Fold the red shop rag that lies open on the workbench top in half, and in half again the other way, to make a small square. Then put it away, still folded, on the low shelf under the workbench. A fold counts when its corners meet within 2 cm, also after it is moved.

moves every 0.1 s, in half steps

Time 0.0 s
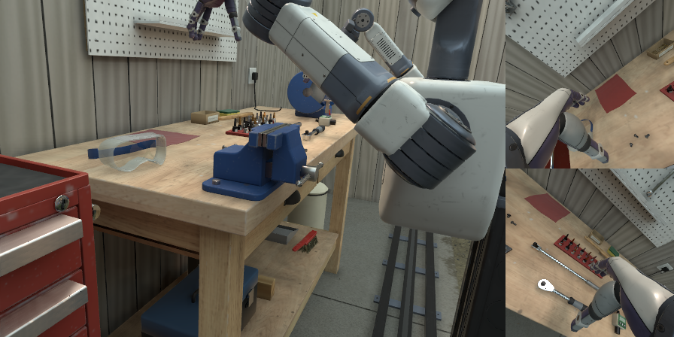C516 R559514580500600500408500540096t515488623i521606624m504606625r487607622l472604602e641522566 L476487509500600500591500460096t515512623i521394624m504394625r487393622l472396602e508479427

hold
R500496500 L500496500
R500486500e500486500 L500486500e500486500
R500470500e500472500 L500470500e500470500
R500456500e500456500 L500454500e500456500
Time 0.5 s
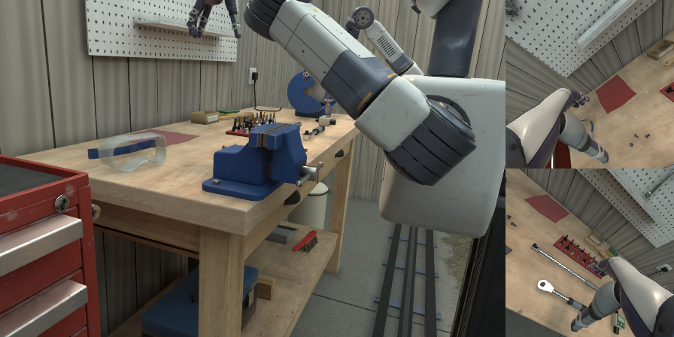C516 R559511581500600500408500540096t515488623i521606624m504606625r487607622l472604602e641519566 L476484509500600500591500460096t515512623i521394624m504394625r487393622l472396602e509477427

R500446500e502444498 L500444498e504450504
R500440500e504436498 L500442500e508446504
R500444500e502444498 L500446500e506448502
R500452500e500452500 L500452500e502452500
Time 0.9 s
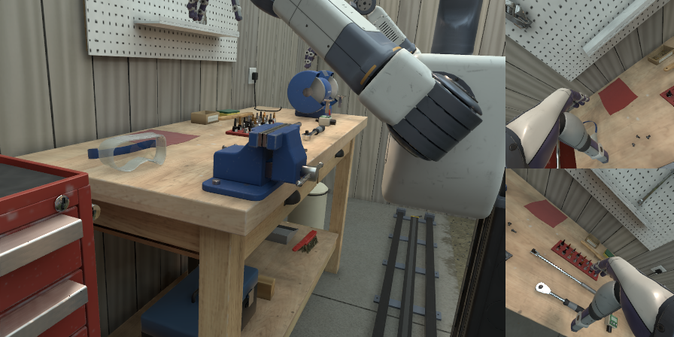C516 R559501580500600500409500540096t515488623i521606624m504606625r487607622l472604602e641508566 L476474509500600500591500460096t515512623i521394624m504394625r487393622l472396602e510467428

R500456500e500456500 L500454500e500456500
R500456500e500456500 L500456500e500456500
R500458500e500458500 L500458500e498458500
R500456500e500458500 L500458500e498456500
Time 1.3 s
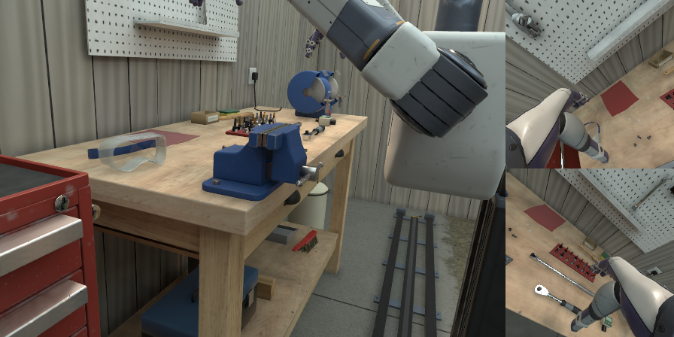C516 R559492580500600500409500540096t515488623i521606624m504606625r487607622l472604602e641499566 L476465509500600500591500460096t515512623i521394624m504394625r487393622l472396602e510458428

R500456500e500458500 L500456500e498456500
R500456500e500456500 L500456500e500454500
R500458500e500460500 L500458500e498456500
R500464500e498466502 L500464500e494458496
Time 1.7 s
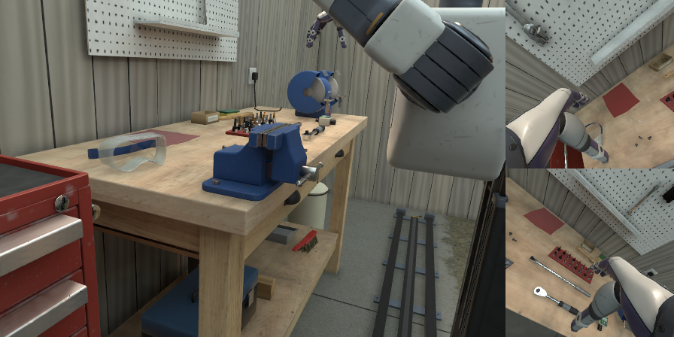C516 R559484580500600500408500540096t515488623i521606624m504606625r487607622l472604602e641491566 L476457509500600500591500460096t515512623i521394624m504394625r487393622l472396602e510450428

R500474500e496478504 L500474500e490466494
hold
hold
hold
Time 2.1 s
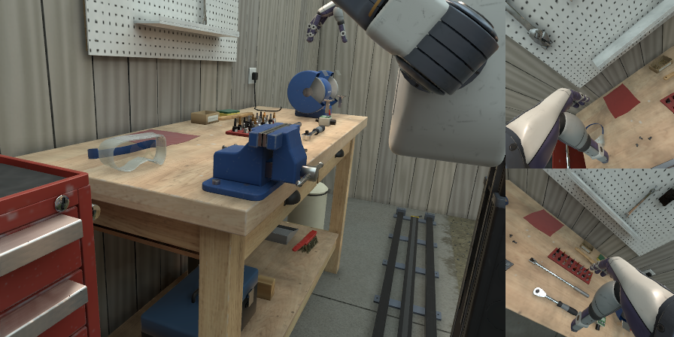C516 R559481580500600500409500540096t515488623i521606624m504606625r487607622l472604602e640489566 L476454509500600500591500460096t515512623i521394624m504394625r487393622l472396602e508446427

hold
hold
hold
B500494500
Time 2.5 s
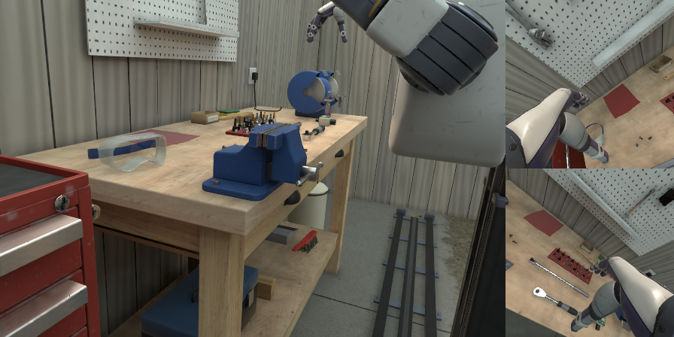C516 R559481580500600500408500540096t515488623i521606624m504606625r487607622l472604602e641488566 L476454509500600500591500460096t515512623i521394624m504394625r487393622l472396602e508446427

B500481500
B500464500
B500451500
B500446500
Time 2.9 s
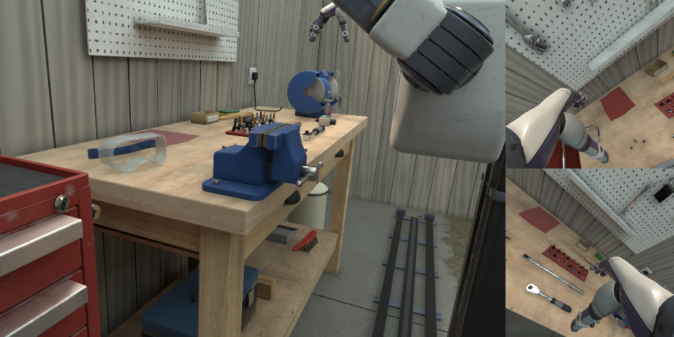C516 R563480591500600501409500540096t515488623i521606624m504606625r487607622l472604602e646488577 L480453520500600500591500460096t515512623i521394624m504394625r487393622l472396602e513446438

B500448500
B500459501
B500475501
hold
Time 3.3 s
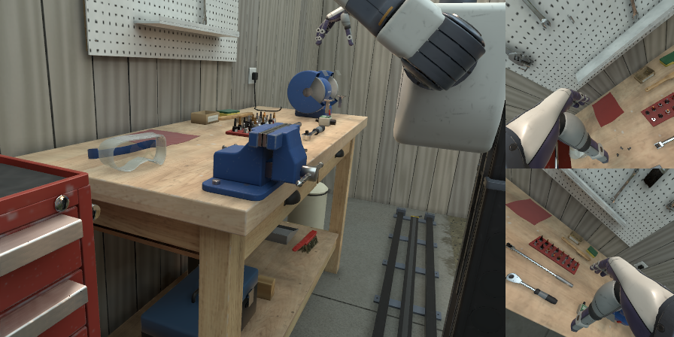C516 R571481609500600499408500540096t515488623i521606624m504606625r487607622l472604602e652488594 L488454538500600499592500460096t515512623i521394624m504394625r487393622l472396602e521446455

hold
hold
hold
hold
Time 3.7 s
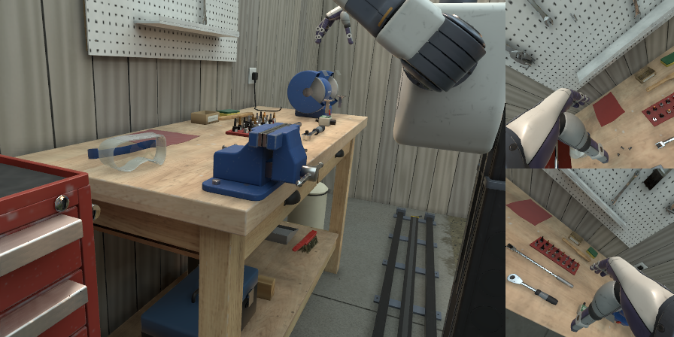C516 R570480607500600500408500540096t515488623i521606624m504606625r487607622l472604602e652488593 L487453536500600500592500460096t515512623i521394624m504394625r487393622l472396602e520446454

hold
hold
hold
hold
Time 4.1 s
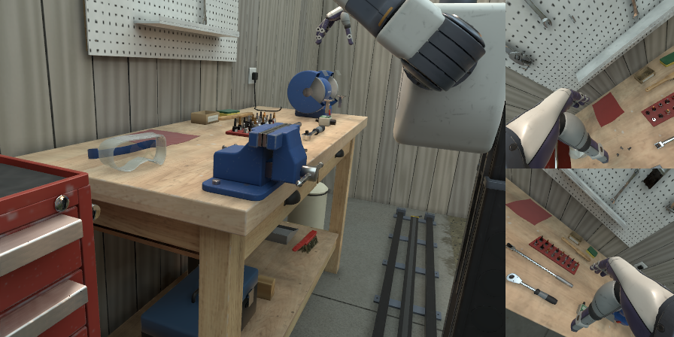C516 R571481608500600500408500540096t515488623i521606624m504606625r487607622l472604602e652488594 L487454536500600500592500460096t515512623i521394624m504394625r487393622l472396602e521446454

Li499500500m500504500
Li498500500m500524497r500516501l500505502
Li496500500m501550480r500544493l502529507
Li495500500m502554456r502562465l506558491
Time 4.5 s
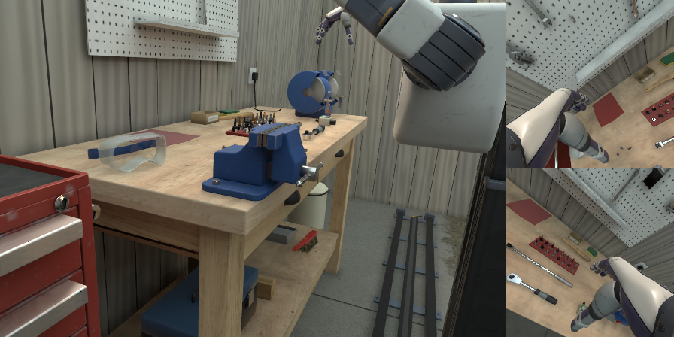C516 R571481608500600500408500540096t515488623i521606624m504606625r487607622l472604602e652488594 L488454537500600500592500460089t515512623i519394624m504422620r487413622l472406606e521446454

Lm502534457r503547448l507558463
Lm501512474r502519458l505532455
Lr501503481l501507470
Lm500501495r500500497l500499487
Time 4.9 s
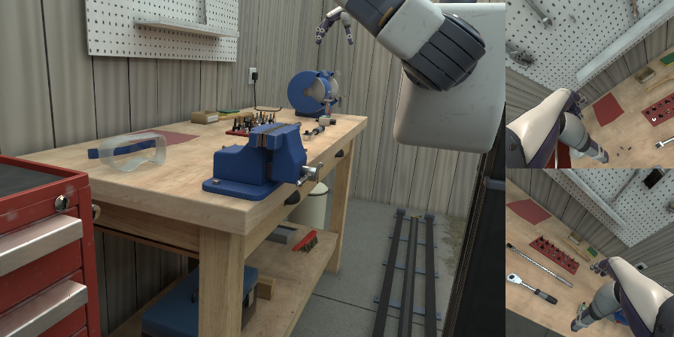C516 R571481608500600500408500540096t515488623i521606624m504606625r487607622l472604602e652488594 L487454536500600500592500460071t515512623i515396624m506456578r490459571l479461565e521446454

Lr500500498
Ri499500500m500496500 Lr500500498l500499497
Ri497500500m500476497r500484501l500495502 Lr500500498l500500499
Ri496500500m501450480r500456492l502471507 Lr500500498
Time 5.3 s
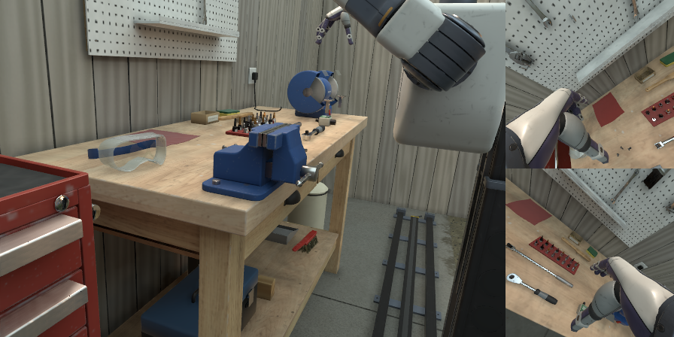C516 R571481608500600500408500540096t515488623i520606624m504598625r487603622l472603603e652488594 L487454536500600500592500460071t515512623i515396624m506456575r490460569l479461560e521446454

Ri495500500m502446456r502438465l506442491 Lr500500498
Rm502466457r503453448l507442463 Lr500500498
Rm501488474r502479458l505468455
Rl501493467
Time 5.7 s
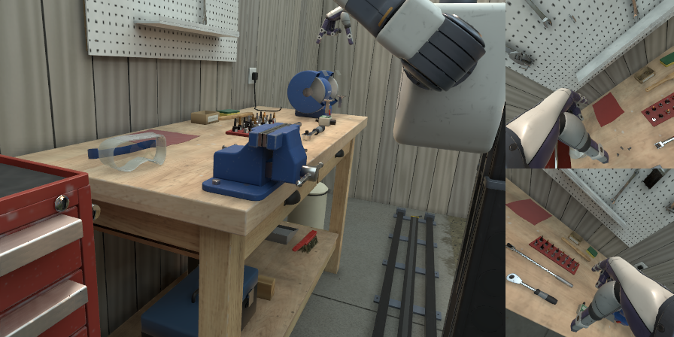C516 R571481608500600500408500540072t515488623i515605624m506545579r490540574l479538573e652488594 L487454536500600500592500460071t515512623i515396624m506456575r490460567l478461560e521446454

Rm500499495l500500490
Rr500500498l501500498
Rr500500498l501500498
R498502500t500507502i500488502r500501497l500501497 L500502500t500493501i500507501
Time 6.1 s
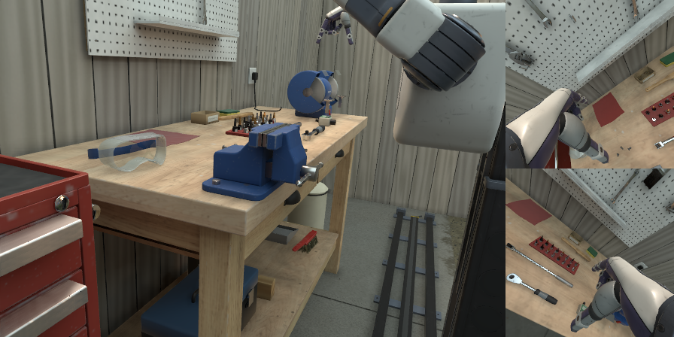C516 R571481608500600500408500540072t515488623i515605624m506544575r490539569l479538562e652488594 L487454536500600500592500460071t515512623i515396624m506456575r490460566l478461560e521446454

R488506498500500504500t500512502i500483502 L500506500502500502500t500488501i500512501
R474514495498502510500t500511501i500485501 L498516500504498504500t500485501i500511500e486502482
R452526491498502518500t500511500i500489500 L496528500506496506500t500487500i500506499e477506472
R434536487497502526500t500509500i500489500 L496540500510496508500t500487500i500508499
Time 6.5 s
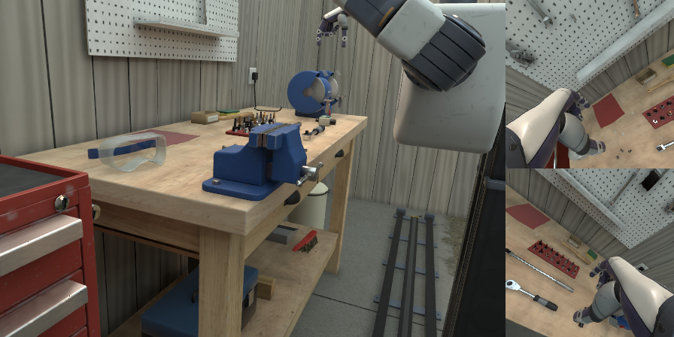C516 R566483607494600499409495541049t515501625i515587626m506544575r490540566l479539560e652491594 L487456537498600502592503461049t515497624i515410626m506456575r490460566l478461560e518446452

R416546484497504532500t500510500i500496500 L496550502512494510500t500488500i500511500
R402554482495504538500t500510500i500496500 L496556502514494510500t500495500i500510500
R396558482495504540500t500505500i500499500 L496560502514492512500t500497500
R394558482495504542500t500507499i501487498m500500498r500500498l500500499 L496560500516492512500t500497500i500504500
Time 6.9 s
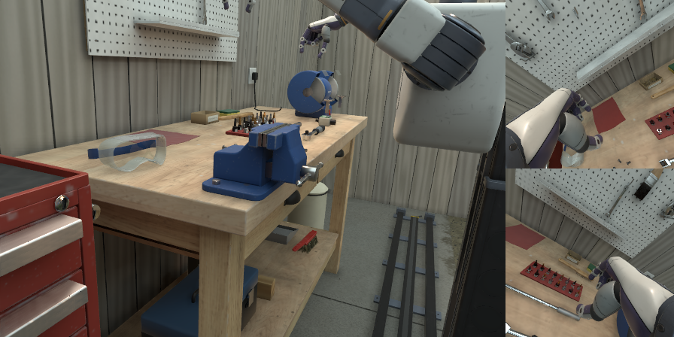C516 R548492604472596497413476543035t515512625i515580626m506544575r490540566l479539560e650500595 L486466537490599510593513465033t515487624i515421626m506456575r490460566l478461560e511451445

R394558482495504542500t500502500i500498500m500500499r500500499l501500500 L496562500516492512500t501482497i502517497m500500497r500500497l500499498
R396558482495504542500t500499500i500499500m500500501 L496560500514494512500t500495499i500507499m500500499r500500499l500500499e475524471
R406554482495504538500t500501500i500505501m500500501r500500501l500500501e492502502 L496556502514494512500t499503500i499495500m500500501e482518480
R418548484495504534500t500501500i500502500e470544503 L496550502512494510500t499509501r500500501l501500501
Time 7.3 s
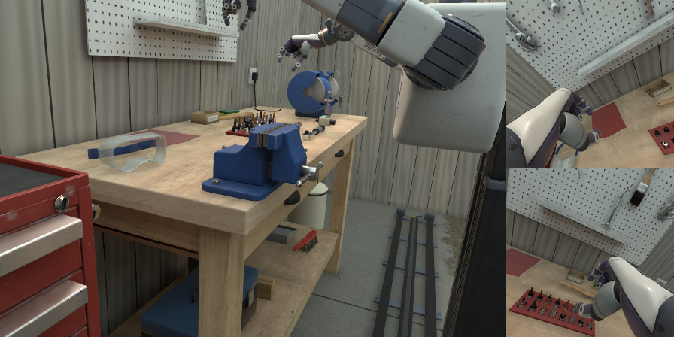C516 R527503600448585496423456547031t515514625i515577625m506544574r490540566l479539559e649503595 L485478538481596519593524471022t515479623i516428625m506457573r490460565l478461559e506456440

R418546486497504534500e442600499 L496548500512494510500m500500501r500500501
R404554484495504538500e414650484 L496552502512494510500
R396558482495504538500 L494560502514494512500
R392560478495504540500 L494564502514494512500
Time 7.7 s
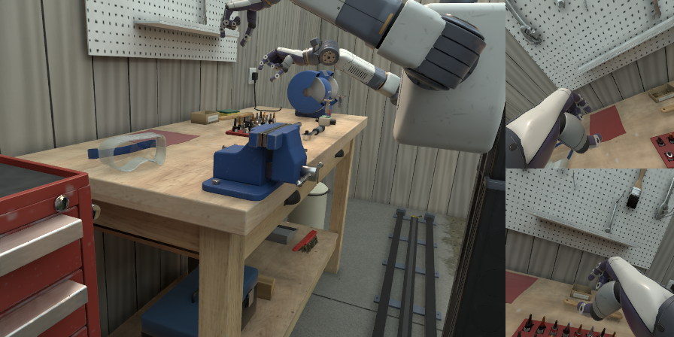C516 R510512598430571494436441550031t515515625i515578625m506544574r490540566l478539560e635526593 L484487538474593526592533478031t515485624i515421625m506456574r490460566l479461559e503460438

R392554476495502536500 L492562498514496510500
R393544472495496528500 L490562494514498508500
R391528466496488516500 L484562488516504506500
R389510460496480504500 L476564484516510502500e473544455
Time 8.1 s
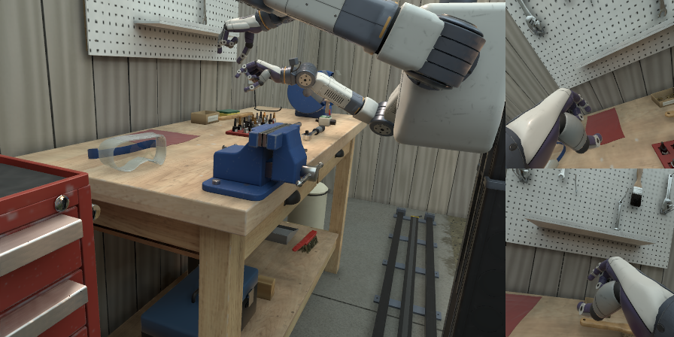C516 R489520592418557490447432550031t515515625i515578625m506544574r490540566l478539560e616545583 L482499538468588535590540482031t515485624i515421625m506456574r490460566l479461559e499467435

R387496452494472492500 L470562479514516498500e473544443
R389486450494466484500 L467562475514518496500e473548435
R393480450494464480500 L467562473514520496500e475554431
R397480452494464480500 L465562473512520496500e479554432
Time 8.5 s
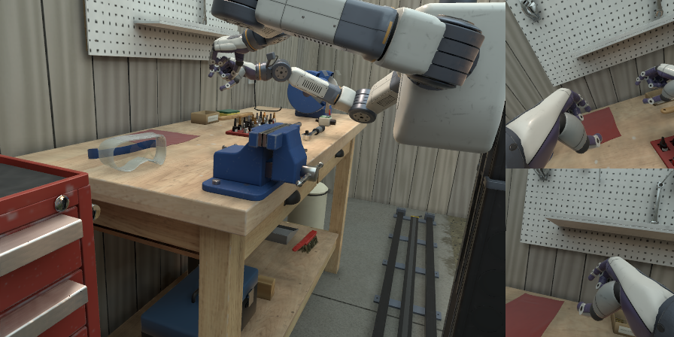C516 R467519582427562472433438540031t515515625i515578625m506544574r490540566l478539560e597532587 L476511534473585546588541476031t515485624i515421625m506456574r490460566l479461559e493476424

R407486452494470478500 L461558475510518494500e485550438
R423496452495476474500 L451552475506516490500e491538446
R449510455499486468500 L442548477500512486500
R473524457501496464500 L434540479492508482500
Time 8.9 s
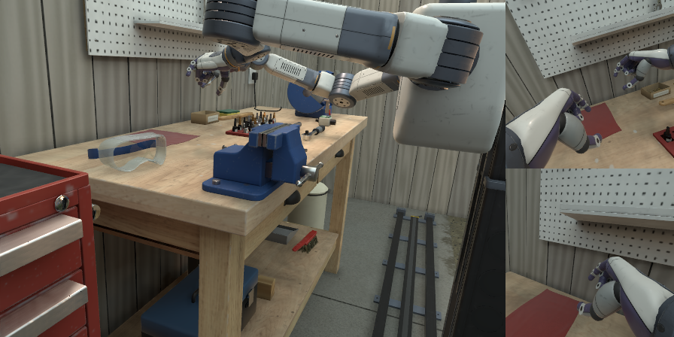C516 R452518572443572459418452529031t515515625i515578625m506544574r490540566l478539560e578521583 L468522529484584552588537468031t515485624i515421625m506456574r490460566l479461559e491484413

R491534462503504460500 L430536481486504480500
R503542466505510460500 L424534482482502478500
R507544466507512458500 L420534482483500476500
R505546464507512458500 L420534482483502476500
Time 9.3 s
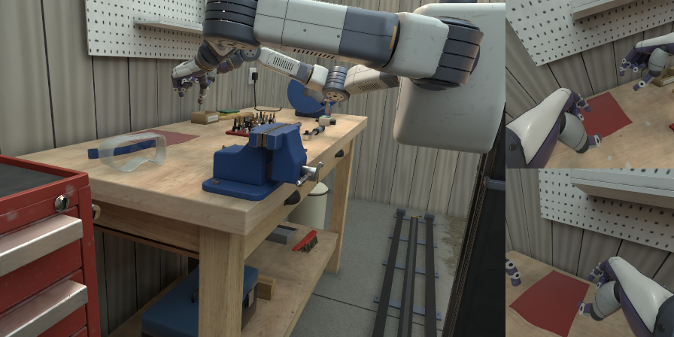C516 R452526566462585463409474532031t515515625i515578625m506544574r490540566l478539560e572516581 L454529526497590543591520464031t515485624i515421625m506456574r490460566l479461559e491484414

R505544464505510460500 L424532482484502478500
R503538468505508464500 L434528483484502480500
R505532476505508470500 L446522487488500484500e501508532
R502522484504506478500 L464516491490500490500
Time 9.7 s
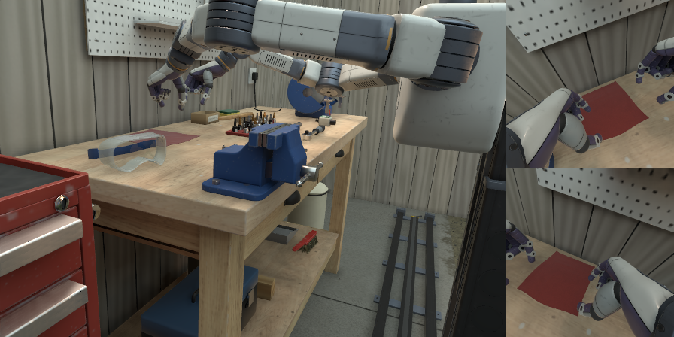C516 R454534560482593467408495538031t515515625i515578625m506544574r490540566l478539560e565512577 L442534522511593534592503461031t515485624i515421625m506456574r490460566l479461559e491486419

R502514490502504488500 L478510496494500494500
L490504498
R500502498500500498500
R500500498
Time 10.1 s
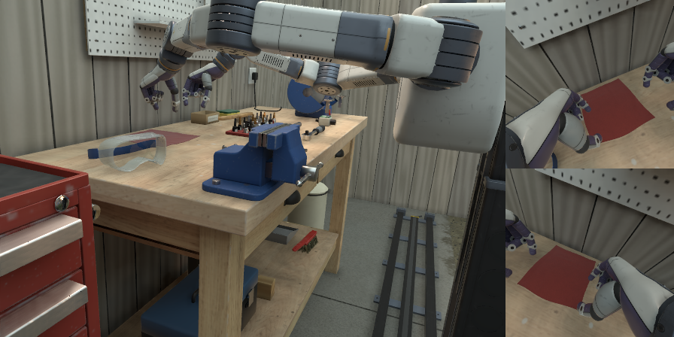C516 R454536558486594469408500539031t515515625i515578625m506544574r490540566l478539560e563512575 L439536522513594532592500461031t515485624i515421625m506456574r490460566l479461559e492487422

hold
hold
hold
R496508500500500502500 L498508500500500502500
R492518500502498504500 L492518500502500504500
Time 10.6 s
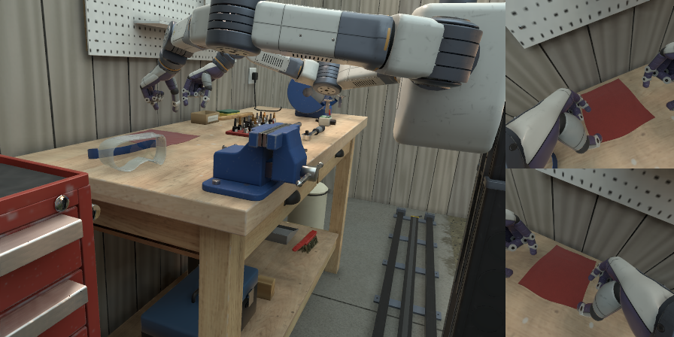C516 R454536558486594469408500539031t515515625i515578625m506544574r490540566l478539560e563512575 L439536522513594532592500461031t515485624i515421625m506456574r490460566l479461559e492487422

R484534500504498508500 L486536500504500508500
R478548502504498510500 L478550500504500512500
R472560501504500512500 L474560501504500514500
R472564501506500514500 L472564501506500514500e500532504
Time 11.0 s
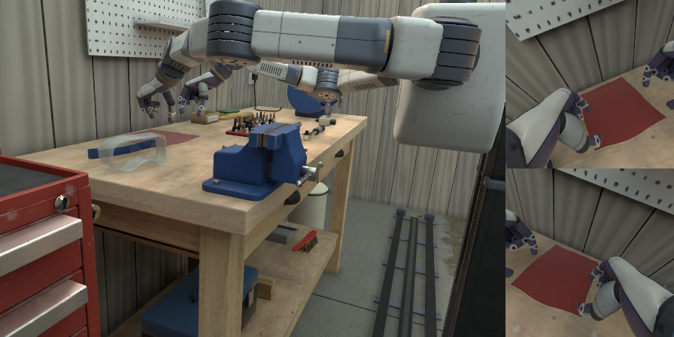C516 R450544558481594470408494538031t515515625i515578625m506544574r490540566l478539560e563516573 L435544522507594534592507461031t515485624i515421625m506456574r490460566l479461559e491492422

R476558501506500512500 L478558502506500512500
R482552502504500510500 L482552500504500508500
R488540502502500506500 L490540502502500506500
R494530502502500504500 L492530502
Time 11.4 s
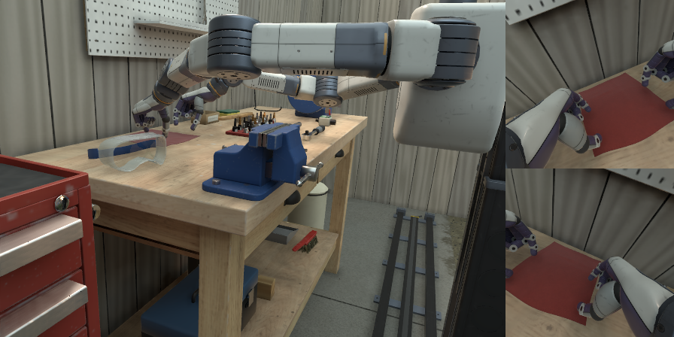C516 R446554559475593473408486538031t515515625i515578625m506544574r490540566l478539560e563522571 L431554522501593536591514462031t515485624i515421625m506456574r490460566l479461559e491497423

R496520502 L496520502
R498512500 L498512500
R498506500500500502500
hold
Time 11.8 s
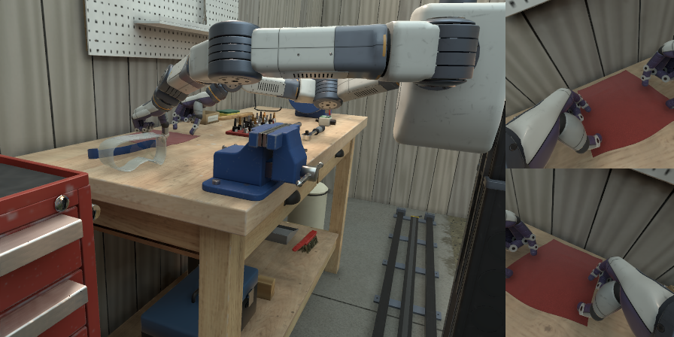C516 R445557559474593474408485537031t515515625i515578625m506544574r490540566l478539560e563523570 L430557522501593536591515462031t515485624i515421625m506456574r490460566l479461559e492499424

L500500500
hold
hold
L498502500
R500502500 L498504500
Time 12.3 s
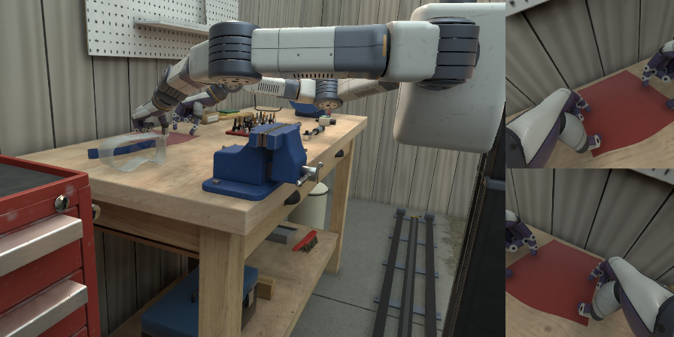C516 R445557559474593473409485537031t515515625i515578625m506544574r490540566l478539560e563523570 L430557522500593536591515462031t515485624i515421625m506456574r490460566l479461559e492499424

R500506500 L500506502
R500508500 L500506502
R500508500 L500506502
R500506500 L498506500
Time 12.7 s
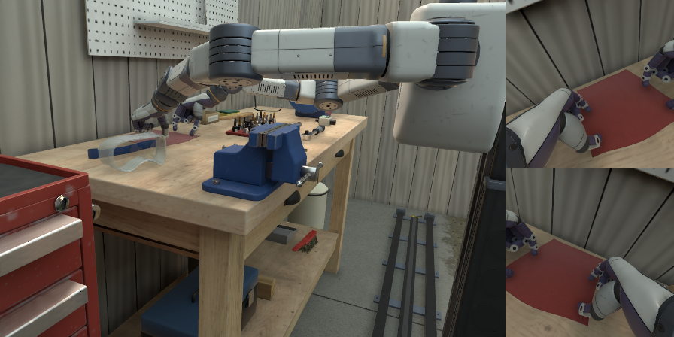C516 R445558559474593473409485538031t516515625i515578625m506544574r490540566l478539560e563524570 L430558523500593537591515462031t515485624i515421625m506456574r490460566l479461559e492500424

R498508502 L500508500
R498508502
R502508500t499500500 L502510500t500500501
R506508498 L506510498
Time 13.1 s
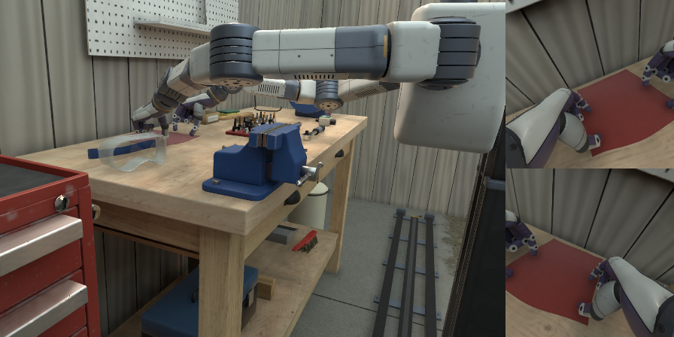C516 R446558559474593473409485538030t516516624i515578625m506544574r490540566l478539560e563524570 L430558522500593537591515462030t515484624i515421625m506456574r490460566l479461559e492500424

R512510494 L512510494
R518510492 L520510492
R524510491t498496500 L524510493t499505500
R526510491t498494500 L526510493t498507500
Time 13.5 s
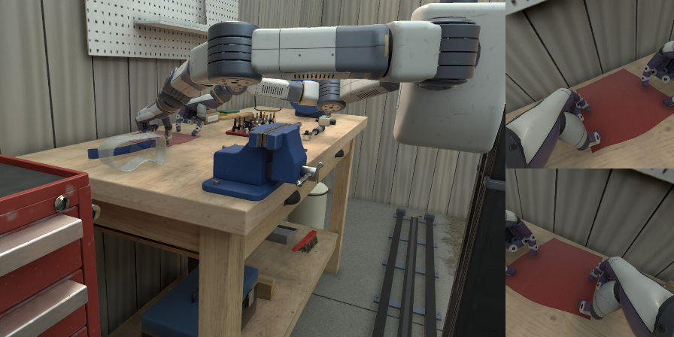C516 R449558557473593473409484538026t516520624i515578625m506544574r490540566l478539560e566525572 L434559521500593537591515462025t516479624i515421625m506456574r490460566l479461559e491500421

R526510491t498492500 L524512491t498509500
R524512491t498491500 L524512489500498500500t498510501
R522512490 L522512490t497510501
R520512492t497490501 L520512492500500500500t497511501
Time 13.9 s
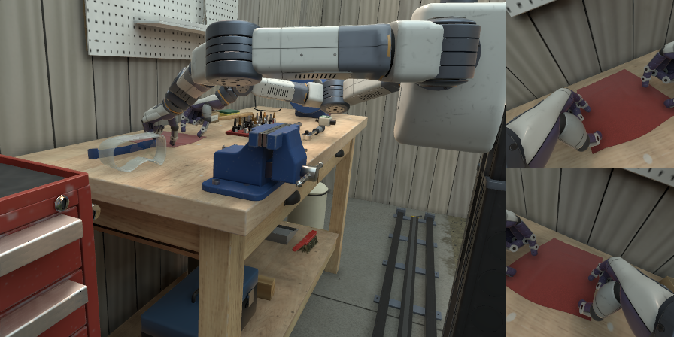C516 R453559556473593474409484538027t516519623i515578625m506544574r490540566l478539560e569527574 L438558519500593537591515462027t516481624i515421625m506456574r490460566l479461559e491500417

R514512496t497490501 L514514494t497511500
R508514498t497490501 Lt497511500
Rt497490501 Lt496512500
Rt497489501
Lt496512500
R502514500t497488500 L500512500
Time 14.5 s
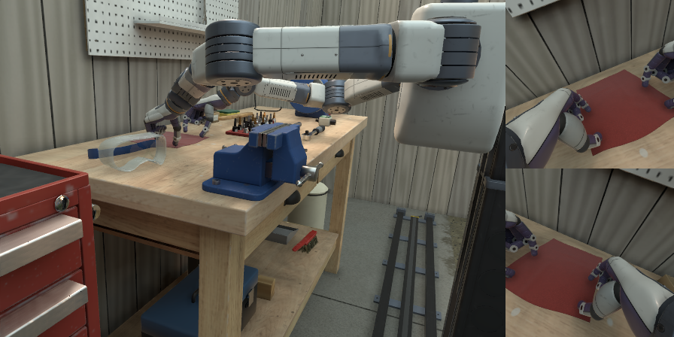C516 R454558555473593473409484538029t516517624i515578625m506544574r490540566l478539560e571527575 L440558519500593537591515462029t516483624i515421625m506456574r490460566l479461559e491500416

R500504500t496488500 L500504500
R500494500500500498500 L500494500t496512501
R494488502500500496500 L494488500498500498500
R488484506498500494500 L488484504498498496500t497505500
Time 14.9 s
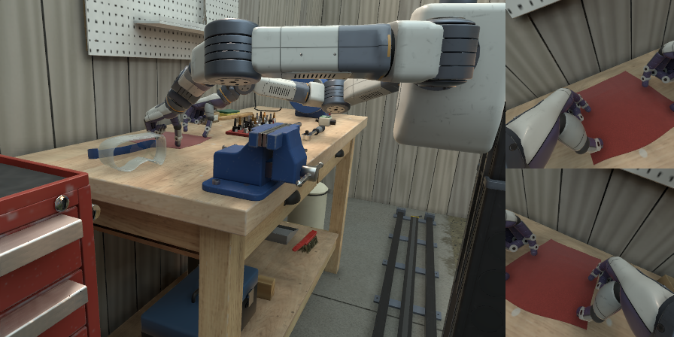C516 R454557555475593473408486538039t512507625i515578625m506544574r490540566l478539560e570527575 L439558519501593537591514462040t513494625i515421625m506456574r490460566l479461559e491499416

R476484509498498490500t502505500 L476482509496498492500t500495500
R466488515496498486500t503509500 L466486513494498488500t502491500
R456496517494498484500 L458494517492498486500t503491500
R456504517494500484500 L458504517494498484500
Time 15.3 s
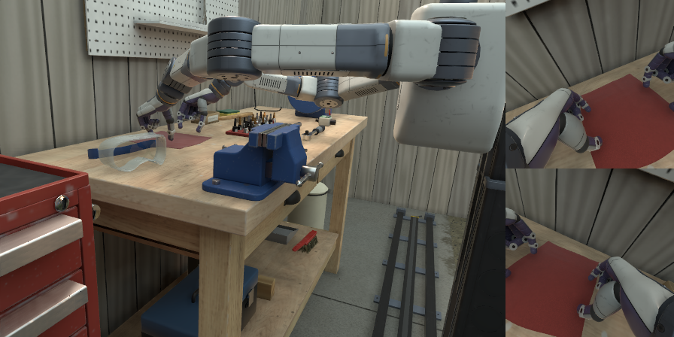C516 R449555558483594471407495537033t514513624i515578625m506544574r490540566l478539560e562521570 L434555521507594533593506463034t514488625i515421625m506456574r490460566l479461559e491498423

R462510513496500488500 L464512513494500488500
R472512511496500492500t500501500 L472512509498500492500
R484510508498500496500 L484512508498500496500
R490508504 L490508506
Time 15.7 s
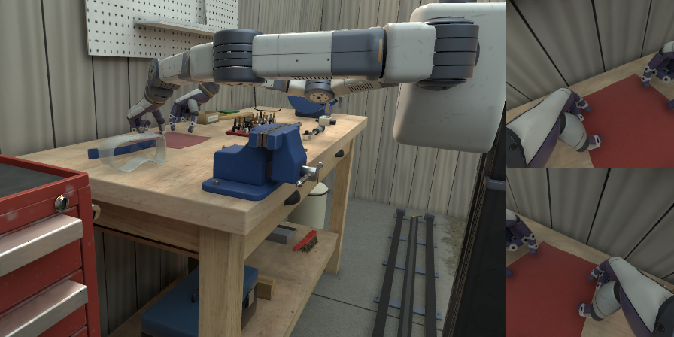C516 R443557560489594467407502537031t515515624i515578625m506544574r490540566l478539560e554517562 L429557523514594531593499463031t515485625i515421625m506456574r490460566l479461559e493501432

R494504502500500498500 L494504502
L498502500
hold
hold
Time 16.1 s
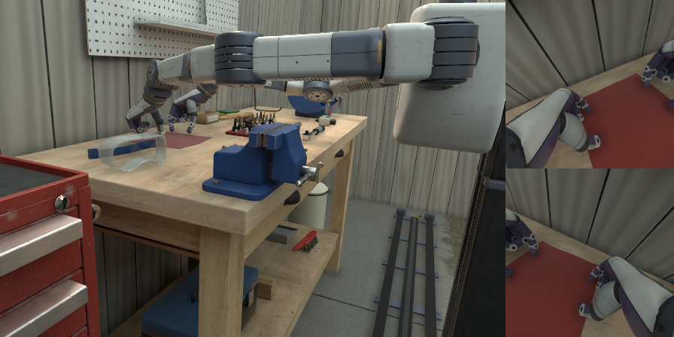C516 R442558560490594467407503537031t515515624i515578625m506544574r490540566l478539560e552516561 L428558523514594531593499463031t515485625i515421625m506456574r490460566l479461559e494502433

hold
R504502500 L502500500500500498500
R506502496 L504500498
R508502494500500502500 L508500494500498498500
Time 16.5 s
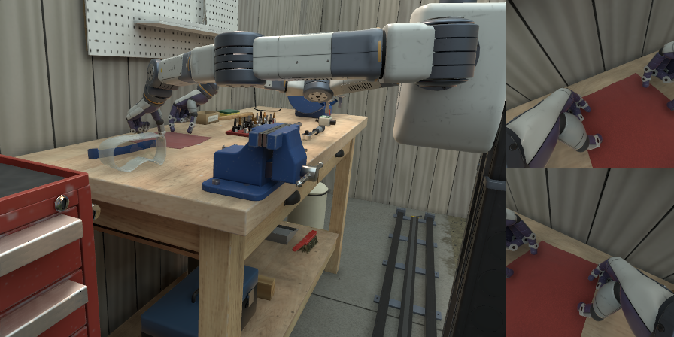C516 R443558560490594467407503537031t515515624i515578625m506544574r490540566l478539560e553516561 L428558523514594531593498463031t515485625i515421625m506456574r490460566l479461559e494502433

R508500494 L510500492
R510500496 L510500494
R508500496 L508500496e496488492
R504502498 Le498490496
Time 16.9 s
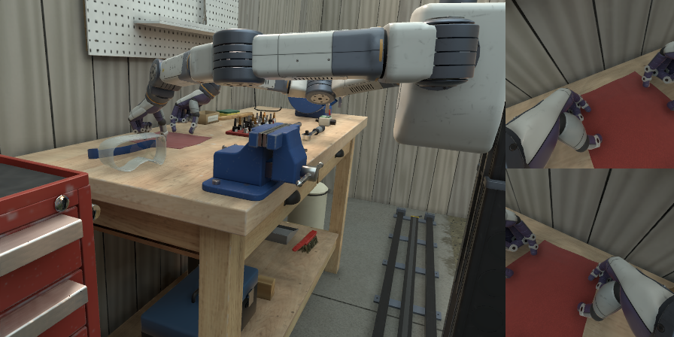C516 R445558559489594468407502537031t515515624i515578625m506544574r490540566l478539560e555518564 L430558522514594531593498464031t515485625i515421625m506456574r490460566l479461559e493501430

hold
hold
hold
L500502500
R500504498502500502500 L500504500
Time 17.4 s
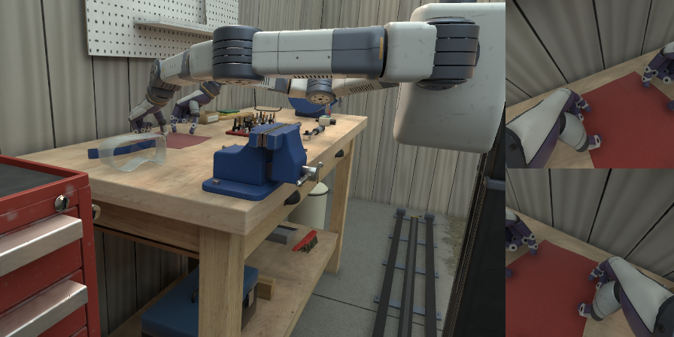C516 R445558559489594467407502537031t515515624i515578625m506544574r490540566l478539560e555518564 L430558522514594531593498464031t515485625i515421625m506456574r490460566l479461559e493500430

R500508498 L500508502
R500512498 L500512502
R500512500 L500512504
R500512498 L500512502
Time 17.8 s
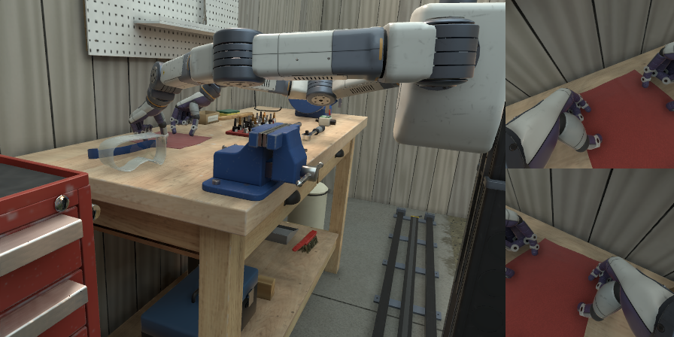C516 R445559558488594468407501537031t515515624i515578625m506544574r490540566l478539560e556519564 L430559523514594531593498464031t515485625i515422625m506456574r490460566l479461559e493501431

R500514498 L502512502i500502500
R498516498 L500514502t501492499i501509500m500500498r500500498l500500499
Rt501500500 L500516502t501485498i502517498m500500497r500500497l500500497
R498516500 Lt501484497i502516497m500500497
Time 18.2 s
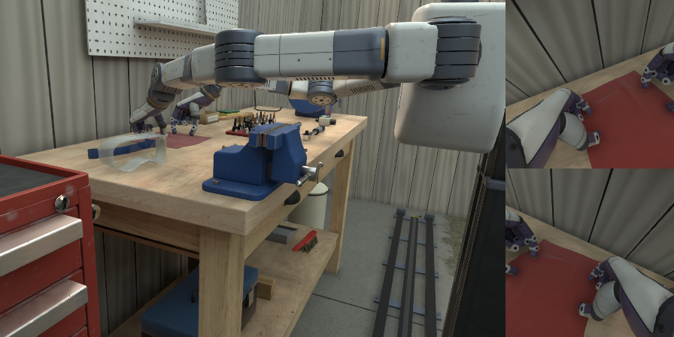C516 R445559558488594468407501537030t515516624i515578625m506544574r490540566l478539560e556519563 L430560523514594532593499464017t516476624i516432624m506456572r490460564l479461558e493502431

Rt501505500i500495500 L500516500t500486497i501515497m500500497r500500497l501500497
Lt500483496i501515496m500500497r500500497
R498518500 L496514500500500500500t500484496i501513496m500500497l501499498
Rt500505500i499495500 L496514500t500487497i501510497m500500497r500500497l500500498
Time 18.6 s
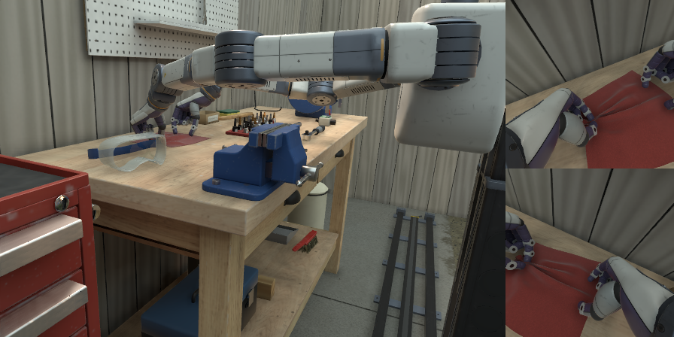C516 R445559558488594468407500536027t515517624i515575625m506544574r490540566l478539560e556519563 L431561523514594532593498464000t517462620i517447621m506456568r490460561l479460555e493502431

L496514500t500490498i501508498m500500497l500500498
Ri500495500 Lt500490497i502509497m500500497r500499497l500500498
Rt500499500i500494500 L496516502t500488496i502511496m500500497l500499498
Rt500499500i500494500 L496518502t500487496i502512496
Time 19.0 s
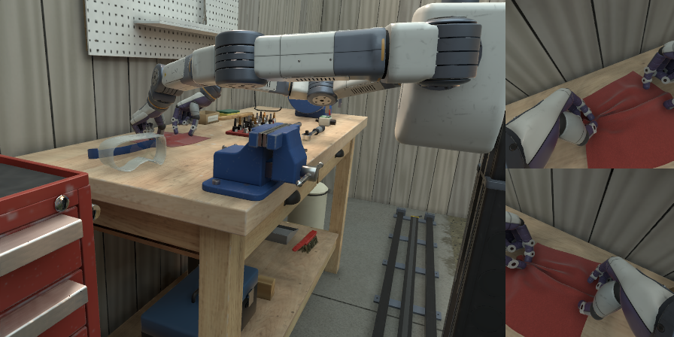C516 R445559558487594468407500537024t515518624i515572626m506544574r490540566l478539560e556520563 L431560523514594532593499464000t517461621i517447622m506456565r490459558l479460552e493502431

Ri500494500 Lm500499498r499499498l500499499
R498520500i500493500 Lt500486495i502513495l500499499
Ri500493499 L498520502t500485494i502514494m500499499r500499499
R498522500i500492499 Lr500498499
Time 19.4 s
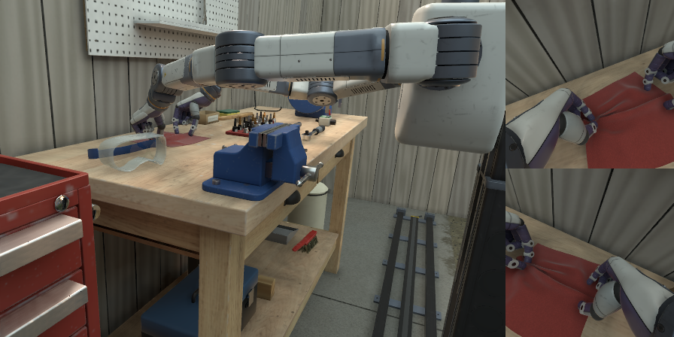C516 R445559558487594468407500537022t515518624i515566626m506544574r490540566l478539560e556520563 L431560523514594532593499464000t517461622i517447623m506455563r490458556l478459551e493502431

Ri500492499
hold
R498520500i501495500 L498518500t501484494i503515494
Ri501496500
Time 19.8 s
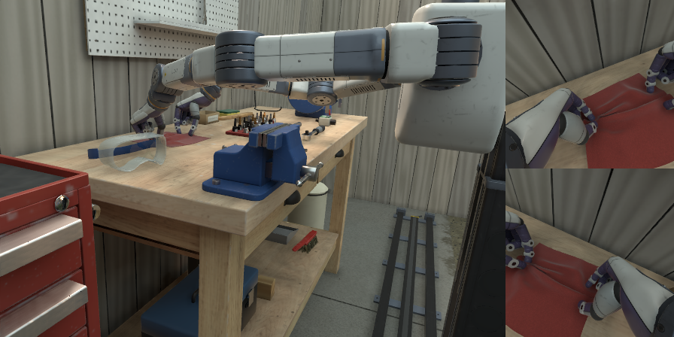C516 R445560558488594468407500537018t515518624i516559625m506544574r490540566l478539560e556519563 L431560523514594532593499464000t518461622i519447623m506455563r490457556l478458551e493502431

Ri501496500 L498520502
Ri500495500
L498518504t499484494i498516493
Ri500495500
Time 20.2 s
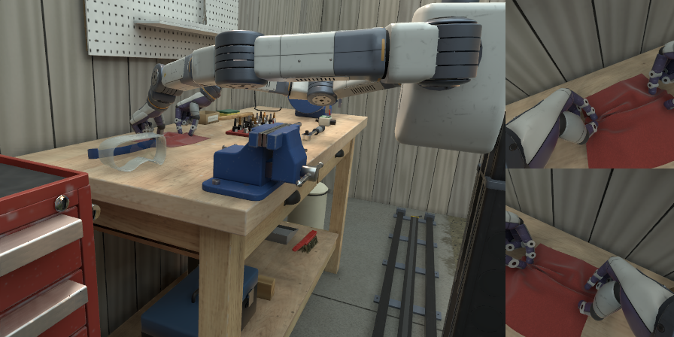C516 R445560558488594468407500537016t515518624i516555626m506544574r490540566l478539560e556520563 L431560523514594532593499464000t518461622i526450623m506455563r490457556l478458551e493502431

Ri501495499 Li496515493
Ri501495499 Lt501484494i493510494
Ri501495499 Li494511494
R496520500 Li497514493
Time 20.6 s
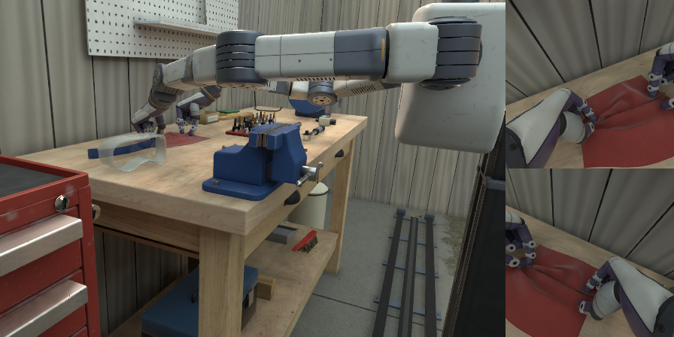C516 R445560558488594468407501537012t516519624i517549625m506544574r490540566l478539560e556520563 L431560524514594532593499463000t512458621i520449624m506455563r490457556l478458551e493502432

Rt499502500i500499500 Lt505486495
Rt499513499i501493497m500500499r500500499l501500499
Rt501522496i503485493m500500497r500500497l501500497
Rt502528493i504480490 Lt503486494
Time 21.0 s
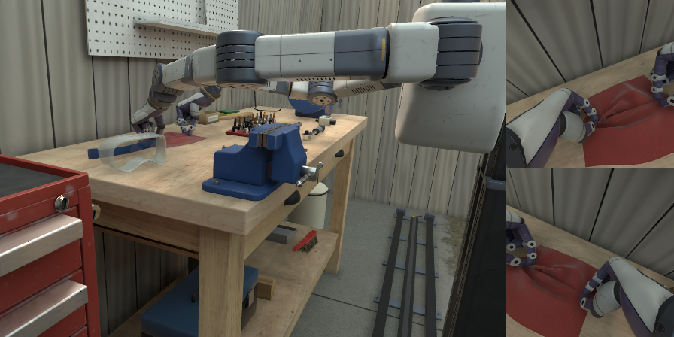C516 R445560558488594468407501536000t517527624i518541622m506544572r490540564l479539558e555520563 L431560523514594532593499464000t514457621i525450623m506455563r490457556l478458551e493502431

Ri503486493m500500497r500500497l501500497 L494520500
Rt500522493i503485491m500500497r500500497l501500497
Rt500523493m500500497r500500497
Rt500524493m500500497r500500497l500500498
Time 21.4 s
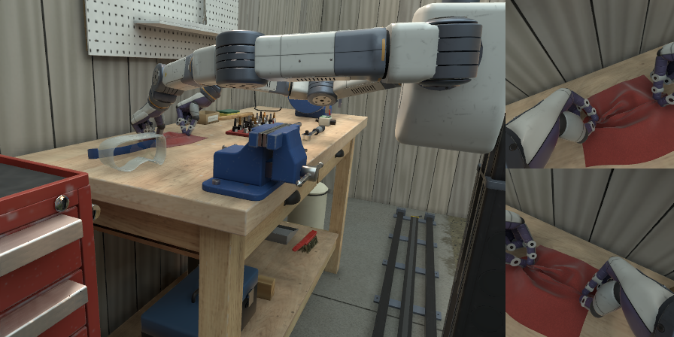C516 R445560558488594468407501537000t517528624i519541622m506544569r490540561l479539555e555520563 L431560523514594532593499464000t514457621i525450623m506455563r490457556l478458551e493502431

Rm500500497r500501497l500500498
Rm500500497l500500498
R496514502m500500497r500501498l500501498 L494514500
R496504504m500500497r500501498 L494504500
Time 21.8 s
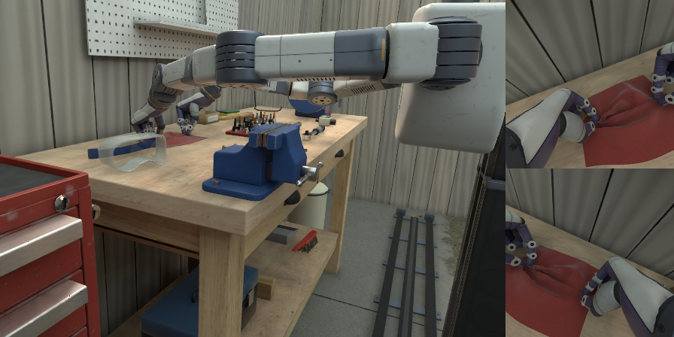C516 R445560558488594468407501537000t517529624i518542622m506544565r490541558l479540552e556520563 L431560523514594532593499464000t514457621i525450623m506455563r490457556l478458551e493502431

R496496504t501523493m500501498l500501499 L494494498
R496488506r500501499l500501499 L494486498
R500482504500502502500m500501499r499501499 L498480496500500502500t503489496i494510495
R504478502t500516495i502489494l500501499 L500476496t504497500i494503499
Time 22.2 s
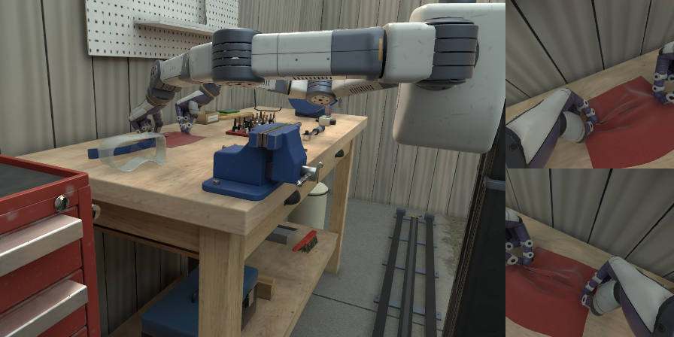C516 R445558559488594468407501537000t516530624i518543623m506545563r490542557l478541551e556519564 L430558522514594531593499464000t509455620i519450623m506455563r490457556l478458551e493501430

R504482502t500510497i501494497r500501499 L500480496500502502500t505499501i496502499
R500488502r500502499 L500488500i500505498
R498494502 L498496500
Lt508498500i500506498
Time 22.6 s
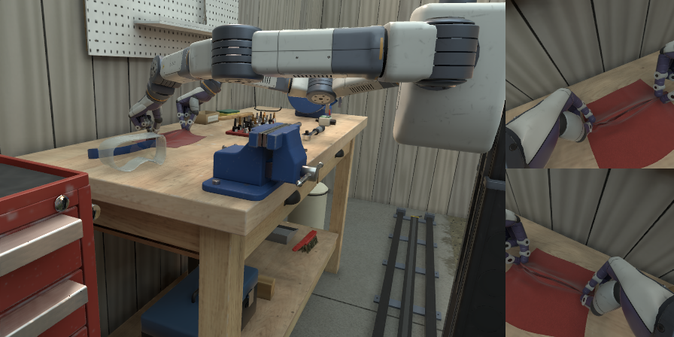C516 R445555559488594468407500537000t516530624i518543623m506545563r490543556l478542551e556518565 L430555522513594531593499463000t507456621i517449624m506455563r490457556l478458551e493499429

hold
L502500500
Lt508497500
hold
R500504500 L500504500
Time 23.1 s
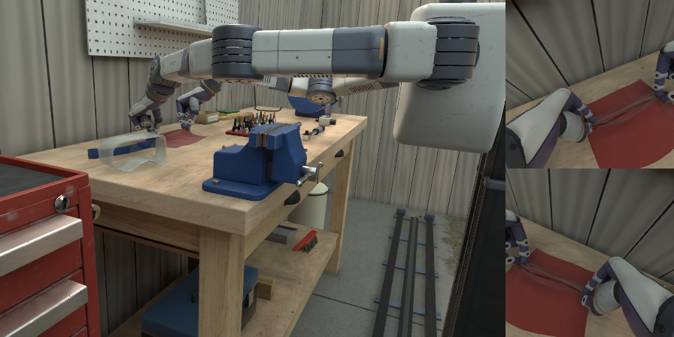C516 R445555559488594468407500537000t516530624i518543623m506545563r490543556l478542551e556518565 L430555522513594531593499463000t507456621i517449624m506455563r490457556l478458551e493499429

R500508500 L500508500
R500514498498500498500 L500512500
R500516498 L500516502
R498514498 L500514502500500498500
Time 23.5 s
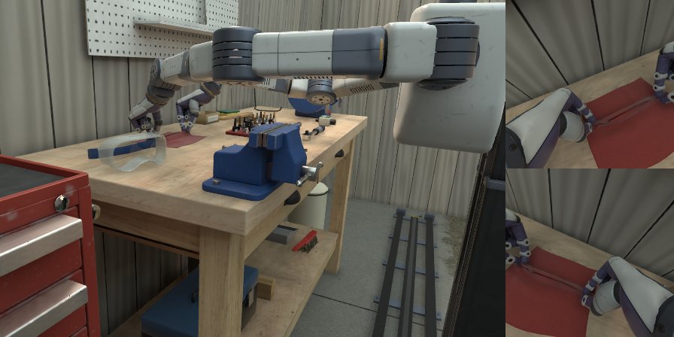C516 R445558559488594467407502537000t516530624i518543623m506545563r490543556l478542551e556519564 L430558522514594531593499463000t507456621i517449624m506455563r490457556l478458551e493500430

R498512500 L500512502
hold
hold
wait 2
R502502502 L500504498
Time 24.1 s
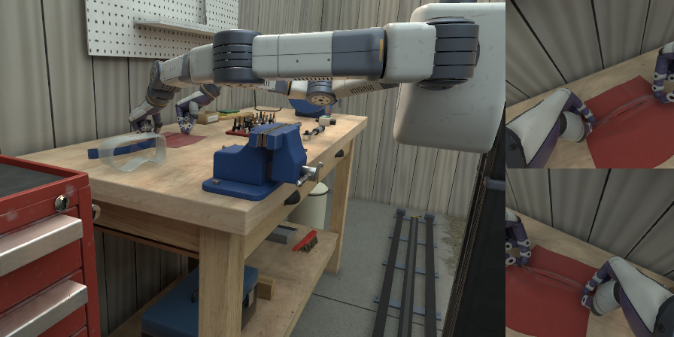C516 R445559559488594467407501537000t516530624i518543623m506545563r490543556l478542551e556519564 L430559522514594531593498463000t507456621i517449624m506455563r490457556l478458551e493501430

R502506502 L500506498
R502508502 L500508498
R500506502t500510498i501494498 L500506498
R502500502t500501500i499506502m500499503r500499502l500499501 L498502496t508507503i499495501m500500502r500501502l500501501
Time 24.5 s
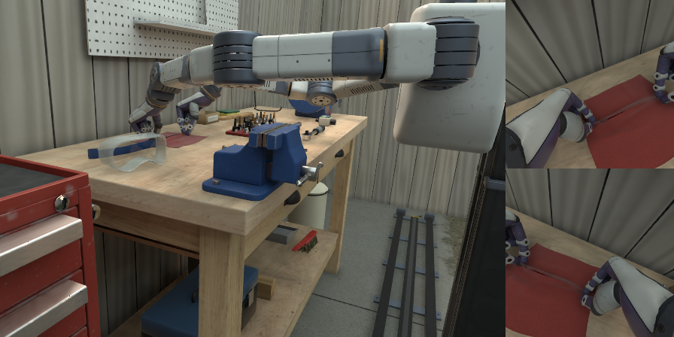C516 R445560559488594467407501537000t516530624i518543623m506545563r490543556l478542551e556520564 L430559522514594531593498463000t507457621i517449624m506455563r490457556l478459551e493502430

R502496502t499486501i497530505m500499506r500498505l501498505 L498498496t508526505i498476503m500500504r500501503l501501503
Rt499474500i497539503m500498508r500496507l501498507 L498496498t508538503i498466502m500502508r500502508l501502507
R500496502t499475500i498538500m500499508r500498507l501499506 L500496500t503535500i499468500m500501509r500501505
Rt500485499i499527497m500500505 Lt500520498i499479498
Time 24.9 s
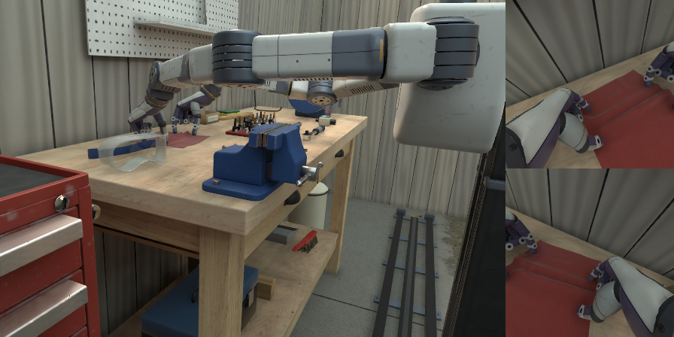C516 R445559559488594467407501537042t514507625i515584626m506543572r490540564l479539558e556520564 L430559522514594531593498463044t516494625i515414626m506457572r490459563l479461558e493502430

Ri500513498m500501503r500501503l500500502 Lt500507499i500492499r500500502l500500502
Ri500503500r500500502 Ll500500502
Lt500499500m500500501r500500502
L500502500r500500502
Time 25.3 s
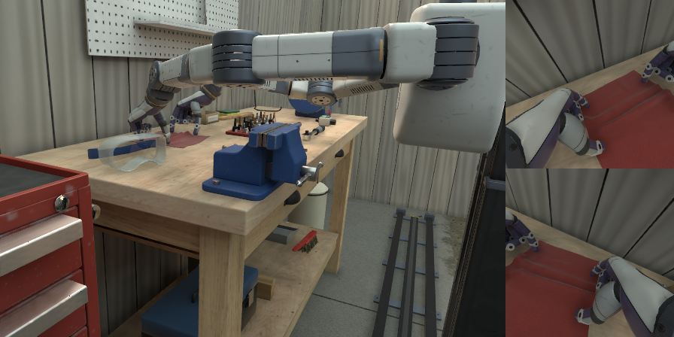C516 R445559560488594467407501537049t515503624i515591625m506544574r490540566l478539559e556519564 L430559522514594531593498463049t515497624i515410626m506456574r490459565l479461560e493502430

Ri500499500 L502504502r500501501
R500502498 L502508502r500501501
R500506498 L502508502
R502508496 L502508502
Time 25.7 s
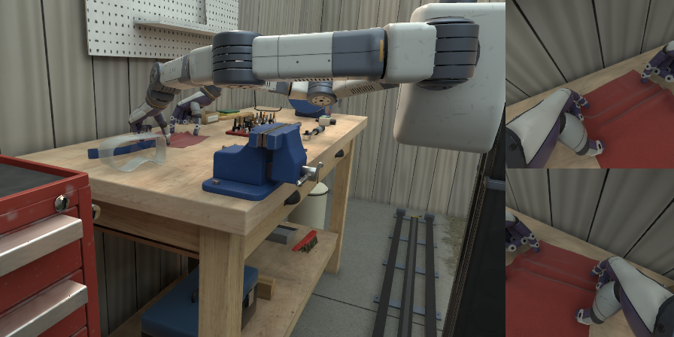C516 R445559559488594467407501537049t515503624i515590625m506544574r490540566l478539559e556520564 L430560522514594531593499463049t515497624i515410626m506456574r490460566l479461560e493502430

R500510498 L504510500
R500508498
R500510498500500498500 L504510500
R500512498
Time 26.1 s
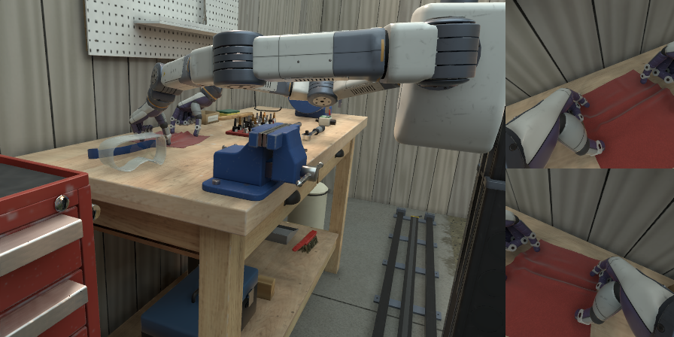C516 R446560559488594468407501537049t515503624i515591625m506544574r490540566l478539559e557520564 L431560522513594532593499463049t515497624i515408625m506456574r490460566l479461560e493502429

R500512498i500499500 Li500502500
L502510502
R502510498 L502512502i500503500
Ri500498501 L504512500i500504500
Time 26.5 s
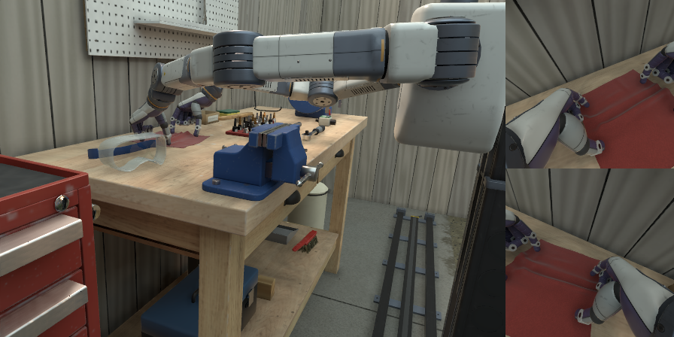C516 R446560559488594468407501538049t515503624i515592625m506544574r490540566l478539559e557520564 L431560522513594532593499463049t515496624i515408625m506456574r490460566l479461560e493502429

hold
R502512498i501496501 Li500504500
L502512500t500501500
Ri501495500 Li500504501
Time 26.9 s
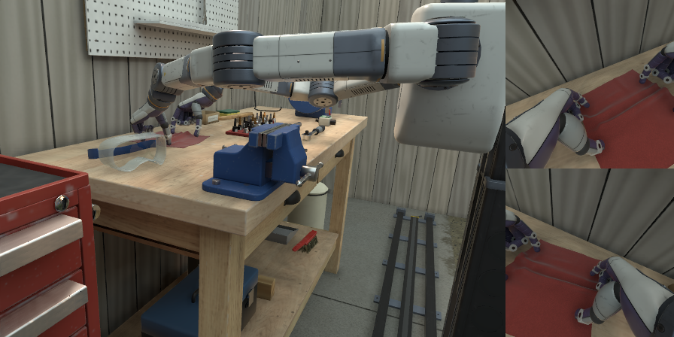C516 R446560559487594468407500538049t515504624i515592626m506544574r490540566l478539559e557521565 L431560522514594532593499463048t515496624i515409625m506456574r490460566l479461560e493502429

R502512500 L504512500t500502501
Ri500495500 Lt499502501
R502510500 L502512498
hold
R502512500t500499501 L504512498t499493500i500509501m500500498r500500499l500500499
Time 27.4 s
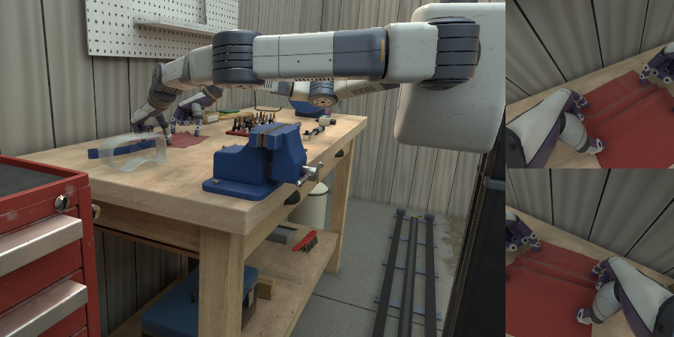C516 R446560558488594468407501537048t515504624i516591625m506544574r490540566l478539559e557521565 L431560522514594532593499463048t516496625i515410626m506456574r490460566l479461560e493502428

R504512500 Lt500484499i501517500m500500497r500500497l501500497
Ri499496500 Lt500477498i501524498m500500497
Rt500498500 Lm500500497r500500497
R500512500t499497499 Lt500485497i501516497m500500497r500500497l501500497
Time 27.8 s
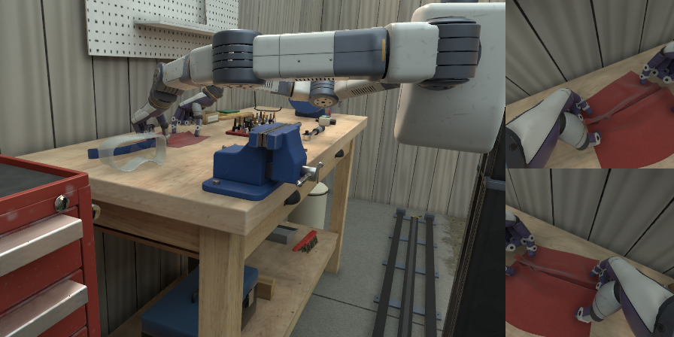C516 R447560558488594468407501537047t516505625i515589625m506544574r490540566l478539559e558521565 L432560521514594532593499463020t517479624i516431624m506456571r490460563l479461557e492502428

L498512500t499490498i500507499m500500497
Ri499498501 Lt499495499i500502500m500500497r500500497
Rt500501500 Lt498499501i499498501m500500497r500500497l500500498
Rt500501500 Lt498501501m500500497r500499498l500499498
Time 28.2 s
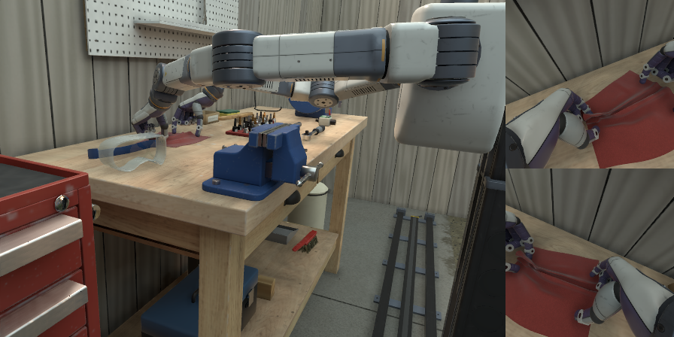C516 R447560558488594468407500537049t515502624i515589626m506544574r490540566l478539559e558521565 L432560521514594531593498463009t517471623i516437624m506456567r490460560l479461554e492502428

Lm500500499l500499499
Rt500494500i500506500 Li499498501m500500501r499498500l500499501
R500514502500500500500t500485499i500516498 L498510500500500502500t498511502i499489503m500500502r499500501l500500501
R502514502500500502500i500519496 Lt498528503i499472503m500502504r500500502l501502503
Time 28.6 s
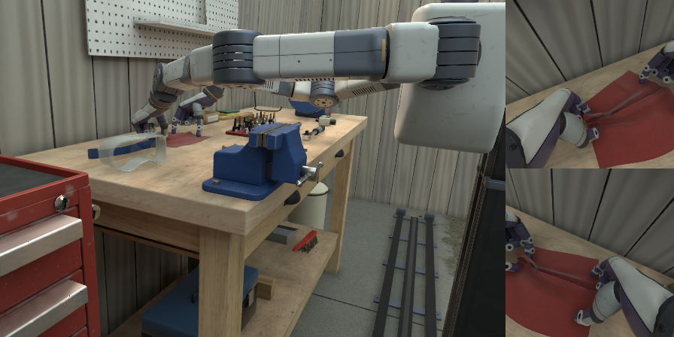C516 R447560558487594468407500537059t515496624i515596626m506544574r490540566l478539559e558522566 L432560521514594532593499463011t517472624i516436625m507456567r490459559l479460554e492502428

R500514502t500491499i500516495 L496512500500500502500t499536501i499460500m500500507r500500504l501502504
Rt499496499i501506498 Lt499532498i500464497m500500506r500500504l501502503
R498512500t498498499i501499501 L498514500t498527493i501476493m500499504r500500504l500500502
R500510500502500500500i500496502 Lt496520493i501487495r500500502l500500501
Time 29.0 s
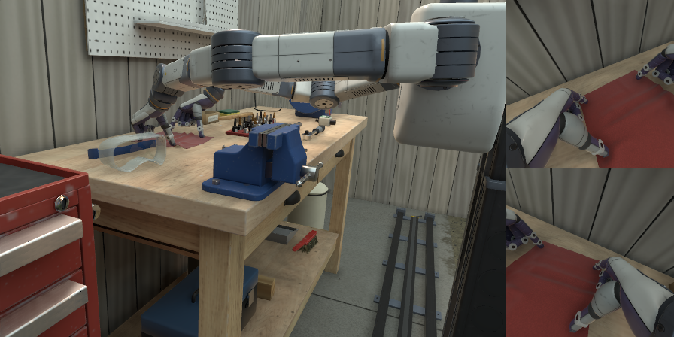C516 R447561558487594468407500537075t517486623i515609622m506544574r490540566l478539559e559522566 L432560521513594532593500463069t518509624i515394623m507457574r490460564l479462558e492502428

R502510500t497500500 Lt496514494i500494497r500500502l500500501
R502512500i500497501 L498504500i500501501r500500502l500500501
Rt497501500 Lt498501499i500503502l500499501
R502514500t496502500i499497501 L496502500t500492504i499505502
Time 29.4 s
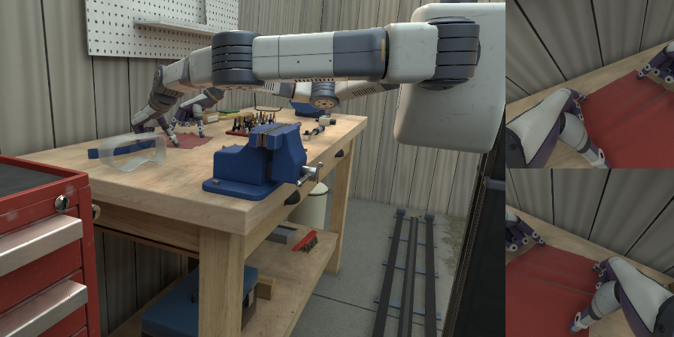C516 R447560558487594468407499537074t517486622i516606623m506544574r490540566l478539559e559522566 L432561521513594532593500463085t514523618i516389621m507457574r490460566l479462559e492502427

Lt501490505i499505502
R502514500t496503501 Li499504501
L498508502t501493502i499502500
Rt496502501i500498501 L496510504t500494502i499502500
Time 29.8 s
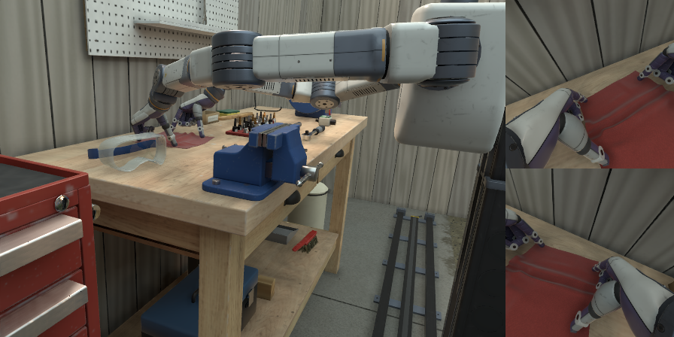C516 R447560558486594468407499537073t516487623i515606624m506544574r490540566l478539559e559522566 L432560521513594532593500463074t515515622i515394623m507457574r490460566l479461559e492502428

L496512504
R500516502t495503500 Lt500495502i500502501
R502516502 Lt500494502i500503501
L496514502i500504501
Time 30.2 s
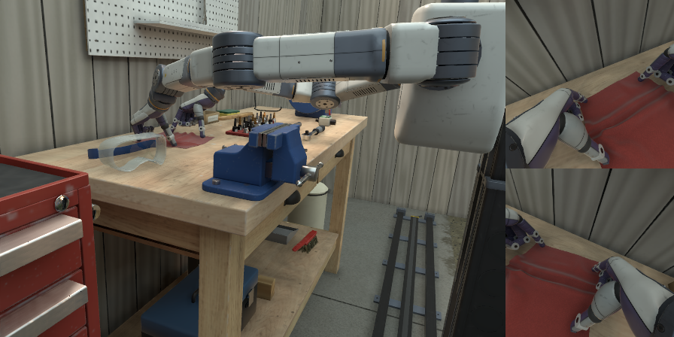C516 R448560558486594468407499537072t516487622i515605624m506544574r490540566l478539559e559523566 L431560521513594532593500463073t516514623i515395623m507457574r490460566l479461559e493503428

Lt499494502i500506502
Rt495503501 Li500506502
R500518504 Lt498494502i500507502
Ri499500500 Li500508502
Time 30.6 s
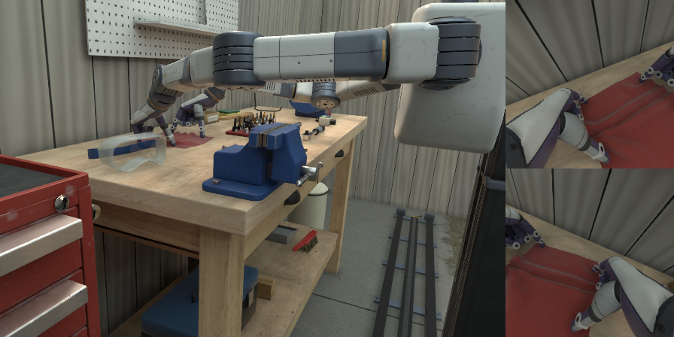C516 R448560558486594468407499537071t516488623i515604624m506544574r490540566l478539559e559523567 L431560521512594532593500463071t516513623i515397624m507457574r490460566l479461559e493503428

Ri500501500 L496516502i500508502
R500518502 L496516502t498495502
L496516502t497495501i500507501
R502516504 Li500507501
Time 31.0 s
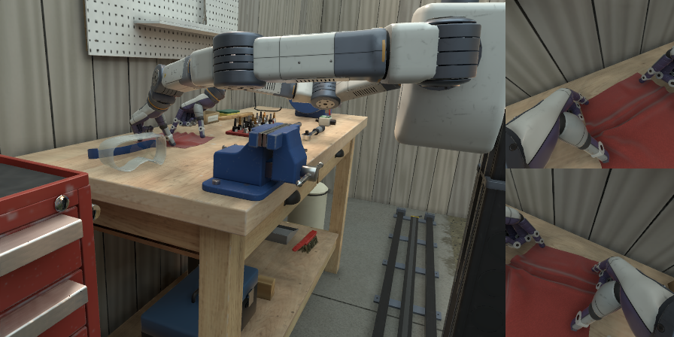C516 R448560558487594468407500537071t516489623i515605624m506544574r490540566l478539559e559523567 L431560522512594533593501463068t516512623i516401625m507457574r490460566l479461559e493503429

hold
R502518504i500501500 L498516500t497496501i499506501
Rt494500500 Li499506502
Li499507502
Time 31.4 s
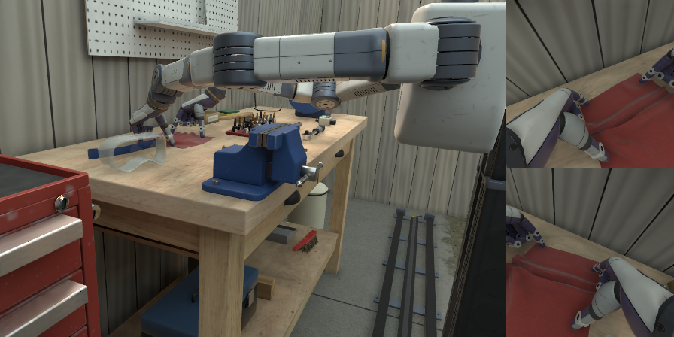C516 R448560558487594468407500537070t516489624i516606624m506544574r490540566l478539559e560523567 L431560522512594533593501463067t515511623i516403626m507457574r490460566l479461559e493503429

Li499506501
Rt494500499 Lt497498501
Rt494499499i499500500 L498518500i499504501
hold
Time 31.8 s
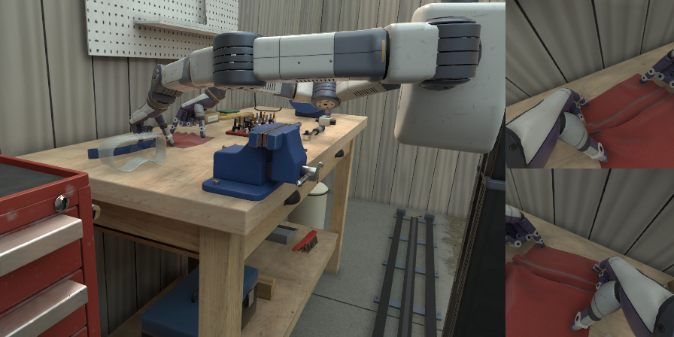C516 R448560557487594468407500537072t516488623i515606624m506544574r490540566l478539559e560523567 L430560522512594533593501463065t515511624i516404626m507457574r490460566l479461559e493503429

Li499503500
Lt498499500i499502500
Li499500499
Lt498499500
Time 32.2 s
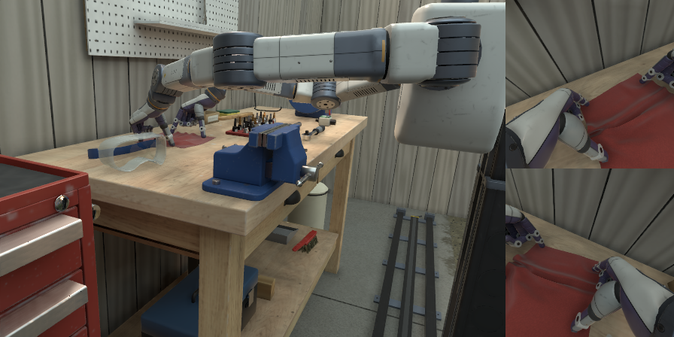C516 R448560557487594468407500537073t515487623i515606623m506544574r490540566l478539559e560523567 L430560522512594533593501463066t515511623i515404626m507457574r490460566l479461559e493503429

hold
Lt498500500
hold
Rt494502500i500499500
Li499502501
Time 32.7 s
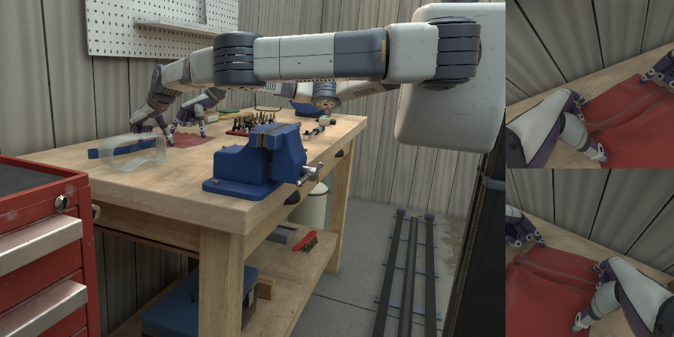C516 R448560557487594468407500537073t515487623i515606624m506544574r490540566l478539559e560523567 L430560522512594533593501463066t515511623i515403625m507457574r490460566l479461559e493503429

Li500502501
Rt495502500 Lt499501500i500503501
hold
Li499502500
Lt498501499i499501500
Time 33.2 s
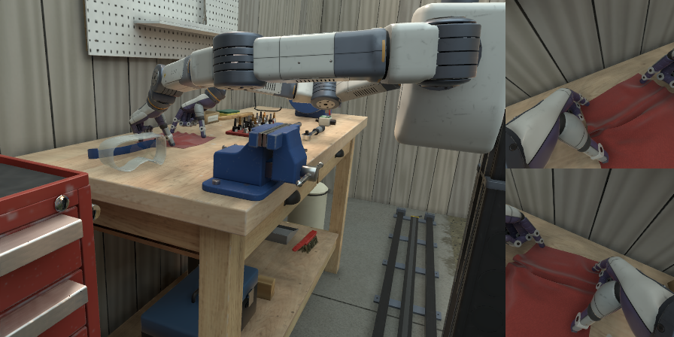C516 R448560557487594468407500537073t515487623i515606623m506544574r490540566l478539559e560523567 L430560522512594533593501463067t515512623i516404626m507457574r490460566l479461559e493503429

hold
hold
Rt495503500i500498501 Li499501500
Rt496503500i501497501 Lt499499500
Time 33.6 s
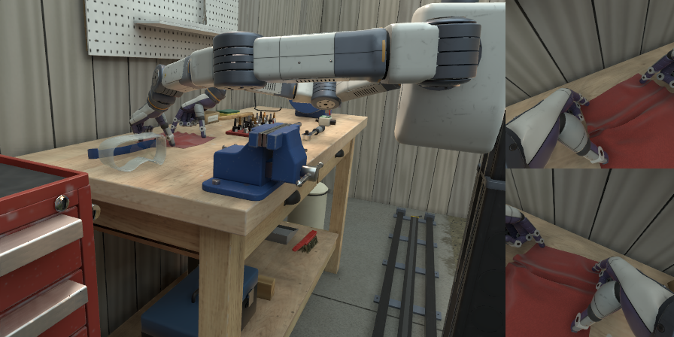C516 R448560557487594468407500537073t515487623i515606623m506544574r490540566l478539559e560523567 L430560522512594533593502463068t515513622i516404626m507457574r490460566l479461559e493503429

Ri500495501 Lt499498500
Rt497503500i500495501 Lt499497501
Ri500495501 Lt499496501
Rt497504500i500495501 Lt500495501
Ri500494502 Lt500495501
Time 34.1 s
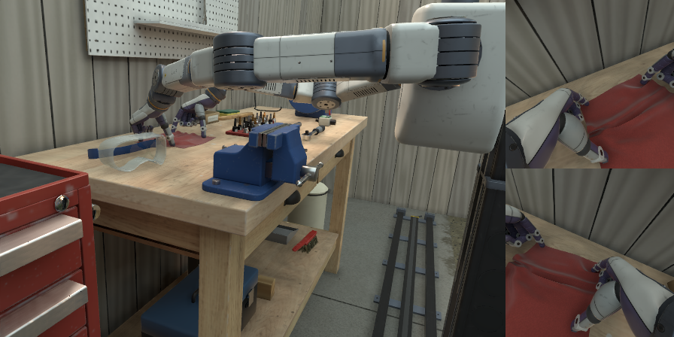C516 R449560557486594468407499537070t516488622i516602624m506544574r490540566l478539559e560523567 L431560522512594533593501463066t515511623i515403626m507457574r490460566l479461559e493503429

Rt497505500i500493502 Lt500495501
Rt498504501i499493502 Lt499497500
Ri499492502 Lt499498500
Rt497504501
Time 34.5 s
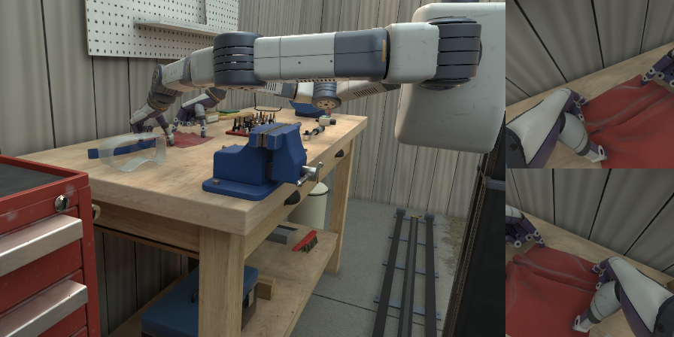C516 R449560558486594468407499537067t515489622i516599626m506544574r490540566l478539559e560523567 L431560522512594533593501463064t516509623i515403626m507457574r490460566l479461559e493503429

Lt499498501
Li499503501
hold
Rt498503500 Lt498499500
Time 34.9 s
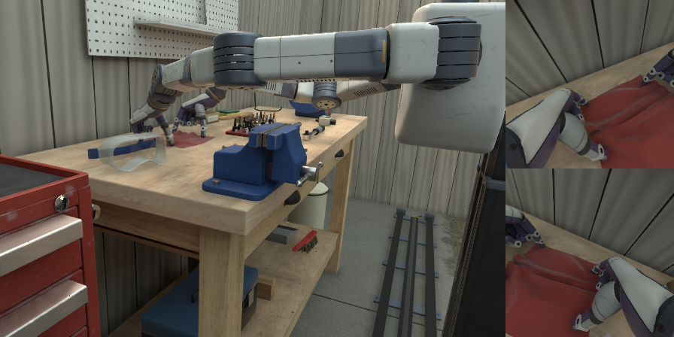C516 R449560558486594468407499537066t515490623i516597626m506544574r490540566l478539559e560523567 L431560522512594533593501463064t516509623i515403626m507457574r490460566l479461559e493503429

Ri499496501 Li499502500
Ri499497500 Li499501500
hold
Ri499498500 Li499500500
Ri499499500
Li499500500
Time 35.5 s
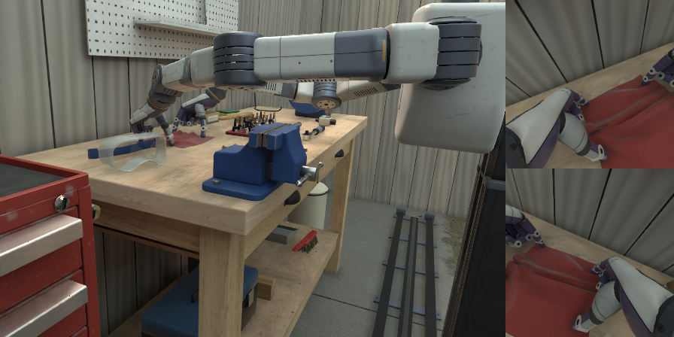C516 R449560558486594468407499537065t515490622i515597626m506544574r490540566l478539559e560523567 L431560522512594533593501463064t516509623i515403626m507457574r490460566l479461559e493503429

Ri499498500 Li499499500
Rt498502500 Li499499499
Li499498499
Ri499497501 Li499498499
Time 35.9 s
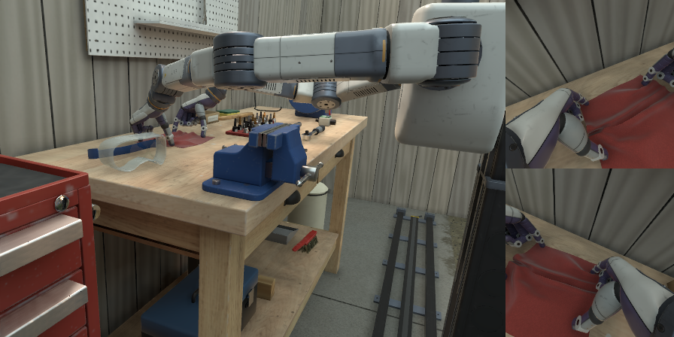C516 R449560558486594468407499537065t515490622i515597625m506544574r490540566l478539559e560523567 L431560522512594532593501463064t516509623i515402626m507457574r490460566l479461559e493503429

Li499498499
Ri499497501
hold
Li500501500
hold
Ri499498500 Li500502501
Ri499499500 Li500503501
Li499504501
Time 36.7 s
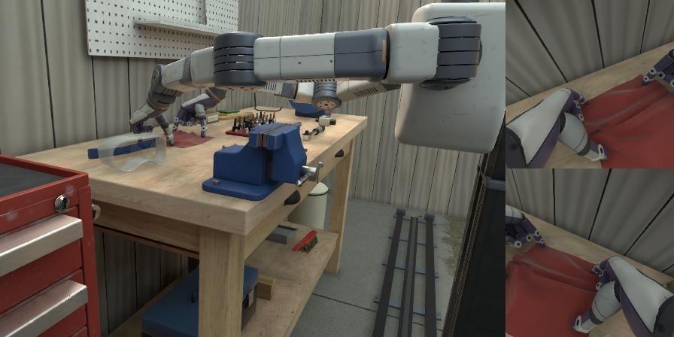C516 R449560558486594468407498537065t515490622i515597626m506544574r490540566l478539559e560523567 L431560522512594532593501463065t516509623i516401625m507457574r490460566l479461559e493503429

Ri499500500 Li499505501
Lt497499500
Rt499502501
Li500505501
Ri500501499 Li500506502
Rt499502500
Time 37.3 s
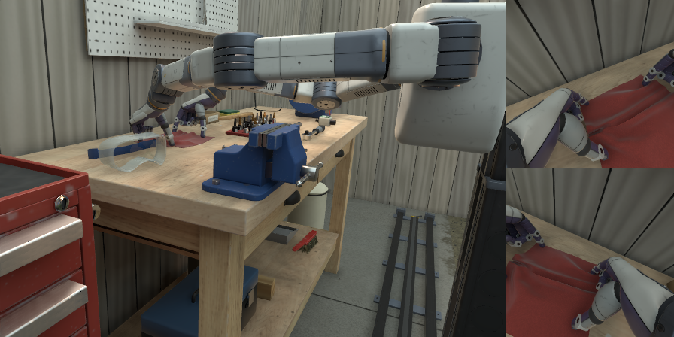C516 R449560558486594468407499537065t515490623i516597626m506544574r490540566l478539559e560523567 L431560522512594533593501463064t516509623i515402626m507457574r490460566l479461559e493503429

Li500506501
hold
R496518502t499507502i499494502 Lt497496501i499506501
R496508502t498503501i499498501 L498506500t497498500i499502500
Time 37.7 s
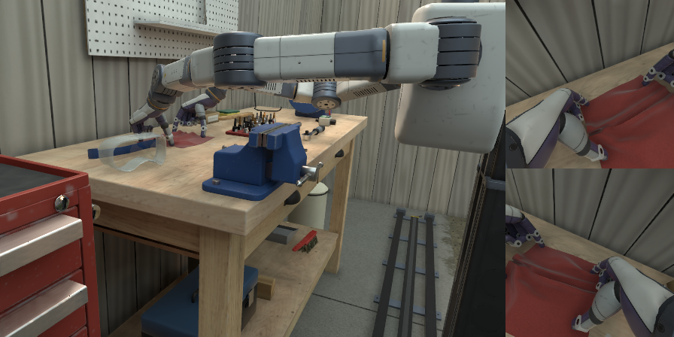C516 R449560558486594468407499537065t515490623i515597626m506544574r490540566l478539559e560523567 L431560522512594533593501463063t515509623i515404626m507457574r490460566l479461559e493503429

R496496502t499509503i499492502 L498494500t498494502i499504501
R498484502t499510503i499494502 L496482500t500489502i500505501r500500499
R500474502t500512502i500494501m500500499r500500499 L498472500t501482502i500512501m500500497r500500497l500500498
R502468500t501516501i501490501m500500497r500500497l501500498 L502466500t502476501i501519501l501500497
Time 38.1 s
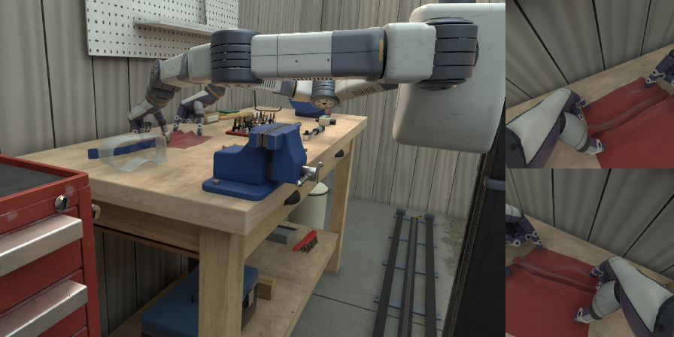C516 R448557558487594468407499537049t515502626i515590627m506544573r490540565l478539559e560522568 L430557522513594532593500463044t515494626i515414628m507457572r490460564l479461558e492501428

R502468500t501518500i501486500 L502466502m500500497r500500497
R500478500t500498499i500503498m500500502r500500501l500500501 L500476502t500504499i499493498m500500503r500500502l500500502
R498486500t500501498i500503497 L498486502t499506498i499497497
R498492500t500502499i500501498 Lt499497499i499504498l500500502
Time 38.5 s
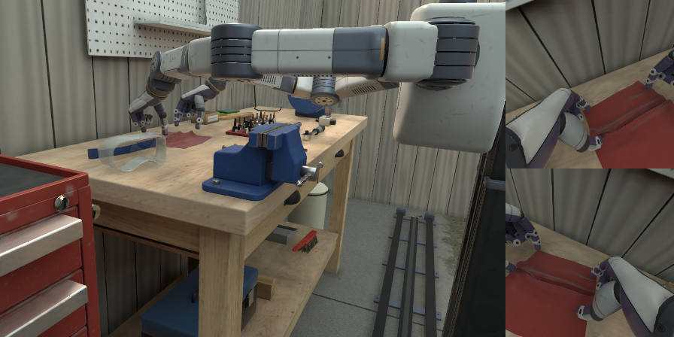C516 R448553558487594469407499537040t515510625i515586626m506544574r490540566l478539559e560520568 L430552522513594532593500463036t515489625i515418626m507457574r490460566l479461559e492499428

Ri500492499 L500496500t500496499i500505499l500500501
Rt500506500i500492500m500500499l501500500
R500498500t500501500i500498500m500500499 L500498500
Rt500505499i500495500 L500498500
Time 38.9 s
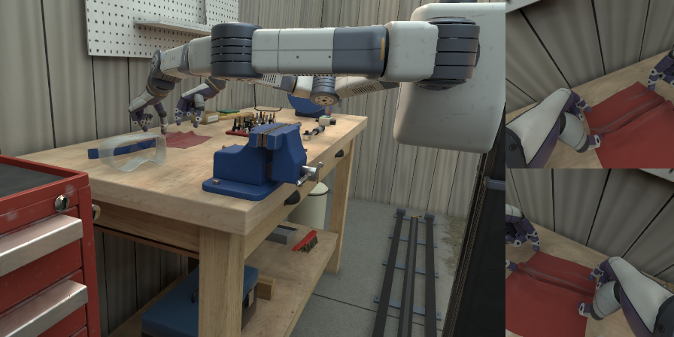C516 R448552558486594469407499537030t515516625i515579625m506544574r490540566l479539559e560520568 L430552522513594532593500463030t515485624i515422625m507457575r490460566l478461560e492499428

R500498500t500499500i499500500
Rm500500501 L500498500
R500498500i500502500 L500498500
R500498500 L500498500
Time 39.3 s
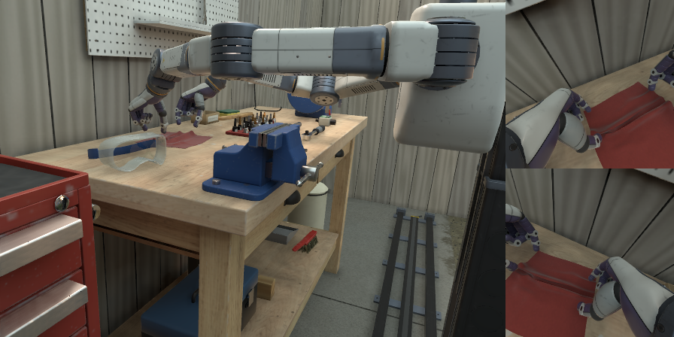C516 R448552558486594469407499537031t515515625i515578625m506544575r490540566l479539559e560519568 L430551522513594532593500463030t515485624i515422625m507457575r490460566l478461560e492498428

L500498500
hold
hold
R500500500
hold
L500500500
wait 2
R492498500500500504500 L506500502502500504500
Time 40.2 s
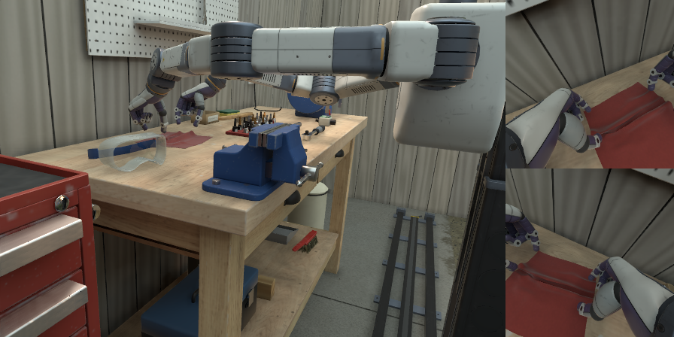C516 R448551558486594469407499537031t515515625i515579625m506544575r490540566l479539559e560519568 L430551522513594532593500463030t515485624i515422625m507457575r490460566l478461560e492498428

R484498498502498510500 L514498504504498508500
R470496495504496518500 L528498509508498514500
R456496493505494524500 L540496513510496518500e497484464
R442492491505492532500 L554498517514496522500
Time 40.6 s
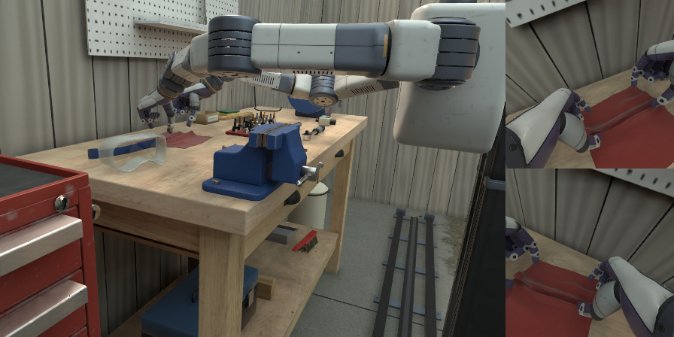C516 R441551557476592470407487534031t515515625i515579625m506544575r490540566l479539559e558520567 L436550524503593537593511465030t515485624i515422625m507457575r490460566l478461560e491497423

R434492489505492538500 L560498519515494526500
R434496489505492538500 L560500521517496526500
R438502487505494532500 L554504523515496524500e500528488
R448510485503496524500 L541510525512496518500
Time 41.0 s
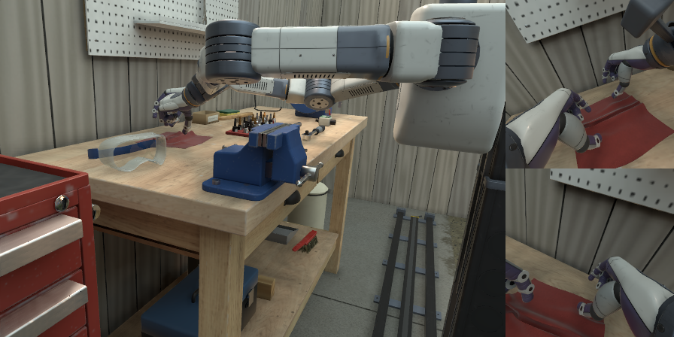C516 R428550555457586472411465529031t515515625i515579625m506544575r490540566l479539559e554522559 L446550528486588546591530470030t515485624i515422625m507457575r490460566l478461560e491499418

R458518483504498518500 L529518525508498512500
R470524483 L518524522504498506500
R480524484 L510524520
R486520488 L506520516
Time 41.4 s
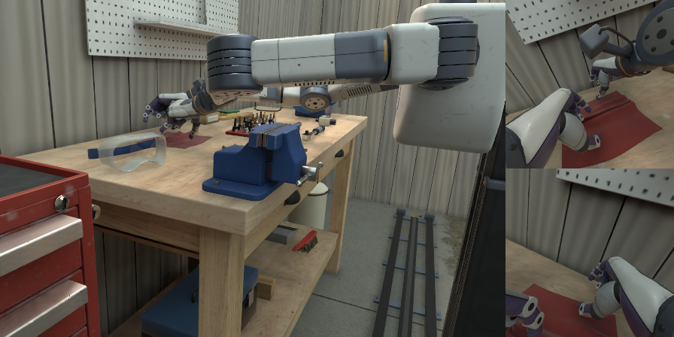C516 R423554552453584472413460528031t515515625i515579625m506544575r490540566l479539559e549522551 L449554532482586548590534472030t515485624i515422625m507457575r490460566l478461560e492504421

R492514492 L502514510
hold
hold
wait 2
R500502500 L500502500
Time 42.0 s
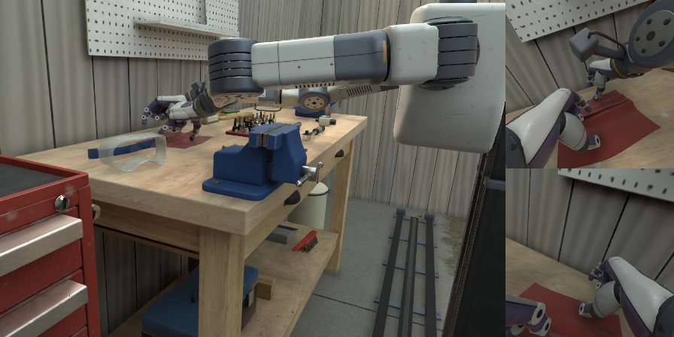C516 R422555551452584472413460528031t515515625i515579625m506544575r490540566l479539559e548521549 L449556533482586548590534472030t515485624i515422625m507457575r490460566l478461560e492506422

R500504500 L500504500
R500506500 L500506500
R500506500 L500506500
R500506500 L500506500
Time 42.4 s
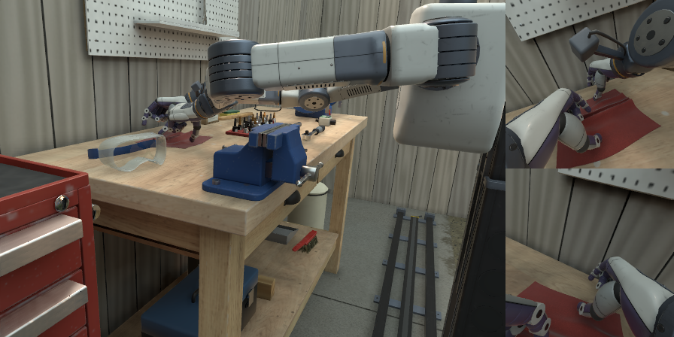C516 R422556551452584472413460528031t515515625i515579625m506544575r490540566l479539559e548521549 L449557533482586548590534472030t515485624i515422625m507457575r490460566l478461560e492506422

R500506500 L500506500
R500506500 L500508500
R500508500 L500508498
R498508500t499500500 L506508498
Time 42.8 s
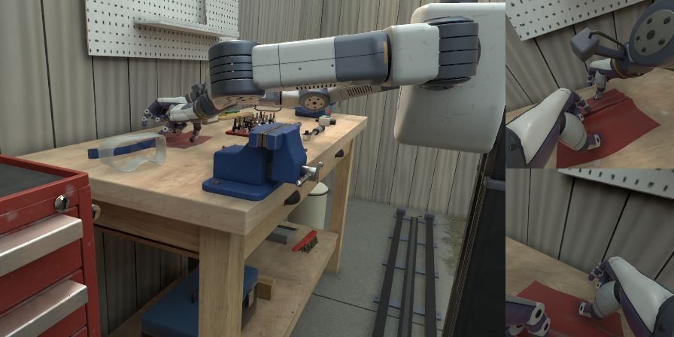C516 R422556551452583472413459528030t516516625i515579625m506544575r490540566l479539559e547522548 L450557533482586548590534472029t516483624i515422625m507457575r490460566l478461560e492507422

Rt499499500 L510508496t500502501
R496508500 L516508496
R498508500 L520510496t499505501
L522512496
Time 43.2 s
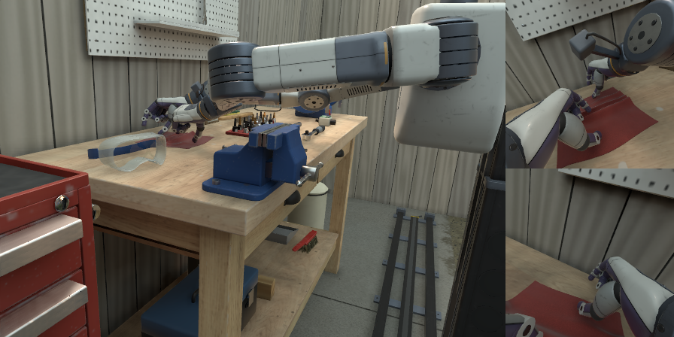C516 R422556551452584472413460528030t515516624i515579625m506544575r490540566l479539559e547521548 L453557532482586548590535472026t516480624i515422625m507457575r490460566l478461560e492508421

L522514496t498507500
R498510500t499498500 L522514496t498509500
L522514494t497511500
Rt498497500 L522514494t497513501
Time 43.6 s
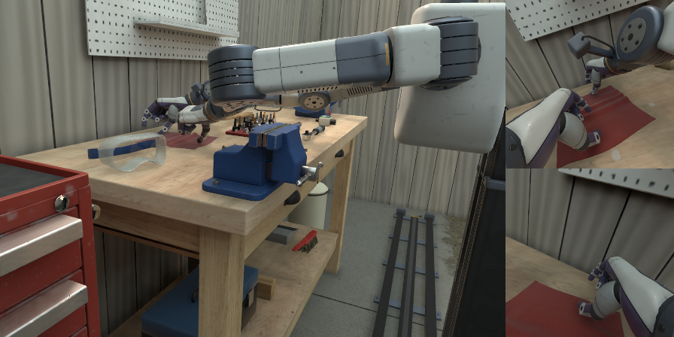C516 R422556551452583472413460528029t515517624i515579625m506544575r490540566l479539559e547521548 L457558531482586548589535472024t517478624i515422625m507457575r490460566l478461560e492509420

L518516496t496514501
L516516498t496516501
L514516498t496517501
Rt499496500 Lt496519501
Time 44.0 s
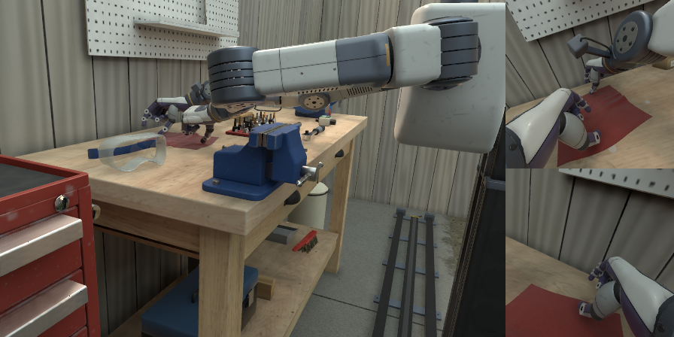C516 R422556551452583472413460528030t515516624i515579625m506544575r490540566l479539559e547521548 L459558531482586548589535472024t516478624i515422625m507457575r490460566l478461560e492509419

Lt495520500
L504518500t495521500
Lt495521500
Rt499496500 Lt495522500
R498506502t499495501 L504512500t494523500
R498504502 L504500500t494524499
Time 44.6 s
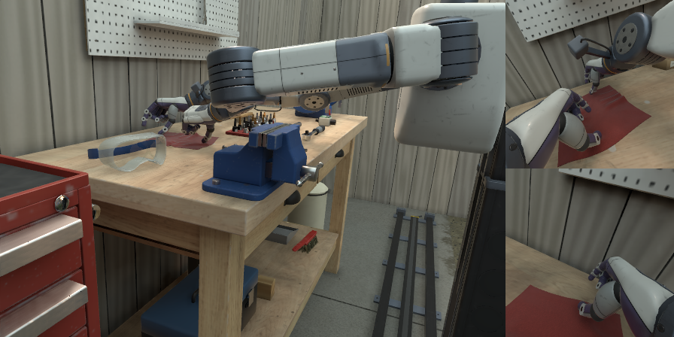C516 R422556551452583472413459528030t515516624i515579625m506544575r490540566l479539559e547521548 L460557531482586548590535472027t516481624i515422625m507457575r490460566l478461560e492509419

R498498502 L502490500t494523499
R500494502 L502486500t495519498
R502488502t500499500i500499500 L498482498t500497500
R508478502500498498500 L494476498500500498500t503493501i501506500m500500499
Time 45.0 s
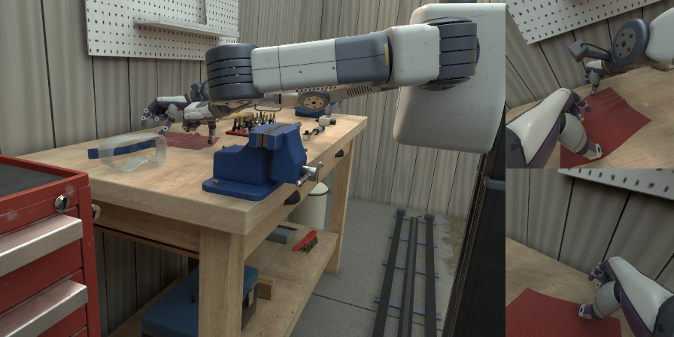C516 R422555551453584472413460528034t514512625i515578625m506544575r490540566l479539559e547521549 L460555531483586548590534472046t512500624i515422625m507457575r490460566l478461560e492508418

R518474504498498494500t501503499i500497500m500500499 L486476494498498496500t503484501i501512499m500500497r500500497l501500498e496472496
R532474511498498488500t501511499i501490499m500500498r500500498l500500499 L478482488496498490500t502498500i500501500m499500500r499500500l501500500
R550484517498498482500t500503500i500498500m500500499r500501500l500499500 L466490481492496486500t501491500i500498500m500500501r500500501
R566492521499496474500t501510499i501491499m500500499r500500499l500500499 L457496475488494482500t501499500i500499500m500500501l500500501
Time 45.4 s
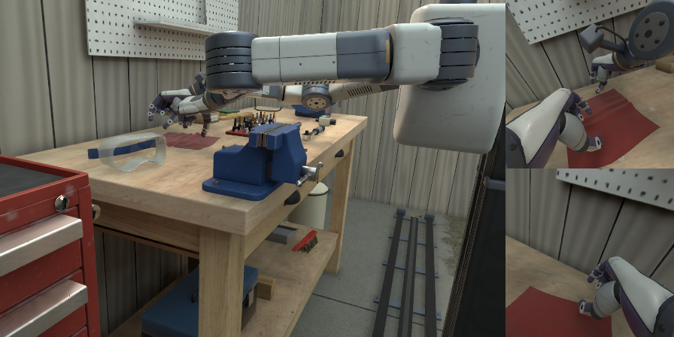C516 R428551553459586471410466527023t515520624i516572625m506544573r490540565l479539559e552522556 L456551528487588546592528472032t515489625i515427625m506457574r490460565l479461559e491503417

R576500522499494470500t500501500i500499500m500500501r500500501l500500501 L451500473486494480500t501493499i501510498m500500498r500500499l500500499
R578502522497494468500t500509499i500491499m500500499r500500499l500500499 L449502473486494478500t500495499i500501500m500500501r499500500l500500501
R574508522497496470500t499500500i499500500m500500501r500500501l500500501 L451506473488494478500t499495500i499499501m500500501r500500501l500500501
R564512519497496470500t500508499i500492499m500500499r500500499l500500499 L454510477490494478500t499496500r500500501l500500501
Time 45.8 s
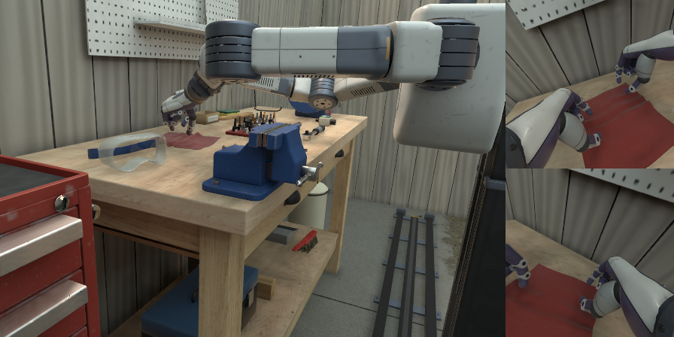C516 R443551557477592469404484525014t515526624i516566624m506544573r490540565l479539559e559522566 L447552523498593538596513474023t515481624i516429625m506457574r490460566l479461560e491499418

R550518515497496474500t499497501i499504501m500500501r500500501l500500501 L464516481490494480500t500496500
R532518509496496478500t500497501m500500501 L476520487492496482500t500495500i500506499m500500499r500500499l500500499
R518520506496498484500 L486520492494498486500t501489498i502513497m500500497r500500497l501500497e502502512
R506518502498498490500e492490496 L494518498498500490500t500499500i500499500m500499500r500501500l501500500e502500510
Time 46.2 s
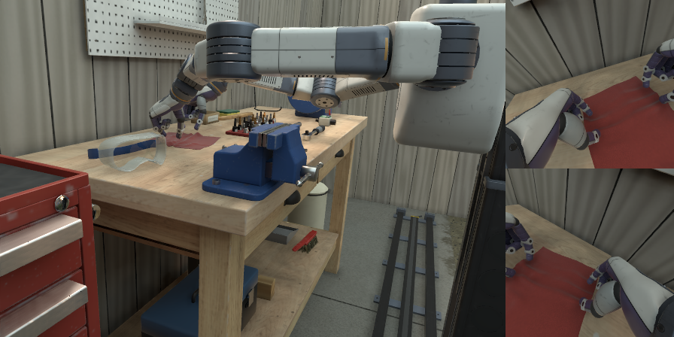C516 R451555559491594466403499523018t515524625i515570625m506544574r490540566l478539560e560521568 L443555520509594533597499476014t515475624i516434625m506457573r490460565l479461559e491499420

R502512500500500494500 L498510500m500500501r500500501l500500501
R500504500 L500506500i499493501m500500502
R500502500
hold
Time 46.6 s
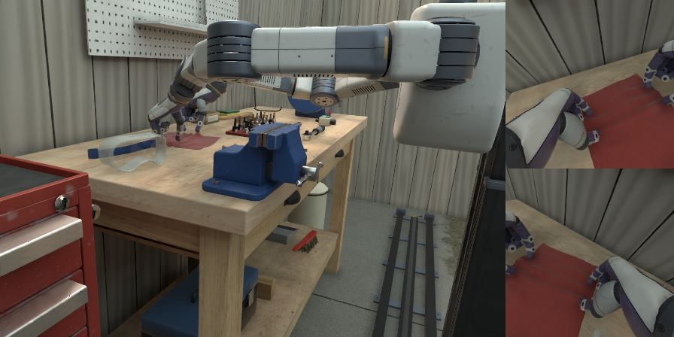C516 R451556559494594466403502523019t515523625i515570625m506544574r490540566l478539560e560520568 L442556520510594533597497476019t515477624i515429625m506457574r490460566l478461560e491499421

hold
R500500500
R502500498 L502500498
R504502494 L504502498
R506504492 L504504498
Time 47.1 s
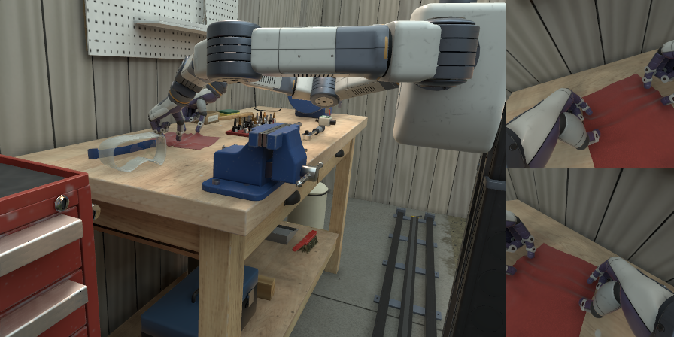C516 R451557558494594467403502523019t515523625i515570625m506544574r490540566l478539560e560521568 L443557520510594533597498476019t515477624i515429625m506457574r490460566l478461560e491499421

R506504492 L504506498
R506504492 L504504498
R504504494 L504504498
R504504494 L504502498
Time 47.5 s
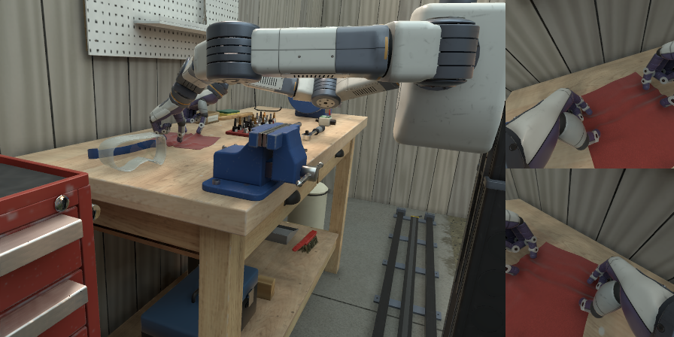C516 R452557557494594467403502523019t515523625i515570625m506544574r490540566l478539560e561522569 L443557520510594533597498476019t515477624i515429625m506457574r490460566l478461560e491499420

hold
hold
L500500500
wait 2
R500500500500500498500 L500502500500498502500
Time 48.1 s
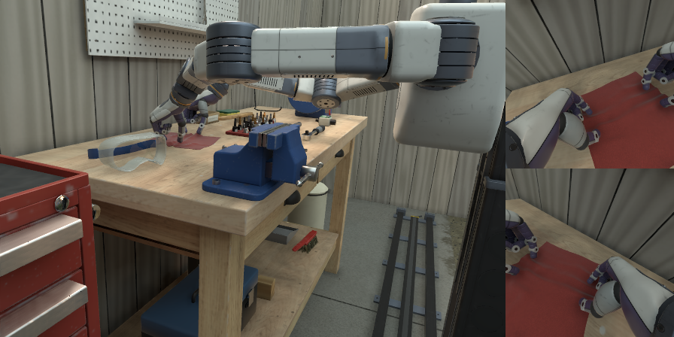C516 R452558557494594466403502523019t515523625i515570625m506544574r490540566l478539560e561522569 L444557519510594533597498476019t515477624i515429625m506457574r490460566l478461560e491499420

R500504500 L500506500502498506500
R498508498 L502508500502500506500
R500510498 L502510500
R500510498 L500508502
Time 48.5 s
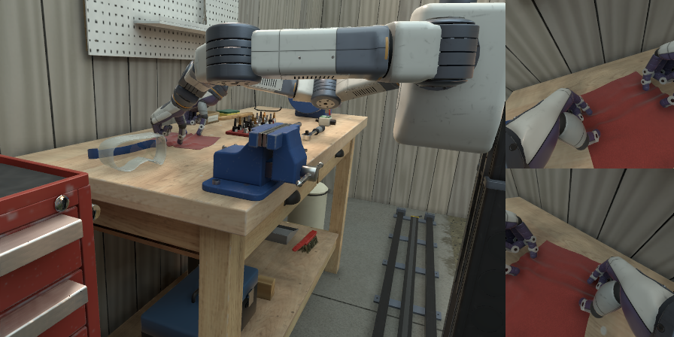C516 R452559556494594466403502523019t515523625i515570625m506544574r490540566l478539560e561522569 L444559519507594533597501477019t515477624i515429625m506457574r490460566l478461560e491500419

R500508500 L500510502
R500508500 L500508502
R500510500i500501500 L500510500
R500512500 L500512500t500501500
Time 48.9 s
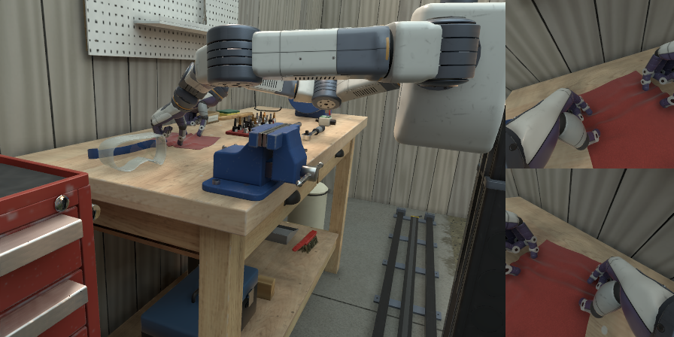C516 R452559556494594467403502523019t515523625i515570625m506544574r490540566l478539560e561523568 L444559520507594534597501477018t515476624i515429625m506457574r490460566l478461560e491501420

R500512500498500498500
L498512500
R498514502 Lt499502501
Rt500506500i500496500 L498512500t499498501i499504500
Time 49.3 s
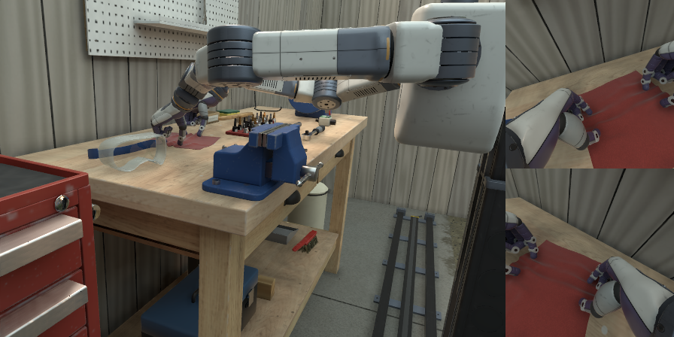C516 R452559556494594466403502523019t515523625i515570625m506544574r490540566l478539560e561523568 L444560519507594534597501477018t516476624i515429625m506457574r490460566l478461560e491501420

hold
Ri500496500 Lt499496500i500504500
Rt500505500i500495500 Lt499495500i500505500
Rt500505500 Li500505500
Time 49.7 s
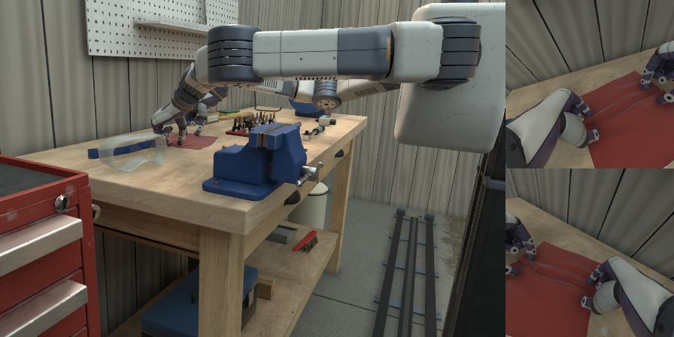C516 R452559556493594466403502523011t515530625i515569626m506544574r490540566l478539560e561523568 L444559519508594534597501477014t516474625i515435625m506457574r490460566l478461560e491501419

R500516500t500505500i500494500 Lt499495500i500505500
Rt500505500i500493500 Lt499494500i501505500
Rt500505500 Lt499493499i500505500
Rt499505500i500491499 Lt499492499i500505500
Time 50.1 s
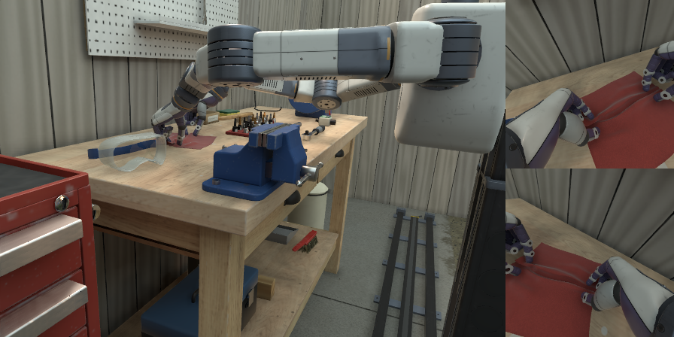C516 R452559556493594466403501523004t515536625i515565626m506544574r490540566l478539560e561523568 L444559519508594534597500477008t516472625i516441626m506457574r490460566l478461560e491501419

Rt500505500i501491499 L494514500t499492499i501505500
Rt500505499i501491499 Li501506500
Rt500506500i501493500 Lt499493499i501506500
Rt499506500i500494500 Lt499493499i501506499
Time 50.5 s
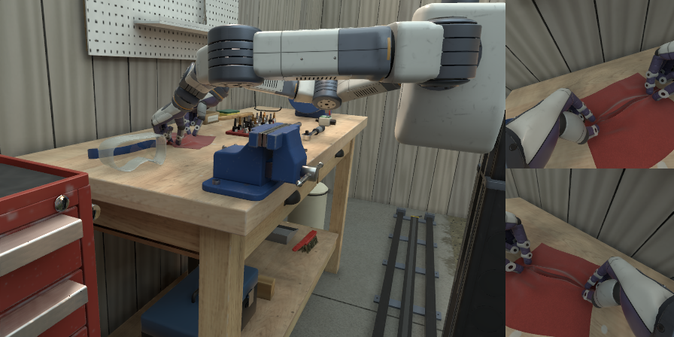C516 R453559556494594466403502523000t516540625i516556626m506544574r490540566l478539560e561523568 L444559519508594534597501476001t517468625i517447626m506457574r490460566l478461560e491501419

Rt499506500i500494500 Li501506498
Rt499507499i501492498 Lt498493499i500505498
Rt499506499i501495499 Lt498493499
R498516500t500513496i502487496m500500499r500500499l500500499 Li500501500
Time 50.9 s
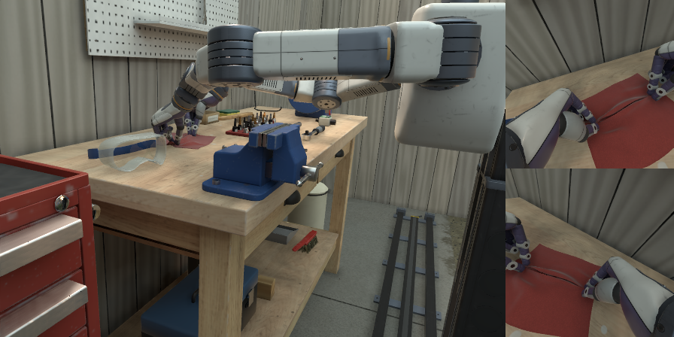C516 R453559556494594466403502523000t516541626i516554626m506544574r490540566l478539560e561523568 L444559519507594534597501476000t517465625i517450625m506457574r490460566l478461560e491501419

Rt501520493i504480493m500500497r500500497l501500497 L496514502t498492499
Rt501525490i504476490 Lt498492499i500502499
Rm500500497r500500497l501501497 Lt498492499i500501500
Rm500500497r500500497l501501497 Lt499491499i500499500
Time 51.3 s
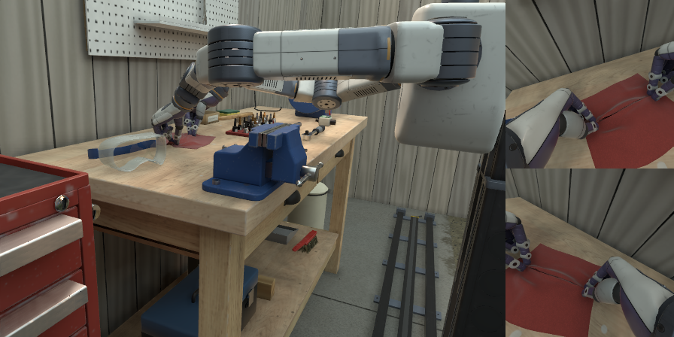C516 R453559556494594466403502523000t516542626i517554626m506544570r490540562l479540556e561523568 L444559519507594534597501477000t516462626i517449626m506457574r490460566l478461560e491501419

Ri504476490m500500497r500500497 L494514500t499490498
Rm500500497r500500497l500500498 Li501503499
Rm500500497r500500497l500500498 Lt500487495i502512496m500500498r500500498l501500498
Rm500500497l500500498 Lt500480492i503519493m500500497r500500497
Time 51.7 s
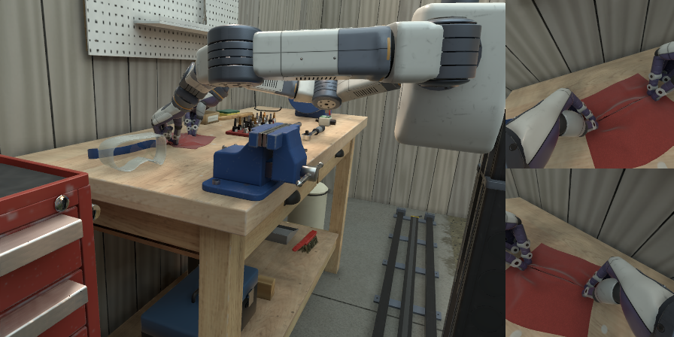C516 R453559556494594466403502523000t516542626i516554626m506544567r491540559l479540553e561523568 L444559519507594534597501476000t517461626i517448626m506457573r490460565l479461559e491501419

Rm500500497r500501498l500501498 Lt501477490i504521491m500500497r500500497l501500497
Rm500500497 L496514500m500500497r500500497
Rm500501498r499501499l500501499 Lm500500497r500500497l501500497
Rr499501499l500501499 Lm500500497r500500497
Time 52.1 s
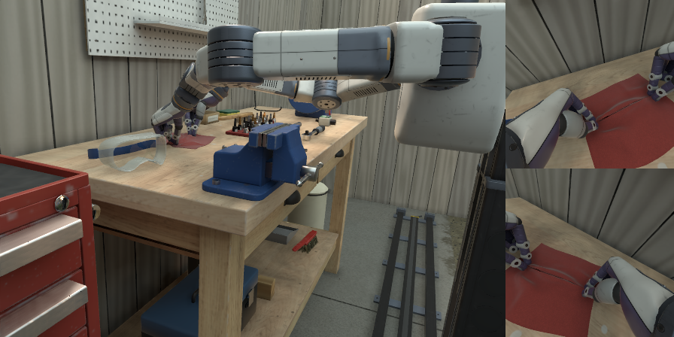C516 R453559556494594466403502523000t516541626i516554626m506544563r490541557l479541552e561523568 L444559520507594534597501477000t516461626i517449626m506457569r490460561l479461556e491501419

Rm500501499 Lm500500497r500500497l500499498
Rr500501499 Lm500500497r500499497l500500498
Rr500502499 Lm500500497l500500498
Lm500500497r500499498l500499498
Lr500499498
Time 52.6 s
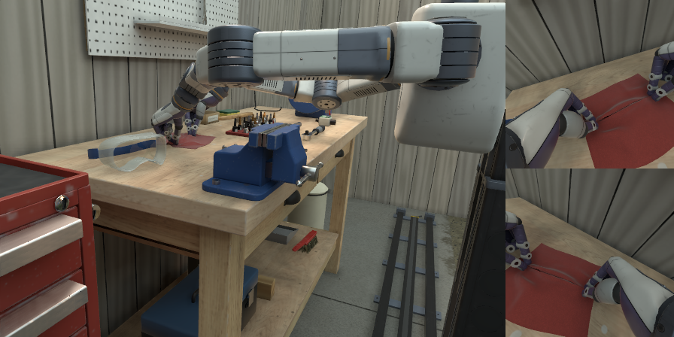C516 R453559556494594466403502523000t516541626i516554626m506545563r490543556l478542551e561523568 L444559520507594534597501477000t516461626i517449626m506456564r490459558l479460552e491501419

Lm500499498l500499499
Lr499499499l500499499
R498512502 L496510498m500499499r499499499
R498500502502500500500 L496500498l500499499
R498490502 L496490498r500499499
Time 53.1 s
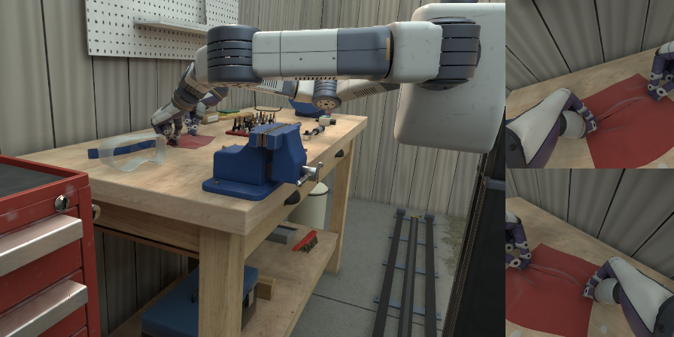C516 R453559557494594466403502523000t516541626i516554626m506545563r490543556l478542551e561523568 L444559519507594534597501477000t516461626i517449626m506455563r490458556l478458551e491501419

R498482500502500502500 L496480498498498500500
R500476500t501521493i504480492 L500476500t500480493i503516494
R502478502t500515495i502485495 L502478500498500500500t500485495i502511496
R502484502502500502500t500514495i502486495 L502486500498500498500t500487496i502510497
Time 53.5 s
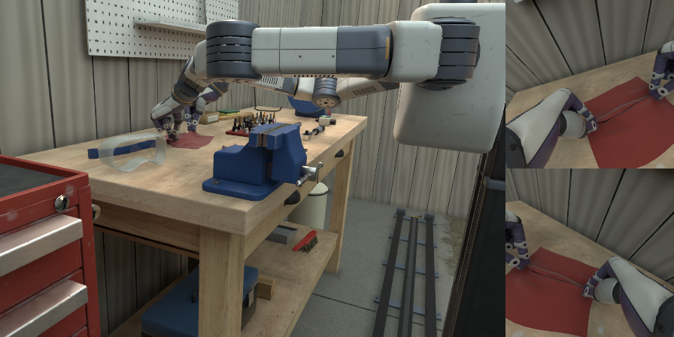C516 R453555557493594467403501523000t516542626i516554626m506545563r490543556l478542551e561522569 L444555519507594533597500477000t516462626i517450625m506455563r490457556l478458551e491499419

Lt500485496i502510497
hold
hold
R500500500i502488496 Lt499484495i501510496
hold
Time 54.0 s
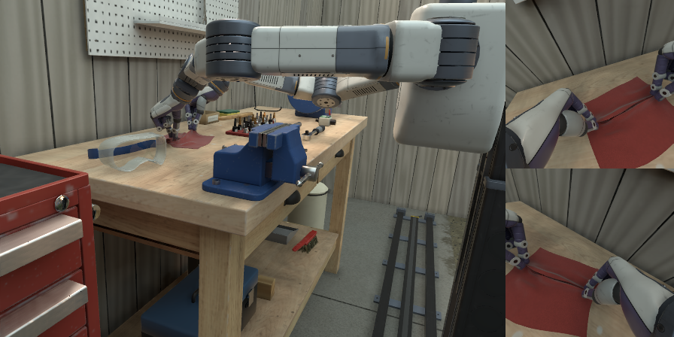C516 R453555557493594467403500523000t516540626i516552626m506545563r490543556l478542551e562521570 L444555519508594532597499477000t516462626i517450625m506455563r490457556l478458551e491498419

Rt500511497i501492498m500499502r500499501l500500501 Lt499488497i500505498m500500501r500500501l500501501
R500502500t500497499i500504500m500499506r500499502l501498503 Lt499501499i499492501m500501506r500503503l501501504
R500504500t499485499i499516500m500499510r500498505l501497505 L500504500t500514499i498484501m500501509r500502506l500501505
R500506500t499482498i498522500m500499509r500498508l500499504 L500506500t501516498i498477501m500499507r500502508l501502507
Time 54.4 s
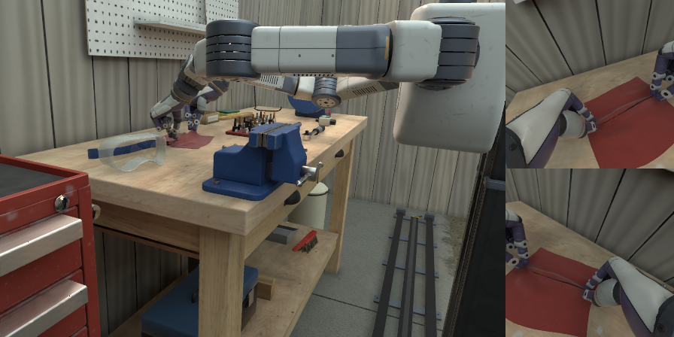C516 R453555557493594467403500523000t516537625i516556627m506544568r490542558l479540554e562522570 L444555519508594532597500477000t515464626i516447626m506456568r490460559l478459554e491498419

R500506500m500500506l500499503 Lm500500506
Rt500493499i499507499r500500504 L500504500r500500504
R500502500r500500502l500500502 Lm500500501l500500501
L500502500m500500501
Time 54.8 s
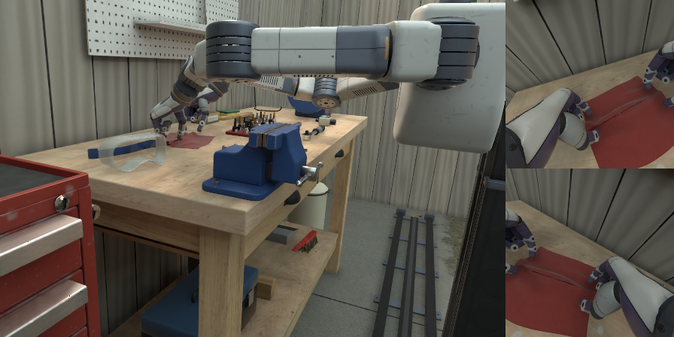C516 R453556557493594467403500523021t515522624i515572626m506544574r490540565l478539557e562522570 L444556519508594532597500477020t515477624i515429626m507456574r490460565l479461559e491499419

Ri500499500r500500501l501500502 Lr500500501
Rl501500502
hold
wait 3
Re502480512
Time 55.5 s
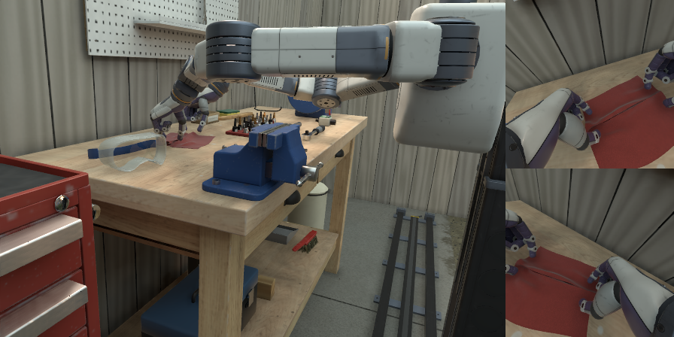C516 R453556557493594467403500523021t515522624i515572626m506544574r490540566l479539560e562522570 L444556519508594532597499477020t515478624i515429626m507456575r490460566l478461559e491499419

Re504464520
Re503452524
Re502458518
Re502456516
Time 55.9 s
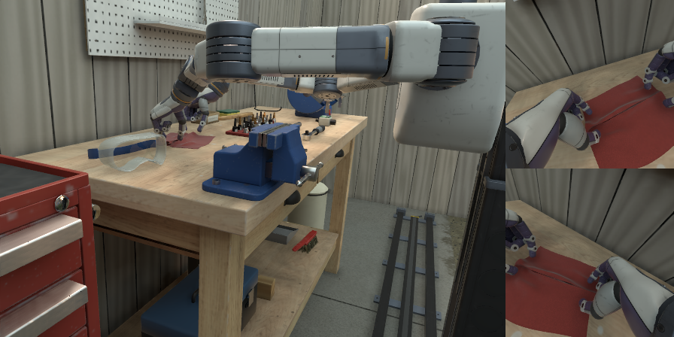C516 R453556557493594468403500523021t515522624i515572626m506544574r490540566l479539560e562514573 L444556519508594532597500477020t515478624i515429626m507456575r490460566l478461559e491499419

Re498458512
Re496454510
R500500500e500452508
Re494456504
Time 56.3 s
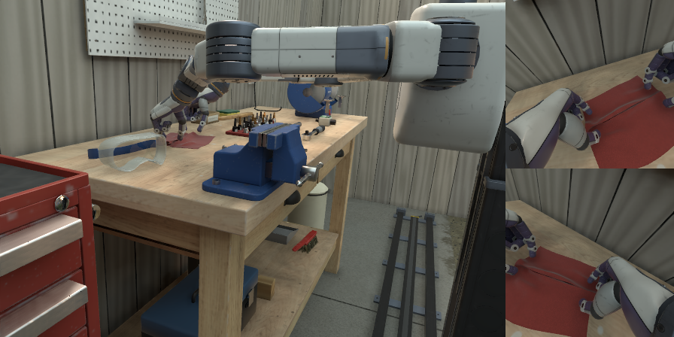C516 R452556557493594467403500523021t515522624i515572626m506544574r490540566l479539560e562506575 L444556519508594532597500477020t515478624i515429626m507456575r490460566l478461559e491499419

Re496462502
R500500500
hold
hold
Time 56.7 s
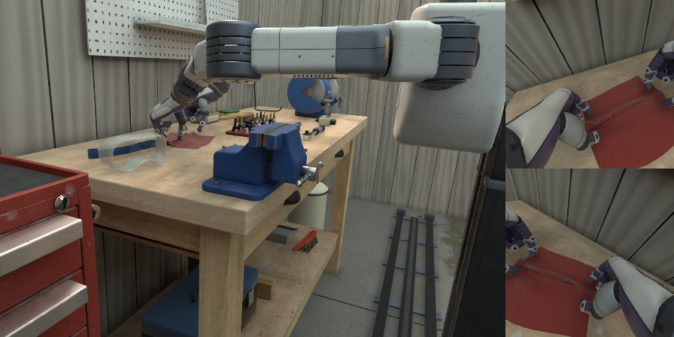C516 R453556557493594467403500523021t515522624i515572626m506544574r490540566l479539560e562501576 L444556519508594532597499478020t515478624i515429626m507456575r490460566l478461559e491499419

R500496500 L500494500
R498490500500500502500 L502488500502500502500
R490482498500500508500 L506484504504502506500
R482478494500500514500e502490502 L512482508506502510500
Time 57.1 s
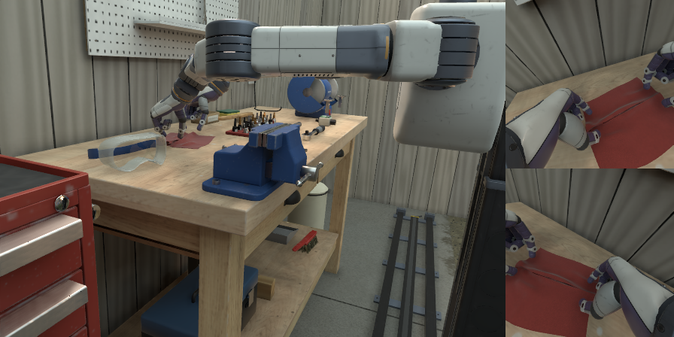C516 R452554557491594467403499523021t515522624i515572626m506544574r490540566l479539560e562501576 L444554519507594533597501477020t515478624i515429626m507456575r490460566l478461559e491498419

R470480491502502522500 L520482514508504516500e498496492
R460484489501504528500 L526484521510506522500e500496490
R452490485503504534500 L531490525513508526500
R448492483503504538500 L533494527515508528500
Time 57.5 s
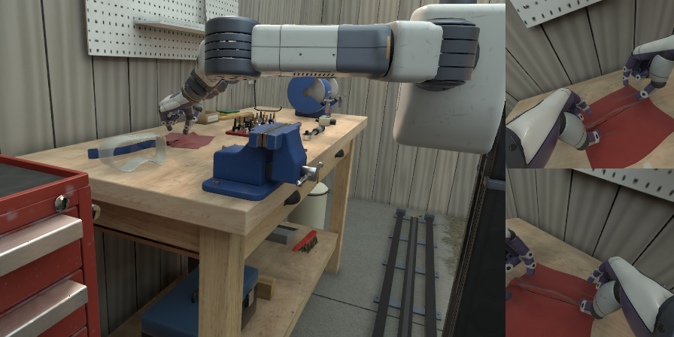C516 R444550555474592469405482525021t515522624i515572626m506544574r490540566l479539560e561500575 L448551523496592539595516474020t515478624i515429626m507456575r490460566l478461559e491498417

R450502481503504536500 L533504527513506526500
R452504481501502532500 L529504527512506522500
R460514481502502522500 L523512526510504516500
R468520481500502514500 L517520526506504512500
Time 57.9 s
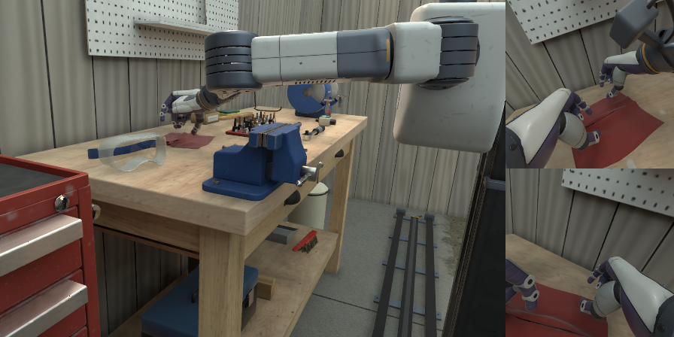C516 R435551551456585471411462526021t515522624i515572626m506544574r490540566l479539560e558505571 L453551528484587547591532473020t515478624i515429626m507456575r490460566l478461559e491504417

R476522482500502508500 L511524524
R482522486 L508524520e504514518
R488518490 L504520512e502506516
R492514494 L504514508
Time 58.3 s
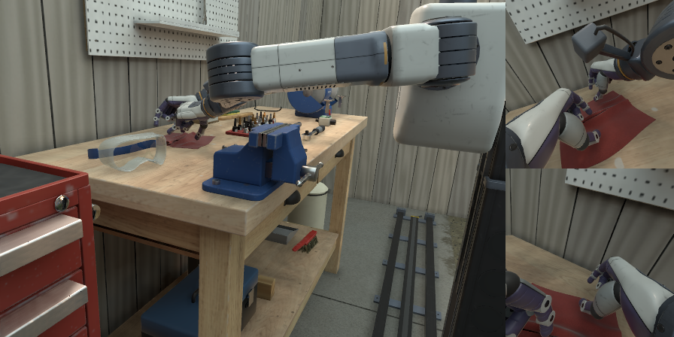C516 R431555548453583471412459526021t515522624i515572626m506544574r490540566l479539560e555509567 L455556532482586548590535472020t515478624i515429626m507456575r490460566l478461559e492507420

L500506504
hold
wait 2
R500500500 L500502500
R498502500 L500504500
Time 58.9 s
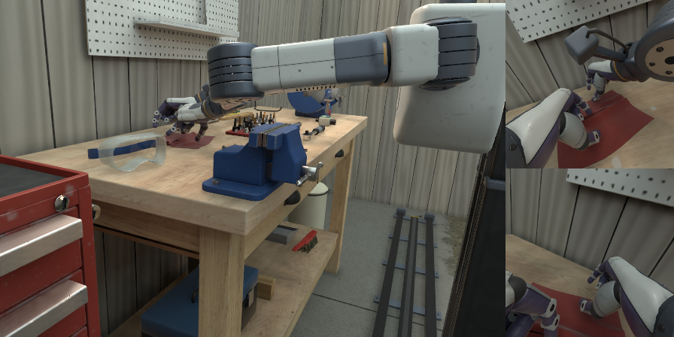C516 R430556548453583471413459526021t515522624i515572626m506544574r490540566l479539560e554509566 L455556533482586548590535472020t515478624i515429626m507456575r490460566l478461559e492508421

R500506500 L500506500
R500506500 L500506500
R500506500 L500506500
R500506500 L500504500
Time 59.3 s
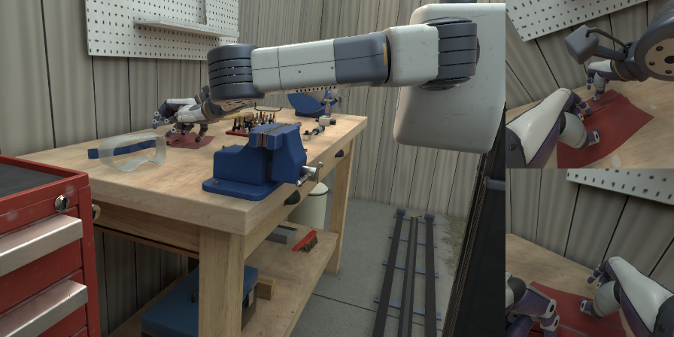C516 R430557548453583471413459527021t515522624i515572626m506544574r490540566l479539560e554510566 L455557533482586548590535472020t515477624i515429626m507456575r490460566l478461559e492508421

R500508500 L500506500
L500506498
R498508502 L502508498
R496508502 L506508496t499502501
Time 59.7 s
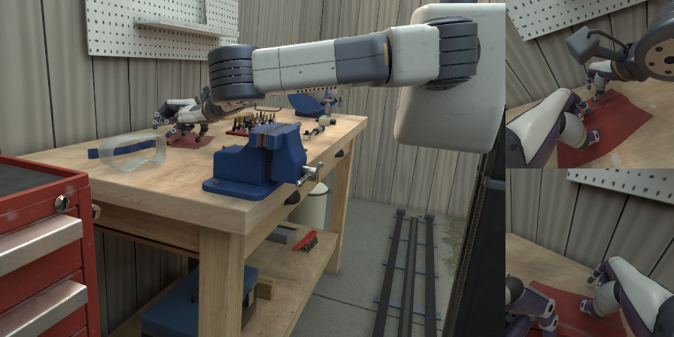C516 R430557548453583471413459526020t516523624i515572626m506544574r490540566l479539560e554510565 L455558532482586548590535472018t516475624i515429626m507456575r490460566l478461559e492509421

R496508504 L510508494t498503501
R496508506t499499501 L514508492t498505501
R494508506t498499501 L516510490t498507501
R494508506 L516512490t497508501
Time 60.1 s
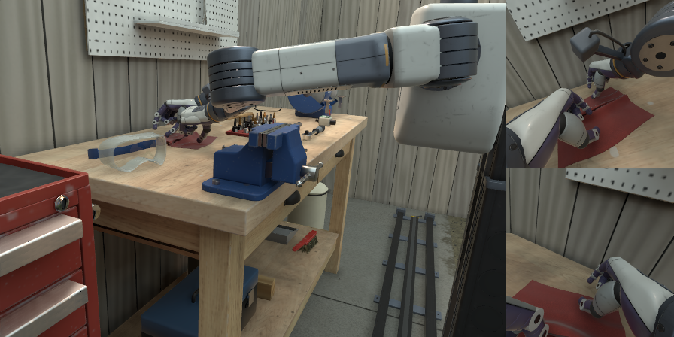C516 R430557549453583471413459527019t517524624i515572626m506544574r490540566l479539560e554510565 L458558531482586548590535472015t517473624i515429626m507456575r490460566l478461559e492509419

R494508508t496498501 L518514490t497509501
R496510508 L518516490t496511502
R496510510 L518516490t496512502
R496510508t495497500 L516518492t495515502
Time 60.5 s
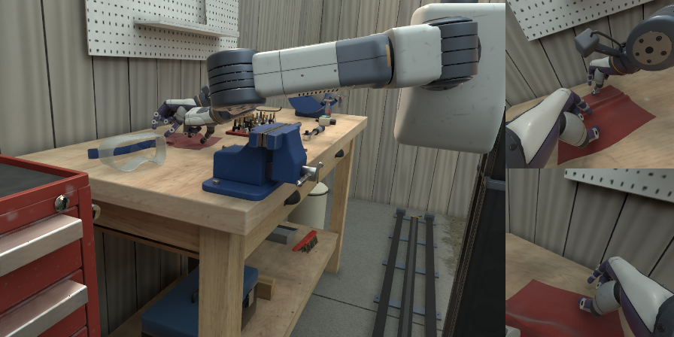C516 R430557549453583471413459527018t517524625i515572626m506544574r490540566l479539560e553510564 L461558529481585549589535472013t517470623i515429626m507456575r490460566l478461559e492510417

R494512508 L514518492t495517502
R494512508t494496500 L512518494t494519502
Rt493496500 L510518494t494520502
Rt493496499 Lt493522501
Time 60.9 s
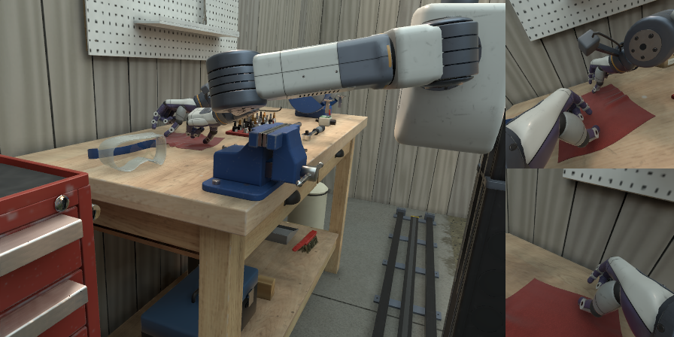C516 R429557550452583471413459527019t517523625i515572626m506544574r490540566l479539560e553511563 L463558528481585549589535473013t517470623i515429626m507456575r490460566l478461559e492511416

Rt493496499 Lt493523501
Lt492524501
Rt493495500 Lt492525501
Lt491525501
Lt491526501
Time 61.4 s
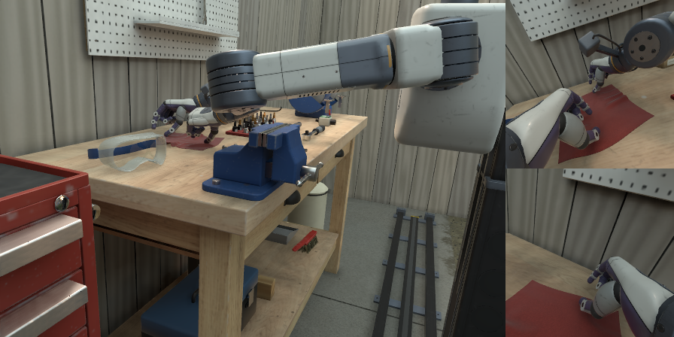C516 R429557550452583471413459527019t515523624i515572626m506544574r490540566l479539560e553511563 L463558528481585549589535473016t517473623i515429626m507456575r490460566l478461559e492511416

hold
Lt491526500
Rt494494501 L502524500t491526500
hold
Lt491526499
R500508504 L502516500t491527499
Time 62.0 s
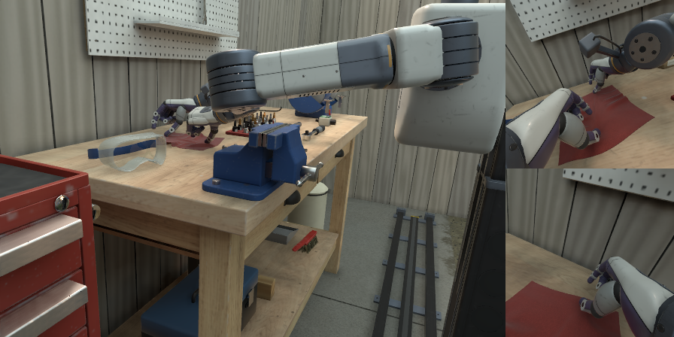C516 R429557550452583471413459527019t515523624i515572626m506544574r490540566l479539560e553511563 L463558528481585549590535473019t516476624i515429626m507456575r490460566l478461559e492511416

R500504504t494493500 L502502500t490527499
R500500504 L500492500
R500496504 L498488498t495517500
R502488506500500498500 L492484498498500498500t502499500i500501500
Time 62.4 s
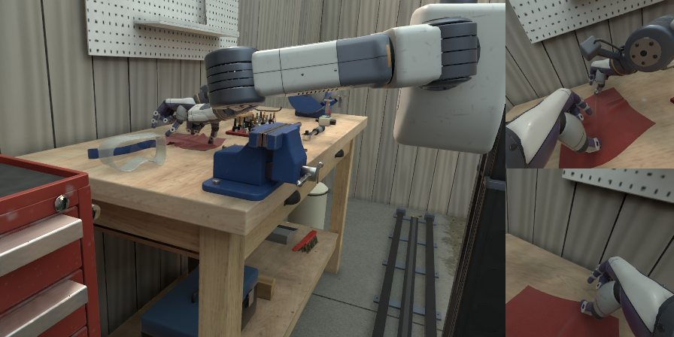C516 R429556550453583471413459527023t512520624i515572626m506544574r490540566l479539560e553510564 L463555528482586548590534472036t510493625i515429626m507456575r490460566l478461559e492509415

R504478506500500496500t499500501i500499500 L484478496t504493500i500505499m500500499r500500499e496476496
R508474510500500490500t504506500i501495499 L468476493496498492500t505485499i501511498m500500497r500500497l501500498
R516476514500500482500t505513498i501489498m500500497r500500497l500500498 L452482489494498486500t503485498i502513497
R523484524501500472500t504505499i500498499m499500500r499500500l500499500 L434492489490496480500t501494500i500498501m500500501r500500501l500500501
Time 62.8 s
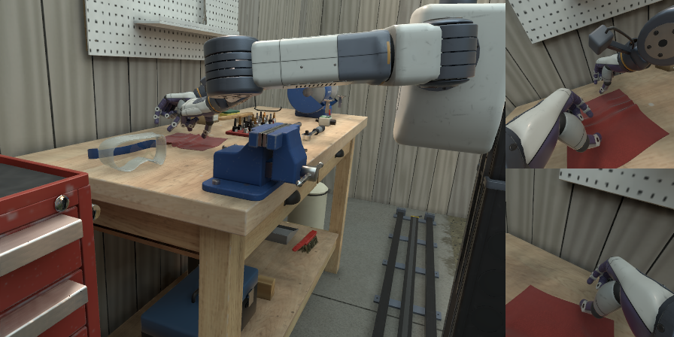C516 R431553552458586471410465527016t513524624i516567625m506544574r490540565l479539559e554506566 L458552527486588546592529472018t515481624i516439624m507456572r490460564l479461558e491504415

R527492531501500466500t502507499i500495499m500500499r500500499l500500499 L422500486487496476500t500497501i499494502l500500502
R531500535501502462500t501498501i500502501m500500502r500500501l500500501 L416502486485496474500t500498501
R531502533501502462500t501504499i501495499m500500499r500500499l500501499 L414504486485496472500t500495500i499499500e501472540
R529506529501500466500t500499501i499502501m500500501r500500501l500500501 L422508488489496474500i500504499e503486544
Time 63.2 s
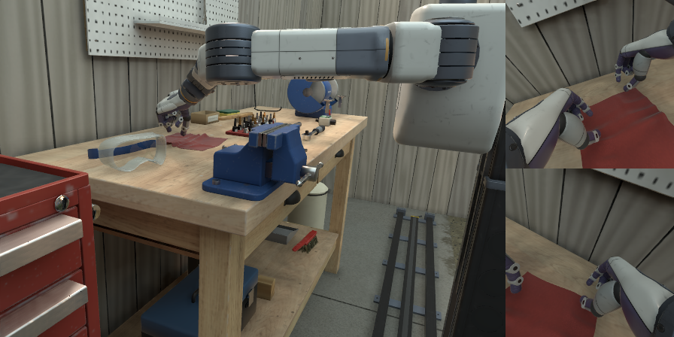C516 R437552558478594472405486528011t515528624i516564625m506543574r490540565l478539559e553502565 L443552524500593537596511473017t515476625i515433626m507456574r490460566l479461560e491499420

R524512522501500472500t500506499i500495499m500500499r500500499l501500500 L432514491490496480500t500497500i500501500e505498548
R514520516500500480500t500500501i499502500m500500501r500500501l501500501 L452520495494498486500e505510540
R506520512500500488500t500498501i500503501 L466522499
R502520504500500494500i499504501 L482520500498500496500
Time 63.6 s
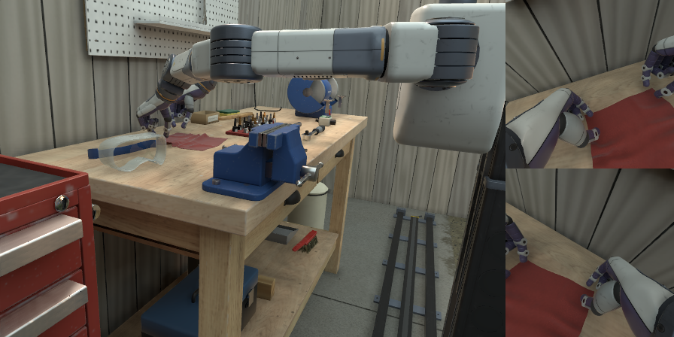C516 R441555562492596472404500527010t515529624i516564625m506543574r490540566l479539559e550502561 L433555523510594533596499474013t515473625i515434626m507456574r490460566l479461560e492500427

R500516502t500498500 L490516500
L496508502
hold
hold
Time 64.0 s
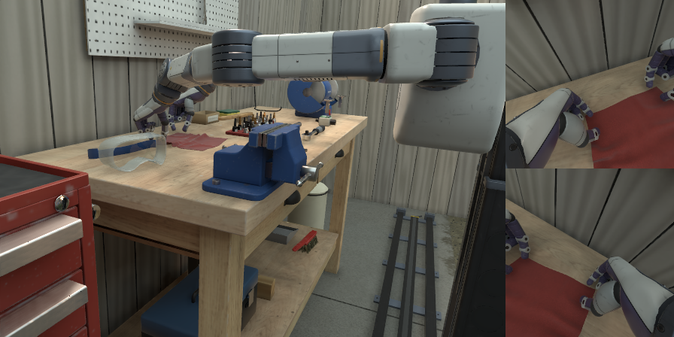C516 R441557562493596472404501528013t515527624i515566625m506544574r490540566l479539559e549503560 L432558523511594533597498474013t515473625i515434626m507456574r490460566l479461560e493501429

hold
hold
R506504500 L500504502500500502500
R514508500 L502506504500500504500
R516510500 L502510506
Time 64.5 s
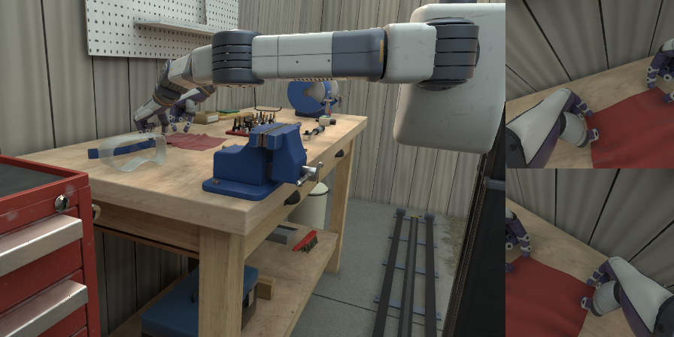C516 R442558562493596472404501528013t515527624i515566625m506544574r490540566l479539559e550503562 L432558523509594533597500474013t515473625i515434626m507456574r490460566l479461560e493502429

R510510500 L502510506
R502510498 L500510502
R500510498500500498500 L500510500
R498510496 L500510500
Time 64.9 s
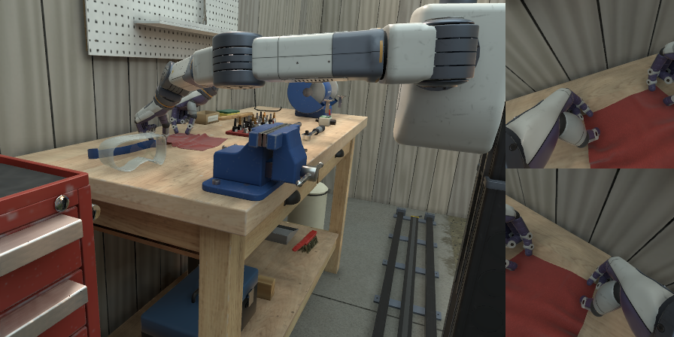C516 R443559562493596472404502528013t515527624i515566625m506544574r490540566l479539559e552504563 L432559524509594533597500474013t516473625i515434626m507456574r490460566l479461560e493502430

R500510498 L500514500t499499500
R498514498 L500514500i499499500
R500514500
hold
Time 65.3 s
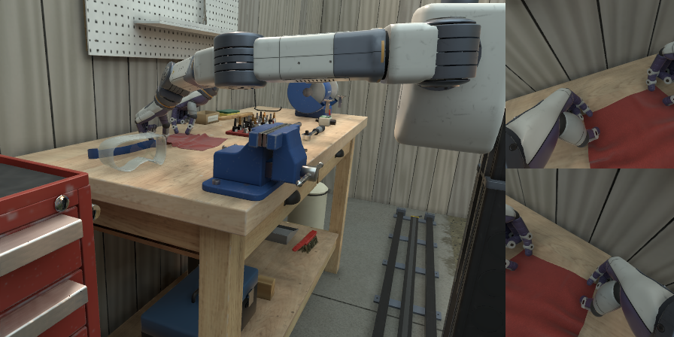C516 R443560562493596472404501528013t515527624i515566625m506544574r490540566l479539559e551504563 L432559524509594533597500474013t516473625i515433626m507456574r490460566l479461560e493503430

Rt500504500i500498500 L498516498t499496500i500504500
R498516502t499505500i500496500 Lt499495500i500506500
Lt499494500
Rt499505500i500495500 Lt499494500i501506500
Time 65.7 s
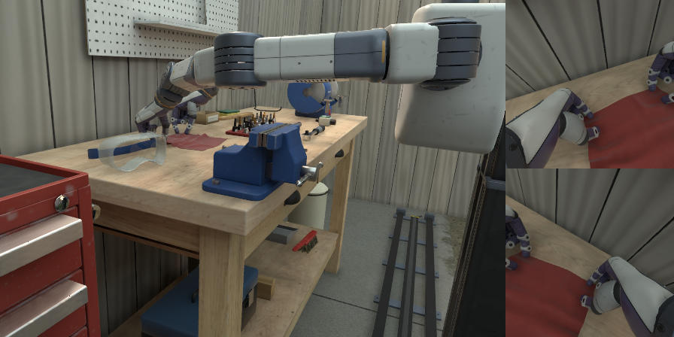C516 R443559562493596472404501528008t516530625i515564625m506543574r490540566l479539559e551504563 L433559523509594533597500474008t517470625i515439626m507456574r490460566l479461560e493503430

R498516500t499505500i500495500 Lt499493499i501506500
Rt499505500i500495500 Lt498492499i501506500
Rt500506499i501495500 Lt498492499i501506500
Rt500507499i501495500 Lt498493499i501506499
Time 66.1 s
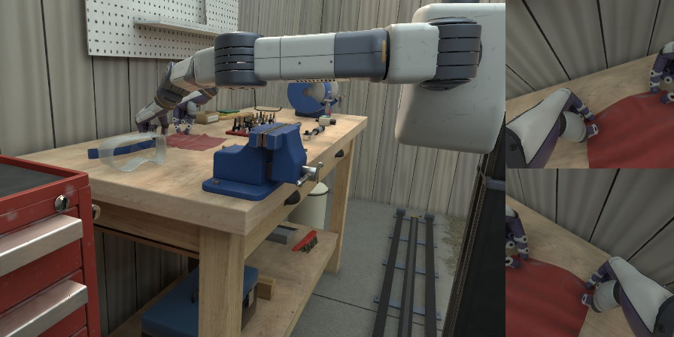C516 R444559562493596472404502528003t516533625i516558626m506543574r490540566l479539559e551504563 L433559523509594533597500474000t517466625i517446626m507456574r490460566l479461560e493503430

Rt499507499i500495500 Lt498493499i501506499
Rt499506500i500495500 L494518502t498492499i501506499
Rt499505500i501495500 Lt498492499i500504499
Rt499506500i501494499 L496516502t498491499
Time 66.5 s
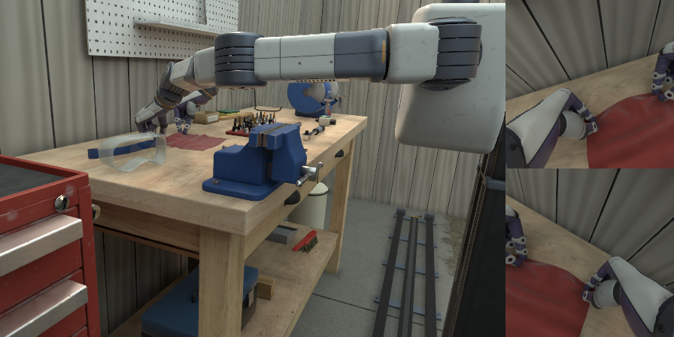C516 R444559562493596472404501528000t516538625i517553626m506543574r490540566l479539559e551504563 L433559523509594533597500474000t517463626i517448626m507456574r490460566l479461560e493503430

Rt499508499i501494498 Li500502499
Rt499507499i500496499 Lt499486495i502511496m500500498r500500498l500500499
Rt499511496i501491497m500500499r500500499l500500499 Lt500479491i503519492m500500497r500500497l501500497
Rt500518493i503483494m500500497r500500497l500500497 Lt501473489i505523489m500500497
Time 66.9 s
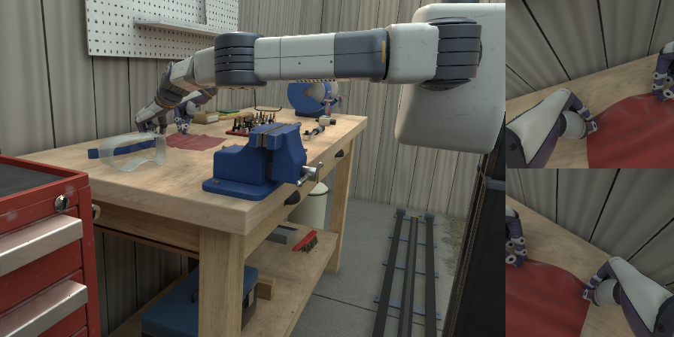C516 R444559562493596472404502528000t516538626i516553626m506544573r490540565l479539559e551504563 L433559523509594533597500474000t518462626i518449626m507456572r490460564l479461558e493503430

Rt501525490i504477490 Lm500500497r500500497l501499497
Rm500500497r500500497l501500497 Lm500500497r500500497
Rt501525490m500500497r500500497l501501498 Lt501474490m500500497l500500498
Rm500500497l501501498 Li504523490m500500497r500500497l500500498
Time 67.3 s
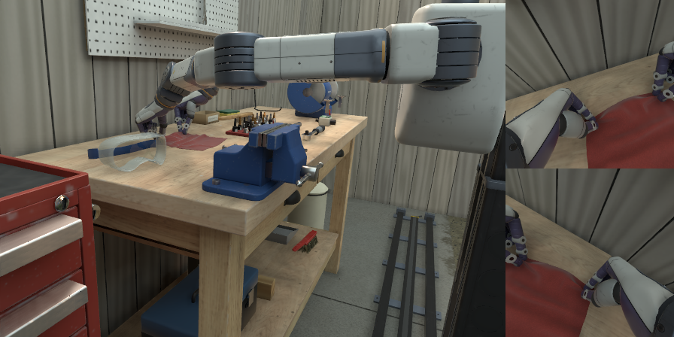C516 R444559562493596472404502528000t517538626i517551626m506544569r490540561l479540555e551504563 L433559523509594533597500474000t516461626i517448626m507456568r490460561l479460555e493503430

Rm500500497r500500497l500500498 Lm500500497l500500498
Rm500500497l500500498 Lm500500497r500499497l500499498
Rm500500497r500501497l500500498 L496516500m500500497l500499498
R496514500m500500497l500501498 Lm500500497l500499498
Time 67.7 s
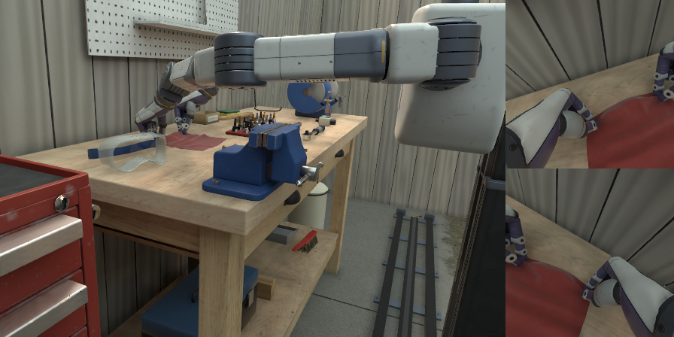C516 R444559562493596472404502528000t517538626i517551626m506544566r490541558l479540553e551504563 L432559523509594533597500474000t517462626i517449625m507456564r490459558l478459552e493503430

R498506500m500500497r500501498 L496506500m500499498r500499499
R498494500m500501498r500501498l500501499 L498496500l500499499
R500482500l500501499 L500486498r499499499
R504470500500500502500t501522491i503481491m500501499r499501499 L504474496r499499499
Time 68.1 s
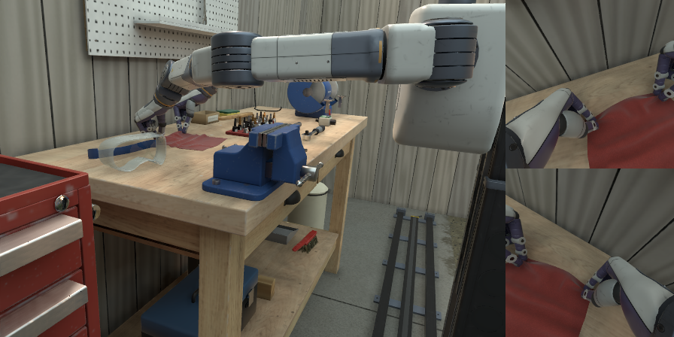C516 R443558562494596472404502528000t517538626i517551626m506545563r490542556l478542551e552503564 L432558523509594532597500474000t517462626i517449626m507455563r490458557l478458551e493502429

R514460498500502502500t500516494i502487495r499501499 L510462494502502502500t500479493i503517493
R518458498500504504500t499513496i501489496r499502499 L512456496t499485495i501512495m500500499r500499499
R518458496 L514458496502504504500i502512496r500499499
R516464494502502504500r500501500 L512462496
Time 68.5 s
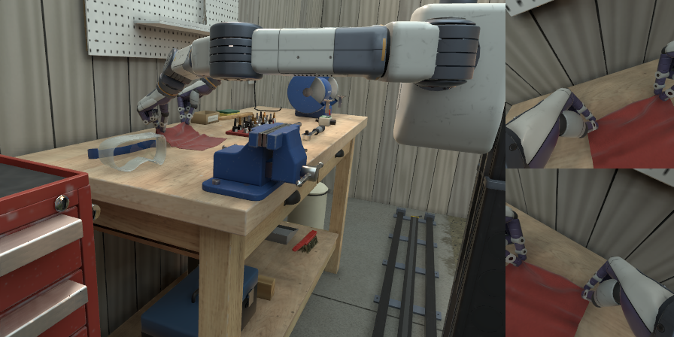C516 R446550561491596472404500529000t516538626i516552626m506545562r490543556l478542551e556499570 L434550522508594533596502472000t516461626i516448626m507455562r490457556l478458551e492499426

R514470496502502502500 L510470496500504502500
R510478496 L508478498500502502500
R506490498
hold
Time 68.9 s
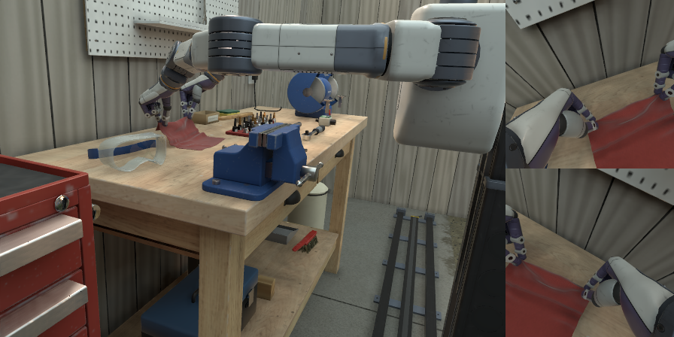C516 R448546561490596473405499530000t516539626i516552626m506545562r490543556l478542551e559496573 L436547522507594533596503471000t516461626i517448626m507455562r490457556l478458551e491496423

Lm500500501
hold
hold
R504492498500502502500 L502490500500502500500e498488500
R510482498500504502500e512480512 L506482500e498488500
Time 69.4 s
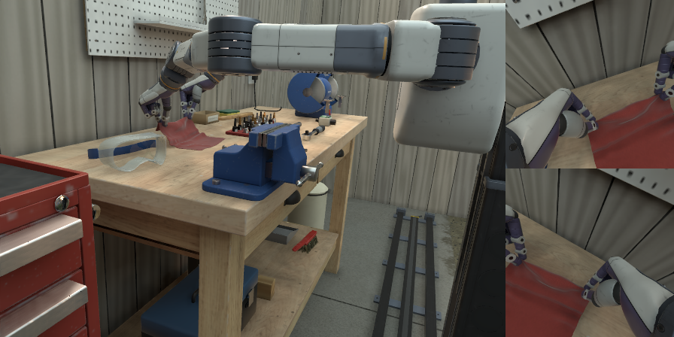C516 R448546560490596473405499531000t516539626i516552626m506545562r490543556l478542551e559495573 L436546522507594533596503471000t516461626i517448626m507455563r490457556l478458551e491496423

R518464498500506504500e520466520 L510464500502504502500e496478486
R524450497502506504500 L516452498502506504500
R528436495502508506500 L518432498504510506500
R530428493502508506500 L520424498502510506500
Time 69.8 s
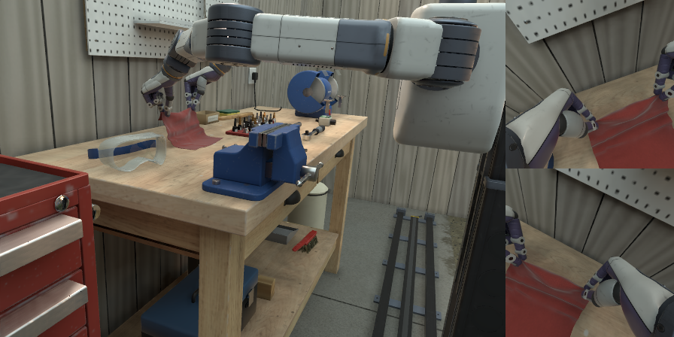C516 R452537560486596474406496534000t516539626i516552626m506545562r490543556l478542551e564489578 L438538522506594534594506467000t516461626i517448626m507455563r490457556l478458551e491491420

R528420495502508506500 L516418498502510506500
R524420497502508506500 L514418500502508506500e502458488
R518426496502506504500 L508426500504506506500
R512434496502504504500 L506434500502504504500
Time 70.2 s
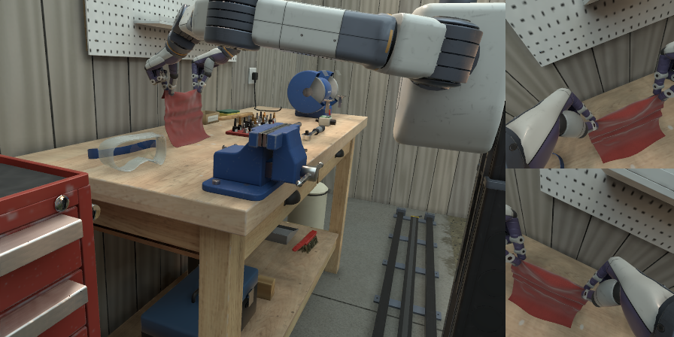C516 R457522559481595476408491539000t516539626i516552626m506545562r490543556l478542551e569481581 L441522522504593536592510463000t516462626i517448626m507455563r490457556l478458551e491484417

R506450498 L502454500502502502500
R504468500500502502500 L500468500500502502500
R502486502 L500486502
L500494500
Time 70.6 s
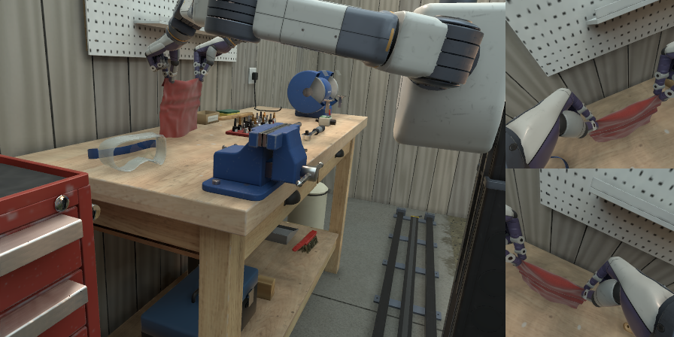C516 R458515559479595477409490541000t516539626i516552626m506545562r490543556l478542551e571478582 L441515522503593536591512461000t516462626i517448626m507455563r490457556l478458551e492482417

hold
L500500500
hold
hold
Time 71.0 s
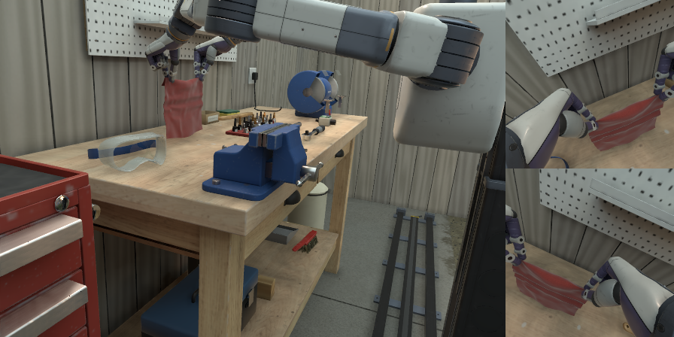C516 R458515559479595477409490541000t516539626i516552626m506545562r490543556l478542551e571478582 L441515522503593536591512461000t516462626i517448626m507455563r490457556l478458551e492482417

hold
hold
hold
hold
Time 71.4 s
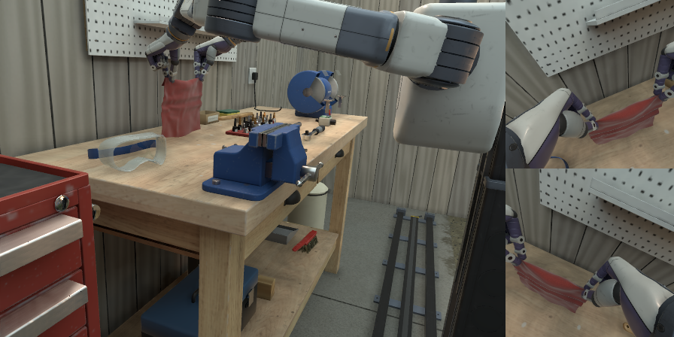C516 R458515559479595477409490541000t516539626i516552626m506545562r490543556l478542551e571478582 L441515522503593536591512461000t516462626i517448626m507455563r490457556l478458551e492482417

hold
hold
hold
hold
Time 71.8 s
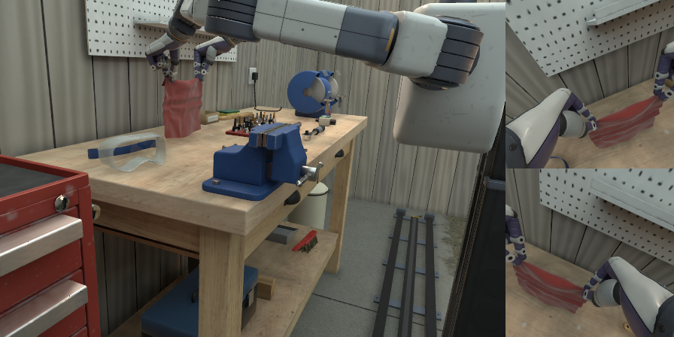C516 R458515559479595477409490541000t516539626i516552626m506545562r490543556l478542551e571478582 L441515522503593536591512461000t516462626i517448626m507455563r490457556l478458551e492482417

hold
hold
hold
hold
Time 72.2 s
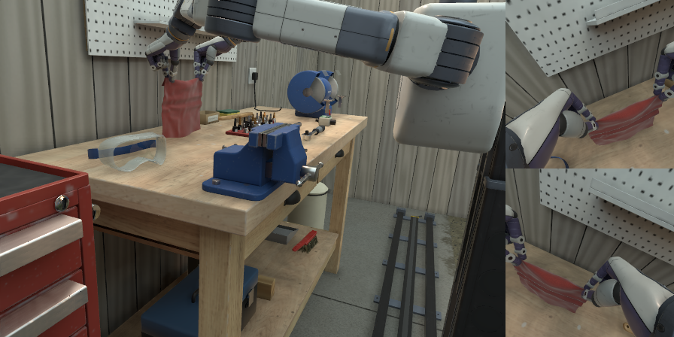C516 R458515559479595477409490541000t516539626i516552626m506545562r490543556l478542551e571478582 L441515522503593536591512461000t516462626i517448626m507455563r490457556l478458551e492482417

hold
hold
hold
hold
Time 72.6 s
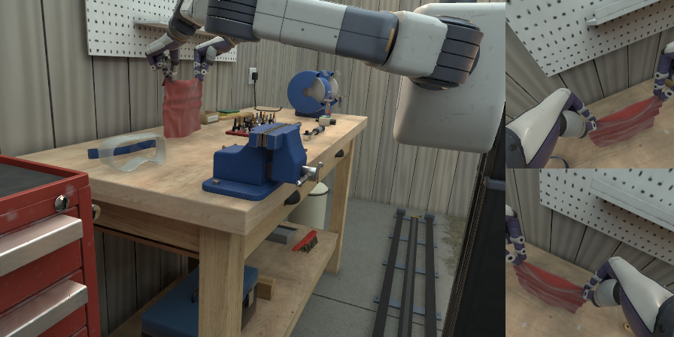C516 R458515559479595477409490541000t516539626i516552626m506545562r490543556l478542551e571478582 L441515522503593536591512461000t516462626i517448626m507455563r490457556l478458551e492482417

hold
hold
hold
R504504496e502492500 L506506498
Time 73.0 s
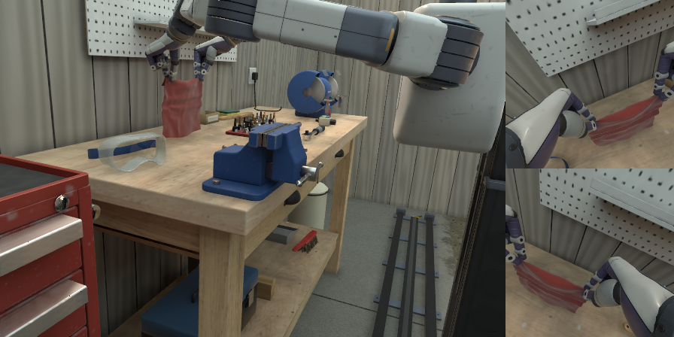C516 R458515559479595477409490541000t516539626i516552626m506545562r490543556l478542551e571478582 L441515522503593536591512461000t516462626i517448626m507455563r490457556l478458551e492482417

R510512494 L512514496
R520524490500500498500 L520526490
R528534487 L528534487500500498500
R536544485500500496500 L536544483500500496500
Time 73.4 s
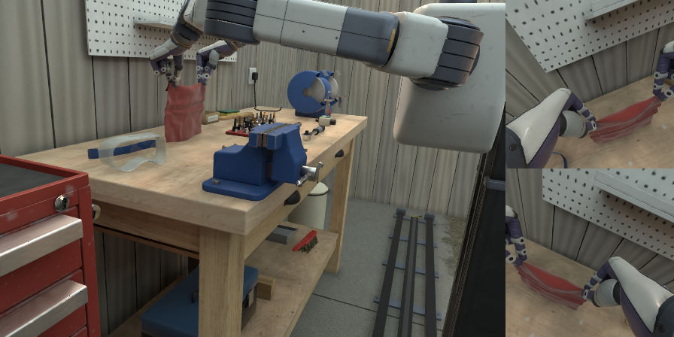C516 R461519557480595477409491541000t516539626i516552626m506545562r490543556l478542551e573478583 L445519520503593536591512461000t516462626i517448626m507455563r490457556l478458551e491483414

R542548481498500496500 L544548481498500496500
R546552479498500496500 L548552481498500496500e499514472
R550554479498500496500 L550552481498500496500e501512468
R550552479498498496500 L548552479498500496500e501514470
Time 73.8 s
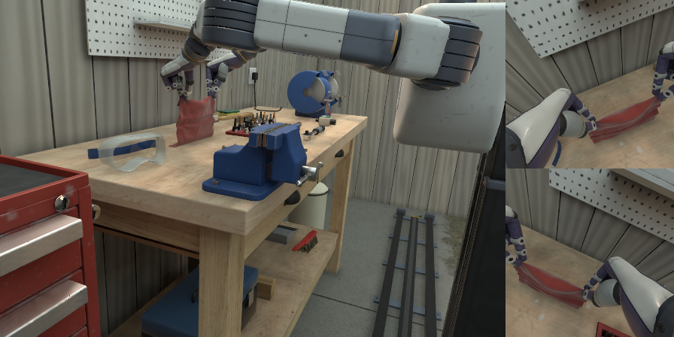C516 R469529553482595476409493541000t516539626i516552626m506545562r490543556l478542551e578481587 L453529517506593535592509461000t516462626i517448626m507455563r490457556l478458551e491486408

R548550479498498496500 L548550479498500496500e501518472
R542546481498500496500 L542546481498500496500e500516478
R538542483498500496500 L538542485498500496500
R528530489 L528530489
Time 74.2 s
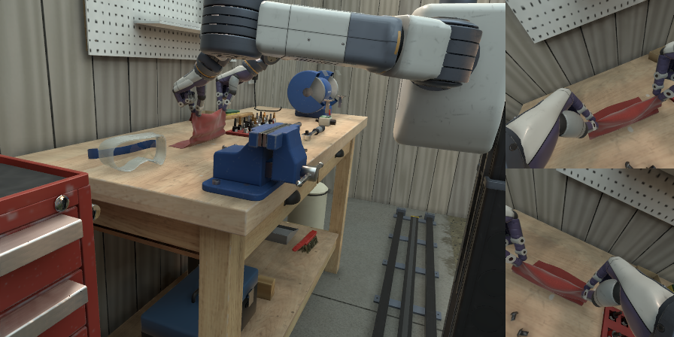C516 R478538549484596475409496540000t516539626i516552626m506545562r490543556l478542551e582484590 L462538513508594534592507461000t516461626i517448626m507455563r490457556l478458551e491489404

R518518492500500498500 L520520492
R510510496
R504504498
hold
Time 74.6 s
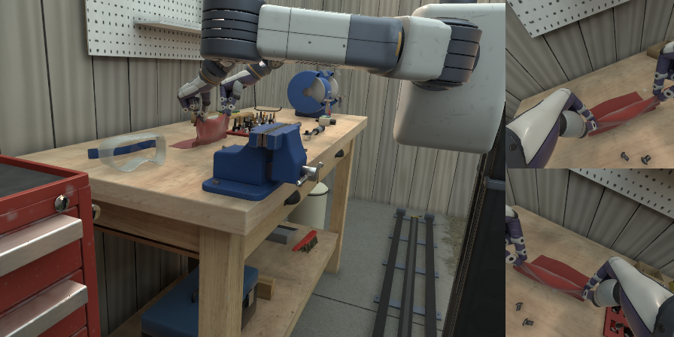C516 R481540548485596475409496541000t516539626i516552626m506545562r490543556l478542551e584485591 L464540512508594534592506461000t516461626i517448626m507455563r490457556l478458551e491491403

hold
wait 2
R494502502 L494502502
R486506506500500502500 L486506504502502502500
R476514509502502504500e486504494 L474514509502502504500
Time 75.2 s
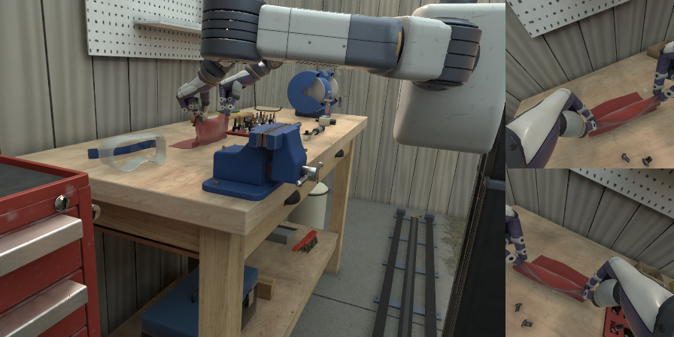C516 R480540549485596475409496540000t516539626i516552626m506545562r490543556l478542551e583485590 L463541512508594534592506461000t516461626i517448626m507455563r490457556l478458551e491491403

R468522513502504506500e482508492 L464520513502502506500
R462530513504504508500e478514490 L456528515504504508500
R460536515504502510500e478522490 L456536515504504508500
R462536513504502510500 L458538513504504508500
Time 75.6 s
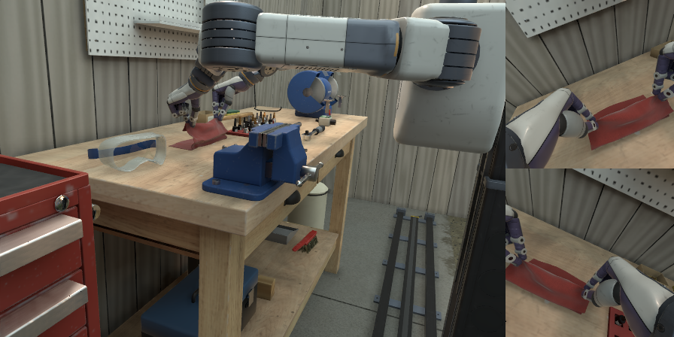C516 R473546552480595477410491542000t516539626i516552626m506545562r490543556l478542551e579488589 L456545515505593536591511459000t516462626i517448626m507455563r490457556l478458551e491494406

R470532509504502508500 L468534511504502508500
R480524506502502506500 L478526508
R488516504502502504500 L486516504502500504500
R494508502 L492508502502500504500
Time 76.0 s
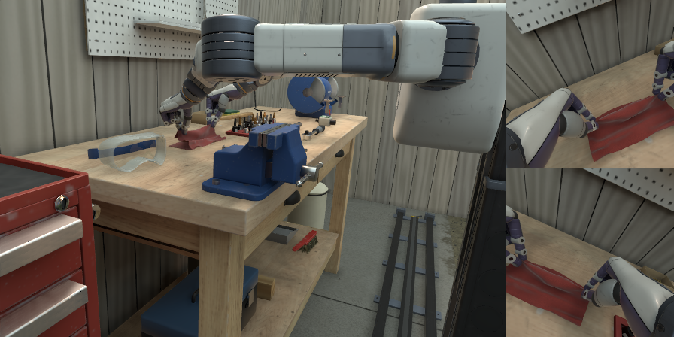C516 R468551553476595479411487543000t516539626i516552626m506545562r490543556l478542551e576491587 L451551517502593537590515458000t516462626i517448626m507455563r490457556l478458551e491498408

hold
hold
hold
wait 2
L500498500
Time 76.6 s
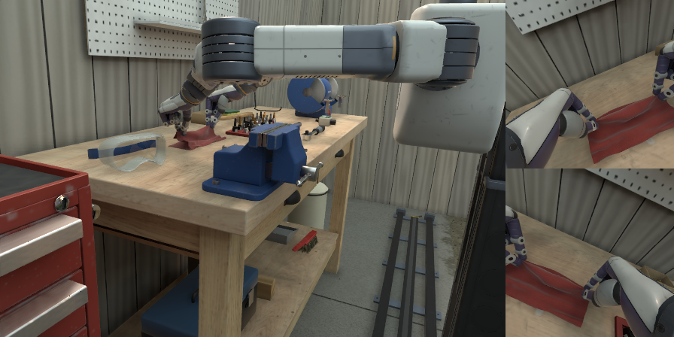C516 R468551553475595479411486543000t516539626i516552626m506545562r490543556l478542551e576492587 L450551517501592538589517458000t516462626i517448626m507455563r490457556l478458551e491499408

R504492498 L504492498498500498500
R510484496 L510482494
R522470490498500498500 L522468488498500496500
R534462485498500496500 L532458483498500494500e500470478
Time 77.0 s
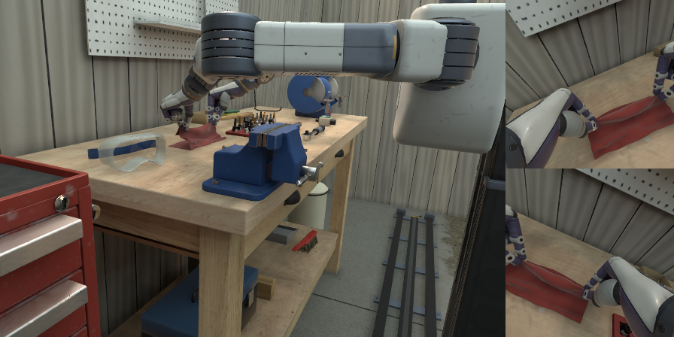C516 R470548552476595479411487543000t516539626i516552626m506545562r490543556l478542551e577491588 L453547515502593537590514458000t516462626i517448626m507455563r490457556l478458551e491497406

R544458481498500496500 L544458479e503468476
R550466477 L550466477498500498500
R557480473500500500500 L557482475
R557492473502500504500 L557492475500500504500
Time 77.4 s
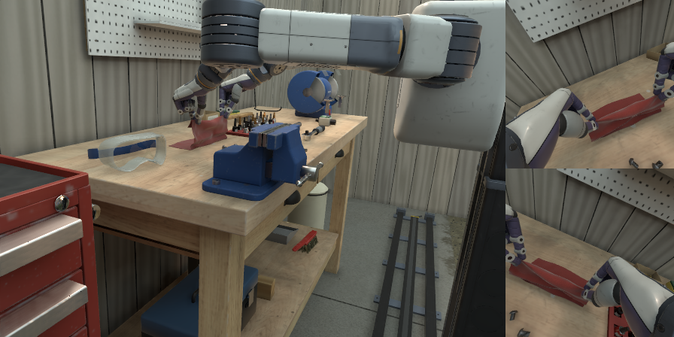C516 R480542547477595479411488543000t516539626i516552626m506545562r490543556l478542551e583487591 L463542511503593536590513458000t516462626i517448626m507455563r490457556l478458551e491493401

R553508475504500506500 L555506475502500506500
R548522479504500508500 L548518477504500508500
R534530483e520516510 L536528483504500506500e504518480
R524532489502500504500e512516506 L522534488504500506500e502516488
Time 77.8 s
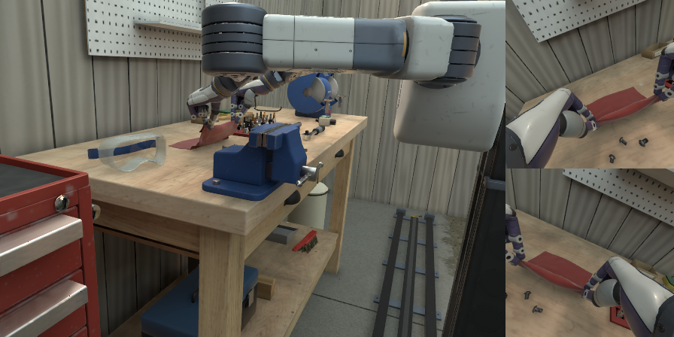C516 R488546544472594481411483543000t516539626i516552626m506545562r490543556l478542551e588490593 L471545507499592538589519459000t516462626i517448626m507455563r490457556l478458551e492496395

R512528492e504512502 L512530494e502514494
R506520496502500502500e500512500 L506522498
R502510498e502506502 L502510498
Re502504502
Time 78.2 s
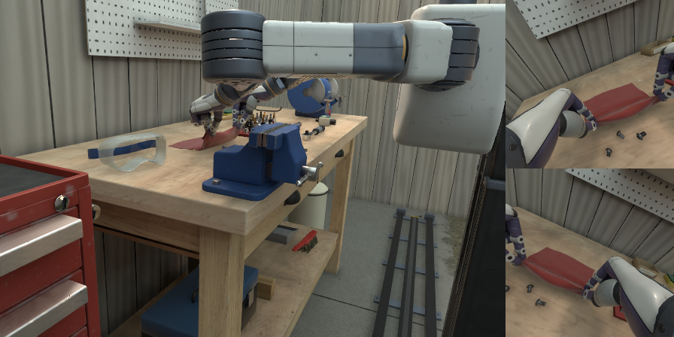C516 R490549543471594482412481543000t516538626i516552626m506545562r490543556l478542551e589492594 L472549506498592539589520459000t516462626i517448626m507455563r490457556l478458551e492498394

R500500500 L500500500
hold
hold
hold
hold
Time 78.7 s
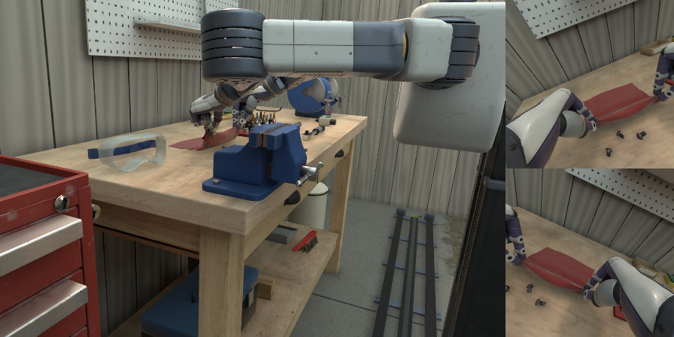C516 R490549543471594482412481543000t516538626i516552626m506545562r490543556l478542551e589492594 L472549506498592539589520459000t516462626i517448626m507455563r490457556l478458551e492498394

R494496502498500500500 L494496502
R486492504498502498500 L484492506498502498500
R472486509496502496500 L468488511498504496500
R462484513496502492500 L458486515496504494500
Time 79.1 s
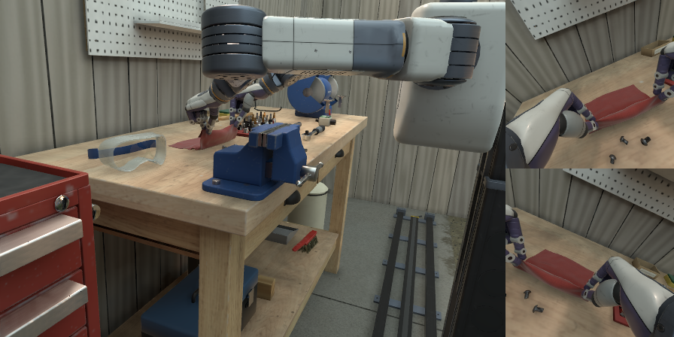C516 R486547544473594480412484544000t516539626i516552626m506545562r490543556l478542551e587491593 L468547508500592538589518457000t516462626i517448626m507455563r490457556l478458551e492496395

R454488519496502492500e468482483 L450490521498504494500
R450496521498502494500e468486483 L447496525498502494500
R450508523e472496485 L450508523
R454518523 L454516521
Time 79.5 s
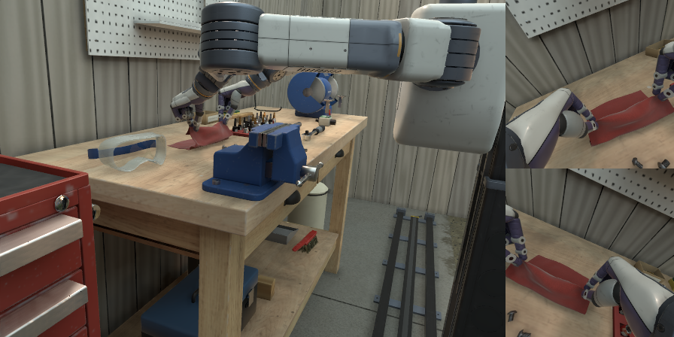C516 R477547548476595479412488545000t516539626i516552626m506545562r490543556l478542551e581489590 L459547512503593537589514456000t516462626i517448626m507455563r490457556l478458551e491495401

R460524521 L460524519500500502500
R466526517502500504500 L466528517502500504500
R474522511 L474522513
R484516508 L482516508
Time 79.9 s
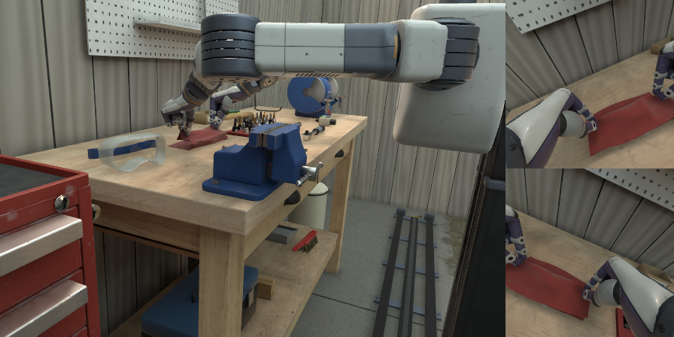C516 R471552551475595480412486545000t516539626i516552626m506545562r490543556l478542551e578492588 L452552515502593538588516456000t516462626i517448626m507455563r490457556l478458551e491498405

R492508504 L492506504500500502500
hold
hold
L500500500
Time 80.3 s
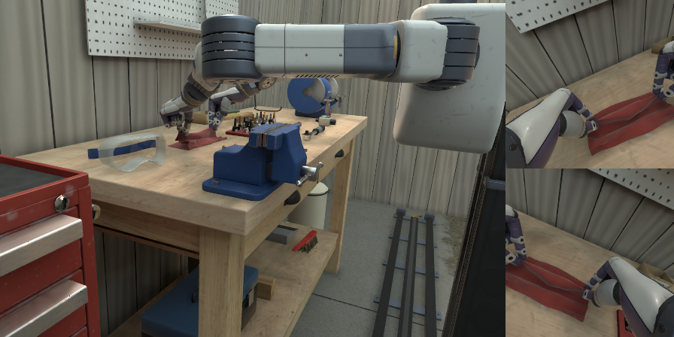C516 R470552551475595480412486545000t516539626i516552626m506545562r490543556l478542551e577493588 L452552515502593537588516456000t516462626i517448626m507455563r490457556l478458551e491498406

hold
hold
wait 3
R504492498 L504492498
R510482496498502498500e504494502 L510482496500500498500e500482494
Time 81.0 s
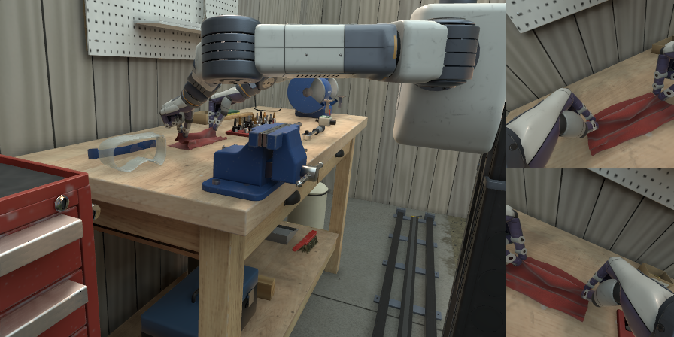C516 R470552551475595480412486545000t516539626i516552626m506545562r490543556l478542551e577493588 L452552515502593537588516456000t516462626i517448626m507455563r490457556l478458551e491498406

R522466492498502496500e512478506 L520466492498500496500
R532458487498502496500e518468508 L530458487498500494500
R542458481498500496500 L542458481498500496500
R549466475 L549468475
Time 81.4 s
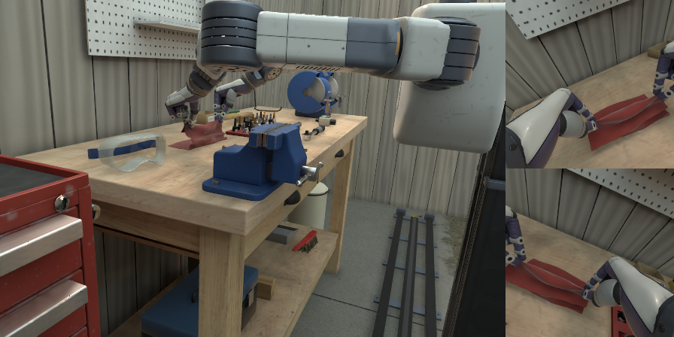C516 R476545549476595479412488546000t516539626i516552626m506545562r490543556l478542551e580488589 L457545513504593537589514456000t516462626i517448626m507455563r490457556l478458551e491493403

R553480473502500502500 L553482473500500502500
R555496473504500506500 L555496473502500504500
R549514475504500508500 L550514477504500506500
R538526481504500506500 L538524483504500508500
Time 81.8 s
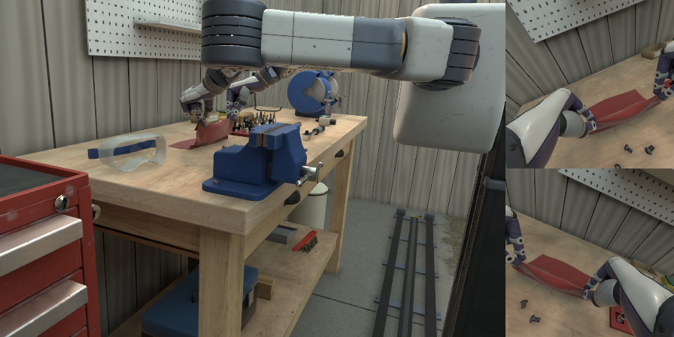C516 R486543544473594481412485546000t516539626i516552626m506545562r490543556l478542551e586488592 L467543508502593538589516456000t516462626i517448626m507455563r490457556l478458551e492494396

R524536487502500504500e508518504 L524536489504500506500e504524486
R514538492502500504500e502516502 L514538492502500504500e502520492
R506532496 L506532494e502518494
R504522496 L504522498e500510500
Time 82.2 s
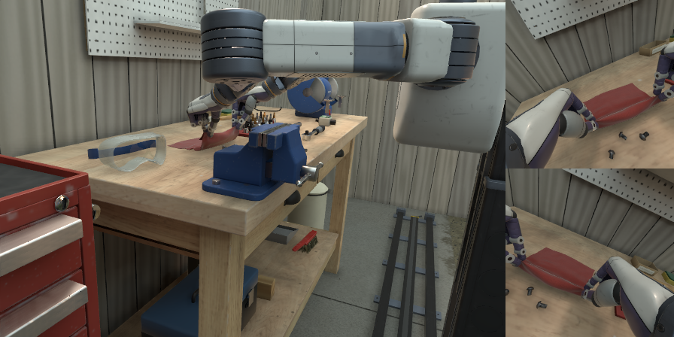C516 R489550542471594482413482546000t516539626i516552626m506545562r490543556l478542551e587492593 L471550506498592539588520457000t516462626i517448626m507455563r490457556l478458551e493498394

R502512498 L502512500
hold
hold
hold
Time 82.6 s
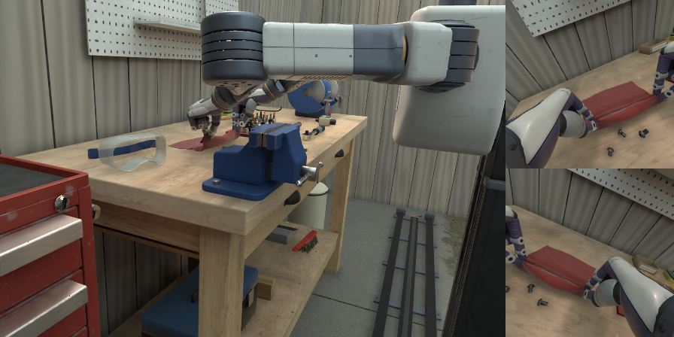C516 R489551542471594482413482546000t516539626i516552626m506545562r490543556l478542551e587493593 L471551506498592539588520457000t516462626i517448626m507455563r490457556l478458551e493499394

hold
hold
R494498504 L494500502
R488496508 L488496506
R476494513500498500500 L476494511502500502500
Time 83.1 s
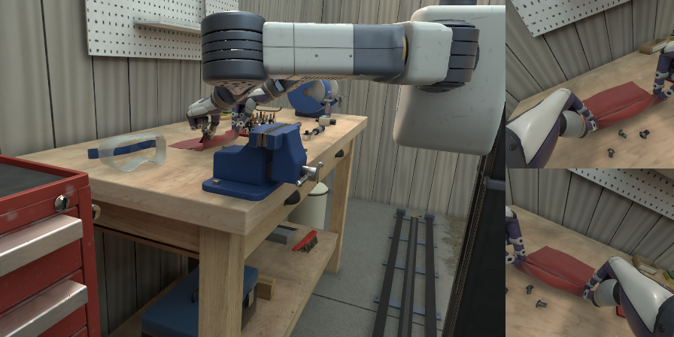C516 R488551543471594482413482546000t516539626i516552626m506545562r490543556l478542551e587493593 L470551507499592539588520457000t516462626i517448626m507455563r490457556l478458551e492499394

R466498517e486490494 L466496517
R460502521 L458504519
R458508521 L458508521
R460516521 L460516519
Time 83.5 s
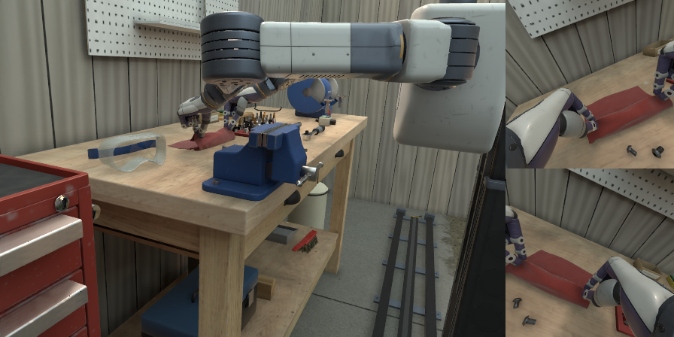C516 R481551546471594482412482545000t516539626i516552626m506545562r490543556l478542551e584492591 L463551510498592540588521457000t516462626i517448626m507455563r490457556l478458551e492498398

R462520519502500502500 L462518519
R466520515 L466520515500500502500
R472518513 L472518513
R480512510502500502500 L480512510502500504500
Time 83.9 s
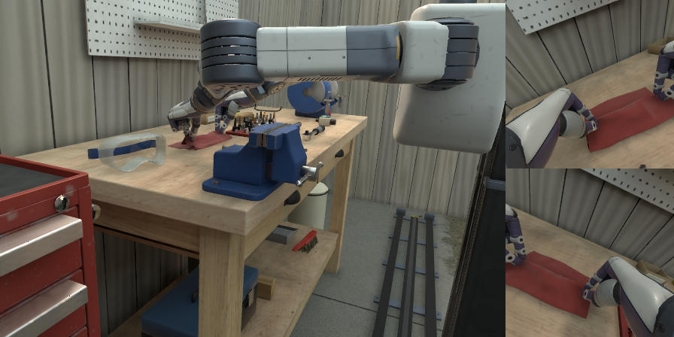C516 R475555550471594482413481545000t516539626i516552626m506545562r490543556l478542551e580494589 L456555513497592540588521457000t516462626i517448626m507455563r490457556l478458551e491501402

R488508508 L486506506
R494502504 L494502502
R498500500500500502500
hold
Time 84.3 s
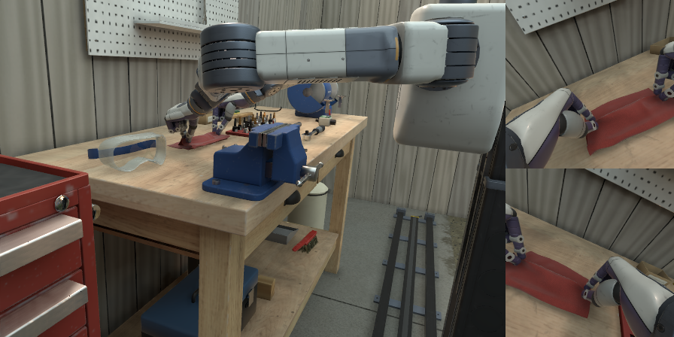C516 R473556550470594483413480544000t516539626i516552626m506545562r490543556l478542551e579495589 L454555514496591541587523457000t516462626i517448626m507455563r490457556l478458551e491502403

R500500500
hold
R500500502500500502500 L500500500502500502500
R500500500504502506500 L500500502504500506500
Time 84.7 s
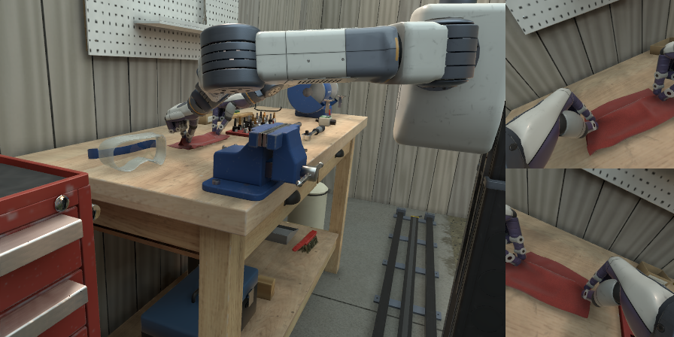C516 R473555551469593483413479544000t516539626i516552626m506545562r490543556l478542551e579496589 L454555514495591541587524457000t516462626i517448626m507455563r490457556l478458551e491502403

R500500500506502512500e506510502 L498500502506502512500e502510494
R500502500510502520500 L496502504510502518500
R500504502510504522500 L494504504510502520500
R500510502510504518500 L496510504508504516500
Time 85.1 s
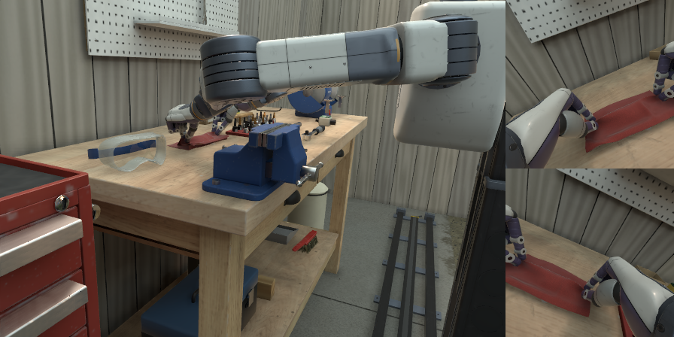C516 R473556551458590489417466545000t516538626i516552626m506545562r490543556l478542551e581499590 L453556515486588546583535458000t516462626i517448626m507455563r490457556l478458551e492506402

R496508502506504510500 L494508504506504512500
R496508502 L492510502
R498506500500502502500
hold
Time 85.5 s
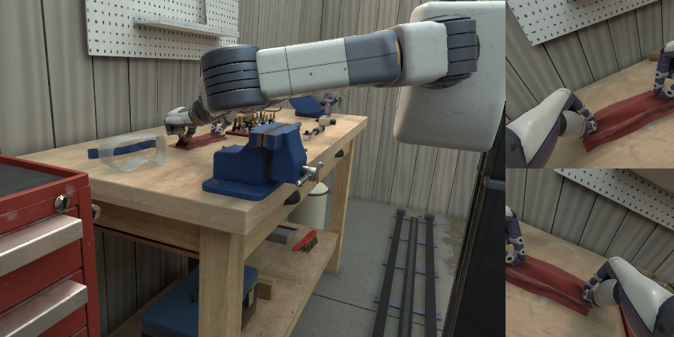C516 R472557551454589492419463545000t516538626i516552626m506545562r490543556l478542551e581502589 L452557516484586548581539457000t516462626i517448626m507455563r490457556l478458551e493509401

hold
hold
R500498500 L500498500
R498494500 L500496500
R498490500 L498492502
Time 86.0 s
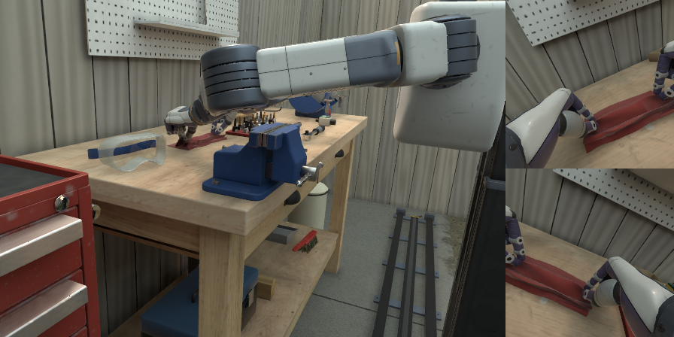C516 R472557551454589492419463545000t516538626i516552626m506545562r490543556l478542551e581503589 L452557516484586548581539457000t516462626i517448626m507455563r490457556l478458551e493509401

R496488500 L498490502
R494492502 L494490504
R490494504 L492494504
R490498504 L490498504
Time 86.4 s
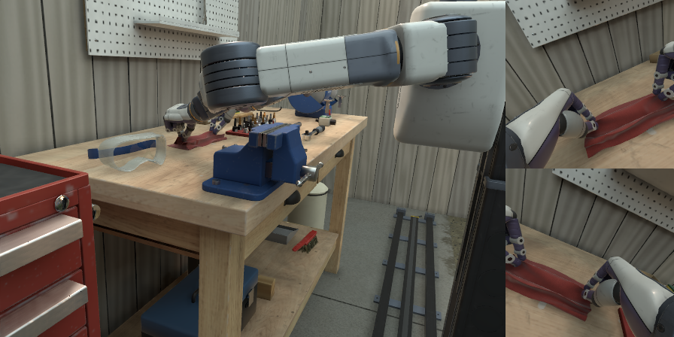C516 R470555552454589492419462545000t516538626i516552626m506545562r490543556l478542551e580502589 L451555516484586548581539457000t516462626i517448626m507455563r490457556l478458551e492508402

R492498504 L492500504
hold
hold
R500500500
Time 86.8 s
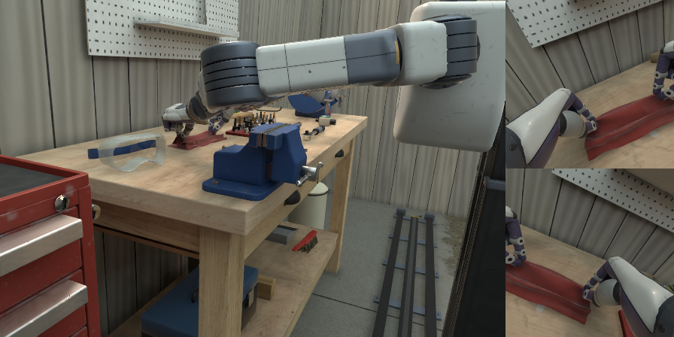C516 R470555552454589492419462545000t516538626i516552626m506545562r490543556l478542551e580502589 L450555517484586548581539457000t516462626i517448626m507455563r490457556l478458551e492508402

hold
hold
R496500502500500498500 L496500500500500498500
R494502504 L492500502
R490502506498498494500 L488502504498502496500
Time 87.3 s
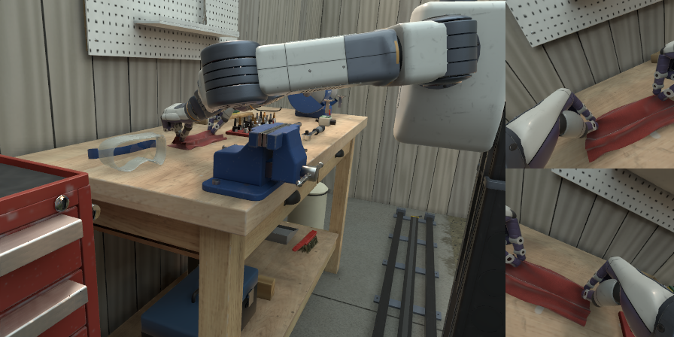C516 R469555553455589492419463545000t516538626i516552626m506545562r490543556l478542551e579501589 L450555517485586548582539457000t516462626i517448626m507455563r490457556l478458551e492508403

R488506506496498492500e486484494 L488504506496502492500
R490506502492500486500 L490506504492500486500e494468518
R496510500490500482500 L496510502488500482500e494460522
R502510498487500474500 L500510498485500476500e493448528
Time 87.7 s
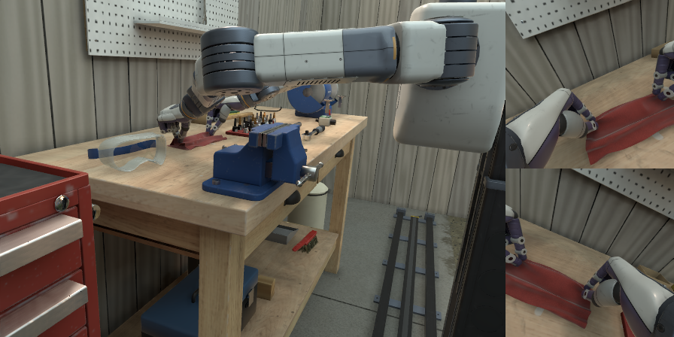C516 R468557553464592487415474547000t516538626i516552626m506545562r490543556l478542551e577498588 L448557517493590543585528455000t516462626i517448626m507455563r490457556l478458551e491503406

R506512500485500470500 L504510498483500470500e495446530
R504508498483500468500 L504506498483500468500t500484495i502513495e495452532
R504506500485500470500 L502506498483500470500t500482494i503516494
R502502500487500476500t500514495i502487495 L502504500487500476500t500484495i503514495
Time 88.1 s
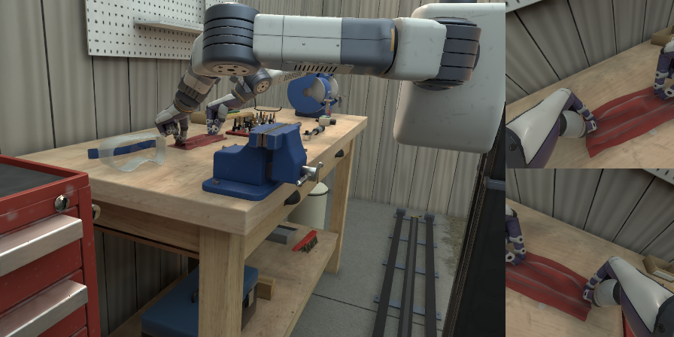C516 R469559552483596477412496548000t516539626i516552626m506545562r490543556l478542551e573492585 L450559517511594533588506453000t517461626i518448626m507455563r490457556l478458551e491494412

R502502498490500484500i502488496 L502502500490500484500t500486495i502513495
L502500500496500492500
R500500500500500496500t500513496
R500500500500500498500 L502500500500500498500
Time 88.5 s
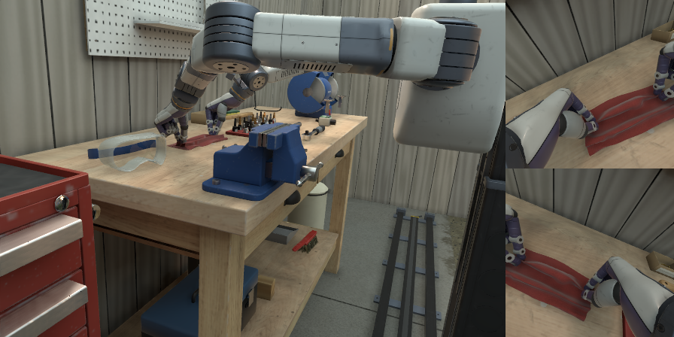C516 R470559552488596474412502548000t516538626i517552626m506545562r490543556l478542551e572491584 L450559517516594530588500452000t516463626i517450625m507455563r490457556l478458551e491493414

Lt500484496
hold
Lt500484495
Lt500483495
R500502500
R500504500 L500502500
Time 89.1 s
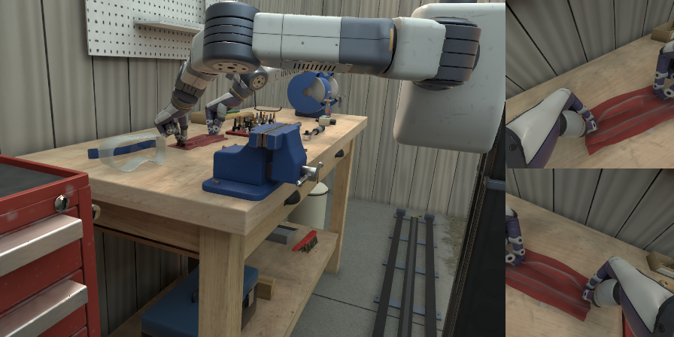C516 R470559552488596474412503548000t516538626i517552626m506545562r490543556l478542551e572491584 L450559517517594530588499452000t516462626i517449625m507455563r490457556l478458551e491494414

R500506500 L500506502
R500506500 L500508502
R500508500 L500508502
R500508500t500514495 L500508500t500482494i502514495
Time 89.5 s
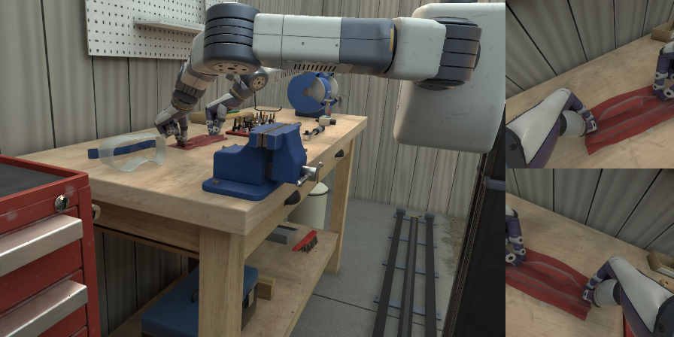C516 R470559552488596474412502548000t516538626i517552626m506545562r490543556l478542551e572492584 L450559517517594530588500452000t516462626i517449625m507455563r490457556l478458551e491494414

Rt500516494i502486495 Lt500480494i503516494
Rt501518493i503484494 L498508500t500478492i503518492
Ri503485494m500500501 Li503518493
R500502502t500510496i501494497m500499504r500499502l501499502 Lt500489496i502508497m500501503r500501502l501501502
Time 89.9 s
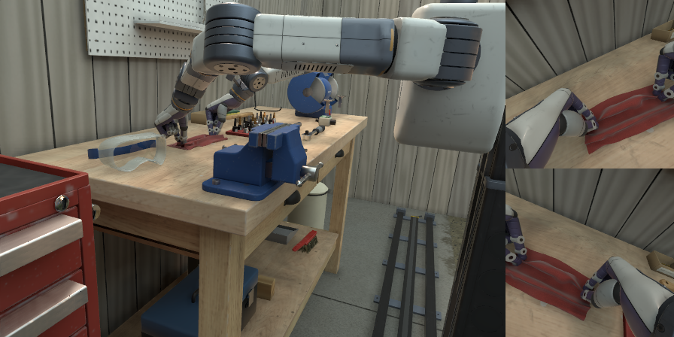C516 R470559552488596474412502548000t518537626i519550625m506545563r490543556l478542551e572492584 L450559517517594530588499452000t517461626i518449626m507455563r490457556l478458551e491494414

R500498504t498497498i498509500m500500507r500499504l501499503 L498506500t498503498i498494499m500501506r500502507l501503504
Rt497491499i496516500m500499510r500498509l500499505 Lt498511498i497485499m500501510r500502506l500501505
R500496502t498488500i497515500r500498507l500499504 L498504498t498512498i497484499m500501508l500501504
Rt499491500m500500502 L498500498t498513499m499500505r500500502
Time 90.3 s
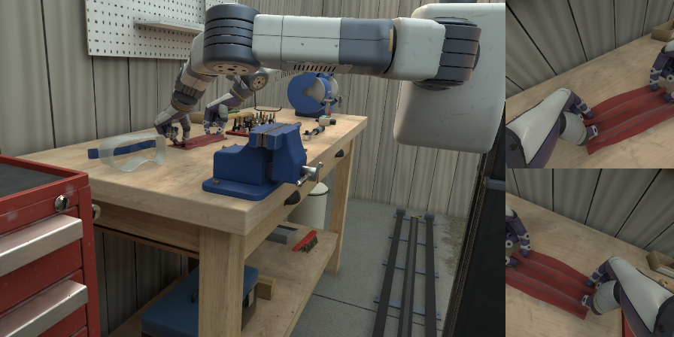C516 R470559553488596473412503548011t515528624i515565625m506544573r490541564l478540556e572492585 L450560517517594530588499452008t516469624i516436624m507457573r490460562l478460556e491494414

Rt500497500m500500502r500500502l500500502 L498496496t498510500i499493501r500500502l500500502
Ri500501500m500500501r500500502l500500502 L498496496t499507500i499496501r500500502
Ri500499500 Lt500497500i500499500r500500503l501501502
R500504500i500499500 L500500500t501486498i501509498m500500498r500500501l501500500
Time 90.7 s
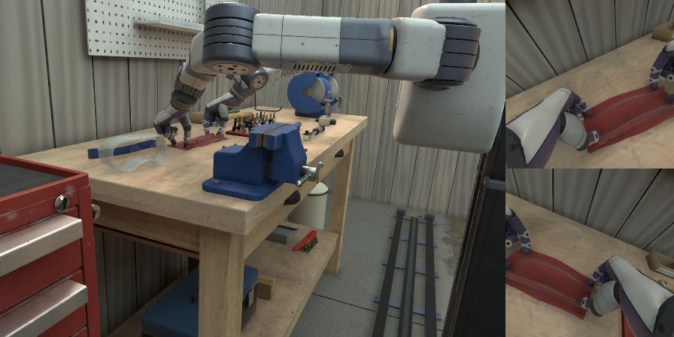C516 R470559552488596474412503548013t515527624i515567625m506544574r490541566l478540558e572491585 L450559516517594530588499452015t515475624i515432625m506456574r490460565l478461559e491494414

R500506500 L502504502t502478495i502517495m500500497r500500497l501499498
R500508498l501499501 L502506502t502481495i502517495m500500497r500500497l501500497
R498508498 L502508504t499509502i499494502m501500500r500500499l501500500
L500506502t499515504i498488504m500500502r500500502l500501503
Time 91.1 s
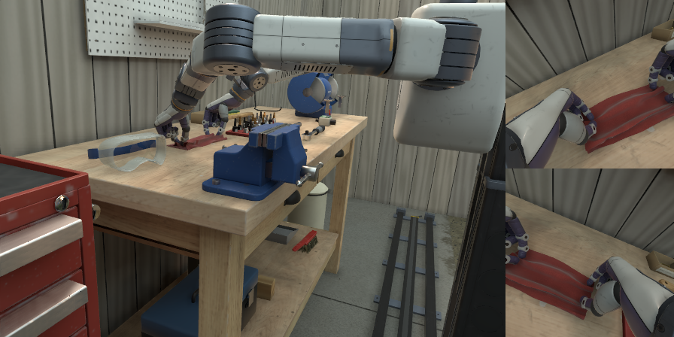C516 R470559552488596474413502548013t515527624i515566625m506544574r490540567l479539559e572492585 L450560516517594530588499452000t516464622i516441623m507457572r490460563l479460557e491494414

R500508498 L500508502t499515504i498488504l500501502
L500510502t499509502m500500502r500500502l500500502
Lt499507502i499494501r500500502l500500501
Lt499508502i499493501m500500501
Li499492501
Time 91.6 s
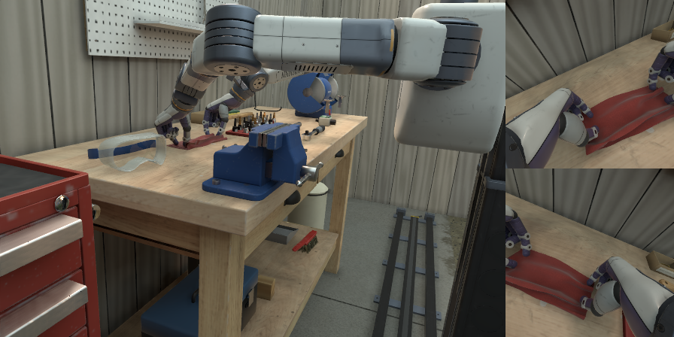C516 R470559552488596474412502548013t515527624i515566625m506544574r490540567l479539559e572492584 L450559517517594530588500452008t516470624i515436625m506457574r490460566l479461560e491495414

Lt499509501i499492501
Lt499510501i499492501
Li499491501
R498508500500500500500 Lt499511502
R500510498 L500510500498500498500t498511502i498490502
R500510498500500502500i500501500 L500510500498500496500t498512502
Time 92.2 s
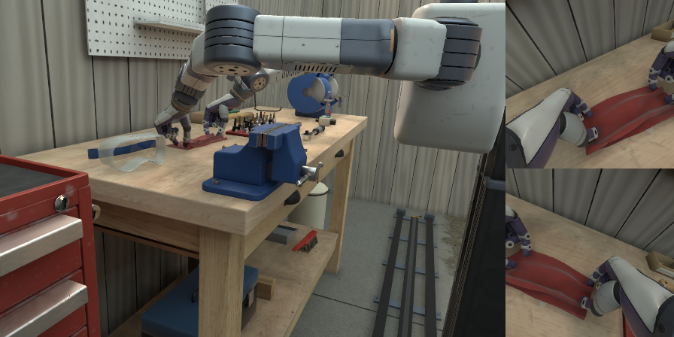C516 R470559552487596474413501548013t515527624i515566625m506544574r490540567l479539559e572492585 L450560517517594530588499452009t515470624i515436625m506456574r490460566l479461560e491495414

R500510498500500500500t500498500i500503500 Lt498515502i498487502
Ri500503500 L500512500t499513501i499487501
R500510498t500496500i500504500 L502512498498500500500
R502510498t500494500i500506500 L504512498t499513500i499484500
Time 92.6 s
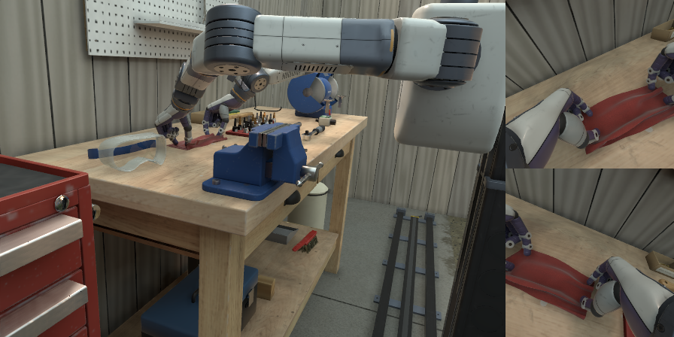C516 R470559552486596474413500549014t515526624i515568625m506544574r490540567l479539559e572492585 L451559517518594530588498453018t515478625i515432625m506456574r490460566l479461560e491495414

R504510496t500493500i499507500 L504512498
R504508496t500492501i499508501 L504512498t498514500i499483500
R504508498t500492500i500509501 L504510496t498514500i499483500
R504510498t500491500i500509501 L504510496t498513500i499484500
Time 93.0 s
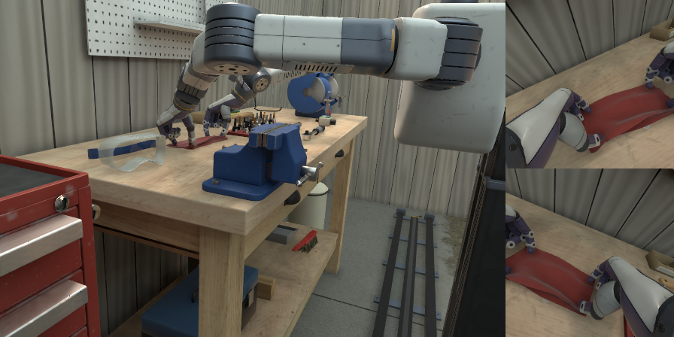C516 R471559551486596474413500548025t515518624i515574625m506544574r490540567l479539559e573492585 L452559516518594530588498453030t515485625i515423625m506457574r490460566l479461560e491494414

R504510498t500493500i500509501 L504512496t499513499i499484499
R504510498t499493500i499510500 L504512496i499486500
R504510498 L504512496t499511500i499488500
Lt500498500i500503500m500500499r500500499
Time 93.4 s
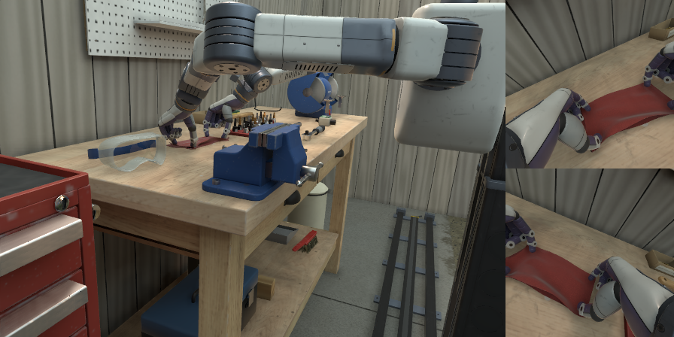C516 R472559551486596474413500548031t515516624i515579625m506544574r490540567l479539559e573492585 L453559515518594530588498452034t515486624i515419625m506457574r490460566l479461560e491494413

Rt499495500 Lt501488499i501514499m500500497r500500497l501500498
Rt500505500i500495500m500500499r500500499 Lt501477497i502523497
Rt500513499i501486499m500500497r500500497l500500498 Lm500500497r500500497l501500497
Rt501521497i502479497l501500497 Lm500500497r500500497
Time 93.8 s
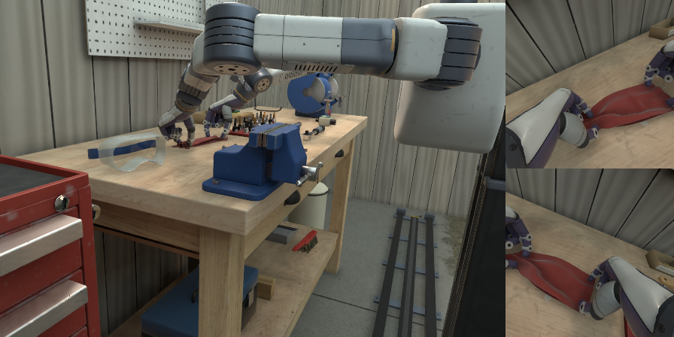C516 R472559551486596474412500548020t516523624i516572625m506544572r490540565l479539558e574492586 L453560515518594530588498452004t517467622i517440623m506456571r490460563l479461557e491494412

Rm500500497r500500497 Lt499497500i500501500m500500497r500500497l501500497
Rt500508499i501492499m500500497r500500497l501501497 Lt498502502i499497502m500500497r500500497
Rt499500501i499501501m500500497r500500497 Lt498504502i499496502m500500497r500500497l500500498
Rm500500497r500500497l500500498 Lt498503501m500500497r500499498l500499499
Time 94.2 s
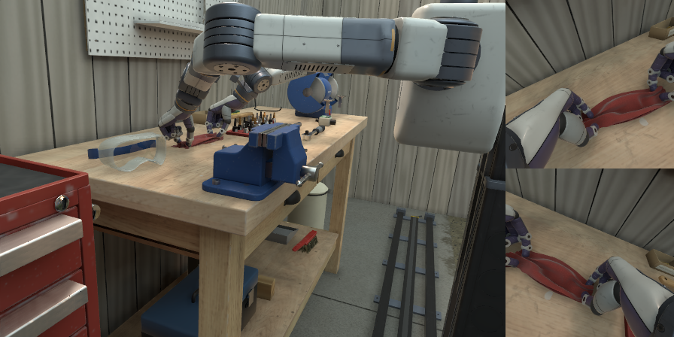C516 R472560551487596474413501548002t517535622i517560623m506544569r490540561l479540555e574493586 L453560515518594530588498452004t517466623i516439624m506456567r490460559l479461554e491494413

Rm500500497r500500497l500500498 Lt498502501i499499501m500499499
R498502502i499501501m500500497 L498502500i499499501m500500501r499499501l500499500
Rr500501498l500501499 Lm500500502l500500501
Rt499500501 Lt499501500
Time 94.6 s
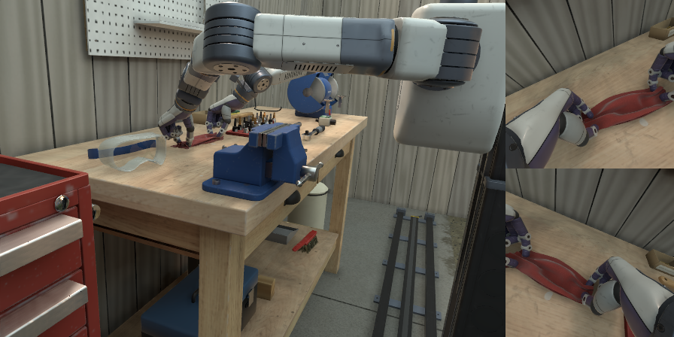C516 R472560551487596474412501548003t516534623i516560624m506544565r490541559l479540553e574492585 L453560516518594529588498452005t516467623i516438624m506456567r490459560l479460554e491494413

Ri500500501r500502500 Lt499499500i500501500r500500501
Rt499501500m500500501 Lm500500501
R498502500t499502500i500499500 L498500500l500500501
R498502500i500498500
hold
Rt500502500 L500502500
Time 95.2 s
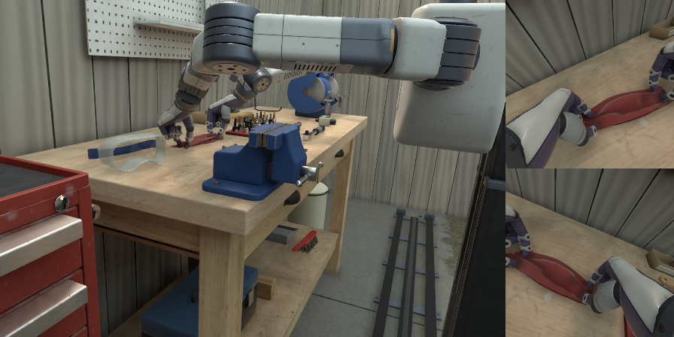C516 R472559551487596474413501548001t516535623i516558624m507544566r490542559l479541553e573492585 L453559515518594529588498453004t516467623i516439625m507456568r490459561l478460555e491494413

Rt500503500i500498500
R500506500t499498501i499503501m500500501r500499501l500500501 L500504500500500498500t499504501i499496501m500500501r500500501
R500508500t499483502i499517502m500500502r500500502l501498502 L500508500498500496500t500517502i499484502m500500502r500500502l501500502
R502510500t499470501i499530501m500500507r500498506l500499505 L500510500t499528501i499473501m500500505l501501503
Rt499468500i499531500l500499505 Lt500528500i500472500m500500505r500500502
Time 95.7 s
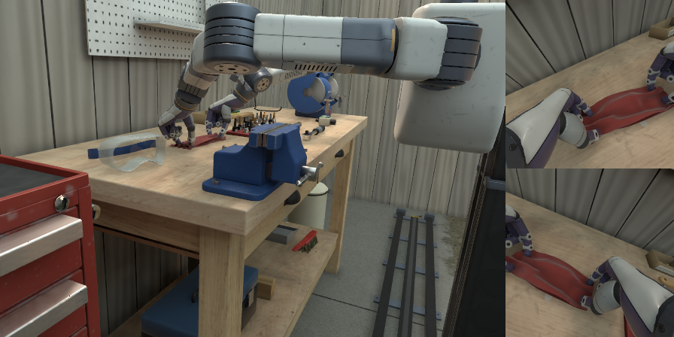C516 R472559551486596474412501548020t516522625i515571626m507544569r490541562l479539555e574492585 L453559515519594529588497452023t515481625i516429626m507457571r490459562l479460557e491494413

Rt500474498i500526498m500500505r500499504 Li500474498r500500502l500500502
R496512502t499479497i500521497 Li499480498r500500502l500500502
Rt498480497i500521497r500500501l500500501 Lt500502500i499486498r500500502
Rt497487497i500504499 Li499490498
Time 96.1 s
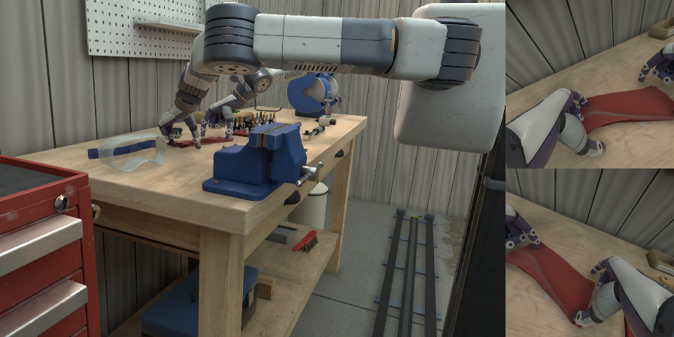C516 R472560551487596474413501549059t518497623i515599624m507543574r490540566l478539559e573493585 L453560516519594529588497452053t515499624i516405625m507457574r490459565l479461560e491494413

Rt496493498i500494501 Li498494498
Rt495497499i499492502 Li498496499
Rt495500500i499492502 Li497498500
Rt496502501i499493502 L496506498i497500500
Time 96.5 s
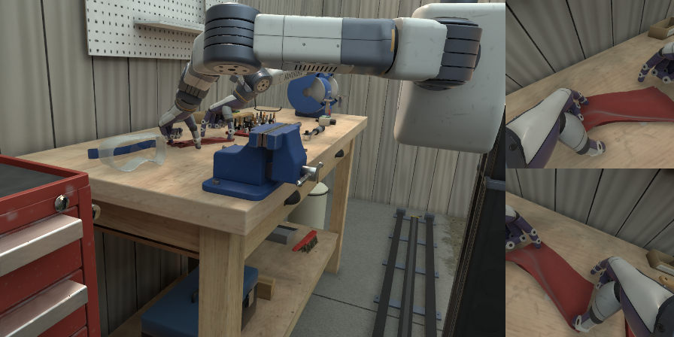C516 R472560551486596474413501549061t515493622i515596625m507543574r490540566l478539559e573493585 L453560516519594529588497452054t515499625i516402624m507457574r490459566l479461560e491494413

R500500502t497504500i500493501 L496500498i497501500
R500492502t497505500i500493501 L496492498i497502500
R500482500t497505500 L496482500i498503501
R500470500t498504500i500499500 L498472500i499503501
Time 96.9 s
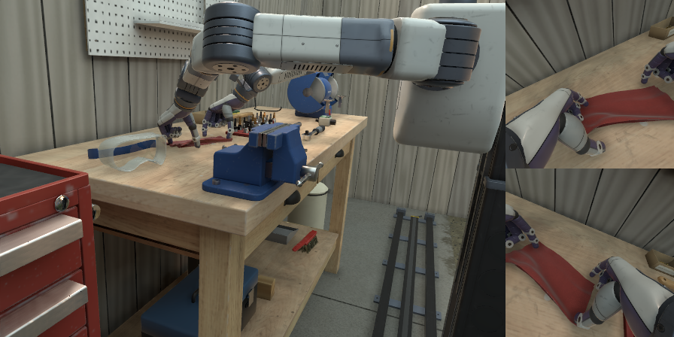C516 R472559551487596474413501549052t513499623i515588626m507544574r490540566l478539559e574492586 L453559515520594528588496452053t515499625i513404625m507457574r490459566l479461560e491494412

R500464498t501503501i500503499 L500464502i501503501
R500464500t502502501 L502464500i501503500
R500470500t502501501 L500470502i501502500
R498474502i500501500 L498476500i501501500
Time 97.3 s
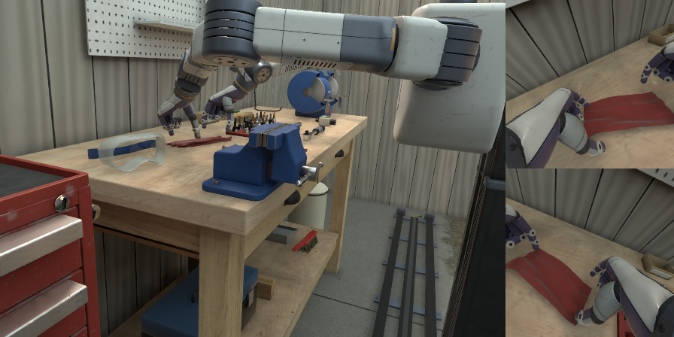C516 R472552551487596474413501548051t514502624i515591625m507543574r490540566l478539559e574489586 L453552515520594529588496453051t515499625i514408625m507457574r490459566l479461560e491491412

R500484500 L498484500
hold
hold
hold
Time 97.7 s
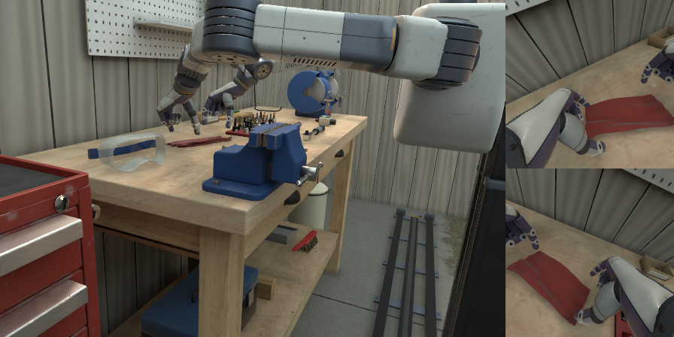C516 R472550551487596474413501548051t514502624i515592625m507544574r490540566l478539559e575488586 L453550515520594528588496453051t515499625i515408626m507457574r490459566l479461560e491490412

R500496500502496502500t500509500i500491500 L510492498500500504500
R500492500504492502500t500513500i500487500 L520480492502500508500e502478480
R500486500506486504500t500512500i500488500e504488502 L536464479502504514500e505466462
R500484498508482504500t500511500i500488500 L547452465502506518500
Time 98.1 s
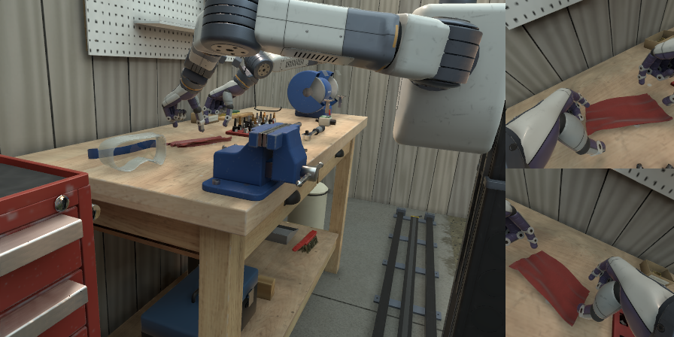C516 R472548551487596476410498543032t514514624i515579625m507544574r490540566l478539559e575488586 L457546513514595529587502451051t515499625i515408626m507457574r490459566l479461560e491487408

R498484498510478504500t500510500i500488500 L555446445498510518500
R498488496510478504500t500509500i500495500 L555446429496514516500
R496490498510480504500t500507500i500495500 L552452413492518512500
R496492496508482502500t501502499i501494499 L548458401492522510500e532470399
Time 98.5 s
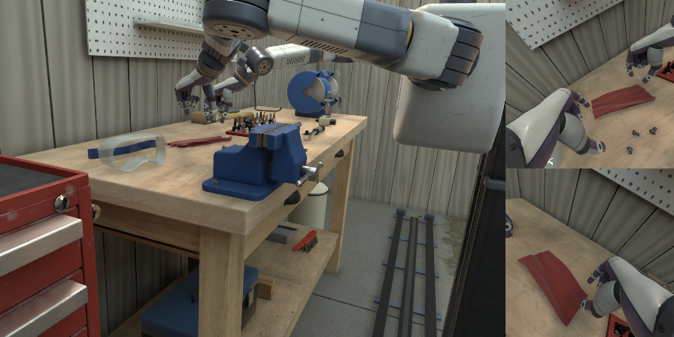C516 R472546550487597481405493530017t515524624i515570625m507543574r490540566l478539559e576486587 L467536499506597525582509444051t515499625i515408626m507457574r490459566l479461560e494481393

R494494496506482502500t500502500i500497500 L546462393490524506500
R494496496506482502500t501505499i501494499 L544464391488524504500
R496498496506484500500t500501501i499501501 L544464391488524504500
R496496496506484500500t501505499i501494499r500500499l501500499 L544464393488524506500
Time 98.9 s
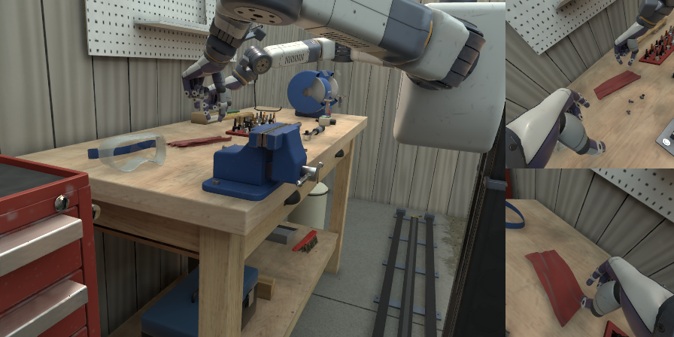C516 R471545550489598483402492519013t515527624i515566625m507543574r490540566l478539559e576486586 L475529478506598518572509431051t515499625i515408626m507457574r490459566l479461560e502477373

R494496496506484500500t500498500i500503500r499500500l501500500 L544464393488524506500
R494496498506484502500t500498500 L544464391488524504500
R496498496506484502500i499504501r500500501 L544464391488524504500
R496496496506484502500 L544464391488524504500
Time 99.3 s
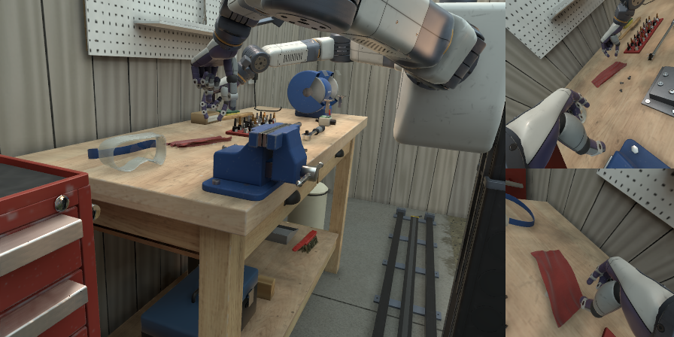C516 R470545549490598486401491507015t515526624i515568625m507544574r490540566l479539559e575486586 L483522457504599510561506421051t515499625i515408626m507457574r490459566l479461560e514480354

R494496496506484500500 L544464393486524506500
R494496496506484500500 L544466393488524504500
R496500492508480500500 L544470393488524504500
R496502488510478502500e492496494 L544476395492522502500
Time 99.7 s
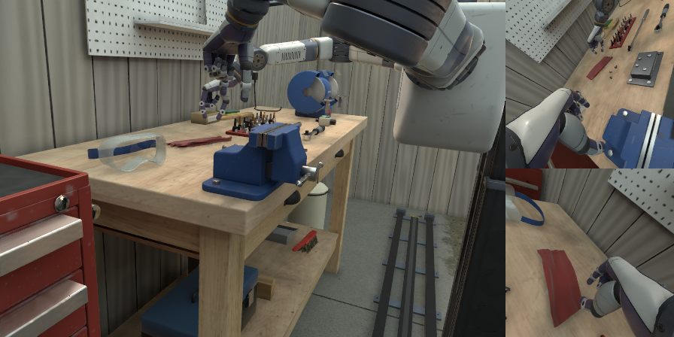C516 R469544548491599489401490495015t515526624i515568626m507544574r490540566l479539559e574486585 L492516437501600502548502412051t515499625i515408626m507457574r490459566l479461560e529487341

R496504482512472502500 L546486397494518502500
R496504478514468502500 L548494399496514500500
R497506472514464502500 L550502401496512500500e587570466
R497508470516462502500 L548508403498512498500
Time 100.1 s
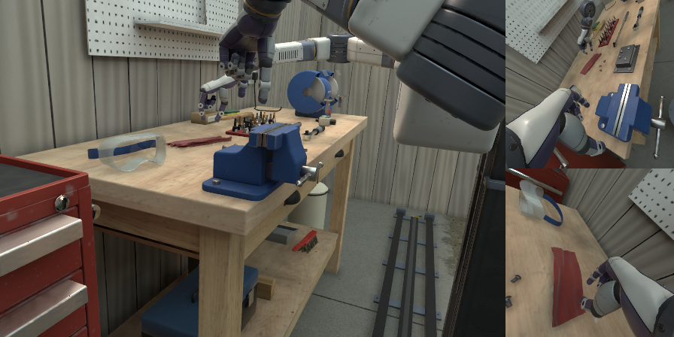C516 R468545544491599496404490473015t515526624i515568626m507544574r490540566l479539559e572487584 L501515418499600500540500408051t515499625i515408626m507457574r490459566l479461560e546498332

R497510470516462502500 L548510405500512498500
R497508470518462502500 L548510403500510498500
R499508468518462502500 L550510403500510498500e584568498
R499508468516460502500 L550510403498510498500e578564504
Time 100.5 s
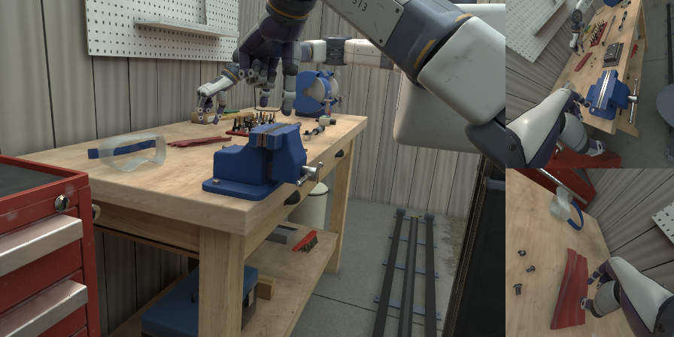C516 R468546538489599506414493449015t515526624i515568626m507544574r490540566l479539559e568489581 L510517400500600500534500406051t515499625i515408626m507457574r490459566l479461560e563512329

R497508470516460502500 L548510403498512500500e572560510
R497510470516462502500 L548510405498512500500
R497508472516466502500 L544508413500510498500e568528507
R499508476514470502500 L540506425500508498500e570502501
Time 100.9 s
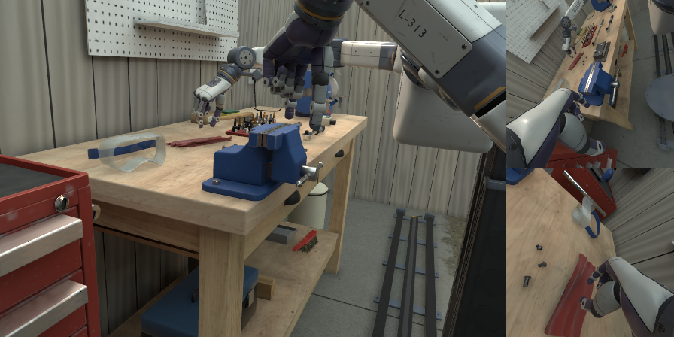C516 R467548533485598513429499429015t515526624i515568626m507544574r490540566l479539559e564491578 L518519382500600500528500404051t515499625i515408626m507457574r490459566l479461560e576522331

R498504482510478500500 L529504445500506498500e558488499
R500502488506484500500 L519504462e542488499
L508502480
hold
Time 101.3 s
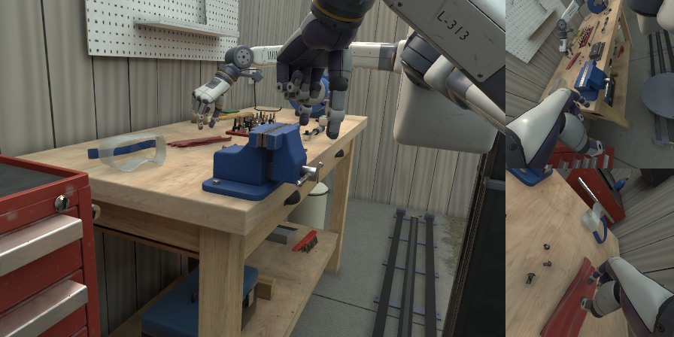C516 R467549531484598515436501423015t515526624i515568626m507544574r490540566l479539559e562492576 L522520376500600500526500403051t515499625i515408626m507457574r490459566l479461560e585520331

hold
hold
R496506500
R492510500
R488518500
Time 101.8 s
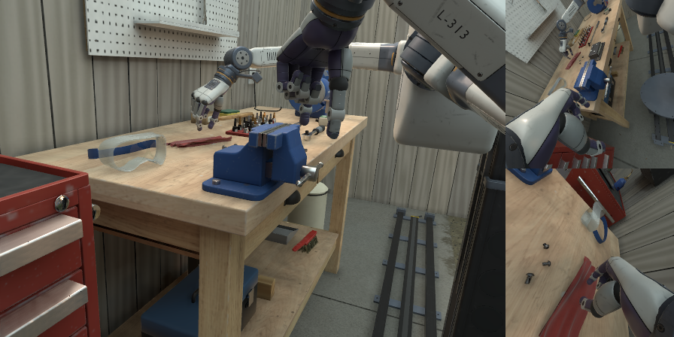C516 R466550531484598515436501423015t515526624i515568626m507544574r490540566l479539559e562493576 L522520376500600500526500403051t515499625i515408626m507457574r490459566l479461560e585520331

R486524500
R486530500
R488528500
R492526500500498500500e492510492
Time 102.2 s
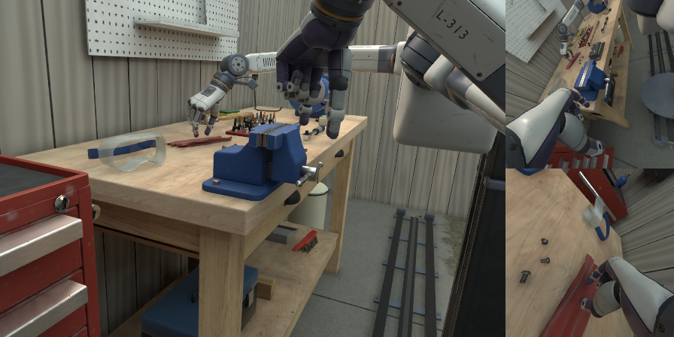C516 R463555531484598515436501423015t515526624i515568626m507544574r490540566l479539559e560496574 L522520376500600500526500403051t515499625i515408626m507457574r490459566l479461560e585520331

R496520500
R500514500
R502510500
hold
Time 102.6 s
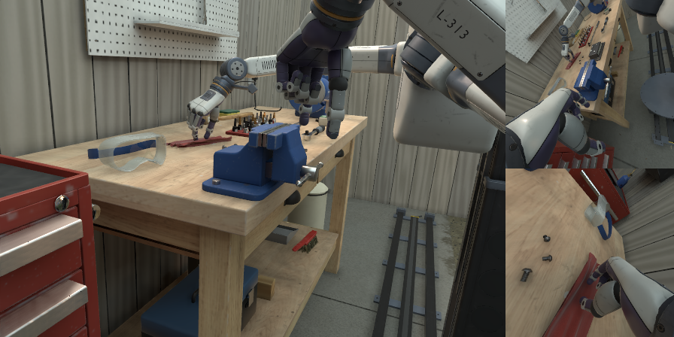C516 R463558531484598515437501422015t515526624i515568626m507544574r490540566l479539559e559497574 L522520376500600500526500403051t515499625i515408626m507457574r490459566l479461560e585520331

R500502500
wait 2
R500502500
R498506500
R498512500
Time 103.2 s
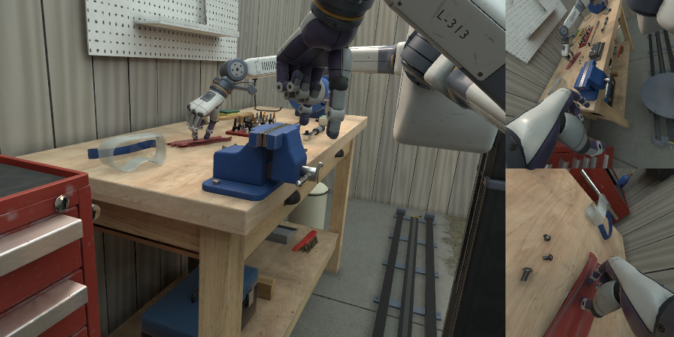C516 R463558531484598515437501422015t515526624i515568626m507544574r490540566l479539559e559497573 L522520376500600500526500403051t515499625i515408626m507457574r490459566l479461560e585520331

R498512500
R498512500
R498514502
hold
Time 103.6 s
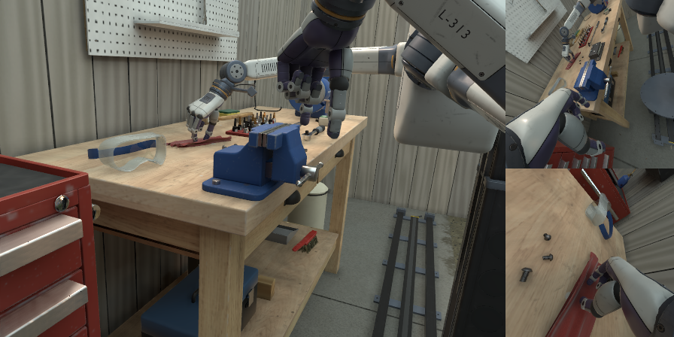C516 R463559531483598514437501422015t515525624i515566625m507544574r490540566l479539559e559499573 L522520376500600500526500403051t515499625i515408626m507457574r490459566l479461560e585520331

R500514504
Ri500502500 L498500502
Rt500501500
R500516502t500505500i500496500
Rt500504500i500497500
Rt500504500i500496500
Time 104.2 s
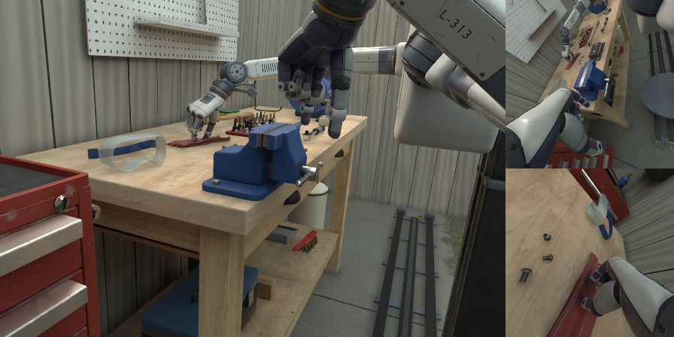C516 R463559531483597514437500422011t514528624i515565625m507544574r490540566l479539559e559499573 L522520376500600500526500403051t515499625i515408626m507457574r490459566l479461560e585520331

Rt501504500i501496500
R502514506500500498500t501504500
R502516506t501504500i501495500
Rt501504500i501494500
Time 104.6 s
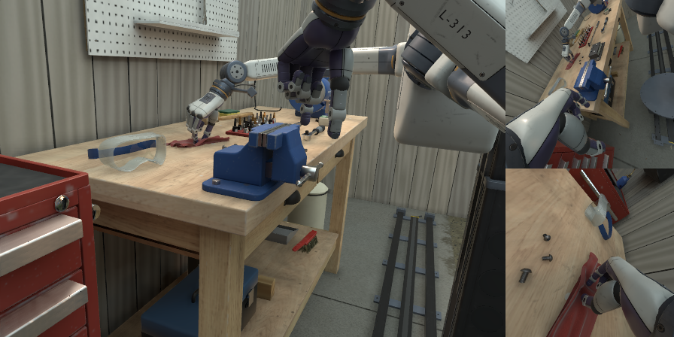C516 R463559530482597514437500422007t515532624i515564626m507544574r490540566l479539559e559499573 L522520376500600500526500403051t515499625i515408626m507457574r490459566l479461560e585520331

Rt500504500
Rt500504500i501492499
Rt500504500i501491499
Rt500504500
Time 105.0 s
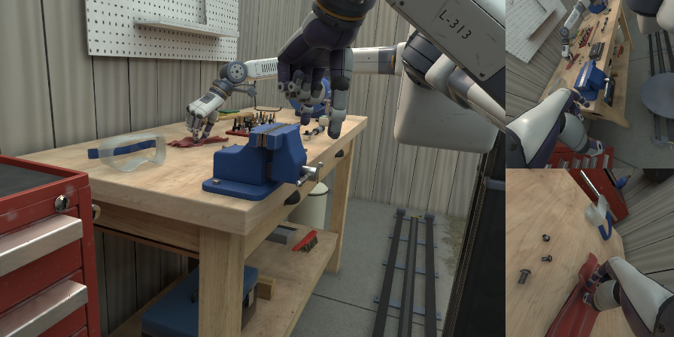C516 R462559530482597513437499422001t515536624i515562627m507544574r490540566l479539559e559499573 L522520376500600500526500403051t515499625i515408626m507457574r490459566l479461560e585520331

Rt500504500i501490499
Rt500504500i501489499
Rt500505500i502488498
R504516508t500505500i502487497
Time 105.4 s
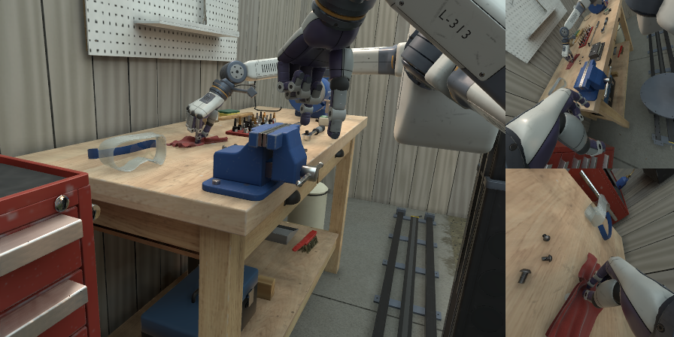C516 R462559530482597514437499422000t515540625i516556627m507544574r490540566l479539559e559499573 L522520376500600500526500403051t515499625i515408626m507457574r490459566l479461560e585520331

R504516506t500506500
Rt501504499
Rt502511495i503483494m500500498r500500498l500500499
Rt503519492i505475491m500500497r500500497l500500497
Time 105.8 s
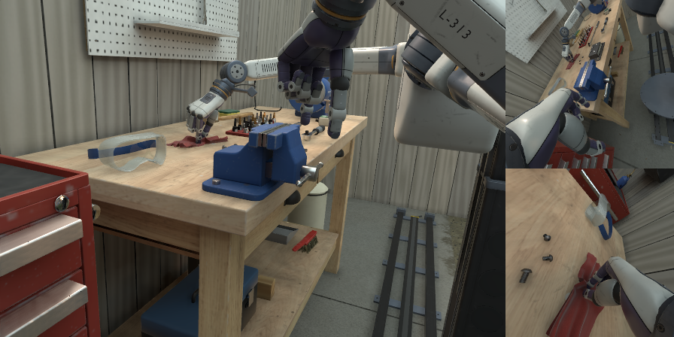C516 R463559530483597514437500422000t514541625i516556627m507544573r490540565l479539559e559499573 L522520376500600500526500403051t515499625i515408626m507457574r490459566l479461560e585520331

Rt503522491i505473489m500500497
Rm500500497r500500497l501500497
Rm500500497r500500497
Rm500500497r500500497l501501498
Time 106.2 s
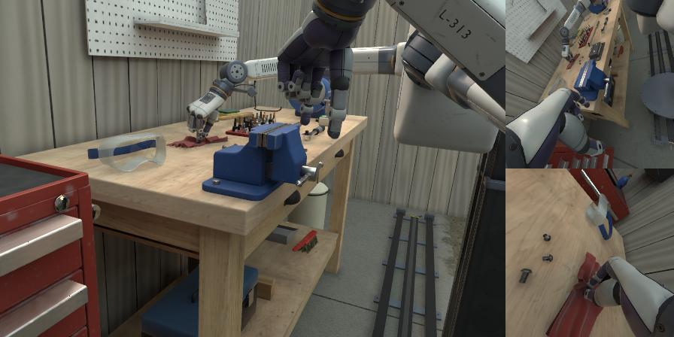C516 R463559530483597514437500422000t514541625i516554626m507544568r490540561l479539555e559499573 L522520376500600500526500403051t515499625i515408626m507457574r490459566l479461560e585520331

Rm500500497r500500497l500500498
Rm500500497l500500498
R498500502500500500500m500500497r500501497l500500498
R500494504500500498500m500500497l500501498
R502484504m500501498
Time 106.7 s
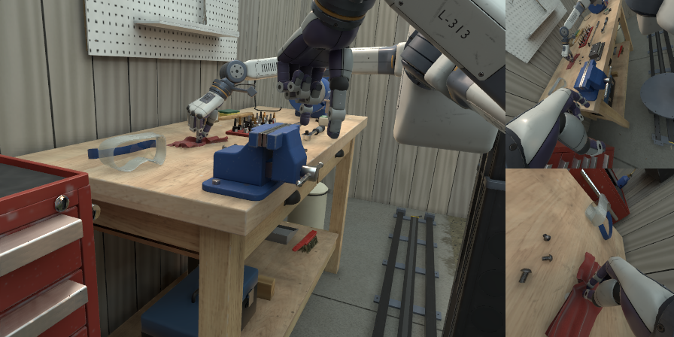C516 R463559531483598514437500422000t514540625i516554626m507544564r491541558l479540552e559499573 L522520376500600500526500403051t515499625i515408626m507457574r490459566l479461560e585520331

R502472504t502520492i504478491m500501498r499501499l500501499
R502462500t502514495i503484494r499501499l500501499
R500466500t501512496i502486495
R500478500r500501499l500501499
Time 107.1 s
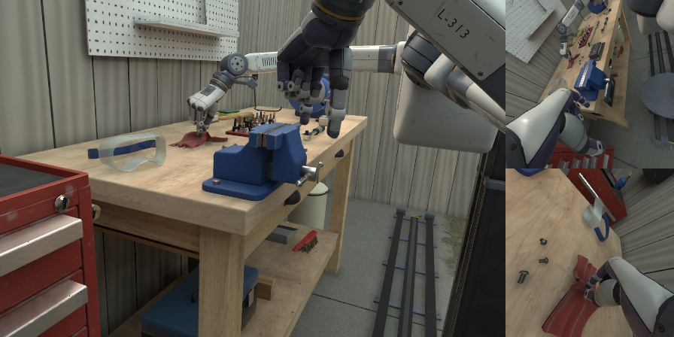C516 R463553531483598514437501422000t515541625i516555627m507545563r490541557l478541551e560496574 L522519376500600500526500403051t515499625i515408626m507457574r490459566l479461560e585520331

R500488500
R500496500r500502499
hold
hold
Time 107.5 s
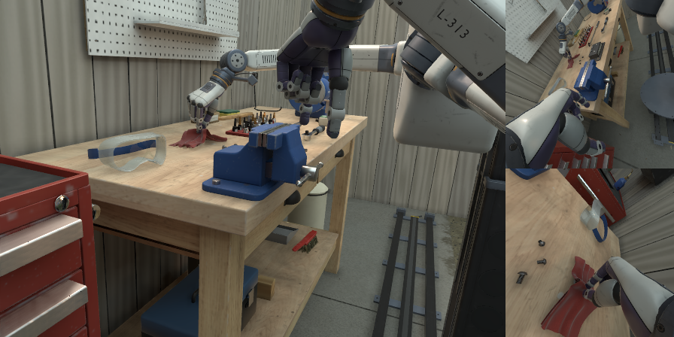C516 R463552531484598514437501422000t514541625i516555627m507545563r490543556l478542551e560495574 L522520376500600500526500403051t515499625i515408626m507457574r490459566l479461560e585520331

hold
R500494500
R500484500
R498468498
R498456498498500500500
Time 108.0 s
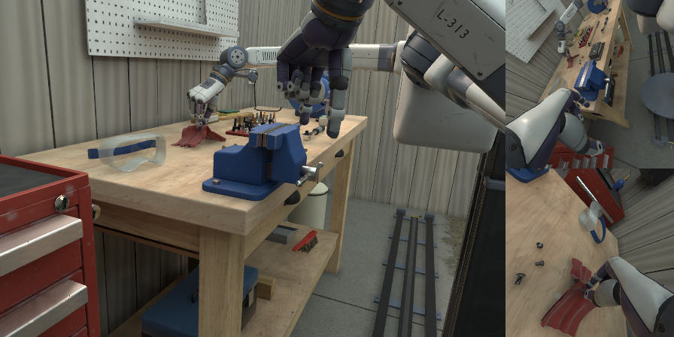C516 R463548531484598514437501422000t514541625i516555627m507545563r490543556l478542551e560494574 L522520376500600500526500403051t515499625i515408626m507457574r490459566l479461560e585520331

R492444492496500500500e496470494
R486440486492500500500
R477444472488500500500
R469454463482500500500
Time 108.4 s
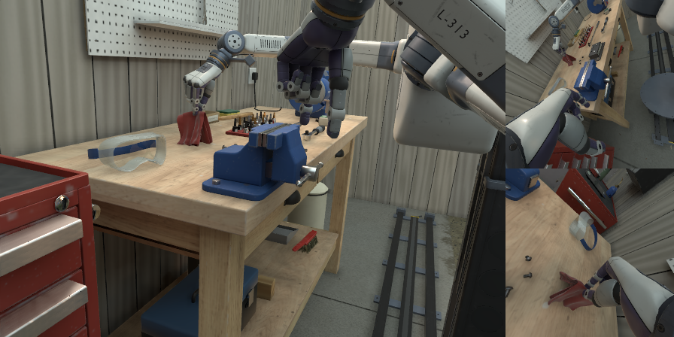C516 R460537527483598508437496423000t514541625i516555627m507545563r490543556l478542551e558490572 L522519376500600500526500403051t515499625i515408626m507457574r490459566l479461560e585520331

R461468453480500502500
R457480449480500502500
R459488449480498504500
R463494453482498504500
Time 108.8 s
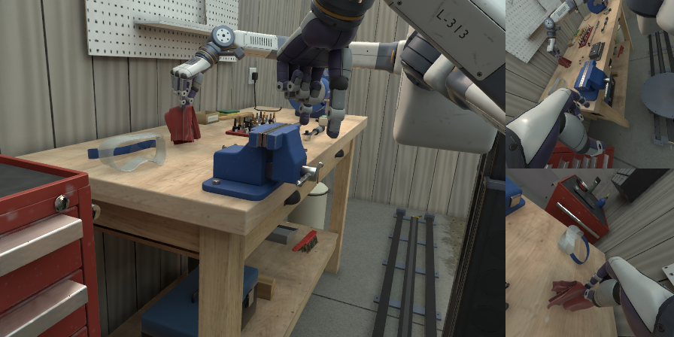C516 R452533517482598495438485423000t514541625i516555627m507545563r490543556l478542551e552492564 L522520376500600500526500403051t515499625i515408626m507457574r490459566l479461560e585520331

R473498465488500502500
R480498478492500502500
R490498490
hold
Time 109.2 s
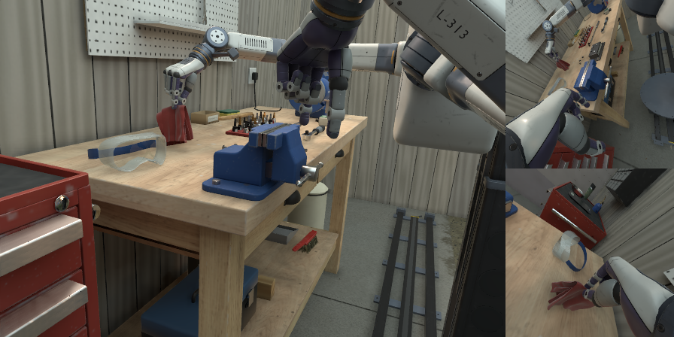C516 R448533513482598490438480424000t514541625i516555627m507545563r490543556l478542551e548495560 L522520376500600500526500403051t515499625i515408626m507457574r490459566l479461560e585520331

hold
hold
hold
hold
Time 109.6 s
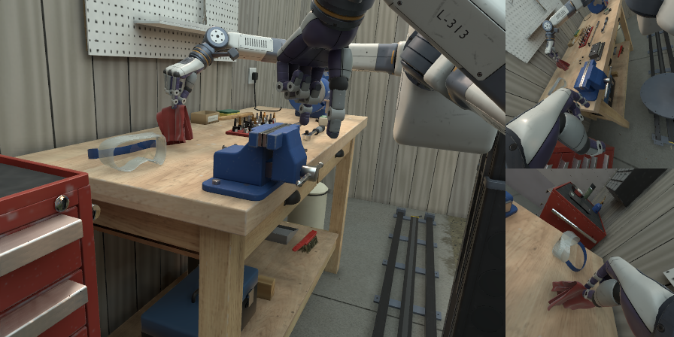C516 R448533513481598490438480424000t514541625i516555627m507545563r490543556l478542551e548495560 L522520376500600500526500403051t515499625i515408626m507457574r490459566l479461560e585520331

hold
hold
hold
hold
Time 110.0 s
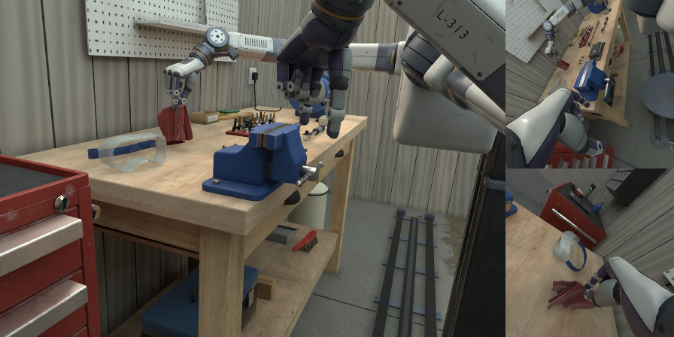C516 R448533513481598490438480424000t514541625i516555627m507545563r490543556l478542551e548495560 L522520376500600500526500403051t515499625i515408626m507457574r490459566l479461560e585520331

hold
hold
hold
hold
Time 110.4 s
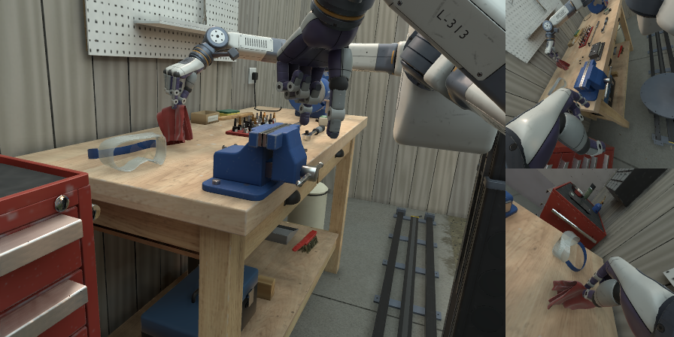C516 R448533513481598490438480424000t514541625i516555627m507545563r490543556l478542551e549495560 L522520376500600500526500403051t515499625i515408626m507457574r490459566l479461560e585520331

hold
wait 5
R502506504496500500500
R506512510494500502500e512508516
R516520520490498502500
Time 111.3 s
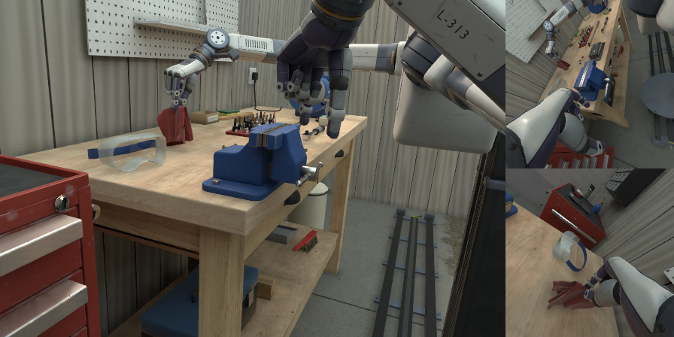C516 R449534514481597488438479424000t514541625i516555627m507545563r490543556l478542551e549496561 L522520376500600500526500403051t515499625i515408626m507457574r490459566l479461560e585520331

R523524530486498504500
R531532539482498504500
R535532547480498506500
R539534551480498506500
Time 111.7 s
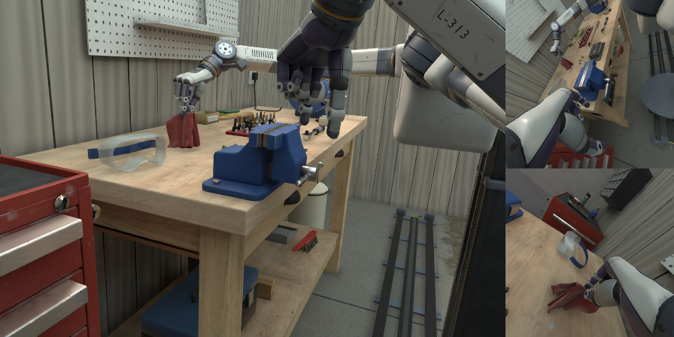C516 R454539520479595478440469426000t514541625i516555627m507545563r490543556l478542551e556503569 L522520376500600500526500403051t515499625i515408626m507457574r490459566l479461560e585520331

R539536551482498508500
R537538547484498510500e551546541
R535542543486498510500e547544533
R531544541488500508500e545542527
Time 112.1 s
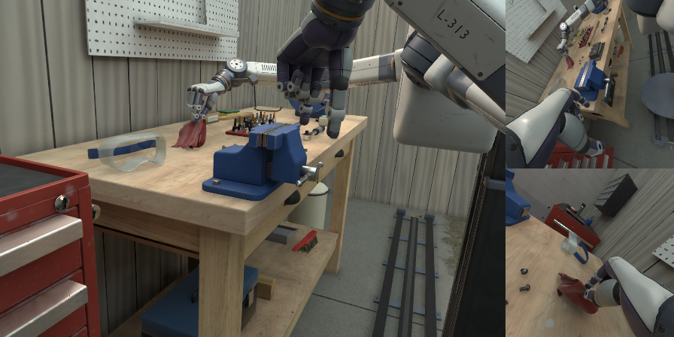C516 R461546529473591468443458430000t514541625i516555627m507545563r490543556l478542551e565513577 L522520376500600500526500403051t515499625i515408626m507457574r490459566l479461560e585520331

R527544535490500508500e538546517
R521540528492500506500
R518534520494500504500
R514526516496500502500
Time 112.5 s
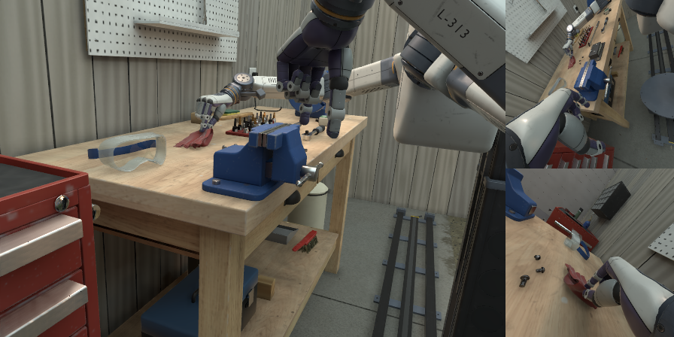C516 R466553534469588463444452432000t514541625i516555627m507545563r490543556l478542551e572520579 L522520376500600500526500403051t515499625i515408626m507457574r490459566l479461560e585520331

R510518510498500502500
hold
hold
hold
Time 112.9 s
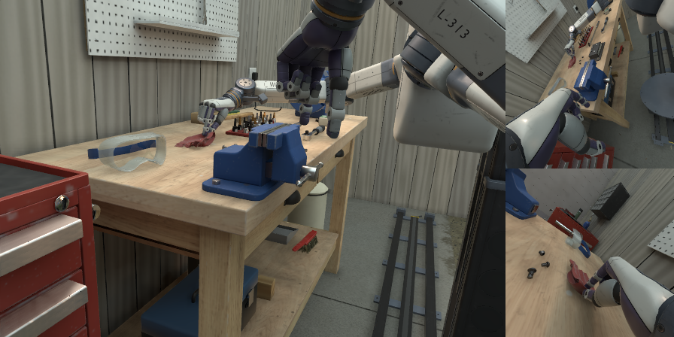C516 R467556536469587462445450433000t514541625i516555627m507545563r490543556l478542551e573522580 L522520376500600500526500403051t515499625i515408626m507457574r490459566l479461560e585520331

R500498502498500502500
R502494502496500504500
R504490504492500506500
R504484506490500508500
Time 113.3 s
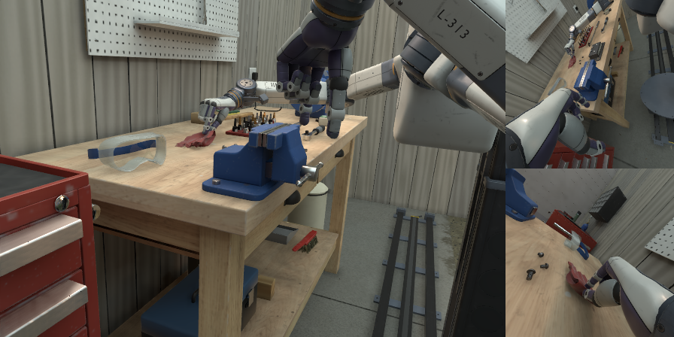C516 R467554536466585459446447434000t514541625i516555627m507545563r490543556l478542551e574523580 L522520376500600500526500403051t515499625i515408626m507457574r490459566l479461560e585520331

R506482508488500510500
R506482508488500510500
R504486506490500508500
R502490504
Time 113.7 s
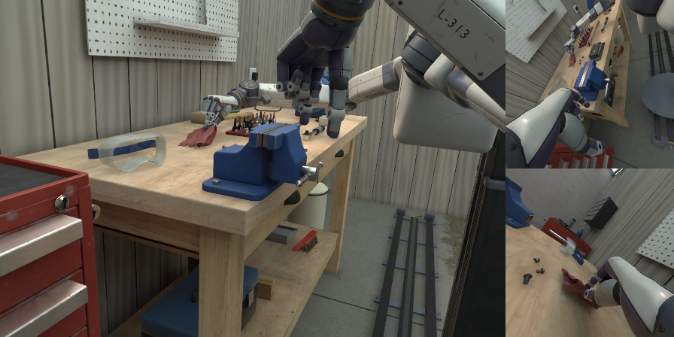C516 R468551537461579453450439439000t514541625i516555626m507545563r490543556l478542551e577526580 L522520376500600500526500403051t515499625i515408626m507457574r490459566l479461560e585520331

R500496502496500502500
hold
hold
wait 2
R502494502504498498500
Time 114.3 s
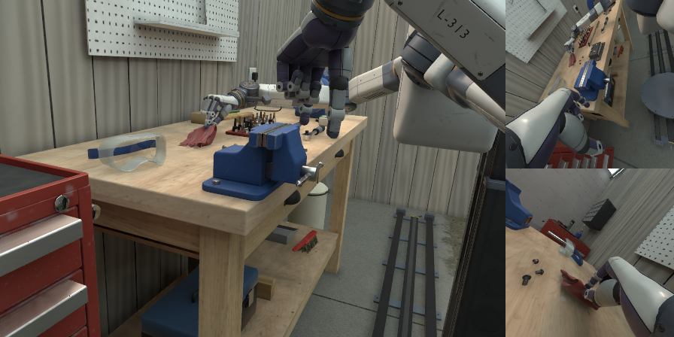C516 R468551537461579452450438439000t514541625i516555626m507545563r490543556l478542551e577527580 L522520376500600500526500403051t515499625i515408626m507457574r490459566l479461560e585520331

R504488504508496496500
R506476510514494490500
R510468514520492486500
R512456518526490483500e484426516
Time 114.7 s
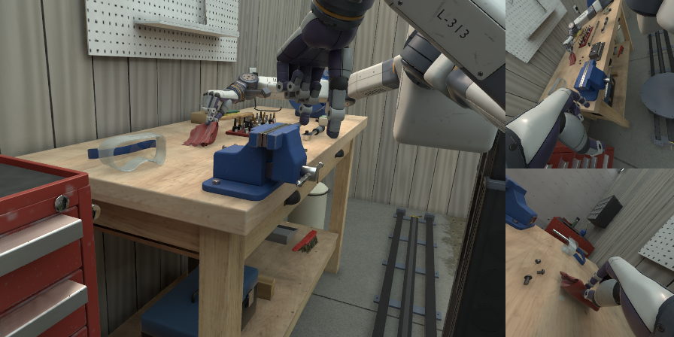C516 R469547539467584457449446433000t514541625i516555626m507545563r490543556l478542551e576521582 L522520376500600500526500403051t515499625i515408626m507457574r490459566l479461560e585520331

R514454520530488479500
R514452522532488479500t502512496i503484495
R514456522534488481500t502514495i503482494
R513462524536488483500t502511496i503485495
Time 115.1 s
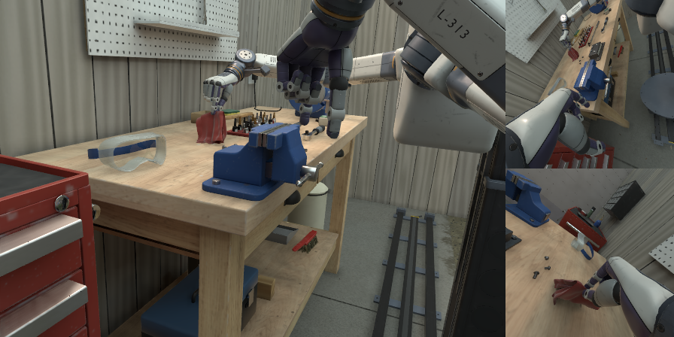C516 R472539544481595474449468420000t514540625i516554626m507545563r490543556l478542551e571507583 L522520376500600500526500403051t515499625i515408626m507457574r490459566l479461560e585520331

R513466524538488487500i502486495
R512472522536490489500
R510476518532490491500
R508484514526494493500
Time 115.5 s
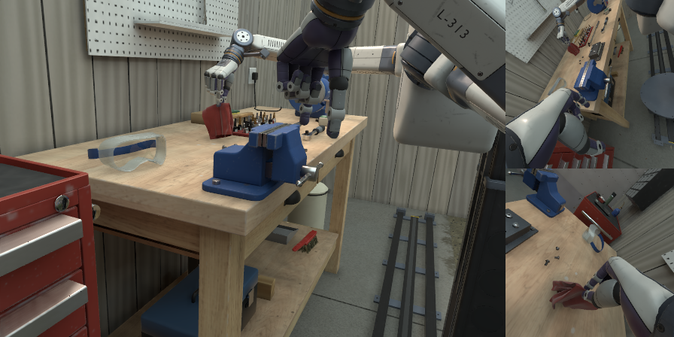C516 R475533549490599496453492412000t514538625i517552626m507545563r490543556l478542551e568497581 L522520376500600500526500403051t515499625i515408626m507457574r490459566l479461560e585520331

R504492508524494493500t501515496i502488496
R500506496522496492500e484476486
R492516486522498492500
R487526472526500491500
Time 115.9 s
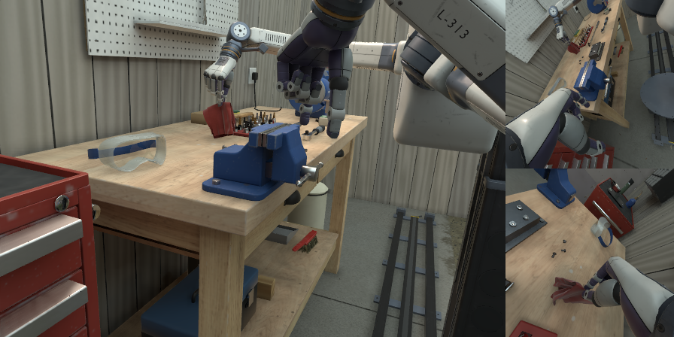C516 R475534550495599511456508411000t514538626i516552626m507545563r490543556l478542551e565492579 L522520376500600500526500403051t515499625i515408626m507457574r490459566l479461560e585520331

R481530460530500489500
R477532450532500487500
R473532443530500487500e443480433
R471532441528500487500
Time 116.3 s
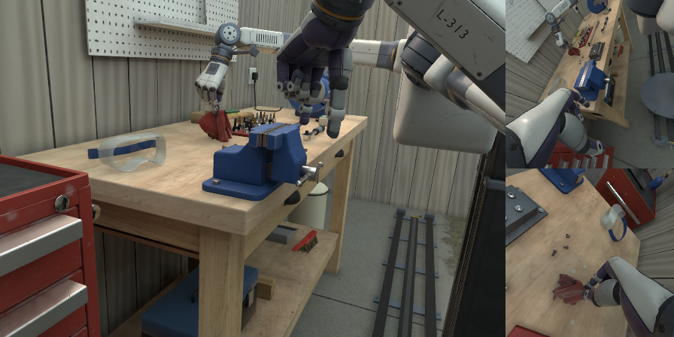C516 R471539542504595530457529414000t514539626i516552626m507545563r490543556l478542551e555489569 L522520376500600500526500403051t515499625i515408626m507457574r490459566l479461560e585520331

R471536443528500487500
R473538445524500489500
R475542449522500490500
R479542456520500490500
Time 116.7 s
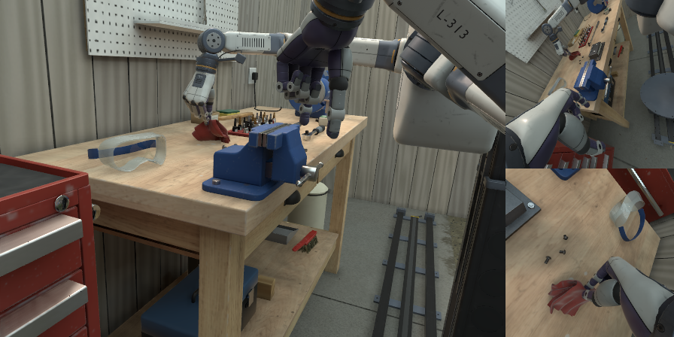C516 R466546532511588545460546421000t514538626i516552626m507545563r490543556l478542551e545489554 L522520376500600500526500403051t515499625i515408626m507457574r490459566l479461560e585520331

R481542460518500492500
R485538466516500492500
R487534474512500494500
R490526480508500496500
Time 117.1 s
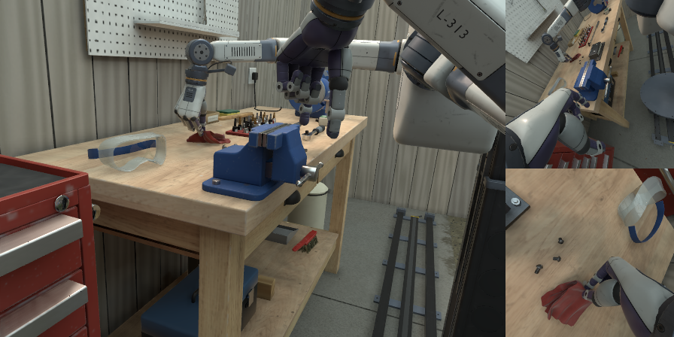C516 R463553526516582554463556426000t514538626i516552626m507545563r490543556l478542551e539493539 L522520376500600500526500403051t515499625i515408626m507457574r490459566l479461560e585520331

R494518488506500498500
hold
R498502498
hold
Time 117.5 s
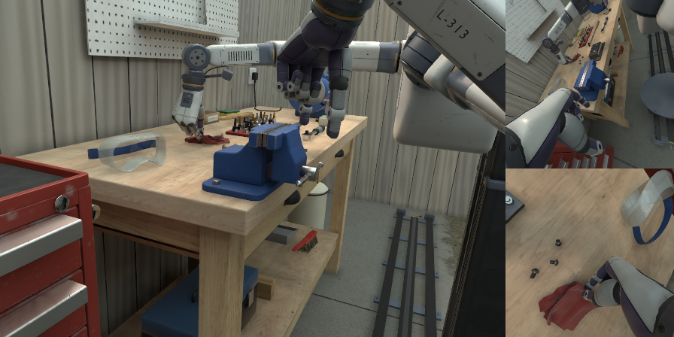C516 R463556524517581557463558428000t514538626i516552626m507545563r490543556l478542551e538494535 L522520376500600500526500403051t515499625i515408626m507457574r490459566l479461560e585520331

hold
hold
R500500500500504500500
R500500500500508500500
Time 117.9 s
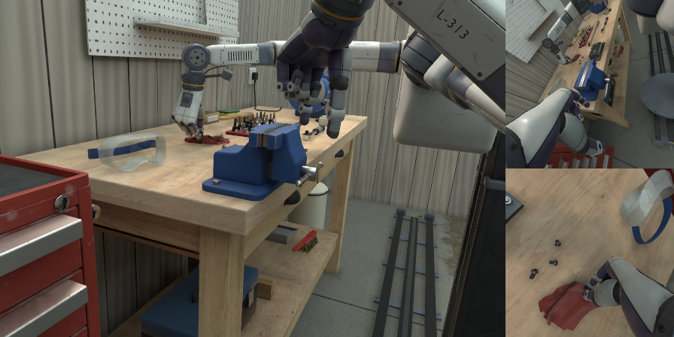C516 R462556524518581556462558428000t514538626i516552626m507545563r490543556l478542551e538494535 L522520376500600500526500403051t515499625i515408626m507457574r490459566l479461560e585520331

R500500500500516500500
R498500500500524500500
R498500502500532500500
R498500500500534500500
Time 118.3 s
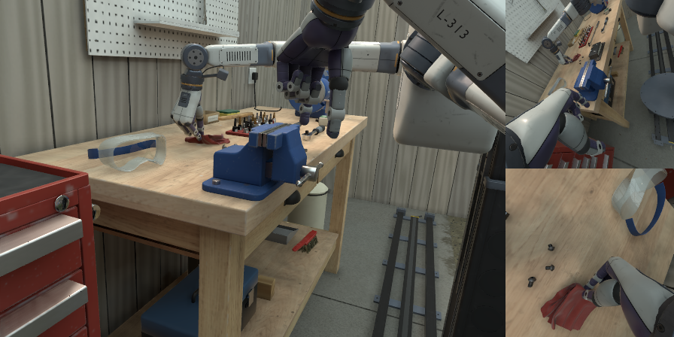C516 R463556524527581553451558435000t514538626i516552626m507545563r490543556l478542551e538495533 L522520376500600500526500403051t515499625i515408626m507457574r490459566l479461560e585520331

R500500502500534500500
R500500500500530500500
R500500500500522500500
R498500500500514500500
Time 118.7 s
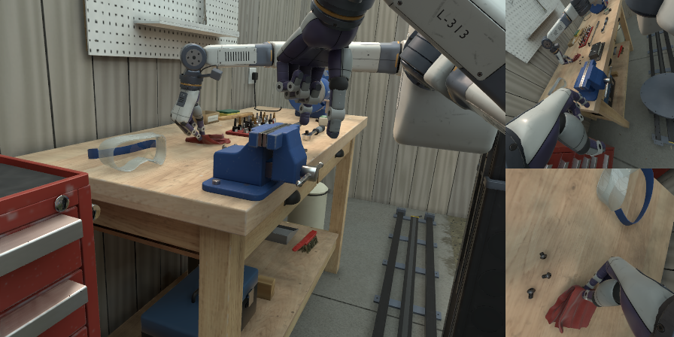C516 R463556524536581547440558445000t514538626i516552626m507545563r490543556l478542551e537495531 L522520376500600500526500403051t515499625i515408626m507457574r490459566l479461560e585520331

hold
R500500500
hold
hold
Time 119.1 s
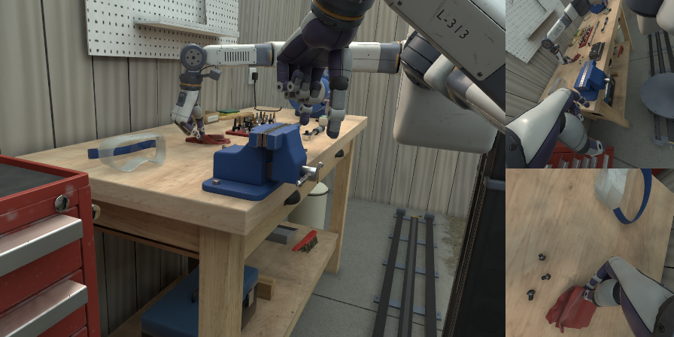C516 R463556524536581546439558446000t514538626i516552626m507545563r490543556l478542551e537495531 L522520376500600500526500403051t515499625i515408626m507457574r490459566l479461560e585520331

hold
R500502496498498500500
R500504492494494500500
R500508486490486498500
R498510482486480498500
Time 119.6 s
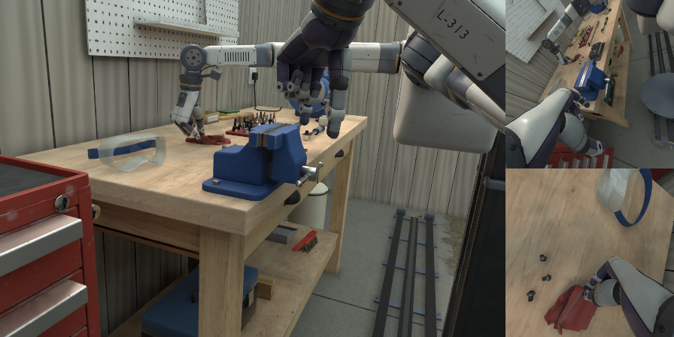C516 R463556523535582545442557442000t514538626i516552626m507545563r490543556l478542551e537496531 L522520376500600500526500403051t515499625i515408626m507457574r490459566l479461560e585520331

R497510474486474500500
R497508472486472500500
R499506470490474500500
R499504474494478500500
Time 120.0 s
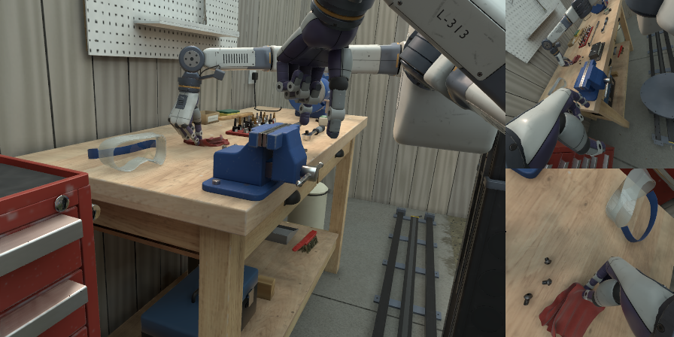C516 R462558518528586543453551428000t514538626i516552626m507545563r490543556l478542551e537498528 L522520376500600500526500403051t515499625i515408626m507457574r490459566l479461560e585520331

R498502480496484502500
R498502486498490502500
hold
R498500498500498500500
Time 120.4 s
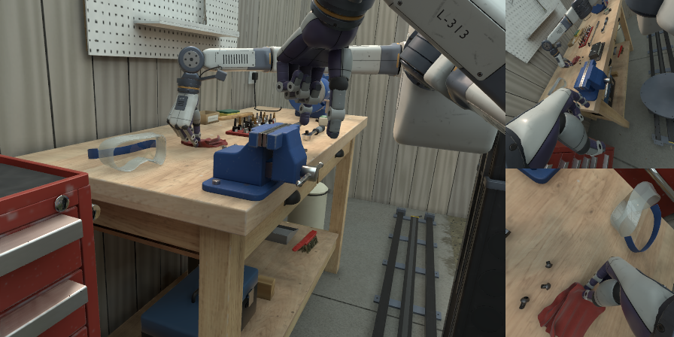C516 R461559515523587544459550424000t514538626i516552626m507545563r490543556l478542551e537498527 L522520376500600500526500403051t515499625i515408626m507457574r490459566l479461560e585520331

hold
hold
hold
Rt502512496i502490497m500500501r500499501l500500501
Rt501503498i500499499m500499505r500498503l500500503
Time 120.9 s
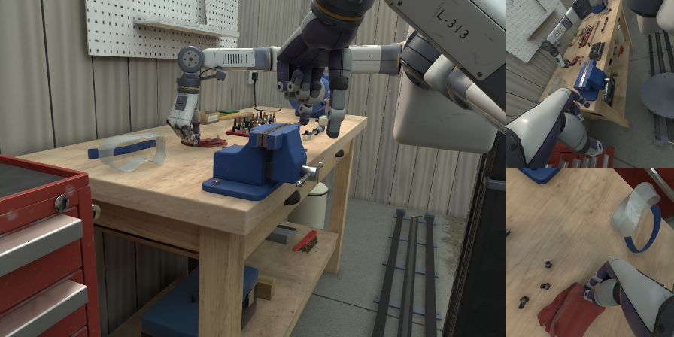C516 R461558515523587544459550423000t514538626i517552626m507545563r490543556l478542551e537499526 L522520376500600500526500403051t515499625i515408626m507457574r490459566l479461560e585520331

Rt501493499i499509500m500498508r500497508l501498506
Rt501491499i498516501m500500506r500499505l501497507
Rt501490499i498516499m500500506r500499503l501498505
Rt500494499i499510499m500500502r500500502
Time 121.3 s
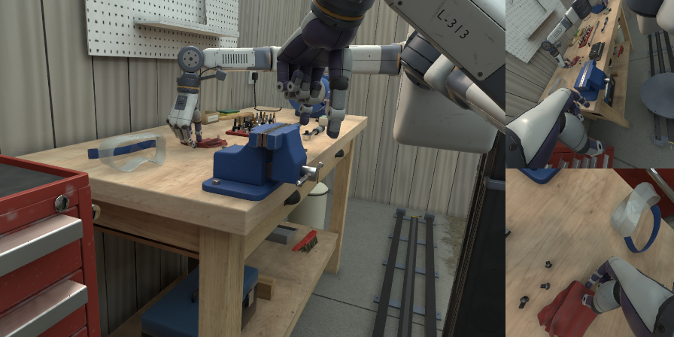C516 R461558515523587544459550424007t515530624i516560625m507544571r490541562l479539558e537498526 L522520376500600500526500403051t515499625i515408626m507457574r490459566l479461560e585520331

Rt500498500i499508500m499500502l500500502
Ri499507500m499500502r500500502
Ri499507501r500500502
R500500500r500500502
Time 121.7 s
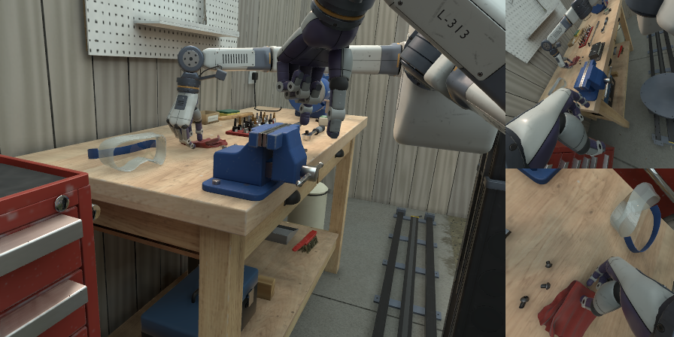C516 R461558515523587544459550423011t515528624i516564624m506543574r490540565l478539560e537498526 L522520376500600500526500403051t515499625i515408626m507457574r490459566l479461560e585520331

Ri498507502
R500500498
R498498498i498506502
R498496498i499506502
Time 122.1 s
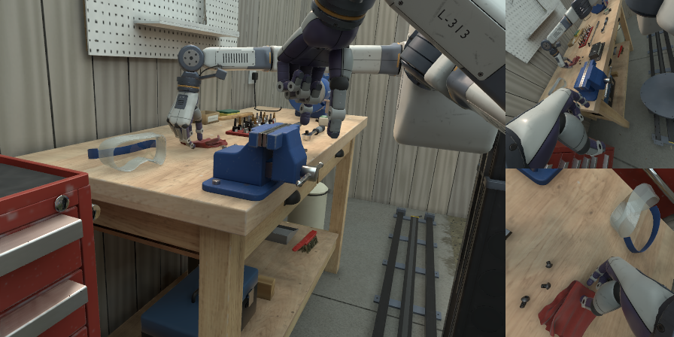C516 R461558515523587544459550423012t515528625i515566625m506543574r490540566l478539560e537498526 L522520376500600500526500403051t515499625i515408626m507457574r490459566l479461560e585520331

R498492496496502502500
R496486494494506504500
R496478494490510508500
R496470492488516510500i500497500
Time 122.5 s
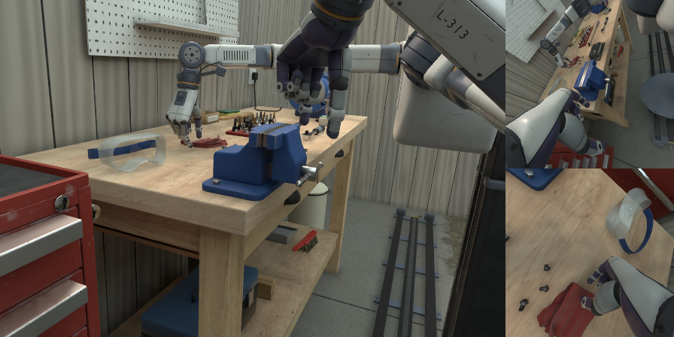C516 R461555513523589540456546423014t515528625i514570626m506543574r490540566l478539560e537497529 L522520376500600500526500403051t515499625i515408626m507457574r490459566l479461560e585520331

R498468498486522512500t500488500i500507499
R502470504486526514500t500476500i501519499
R506474514488530518500t500475500i500523499
R512482520490534520500
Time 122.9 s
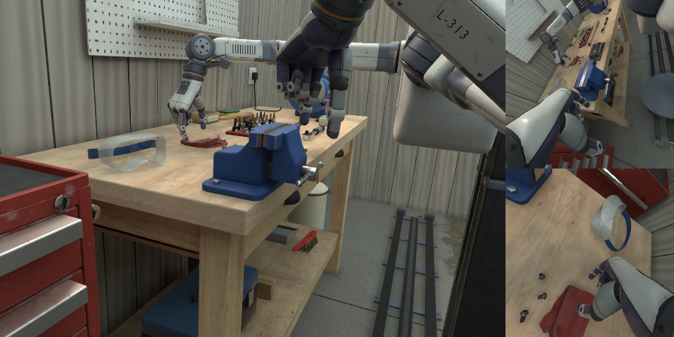C516 R461550513520594529440535428042t515508625i515587626m506543574r490540566l478539560e541495544 L522520376500600500526500403051t515499625i515408626m507457574r490459566l479461560e585520331

R513486524492538520500e540482589
R515488526492538520500i500501500
R513486526492538518500
R513488526492538518500
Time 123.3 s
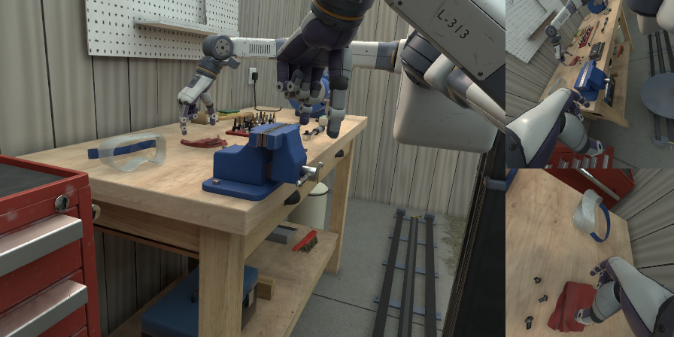C516 R463547518513597520420522444052t515501625i515593625m506543574r490540566l478539560e548492559 L522520376500600500526500403051t515499625i515408626m507457574r490459566l479461560e585520331

R513490526494538518500
R513494524494538516500
R512496522496540514500
R510500520500542510500
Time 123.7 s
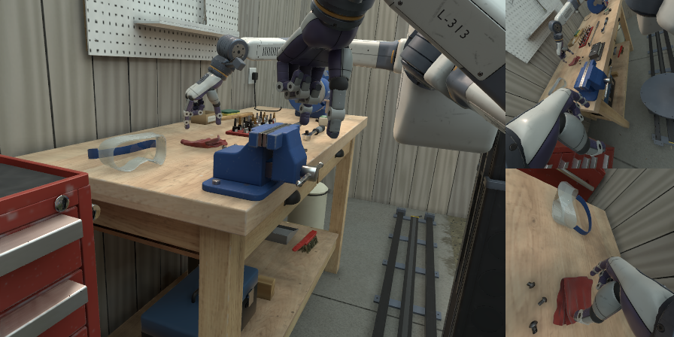C516 R465546522506599513407511466052t515501625i515593625m506543574r490540566l478539560e555490568 L522520376500600500526500403051t515499625i515408626m507457574r490459566l479461560e585520331

R510504520502542506500
R510508518502542504500e506482504
R510508518502542504500e502482500
R508508518504544504500e498490496
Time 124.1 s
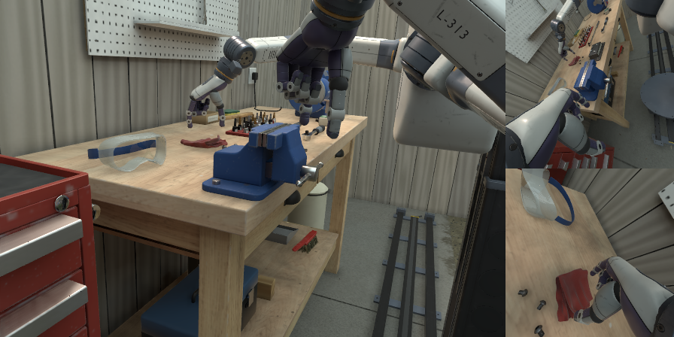C516 R467547526506599513401507493052t515501625i515593625m506543574r490540566l478539560e556487570 L522520376500600500526500403051t515499625i515408626m507457574r490459566l479461560e585520331

R508506518504544504500e496494494
R508508518502544504500
R508508518502542504500
R508508518502542504500
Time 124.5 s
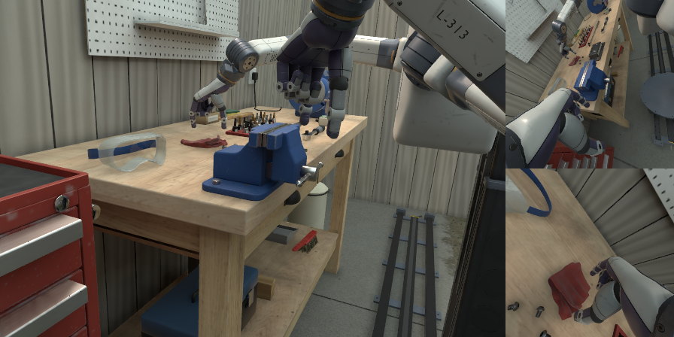C516 R469548529507599513402504521052t515501625i515593625m506543574r490540566l478539560e555486569 L522520376500600500526500403051t515499625i515408626m507457574r490459566l479461560e585520331

R508508518504540504500
R508506516504536504500
R508504512502530502500
R506504508502520502500
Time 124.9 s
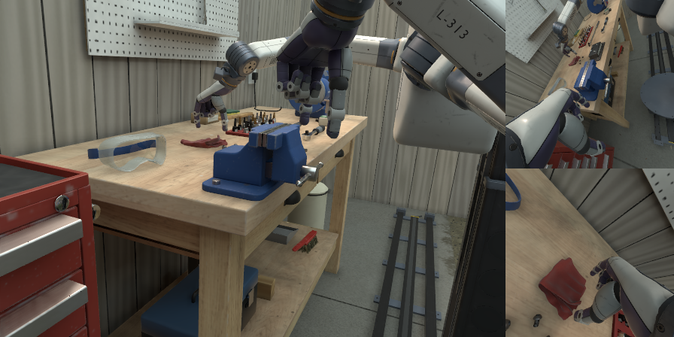C516 R470549532507599513410501544052t515501625i515593625m506543574r490540566l478539560e554487567 L522520376500600500526500403051t515499625i515408626m507457574r490459566l479461560e585520331

R502502506500512500500
hold
R500500502
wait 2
R500504500500502500500
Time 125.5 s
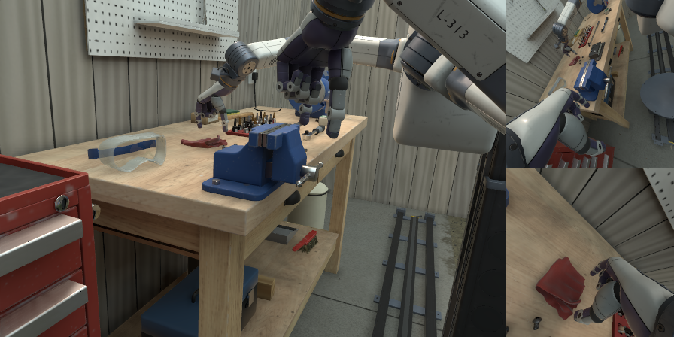C516 R471550533508599512413501549052t515501625i515593625m506543574r490540566l478539560e554487566 L522520376500600500526500403051t515499625i515408626m507457574r490459566l479461560e585520331

R500508500
R500514500500504502500
R502518500498504502500
R504522500498506504500e498508500
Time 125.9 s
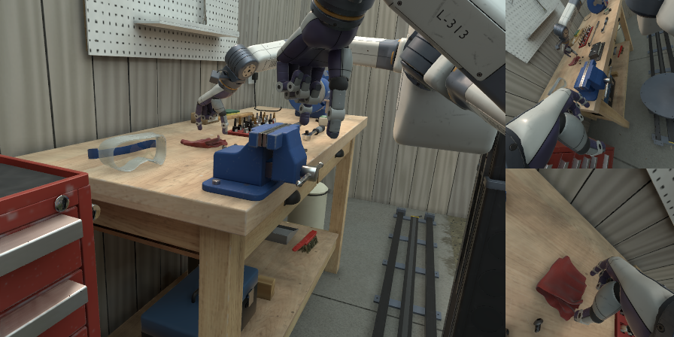C516 R471552533507599512414501551052t515501625i515593625m506543574r490540566l478539560e553488566 L522520376500600500526500403051t515499625i515408626m507457574r490459566l479461560e585520331

R504526500496508504500e498510500
R502526500e500506500
R502524500498506502500e500510500
R500516502498504502500
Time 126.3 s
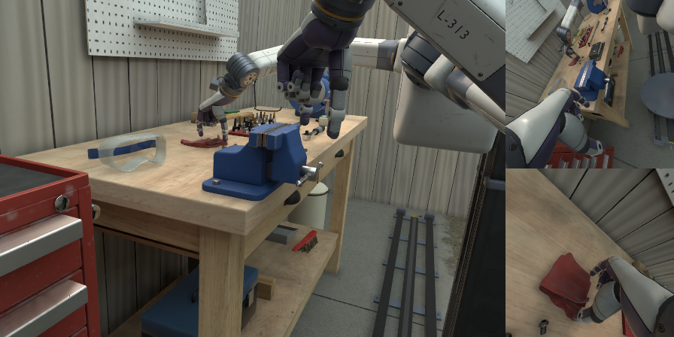C516 R471557533506599510416500554052t515501625i515593625m506543574r490540566l478539560e553490566 L522520376500600500526500403051t515499625i515408626m507457574r490459566l479461560e585520331

R500510500
hold
R500502500500502500500
hold
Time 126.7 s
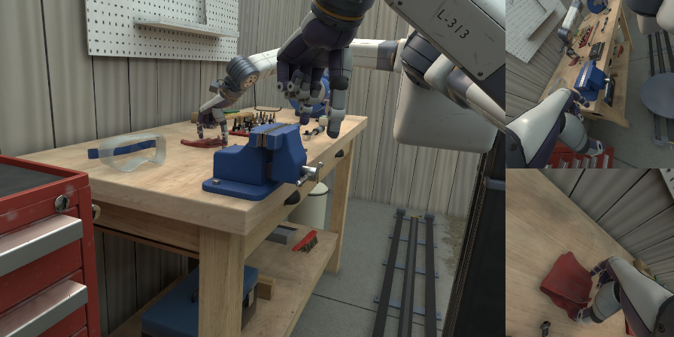C516 R471558533506599509417500555052t515501625i515593625m506543574r490540566l478539560e553491566 L522520376500600500526500403051t515499625i515408626m507457574r490459566l479461560e585520331

hold
hold
R500502500
R500504500
R500506500
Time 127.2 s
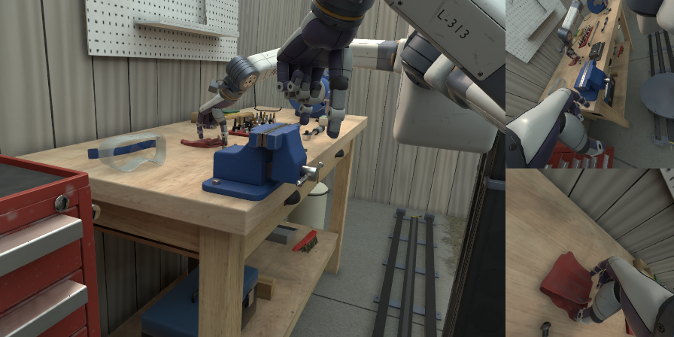C516 R471558533506599509417500556052t515501625i515593625m506543574r490540566l478539560e553491566 L522520376500600500526500403051t515499625i515408626m507457574r490459566l479461560e585520331

R500508500
R500508500
R500508500
R500504500
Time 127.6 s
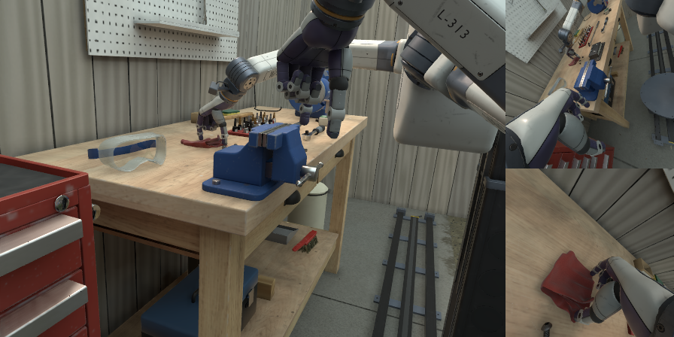C516 R471559533506599509417500556052t515501625i515592625m506543574r490540566l478539560e553492566 L522520376500600500526500403051t515499625i515408626m507457574r490459566l479461560e585520331

Rt500505500i500494500
R502504500500502500500t500503500i500496500
R504506500500504500500t501513501i501487501m501500498r500500498l501500498
R506506500500506500500t502523499i502479499m501500497r500500497l501500497
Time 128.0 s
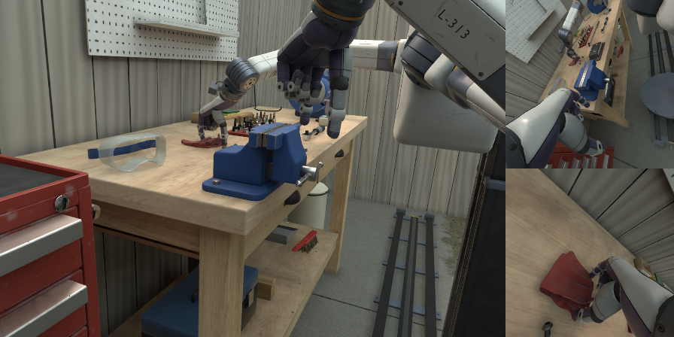C516 R472559533506599508418500557043t514505625i515584626m506543573r490540565l479539559e553492566 L522520376500600500526500403051t515499625i515408626m507457574r490459566l479461560e585520331

R506506500500506500500t502526498i502477498m500500497
R506508502500508500500t502525496i502479496m500500497r500500497l501500497
R504506502502508500500t501516497m500500497r500500497
R504504502502508500500t501507499i500495499m500500497l500500498
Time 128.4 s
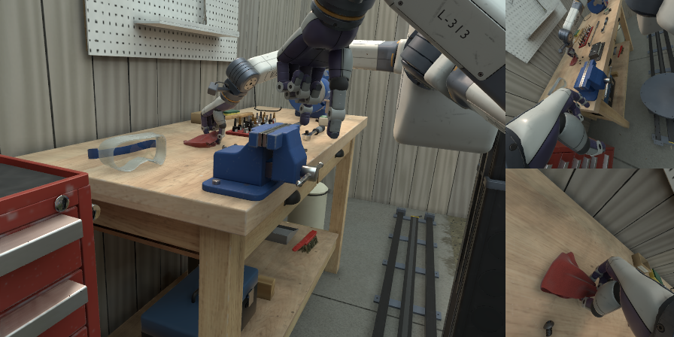C516 R473560533506599508421500561004t516533622i517559622m506544569r490540561l479539555e553492566 L522520376500600500526500403051t515499625i515408626m507457574r490459566l479461560e585520331

R504504500t500500501i499501501m500500497r500500497l500500498
R504504500500504500500t500497502i499503502m500500497l500500498
Rm500500497r500501498l500501498
Ri499502501m500501499l500501499
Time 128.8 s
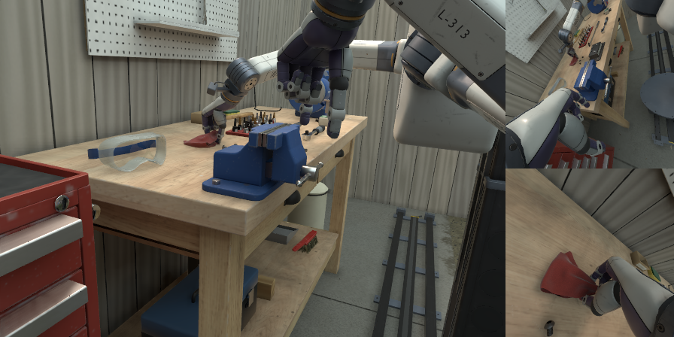C516 R473560533506599508422500563005t516533623i516562624m506544565r490541558l479540553e553492566 L522520376500600500526500403051t515499625i515408626m507457574r490459566l479461560e585520331

Rm500500501r499501501l500501501
Rm500500503r500500502l500500502
R500500500t499496502m500500504r500500503l500500503
R500494500m500500504r500500503
R502488500m500500503l501499502
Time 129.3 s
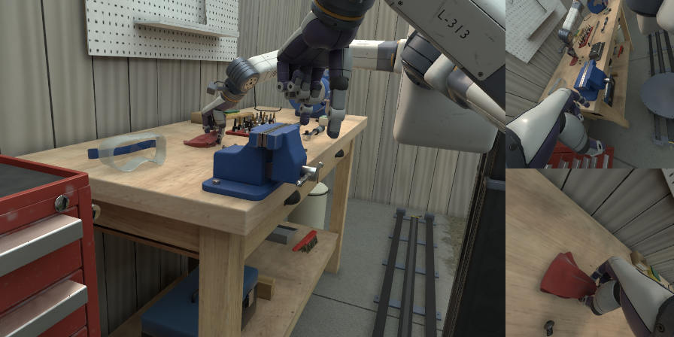C516 R473559533506599508422500563008t515531624i516563625m507544569r490541562l478540556e553492566 L522520376500600500526500403051t515499625i515408626m507457574r490459566l479461560e585520331

R502480500m500500502r500500502
R500472500m500500502l500500501
R500462500l500500501
R500458500r500500501
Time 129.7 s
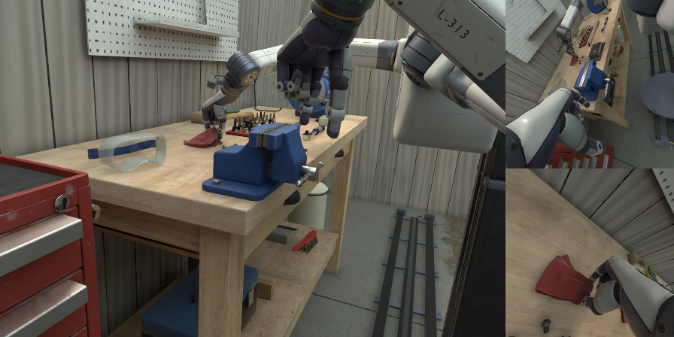C516 R473554533506599508422500563009t515529625i516563625m507543572r490541563l479539557e553490566 L522520376500600500526500403051t515499625i515408626m507457574r490459566l479461560e585520331

R500466500
hold
Rt500490500i499511501m500500502r500500502l500500502
Rt500482500i499519501
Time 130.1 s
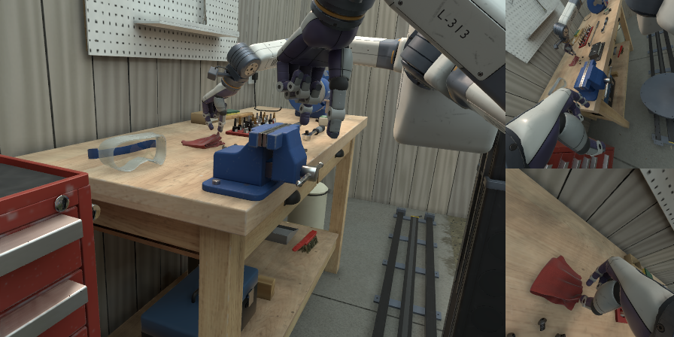C516 R473550533506599508422500563012t515527625i515566625m507543572r490541564l479539558e553488566 L522520376500600500526500403051t515499625i515408626m507457574r490459566l479461560e585520331

hold
hold
hold
hold
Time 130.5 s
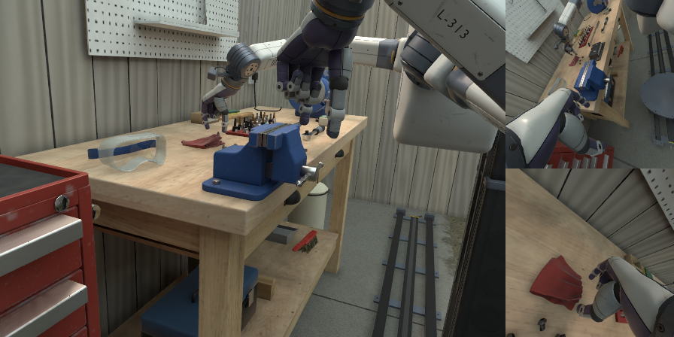C516 R473550533506599508422500563036t515512625i515582626m507543574r490541566l478539560e553488566 L522520376500600500526500403051t515499625i515408626m507457574r490459566l479461560e585520331

R500500498500496500500t500513500i500492500
R502500498500492500500i500489500
R504498496500486500500t500512500i500488500
R506498494500480500500t501511500i501486500
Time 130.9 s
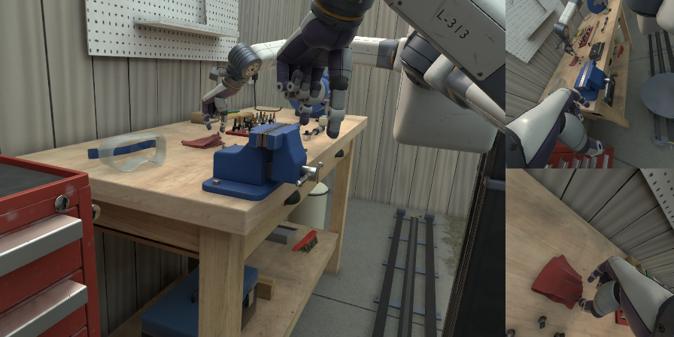C516 R474550533506599509420500559019t515523625i515572626m507543574r490541566l478539560e554488567 L522520376500600500526500403051t515499625i515408626m507457574r490459566l479461560e585520331

R506496490500472500500t501505499i501494499
R508498490500468500500t500503500i500495500
R508496490498466500500t500504499i500494499
R508498490498466500500t501512496i502486496m500500498r500500498l501500498
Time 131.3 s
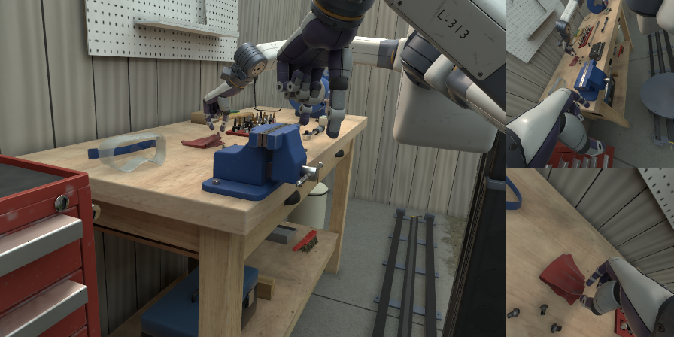C516 R475550531504599510409500542009t515529624i515563626m507543574r490541566l478539560e557488571 L522520376500600500526500403051t515499625i515408626m507457574r490459566l479461560e585520331

R508500490498468500500t500503499i500496499m499500500r500499500l501500500
R506504492500472500500t500508498i501493498m500500499r500500499l500500498e514496514
R506510494500480500500t499497501i499504501m500500501r500500501l500500501
R504516496500486500500t500506498i501494498m500500499r500500499l500500499
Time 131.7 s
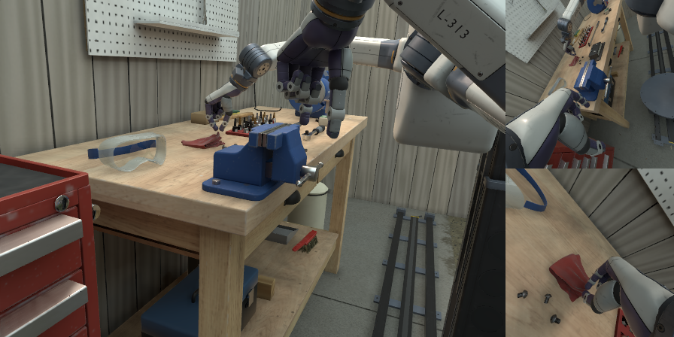C516 R476550530503599510403500525000t516537622i517554623m506543573r490540565l479539558e560487574 L522520376500600500526500403051t515499625i515408626m507457574r490459566l479461560e585520331

R502520496500492500500t500494502i499507502m500500501r500500501l500500501
R500522500500496500500t500495502i499507502
R500518500
R500512500
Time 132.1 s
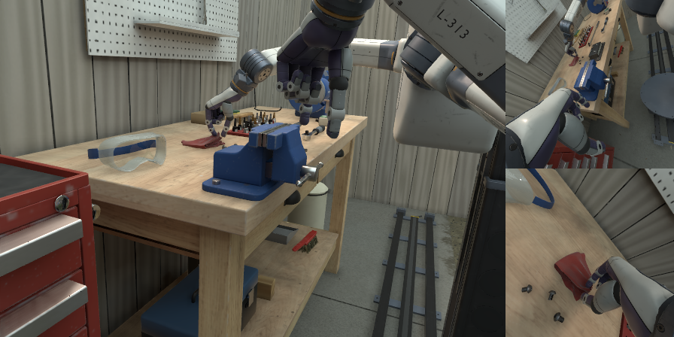C516 R476554529502599510402500521005t515533624i516561625m506544574r490540566l479539559e560490575 L522520376500600500526500403051t515499625i515408626m507457574r490459566l479461560e585520331

hold
R500502500
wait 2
R500504506
R502506508t500505500i500496500
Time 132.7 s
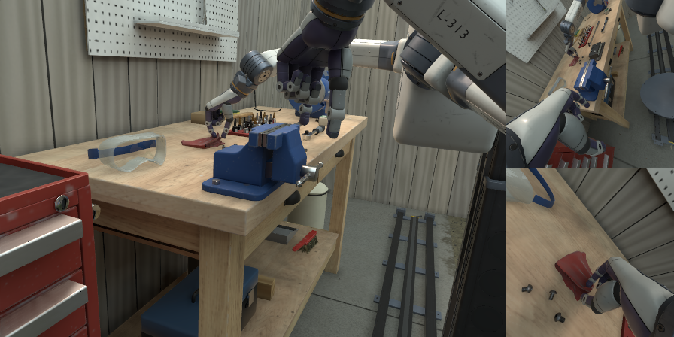C516 R476555529502599510402500521006t515532624i516561625m506544574r490540566l479539559e561490575 L522520376500600500526500403051t515499625i515408626m507457574r490459566l479461560e585520331

R502506508
Rt500505500i501496500
Rt500505500i501496500
Ri500496500
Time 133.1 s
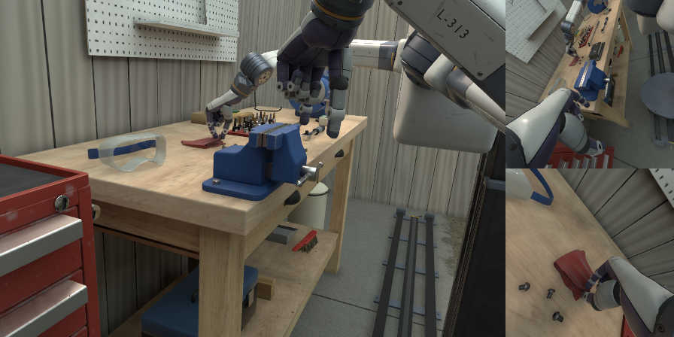C516 R477555530502599510402500521000t515538624i516557625m506544574r490540566l479539559e561490575 L522520376500600500526500403051t515499625i515408626m507457574r490459566l479461560e585520331

Rt500504500i500496500
Rt499505500i500495500
Rt500506500i501495500
Rt500507499i501493498
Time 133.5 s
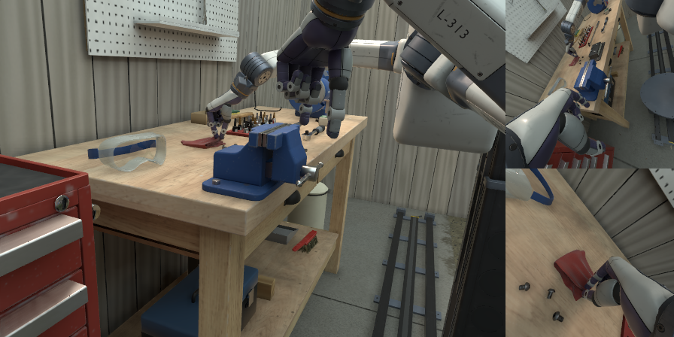C516 R477555530502599510402500521000t515540626i516555626m506544574r490540566l479539559e561490575 L522520376500600500526500403051t515499625i515408626m507457574r490459566l479461560e585520331

Ri501496499
Rt501511496i502488496m500500499r500500499l500500499
Rt502518493i504480493m500500497r500500497l501500497
Rt502523490i504475490
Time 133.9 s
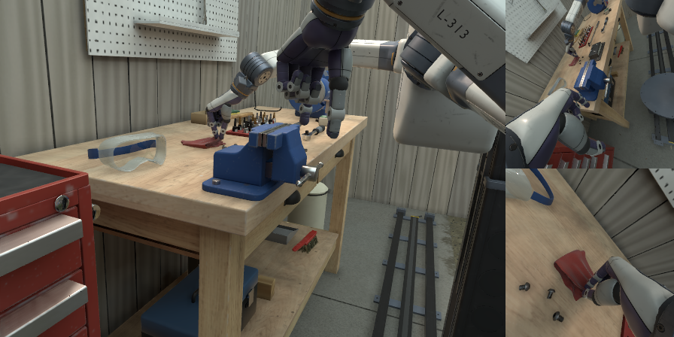C516 R477555530502599510402500521000t515540626i516553626m506544572r490540564l479539557e561490575 L522520376500600500526500403051t515499625i515408626m507457574r490459566l479461560e585520331

Rm500500497r500500497l501501497
Rm500500497r500500497l501500498
Rm500500497l500500498
Rm500500497r500500497l500500498
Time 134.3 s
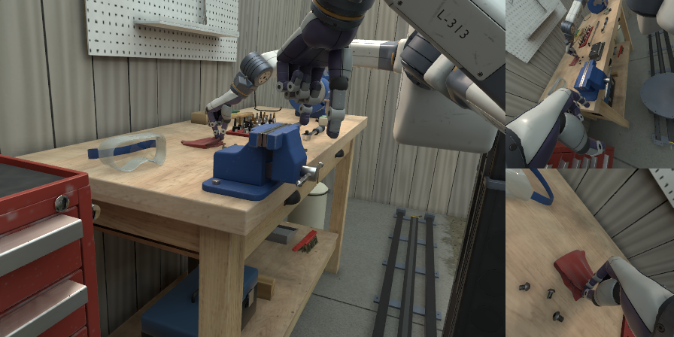C516 R477555530502599510402500521000t516540626i517552626m507544568r491540561l479540555e561490575 L522520376500600500526500403051t515499625i515408626m507457574r490459566l479461560e585520331

Rm500500497l500500498
Rm500500497r499501497l500501498
R500498500m500500497l500501498
R502496500
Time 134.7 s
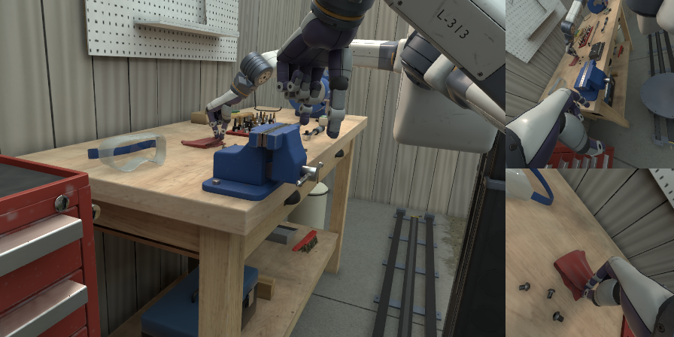C516 R477555530502599510402500521000t516540626i517552626m507544565r490541558l479541552e561490575 L522520376500600500526500403051t515499625i515408626m507457574r490459566l479461560e585520331

R504492500m500501498r500501498l500501499
R508490498l500501499
R510490498r500501499
R514494498r500502499
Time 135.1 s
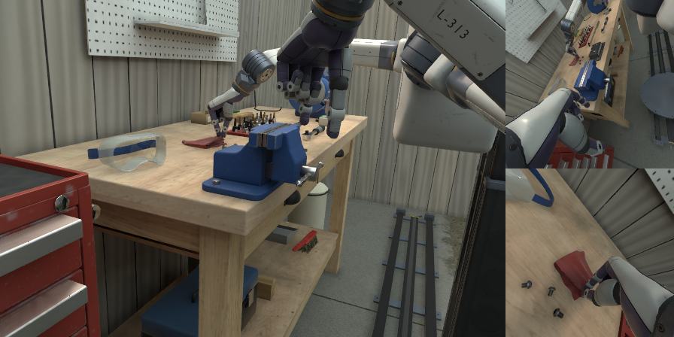C516 R478554530502599510402500521000t516540626i517552626m507545563r490542556l478542551e562490576 L522520376500600500526500403051t515499625i515408626m507457574r490459566l479461560e585520331

R514496498
R512498498
R508500498
R506500498
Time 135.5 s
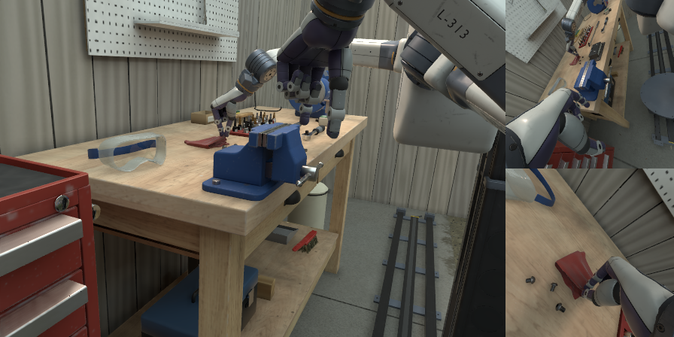C516 R480553530502599510402500521000t516540626i517552626m507545563r490543556l478542551e563489577 L522520376500600500526500403051t515499625i515408626m507457574r490459566l479461560e585520331

hold
hold
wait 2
R498498500
R498494498
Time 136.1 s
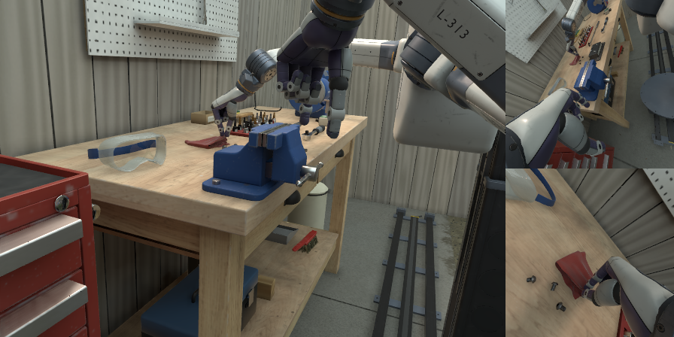C516 R480553529502599510402500521000t516540626i517552626m507545563r490543556l478542551e563489577 L522520376500600500526500403051t515499625i515408626m507457574r490459566l479461560e585520331

R498486496
R498480494
R498474492
R498472492
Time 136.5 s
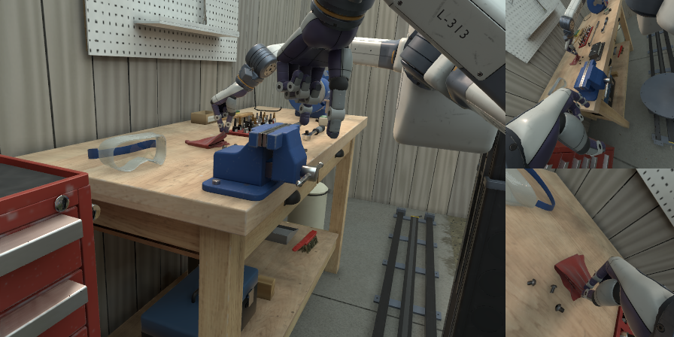C516 R480549528502599510402500521000t516540626i517552626m507545563r490543556l478542551e563488576 L522520376500600500526500403051t515499625i515408626m507457574r490459566l479461560e585520331

R496472492e496482494
R496478492e496482494
R498482494
R500490496
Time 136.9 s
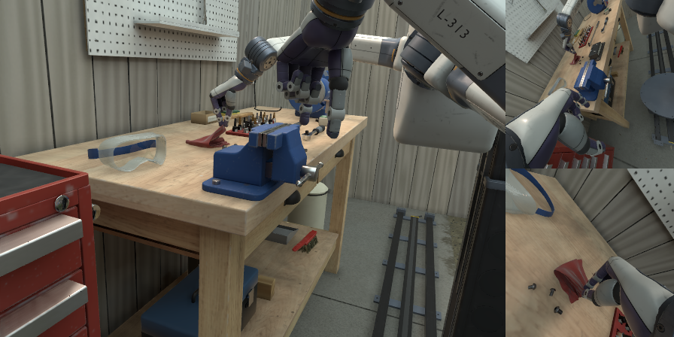C516 R480545527502599510402500521000t516540626i517552626m507545563r490543556l478542551e562485575 L522520376500600500526500403051t515499625i515408626m507457574r490459566l479461560e585520331

R500494498
hold
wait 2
R500504502
R502508504
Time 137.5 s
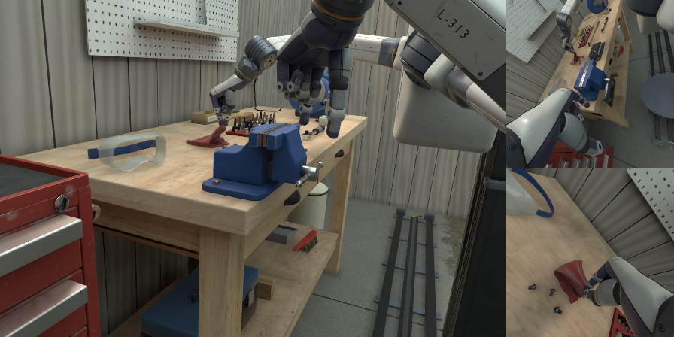C516 R480545527502599510402500521000t516540626i517552626m507545563r490543556l478542551e562484575 L522520376500600500526500403051t515499625i515408626m507457574r490459566l479461560e585520331

R504516506
R508522506
R510528508
R510530510
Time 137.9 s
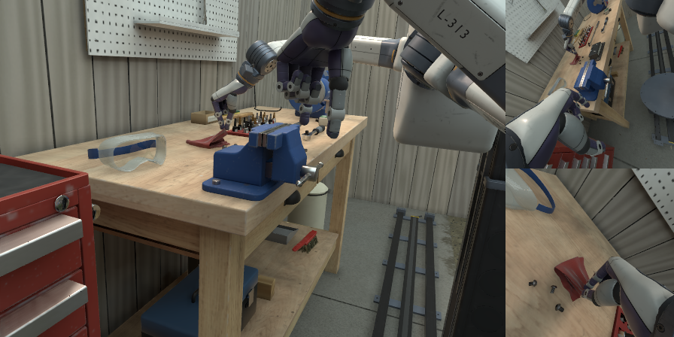C516 R481548528502599510402500521000t516540626i517552626m507545563r490543556l478542551e563487576 L522520376500600500526500403051t515499625i515408626m507457574r490459566l479461560e585520331

R510528508
R508526506
R508520502
R504512502
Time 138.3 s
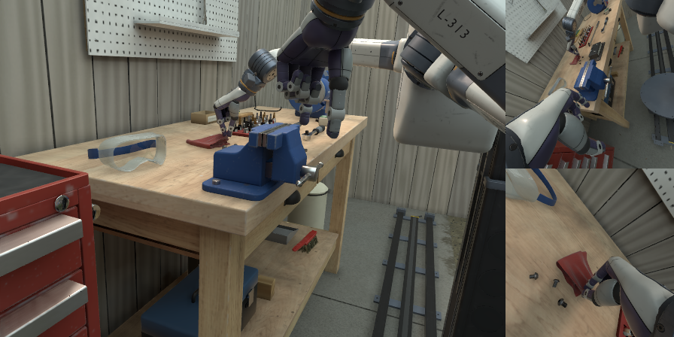C516 R482553529502599510402500521000t516540626i517552626m507545563r490543556l478542551e564489578 L522520376500600500526500403051t515499625i515408626m507457574r490459566l479461560e585520331

R502506502
hold
hold
hold
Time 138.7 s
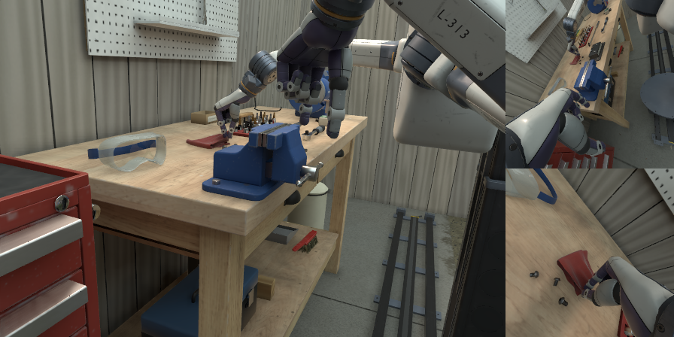C516 R483554530502599510402500521000t516540626i517552626m507545563r490543556l478542551e564490578 L522520376500600500526500403051t515499625i515408626m507457574r490459566l479461560e585520331

R498500500 L496498512t500496500i500504500e498484496
R496498502 L489498526e496470492
R494498502t501517493i502485494m500500502r500499502l500499501 L479496548t500496500i500504500e480464488
R494498504t500503497i500499498m500499507r500497506l500499503 L469494565t500496500i500504500
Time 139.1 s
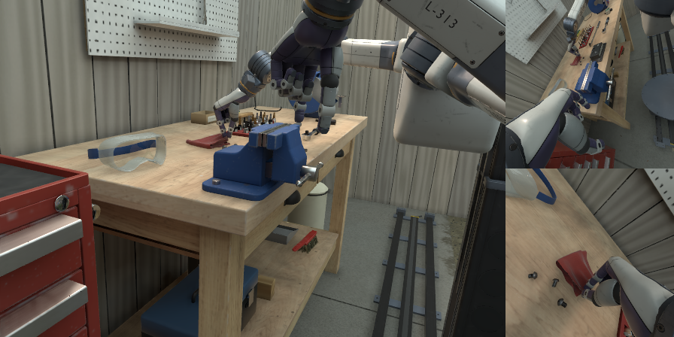C516 R482554530502599510402500521000t515539625i517553626m507545564r490543557l478541552e564490578 L519519382501600500526500403045t515495625i515413626m507457574r490459566l479461560e584516330

R494500502t499494499i498508500m500499509r500498507l501497506 L460492585t500496500i500504500
Rt500492499i499509499m500500506r500499505l501498507 L454490601t500496500i500504500
R496500500t500492500i499509500m500500502 L452490607t500496500i500504500
R498498502t500496500i499504500m500500502r500500502e500494500 L450490607i500504500
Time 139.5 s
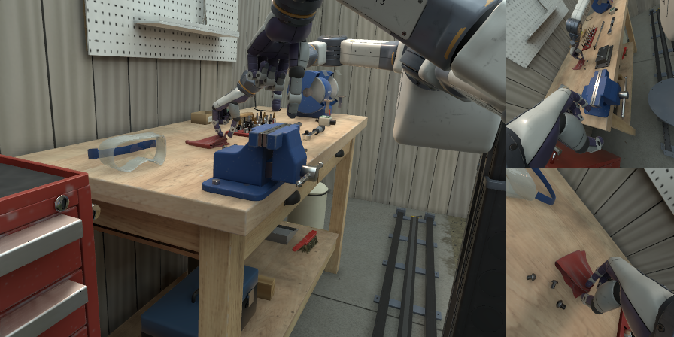C516 R481554530502599510402500521006t515532624i516562625m507544572r490541563l479539559e564490578 L511517401501600500526499403038t515490625i515418626m507457574r490459566l479461560e569507328

R498494502498498500500t500499500r500500502e502490502 L452490607t500497500i500505500e392450510
R498488504496496500500i500499500r500500502l500500501 L452490607t500497500i500505500e388450520
R496480506492492502500t500501500m500500501 L452490607t500497500i500505500e385452530
R494470508488488502500r500499501 L450490609502502502500t500496500i500505500
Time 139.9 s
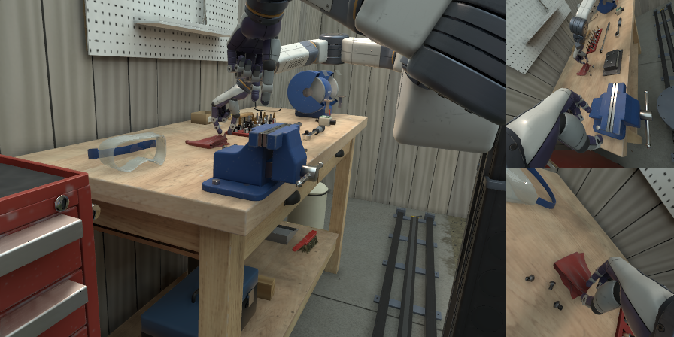C516 R480551531501600507402500518006t515532624i516561625m507544574r490541565l479539560e565488578 L502515421501600500526499403031t515486625i515424626m507457574r490459566l479461560e548497331

R492470510486482500500 L454496609502504504500t500496500i500505500
R492472510484478500500 L460502609502508506500t500496500i500506500
R490482510484472498500 L466510607502516510500t500496500i500506500
R488490508484468496500t500504500i500496500 L472518607502522514500t500495500i500506500
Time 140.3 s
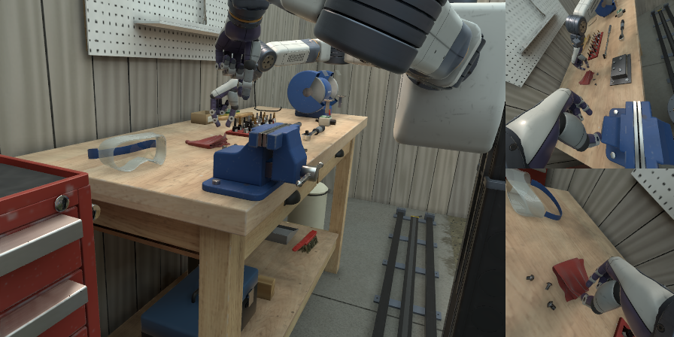C516 R479546532502600497400502502005t515533624i516561625m507544574r490540566l479539560e569488582 L495516442497600500518501402023t515482625i515431626m507457574r490459566l479461560e528489342

R486498508484464496500 L478528610502528518500t500495500i500506500e421472564
R486500508484462496500t500504500i500495500 L482534612504530520500t500495500i500506500e425476570
R488502508484460494500t500504500i501495500 L484536612504532520500t500495500i500506500e426482578
R488504508484460494500i501495500 L484536610504532520500t500495500i501506500e430490583
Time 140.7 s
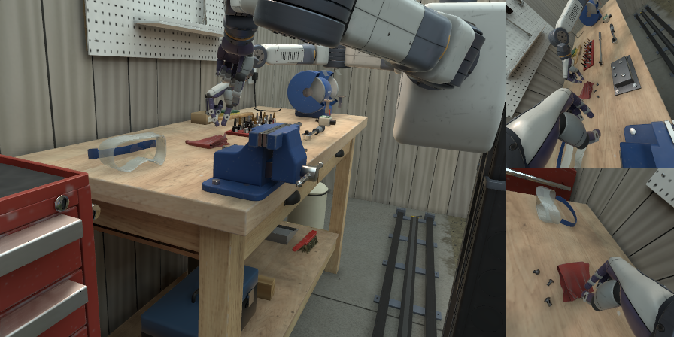C516 R477546533508599488403505477000t515538624i516555626m507544574r490540566l479539560e570492583 L491522463485599504498503400013t515476625i515438626m507457574r490459566l479461560e513484356

R486504506484458494500t500504500i501495500 L482536610504534520500t500495500i501506500e434494587
R486506506484460494500t500504500i500496500 L482536610504534520500t500495500i501506500
R486504506484460494500t500504500 L484534610504532520500t499494500i500506500
R486506508484460494500t500503499i501495498 L484534610502532520500t500494500i501506500
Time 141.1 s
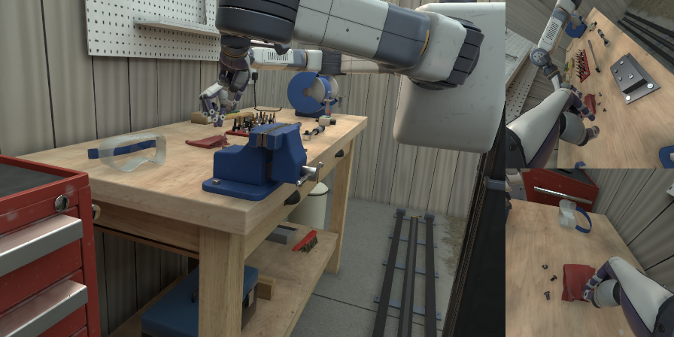C516 R474547534516597481412505452000t515540625i517552626m507544574r490540566l479539560e566499580 L487529485474596510476503403003t515469625i516445626m507457574r490459566l479461560e500483373

R486504506484460496500t500505498i501494498m500500498r500501498l500501498 L484534608502532520500t500494499i500505499
R486506506484460494500i501496499m500500497r500500497l501500497 L482536606504532518500t500494500e464514597
R488506506486462494500t500505499i500499500m500500498r500500498l501500498 L484536598504526516500t500495500
R490508504488466494500t500506499r499500500 L488536588504522514500t500496500
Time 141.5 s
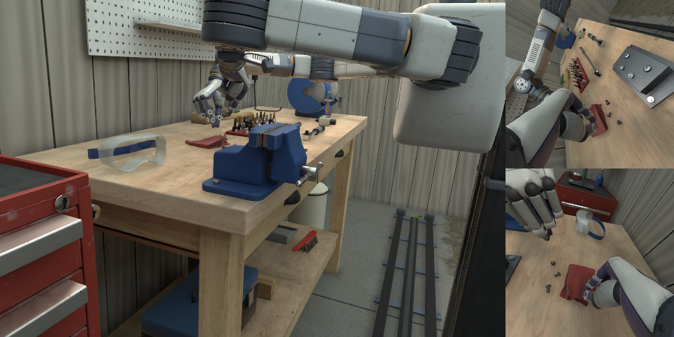C516 R472548535526594476428502431000t515539625i517551625m507544571r490540563l479539557e557503571 L484536505466593516458501409000t515463625i517449625m507457574r490459566l479461560e493486392

R494510502490472496500t501507498i501496498m500500499r500501500 L492536572502514510500t500495500
R498512500492480498500m500500498r500501499l500501499 L495536562502508506500t500494500
R502512500496488498500t500505499i500497499r500501498 L497536552t501494498i501505498l500500499
R502510500t500502499i500501500m500500501r499500500 L501536548t500494498i501507498m500500497r500500497l501500497
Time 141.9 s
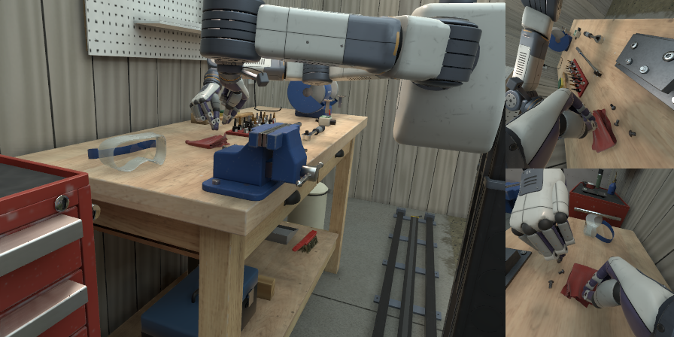C516 R472550535530592475437500423000t515539625i517550625m507544570r490541562l479540557e551505562 L483542517464591519453500412000t515460625i517448625m507456574r490459566l478461559e491490405

Ri500502500m500500502r500499502l500500501 L501536546t500496498i501506498
R500502500m500500503l500499502 L501536546m500500497r500500497l501500497e497514548
Rt500504499i500501500r500500502 L501534542m500500497r500499497e497512544
Ri499500500 L501528536l500499498e499512536
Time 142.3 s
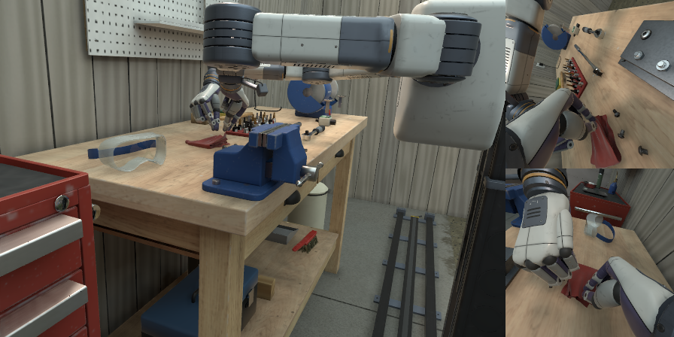C516 R472551535531592475437500423000t515538625i517550625m507544573r490540565l478539558e551504562 L484549525464591519453500412000t515460624i517449625m507456570r490459561l479461556e491493414

Ri500501500 L499522524500502500500i501504499m500500498e499512526
Rt500505499i500500499 L498512518t501496498
Rt501506498i501497499m500500499r500500499l501500499
Rt500503499i500501500
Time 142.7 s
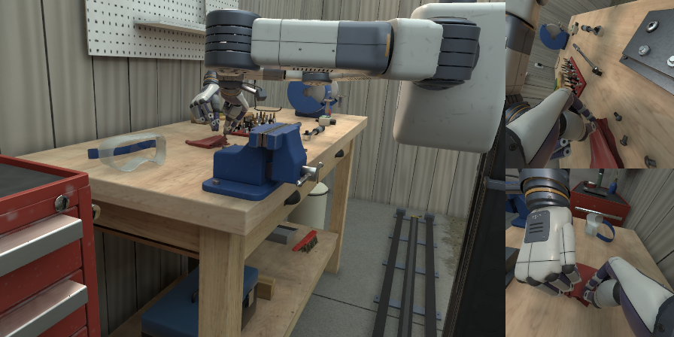C516 R472551535531592475437500423000t514539625i517550625m507544572r490540564l479539558e551505562 L484551528465591519452500412000t515461624i517449625m507456568r490458561l479460555e491495418

Rt500502499i500502500m499500500r501500500l501500500
Rt501503499i500501500r500500501l500500501 L500502500
Rm500500501 L500502500
Lt500496499
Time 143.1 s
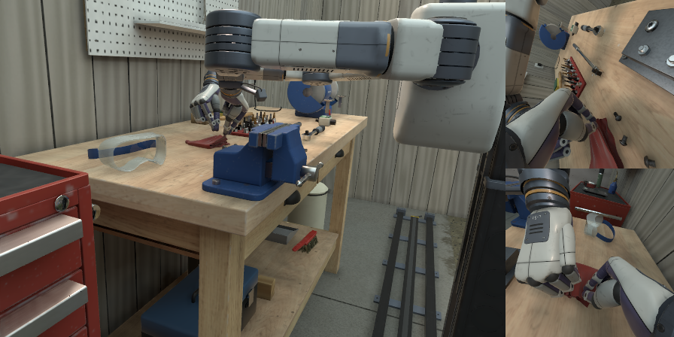C516 R472551535531592475437500423000t515538625i518550625m506544573r490540565l479539559e551505562 L484552528464591519452500412000t515461624i517450625m507456568r490458561l479460555e491495418

Rt500504499
hold
hold
Li500503499
hold
hold
Li501503499
hold
Rt500503499
hold
hold
Rt500504499
hold
hold
hold
Rt500503499i500502500
hold
hold
hold
hold
hold
hold
Rr500500499
hold
hold
hold
Lt500497499
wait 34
Lt500496499
R500500502498500502500
R498502506496500504500 L498502500
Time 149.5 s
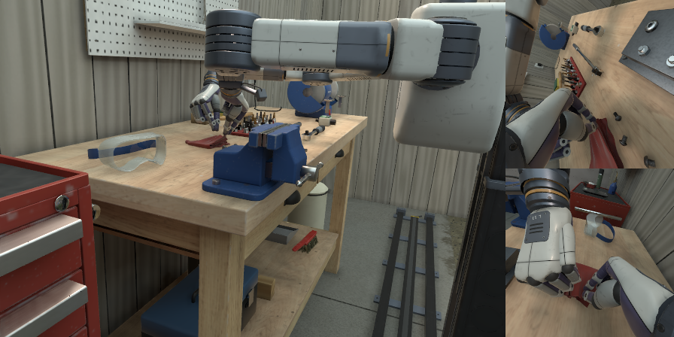C516 R472551535530592475437500423000t514538625i518550625m506544573r490540564l479539559e551505562 L484552528464591519452500412000t515461624i517450625m507456568r490458561l479460555e491495418

R494504512490500508500 L496506502
R490506518484500514500 L494512502
R488508522480500516500 L492516502
R485512524480500518500 L492518502t501493498i501506498
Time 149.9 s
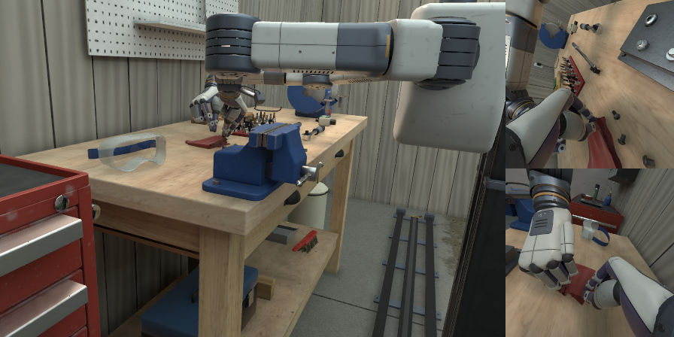C516 R470552538522591465437486423000t514538625i518550625m506544573r490540564l479539559e551508562 L482554528464591519452500412000t515461624i517450625m507456568r490458561l479460555e491496418

R486514520482500516500 L492518504t501485494i502514494m500500499
R490522516486500512500 L496520502t502480492i503519491m500499498r500500498l500499498
R496524508492500508500 L496518502i503519491m500500497
R500524502 L498516500m500500497r500499497l500499498
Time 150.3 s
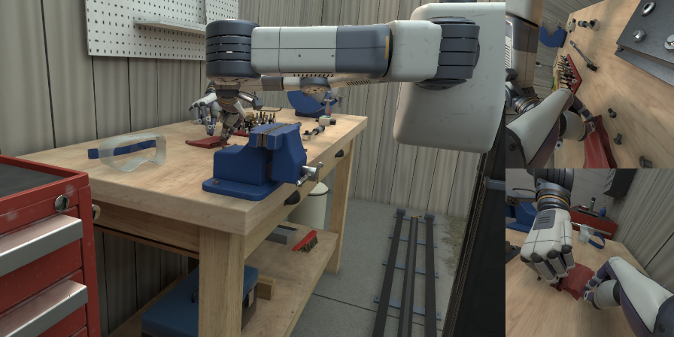C516 R468556540515589458439475425000t514538625i518550625m506544573r490540564l479539559e549510557 L481557529464591519452500412000t513459624i517451625m507456566r490458559l478459553e491499419

R504520498 L498510500t504480493m500500497l500499498
R508514496 L502508500m500499498r500499498
R512508494
R512502494 Lm500499499l500500499
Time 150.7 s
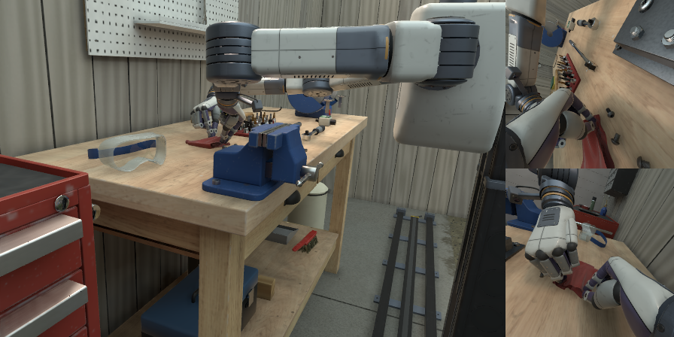C516 R469558540515590458439475425000t514538625i518550625m506544573r490540564l479539559e551513560 L481559529464591519452500412000t513459624i517451625m507455563r490457557l478458552e491499419

R510502494 Lr499499499
R508500496t501510497i501493497m500500499l500500499
R504500496t502517494i502486494m500500497r500501498l500500498
Rt503523491i504481490r500500497l501500497
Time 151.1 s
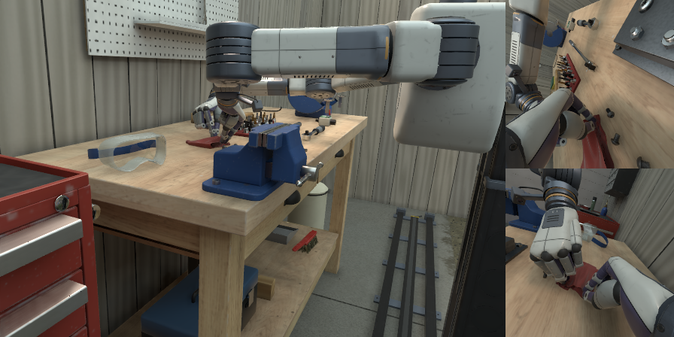C516 R471558539515590458439475425000t513538625i518547624m506544571r490541563l478539557e554515564 L481559529464591519452500412000t513459624i517451625m507455563r490457556l478458551e491499419

Ri503482491m500500497r500500497l501501497
Rt504524491m500500497r500500497
Rm500500497r500500497l501501498
Rm500500497l500500498
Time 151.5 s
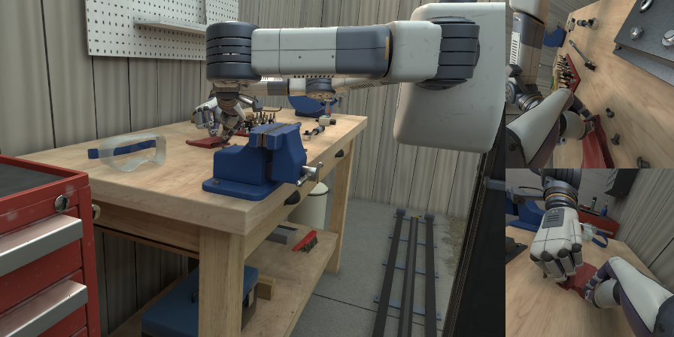C516 R471558539515589458439475425000t512541624i517548625m506544567r490541560l479540554e554515564 L481559529464591519452500412000t513459624i517451625m507455563r489457556l478458551e491499419

R504502498m500500497r500501497l500500498 L500502500
R506504498i504480490m500500497l500500498 L502504500
R506506498m500500497l500501498 L502506500
R502506498m500501498r500501498
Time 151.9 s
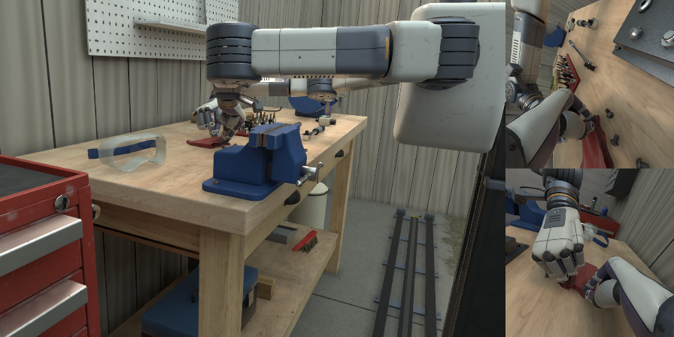C516 R472559539515589458439475425000t512541624i517548625m506544564r490542557l478541552e556515565 L482559529464591519452500412000t513459624i517451625m507455563r489457556l478458551e491500419

R502506496l500501499 L498504500
R500508496m500501499r499501499l500501499 L498506500
L498506502
L498506502500498500500
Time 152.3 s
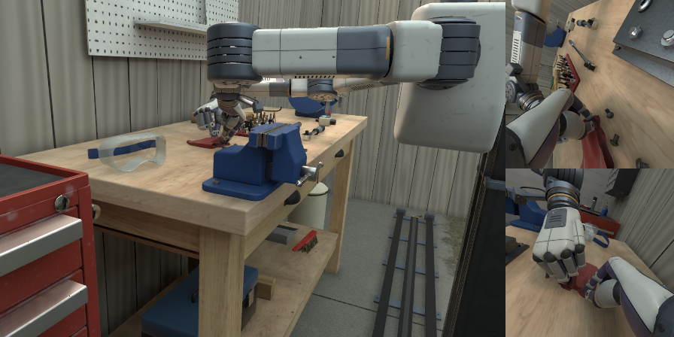C516 R472559538515590458439475425000t511541624i517548625m506545563r490542556l478542551e556516565 L482559529464591520452500412000t513459624i517451625m507455563r489457556l478458551e491500419

R496508502r500501500
R492508504
R490508506
R488510508 L496508500
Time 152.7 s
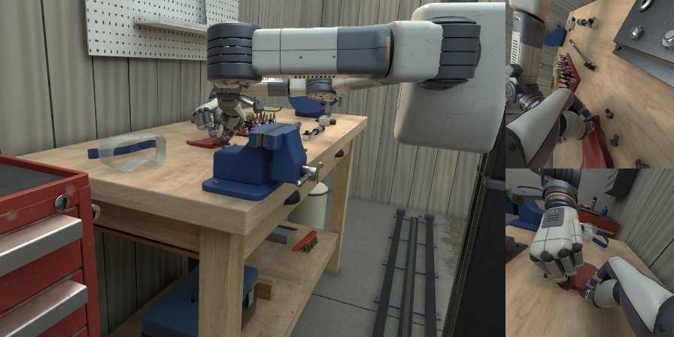C516 R471559539515589458439475425000t512541624i517549625m506545563r490543556l478542551e554515564 L482559529464591519453500412000t513459624i517451625m507455563r489457556l478458551e491500419

R488510508
R488510508
R488512508 Lt505481492
R488512510 L496508502
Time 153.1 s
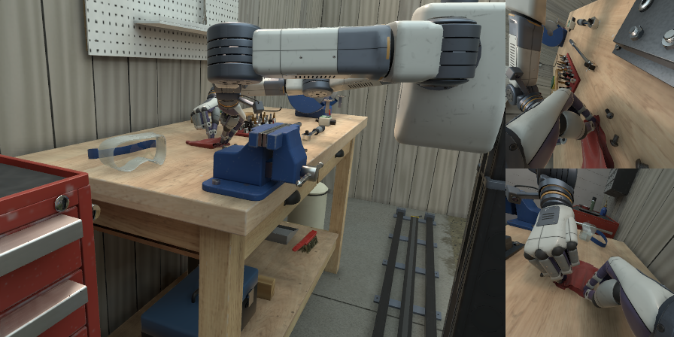C516 R469559540515589458439475425000t513542624i517549625m506545563r490543556l478542551e551514559 L482559529464591520453500412000t513459624i517451625m507455563r489457556l478458551e491500419

R488512508
R492512506
R496512504
hold
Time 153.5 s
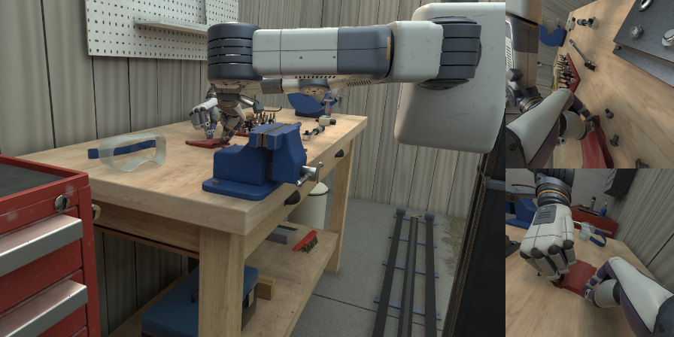C516 R468559540515589458439475425000t513542624i517550625m506545563r490543556l478542551e547511553 L482559529464591520453501412000t513459624i517451625m507455563r489457556l478458551e491500420

hold
hold
R498512506490500508500e483496468
R500512508480500514500e502512494 L496504502
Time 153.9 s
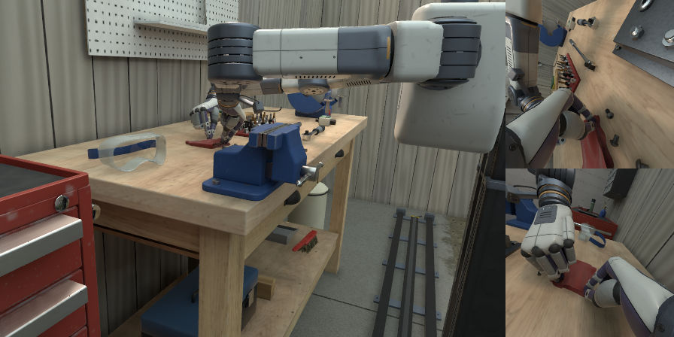C516 R468559541512588454440470426000t513542624i517550625m506545563r490543556l478542551e546511552 L482559529464591520453500412000t513459624i517451625m507455563r489457556l478458551e491500419

R502512504482500514500t504521492e510522514
R502512504e517522524
hold
hold
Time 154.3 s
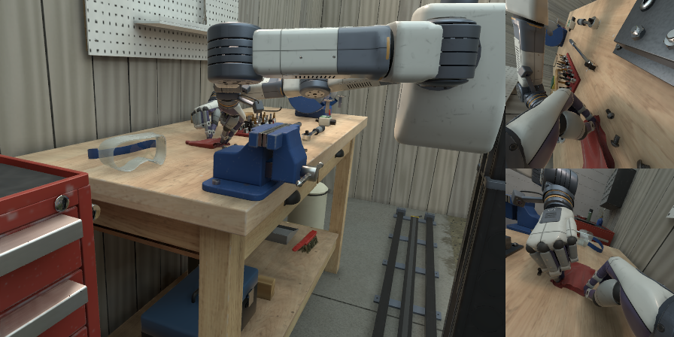C516 R468559541508586449441463428000t512543624i517550625m506545563r490543556l478542551e548513554 L482559529464591519453500412000t513459624i517451625m507455563r489457556l478458551e491500420

hold
hold
hold
hold
L500504498
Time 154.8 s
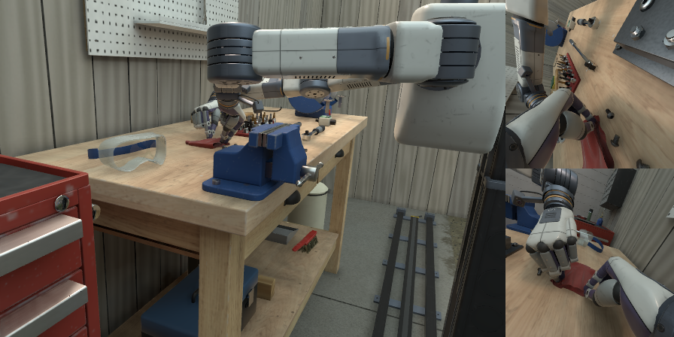C516 R468559541508586449441463428000t512543624i517550625m506545563r490543556l478542551e548513554 L482559529464591519453500412000t511458624i517451625m507455563r489457556l478458551e491500420

L504504494
L508504492
L508504494
L508504494
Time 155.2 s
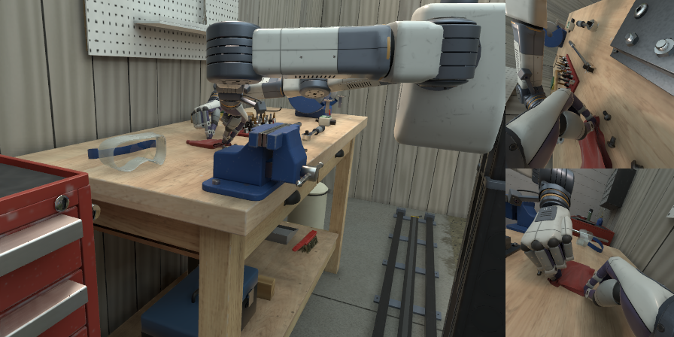C516 R468559541508586449441463428000t512543624i517550625m506545563r490543556l478542551e548513554 L483559528464591519453500412000t511458623i517451625m507455563r489457556l478458551e491500418

L506504494
L506504494
L508504494
hold
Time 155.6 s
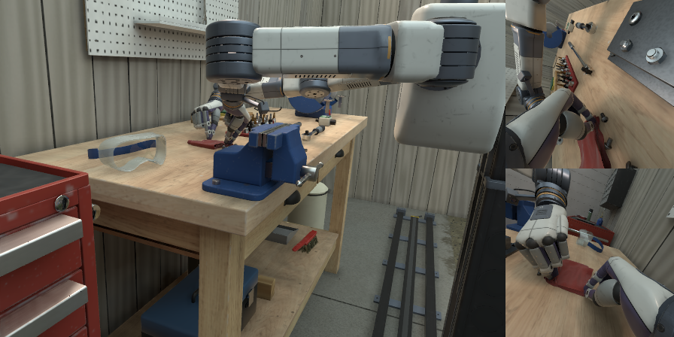C516 R468559541508586449441463428000t512543624i517550625m506545563r490543556l478542551e548513554 L485559526464591519453500412000t511458623i517451625m507455563r489457556l478458551e491499417

hold
hold
R498500500 L498498500
R500490500502502498500 L498490500
R502480500506504500500 L498480496
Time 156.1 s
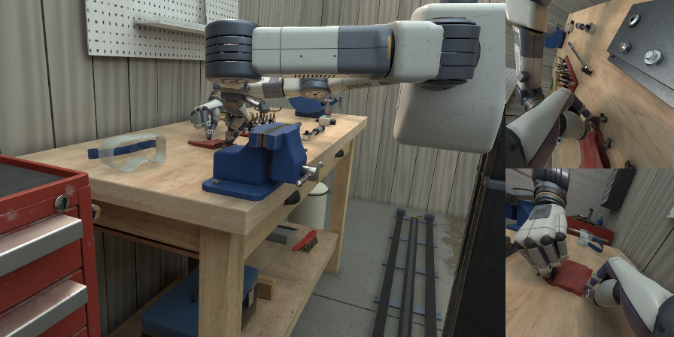C516 R468559541509586450441464428000t511543624i517550625m506545563r490543556l478542551e549514557 L485559526464591519453500412000t511458623i517451625m507455563r489457556l478458551e491499417

R508470498508506500500 L498470492
R510468498510512500500 L498462484502500496500
R508472498510518498500t506520492i504479490 L493462476502498492500
R506482500512526496500t505511495i502488494m500499503r500499502l500499501 L485466466502496488500
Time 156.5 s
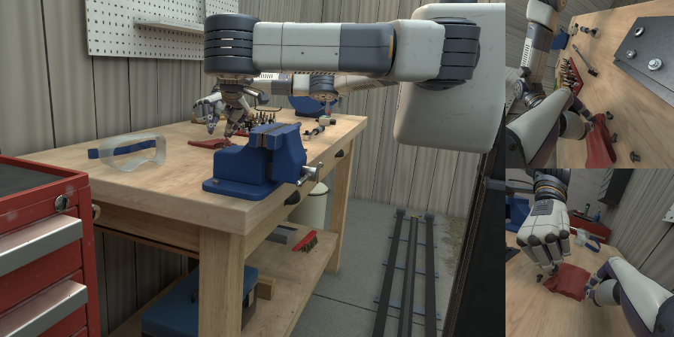C516 R469553541506589455436469430000t511543624i517549625m506545563r490543556l478542551e559516569 L485552523466592520454502411000t511458623i517451625m507455563r489457556l478458551e491497413

R504488502514532496500t504494499i499506499m500498507r500499504l501498505 L481470462502496486500e501492458
R506492504516536496500t504483500i498518500m500499507r500497507l501497506 L479470458502496484500
R506490504516538496500t503483501i498520501m500500506r500498507l501499505 L481472456502496482500
R506492502516538496500t501487501r500499505e541468543 L479472454502494482500t506485494i503515493m500500499r500500499l500500499
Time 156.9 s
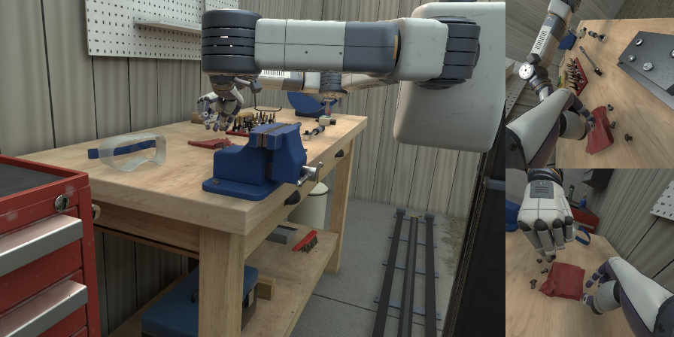C516 R470551542499593464421477444009t514529624i515564625m506544570r490540563l479539556e569514579 L481546516475595520456508410000t511458623i517451625m507455563r489457556l478458551e491496405

R504494502516538496500m500500502r500500502l500500502 L479474454502494482500t505495498i502506498m500499497r500499498l500499498
R504494502514536494500m500500502r500500502l500500502 L479474456502496484500t504499499i501501499m500500499r500500499l501500500
R504494502514538494500m500500502 L481478458502498484500i501501500m500501503r500501502l501501502
R504494502512538494500m500500502 L481480458502498486500m500502505r500502504l501502504
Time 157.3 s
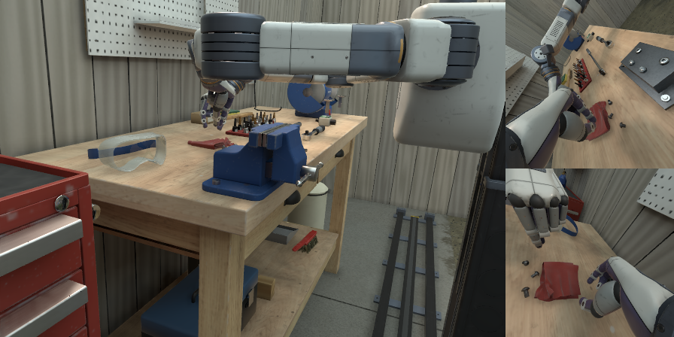C516 R470550543495596474408485463018t515524624i515570626m507544573r490540566l478539559e574507585 L478542507485597521460514409000t512460623i518450625m507455562r490457555l478458550e492497397

R502496500512538494500 L481484460502498486500t502498499m500501505r500501504
R500498498512538492500 L481488460502498486500r500501503l501501502e507500470
R500498498512540492500 L481494460502498486500m500500502l501500502
R500500498510540492500e486462494 L481494462504500488500
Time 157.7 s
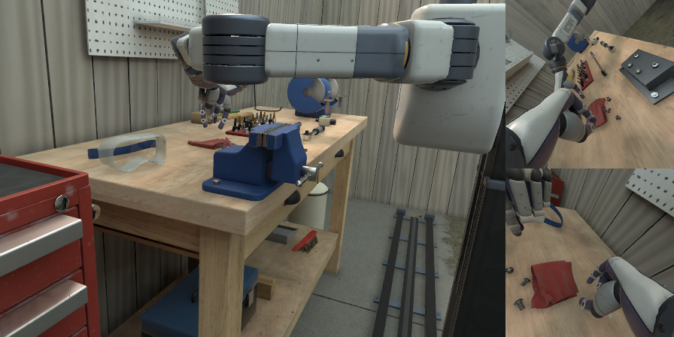C516 R471550543494598484401491486018t515524624i515570626m507543574r490540566l478539559e574500586 L474539500493597523463519409000t512461623i518450625m507456567r490458560l479460554e493498391

R500498498510540492500 L483494462504500488500
R498498498510538490500 L483494462502500488500m500500501
R498498498510538490500 L483492462502500488500
R498500498510538492500 L481494462502500488500
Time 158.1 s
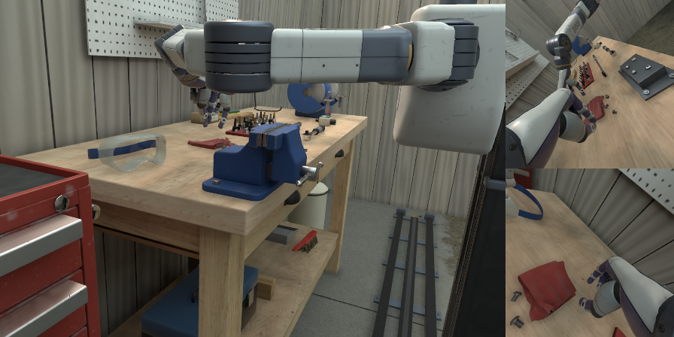C516 R471550543496600492401497511018t515524624i515570626m507543574r490540566l478539559e571495583 L471538492501597525465524410000t512461623i518450625m507456568r490459560l479460555e495500387

R500500498510540492500 L481494462504500488500
R498498498510536494500 L485494466504500490500
R498498498508530494500 L487494472502500490500
R500500498506522494500 L490498480
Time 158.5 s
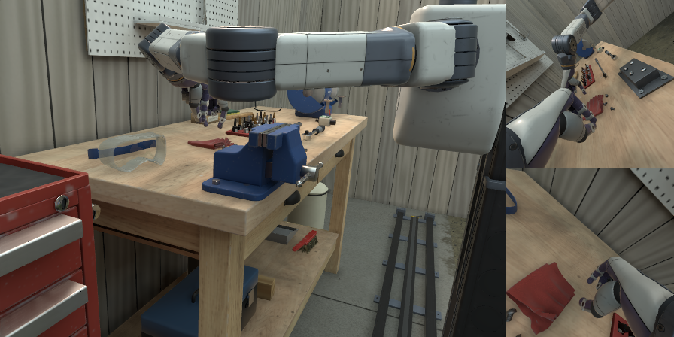C516 R471549543499600498406499534018t515524624i515570626m507543574r490540566l478539559e565492579 L468537486508596527467528410000t512461623i518450625m507456568r490459560l479460555e496502383

R500500500504516496500 L492498486500500494500
hold
hold
R500500500
hold
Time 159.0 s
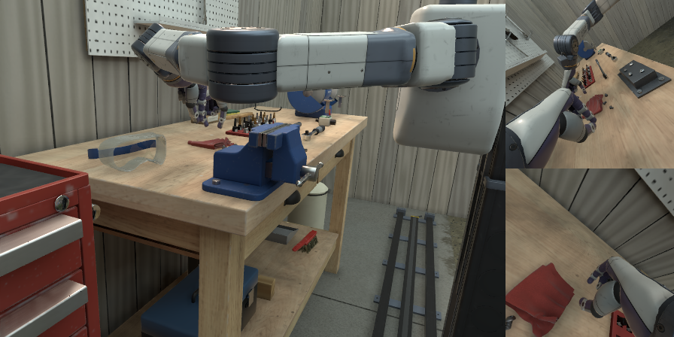C516 R471549543500600500408500540018t515524624i515570626m507543574r490540566l478539559e564492578 L468536484510596527467529410000t512461623i518450625m507456568r490459560l479460555e496503383

L500500500
R500502500500498498500t500505500i500495500 L502502504500500502500
R500502500498496496500 L506504512500502506500
R500502500494490494500t500505500i500495500 L513510526500504512500e498496508
R500504500490484492500t500505500i500495500 L521514542500506518500e494494518
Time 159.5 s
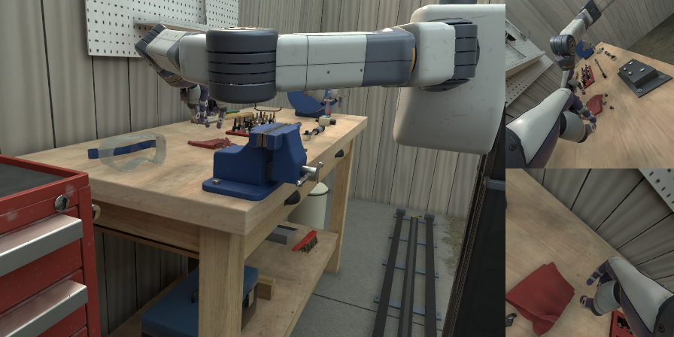C516 R471550542503600499407503538011t515528624i515566626m507543574r490540566l478539559e564492578 L468537486507596527465528411000t512461623i518450625m507456568r490459560l479460555e496503384

R500506502488478488500t500504500i500495500 L529520559501508524500e491492524
R500508500486474484500t500504500i500495500 L537524571501510530500
R500506500484470482500t500504500i501494500 L538526577501512534500
R498506500484468482500t500504500i501494500 L540528581499512534500
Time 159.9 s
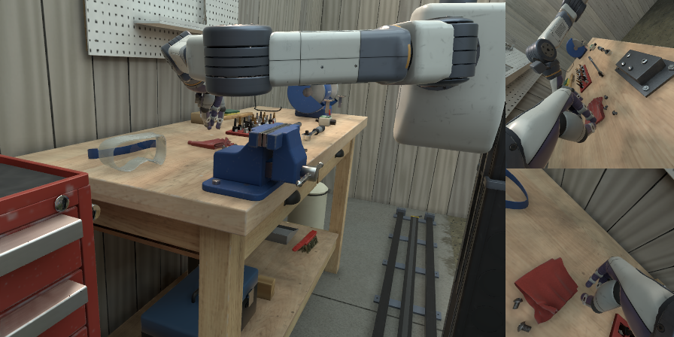C516 R471551542513599492403515521003t515533624i516560626m507544574r490540566l478539559e564494578 L474541498491596528455521413000t512461623i518450625m507456568r490459560l479460555e494501390

R498506500484470482500t500505500i501494500 L538528581499512534500
R498508498484470482500t500505500i501494500 L540528579499510534500e487486560
R500508498484472484500t500505500i501495499 L536528575501510532500e489484560
R500510498486476488500t500505500i500496499 L531528569501508526500
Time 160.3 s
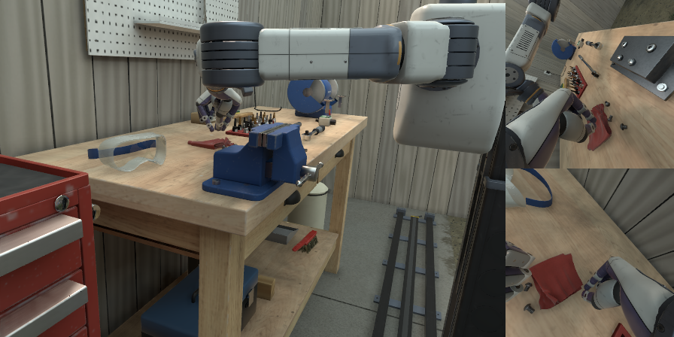C516 R471552542527595485404527500000t515539625i517553626m507544574r490540566l478539559e561497575 L481547513473592529446510417000t512461623i518450625m507456568r490459560l479460555e491500401

R500512500490482490500t500502499i500496499 L525528561502508518500
R500516500494490494500t501508497i502490497m500500499r500500498l501500499 L517528552500504512500
R500518500498494496500t500504498i501493498m500500497r500500497l501500497 L509530542500502506500
R500520500r500500497 L503528534
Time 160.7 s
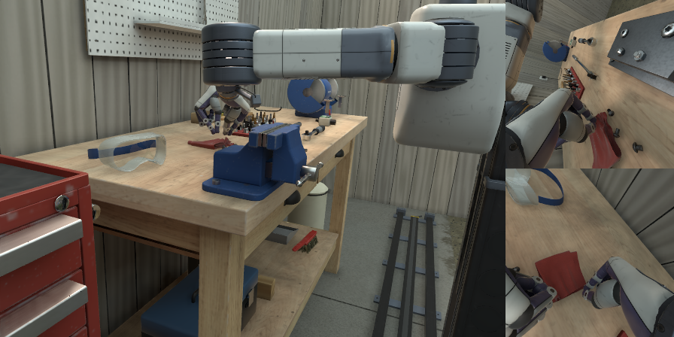C516 R472555542533593483406532490000t515540624i517550625m507544573r490540565l479539558e559500573 L484552524465589530442505419000t512461623i518450625m507456568r490459560l479460555e491500411

R500520500m500500497r500500497 L501526526
R500518500t501505499m500500497r500501498l500501499 L500522520
R500514500i501496499r500501498l500501499 L500520512
R500508500m500500498 L498514506
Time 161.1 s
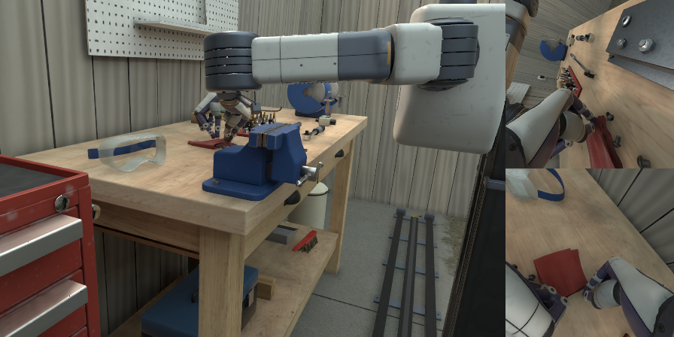C516 R472558542533593483406532490000t515539625i517550625m507544569r490541562l479540555e558502572 L485557528465589530442505419000t512461623i518450625m507456568r490459560l479460555e491503415

R500504500i501497499 L498508500t503494498i501505498r500500501
R500502500t500505498 Lt504486495i502513494r500500499
Rt500504498 Lt504481493i503518492m500500498r500499498l500500498
Rt500503499i500499500m500500502r500500501l500500501 Lt504481493i500516492m500500497
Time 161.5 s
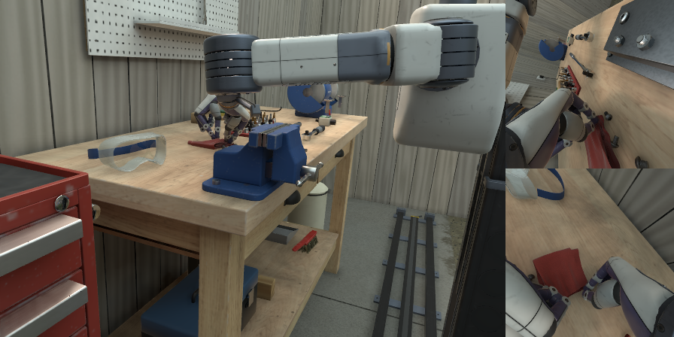C516 R472559542533593483406532490000t515539624i517550625m507544568r490541561l479540555e558502572 L484558528465589530442505419000t512456622i522455624m507456568r490458560l479460554e491504415

Rt500504499l500499501 Lr500499497
Rt500506498i500498499 Lt508485495i503514493m500500497l500499498
Rm500500499 Lt509485495i503514493m500499498r500499498
Rr500500499l501500499 L500500502m500499498
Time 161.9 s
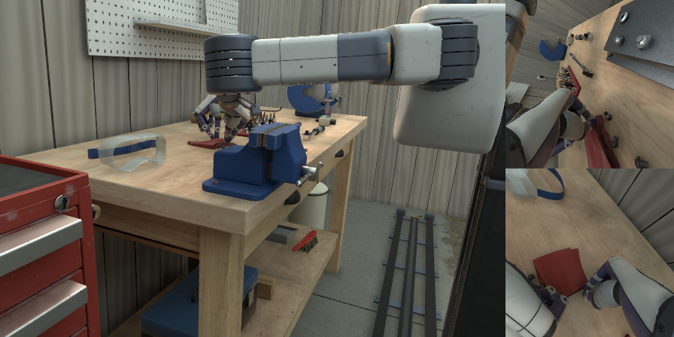C516 R472559542533593483406532490000t515540624i517552626m507544570r490541562l478539556e558502572 L484558528465589530442505419000t508454621i518456623m507456564r490457557l478459552e491504415

R498502502 L502502506
R496504504l500501499 Lt509485495
R498504502 L500504504t509484494
R500504500 L498504502i503515492
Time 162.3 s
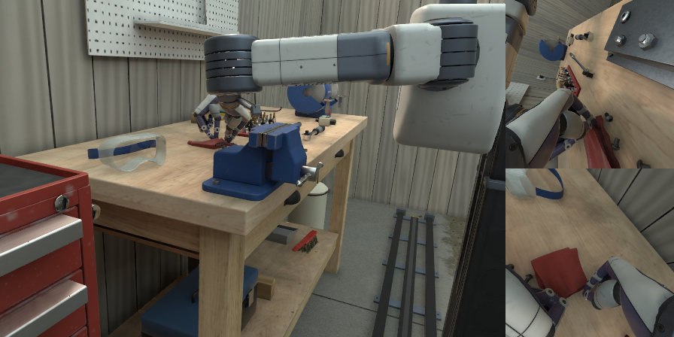C516 R471559542533593483406532490000t515541624i517552626m507544569r490541561l478540555e558502572 L485558529465589530442505419000t508453622i518456623m507455563r490457556l478459551e491504416

Rt501511496i502488495 L498504502
R502504500t502518493i503480491m500500498r500501498l501500499 L500504502
Rt503520492i504479490m500500497r500500497l500501498 L498504502
Rm500500497r500500497 L498504502
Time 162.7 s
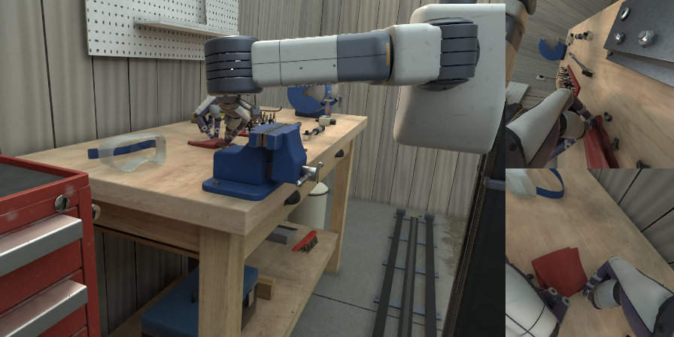C516 R471560542533593483406532490000t514541623i518550625m507544567r490541560l479541554e558502572 L484559529465589530442505419000t508453622i518458622m507455563r490457556l478459551e491505416

R500502500m500500497r500501497l500501498 L498504502
Rt504520493i504479491m500501498l500501498 L502504500
Rm500501498 L504504498
R500504500t504521492r499501499 L506504494
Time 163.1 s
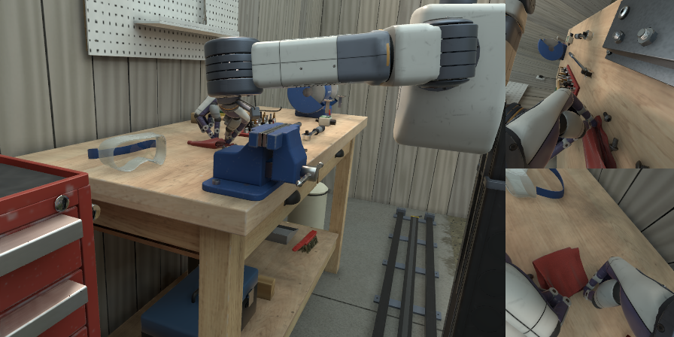C516 R472560542533593483406532490000t513540624i517548625m507544564r490542557l478542552e558502572 L484559529465589530442505419000t508451621i519459622m507455563r490457556l478459551e491505416

Rt504522491i504480490 L506504492
Rt504523491i504480490 L506504492
L506504494
L506504494t509487495i502511494
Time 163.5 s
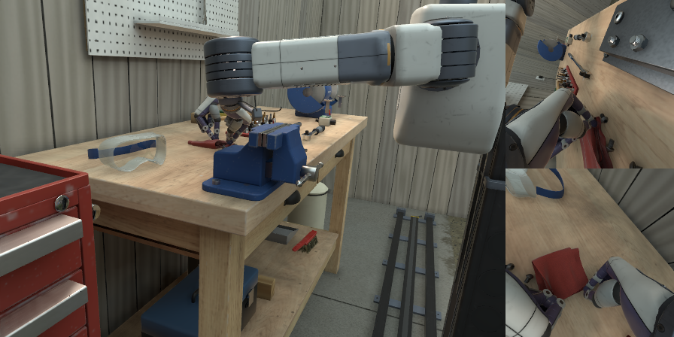C516 R471560542533593483406532490000t512541624i517548625m507545563r490543556l478542551e558503572 L486560528465589530442505419000t508451621i519460621m507455563r490457556l478459551e491505415

Rm500500499 L506504494500500500500
L504504494
hold
hold
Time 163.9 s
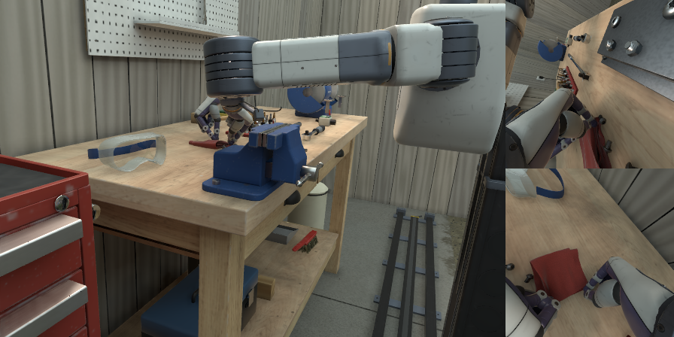C516 R472560542533593483406532490000t512541624i517548625m507545562r490543556l478542551e558503572 L487560527465588531442505419000t508450621i519460621m507455563r490457556l478459551e491505414

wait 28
L504504498
L506504498
L508504498
L508504498
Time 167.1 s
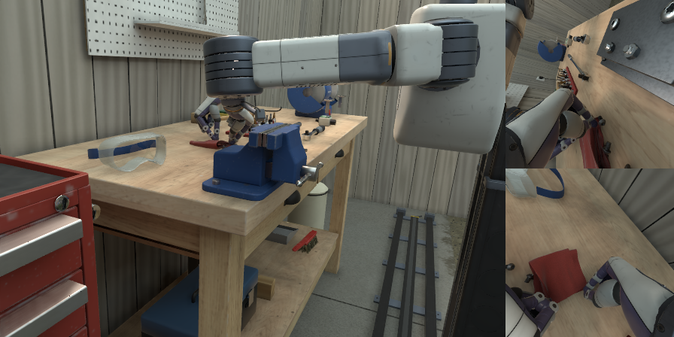C516 R472560542533593483406532490000t512541624i517548625m507545562r490543556l478542551e558503572 L487560527465588531442505419000t508450621i519460621m507455563r490457556l478459551e491505414

L510504498
L510504498
L506504498
hold
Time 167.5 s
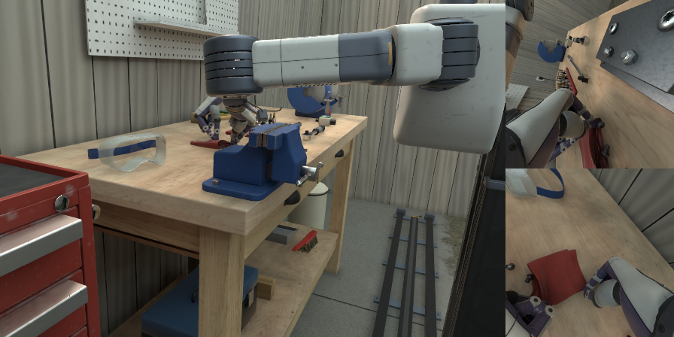C516 R472560542533593483406532490000t512541624i517548625m507545562r490543556l478542551e558503572 L489560527465588531442505419000t508450621i519461621m507455563r490457556l478459551e491505413

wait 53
R500496502 L500498500
R500490502 L500492500
R500482500 L498484498
R500478498502502502500 L496474496500498498500
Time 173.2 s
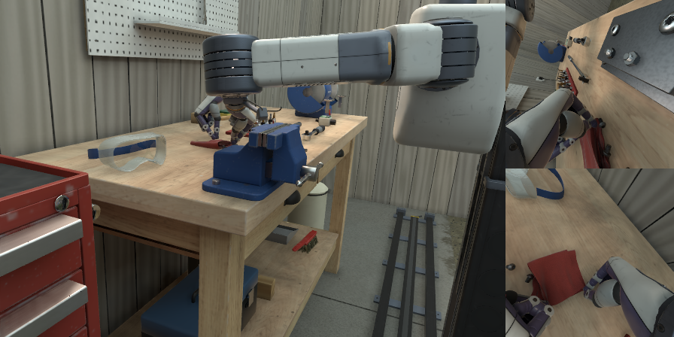C516 R472558542533593483406532490000t512541624i517549625m507545562r490543556l478542551e558502572 L489559527465589530442505419000t508450621i519461621m507455563r490457556l478459551e491504413

R502474498504508504500 L490466484500496494500
R502474498508512508500 L483458472498494490500r500500499
R504476498510520512500t504513495i502488495m500500503r500499502l501499501 L473454453498490484500e501480456
R504482494514524514500t504497499i500505500m500499506r501497504l501499503 L469452441498488480500e503482446
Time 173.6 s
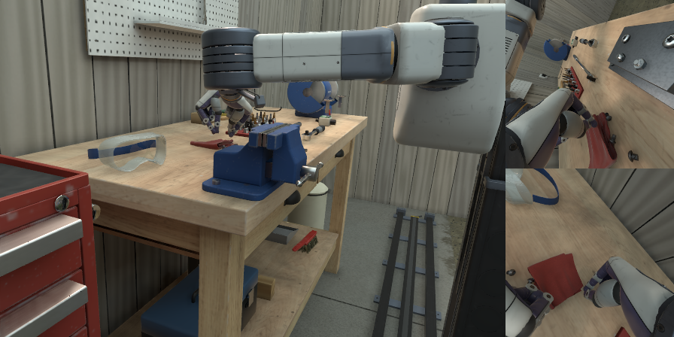C516 R472554542528595485404528498000t512541624i517549625m507545563r490542557l478542552e561498575 L486551522469591528445508417000t508450621i519461621m507455563r490457556l478459551e491501408

R506486494516528516500t503486500i498517500m500497509r500498508l501498504 L463452431497486476500t508497499i500501499m500500502r500501502l500501501e505486438
R506490492516530516500t502484500i498518500m500499508r500499507l501498506 L464456425497486474500t507513503i498484504m500501504r500501504l501502503e507488436
R506492494516532514500m500500506 L462456421499486472500t506524504i496472505m500501509r500503507l501502507
R506492494516532514500m500500502r500500502l500499504 L462460417499488474500t505524504i497471505m500500506r500502507
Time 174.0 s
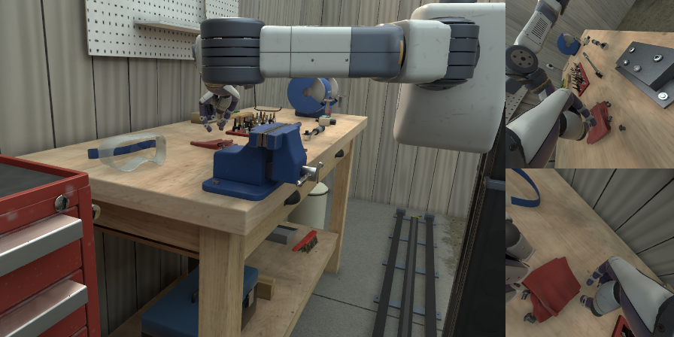C516 R472551541515598491403517519013t515527624i515567625m507543573r490540565l479539558e564495578 L479543508482595525455515412000t508456621i518454622m507456568r490459560l479461555e492499396

R508496492518532512500t500499500m499501501r500500501 L464468411499490474500t506520503m500500506r500501505
R506498490518532512500l500500501 L464474407501492474500m500501504l500500502
R504498490516530510500e486484486 L468478415503494476500r500500502e519504442
R504500492512526508500e486484486 L474484425502494480500t501501500
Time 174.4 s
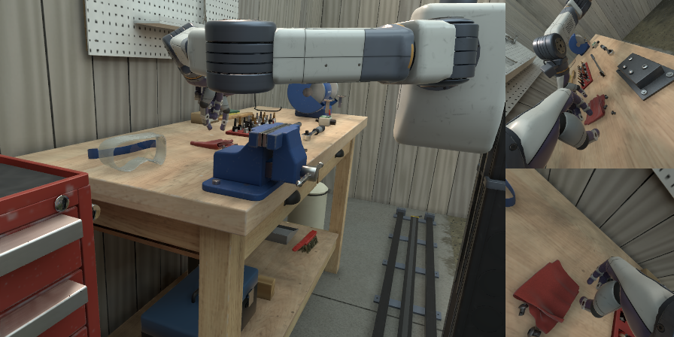C516 R473551540506600500409506540016t515526624i515569625m506544574r490540566l479539560e562492576 L473537491497597525463522410017t514475624i516431626m507457574r490460565l479461559e495500384

R504500496508520506500e490490490 L479486446500496486500
R502500498506512504500 L489490464500498490500
R502502498504506502500 L494494484
hold
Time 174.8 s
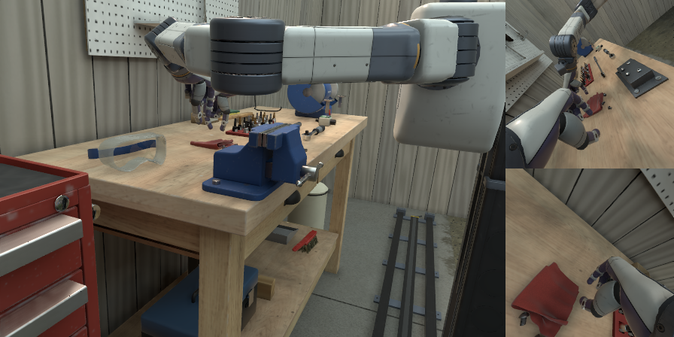C516 R474551539503600504413501549015t515526624i515569625m506544574r490540566l479539560e561491575 L471535483504597525467525409017t514476624i516431626m507457574r490460566l479461559e497500379

hold
hold
hold
R500500500498494500500t500504500i500496500 L500502502498498502500t500495500i499506499
R498500498498488500500 L502502502
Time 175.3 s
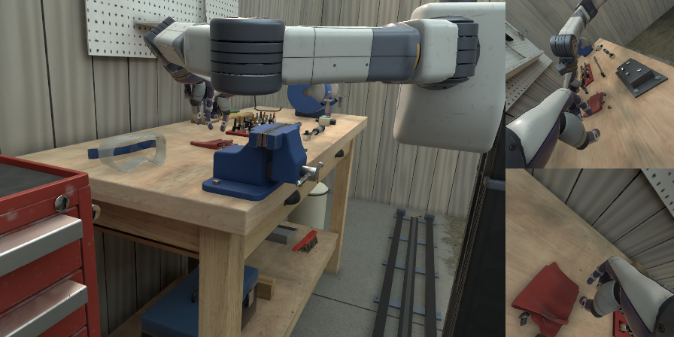C516 R474551539503600504413501549014t515526624i515568625m506544574r490540566l479539560e561491575 L470535483503597525467525409016t515475624i515432626m507457574r490460566l479461559e497500379

R498502496498478500500t500504500i500496500 L504504506498500504500i500505500
R498502492496468500500t500504500i500496500 L506504506498502506500t500496500i500504500
R500502490494462500500i500496500 L506504508498500508500t500496500i500504500
R500502492494460500500t500503500i500496500 L508504510498500510500i500505500
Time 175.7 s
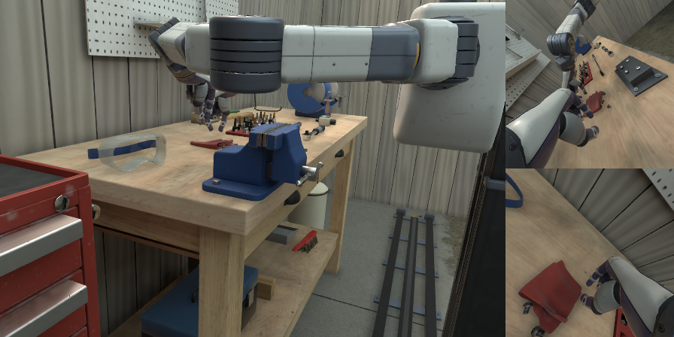C516 R473551538503600502405502532007t515532624i515563626m506544574r490540566l479539560e563492577 L471536484500597523466522409007t515469624i515438625m507457574r490460566l479461559e497499379

R498502490494458502500t500503500i500495500 L508504510498500510500t500496500i500504500
R498504490494460502500t500503500i500495500e514506512 L508504508498500510500t500496500i500505500
R498504490494458500500t500504500i501495500e512504510 L508504508498500508500t500496500i500505500e500494500
R498504490494460500500t500504500i501495500 L506506510498500508500t500496500i500505500
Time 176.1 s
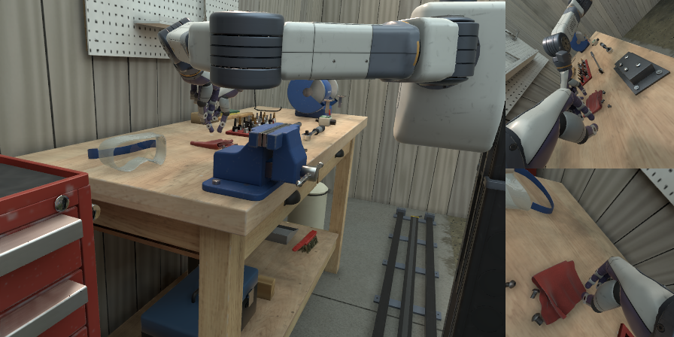C516 R473552536502600499400502505000t515535624i516557626m506544574r490540566l479539560e566493580 L472536486494597522465519408000t515465624i516444626m507457574r490460566l479461559e497498380

R498504490494458500500t500504500i501495500 L508506510498502510500t500496500i501505500
R498504490494458500500t500504500i500495500 L508506510498500510500t500496500
R496502492494458500500t500504500 L508504510500500510500t500496500
R498504490494458500500t500504500 L506504508498500508500t500496500
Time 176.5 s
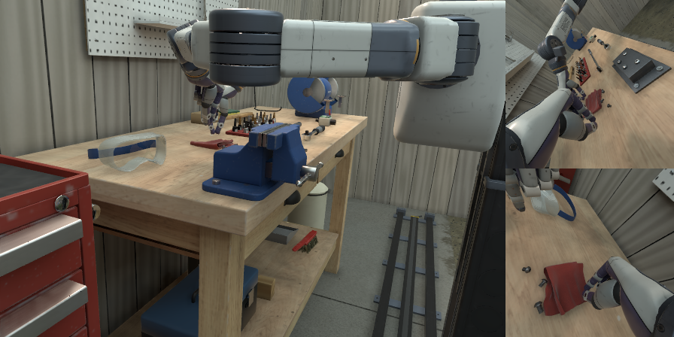C516 R473553534503600496403502478000t515539624i516553626m506544574r490540566l479539560e567496581 L474538487488597521464515408000t515461625i517448626m507457574r490460566l479461559e497497380

R498504490494460502500t500502499i501496499 L506504508498500508500t500497499i500505498m500500499
R498506490494462502500t500506498i501491497m500500499r500500499l500500499 L506506510498500508500t501492497i501510497m500500497r500499498l500500498
R498510492496468500500t500504499i501493498m501500497r500500497l500500497 L510506512498502510500t501496498i501506498r500500497l501500497
R498516494496476500500 L510506514498502510500m500500497r500500497
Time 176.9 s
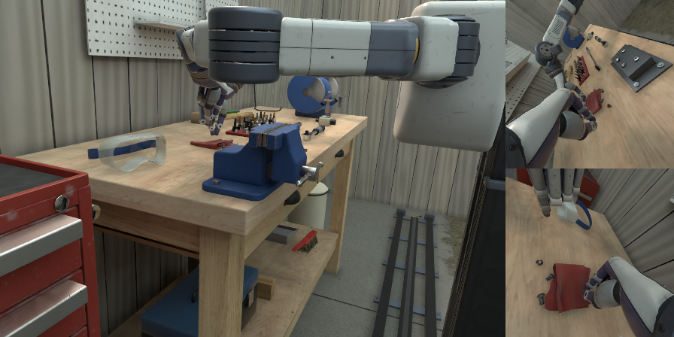C516 R472553532504600493411500454000t515540624i517551625m506544573r490540565l479539558e566500580 L475539489482596520463512408000t515460624i517449625m507457572r490459564l479461558e496497381

R500522496498486500500m500500497r500500497l501500497 L510506516498502510500m500500497r500500497l500499498
R500526500t501505498m500500497r500501498l501501498 L510508516500502510500
R500524500i501496499e496502498 L512506518500502512500m500500498r500499498l500499499
R498522502i501494498r500501499e496502498 L512506518498502512500t500496499e496490512
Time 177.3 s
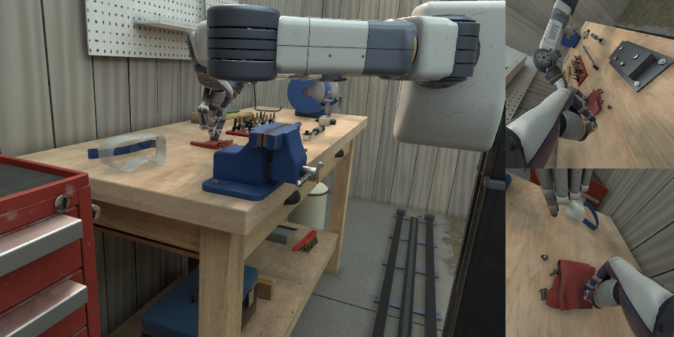C516 R472558531504600493414500449000t515540624i517551625m506544569r490541562l479540555e566503579 L476540492476595519461508408000t515460624i517449625m507457569r490459561l478460555e496496383

R494510502t501509497i502490496e494502496 L514508520498502512500
R492506504t501513496i502487495m500500498r500501498l500501498 L512508522498502512500i501504499
R486506506m500500497r500500497 L511510524498502512500
R480506510m500500497r500501497l500500498 L511510526498502510500
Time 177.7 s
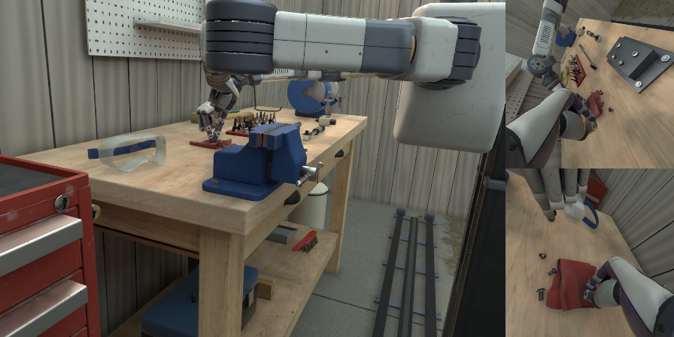C516 R471559532504600493414500449000t515541624i517550625m506544567r490541560l479541554e565504578 L479541496469593518459504409000t515460624i517449626m507457568r490459561l479460555e494494386

R478506512m500500497r500501497l500500498 L511510526500502510500
R478506512 L511512528500502510500
R478502510m500501498 L511512530500500508500
R480496510r499501499l500501499 L513514532500500508500i500503499
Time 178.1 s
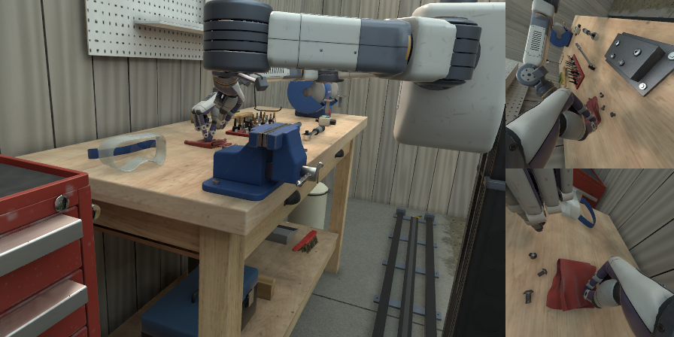C516 R467559533504600493414500449000t515540624i517550625m506544564r490542557l478541552e562504576 L481543501463591518458501409000t515461624i517449625m507457568r490459561l479460555e493494391

R484486508m500501499 L513514538
R488474508 L515518546500502504500
R486468510 L515520552e489498554
R480474518 L517522556t501497498e491500556
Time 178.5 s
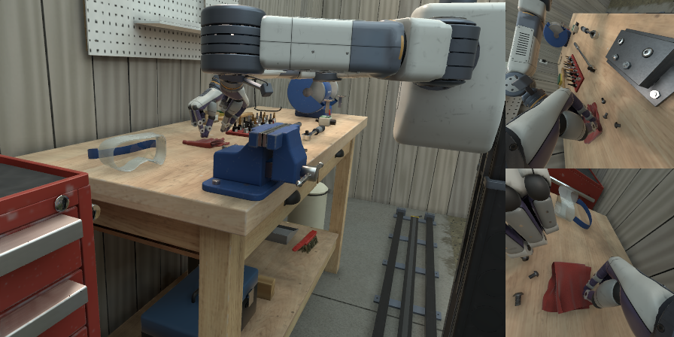C516 R464555535504600493414500449000t514540624i517550625m506545563r490543556l478542551e560503574 L484546510461590518457500410000t515461624i517449625m507457568r490459561l479460555e492495399

R472486523 L515522558
R465498529 L513526558
R467508525t502510497i502491497 L511528552t500496499
R476516519 L511528546
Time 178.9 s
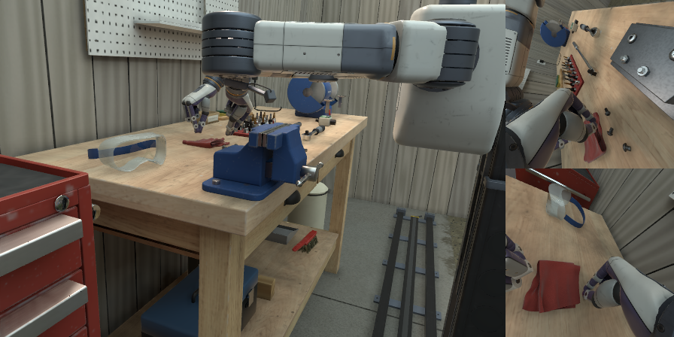C516 R458554540504600492414500449000t514540624i517550625m506545563r490543556l478542551e556504570 L486551520461590518457499410000t515462624i517450625m507457568r490459561l479460555e491497410

R486518512t501507498i501494498 L509524536
R494514506t501503499i500498499m500499502r500499502l501499502 L505518524500500500500
R498510502m500499505r500498504l501498503 L502510510i501502499
Rt500502499i500499500m500499506r500498505l501498504
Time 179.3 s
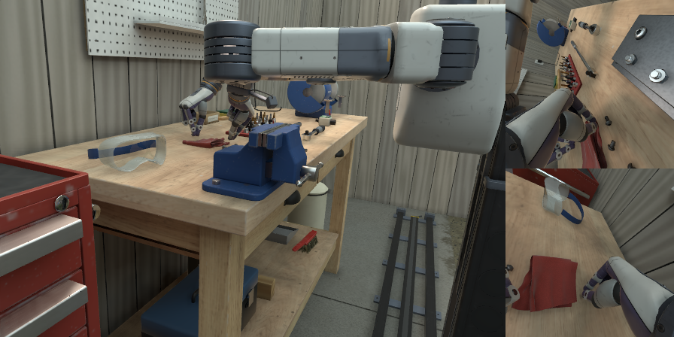C516 R456557542504600492414500449000t515539625i517550625m506544565r490542558l479541553e555505567 L488555526461590518457499410000t515462624i517450625m507457568r490459561l479460555e491499415

Ri500502500m500499506r500499505l500499504
Rm500500505r500499504l500499504 Lt500496499i500500499
Rt500505498i500499499m500500503
Rt500504499i500499500r500500501
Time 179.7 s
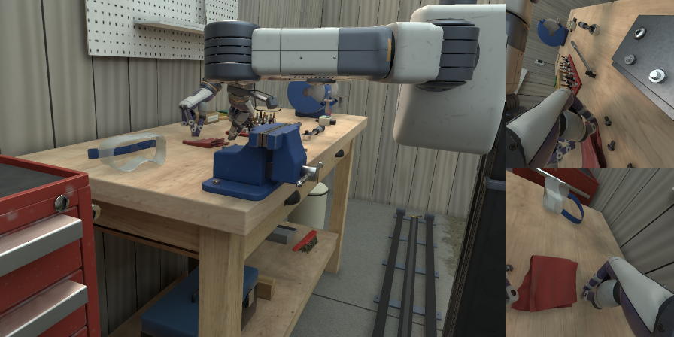C516 R456557542504600493414500449000t514539624i517550625m506544572r490540564l478539558e555505567 L488555526461590518457500409000t514462624i518451625m507457568r490459561l479460555e491499415

Ri500501500 Lt500496498i500499500
Ri500500499 Lm500500501
Rt501506498i501497499m500500498r500500499l501501499
Rt501503499i500501500m500500499 Lm500499500
Rm499500500r501500500l501500500
Rm500500501r500500501l500500501 Lm500500499
Rt500504499i500501500m500500501
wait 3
Rt501503499 Lt500496499
hold
Rm500500501
Rt500504499
Rm500500501
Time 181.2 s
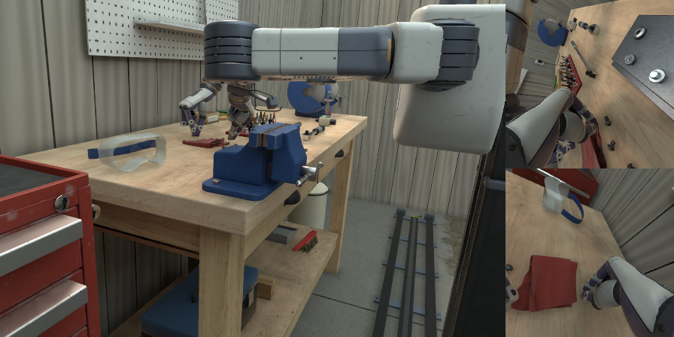C516 R456557542504600493414500449000t514538625i518549625m506544572r490540564l478540558e555505567 L488555526461590518457500409000t514463624i518452625m507456568r490459561l479460555e491499415

Rm500500499 Lt500497499
Rm500500499
Ri500502500
Rt501503499
hold
hold
hold
Rt500504499i500501500 Li500498500
Rl500500499
hold
hold
Ri500502500l501500500
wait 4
Rt500503498
hold
L500500502
R500502500t500505498i500500499m500500498r500500498l500500499e500492500 L500504504
R500506500l500500498 L500510508
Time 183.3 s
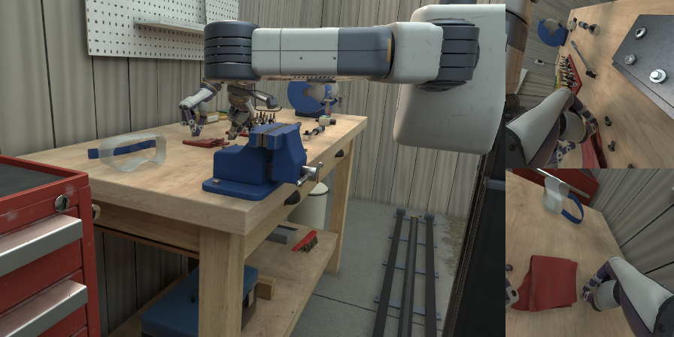C516 R456557542504600493414500449000t514538624i518549625m506544572r490540564l479540558e555505567 L488555526461590518457500410000t514463624i518452625m507456568r490459561l479460555e491499416

R502508500t501505499m500500497r500501497 L500516510
R502514498t501505499 L500522512
R502512498l500500499 L500520510
R502510498i500501500m500500499 L498516506
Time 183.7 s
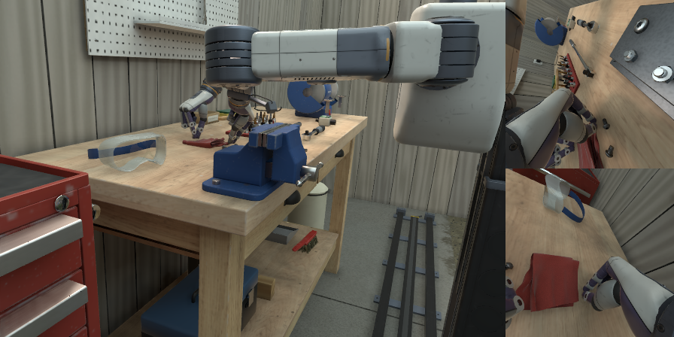C516 R457559541504600493414500449000t514538624i518549625m506544569r490541561l478540556e555505567 L488558528461590518457500410000t514463624i518452625m507456568r490459561l479460555e491501418

L492510504
R504502500 L490506504
R504502500 L488502506
L488502506t501493498i501503499
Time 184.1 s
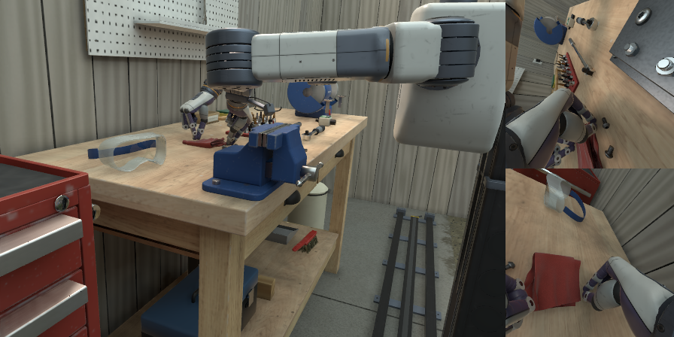C516 R457560541504600493414500449000t514538624i518549625m506544568r490541561l478540555e555506568 L486559529461590518457500410000t514463624i518452625m507456568r490459561l479460555e491502419

R502502498t500504499 L486502506t501489496i501507496m500500499r499500499l500500499
Ri500502500 L486502506t501487496i501509496m500500497r499500497l500499498
R502502498i500502500 L486502506
R502502500t501505499i501498499 L486502506m500500497r500499497l500499498
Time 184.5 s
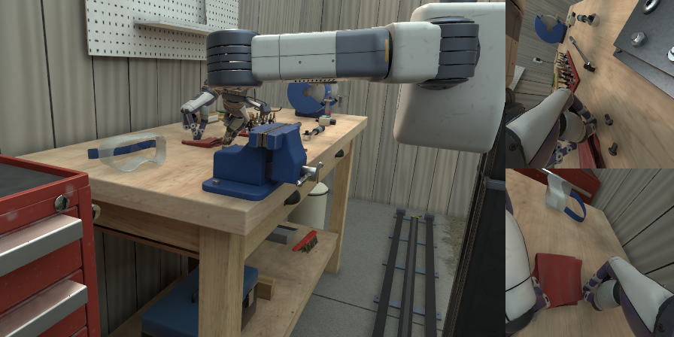C516 R458560541504600493414500449000t513538624i518549625m506544568r490541561l478540555e556506568 L484560530461590518458500409000t514463624i519454624m507456566r490459559l478459553e491502420

R504502500t502510497i501493497r500500499 L488502506t502486496m500499498l500499498
Rt502513496i501490495m500501498r500501498l501501498 L488502506i501508496m500499498r500499498
Rt502513496m500500497r500501497 L490502504r500499499
Rt503514496i501491496m500500497l501501498 L492502502r500499499
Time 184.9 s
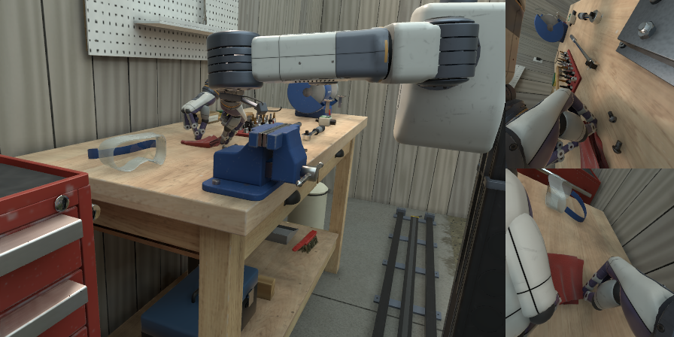C516 R458560541504600493414500449000t513539624i519547624m506544566r490542559l479540554e556506569 L482559531461590518457500410000t514462624i520454624m507455563r490458557l478458551e491503421

R500502500m500500497r500501497l500501498 L494504500t503486496
Ri500489495
Rm500501498 Li498510496
Ri497489495l500500499 L496506500
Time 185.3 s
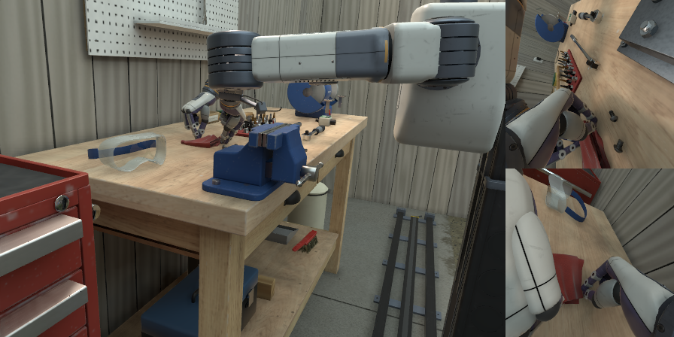C516 R458560541504600493414500449000t514542624i523548625m506544563r490543557l478541552e556506569 L481559531461590518457500410000t514460624i520452625m507455563r490457556l478458551e491503421

Rt502512496
Ri497488495 Lt503490497i502510496
Lt503488496i502512495
hold
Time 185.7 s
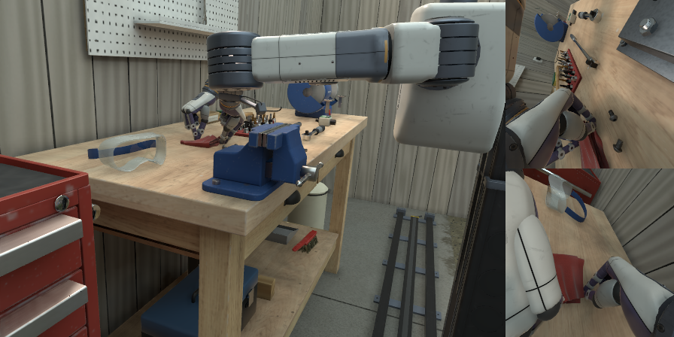C516 R458560541504600493414500449000t511542624i517549625m506545563r490543556l478541551e556506569 L481559531461590518457500410000t513460624i517451625m507455563r490457556l478458551e491503421

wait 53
R500498500
R500496500
R502490498
R502486498t505513496
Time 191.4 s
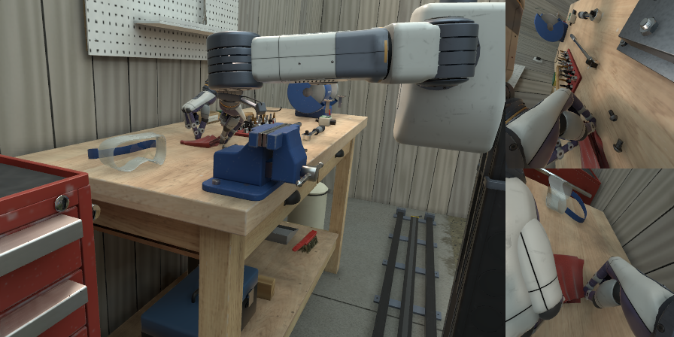C516 R459559541504600493414500449000t511541624i517548625m506545563r490543556l478541551e557505570 L481559531461590518457500409000t513460624i517451625m507455563r490457556l478458551e491503421

R504482498
R502482498
R500480500
R496480504
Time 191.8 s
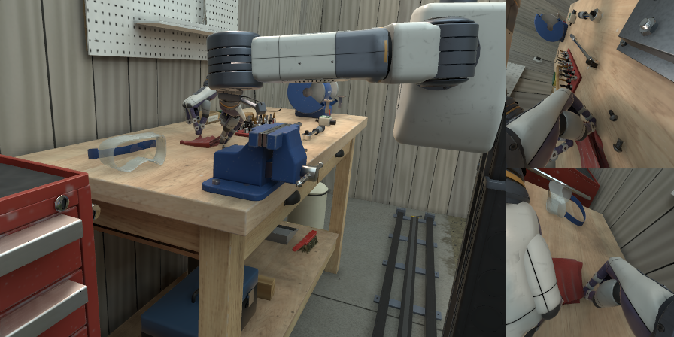C516 R459555540504600493414500449000t511541624i517548625m506545563r490543556l478541551e557504570 L481559531461590518457500409000t513460624i517451625m507455563r490457556l478458551e491503421

R490480508
R486480510
R486484508
R488488506
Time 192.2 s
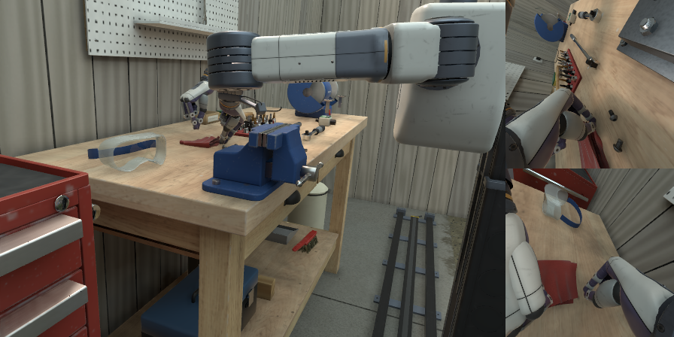C516 R457551542504600493414500449000t511541624i517548625m506545563r490543556l478541551e556502569 L481559531461590518457500409000t513460624i517451625m507455563r490457556l478458551e491503421

R494494504t504501501i499502501m500499504r500499503l501499503
Rt504501500i500503501m500499507r500498506l501498505
Rt504501500i500503501m500499508r500498507l501498506
Rt503504499i501499500m500500506r500499505l500499505
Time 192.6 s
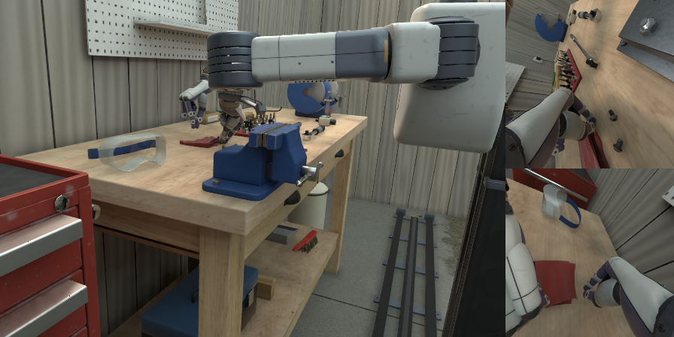C516 R456551542504600493414500449000t512540625i517552626m506544570r490541563l479539557e555502568 L481559531461590518457500409000t513460624i517451625m507455563r490457556l478458551e491503421

Rt503505498i501496498m500500502r500500502l500500502
Rm500500499r500500499l500501499
Rt502505498m500500498r500500498
Rm500500498r500500498l500501498 L498502502
Rm500500498r500501498 L496500502
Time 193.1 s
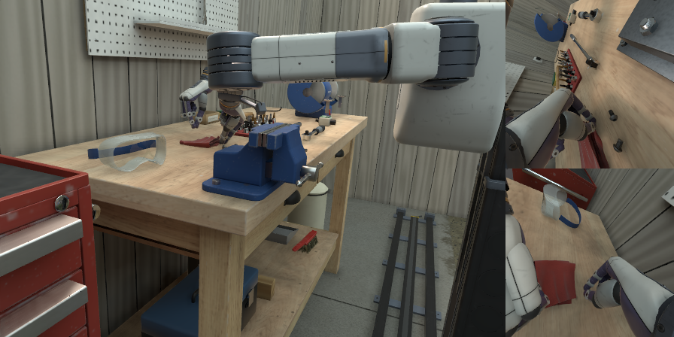C516 R456551542504600493414500449000t512542624i518552625m506544570r490541562l478540556e555502568 L481559531461590518457500409000t513460624i517451625m507455563r490457556l478458551e491503421

L494494502
Rt502504499 L494488504
Rl501500499 L496482504t503489497i502510496
Rt502503499 L498480502t503493498i501506498
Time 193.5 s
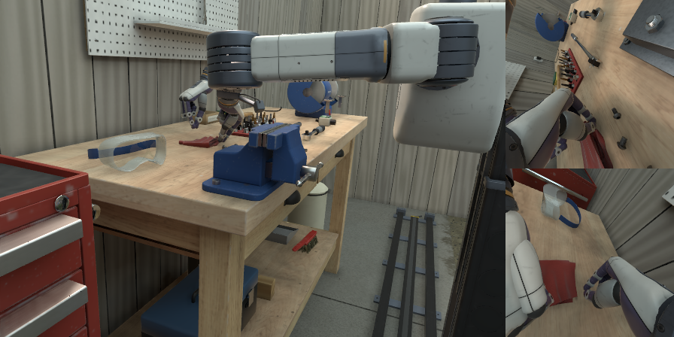C516 R456551542504600493414500449000t512542624i518552625m506544569r490542561l479540555e555502568 L480558531461590518458499409000t513460624i517451625m507455563r490457556l478458551e491502421

L502478496t503494499i501505498m500500501r500500501l501501501
L510476488i500507497m500500502r500501502
Ri500497500 L516474478t503491498i501508497
L519474468t503488497i501508497e497478464
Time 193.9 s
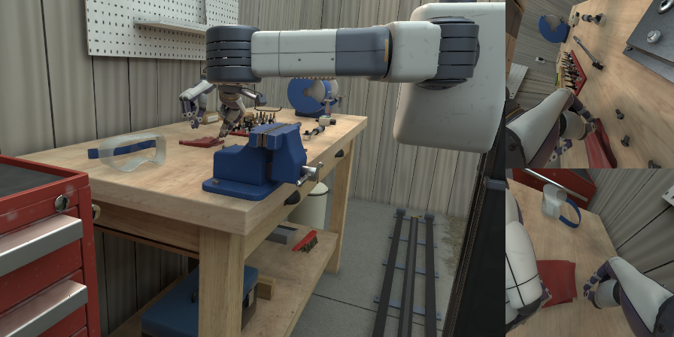C516 R456551542504600493414500449000t512541624i518552625m506544569r490542561l479540555e555502568 L481553530461590518457500409000t513462625i517453624m507455565r490458558l478459552e491500419

Ri501497499 L519476458t503486496i502509497m500500499r500499499l500500499e497476458
L517480446t502496499i499497501
L515484446i499497501m500501503r500501502l500501502
L511488456t502496499i499500500m500501506r500502505l501502505
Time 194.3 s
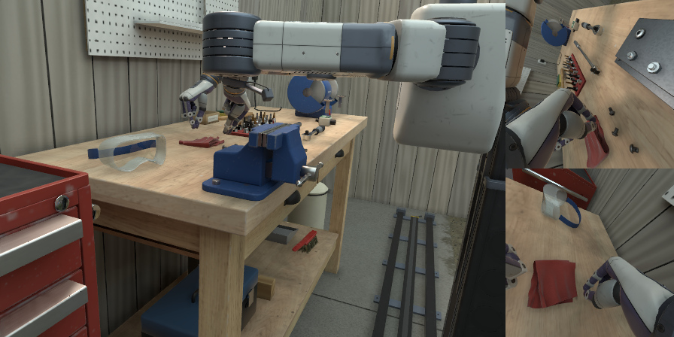C516 R456551542504600493414500449000t512542624i519551625m506544569r490542561l479540555e555502568 L485549520460590518458500409000t513460625i517449626m507456565r490458558l478459552e491496410

L507492472t502493498i500505498
Li501505498m500500502r500500502l501500502
Rt502503499 Li501505498
L500500500t502494498m500500499r500500499l500499499
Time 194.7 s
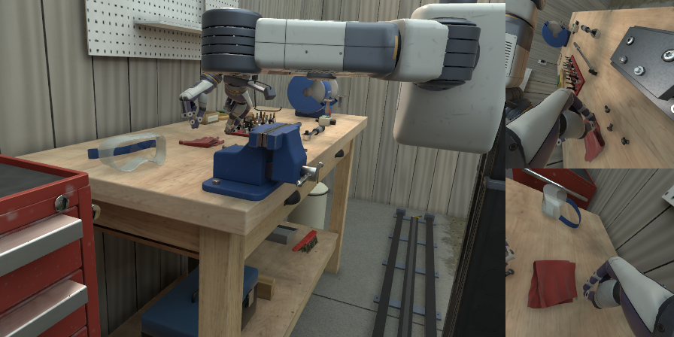C516 R456551542504600493414500449000t513542624i519551625m506544569r490542561l479540555e555502568 L485548517461590518457500409000t513459624i517449625m507456570r490459562l479460556e491496406

Lt502495498r500500499
L500500500
R502502502498502496500 L496500506500504500500i501504499m500500499
R506506504496502490500 L488502512502508502500
R510512508492504482500i500498499 L478506524504516502500
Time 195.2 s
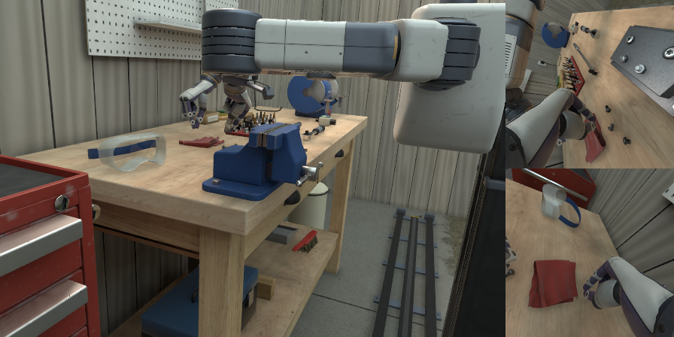C516 R457551543506599492414501450000t513542624i519551625m506544569r490542561l479540555e554502568 L485548518461590519455500410000t513459624i517448626m507456568r490459561l479460555e491496407

R514516510491506476500 L471508531506522504500t502496499
R518518514489508472500 L465510535508526504500
R518518514489508472500 L465510535508526504500
R516520510491506476500t501502499 L465510533506522504500
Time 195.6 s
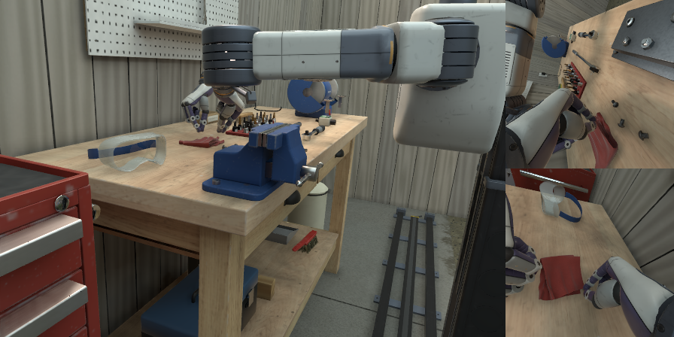C516 R461554545523596484412513453000t513542623i519552625m506544569r490542561l479540555e551503563 L479550524462588529442502418000t513459624i517449626m507456568r490459561l479460555e491501412

R510520504494504482500 L469510531504516504500
R506520502496502490500 L471512525e503516530
R502518500 L478514522502504500500i501503499e501508530
R502518498 L484512516e502504520
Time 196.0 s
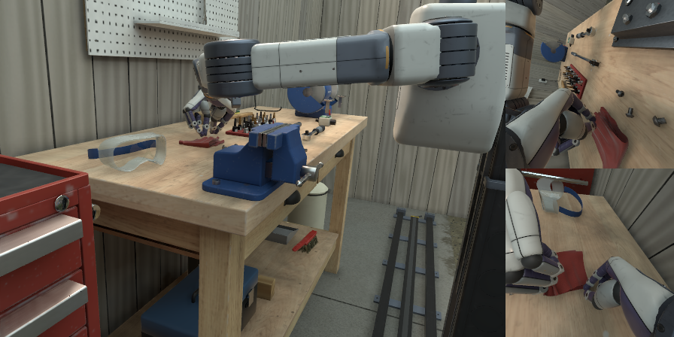C516 R462558545530593480413518454000t513541623i519552625m506544569r490542561l479540555e548504558 L473552530464587533436503423000t513459624i518449626m507456568r490459561l479460555e491505418

R500516498 L490512512t502496498e502504514
R500512500 L494508506e502506508
R500508500t502503499i501494498 L496506504
Rt502505499i500493498m500500499r499500499 L498504500
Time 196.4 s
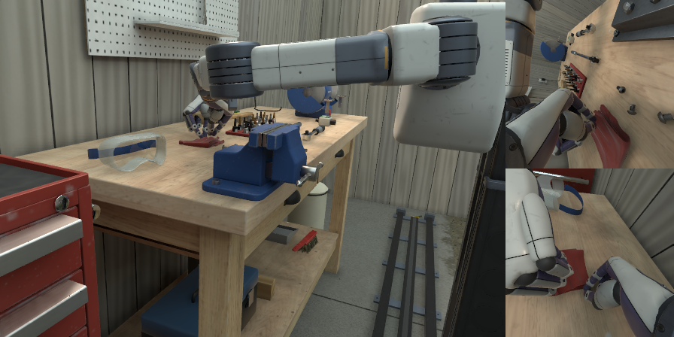C516 R462560545530593480413518454000t513541623i519551625m506544569r490542561l479540555e548505557 L472554531464587534436503423000t514459624i518449626m507456568r490459561l479460555e492506420

Rt502506499i500493498l500500499
R500506502m500500498r500500499
Ri500494498r500500499 Lt501497499
Rt503508498
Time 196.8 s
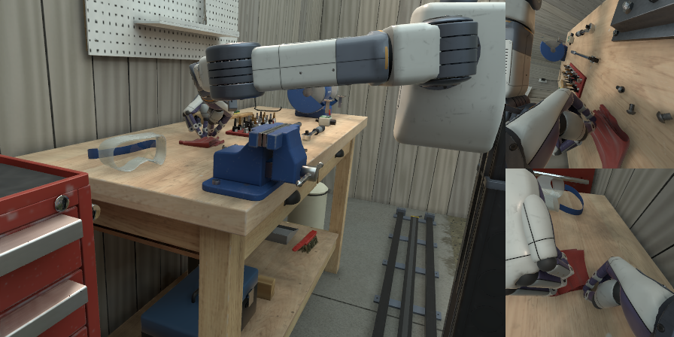C516 R462560545530593480413518454000t512540624i518549625m506544567r490541560l479540554e548505557 L472554531464587534436503423000t514460624i518449626m507456568r490459561l479460555e492506420

L498502502
Ri500494497 L496506504
Ri500493497 L494510504
L490514504
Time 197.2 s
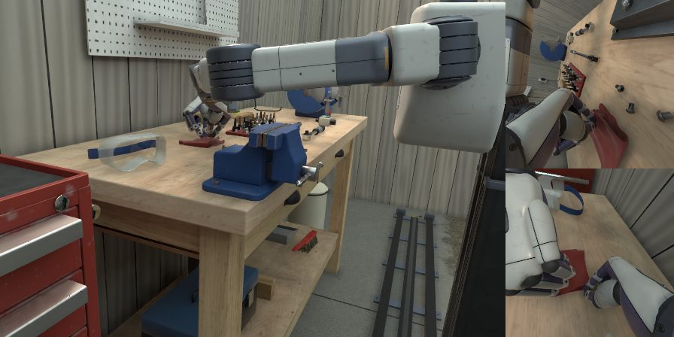C516 R462560545530593480413518454000t512540624i517549625m506544566r490541559l479540554e548505557 L471555532464587534436503423000t514460624i518449626m507456568r490459561l479460555e492507420

L492516504
L494518504
L500516500
L504512496t501495498i500507497
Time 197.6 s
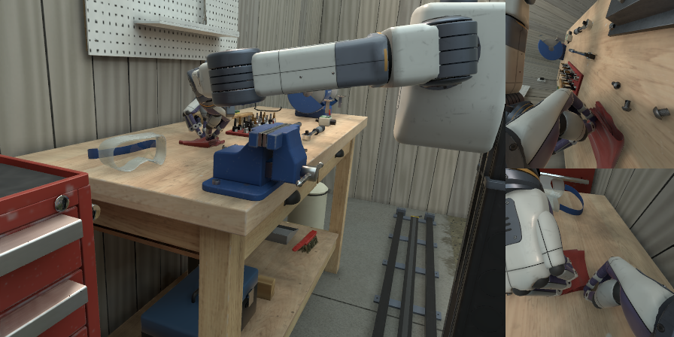C516 R462560545530593480413518454000t512540624i517549625m506544566r490541559l479540554e548505557 L471558532464587534436503423000t514460624i518449626m507456568r490459561l479460555e492509421

L508508494t501495499r500500499l500500499
L510504492
L512502492t502494499
L512500492
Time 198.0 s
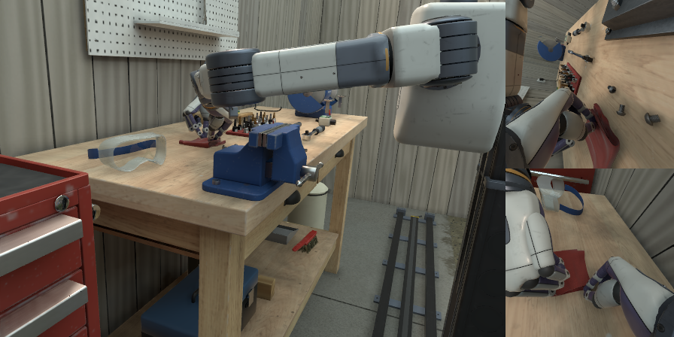C516 R462560545530593480413518454000t512540624i517549625m506544566r490541559l479540554e548505557 L473559530464587534436503423000t513460624i517450625m507456568r490459560l478460554e492509419

L512500494i501506498
L512502494
L510502494t502493499i500507498
L506502494
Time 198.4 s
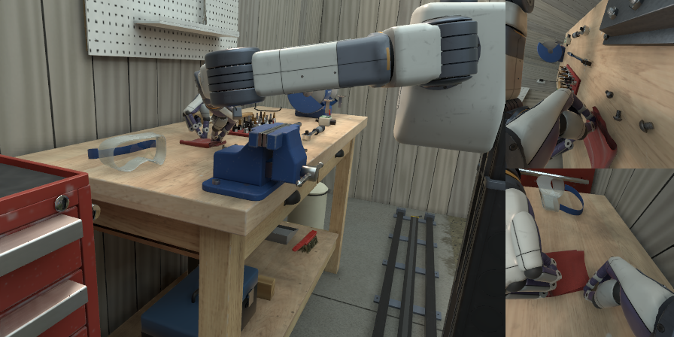C516 R462560545530593480413518454000t512540624i517549625m506544566r490541559l479540554e548505557 L475559529464587534436503423000t513460625i517450625m507456568r490459560l478460554e492509417

L504502496
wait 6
L498502502
hold
hold
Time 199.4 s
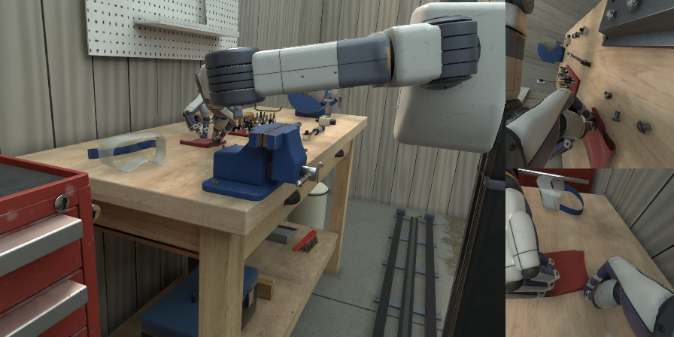C516 R462560545530593480413518454000t512540624i517549625m506544566r490541559l479540554e548505557 L475559529464587534436503423000t513460625i517450625m507456568r490459560l478460554e492509416

hold
L498498502
L498492502
L496486502
L496482502
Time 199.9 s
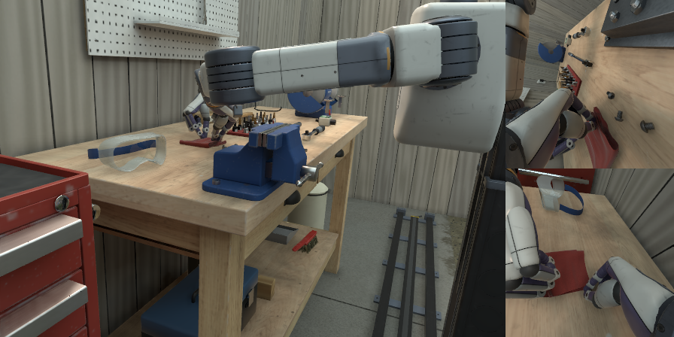C516 R462560545530593480413518454000t512540624i517549625m506544566r490541559l479540554e548505557 L475557529464587534436503423000t513460625i517450625m507456568r490459560l478460554e492508417

L490480502
L486480504
L484484504
L488490504i502508497
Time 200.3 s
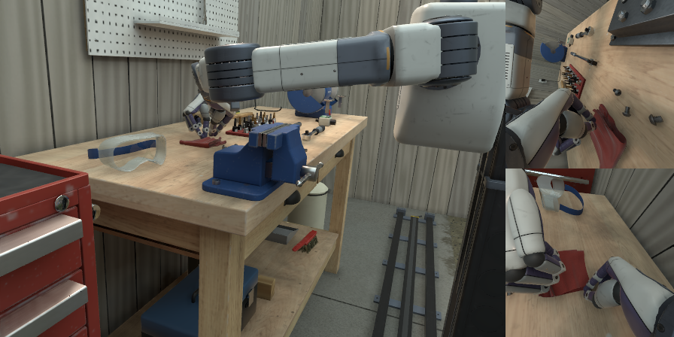C516 R462560545530593480413518454000t512540624i517549625m506544566r490541559l479540554e548505557 L473553529464587534436503423000t513460625i517450625m507456568r490459560l478460554e492507417

L492496502t503492498m500500499
Lt502495499i500502500m499500500l501500501
Lt503494498i500503499m500500501r500500501
Lt502495498i500503499
Lt502497498i500502499m500500502r500500502l500500501
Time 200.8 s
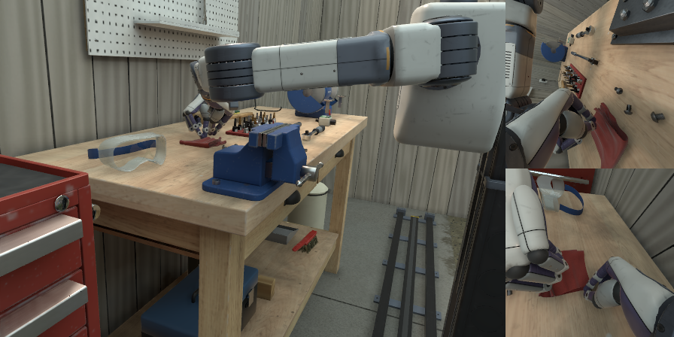C516 R462560545530593480413518454000t512540624i517549625m506544566r490541559l479540554e548505557 L473553529464587534436503423000t513460625i517449625m507456569r490459561l479460555e492507418

Li500502499m500500502l500501501
Lt502497499i500500499m500500502r500500502l500501502
Lm500500502r500500502
Lm500500502l500500502
Lt501496499
Li500498500r500500501
Lm500500501
Lt502497499
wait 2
Lt501496499
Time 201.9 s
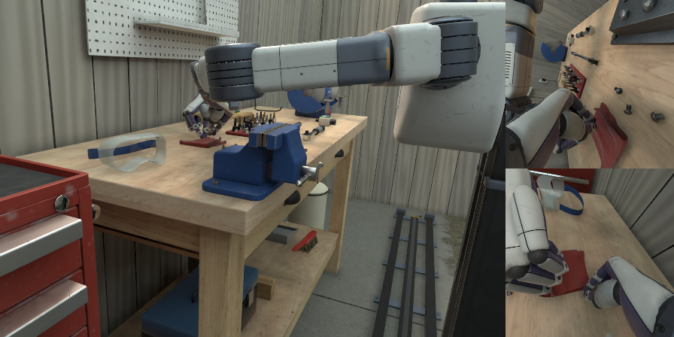C516 R462560545530593480413518454000t512540624i517549625m506544566r490541559l479540554e548505557 L473553529464587534436503423000t513462625i518451625m506456572r490459565l478461558e492507418

Li500499500
Lm500500499
hold
Li500498500
hold
hold
hold
hold
Lt501497499
hold
hold
Lt501496499i500498500
Lr500500499l501500499
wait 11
Lt501497498i500497500
hold
Li500498500
Lt501495499i500499500m500500498r500500499l500500499
R500504504 L498500500m500500497r500500498l500499498
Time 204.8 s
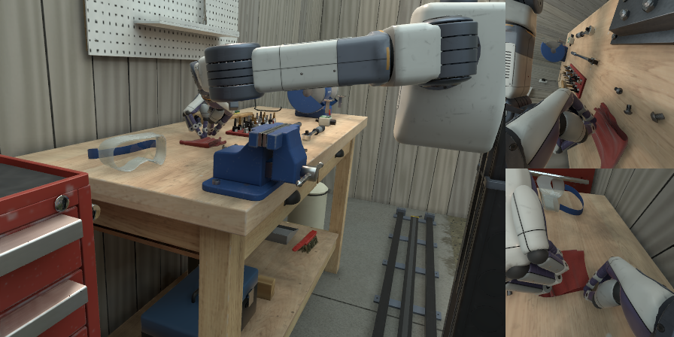C516 R462560545530593480413518454000t512540624i517549625m506544566r490541559l479540554e548505557 L473553529464587534436503423000t513462624i518451625m507456571r490459563l479461557e492507418

R502494506 L496500494
R504484506 L496498488m500500498r499500498e498492486
R510472506500504500500 L494496480500500498500t501496499
R516470504500510502500 L496494478500498494500
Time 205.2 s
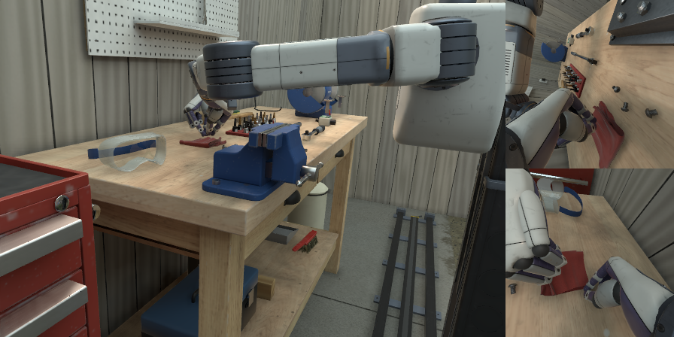C516 R463556546530593480412518455000t512540624i517549625m506544566r490541559l479540554e549504560 L472553527464587534436504423000t513462624i518451625m507456569r490459561l479460556e491506416

R526476503500522502500e554484575 L495496474498496486500
R534484499500532504500 L495498476498494478500i500498500
R542490497498538504500t504507499i501497499 L492498478499494472500m500500501
R544492495498540506500m500500501 L492498478499494472500
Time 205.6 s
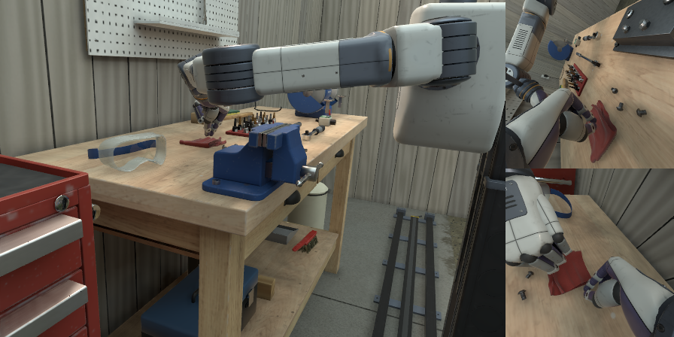C516 R470553545522594474405516475000t512541625i517550625m506544566r490541559l479540554e561501575 L471552522476592532440512421000t513462624i518451625m507456569r490459561l479460556e492507413

R544492489498542504500t504506498i501497499r500500501l500500501 L494498480499494472500
R540494483500542504500t503505498 L494502482501496474500
R537498475500542504500m500500501 L496506490500496478500t501497498
R535504469500542504500i501497499e531470525 L496508496500498482500
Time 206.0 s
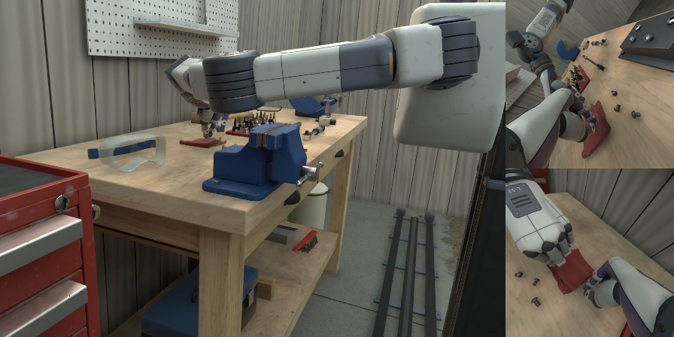C516 R477553542511595470401512502000t512541624i518551625m506544568r490541560l478540555e572498585 L471553519490594531445521419000t513462624i518451625m507456569r490459561l479460556e492510412

R533506463500542502500t503504499 L498512502498498484500t501496499
R531506461502542502500i500497499 L498512502498498484500t501496499m500500499
R529508461502540502500 L500512504500500486500
R525510467502534502500 L500514504500500488500
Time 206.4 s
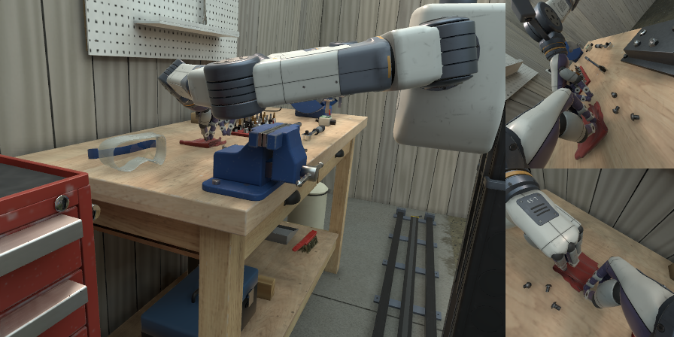C516 R482554534501595469405510528000t513541624i518551626m506544568r490541560l478540555e575493587 L471555520499595531448526419000t513462624i518451625m507456569r490459561l479460556e493513415

R516514476500524500500 L498520502l500500499
R506516486500512500500 L498520502i501498500e502504506
R498520492 L500520502t501495498i501503498m500500499r500499499e502504502
R494518496t502503498i501497499 L500514502500500500500t502495499e502502500
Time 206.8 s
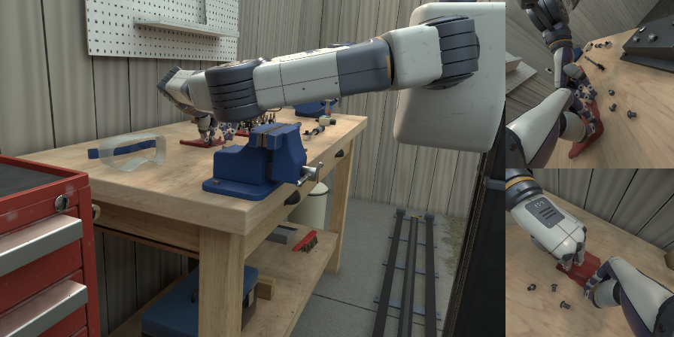C516 R483557532499595469407510535000t513541624i518551626m506544568r490541560l478540555e574494586 L471558520501595531448527419000t513462623i519453624m507456568r490459560l478460555e493514416

R490516500 L500510500t502494499
R488512504t502505498i501493497 L500506500
R490514506t502506498i500493497m500500499r500500499l501500499 Lt502493499i499502499
R494512504t502507499i500493498 L500506500
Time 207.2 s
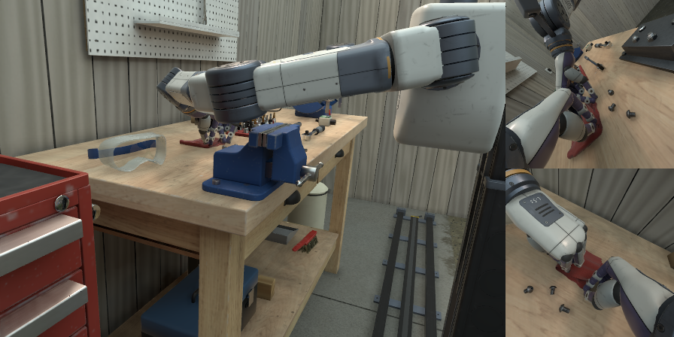C516 R482560532499595469407510535000t512541623i518549625m506544568r490541560l479540554e573495585 L471559520501595531449527419000t512461624i519453624m507456568r490459560l478460555e493514416

R496510502t503507499 L498506496500504500500i499503499
R498508502r500501499 L496506494500508500500t503492498i500504498
Ri501494497m500500499 L494506492500510498500t504492498i501505498
L494506490500510498500i501507497r500500499l501500499
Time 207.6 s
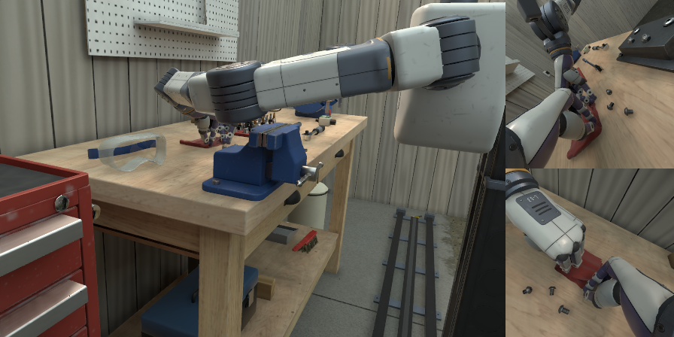C516 R481560532499595469407510535000t512540624i518548625m506544567r490542559l479540554e573496585 L471559519503595531445528421000t511459624i518450625m507456568r490459560l478460555e493515417

Rt503509498i500493497 L494506488500510500500t504493499i501508497m500499499
Ri500494498 L496504488498510500500
L496504490498510500500
L496504494
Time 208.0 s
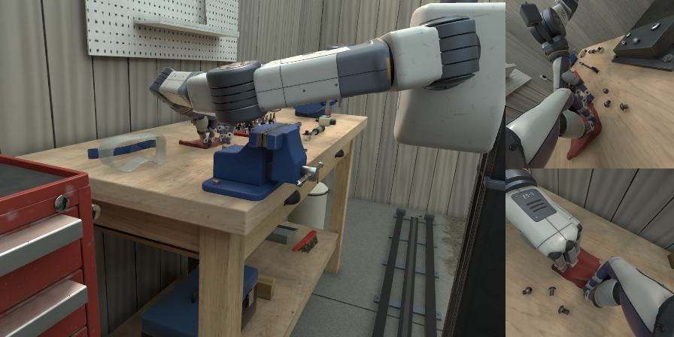C516 R481559532499595469407510535000t512540625i517548625m506544566r490542559l479540554e573496585 L470559517505595531440527425000t511458624i517450625m507455567r490459559l479460554e493515418

hold
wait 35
R502500502t504511497i501492497
R506490502t504514496i501489496
R508482504t504510497i501493497m500500502r500499502l500500501
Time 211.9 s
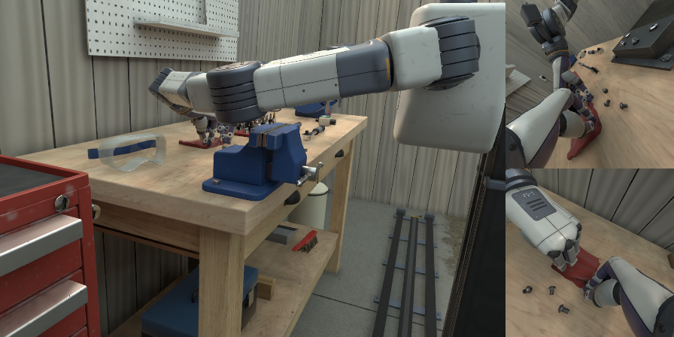C516 R482559532499595470407510535000t511540625i517548625m506544566r490542559l479540554e573496585 L470559517505595531440527425000t511458624i517449625m507455567r490459559l479460554e493515418

R510476504500502502500t504503499i500501500m500500505l500499504
R508476504t504493499i498512501m500500506r500497504
R506474506502500504500t504496500i499507501m500500506r500498504l500500503
R502474510502500506500t502488500i498513500l500500502
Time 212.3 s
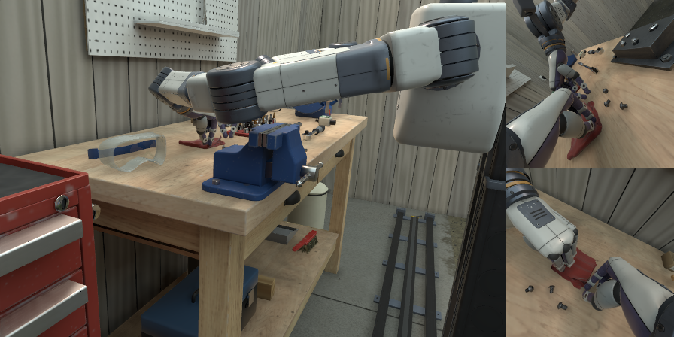C516 R483554533497595470407509536000t515537624i516557626m506543573r490539563l479539558e575494587 L470559517505595531440527425000t511458624i517450625m507455567r490459559l479460554e493515418

R500476512502500506500t500495500i499505500
R500482508t500491500i499509500r500501501e508484504
R500488506500500502500r500501501l501500501e504490502
R500494504i500505500r500501501e504492502
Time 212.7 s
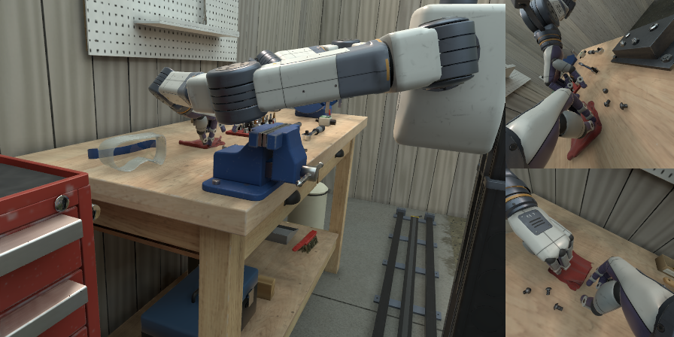C516 R483550535494595471407506536012t515528624i515566626m506544574r490540565l479539559e577491588 L470559517505595531440527425000t511458624i517450625m507455567r490459559l479460554e493515418

Re500500500
Lt504495499i501508497
Lt504494499i501509497
Lt504494498
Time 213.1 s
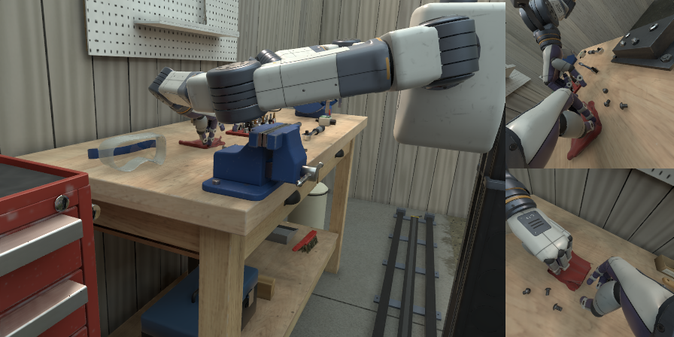C516 R484550535494595470407506536014t515526624i515567626m506544574r490540566l479539560e577491588 L470559517505595530440527425000t511458624i517449625m507455567r490459559l479460554e493515418

R498502498502500504500
R496504496504500510500
R492506494508502518500
R488508490509504528500
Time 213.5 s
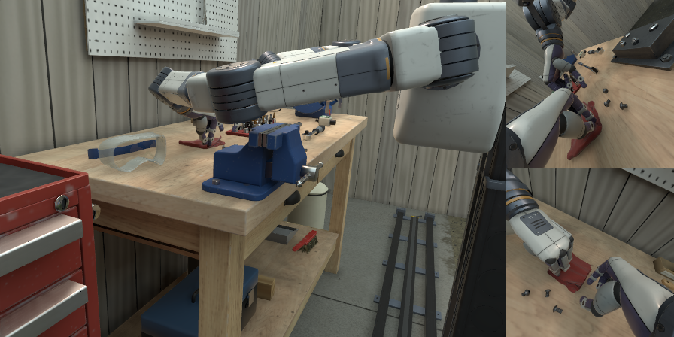C516 R483551535489596473407499536014t515526624i515567626m506544574r490540566l479539560e578492588 L470559517505595530440527425000t511458624i518450625m507455567r490459559l479460554e493515418

R486510488511504534500
R486512486511502536500
R484512486511502536500
R484512486511502536500e498550494
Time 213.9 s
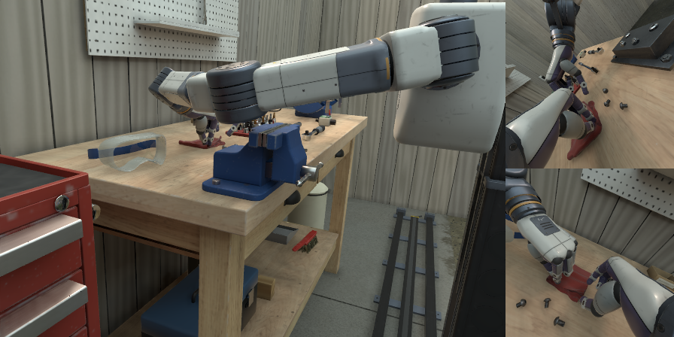C516 R479552533467592481410476537014t515526624i515567626m506544574r490540566l479539560e578500588 L470559517505595530440527425000t511458624i518450625m507455567r490459559l479460554e493515418

R484514486509502532500e496546492
R486518488507502524500e492536490
R488522492e490526490
R492524496
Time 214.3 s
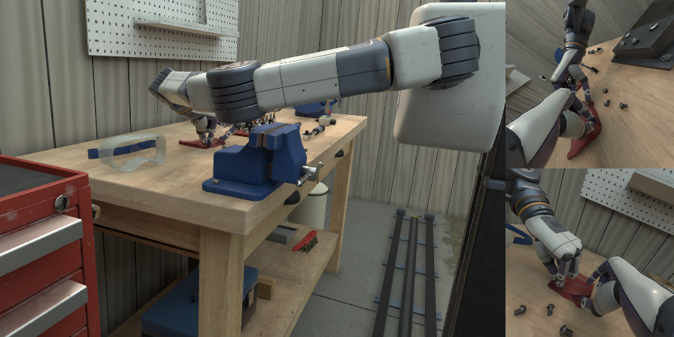C516 R476555530452587486416460537014t515526624i515567626m506544574r490540566l479539560e577507587 L470559517505595530440527425000t511458624i518450625m507455567r490459559l479460554e493515418

R494520498500500502500 L498506498500502500500
R496518498
R498512500 L496506496500504500500
R498512500 L494504492498506500500
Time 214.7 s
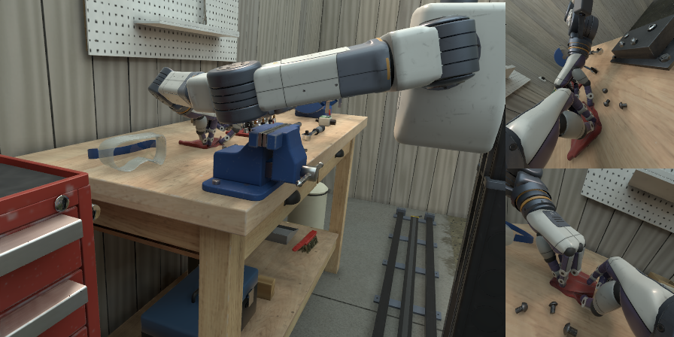C516 R476557530451586486417458537012t515529624i515567626m506544574r490540566l479539560e577509586 L470559517505595531439527426000t511458624i518450625m507455567r490459559l479460554e493515419

R498510502t500496501 L492504490498508500500
L492504490500508500500
Rt499494501 L494506492500508500500
Rt499493501 L494506492
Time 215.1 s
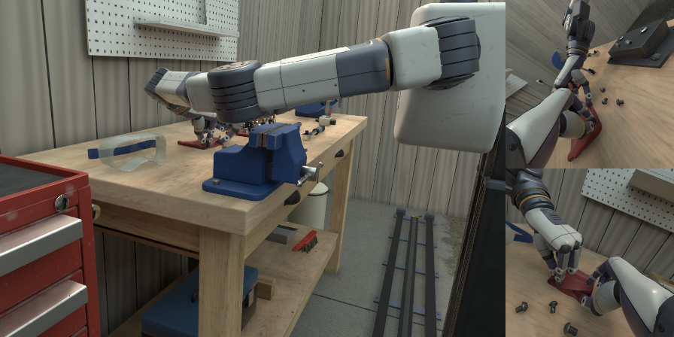C516 R476558530451586486417459537011t516530624i515567626m506544574r490540566l479539560e577509586 L469559515507595530435527429000t511458624i518450625m507455567r490459559l479460554e493515420

Rt498492502 L494504494498504500500
Rt498491502
hold
Rt498491501
Rt498490501
R500508500t497489501
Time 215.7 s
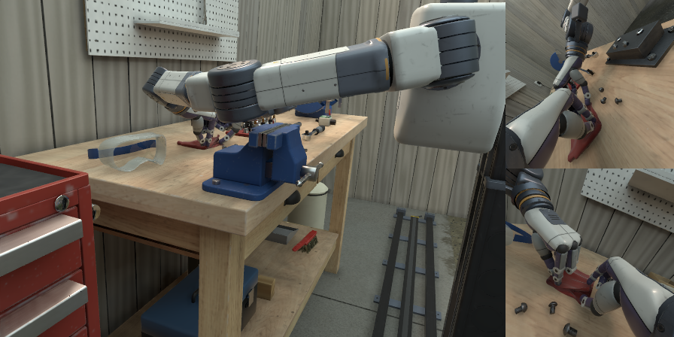C516 R475557530451586486417458537012t516528624i515567626m506544574r490540566l479539560e577509586 L469559514507595530434527430000t511458624i517450625m507455567r490459559l479460554e493515421

R500500500
R504490498502500498500t497489501
R508484494504502498500t497490501
R512484488504502496500
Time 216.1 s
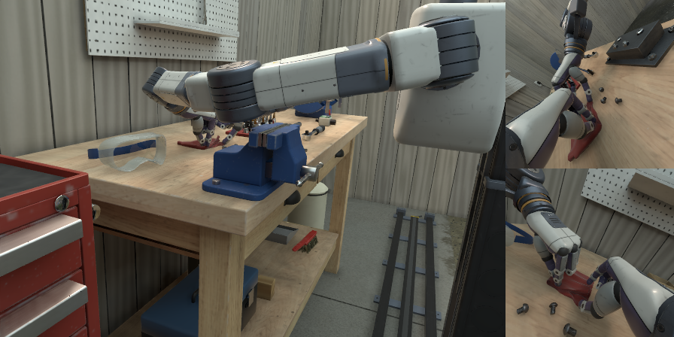C516 R476555529451586487417459537022t513519625i515567626m506544574r490540566l479539560e577508586 L469559514507595530434527430000t511458624i518450625m507455567r490459559l479460554e493515421

R514492484504502496500t500501500
R510504486t502506500
R506512490502502498500t502507500
R502516496 L498504500
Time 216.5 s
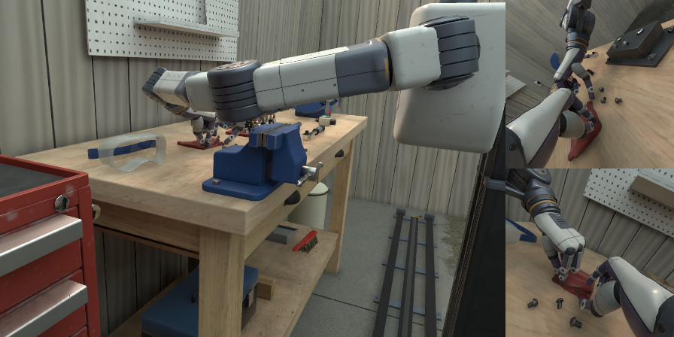C516 R478556527453588489416460537017t515524625i515567626m506544574r490540566l479539560e576508586 L469559514507595530434527430000t511458624i518450625m507455567r490459559l479460554e493515421

R498512500
R494508502500500498500t500502500
R490504504498498496500
R486502504496500492500t500501499e492486498
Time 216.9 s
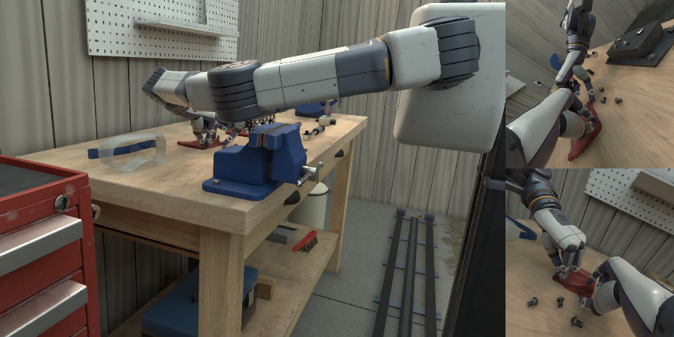C516 R478557527454588488415461537014t515526625i515567626m506544574r490540566l479539560e575509585 L469559514507595530434527430000t511458624i518450625m507455567r490459559l479460554e493515421

R486504506494500488500t500500499e488478496
R486504506494500484500
R488504506491500476500
R490506506487500470500
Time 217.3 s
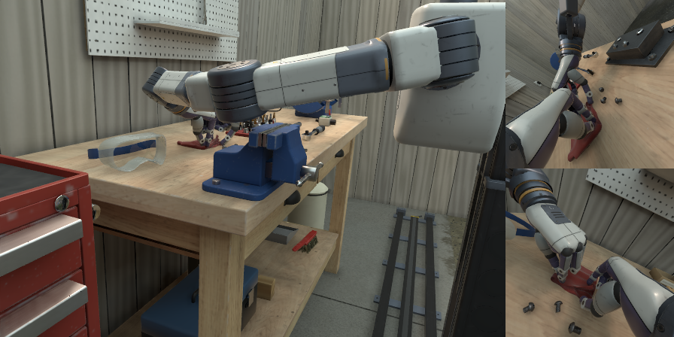C516 R476558528466593484412474539014t515526624i515567626m506544574r490540566l479539560e573505584 L469559514507595530434527430000t511458624i518450625m507455567r490459559l479460554e493515421

R490506506485500466500
R492506504485500464500
R492506502487500468500
R494504502491500476500t499499501e482478488
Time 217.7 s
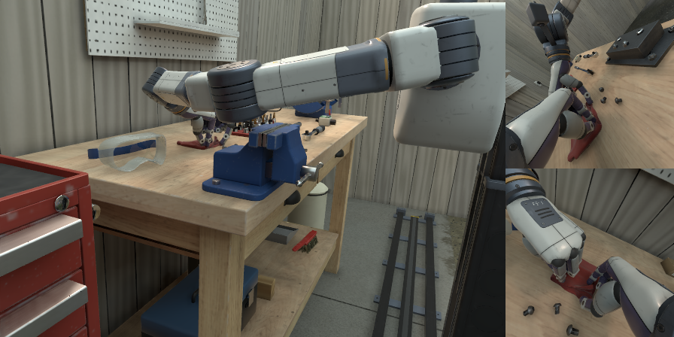C516 R475559528486596475409497540014t515526624i515567626m506544574r490540566l479539560e569499582 L469559514507595530434527430000t511458624i518450625m507455567r490459559l479460554e493515421

R498502500494500488500
R500504500
hold
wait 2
R502508502502500504500
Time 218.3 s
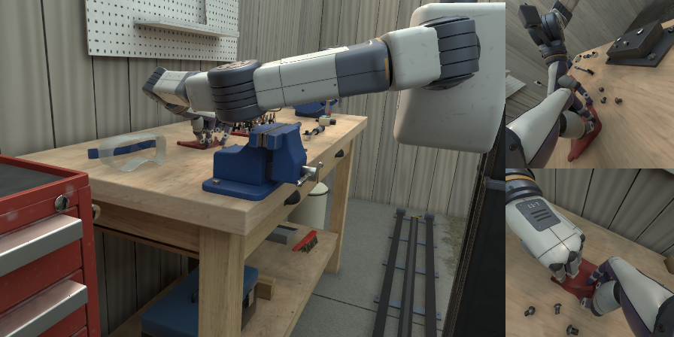C516 R475559528489596473408501540015t515526625i515568626m506544574r490540566l479539560e568497582 L469559514507595530434527430000t511458624i518450625m507455567r490459559l479460554e493515421

R502510502502500506500i499501499
R502510502502500504500
R502510502t500507499i499496500
R500510502i500498501
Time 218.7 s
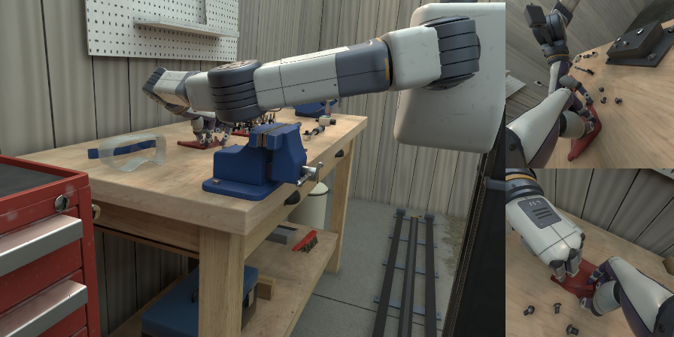C516 R475559528486596474408498540014t515526625i515567625m506544574r490540566l479539560e569498582 L469559514507595530434527430000t511458624i518450625m507455567r490459559l479460554e493515421

Ri500497501
R500512502t500504500i500495500
Rt500503500i500494500
Rt500503500i501493499
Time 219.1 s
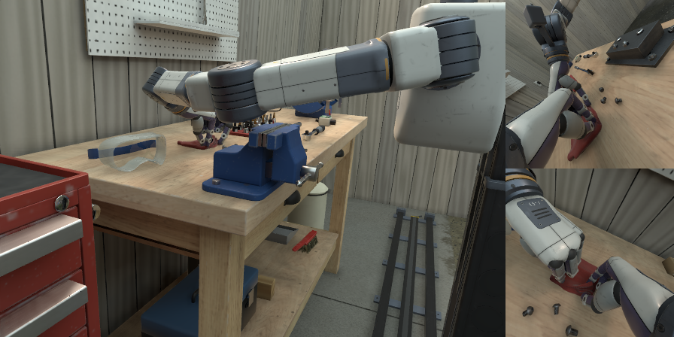C516 R475559529486596474408497540005t515533624i515564626m506543574r490540566l479539560e569498582 L469559514507595530434527430000t511458624i518450625m507455567r490459559l479460554e493515421

R502514500t500504500i500499499
hold
Rt500504500
Rt500504500i500502501
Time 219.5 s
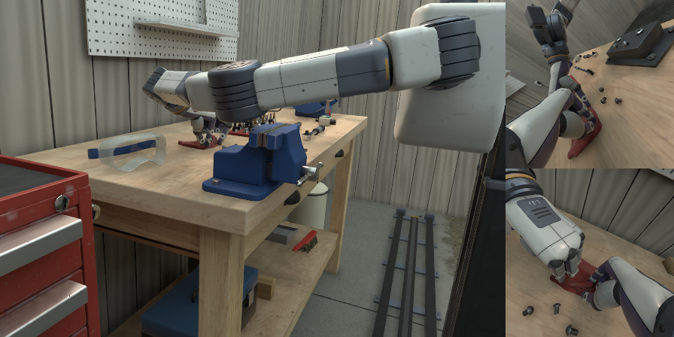C516 R475559529486596474408497540001t515537625i516563625m506544574r490540566l479539560e569498582 L469559514507595530434527430000t511458624i518450625m507455567r490459559l479460554e493515421

Rt500505500
Rt500505500
Rt499505500i499502500
R500512500t499506500
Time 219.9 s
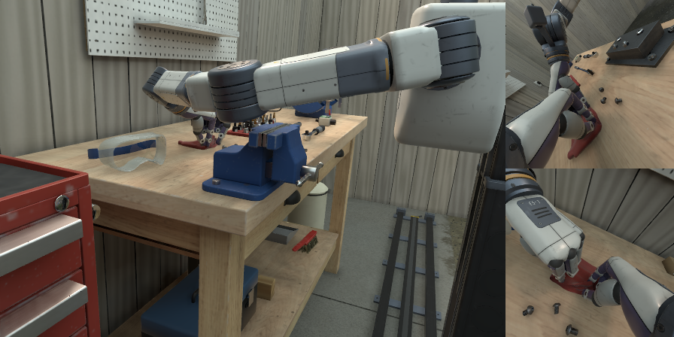C516 R475559529486596474408497540000t515541625i516563625m506544574r490540566l479539560e569498582 L469559514507595530434527430000t511458624i518450625m507455567r490459559l479460554e493515421

hold
Ri499500500
Rt500511496i501490498m500500498r500500499l500500499
Rt502518493i503483496m500500497r500500497l500500497
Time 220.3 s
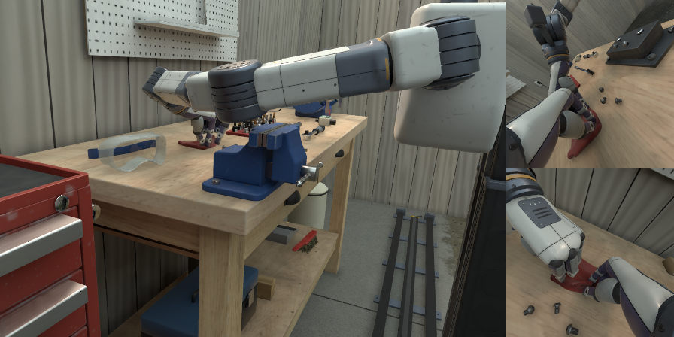C516 R475559529486596474408498540000t516545625i515562625m506544573r490540565l479540559e569498582 L469559514507595530434527430000t511458624i518450625m507455567r490459559l479460554e493515421

Rt502522491i504479493m500500497
Rm500500497r500500497l500500497
Rt501522491m500500497r500500497
Ri502480493m500500497l501501498
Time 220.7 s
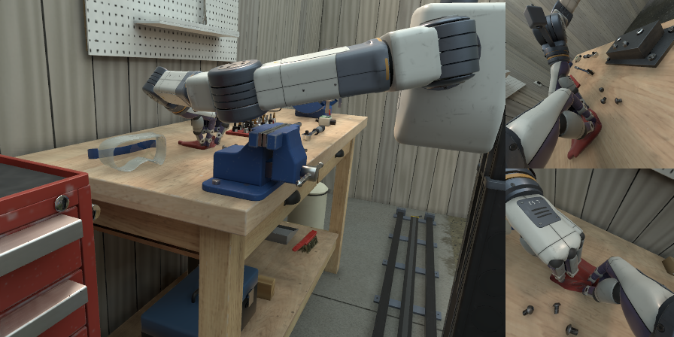C516 R475559529486596474409498540000t517545625i517561625m506544569r491540561l479540556e569498582 L469559514507595530434527430000t511458624i518451625m507455567r490459559l479460554e493515421

Rm500500497r500500497l501501498
Rm500500497l500501498
Rt501523491m500500497r499501497l500500498
Ri503480492m500500497l500500498
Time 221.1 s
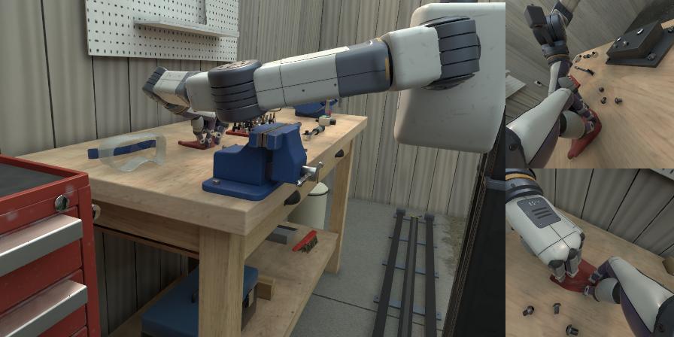C516 R475559529486596474408497540000t516545625i516561626m507544566r490540558l479541553e569498582 L469559514507595530434527430000t511458624i518451625m507455567r490459559l479460554e493515421

R500506500m500500497 L498496498
R500500500m500501498r500501499l500501498 L496484496
R498498500m500501498 L496470492500496500500
R498496500r500501499 L496460484498492500500t504494499i500506498
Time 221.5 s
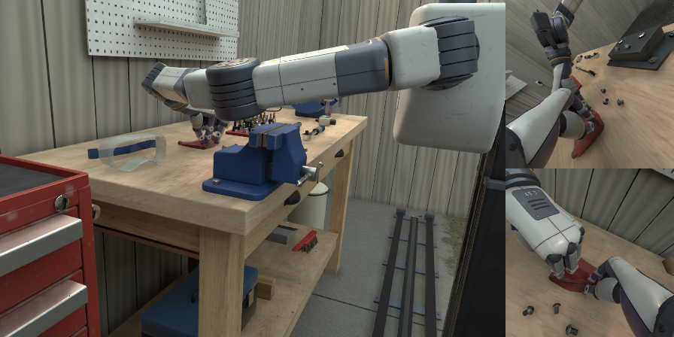C516 R475559529487596474408498540000t517546625i518561626m507545563r490541557l478542551e569498582 L468555513507595529435527429000t511459624i518451625m507455567r490459559l479460554e493514419

R498488500t500520492i501482493r500501499 L499454466492482500500m500501501e491466444
R498478500t499513495i500488496 L501450452488474502500i501506498r500500501l500500501
R496470502t499511496i500490497r500502499 L501448442486468502500
R498470502 L503452442488468502500t504498500i500499501m500500501r500500502l500500501
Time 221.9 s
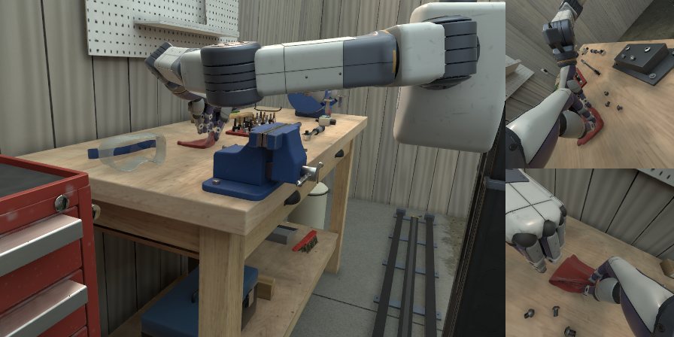C516 R475555529487596474409498540000t516545625i516561626m507545563r490543556l478542551e569496582 L468546504501597523447520417000t511460625i518451625m507456568r490459560l478460555e492507407

R496476502 L503460452488472502500m500500503r500501503l501501503
R498484502 L501472466492480502500m500500504r500501504
R498492500 L500486484t504497499m500500504l500501503
L500496494498496500500t504496499i500501500r500500502
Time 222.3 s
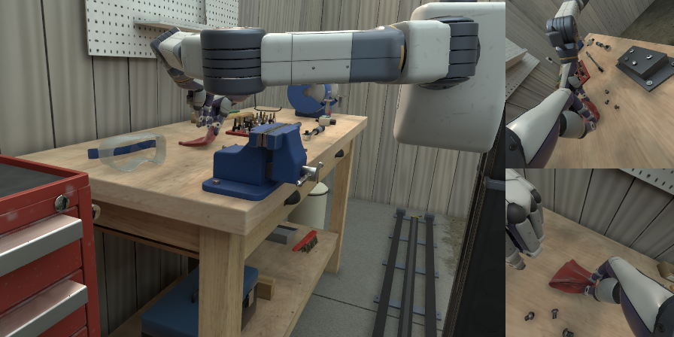C516 R474552529487596474409498540000t516545625i516561626m507545563r490544555l478542551e569495582 L468541498498598518457516411000t512460625i517450625m507457572r490460564l479461558e492502397

Lt503496499l500500501
Lt503495499i500503499
R500500500 Lt503494498i500505498m500500499r500500499l501499499
Lt503495498m500500498r500500498l501499498
Lm500500497r500500497
R500498500 L502498496500498500500i501504499m500500497l500500498
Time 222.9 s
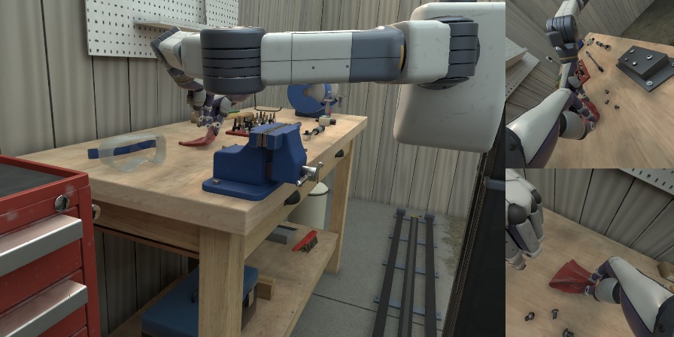C516 R474552529487596474409498540000t516545625i516561626m507545563r490544555l478542551e569495582 L468541498498598518458515411000t512459624i517449625m507456570r490460562l479460557e492501397

R498494500502500502500 L506494486500494500500r500499498
R496486500506500504500 L513486466498488498500l500500499
R494476498508498506500 L519478444496480498500t503496499i501503499e515476434
R494468498510498506500 L528468425494472496500e526468411
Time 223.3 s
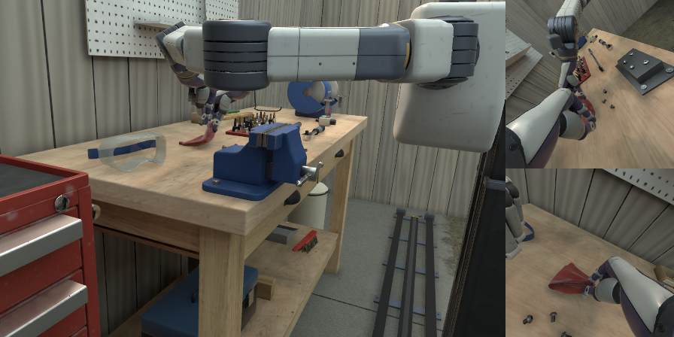C516 R473549529484596477408494540000t516545625i516561626m507545563r490544555l478542551e569493582 L471538491497599516467514407000t512459624i518450625m507456569r490459561l479460555e494500390

R494460498514496508500 L534460409494464496500t503496499e536462397
R494456496516496510500 L540458399494460494500t503499499i500499500m500500501r500500501l500500501e548464391
R492452496516496510500 L540456395494460494500i500498500m500500502r500501502l500500502
R494450496516496512500e496470494 L542456395492460494500t502498499m500500503r500501503l500501502
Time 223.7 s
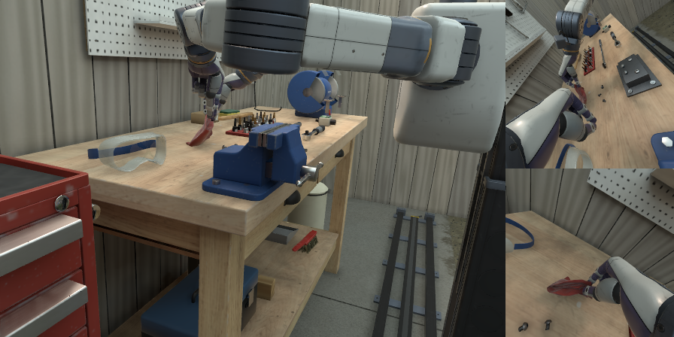C516 R472540529479597487408485536000t516545625i516561626m507545563r490544555l478542551e568489581 L478530471497599511492511401000t513461624i518451625m507456570r490459563l478460557e502493369

R494450496518496512500e496470494 L540456397492460494500t502496499i500499500
R496454496518496512500e500470496 L540458397492460496500t502495499m500500501r499500500
R496458498516496512500 L540456395492460496500i500499500m500500499r500499499l501500499
R498466498514496510500 L542458393492460494500t502496499
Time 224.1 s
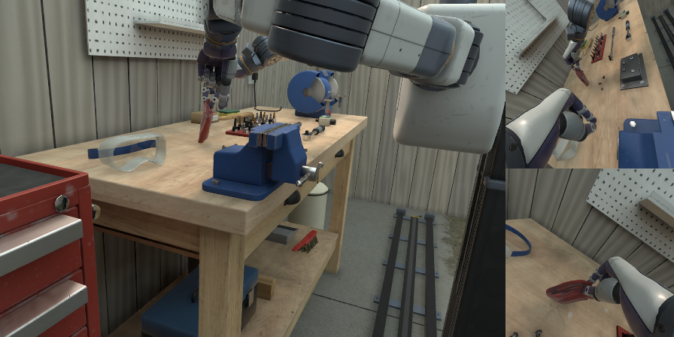C516 R471532529471596497409473531000t516545625i516561626m507545563r490544555l478542551e568484580 L485522451497600506519506402000t512461624i518451625m507456571r490459563l479461557e516490351

R498474498510498506500 L542458395492462494500t502497499i500498500
R500486498506498504500 L544464397492468494500
L548472399492478496500m500500501l500500501
R500498500 L556484399494492496500t502496499
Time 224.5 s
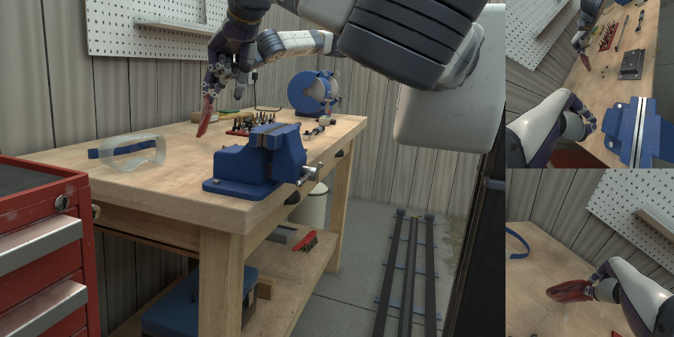C516 R470529529468595500409470529000t516545625i516561626m507545563r490544555l478542551e568482580 L494516431499600501537501407000t512461624i518451625m507456571r490459563l479461557e533492338

L566496401496508498500m499500500l500499500
L570504403498520498500m500500499l500500499
L574508404500526498500e621536465
L576510406500528498500e619542474
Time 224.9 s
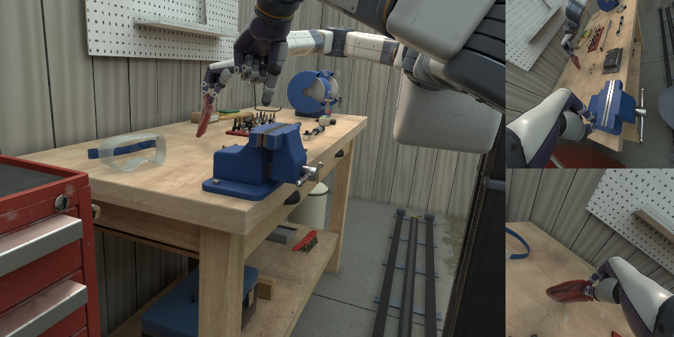C516 R470529529468595500409470529000t516545625i516561626m507545563r490544555l478542551e568482580 L508516412500600500527500404000t512461624i518451625m506456570r490459563l479461557e555497329

L576512406500530500500t502497499i500498500e616550484
L576512404500530500500
L574512404500530498500
L570510407500528498500
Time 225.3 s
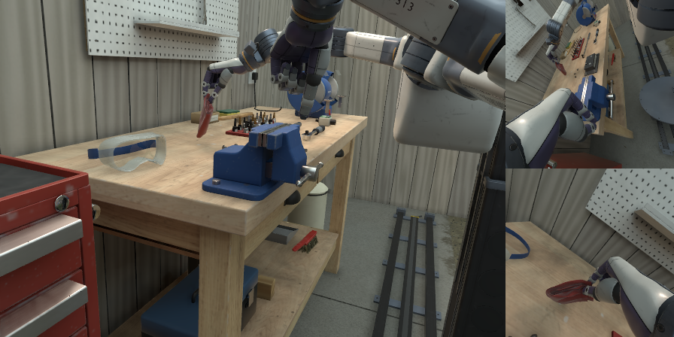C516 R470529529468595500409470529000t516545625i516561626m507545563r490544555l478542551e568482580 L522519394500600501509501400000t512461624i518451625m507457570r490459563l479461556e577507328

L564510419498526500500r500500499e576536512
L551508433498522500500m500500499l500499500e554530513
L537504453500516500500l500499499
L521502470500510498500
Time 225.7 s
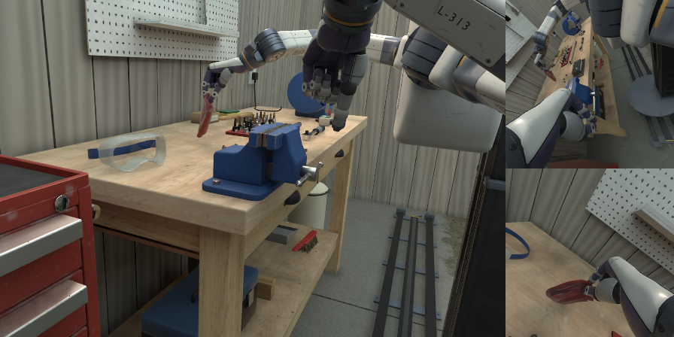C516 R470529529468595500409470529000t516545625i516561626m507545563r490544555l478542551e568482580 L531520383499600501497501400000t512461624i518451625m507456570r490459562l478460556e589513330

L508502486
L502500494
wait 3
Lt501497498
hold
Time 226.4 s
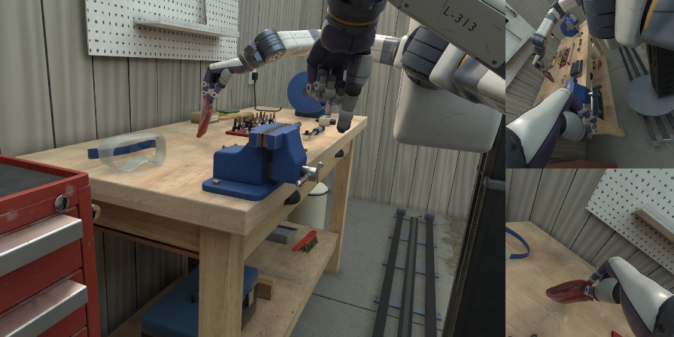C516 R470529529468595500409470529000t516545625i516561626m507545563r490544555l478542551e568482580 L532520381500600500496500400000t512461624i518451625m507456570r490459562l478460556e591513330

Lt502496499i501498500m500500499r500500499
Lt502496499
hold
Li500498500
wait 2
R506496502498496500500
R514492506498492502500
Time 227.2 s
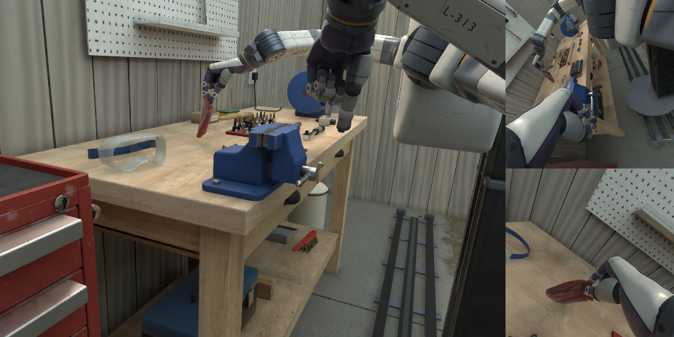C516 R471529529469595499409470529000t516545625i516561626m507545563r490544555l478542551e568482580 L532520381500600500496500400000t512461623i519452625m507457569r490459561l478460555e591513330

R526484511498484506500 L500498500
R538478515498476508500
R550470519496468510500 Lt501497499
R558466523494462510500 Ll501500499
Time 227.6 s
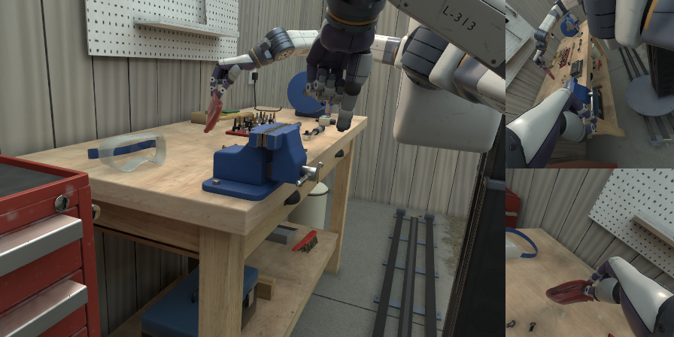C516 R477525531465593493407466516000t516545625i516561626m507545563r490544555l478542551e578482587 L532520381500600500496500400000t512461623i519452625m507457569r490459561l478460555e590513330

R561464525494458510500t500512496i501489497 Li500497500
R561466525494458510500t501515495i502487496 Li500497500
R562468523494458510500t500517494i502485495 Li500497500
R562468523494458510500t501519493i503483494e590484524 Li500497500
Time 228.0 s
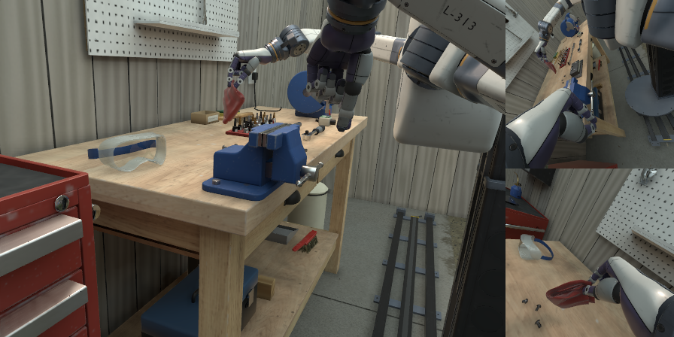C516 R489518535462590480409460492000t516546625i516561626m507545562r490544555l478542551e596482595 L532520381500600500496500400000t512461623i519452625m507457569r491459561l479460555e591513330

R560470523494460510500t500517494i502485495 Li500497500
R558470523494462512500t501519492i503482493 Li500497500
R556472523494462512500t501521491i503480492e564544515 Li500497500
R556470523494460512500t502522491i504479492 Li500497500
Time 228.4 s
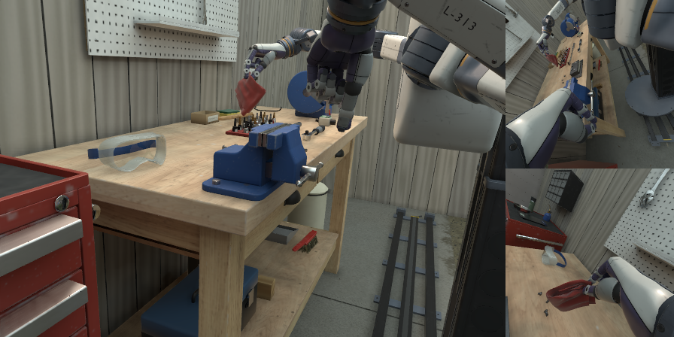C516 R500512539462586467417453472000t516546625i515561626m507545562r490544555l478542551e611483599 L532520381500600500496500400000t512461623i519452625m507457569r491459561l479460555e590513330

R560472523494458510500 Li500497500
R562470521494456510500 Li500497500
R558470519494458510500 Li500497500
R550474517494464510500 Li500497500
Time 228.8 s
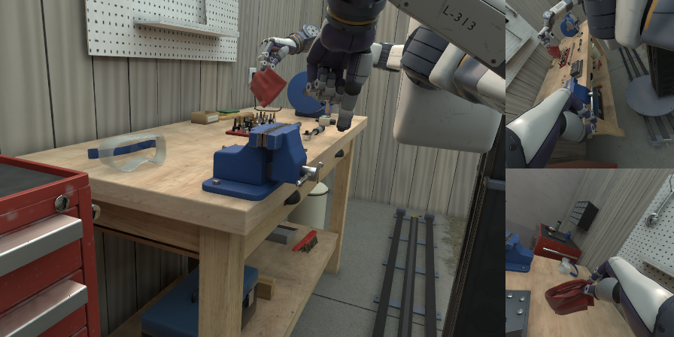C516 R511506542467583454430446453000t517546625i517561626m507545562r490544555l478542551e620493600 L532520381500600500496500400000t512461623i519452625m507457569r491459561l479460555e590513330

R538480513496472508500 Li500497500
R526488509498480506500 Li500497500
R514492504498488502500t499518493i501482494 Li500497500
R506496502498494500500t498512496i500488497 Li500497500
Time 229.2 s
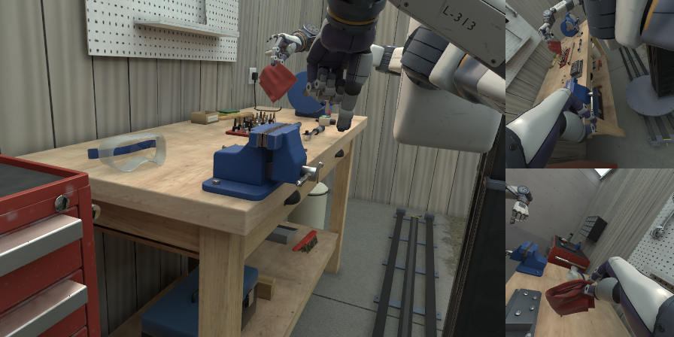C516 R517503544470580448440442445000t517546625i516561626m507545562r490544555l478542551e622495600 L532520381500600500496500400000t512461623i519452625m507457569r491459561l479460555e590513330

Rt499511496i501489497 Li500497500
Li500497500
Li500497500
Li500497500
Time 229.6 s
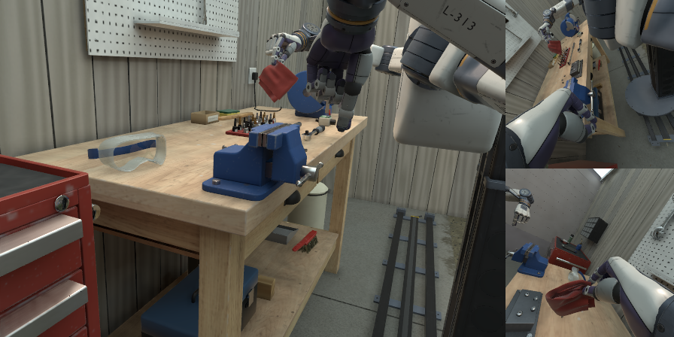C516 R517503544471580447440442445000t516545625i516560626m507545562r490544555l478542551e622495600 L532520381500600500496500400000t512461623i519452625m507457569r491459561l479460555e590513330

Li500497500
Li500497500
R500502498 Li500497500
R502504494500498500500 Li500497500
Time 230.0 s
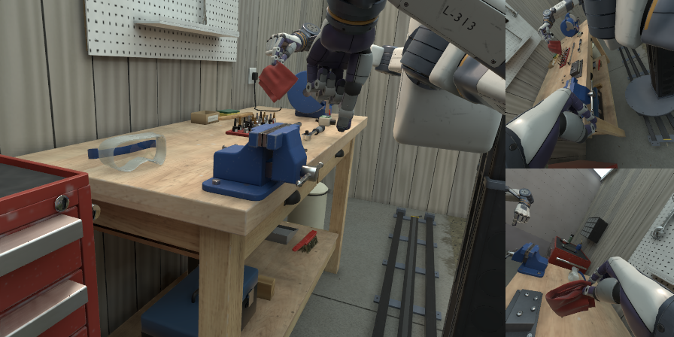C516 R517503544471580447440442445000t516545625i516560626m507545562r490544555l478542551e622495600 L532520381500600500496500400000t512461623i519452625m507457569r491459561l479460555e590513330

R504506490500496500500 Li500497500
R504508486500494500500 Li500497500
R506512482502492500500 Li500497500
R509514476502490500500e488518498 Li500497500
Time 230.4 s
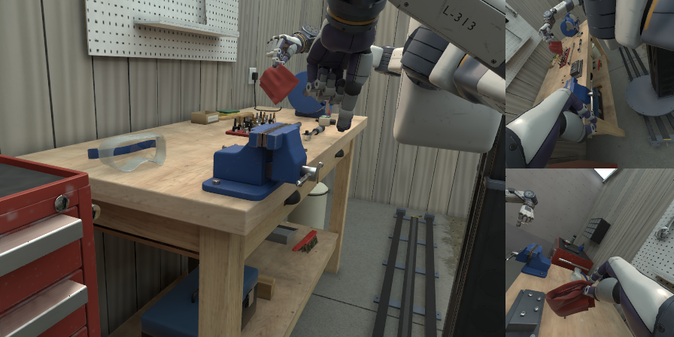C516 R518505542473580447442442443000t516545625i516560626m507545562r490544555l478542551e621496600 L532520381500600500496500400000t512461623i519452625m507457569r491459561l479460555e590513330

R513516472500488500500e490522500 Li500497500
R517520468500486500500e488530498 Li500497500
R519524464500482500500e486532498 Li500497500
R521522462500482500500e482534496 Li500497500
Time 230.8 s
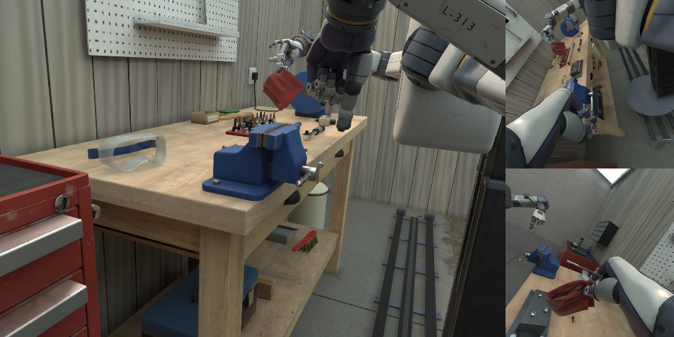C516 R521508536477580445448442437000t516545625i516560626m507545562r490544555l478542551e619501600 L532520381500600500496500400000t512461623i519452625m507457569r491459561l479460555e590513330

R525528461500480500500e486538496 Li500497500
R531526459500480500500e488544494 Li500497500
R535528459502478498500e486550492 Li500497500
R539530459502480498500e492554490 Li500497500
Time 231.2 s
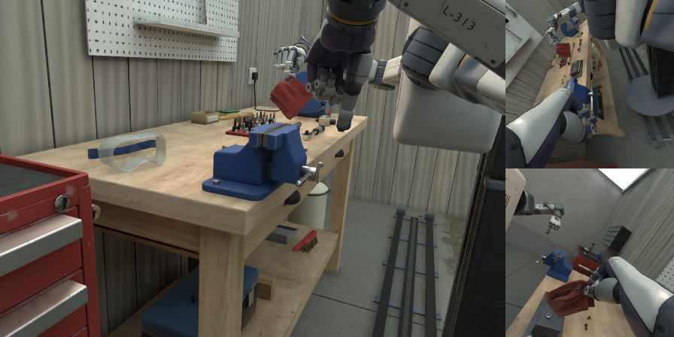C516 R527513528485581443456443431000t516545625i516560626m507545562r490544555l478542551e616509599 L532520381500600500496500400000t512461623i519452625m507457569r491459561l479460555e590513330

R541530463502480500500e494556488 Li500497500
R547530467500480500500e498560484 Li500497500
R549530473500482500500e506564482 Li500497500
R552532477502484498500e516564480 Li500497500
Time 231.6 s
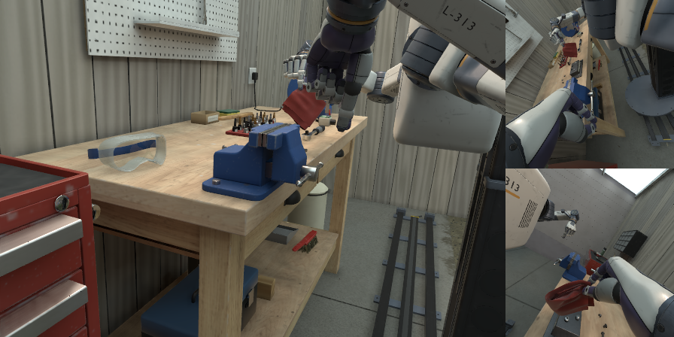C516 R535519521493581442465443425000t516545625i516560626m507545562r490544555l478542551e616520596 L532520381500600500496500400000t512461623i519452625m507457569r491459561l479460555e590513330

R554534483502488500500e524562479 Li500497500
R554534491502492500500t500513495i502488496e534556477 Li500497500
R554534499t500512496i502489497e546552477 Li500497500
R554534503t500513495i502489496e552544477 Li500497500
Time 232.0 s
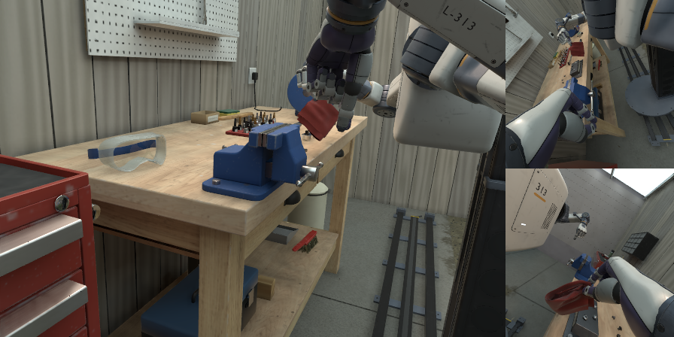C516 R546525519496582442470444423000t516545625i516560626m507545562r490544555l478542551e623531592 L532520381500600500496500400000t512461623i519452625m507457569r491459561l479460555e590513330

R552534507502500498500t500516495i502487496e556540477 Li500497500
R550532509502502498500t500518494i502485495e564530479 Li500497500
R548530511502504500500t500519493i502483494e564524477 Li500497500
R546530513502506500500t501521491i503480492e567518475 Li500497500
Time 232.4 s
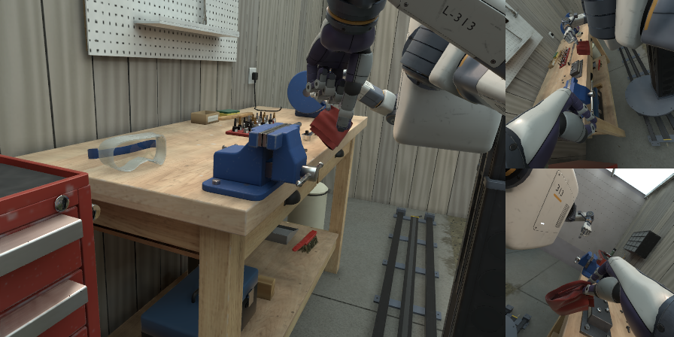C516 R555532521495582443468445423000t516546625i515561626m507546562r490544555l478542551e634537587 L532520381500600500496500400000t512461623i519452625m507457569r491459561l479460555e590513330

R544530513502506500500t501523490i504478491e565518473 Li500497500
R542528513500506498500e565514471 Li500497500
R540528513500506500500i504479492e563514469 Li500497500
R540526513500508500500e563514465 Li500497500
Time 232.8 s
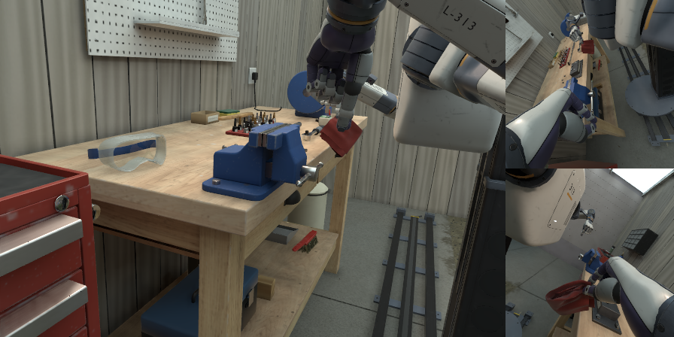C516 R563537523493582444465445424000t516546625i516560626m507545562r490544555l478542551e647540582 L532520381500600500496500400000t512461623i519452625m507457569r491459561l479460555e591513330

R542526513502508500500e561514463 Li500497500
R544524511502508498500e561512459 Li500497500
R544524511502506498500 Li500497500
R544524513502506500500 Li500497500
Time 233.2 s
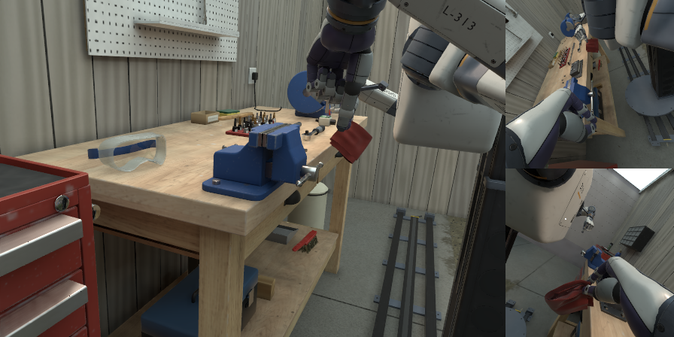C516 R571542525490583445460446426000t517546625i517560626m507545562r490544555l478542551e659543574 L532520381500600500496500400000t512461623i519452625m507457569r491459561l479460555e590513330

R544524513500506500500 Li500497500
R544524511500508500500 Li500497500
R544522511500508498500e555498451 Li500497500
R544520511502506498500e551492457 Li500497500
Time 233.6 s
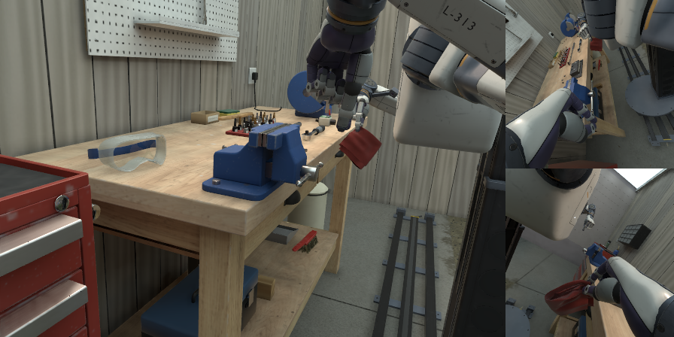C516 R580546528487583445457446428000t517546625i517560626m507545562r490544555l478542551e670545563 L532520381500600500496500400000t512461623i519452625m507457569r491459561l479460555e590513330

R542516511502504500500e547490459 Li500497500
R538516509502504500500t499517494i501484495e541494459 Li500497500
R534512507500504500500t499512496i500489497e537492463 Li500497500
R532512507e531492469 Li500497500
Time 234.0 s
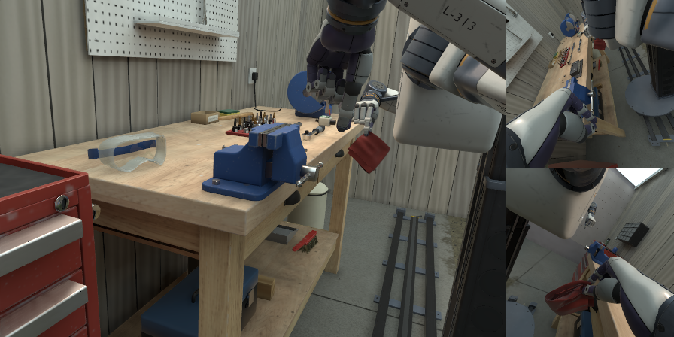C516 R587550530485583447454447429000t517545625i516560626m507545562r490544555l478542551e678543555 L532520381500600500496500400000t512461623i519452625m507457569r491459561l479460555e590513330

R526508505500502498500e525494475 Li500497500
R520508504e520494480 Li500497500
R514504502e514496486 Li500497500
R510502502500500500500e510496490 Li500497500
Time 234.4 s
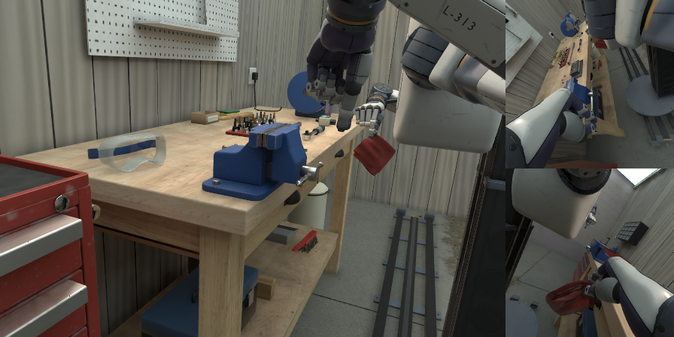C516 R592551530485583447453447429000t516545625i516561626m507545562r490544555l478542551e682542551 L532520381500600500496500400000t512461623i519452625m507457569r491459561l479460555e590513330

Li500497500
Li500497500
Li500497500
Li500497500
Li500497500
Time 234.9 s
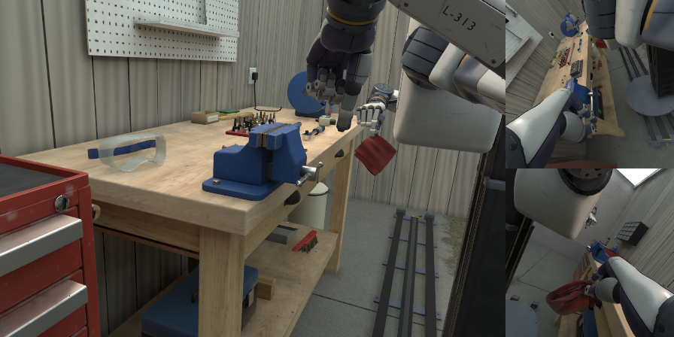C516 R592551530485583447453447430000t516545625i516561626m507545562r490544555l478542551e682542550 L532520381500600500496500400000t512461623i519452625m507457569r491459561l479460555e590513330

Li500497500
R500504500 L500504500i500497500
R500512500e502512498 L500512500i500497500e500512500
R500522500e502522498 L500522500i500497500e498524500
R500532500500502500500e502534500 L500532500i500497500e498536500
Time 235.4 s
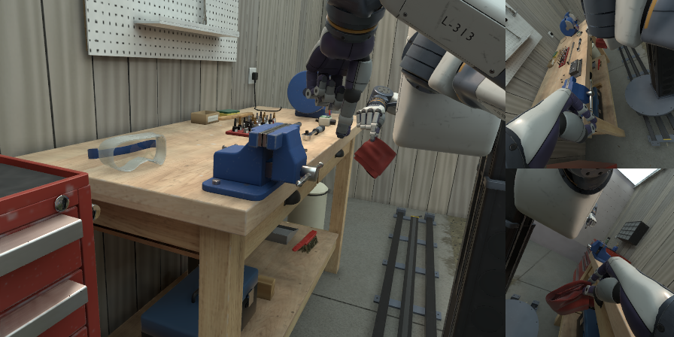C516 R592554530485583447453447429000t516545625i516561626m507545562r490544555l478542551e682543550 L532523381500600500496500400000t512461623i519452625m507457569r491459561l479460555e591515330

R500538500e502542500 L500540500i500497500e498540500
R500548500e500548500 L500548500i500497500e500546500
R500556500t500512496e500550498 L500554500i500497500e504550500
R498560500e500552498 L500560500i500497500e506552502
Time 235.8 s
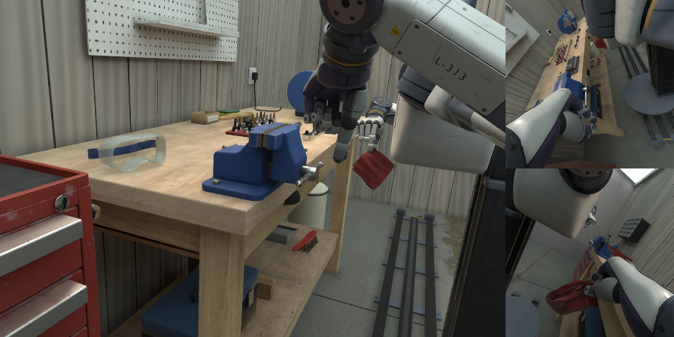C516 R592564530485583447453447430000t516545625i516560626m507545562r490544555l478542551e683552550 L532532381500600500496500400000t512461623i519452625m507457569r491459561l479460555e591523330

R500558500e500552498 L500558500i500497500e504552502
R500554500e498552498 L500554500i500497500e502550500
R500550500e500550500 L500550500i500497500e500548500
R500550500e498550500 L500550500i500497500e500550500
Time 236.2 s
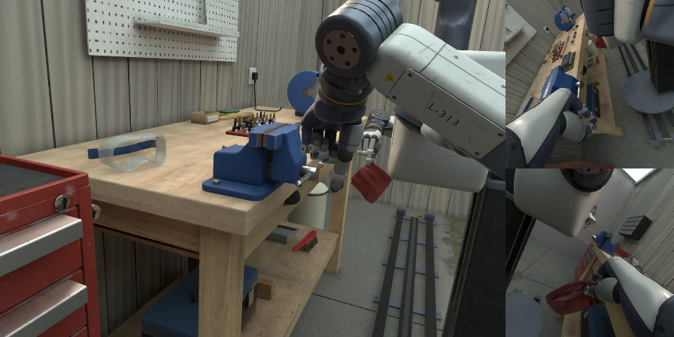C516 R592574530485583447453447430000t516545625i516560626m507545562r490544555l478542551e683562549 L532543381500600500496500400000t512461623i519452625m507457569r491459561l479460555e592533330

R500548500e500548502 L500548500i500497500e500550500
R500550500e500550500 L500550500i500497500e498550500
R500548500e500550502 L500548500i500497500e498550500
R500548500e498550502 L500548500i500497500e498550500
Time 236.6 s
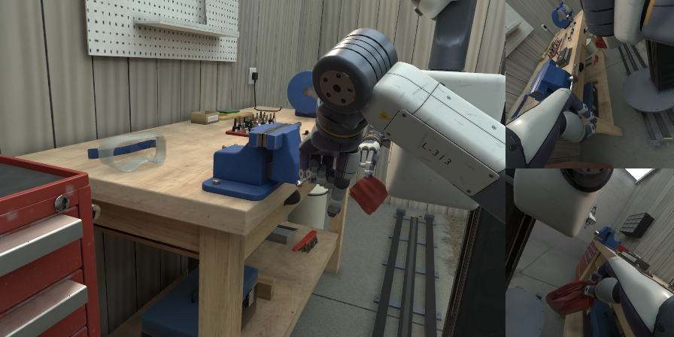C516 R592583530485583447453447430000t516545625i516560626m507545562r490544555l478542551e683571550 L532552381500600500496500400000t512461623i519452625m507457569r491459561l479460555e592543330

R500550500e500550500 L500550500i500497500e498550500
R500550500e500550500 L500552500i500497500e500550500
R500552500e500552500 L500552500i500497500e500550500
R500550500e500552500 L500550500i500497500e500550500
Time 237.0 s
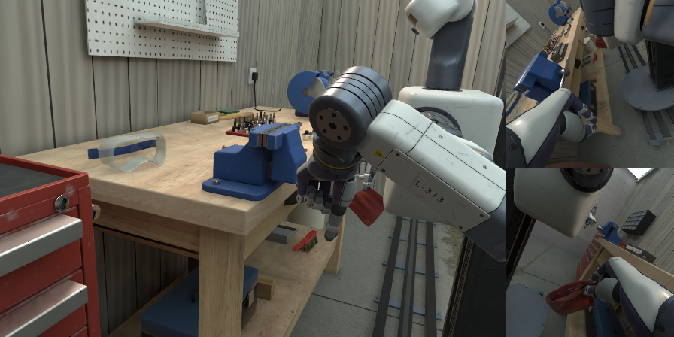C516 R592593530485583447453447430000t516545625i516560626m507545562r490544555l478542551e683581550 L532562381500600500496500400000t512461623i519452625m507457569r491459561l479460555e592553330

R500550500e500550500 L500550500i500497500e498550500
R500550500e500550500 L500550500i500497500e498550500
R500550500e500550500 L500550500i500497500e498550500
R500548500e500550500 L500548500i500497500e498550500
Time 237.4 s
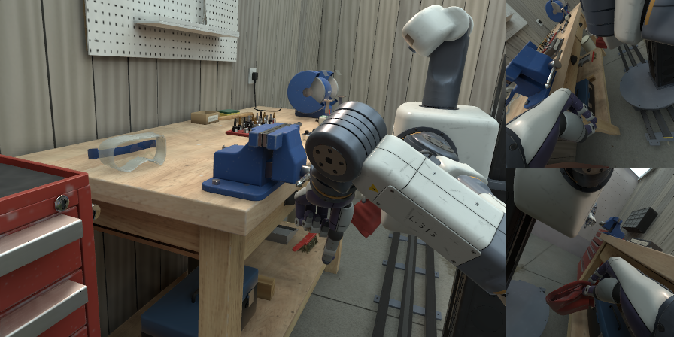C516 R592603530485583447453447430000t516545625i516560626m507545562r490544555l478542551e683591550 L532572381500600500496500400000t512461623i519452625m507457569r491459561l479460555e591562330

R500548500e500550500 L500548500i500497500e498550500
R500548500e500550500 L500548500i500497500e500550500
R500548500e500550502 L500548500i500497500e500548500
R500550500e500550500 L500550500i500497500e500550500
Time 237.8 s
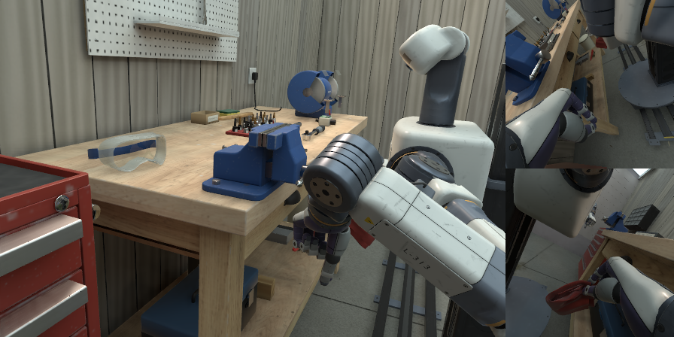C516 R592612530485583447453447430000t516545625i516560626m507545562r490544555l478542551e683600550 L532581381500600500496500400000t512461623i519452625m507457569r491459561l479460555e591572330

R500550500e500548500 L500550500i500497500e500550500
R500550500e500548500 L500548500i500497500e500548500
R500542500e500546502 L500542500i500497500e496546500
R500534500e498544506 L500534500i500497500e492544498
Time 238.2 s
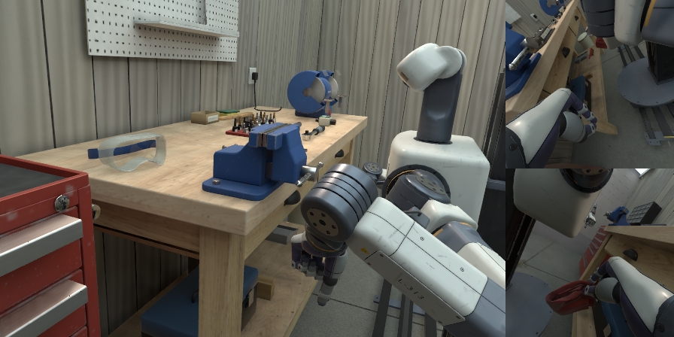C516 R592621530485583447453447430000t516545625i516560626m507545562r490544555l478542551e683609550 L532590381500600500496500400000t512461623i519452625m507457569r491459561l479460555e591581330

R500524500e498534504 L500526500i500497500e494534498
R500516500e498520502 L500516500i500497500e496520500
Li500497500
Li500497500
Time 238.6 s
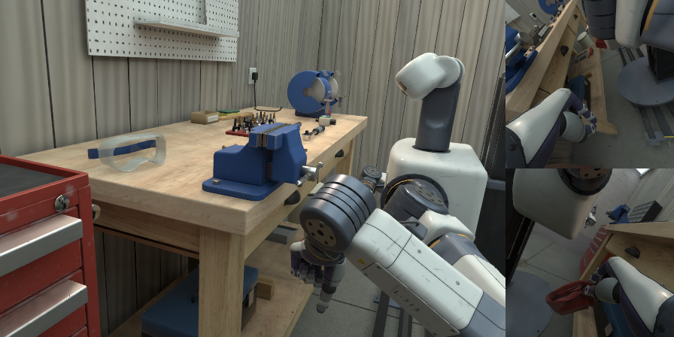C516 R592623530485583447453447430000t516545625i516560626m507545562r490544555l478542551e682614550 L532592381500600500496500400000t512461623i519452625m507457569r491459561l479460555e590586330

Li500497500
Li500497500
Li500497500
Li500497500
R500506506502502500500 Li500497500
R500512514502506500500 Li500497500
R499526528504516498500 Li500497500
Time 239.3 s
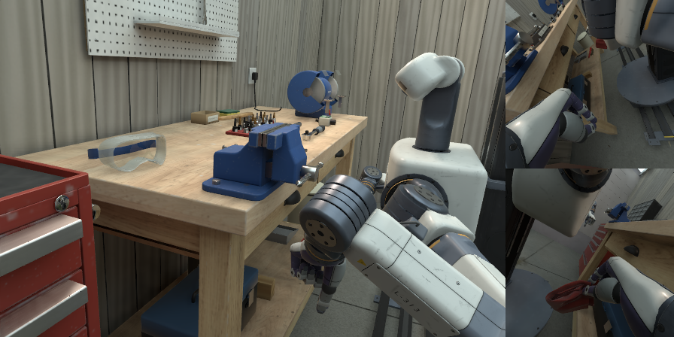C516 R592625532483584448451447430000t516545625i516560626m507545562r490544555l478542551e683614549 L532592381500600500496500400000t512461623i519452625m507457569r491459561l479460555e590586330

R499538540506524498500 Li500497500
R499552554510530496500 Li500497500
R497560562512534496500 Li500497500
R497566568512538496500t500513495i502488496 Li500497500
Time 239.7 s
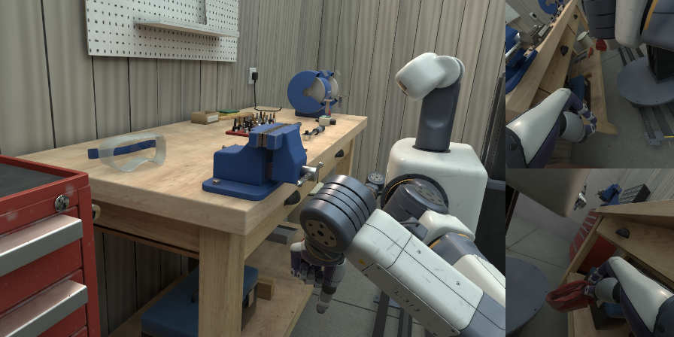C516 R591635543476587457437453439000t516545625i516560626m507545562r490544555l478542551e685615543 L532592381500600500496500400000t512461623i519452625m507457569r491459561l479460555e590586330

R497568570512540496500t500515494i502486495 Li500497500
R497566570512540496500t500518493i502484494 Li500497500
R497566568512538496500t501520493i503483494e503510470 Li500497500
R497566568512538496500t501522492i503481493 Li500497500
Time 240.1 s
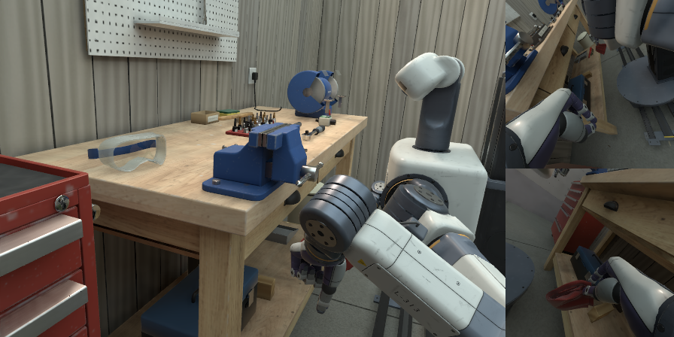C516 R590648557469590471422458454000t516545625i516560626m507545562r490544555l478542551e686618535 L532592381500600500496500400000t512461623i519452625m507457569r491459561l479460555e590586330

R497566568512538494500t502524490i504479491 Li500497500
R495564568512540496500 Li500497500
R491564568512540496500 Li500497500
R481562566510536496500 Li500497500
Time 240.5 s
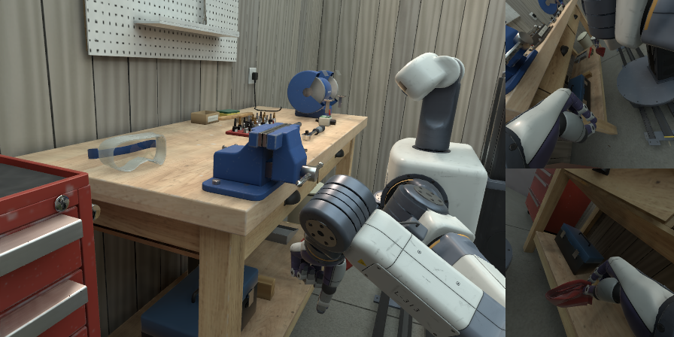C516 R589660570466593486411463473000t516546625i517561626m507545562r490544555l478542551e684622530 L532592381500600500496500400000t512461623i519452625m507457569r491459561l479460555e590586330

R467554563508534498500 Li500497500
R445546561506530500500 Li500497500
R427538556506526500500 Li500497500
R411530556504522500500 Li500497500
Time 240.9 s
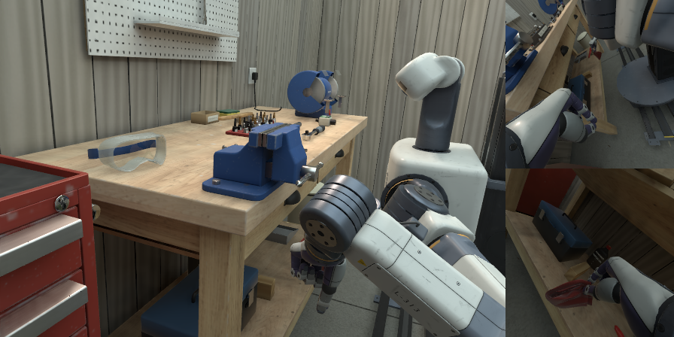C516 R578669582465594496407465489000t516546625i517561626m507545562r490544555l478542551e677629533 L532592381500600500496500400000t512461623i519452625m507457569r491459561l479460555e590586330

R405526554502520502500 Li500497500
R401526554500520504500 Li500497500
R399526552500520504500i502478492 Li500497500
R399526552502520502500 Li500497500
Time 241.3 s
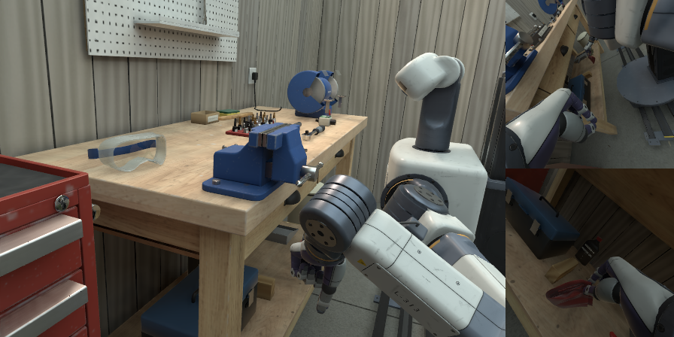C516 R559674593463593500407463501000t515546625i515560626m507545562r490544555l478542551e663636541 L532592381500600500496500400000t512461623i519452625m507457569r491459561l479460555e590586330

R401526552502520502500 Li500497500
R399526554502520504500 Li500497500
R399526552500520504500e400528518 Li500497500
R399526552500520504500e396524514 Li500497500
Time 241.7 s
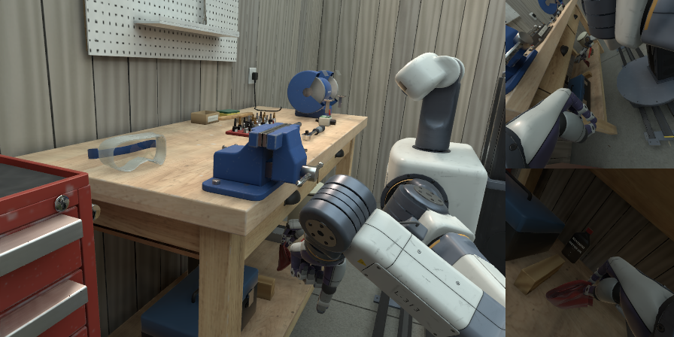C516 R540679603461592505409461513000t515545625i515560626m507545562r490544555l478542551e645642547 L532592381500600500496500400000t512461623i519452625m507457569r491459561l479460555e590586330

R399526552500522502500e394518514 Li500497500
R407524548502520502500e402512514 Li500497500
R419522542502516502500e412506510 Li500497500
R439516531502512502500 Li500497500
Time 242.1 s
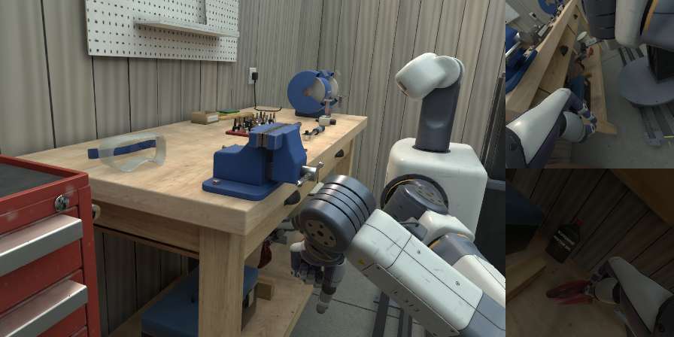C516 R523684613461592510412460523000t515545625i515560626m507545562r490544555l478542551e626644550 L532592381500600500496500400000t512461623i519452625m507457569r491459561l479460555e590586330

R458512521500508502500 Li500497500
R478506512500506502500t502521491i504480492 Li500497500
R492502506t501515494i502486495 Li500497500
Rt501512496i502490497 Li500497500
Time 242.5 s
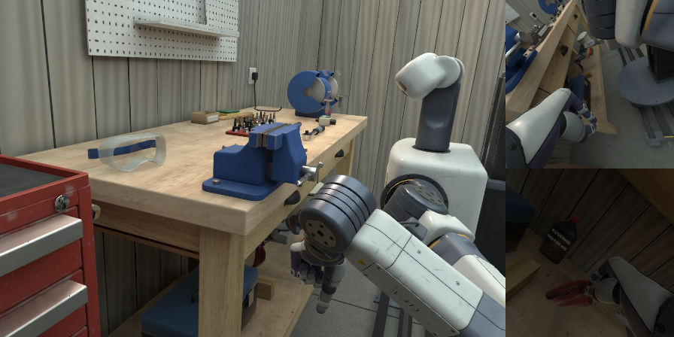C516 R519685615461591512413459526000t515545625i516560626m507545562r490544555l478542551e620644551 L532592381500600500496500400000t512461623i519452625m507457569r491459561l479460555e590586330

Ri501490497 Li500497500
Li500497500
Li500497500
Li500497500
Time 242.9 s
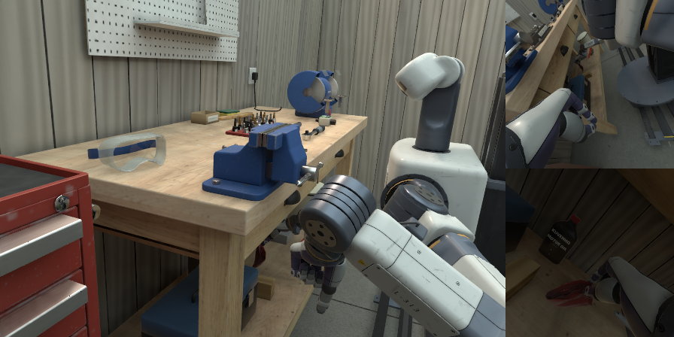C516 R519685615460591512413459526000t515545625i516560626m507545562r490544555l478542551e620644551 L532592381500600500496500400000t512461623i519452625m507457569r491459561l479460555e590586330

Li500497500
Li500497500
Li500497500
Li500497500
Li500497500
Li500497500
Li500497500
Li500497500
Li500497500
R502504500 Li500497500
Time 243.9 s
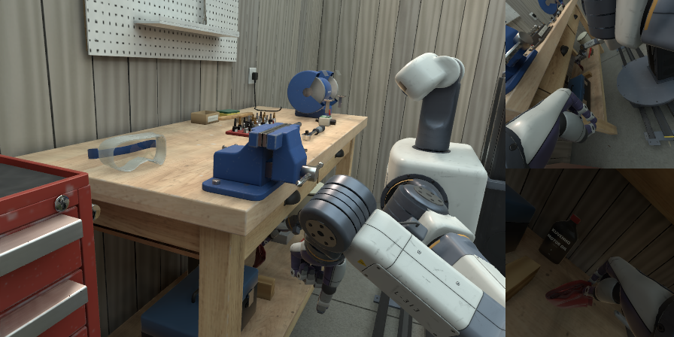C516 R519685615461591512413459526000t515545625i516560626m507545562r490544555l478542551e620644551 L532592381500600500496500400000t512461623i519452625m507457569r491459561l479460555e590586330

R506510498 Li500497500
R512522498502500500500 Li500497500
R518532496502500502500 Li500497500
R524540495502500504500 Li500497500
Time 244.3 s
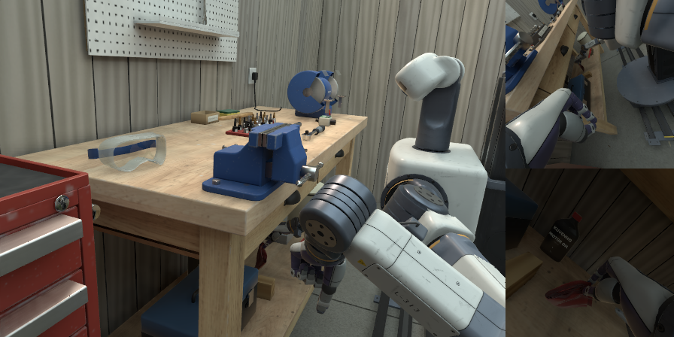C516 R521688615460591512413458526000t515545625i516560626m507545562r490544555l478542551e621644550 L532592381500600500496500400000t512461623i519452625m507457569r491459561l479460555e590586330

R530544491 Li500497500
R536544491502502504500 Li500497500
R538544489502502506500 Li500497500
R540540489502500506500 Li500497500
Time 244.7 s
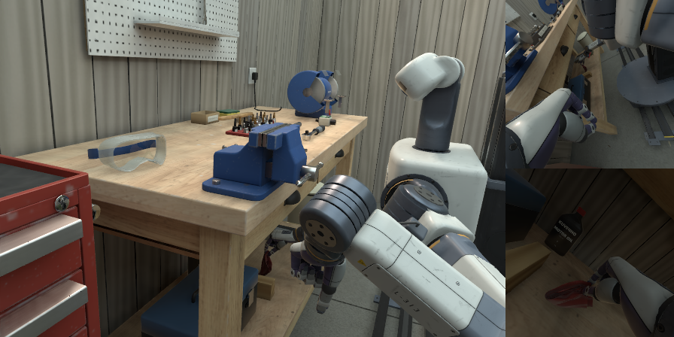C516 R527696613458590514414455526000t515545625i516560626m507545562r490544555l478542551e625646547 L532592381500600500496500400000t512461623i519452625m507457569r491459561l479460555e590586330

R540538489 Li500497500
R542536489502500502500 Li500497500
R540536487500500502500 Li500497500
R538534487 Li500497500
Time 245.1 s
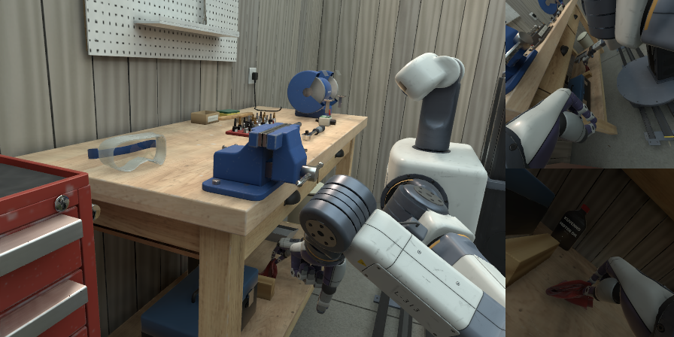C516 R535704610456588514415453526000t515545625i516560626m507545562r490544555l478542551e629647542 L532592381500600500496500400000t512461623i519452625m507457569r491459561l479460555e590586330

R536530491 Li500497500
R536530489498500498500 Li500497500
R538530489498500496500 Li500497500
R534528491498500494500 Li500497500
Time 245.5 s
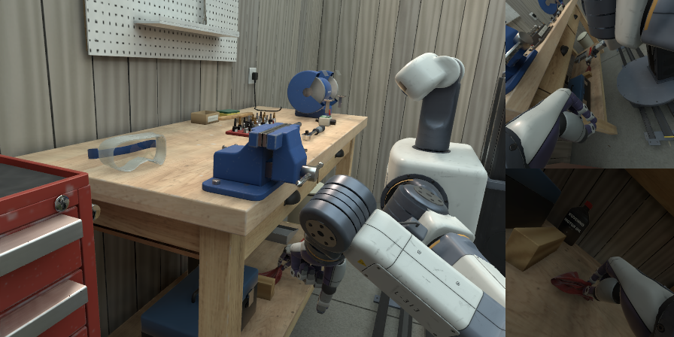C516 R542709608456589513415454526000t515545625i516560626m507545562r490544555l478542551e632648539 L532592381500600500496500400000t512461623i519452625m507457569r491459561l479460555e590586330

R534526491500500494500 Li500497500
R528522493498500494500 Li500497500
R524520493498500492500 Li500497500
R518518496498500492500 Li500497500
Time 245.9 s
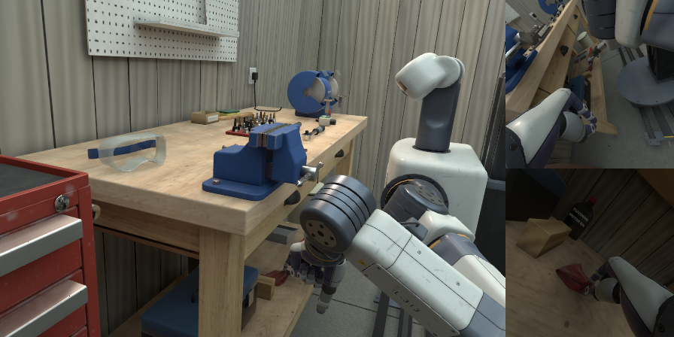C516 R548714607460591512413458526000t515545625i515560626m507545562r490544555l478542551e634648538 L532592381500600500496500400000t512461623i519452625m507457569r491459561l479460555e590586330

R514516496498500490500 Li500497500
R508510498 Li500497500
R506506498498500494500 Lt501497499i500497500
Li500497500
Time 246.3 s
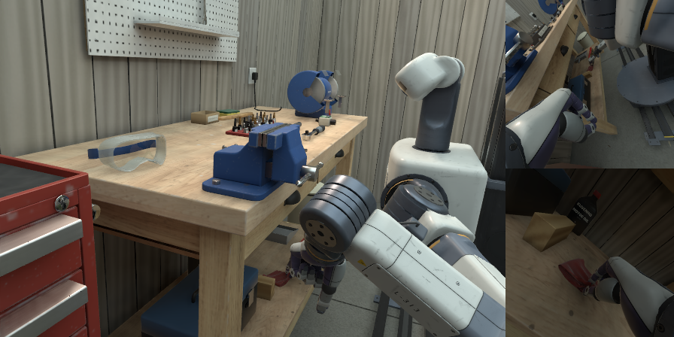C516 R550716606464593512411463527000t515545625i515560626m507545562r490544555l478542551e636647539 L532592381500600500496500400000t512461623i519452625m507457569r491459561l479460555e590586330

Li500497500
Li500497500
Li500497500
Li500497500
Rt501511496m500500501r500499501 Li500497500
Rt500502498i501495498m500499504r500498504l501499502 Li500497500
R498500500t500491499i500501499m500497506r500496505l501498505 Li500497500
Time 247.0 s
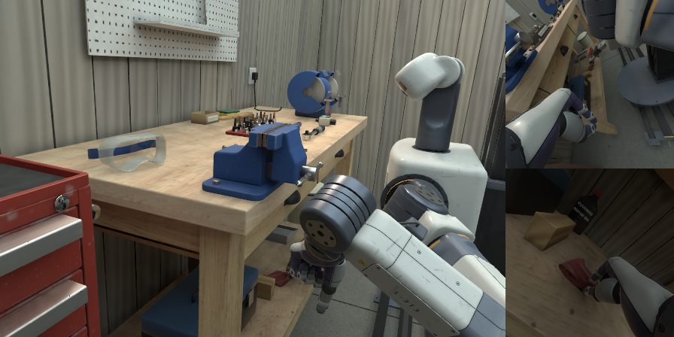C516 R550716606465593511411463527000t515544625i516560626m507545564r490542557l479541551e636647539 L532592381500600500496500400000t512461623i519452625m507457569r491459561l479460555e590586330

Rt500486499i500504500m500499509r500498508l501498508 Li500497500
Rt499486499i499505500m500500507 Li500497500
R500500500r500500504 Li500497500
Rt500497500i500501500m500500502r500500502 Li500497500
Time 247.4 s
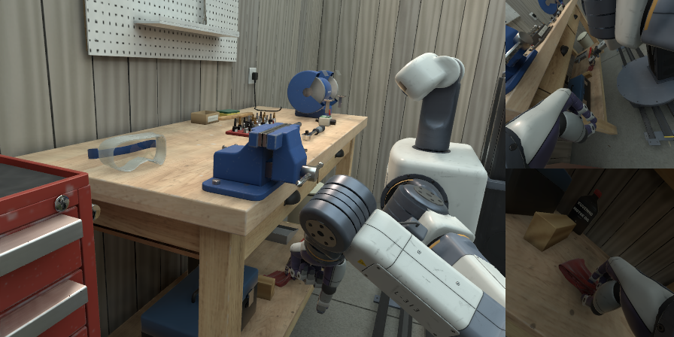C516 R550716606465593511411463527009t515530624i515564625m507543573r490540565l479539559e636647539 L532592381500600500496500400000t512461623i519452625m507457569r491459561l479460555e590586330

Rm499500502l500500501 Li500497500
Li500497500
Li500497500
R498500502 Li500497500
R496500502t500500501 Li500497500
Li500497500
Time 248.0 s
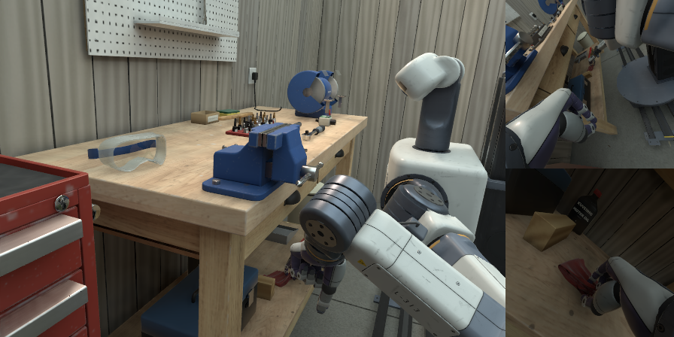C516 R550716606465593511411463527009t515530624i516564625m506543574r490540566l479539560e635647540 L532592381500600500496500400000t512461623i519452625m507457569r491459561l479460555e590586330

R496500500 Li500497500
R498496500 Li500497500
R498490500 Li500497500
R500482500t500500499 Li500497500
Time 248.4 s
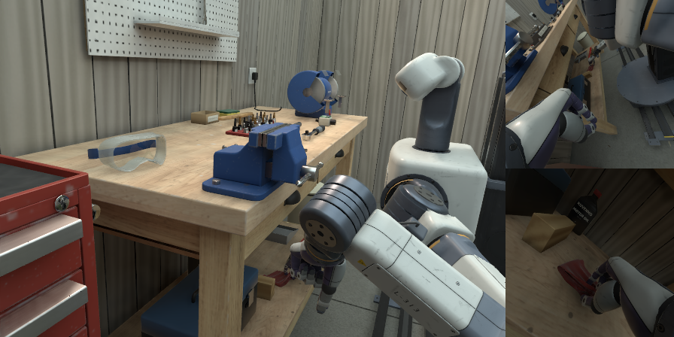C516 R549716606465593511411463527009t515530625i516564625m506543574r490540566l479539560e636647540 L532592381500600500496500400000t512461623i519452625m507457569r491459561l479460555e590586330

R500474500 Li500497500
R506470502 Li500497500
R514462504498500498500 Li500497500
R522458508498500494500 Li500497500
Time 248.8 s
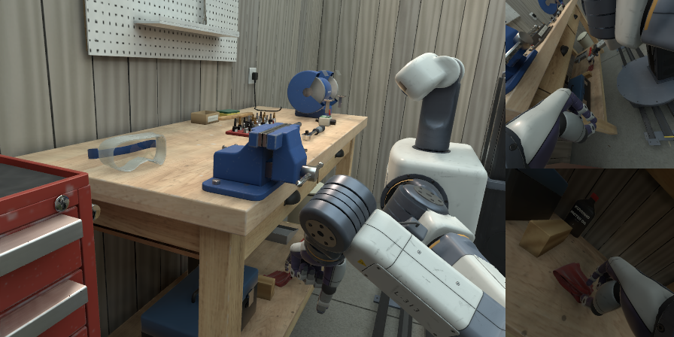C516 R550710607466593511411464527009t515530624i516564625m506543574r490540566l479539560e640646540 L532592381500600500496500400000t512461623i519452625m507457569r491459561l479460555e590586330

R528452513496500492500 Li500497500
R530456513496500490500 Li500497500
R528464511 Li500497500
R518476506498500496500 Li500497500
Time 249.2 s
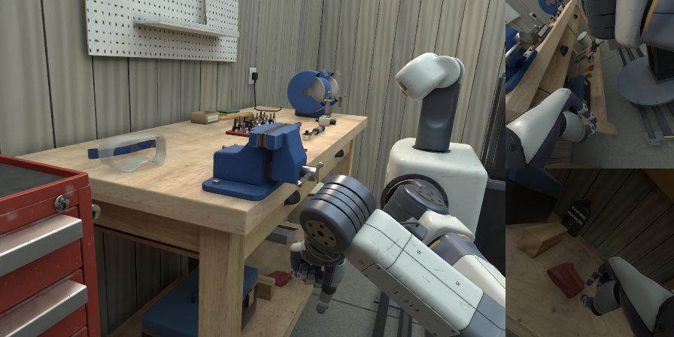C516 R556702608471595509409469528009t515530624i516564625m506543574r490540566l479539560e647643543 L532592381500600500496500400000t512461623i519452625m507457569r491459561l479460555e590586330

R510488504 Li500497500
Li500497500
Li500497500
Li500497500
R498500500t500502500i500497500 Li500497500
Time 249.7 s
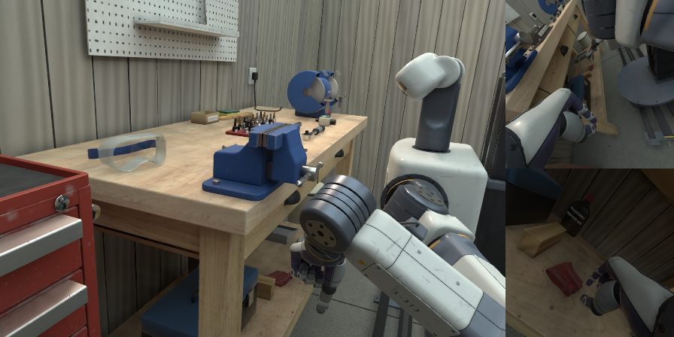C516 R557700609471595509409470528009t515530624i516564625m506543574r490540566l479539560e649642544 L532592381500600500496500400000t512461623i519452625m507457569r491459561l479460555e590586330

R494502500500502498500t500504500i500496500 Li500497500
R488506500500506496500i500495500 Li500497500
R476512501498512496500t500503500i500495500 Li500497500
R468516501498516494500t500503500i500495500 Li500497500
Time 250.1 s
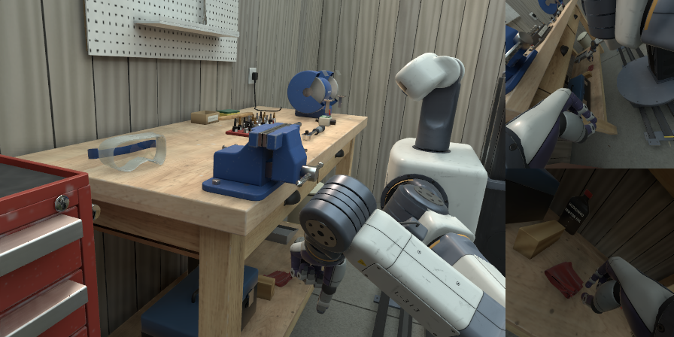C516 R554702609474596509410472533002t515534624i516559626m506543574r490540566l479539560e646643543 L532592381500600500496500400000t512461623i519452625m507457569r491459561l479460555e590586330

R462520501496520494500t500503500i501495500 Li500497500
R462520499496522492500t500503500i501495500 Li500497500
R464522501496520492500t500503500i501495500 Li500497500
R470522501498516492500t500503500i500496499 Li500497500
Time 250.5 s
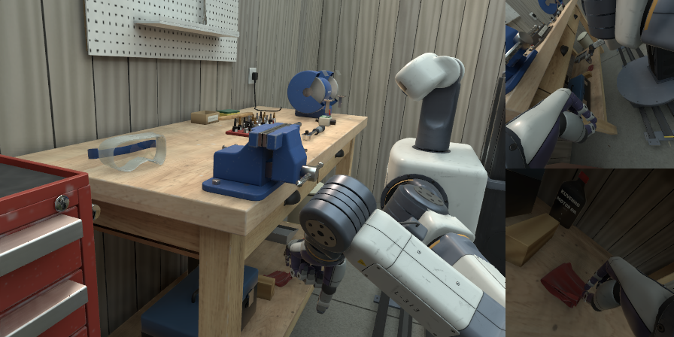C516 R547706609480597510414478545000t515537624i517553626m506543574r490540566l479539560e637647540 L532592381500600500496500400000t512461623i519452625m507457569r491459561l479460555e590586330

R478526502498510492500t500504500i500497499 Li500497500
R488528502496506490500 Li500497500
R498528500t500504500i500499500 Li500497500
R506524496498500496500t500502499 Li500497500
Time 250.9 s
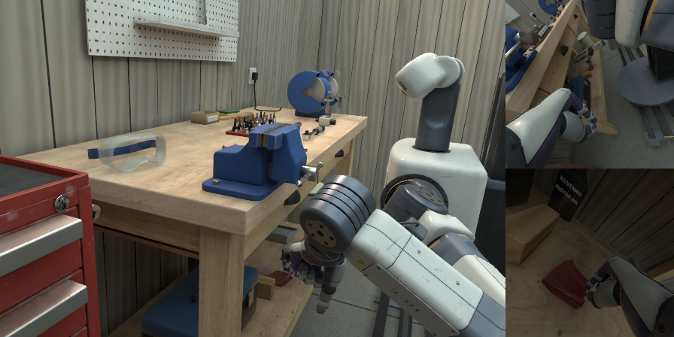C516 R546711610485599509414483549000t515540625i516553626m506543574r490540566l479539560e630648539 L532592381500600500496500400000t512461623i519452625m507457569r491459561l479460555e590586330

R508520492t500506498i501493498m501500498r500500499l500500499 Li500497500
R510518492t501511496i502488496m501500497r500500497l500500497 Li500497500
R510518490t501512496i502487495m500500497 Li500497500
R510516492m500500497r500500497l501500497 Li500497500
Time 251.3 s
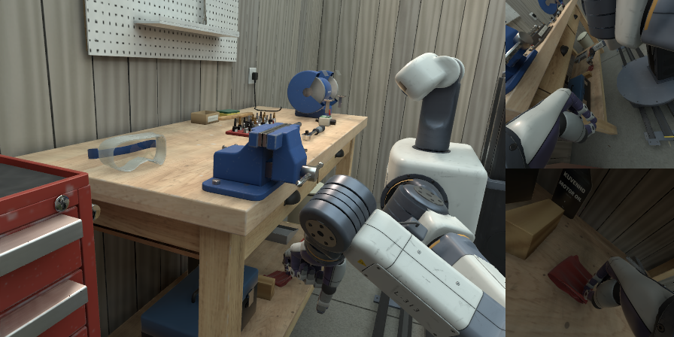C516 R548714608485599509414483548000t515541624i517550625m506543571r490540563l479539557e631648538 L532592381500600500496500400000t512461623i519452625m507457569r491459561l479460555e590586330

R508514494m500500497r500500497l501501498 Li500497500
R506514496m500500497r500500497l501501498 Li500497500
R502512498m500500497r500500497l500500498
R502510498m500500497r500500497l500500498
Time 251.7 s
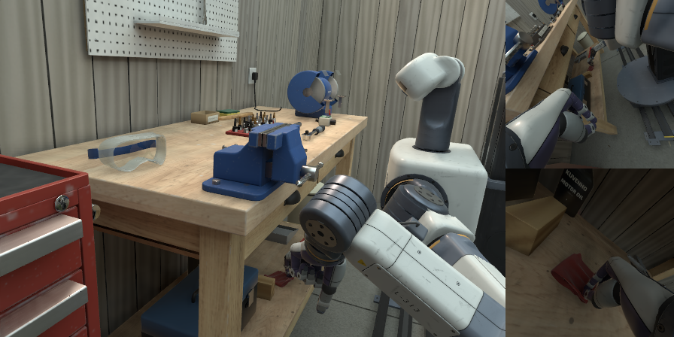C516 R548716607485599509414483548000t515541624i517551625m506544568r491540560l479540554e632648538 L532592381500600500496500400000t512461623i519452625m507457569r491459561l479460555e590586330

Rm500500497l500500498
Rm500500497r499501498l500501498
R500496500m500500497
R502486500m500501498l500501499
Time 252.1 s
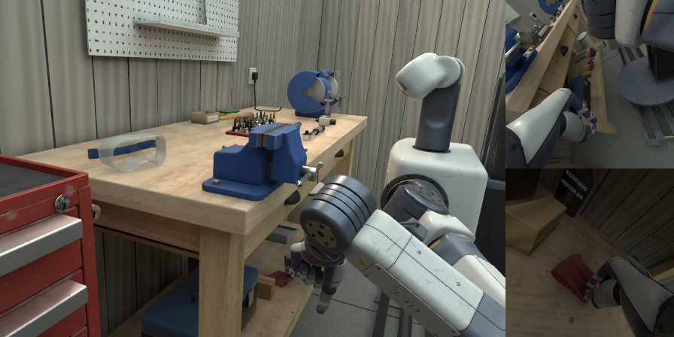C516 R549716607485599508414483548000t515541624i517551625m506544564r490541557l479541552e632648538 L532593381500600500496500400000t512461623i519452625m507457569r491459561l479460555e590586330

R504472500500498500500r500501499l500501499
R506462500502496502500m500501499
R518456502504490508500r500501499e538490507
R532454503504484512500
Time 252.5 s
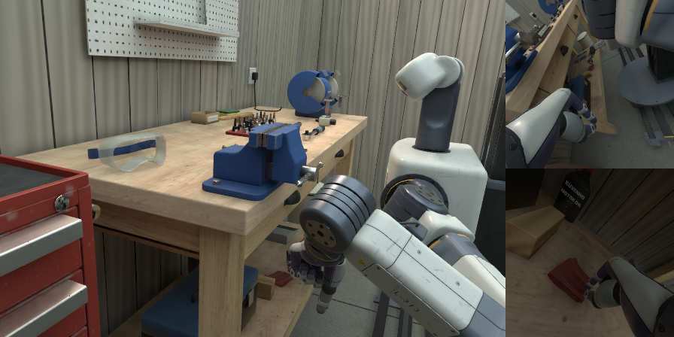C516 R551709607482598509413480544000t515541624i517551625m506545563r490542556l478542551e636648538 L532592381500600500496500400000t512461623i519452625m507457569r491459561l479460555e590586330

R544450505506478518500t501506497i501493497m500500502r500501501l500500501 Li500498500
R546450503508476518500t501494500i500506500m500499506r500498503
R542460505508478516500t501485500i499516500m500499510r500499506l501497505
R532468505504482514500t500484501i498517500m500499509l501498506 Li500497500
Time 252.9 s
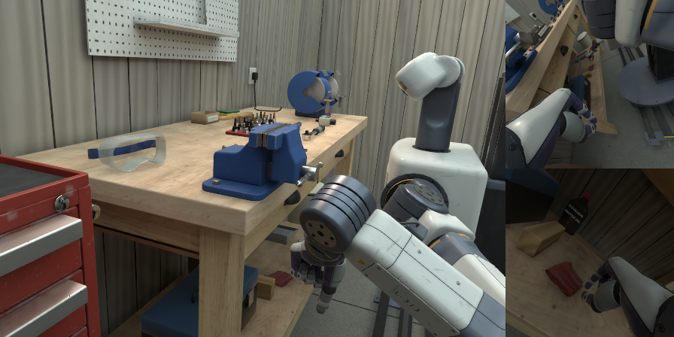C516 R558700608470595511410469530005t515532624i516560625m506544571r490540561l479540555e650642543 L532592381500600500496500400000t512462623i519452625m507457569r491459561l479460555e590586330

R518482502502490508500r500500503 Li500497500
R508492500500496504500i499506500r500500502l500500504 Li500497500
Rr500500502l500500502 Li500497500
Rr500500502 Li500497500
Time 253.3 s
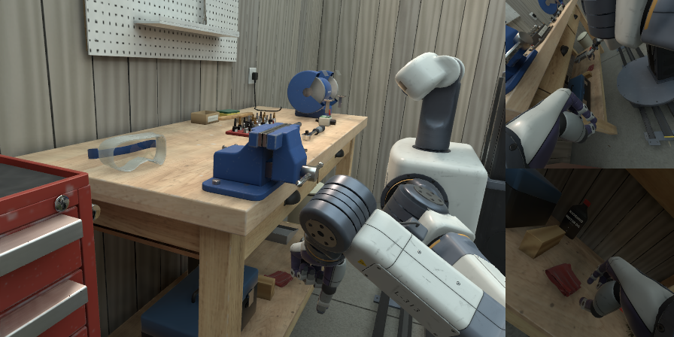C516 R560698608468594510410466527017t515524625i515569625m506543574r490540564l479539559e653640544 L532592381500600500496500400000t512462623i519452625m507457569r491459561l479460555e590586330

Rr500500502 Li500497500
R502500498t500497500i500503500r500500502 Li500497500
R512496494502500504500 Li500497500
R526490487502500508500t500491500i500509500 Li500497500
R546482477504500512500t500490500i500510500 Li500497500
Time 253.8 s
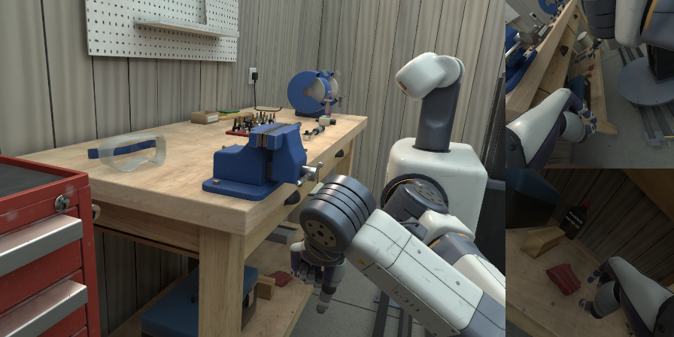C516 R562698607465593511411464527023t515520625i515573625m506543574r490540566l479539559e655640542 L532592381500600500496500400000t512462623i519452625m507457569r491459561l479460555e590586330

R563474467504500516500i500507500 Li500497500
R579468460506500520500t500485500i500515500 Li500497500
R585466456508500522500t500493500i500507500 Li500497500
R579468460508500522500t500485500i500515500 Li500497500
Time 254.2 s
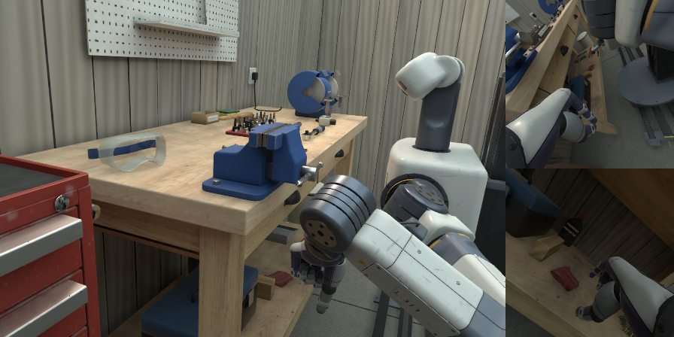C516 R575692600455588514416453526045t515506625i515589626m506543574r490540566l479539559e665638528 L532592381500600500496500400000t512462623i519452625m507457569r491459561l479460555e590586330

R565474465506500518500t500493500i500506500 Li500497500
R546482477504500514500t500484498i500515498 Li500497500
R530490485t501489498 Li500497500
Li500497500
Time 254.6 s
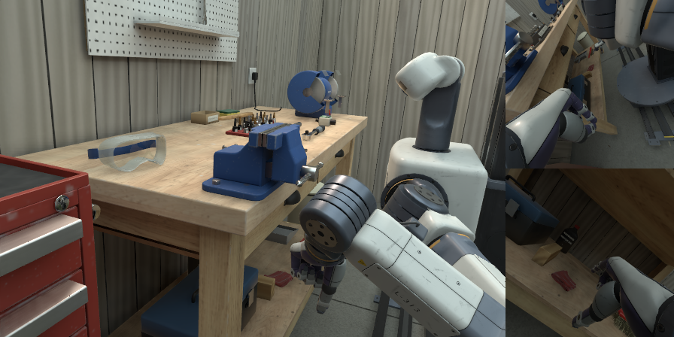C516 R585688595446583517421444524069t515490624i515604624m506543574r490540566l479539559e668638516 L532592381500600500496500400000t512462623i519452625m507457569r491459561l479460555e590586330

R504498498
hold
hold
hold
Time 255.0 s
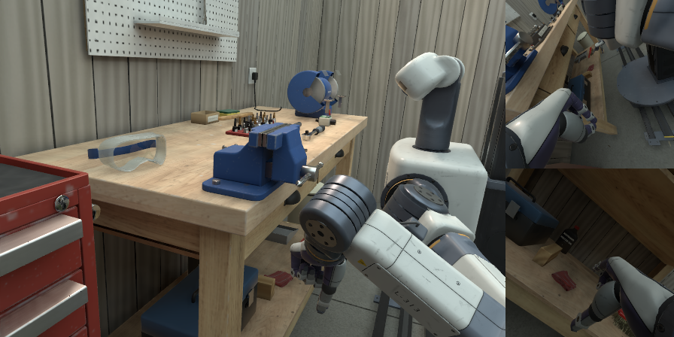C516 R585687595446583517421444524072t515488623i515606624m506543574r490540566l479539559e668638516 L532592381500600500496500400000t512462623i519452625m507457569r491459561l479460555e590586330

hold
hold
hold
hold
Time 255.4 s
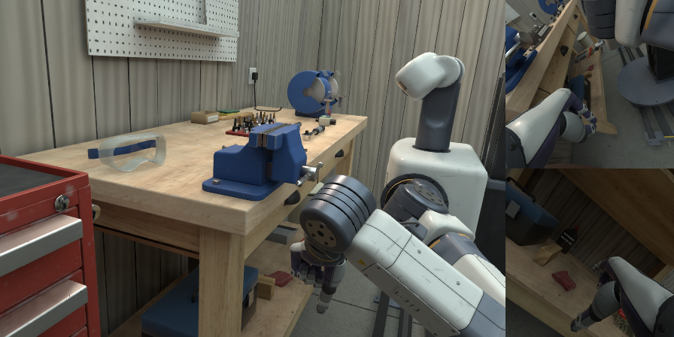C516 R585687595446583517421444524072t515488623i515606624m506543574r490540566l479539559e668638516 L532592381500600500496500400000t512462623i519452625m507457569r491459561l479460555e590586330

hold
hold
hold
hold
hold
hold
Li500498500
hold
hold
hold
Li500497500
Li500497500
Li500497500
done
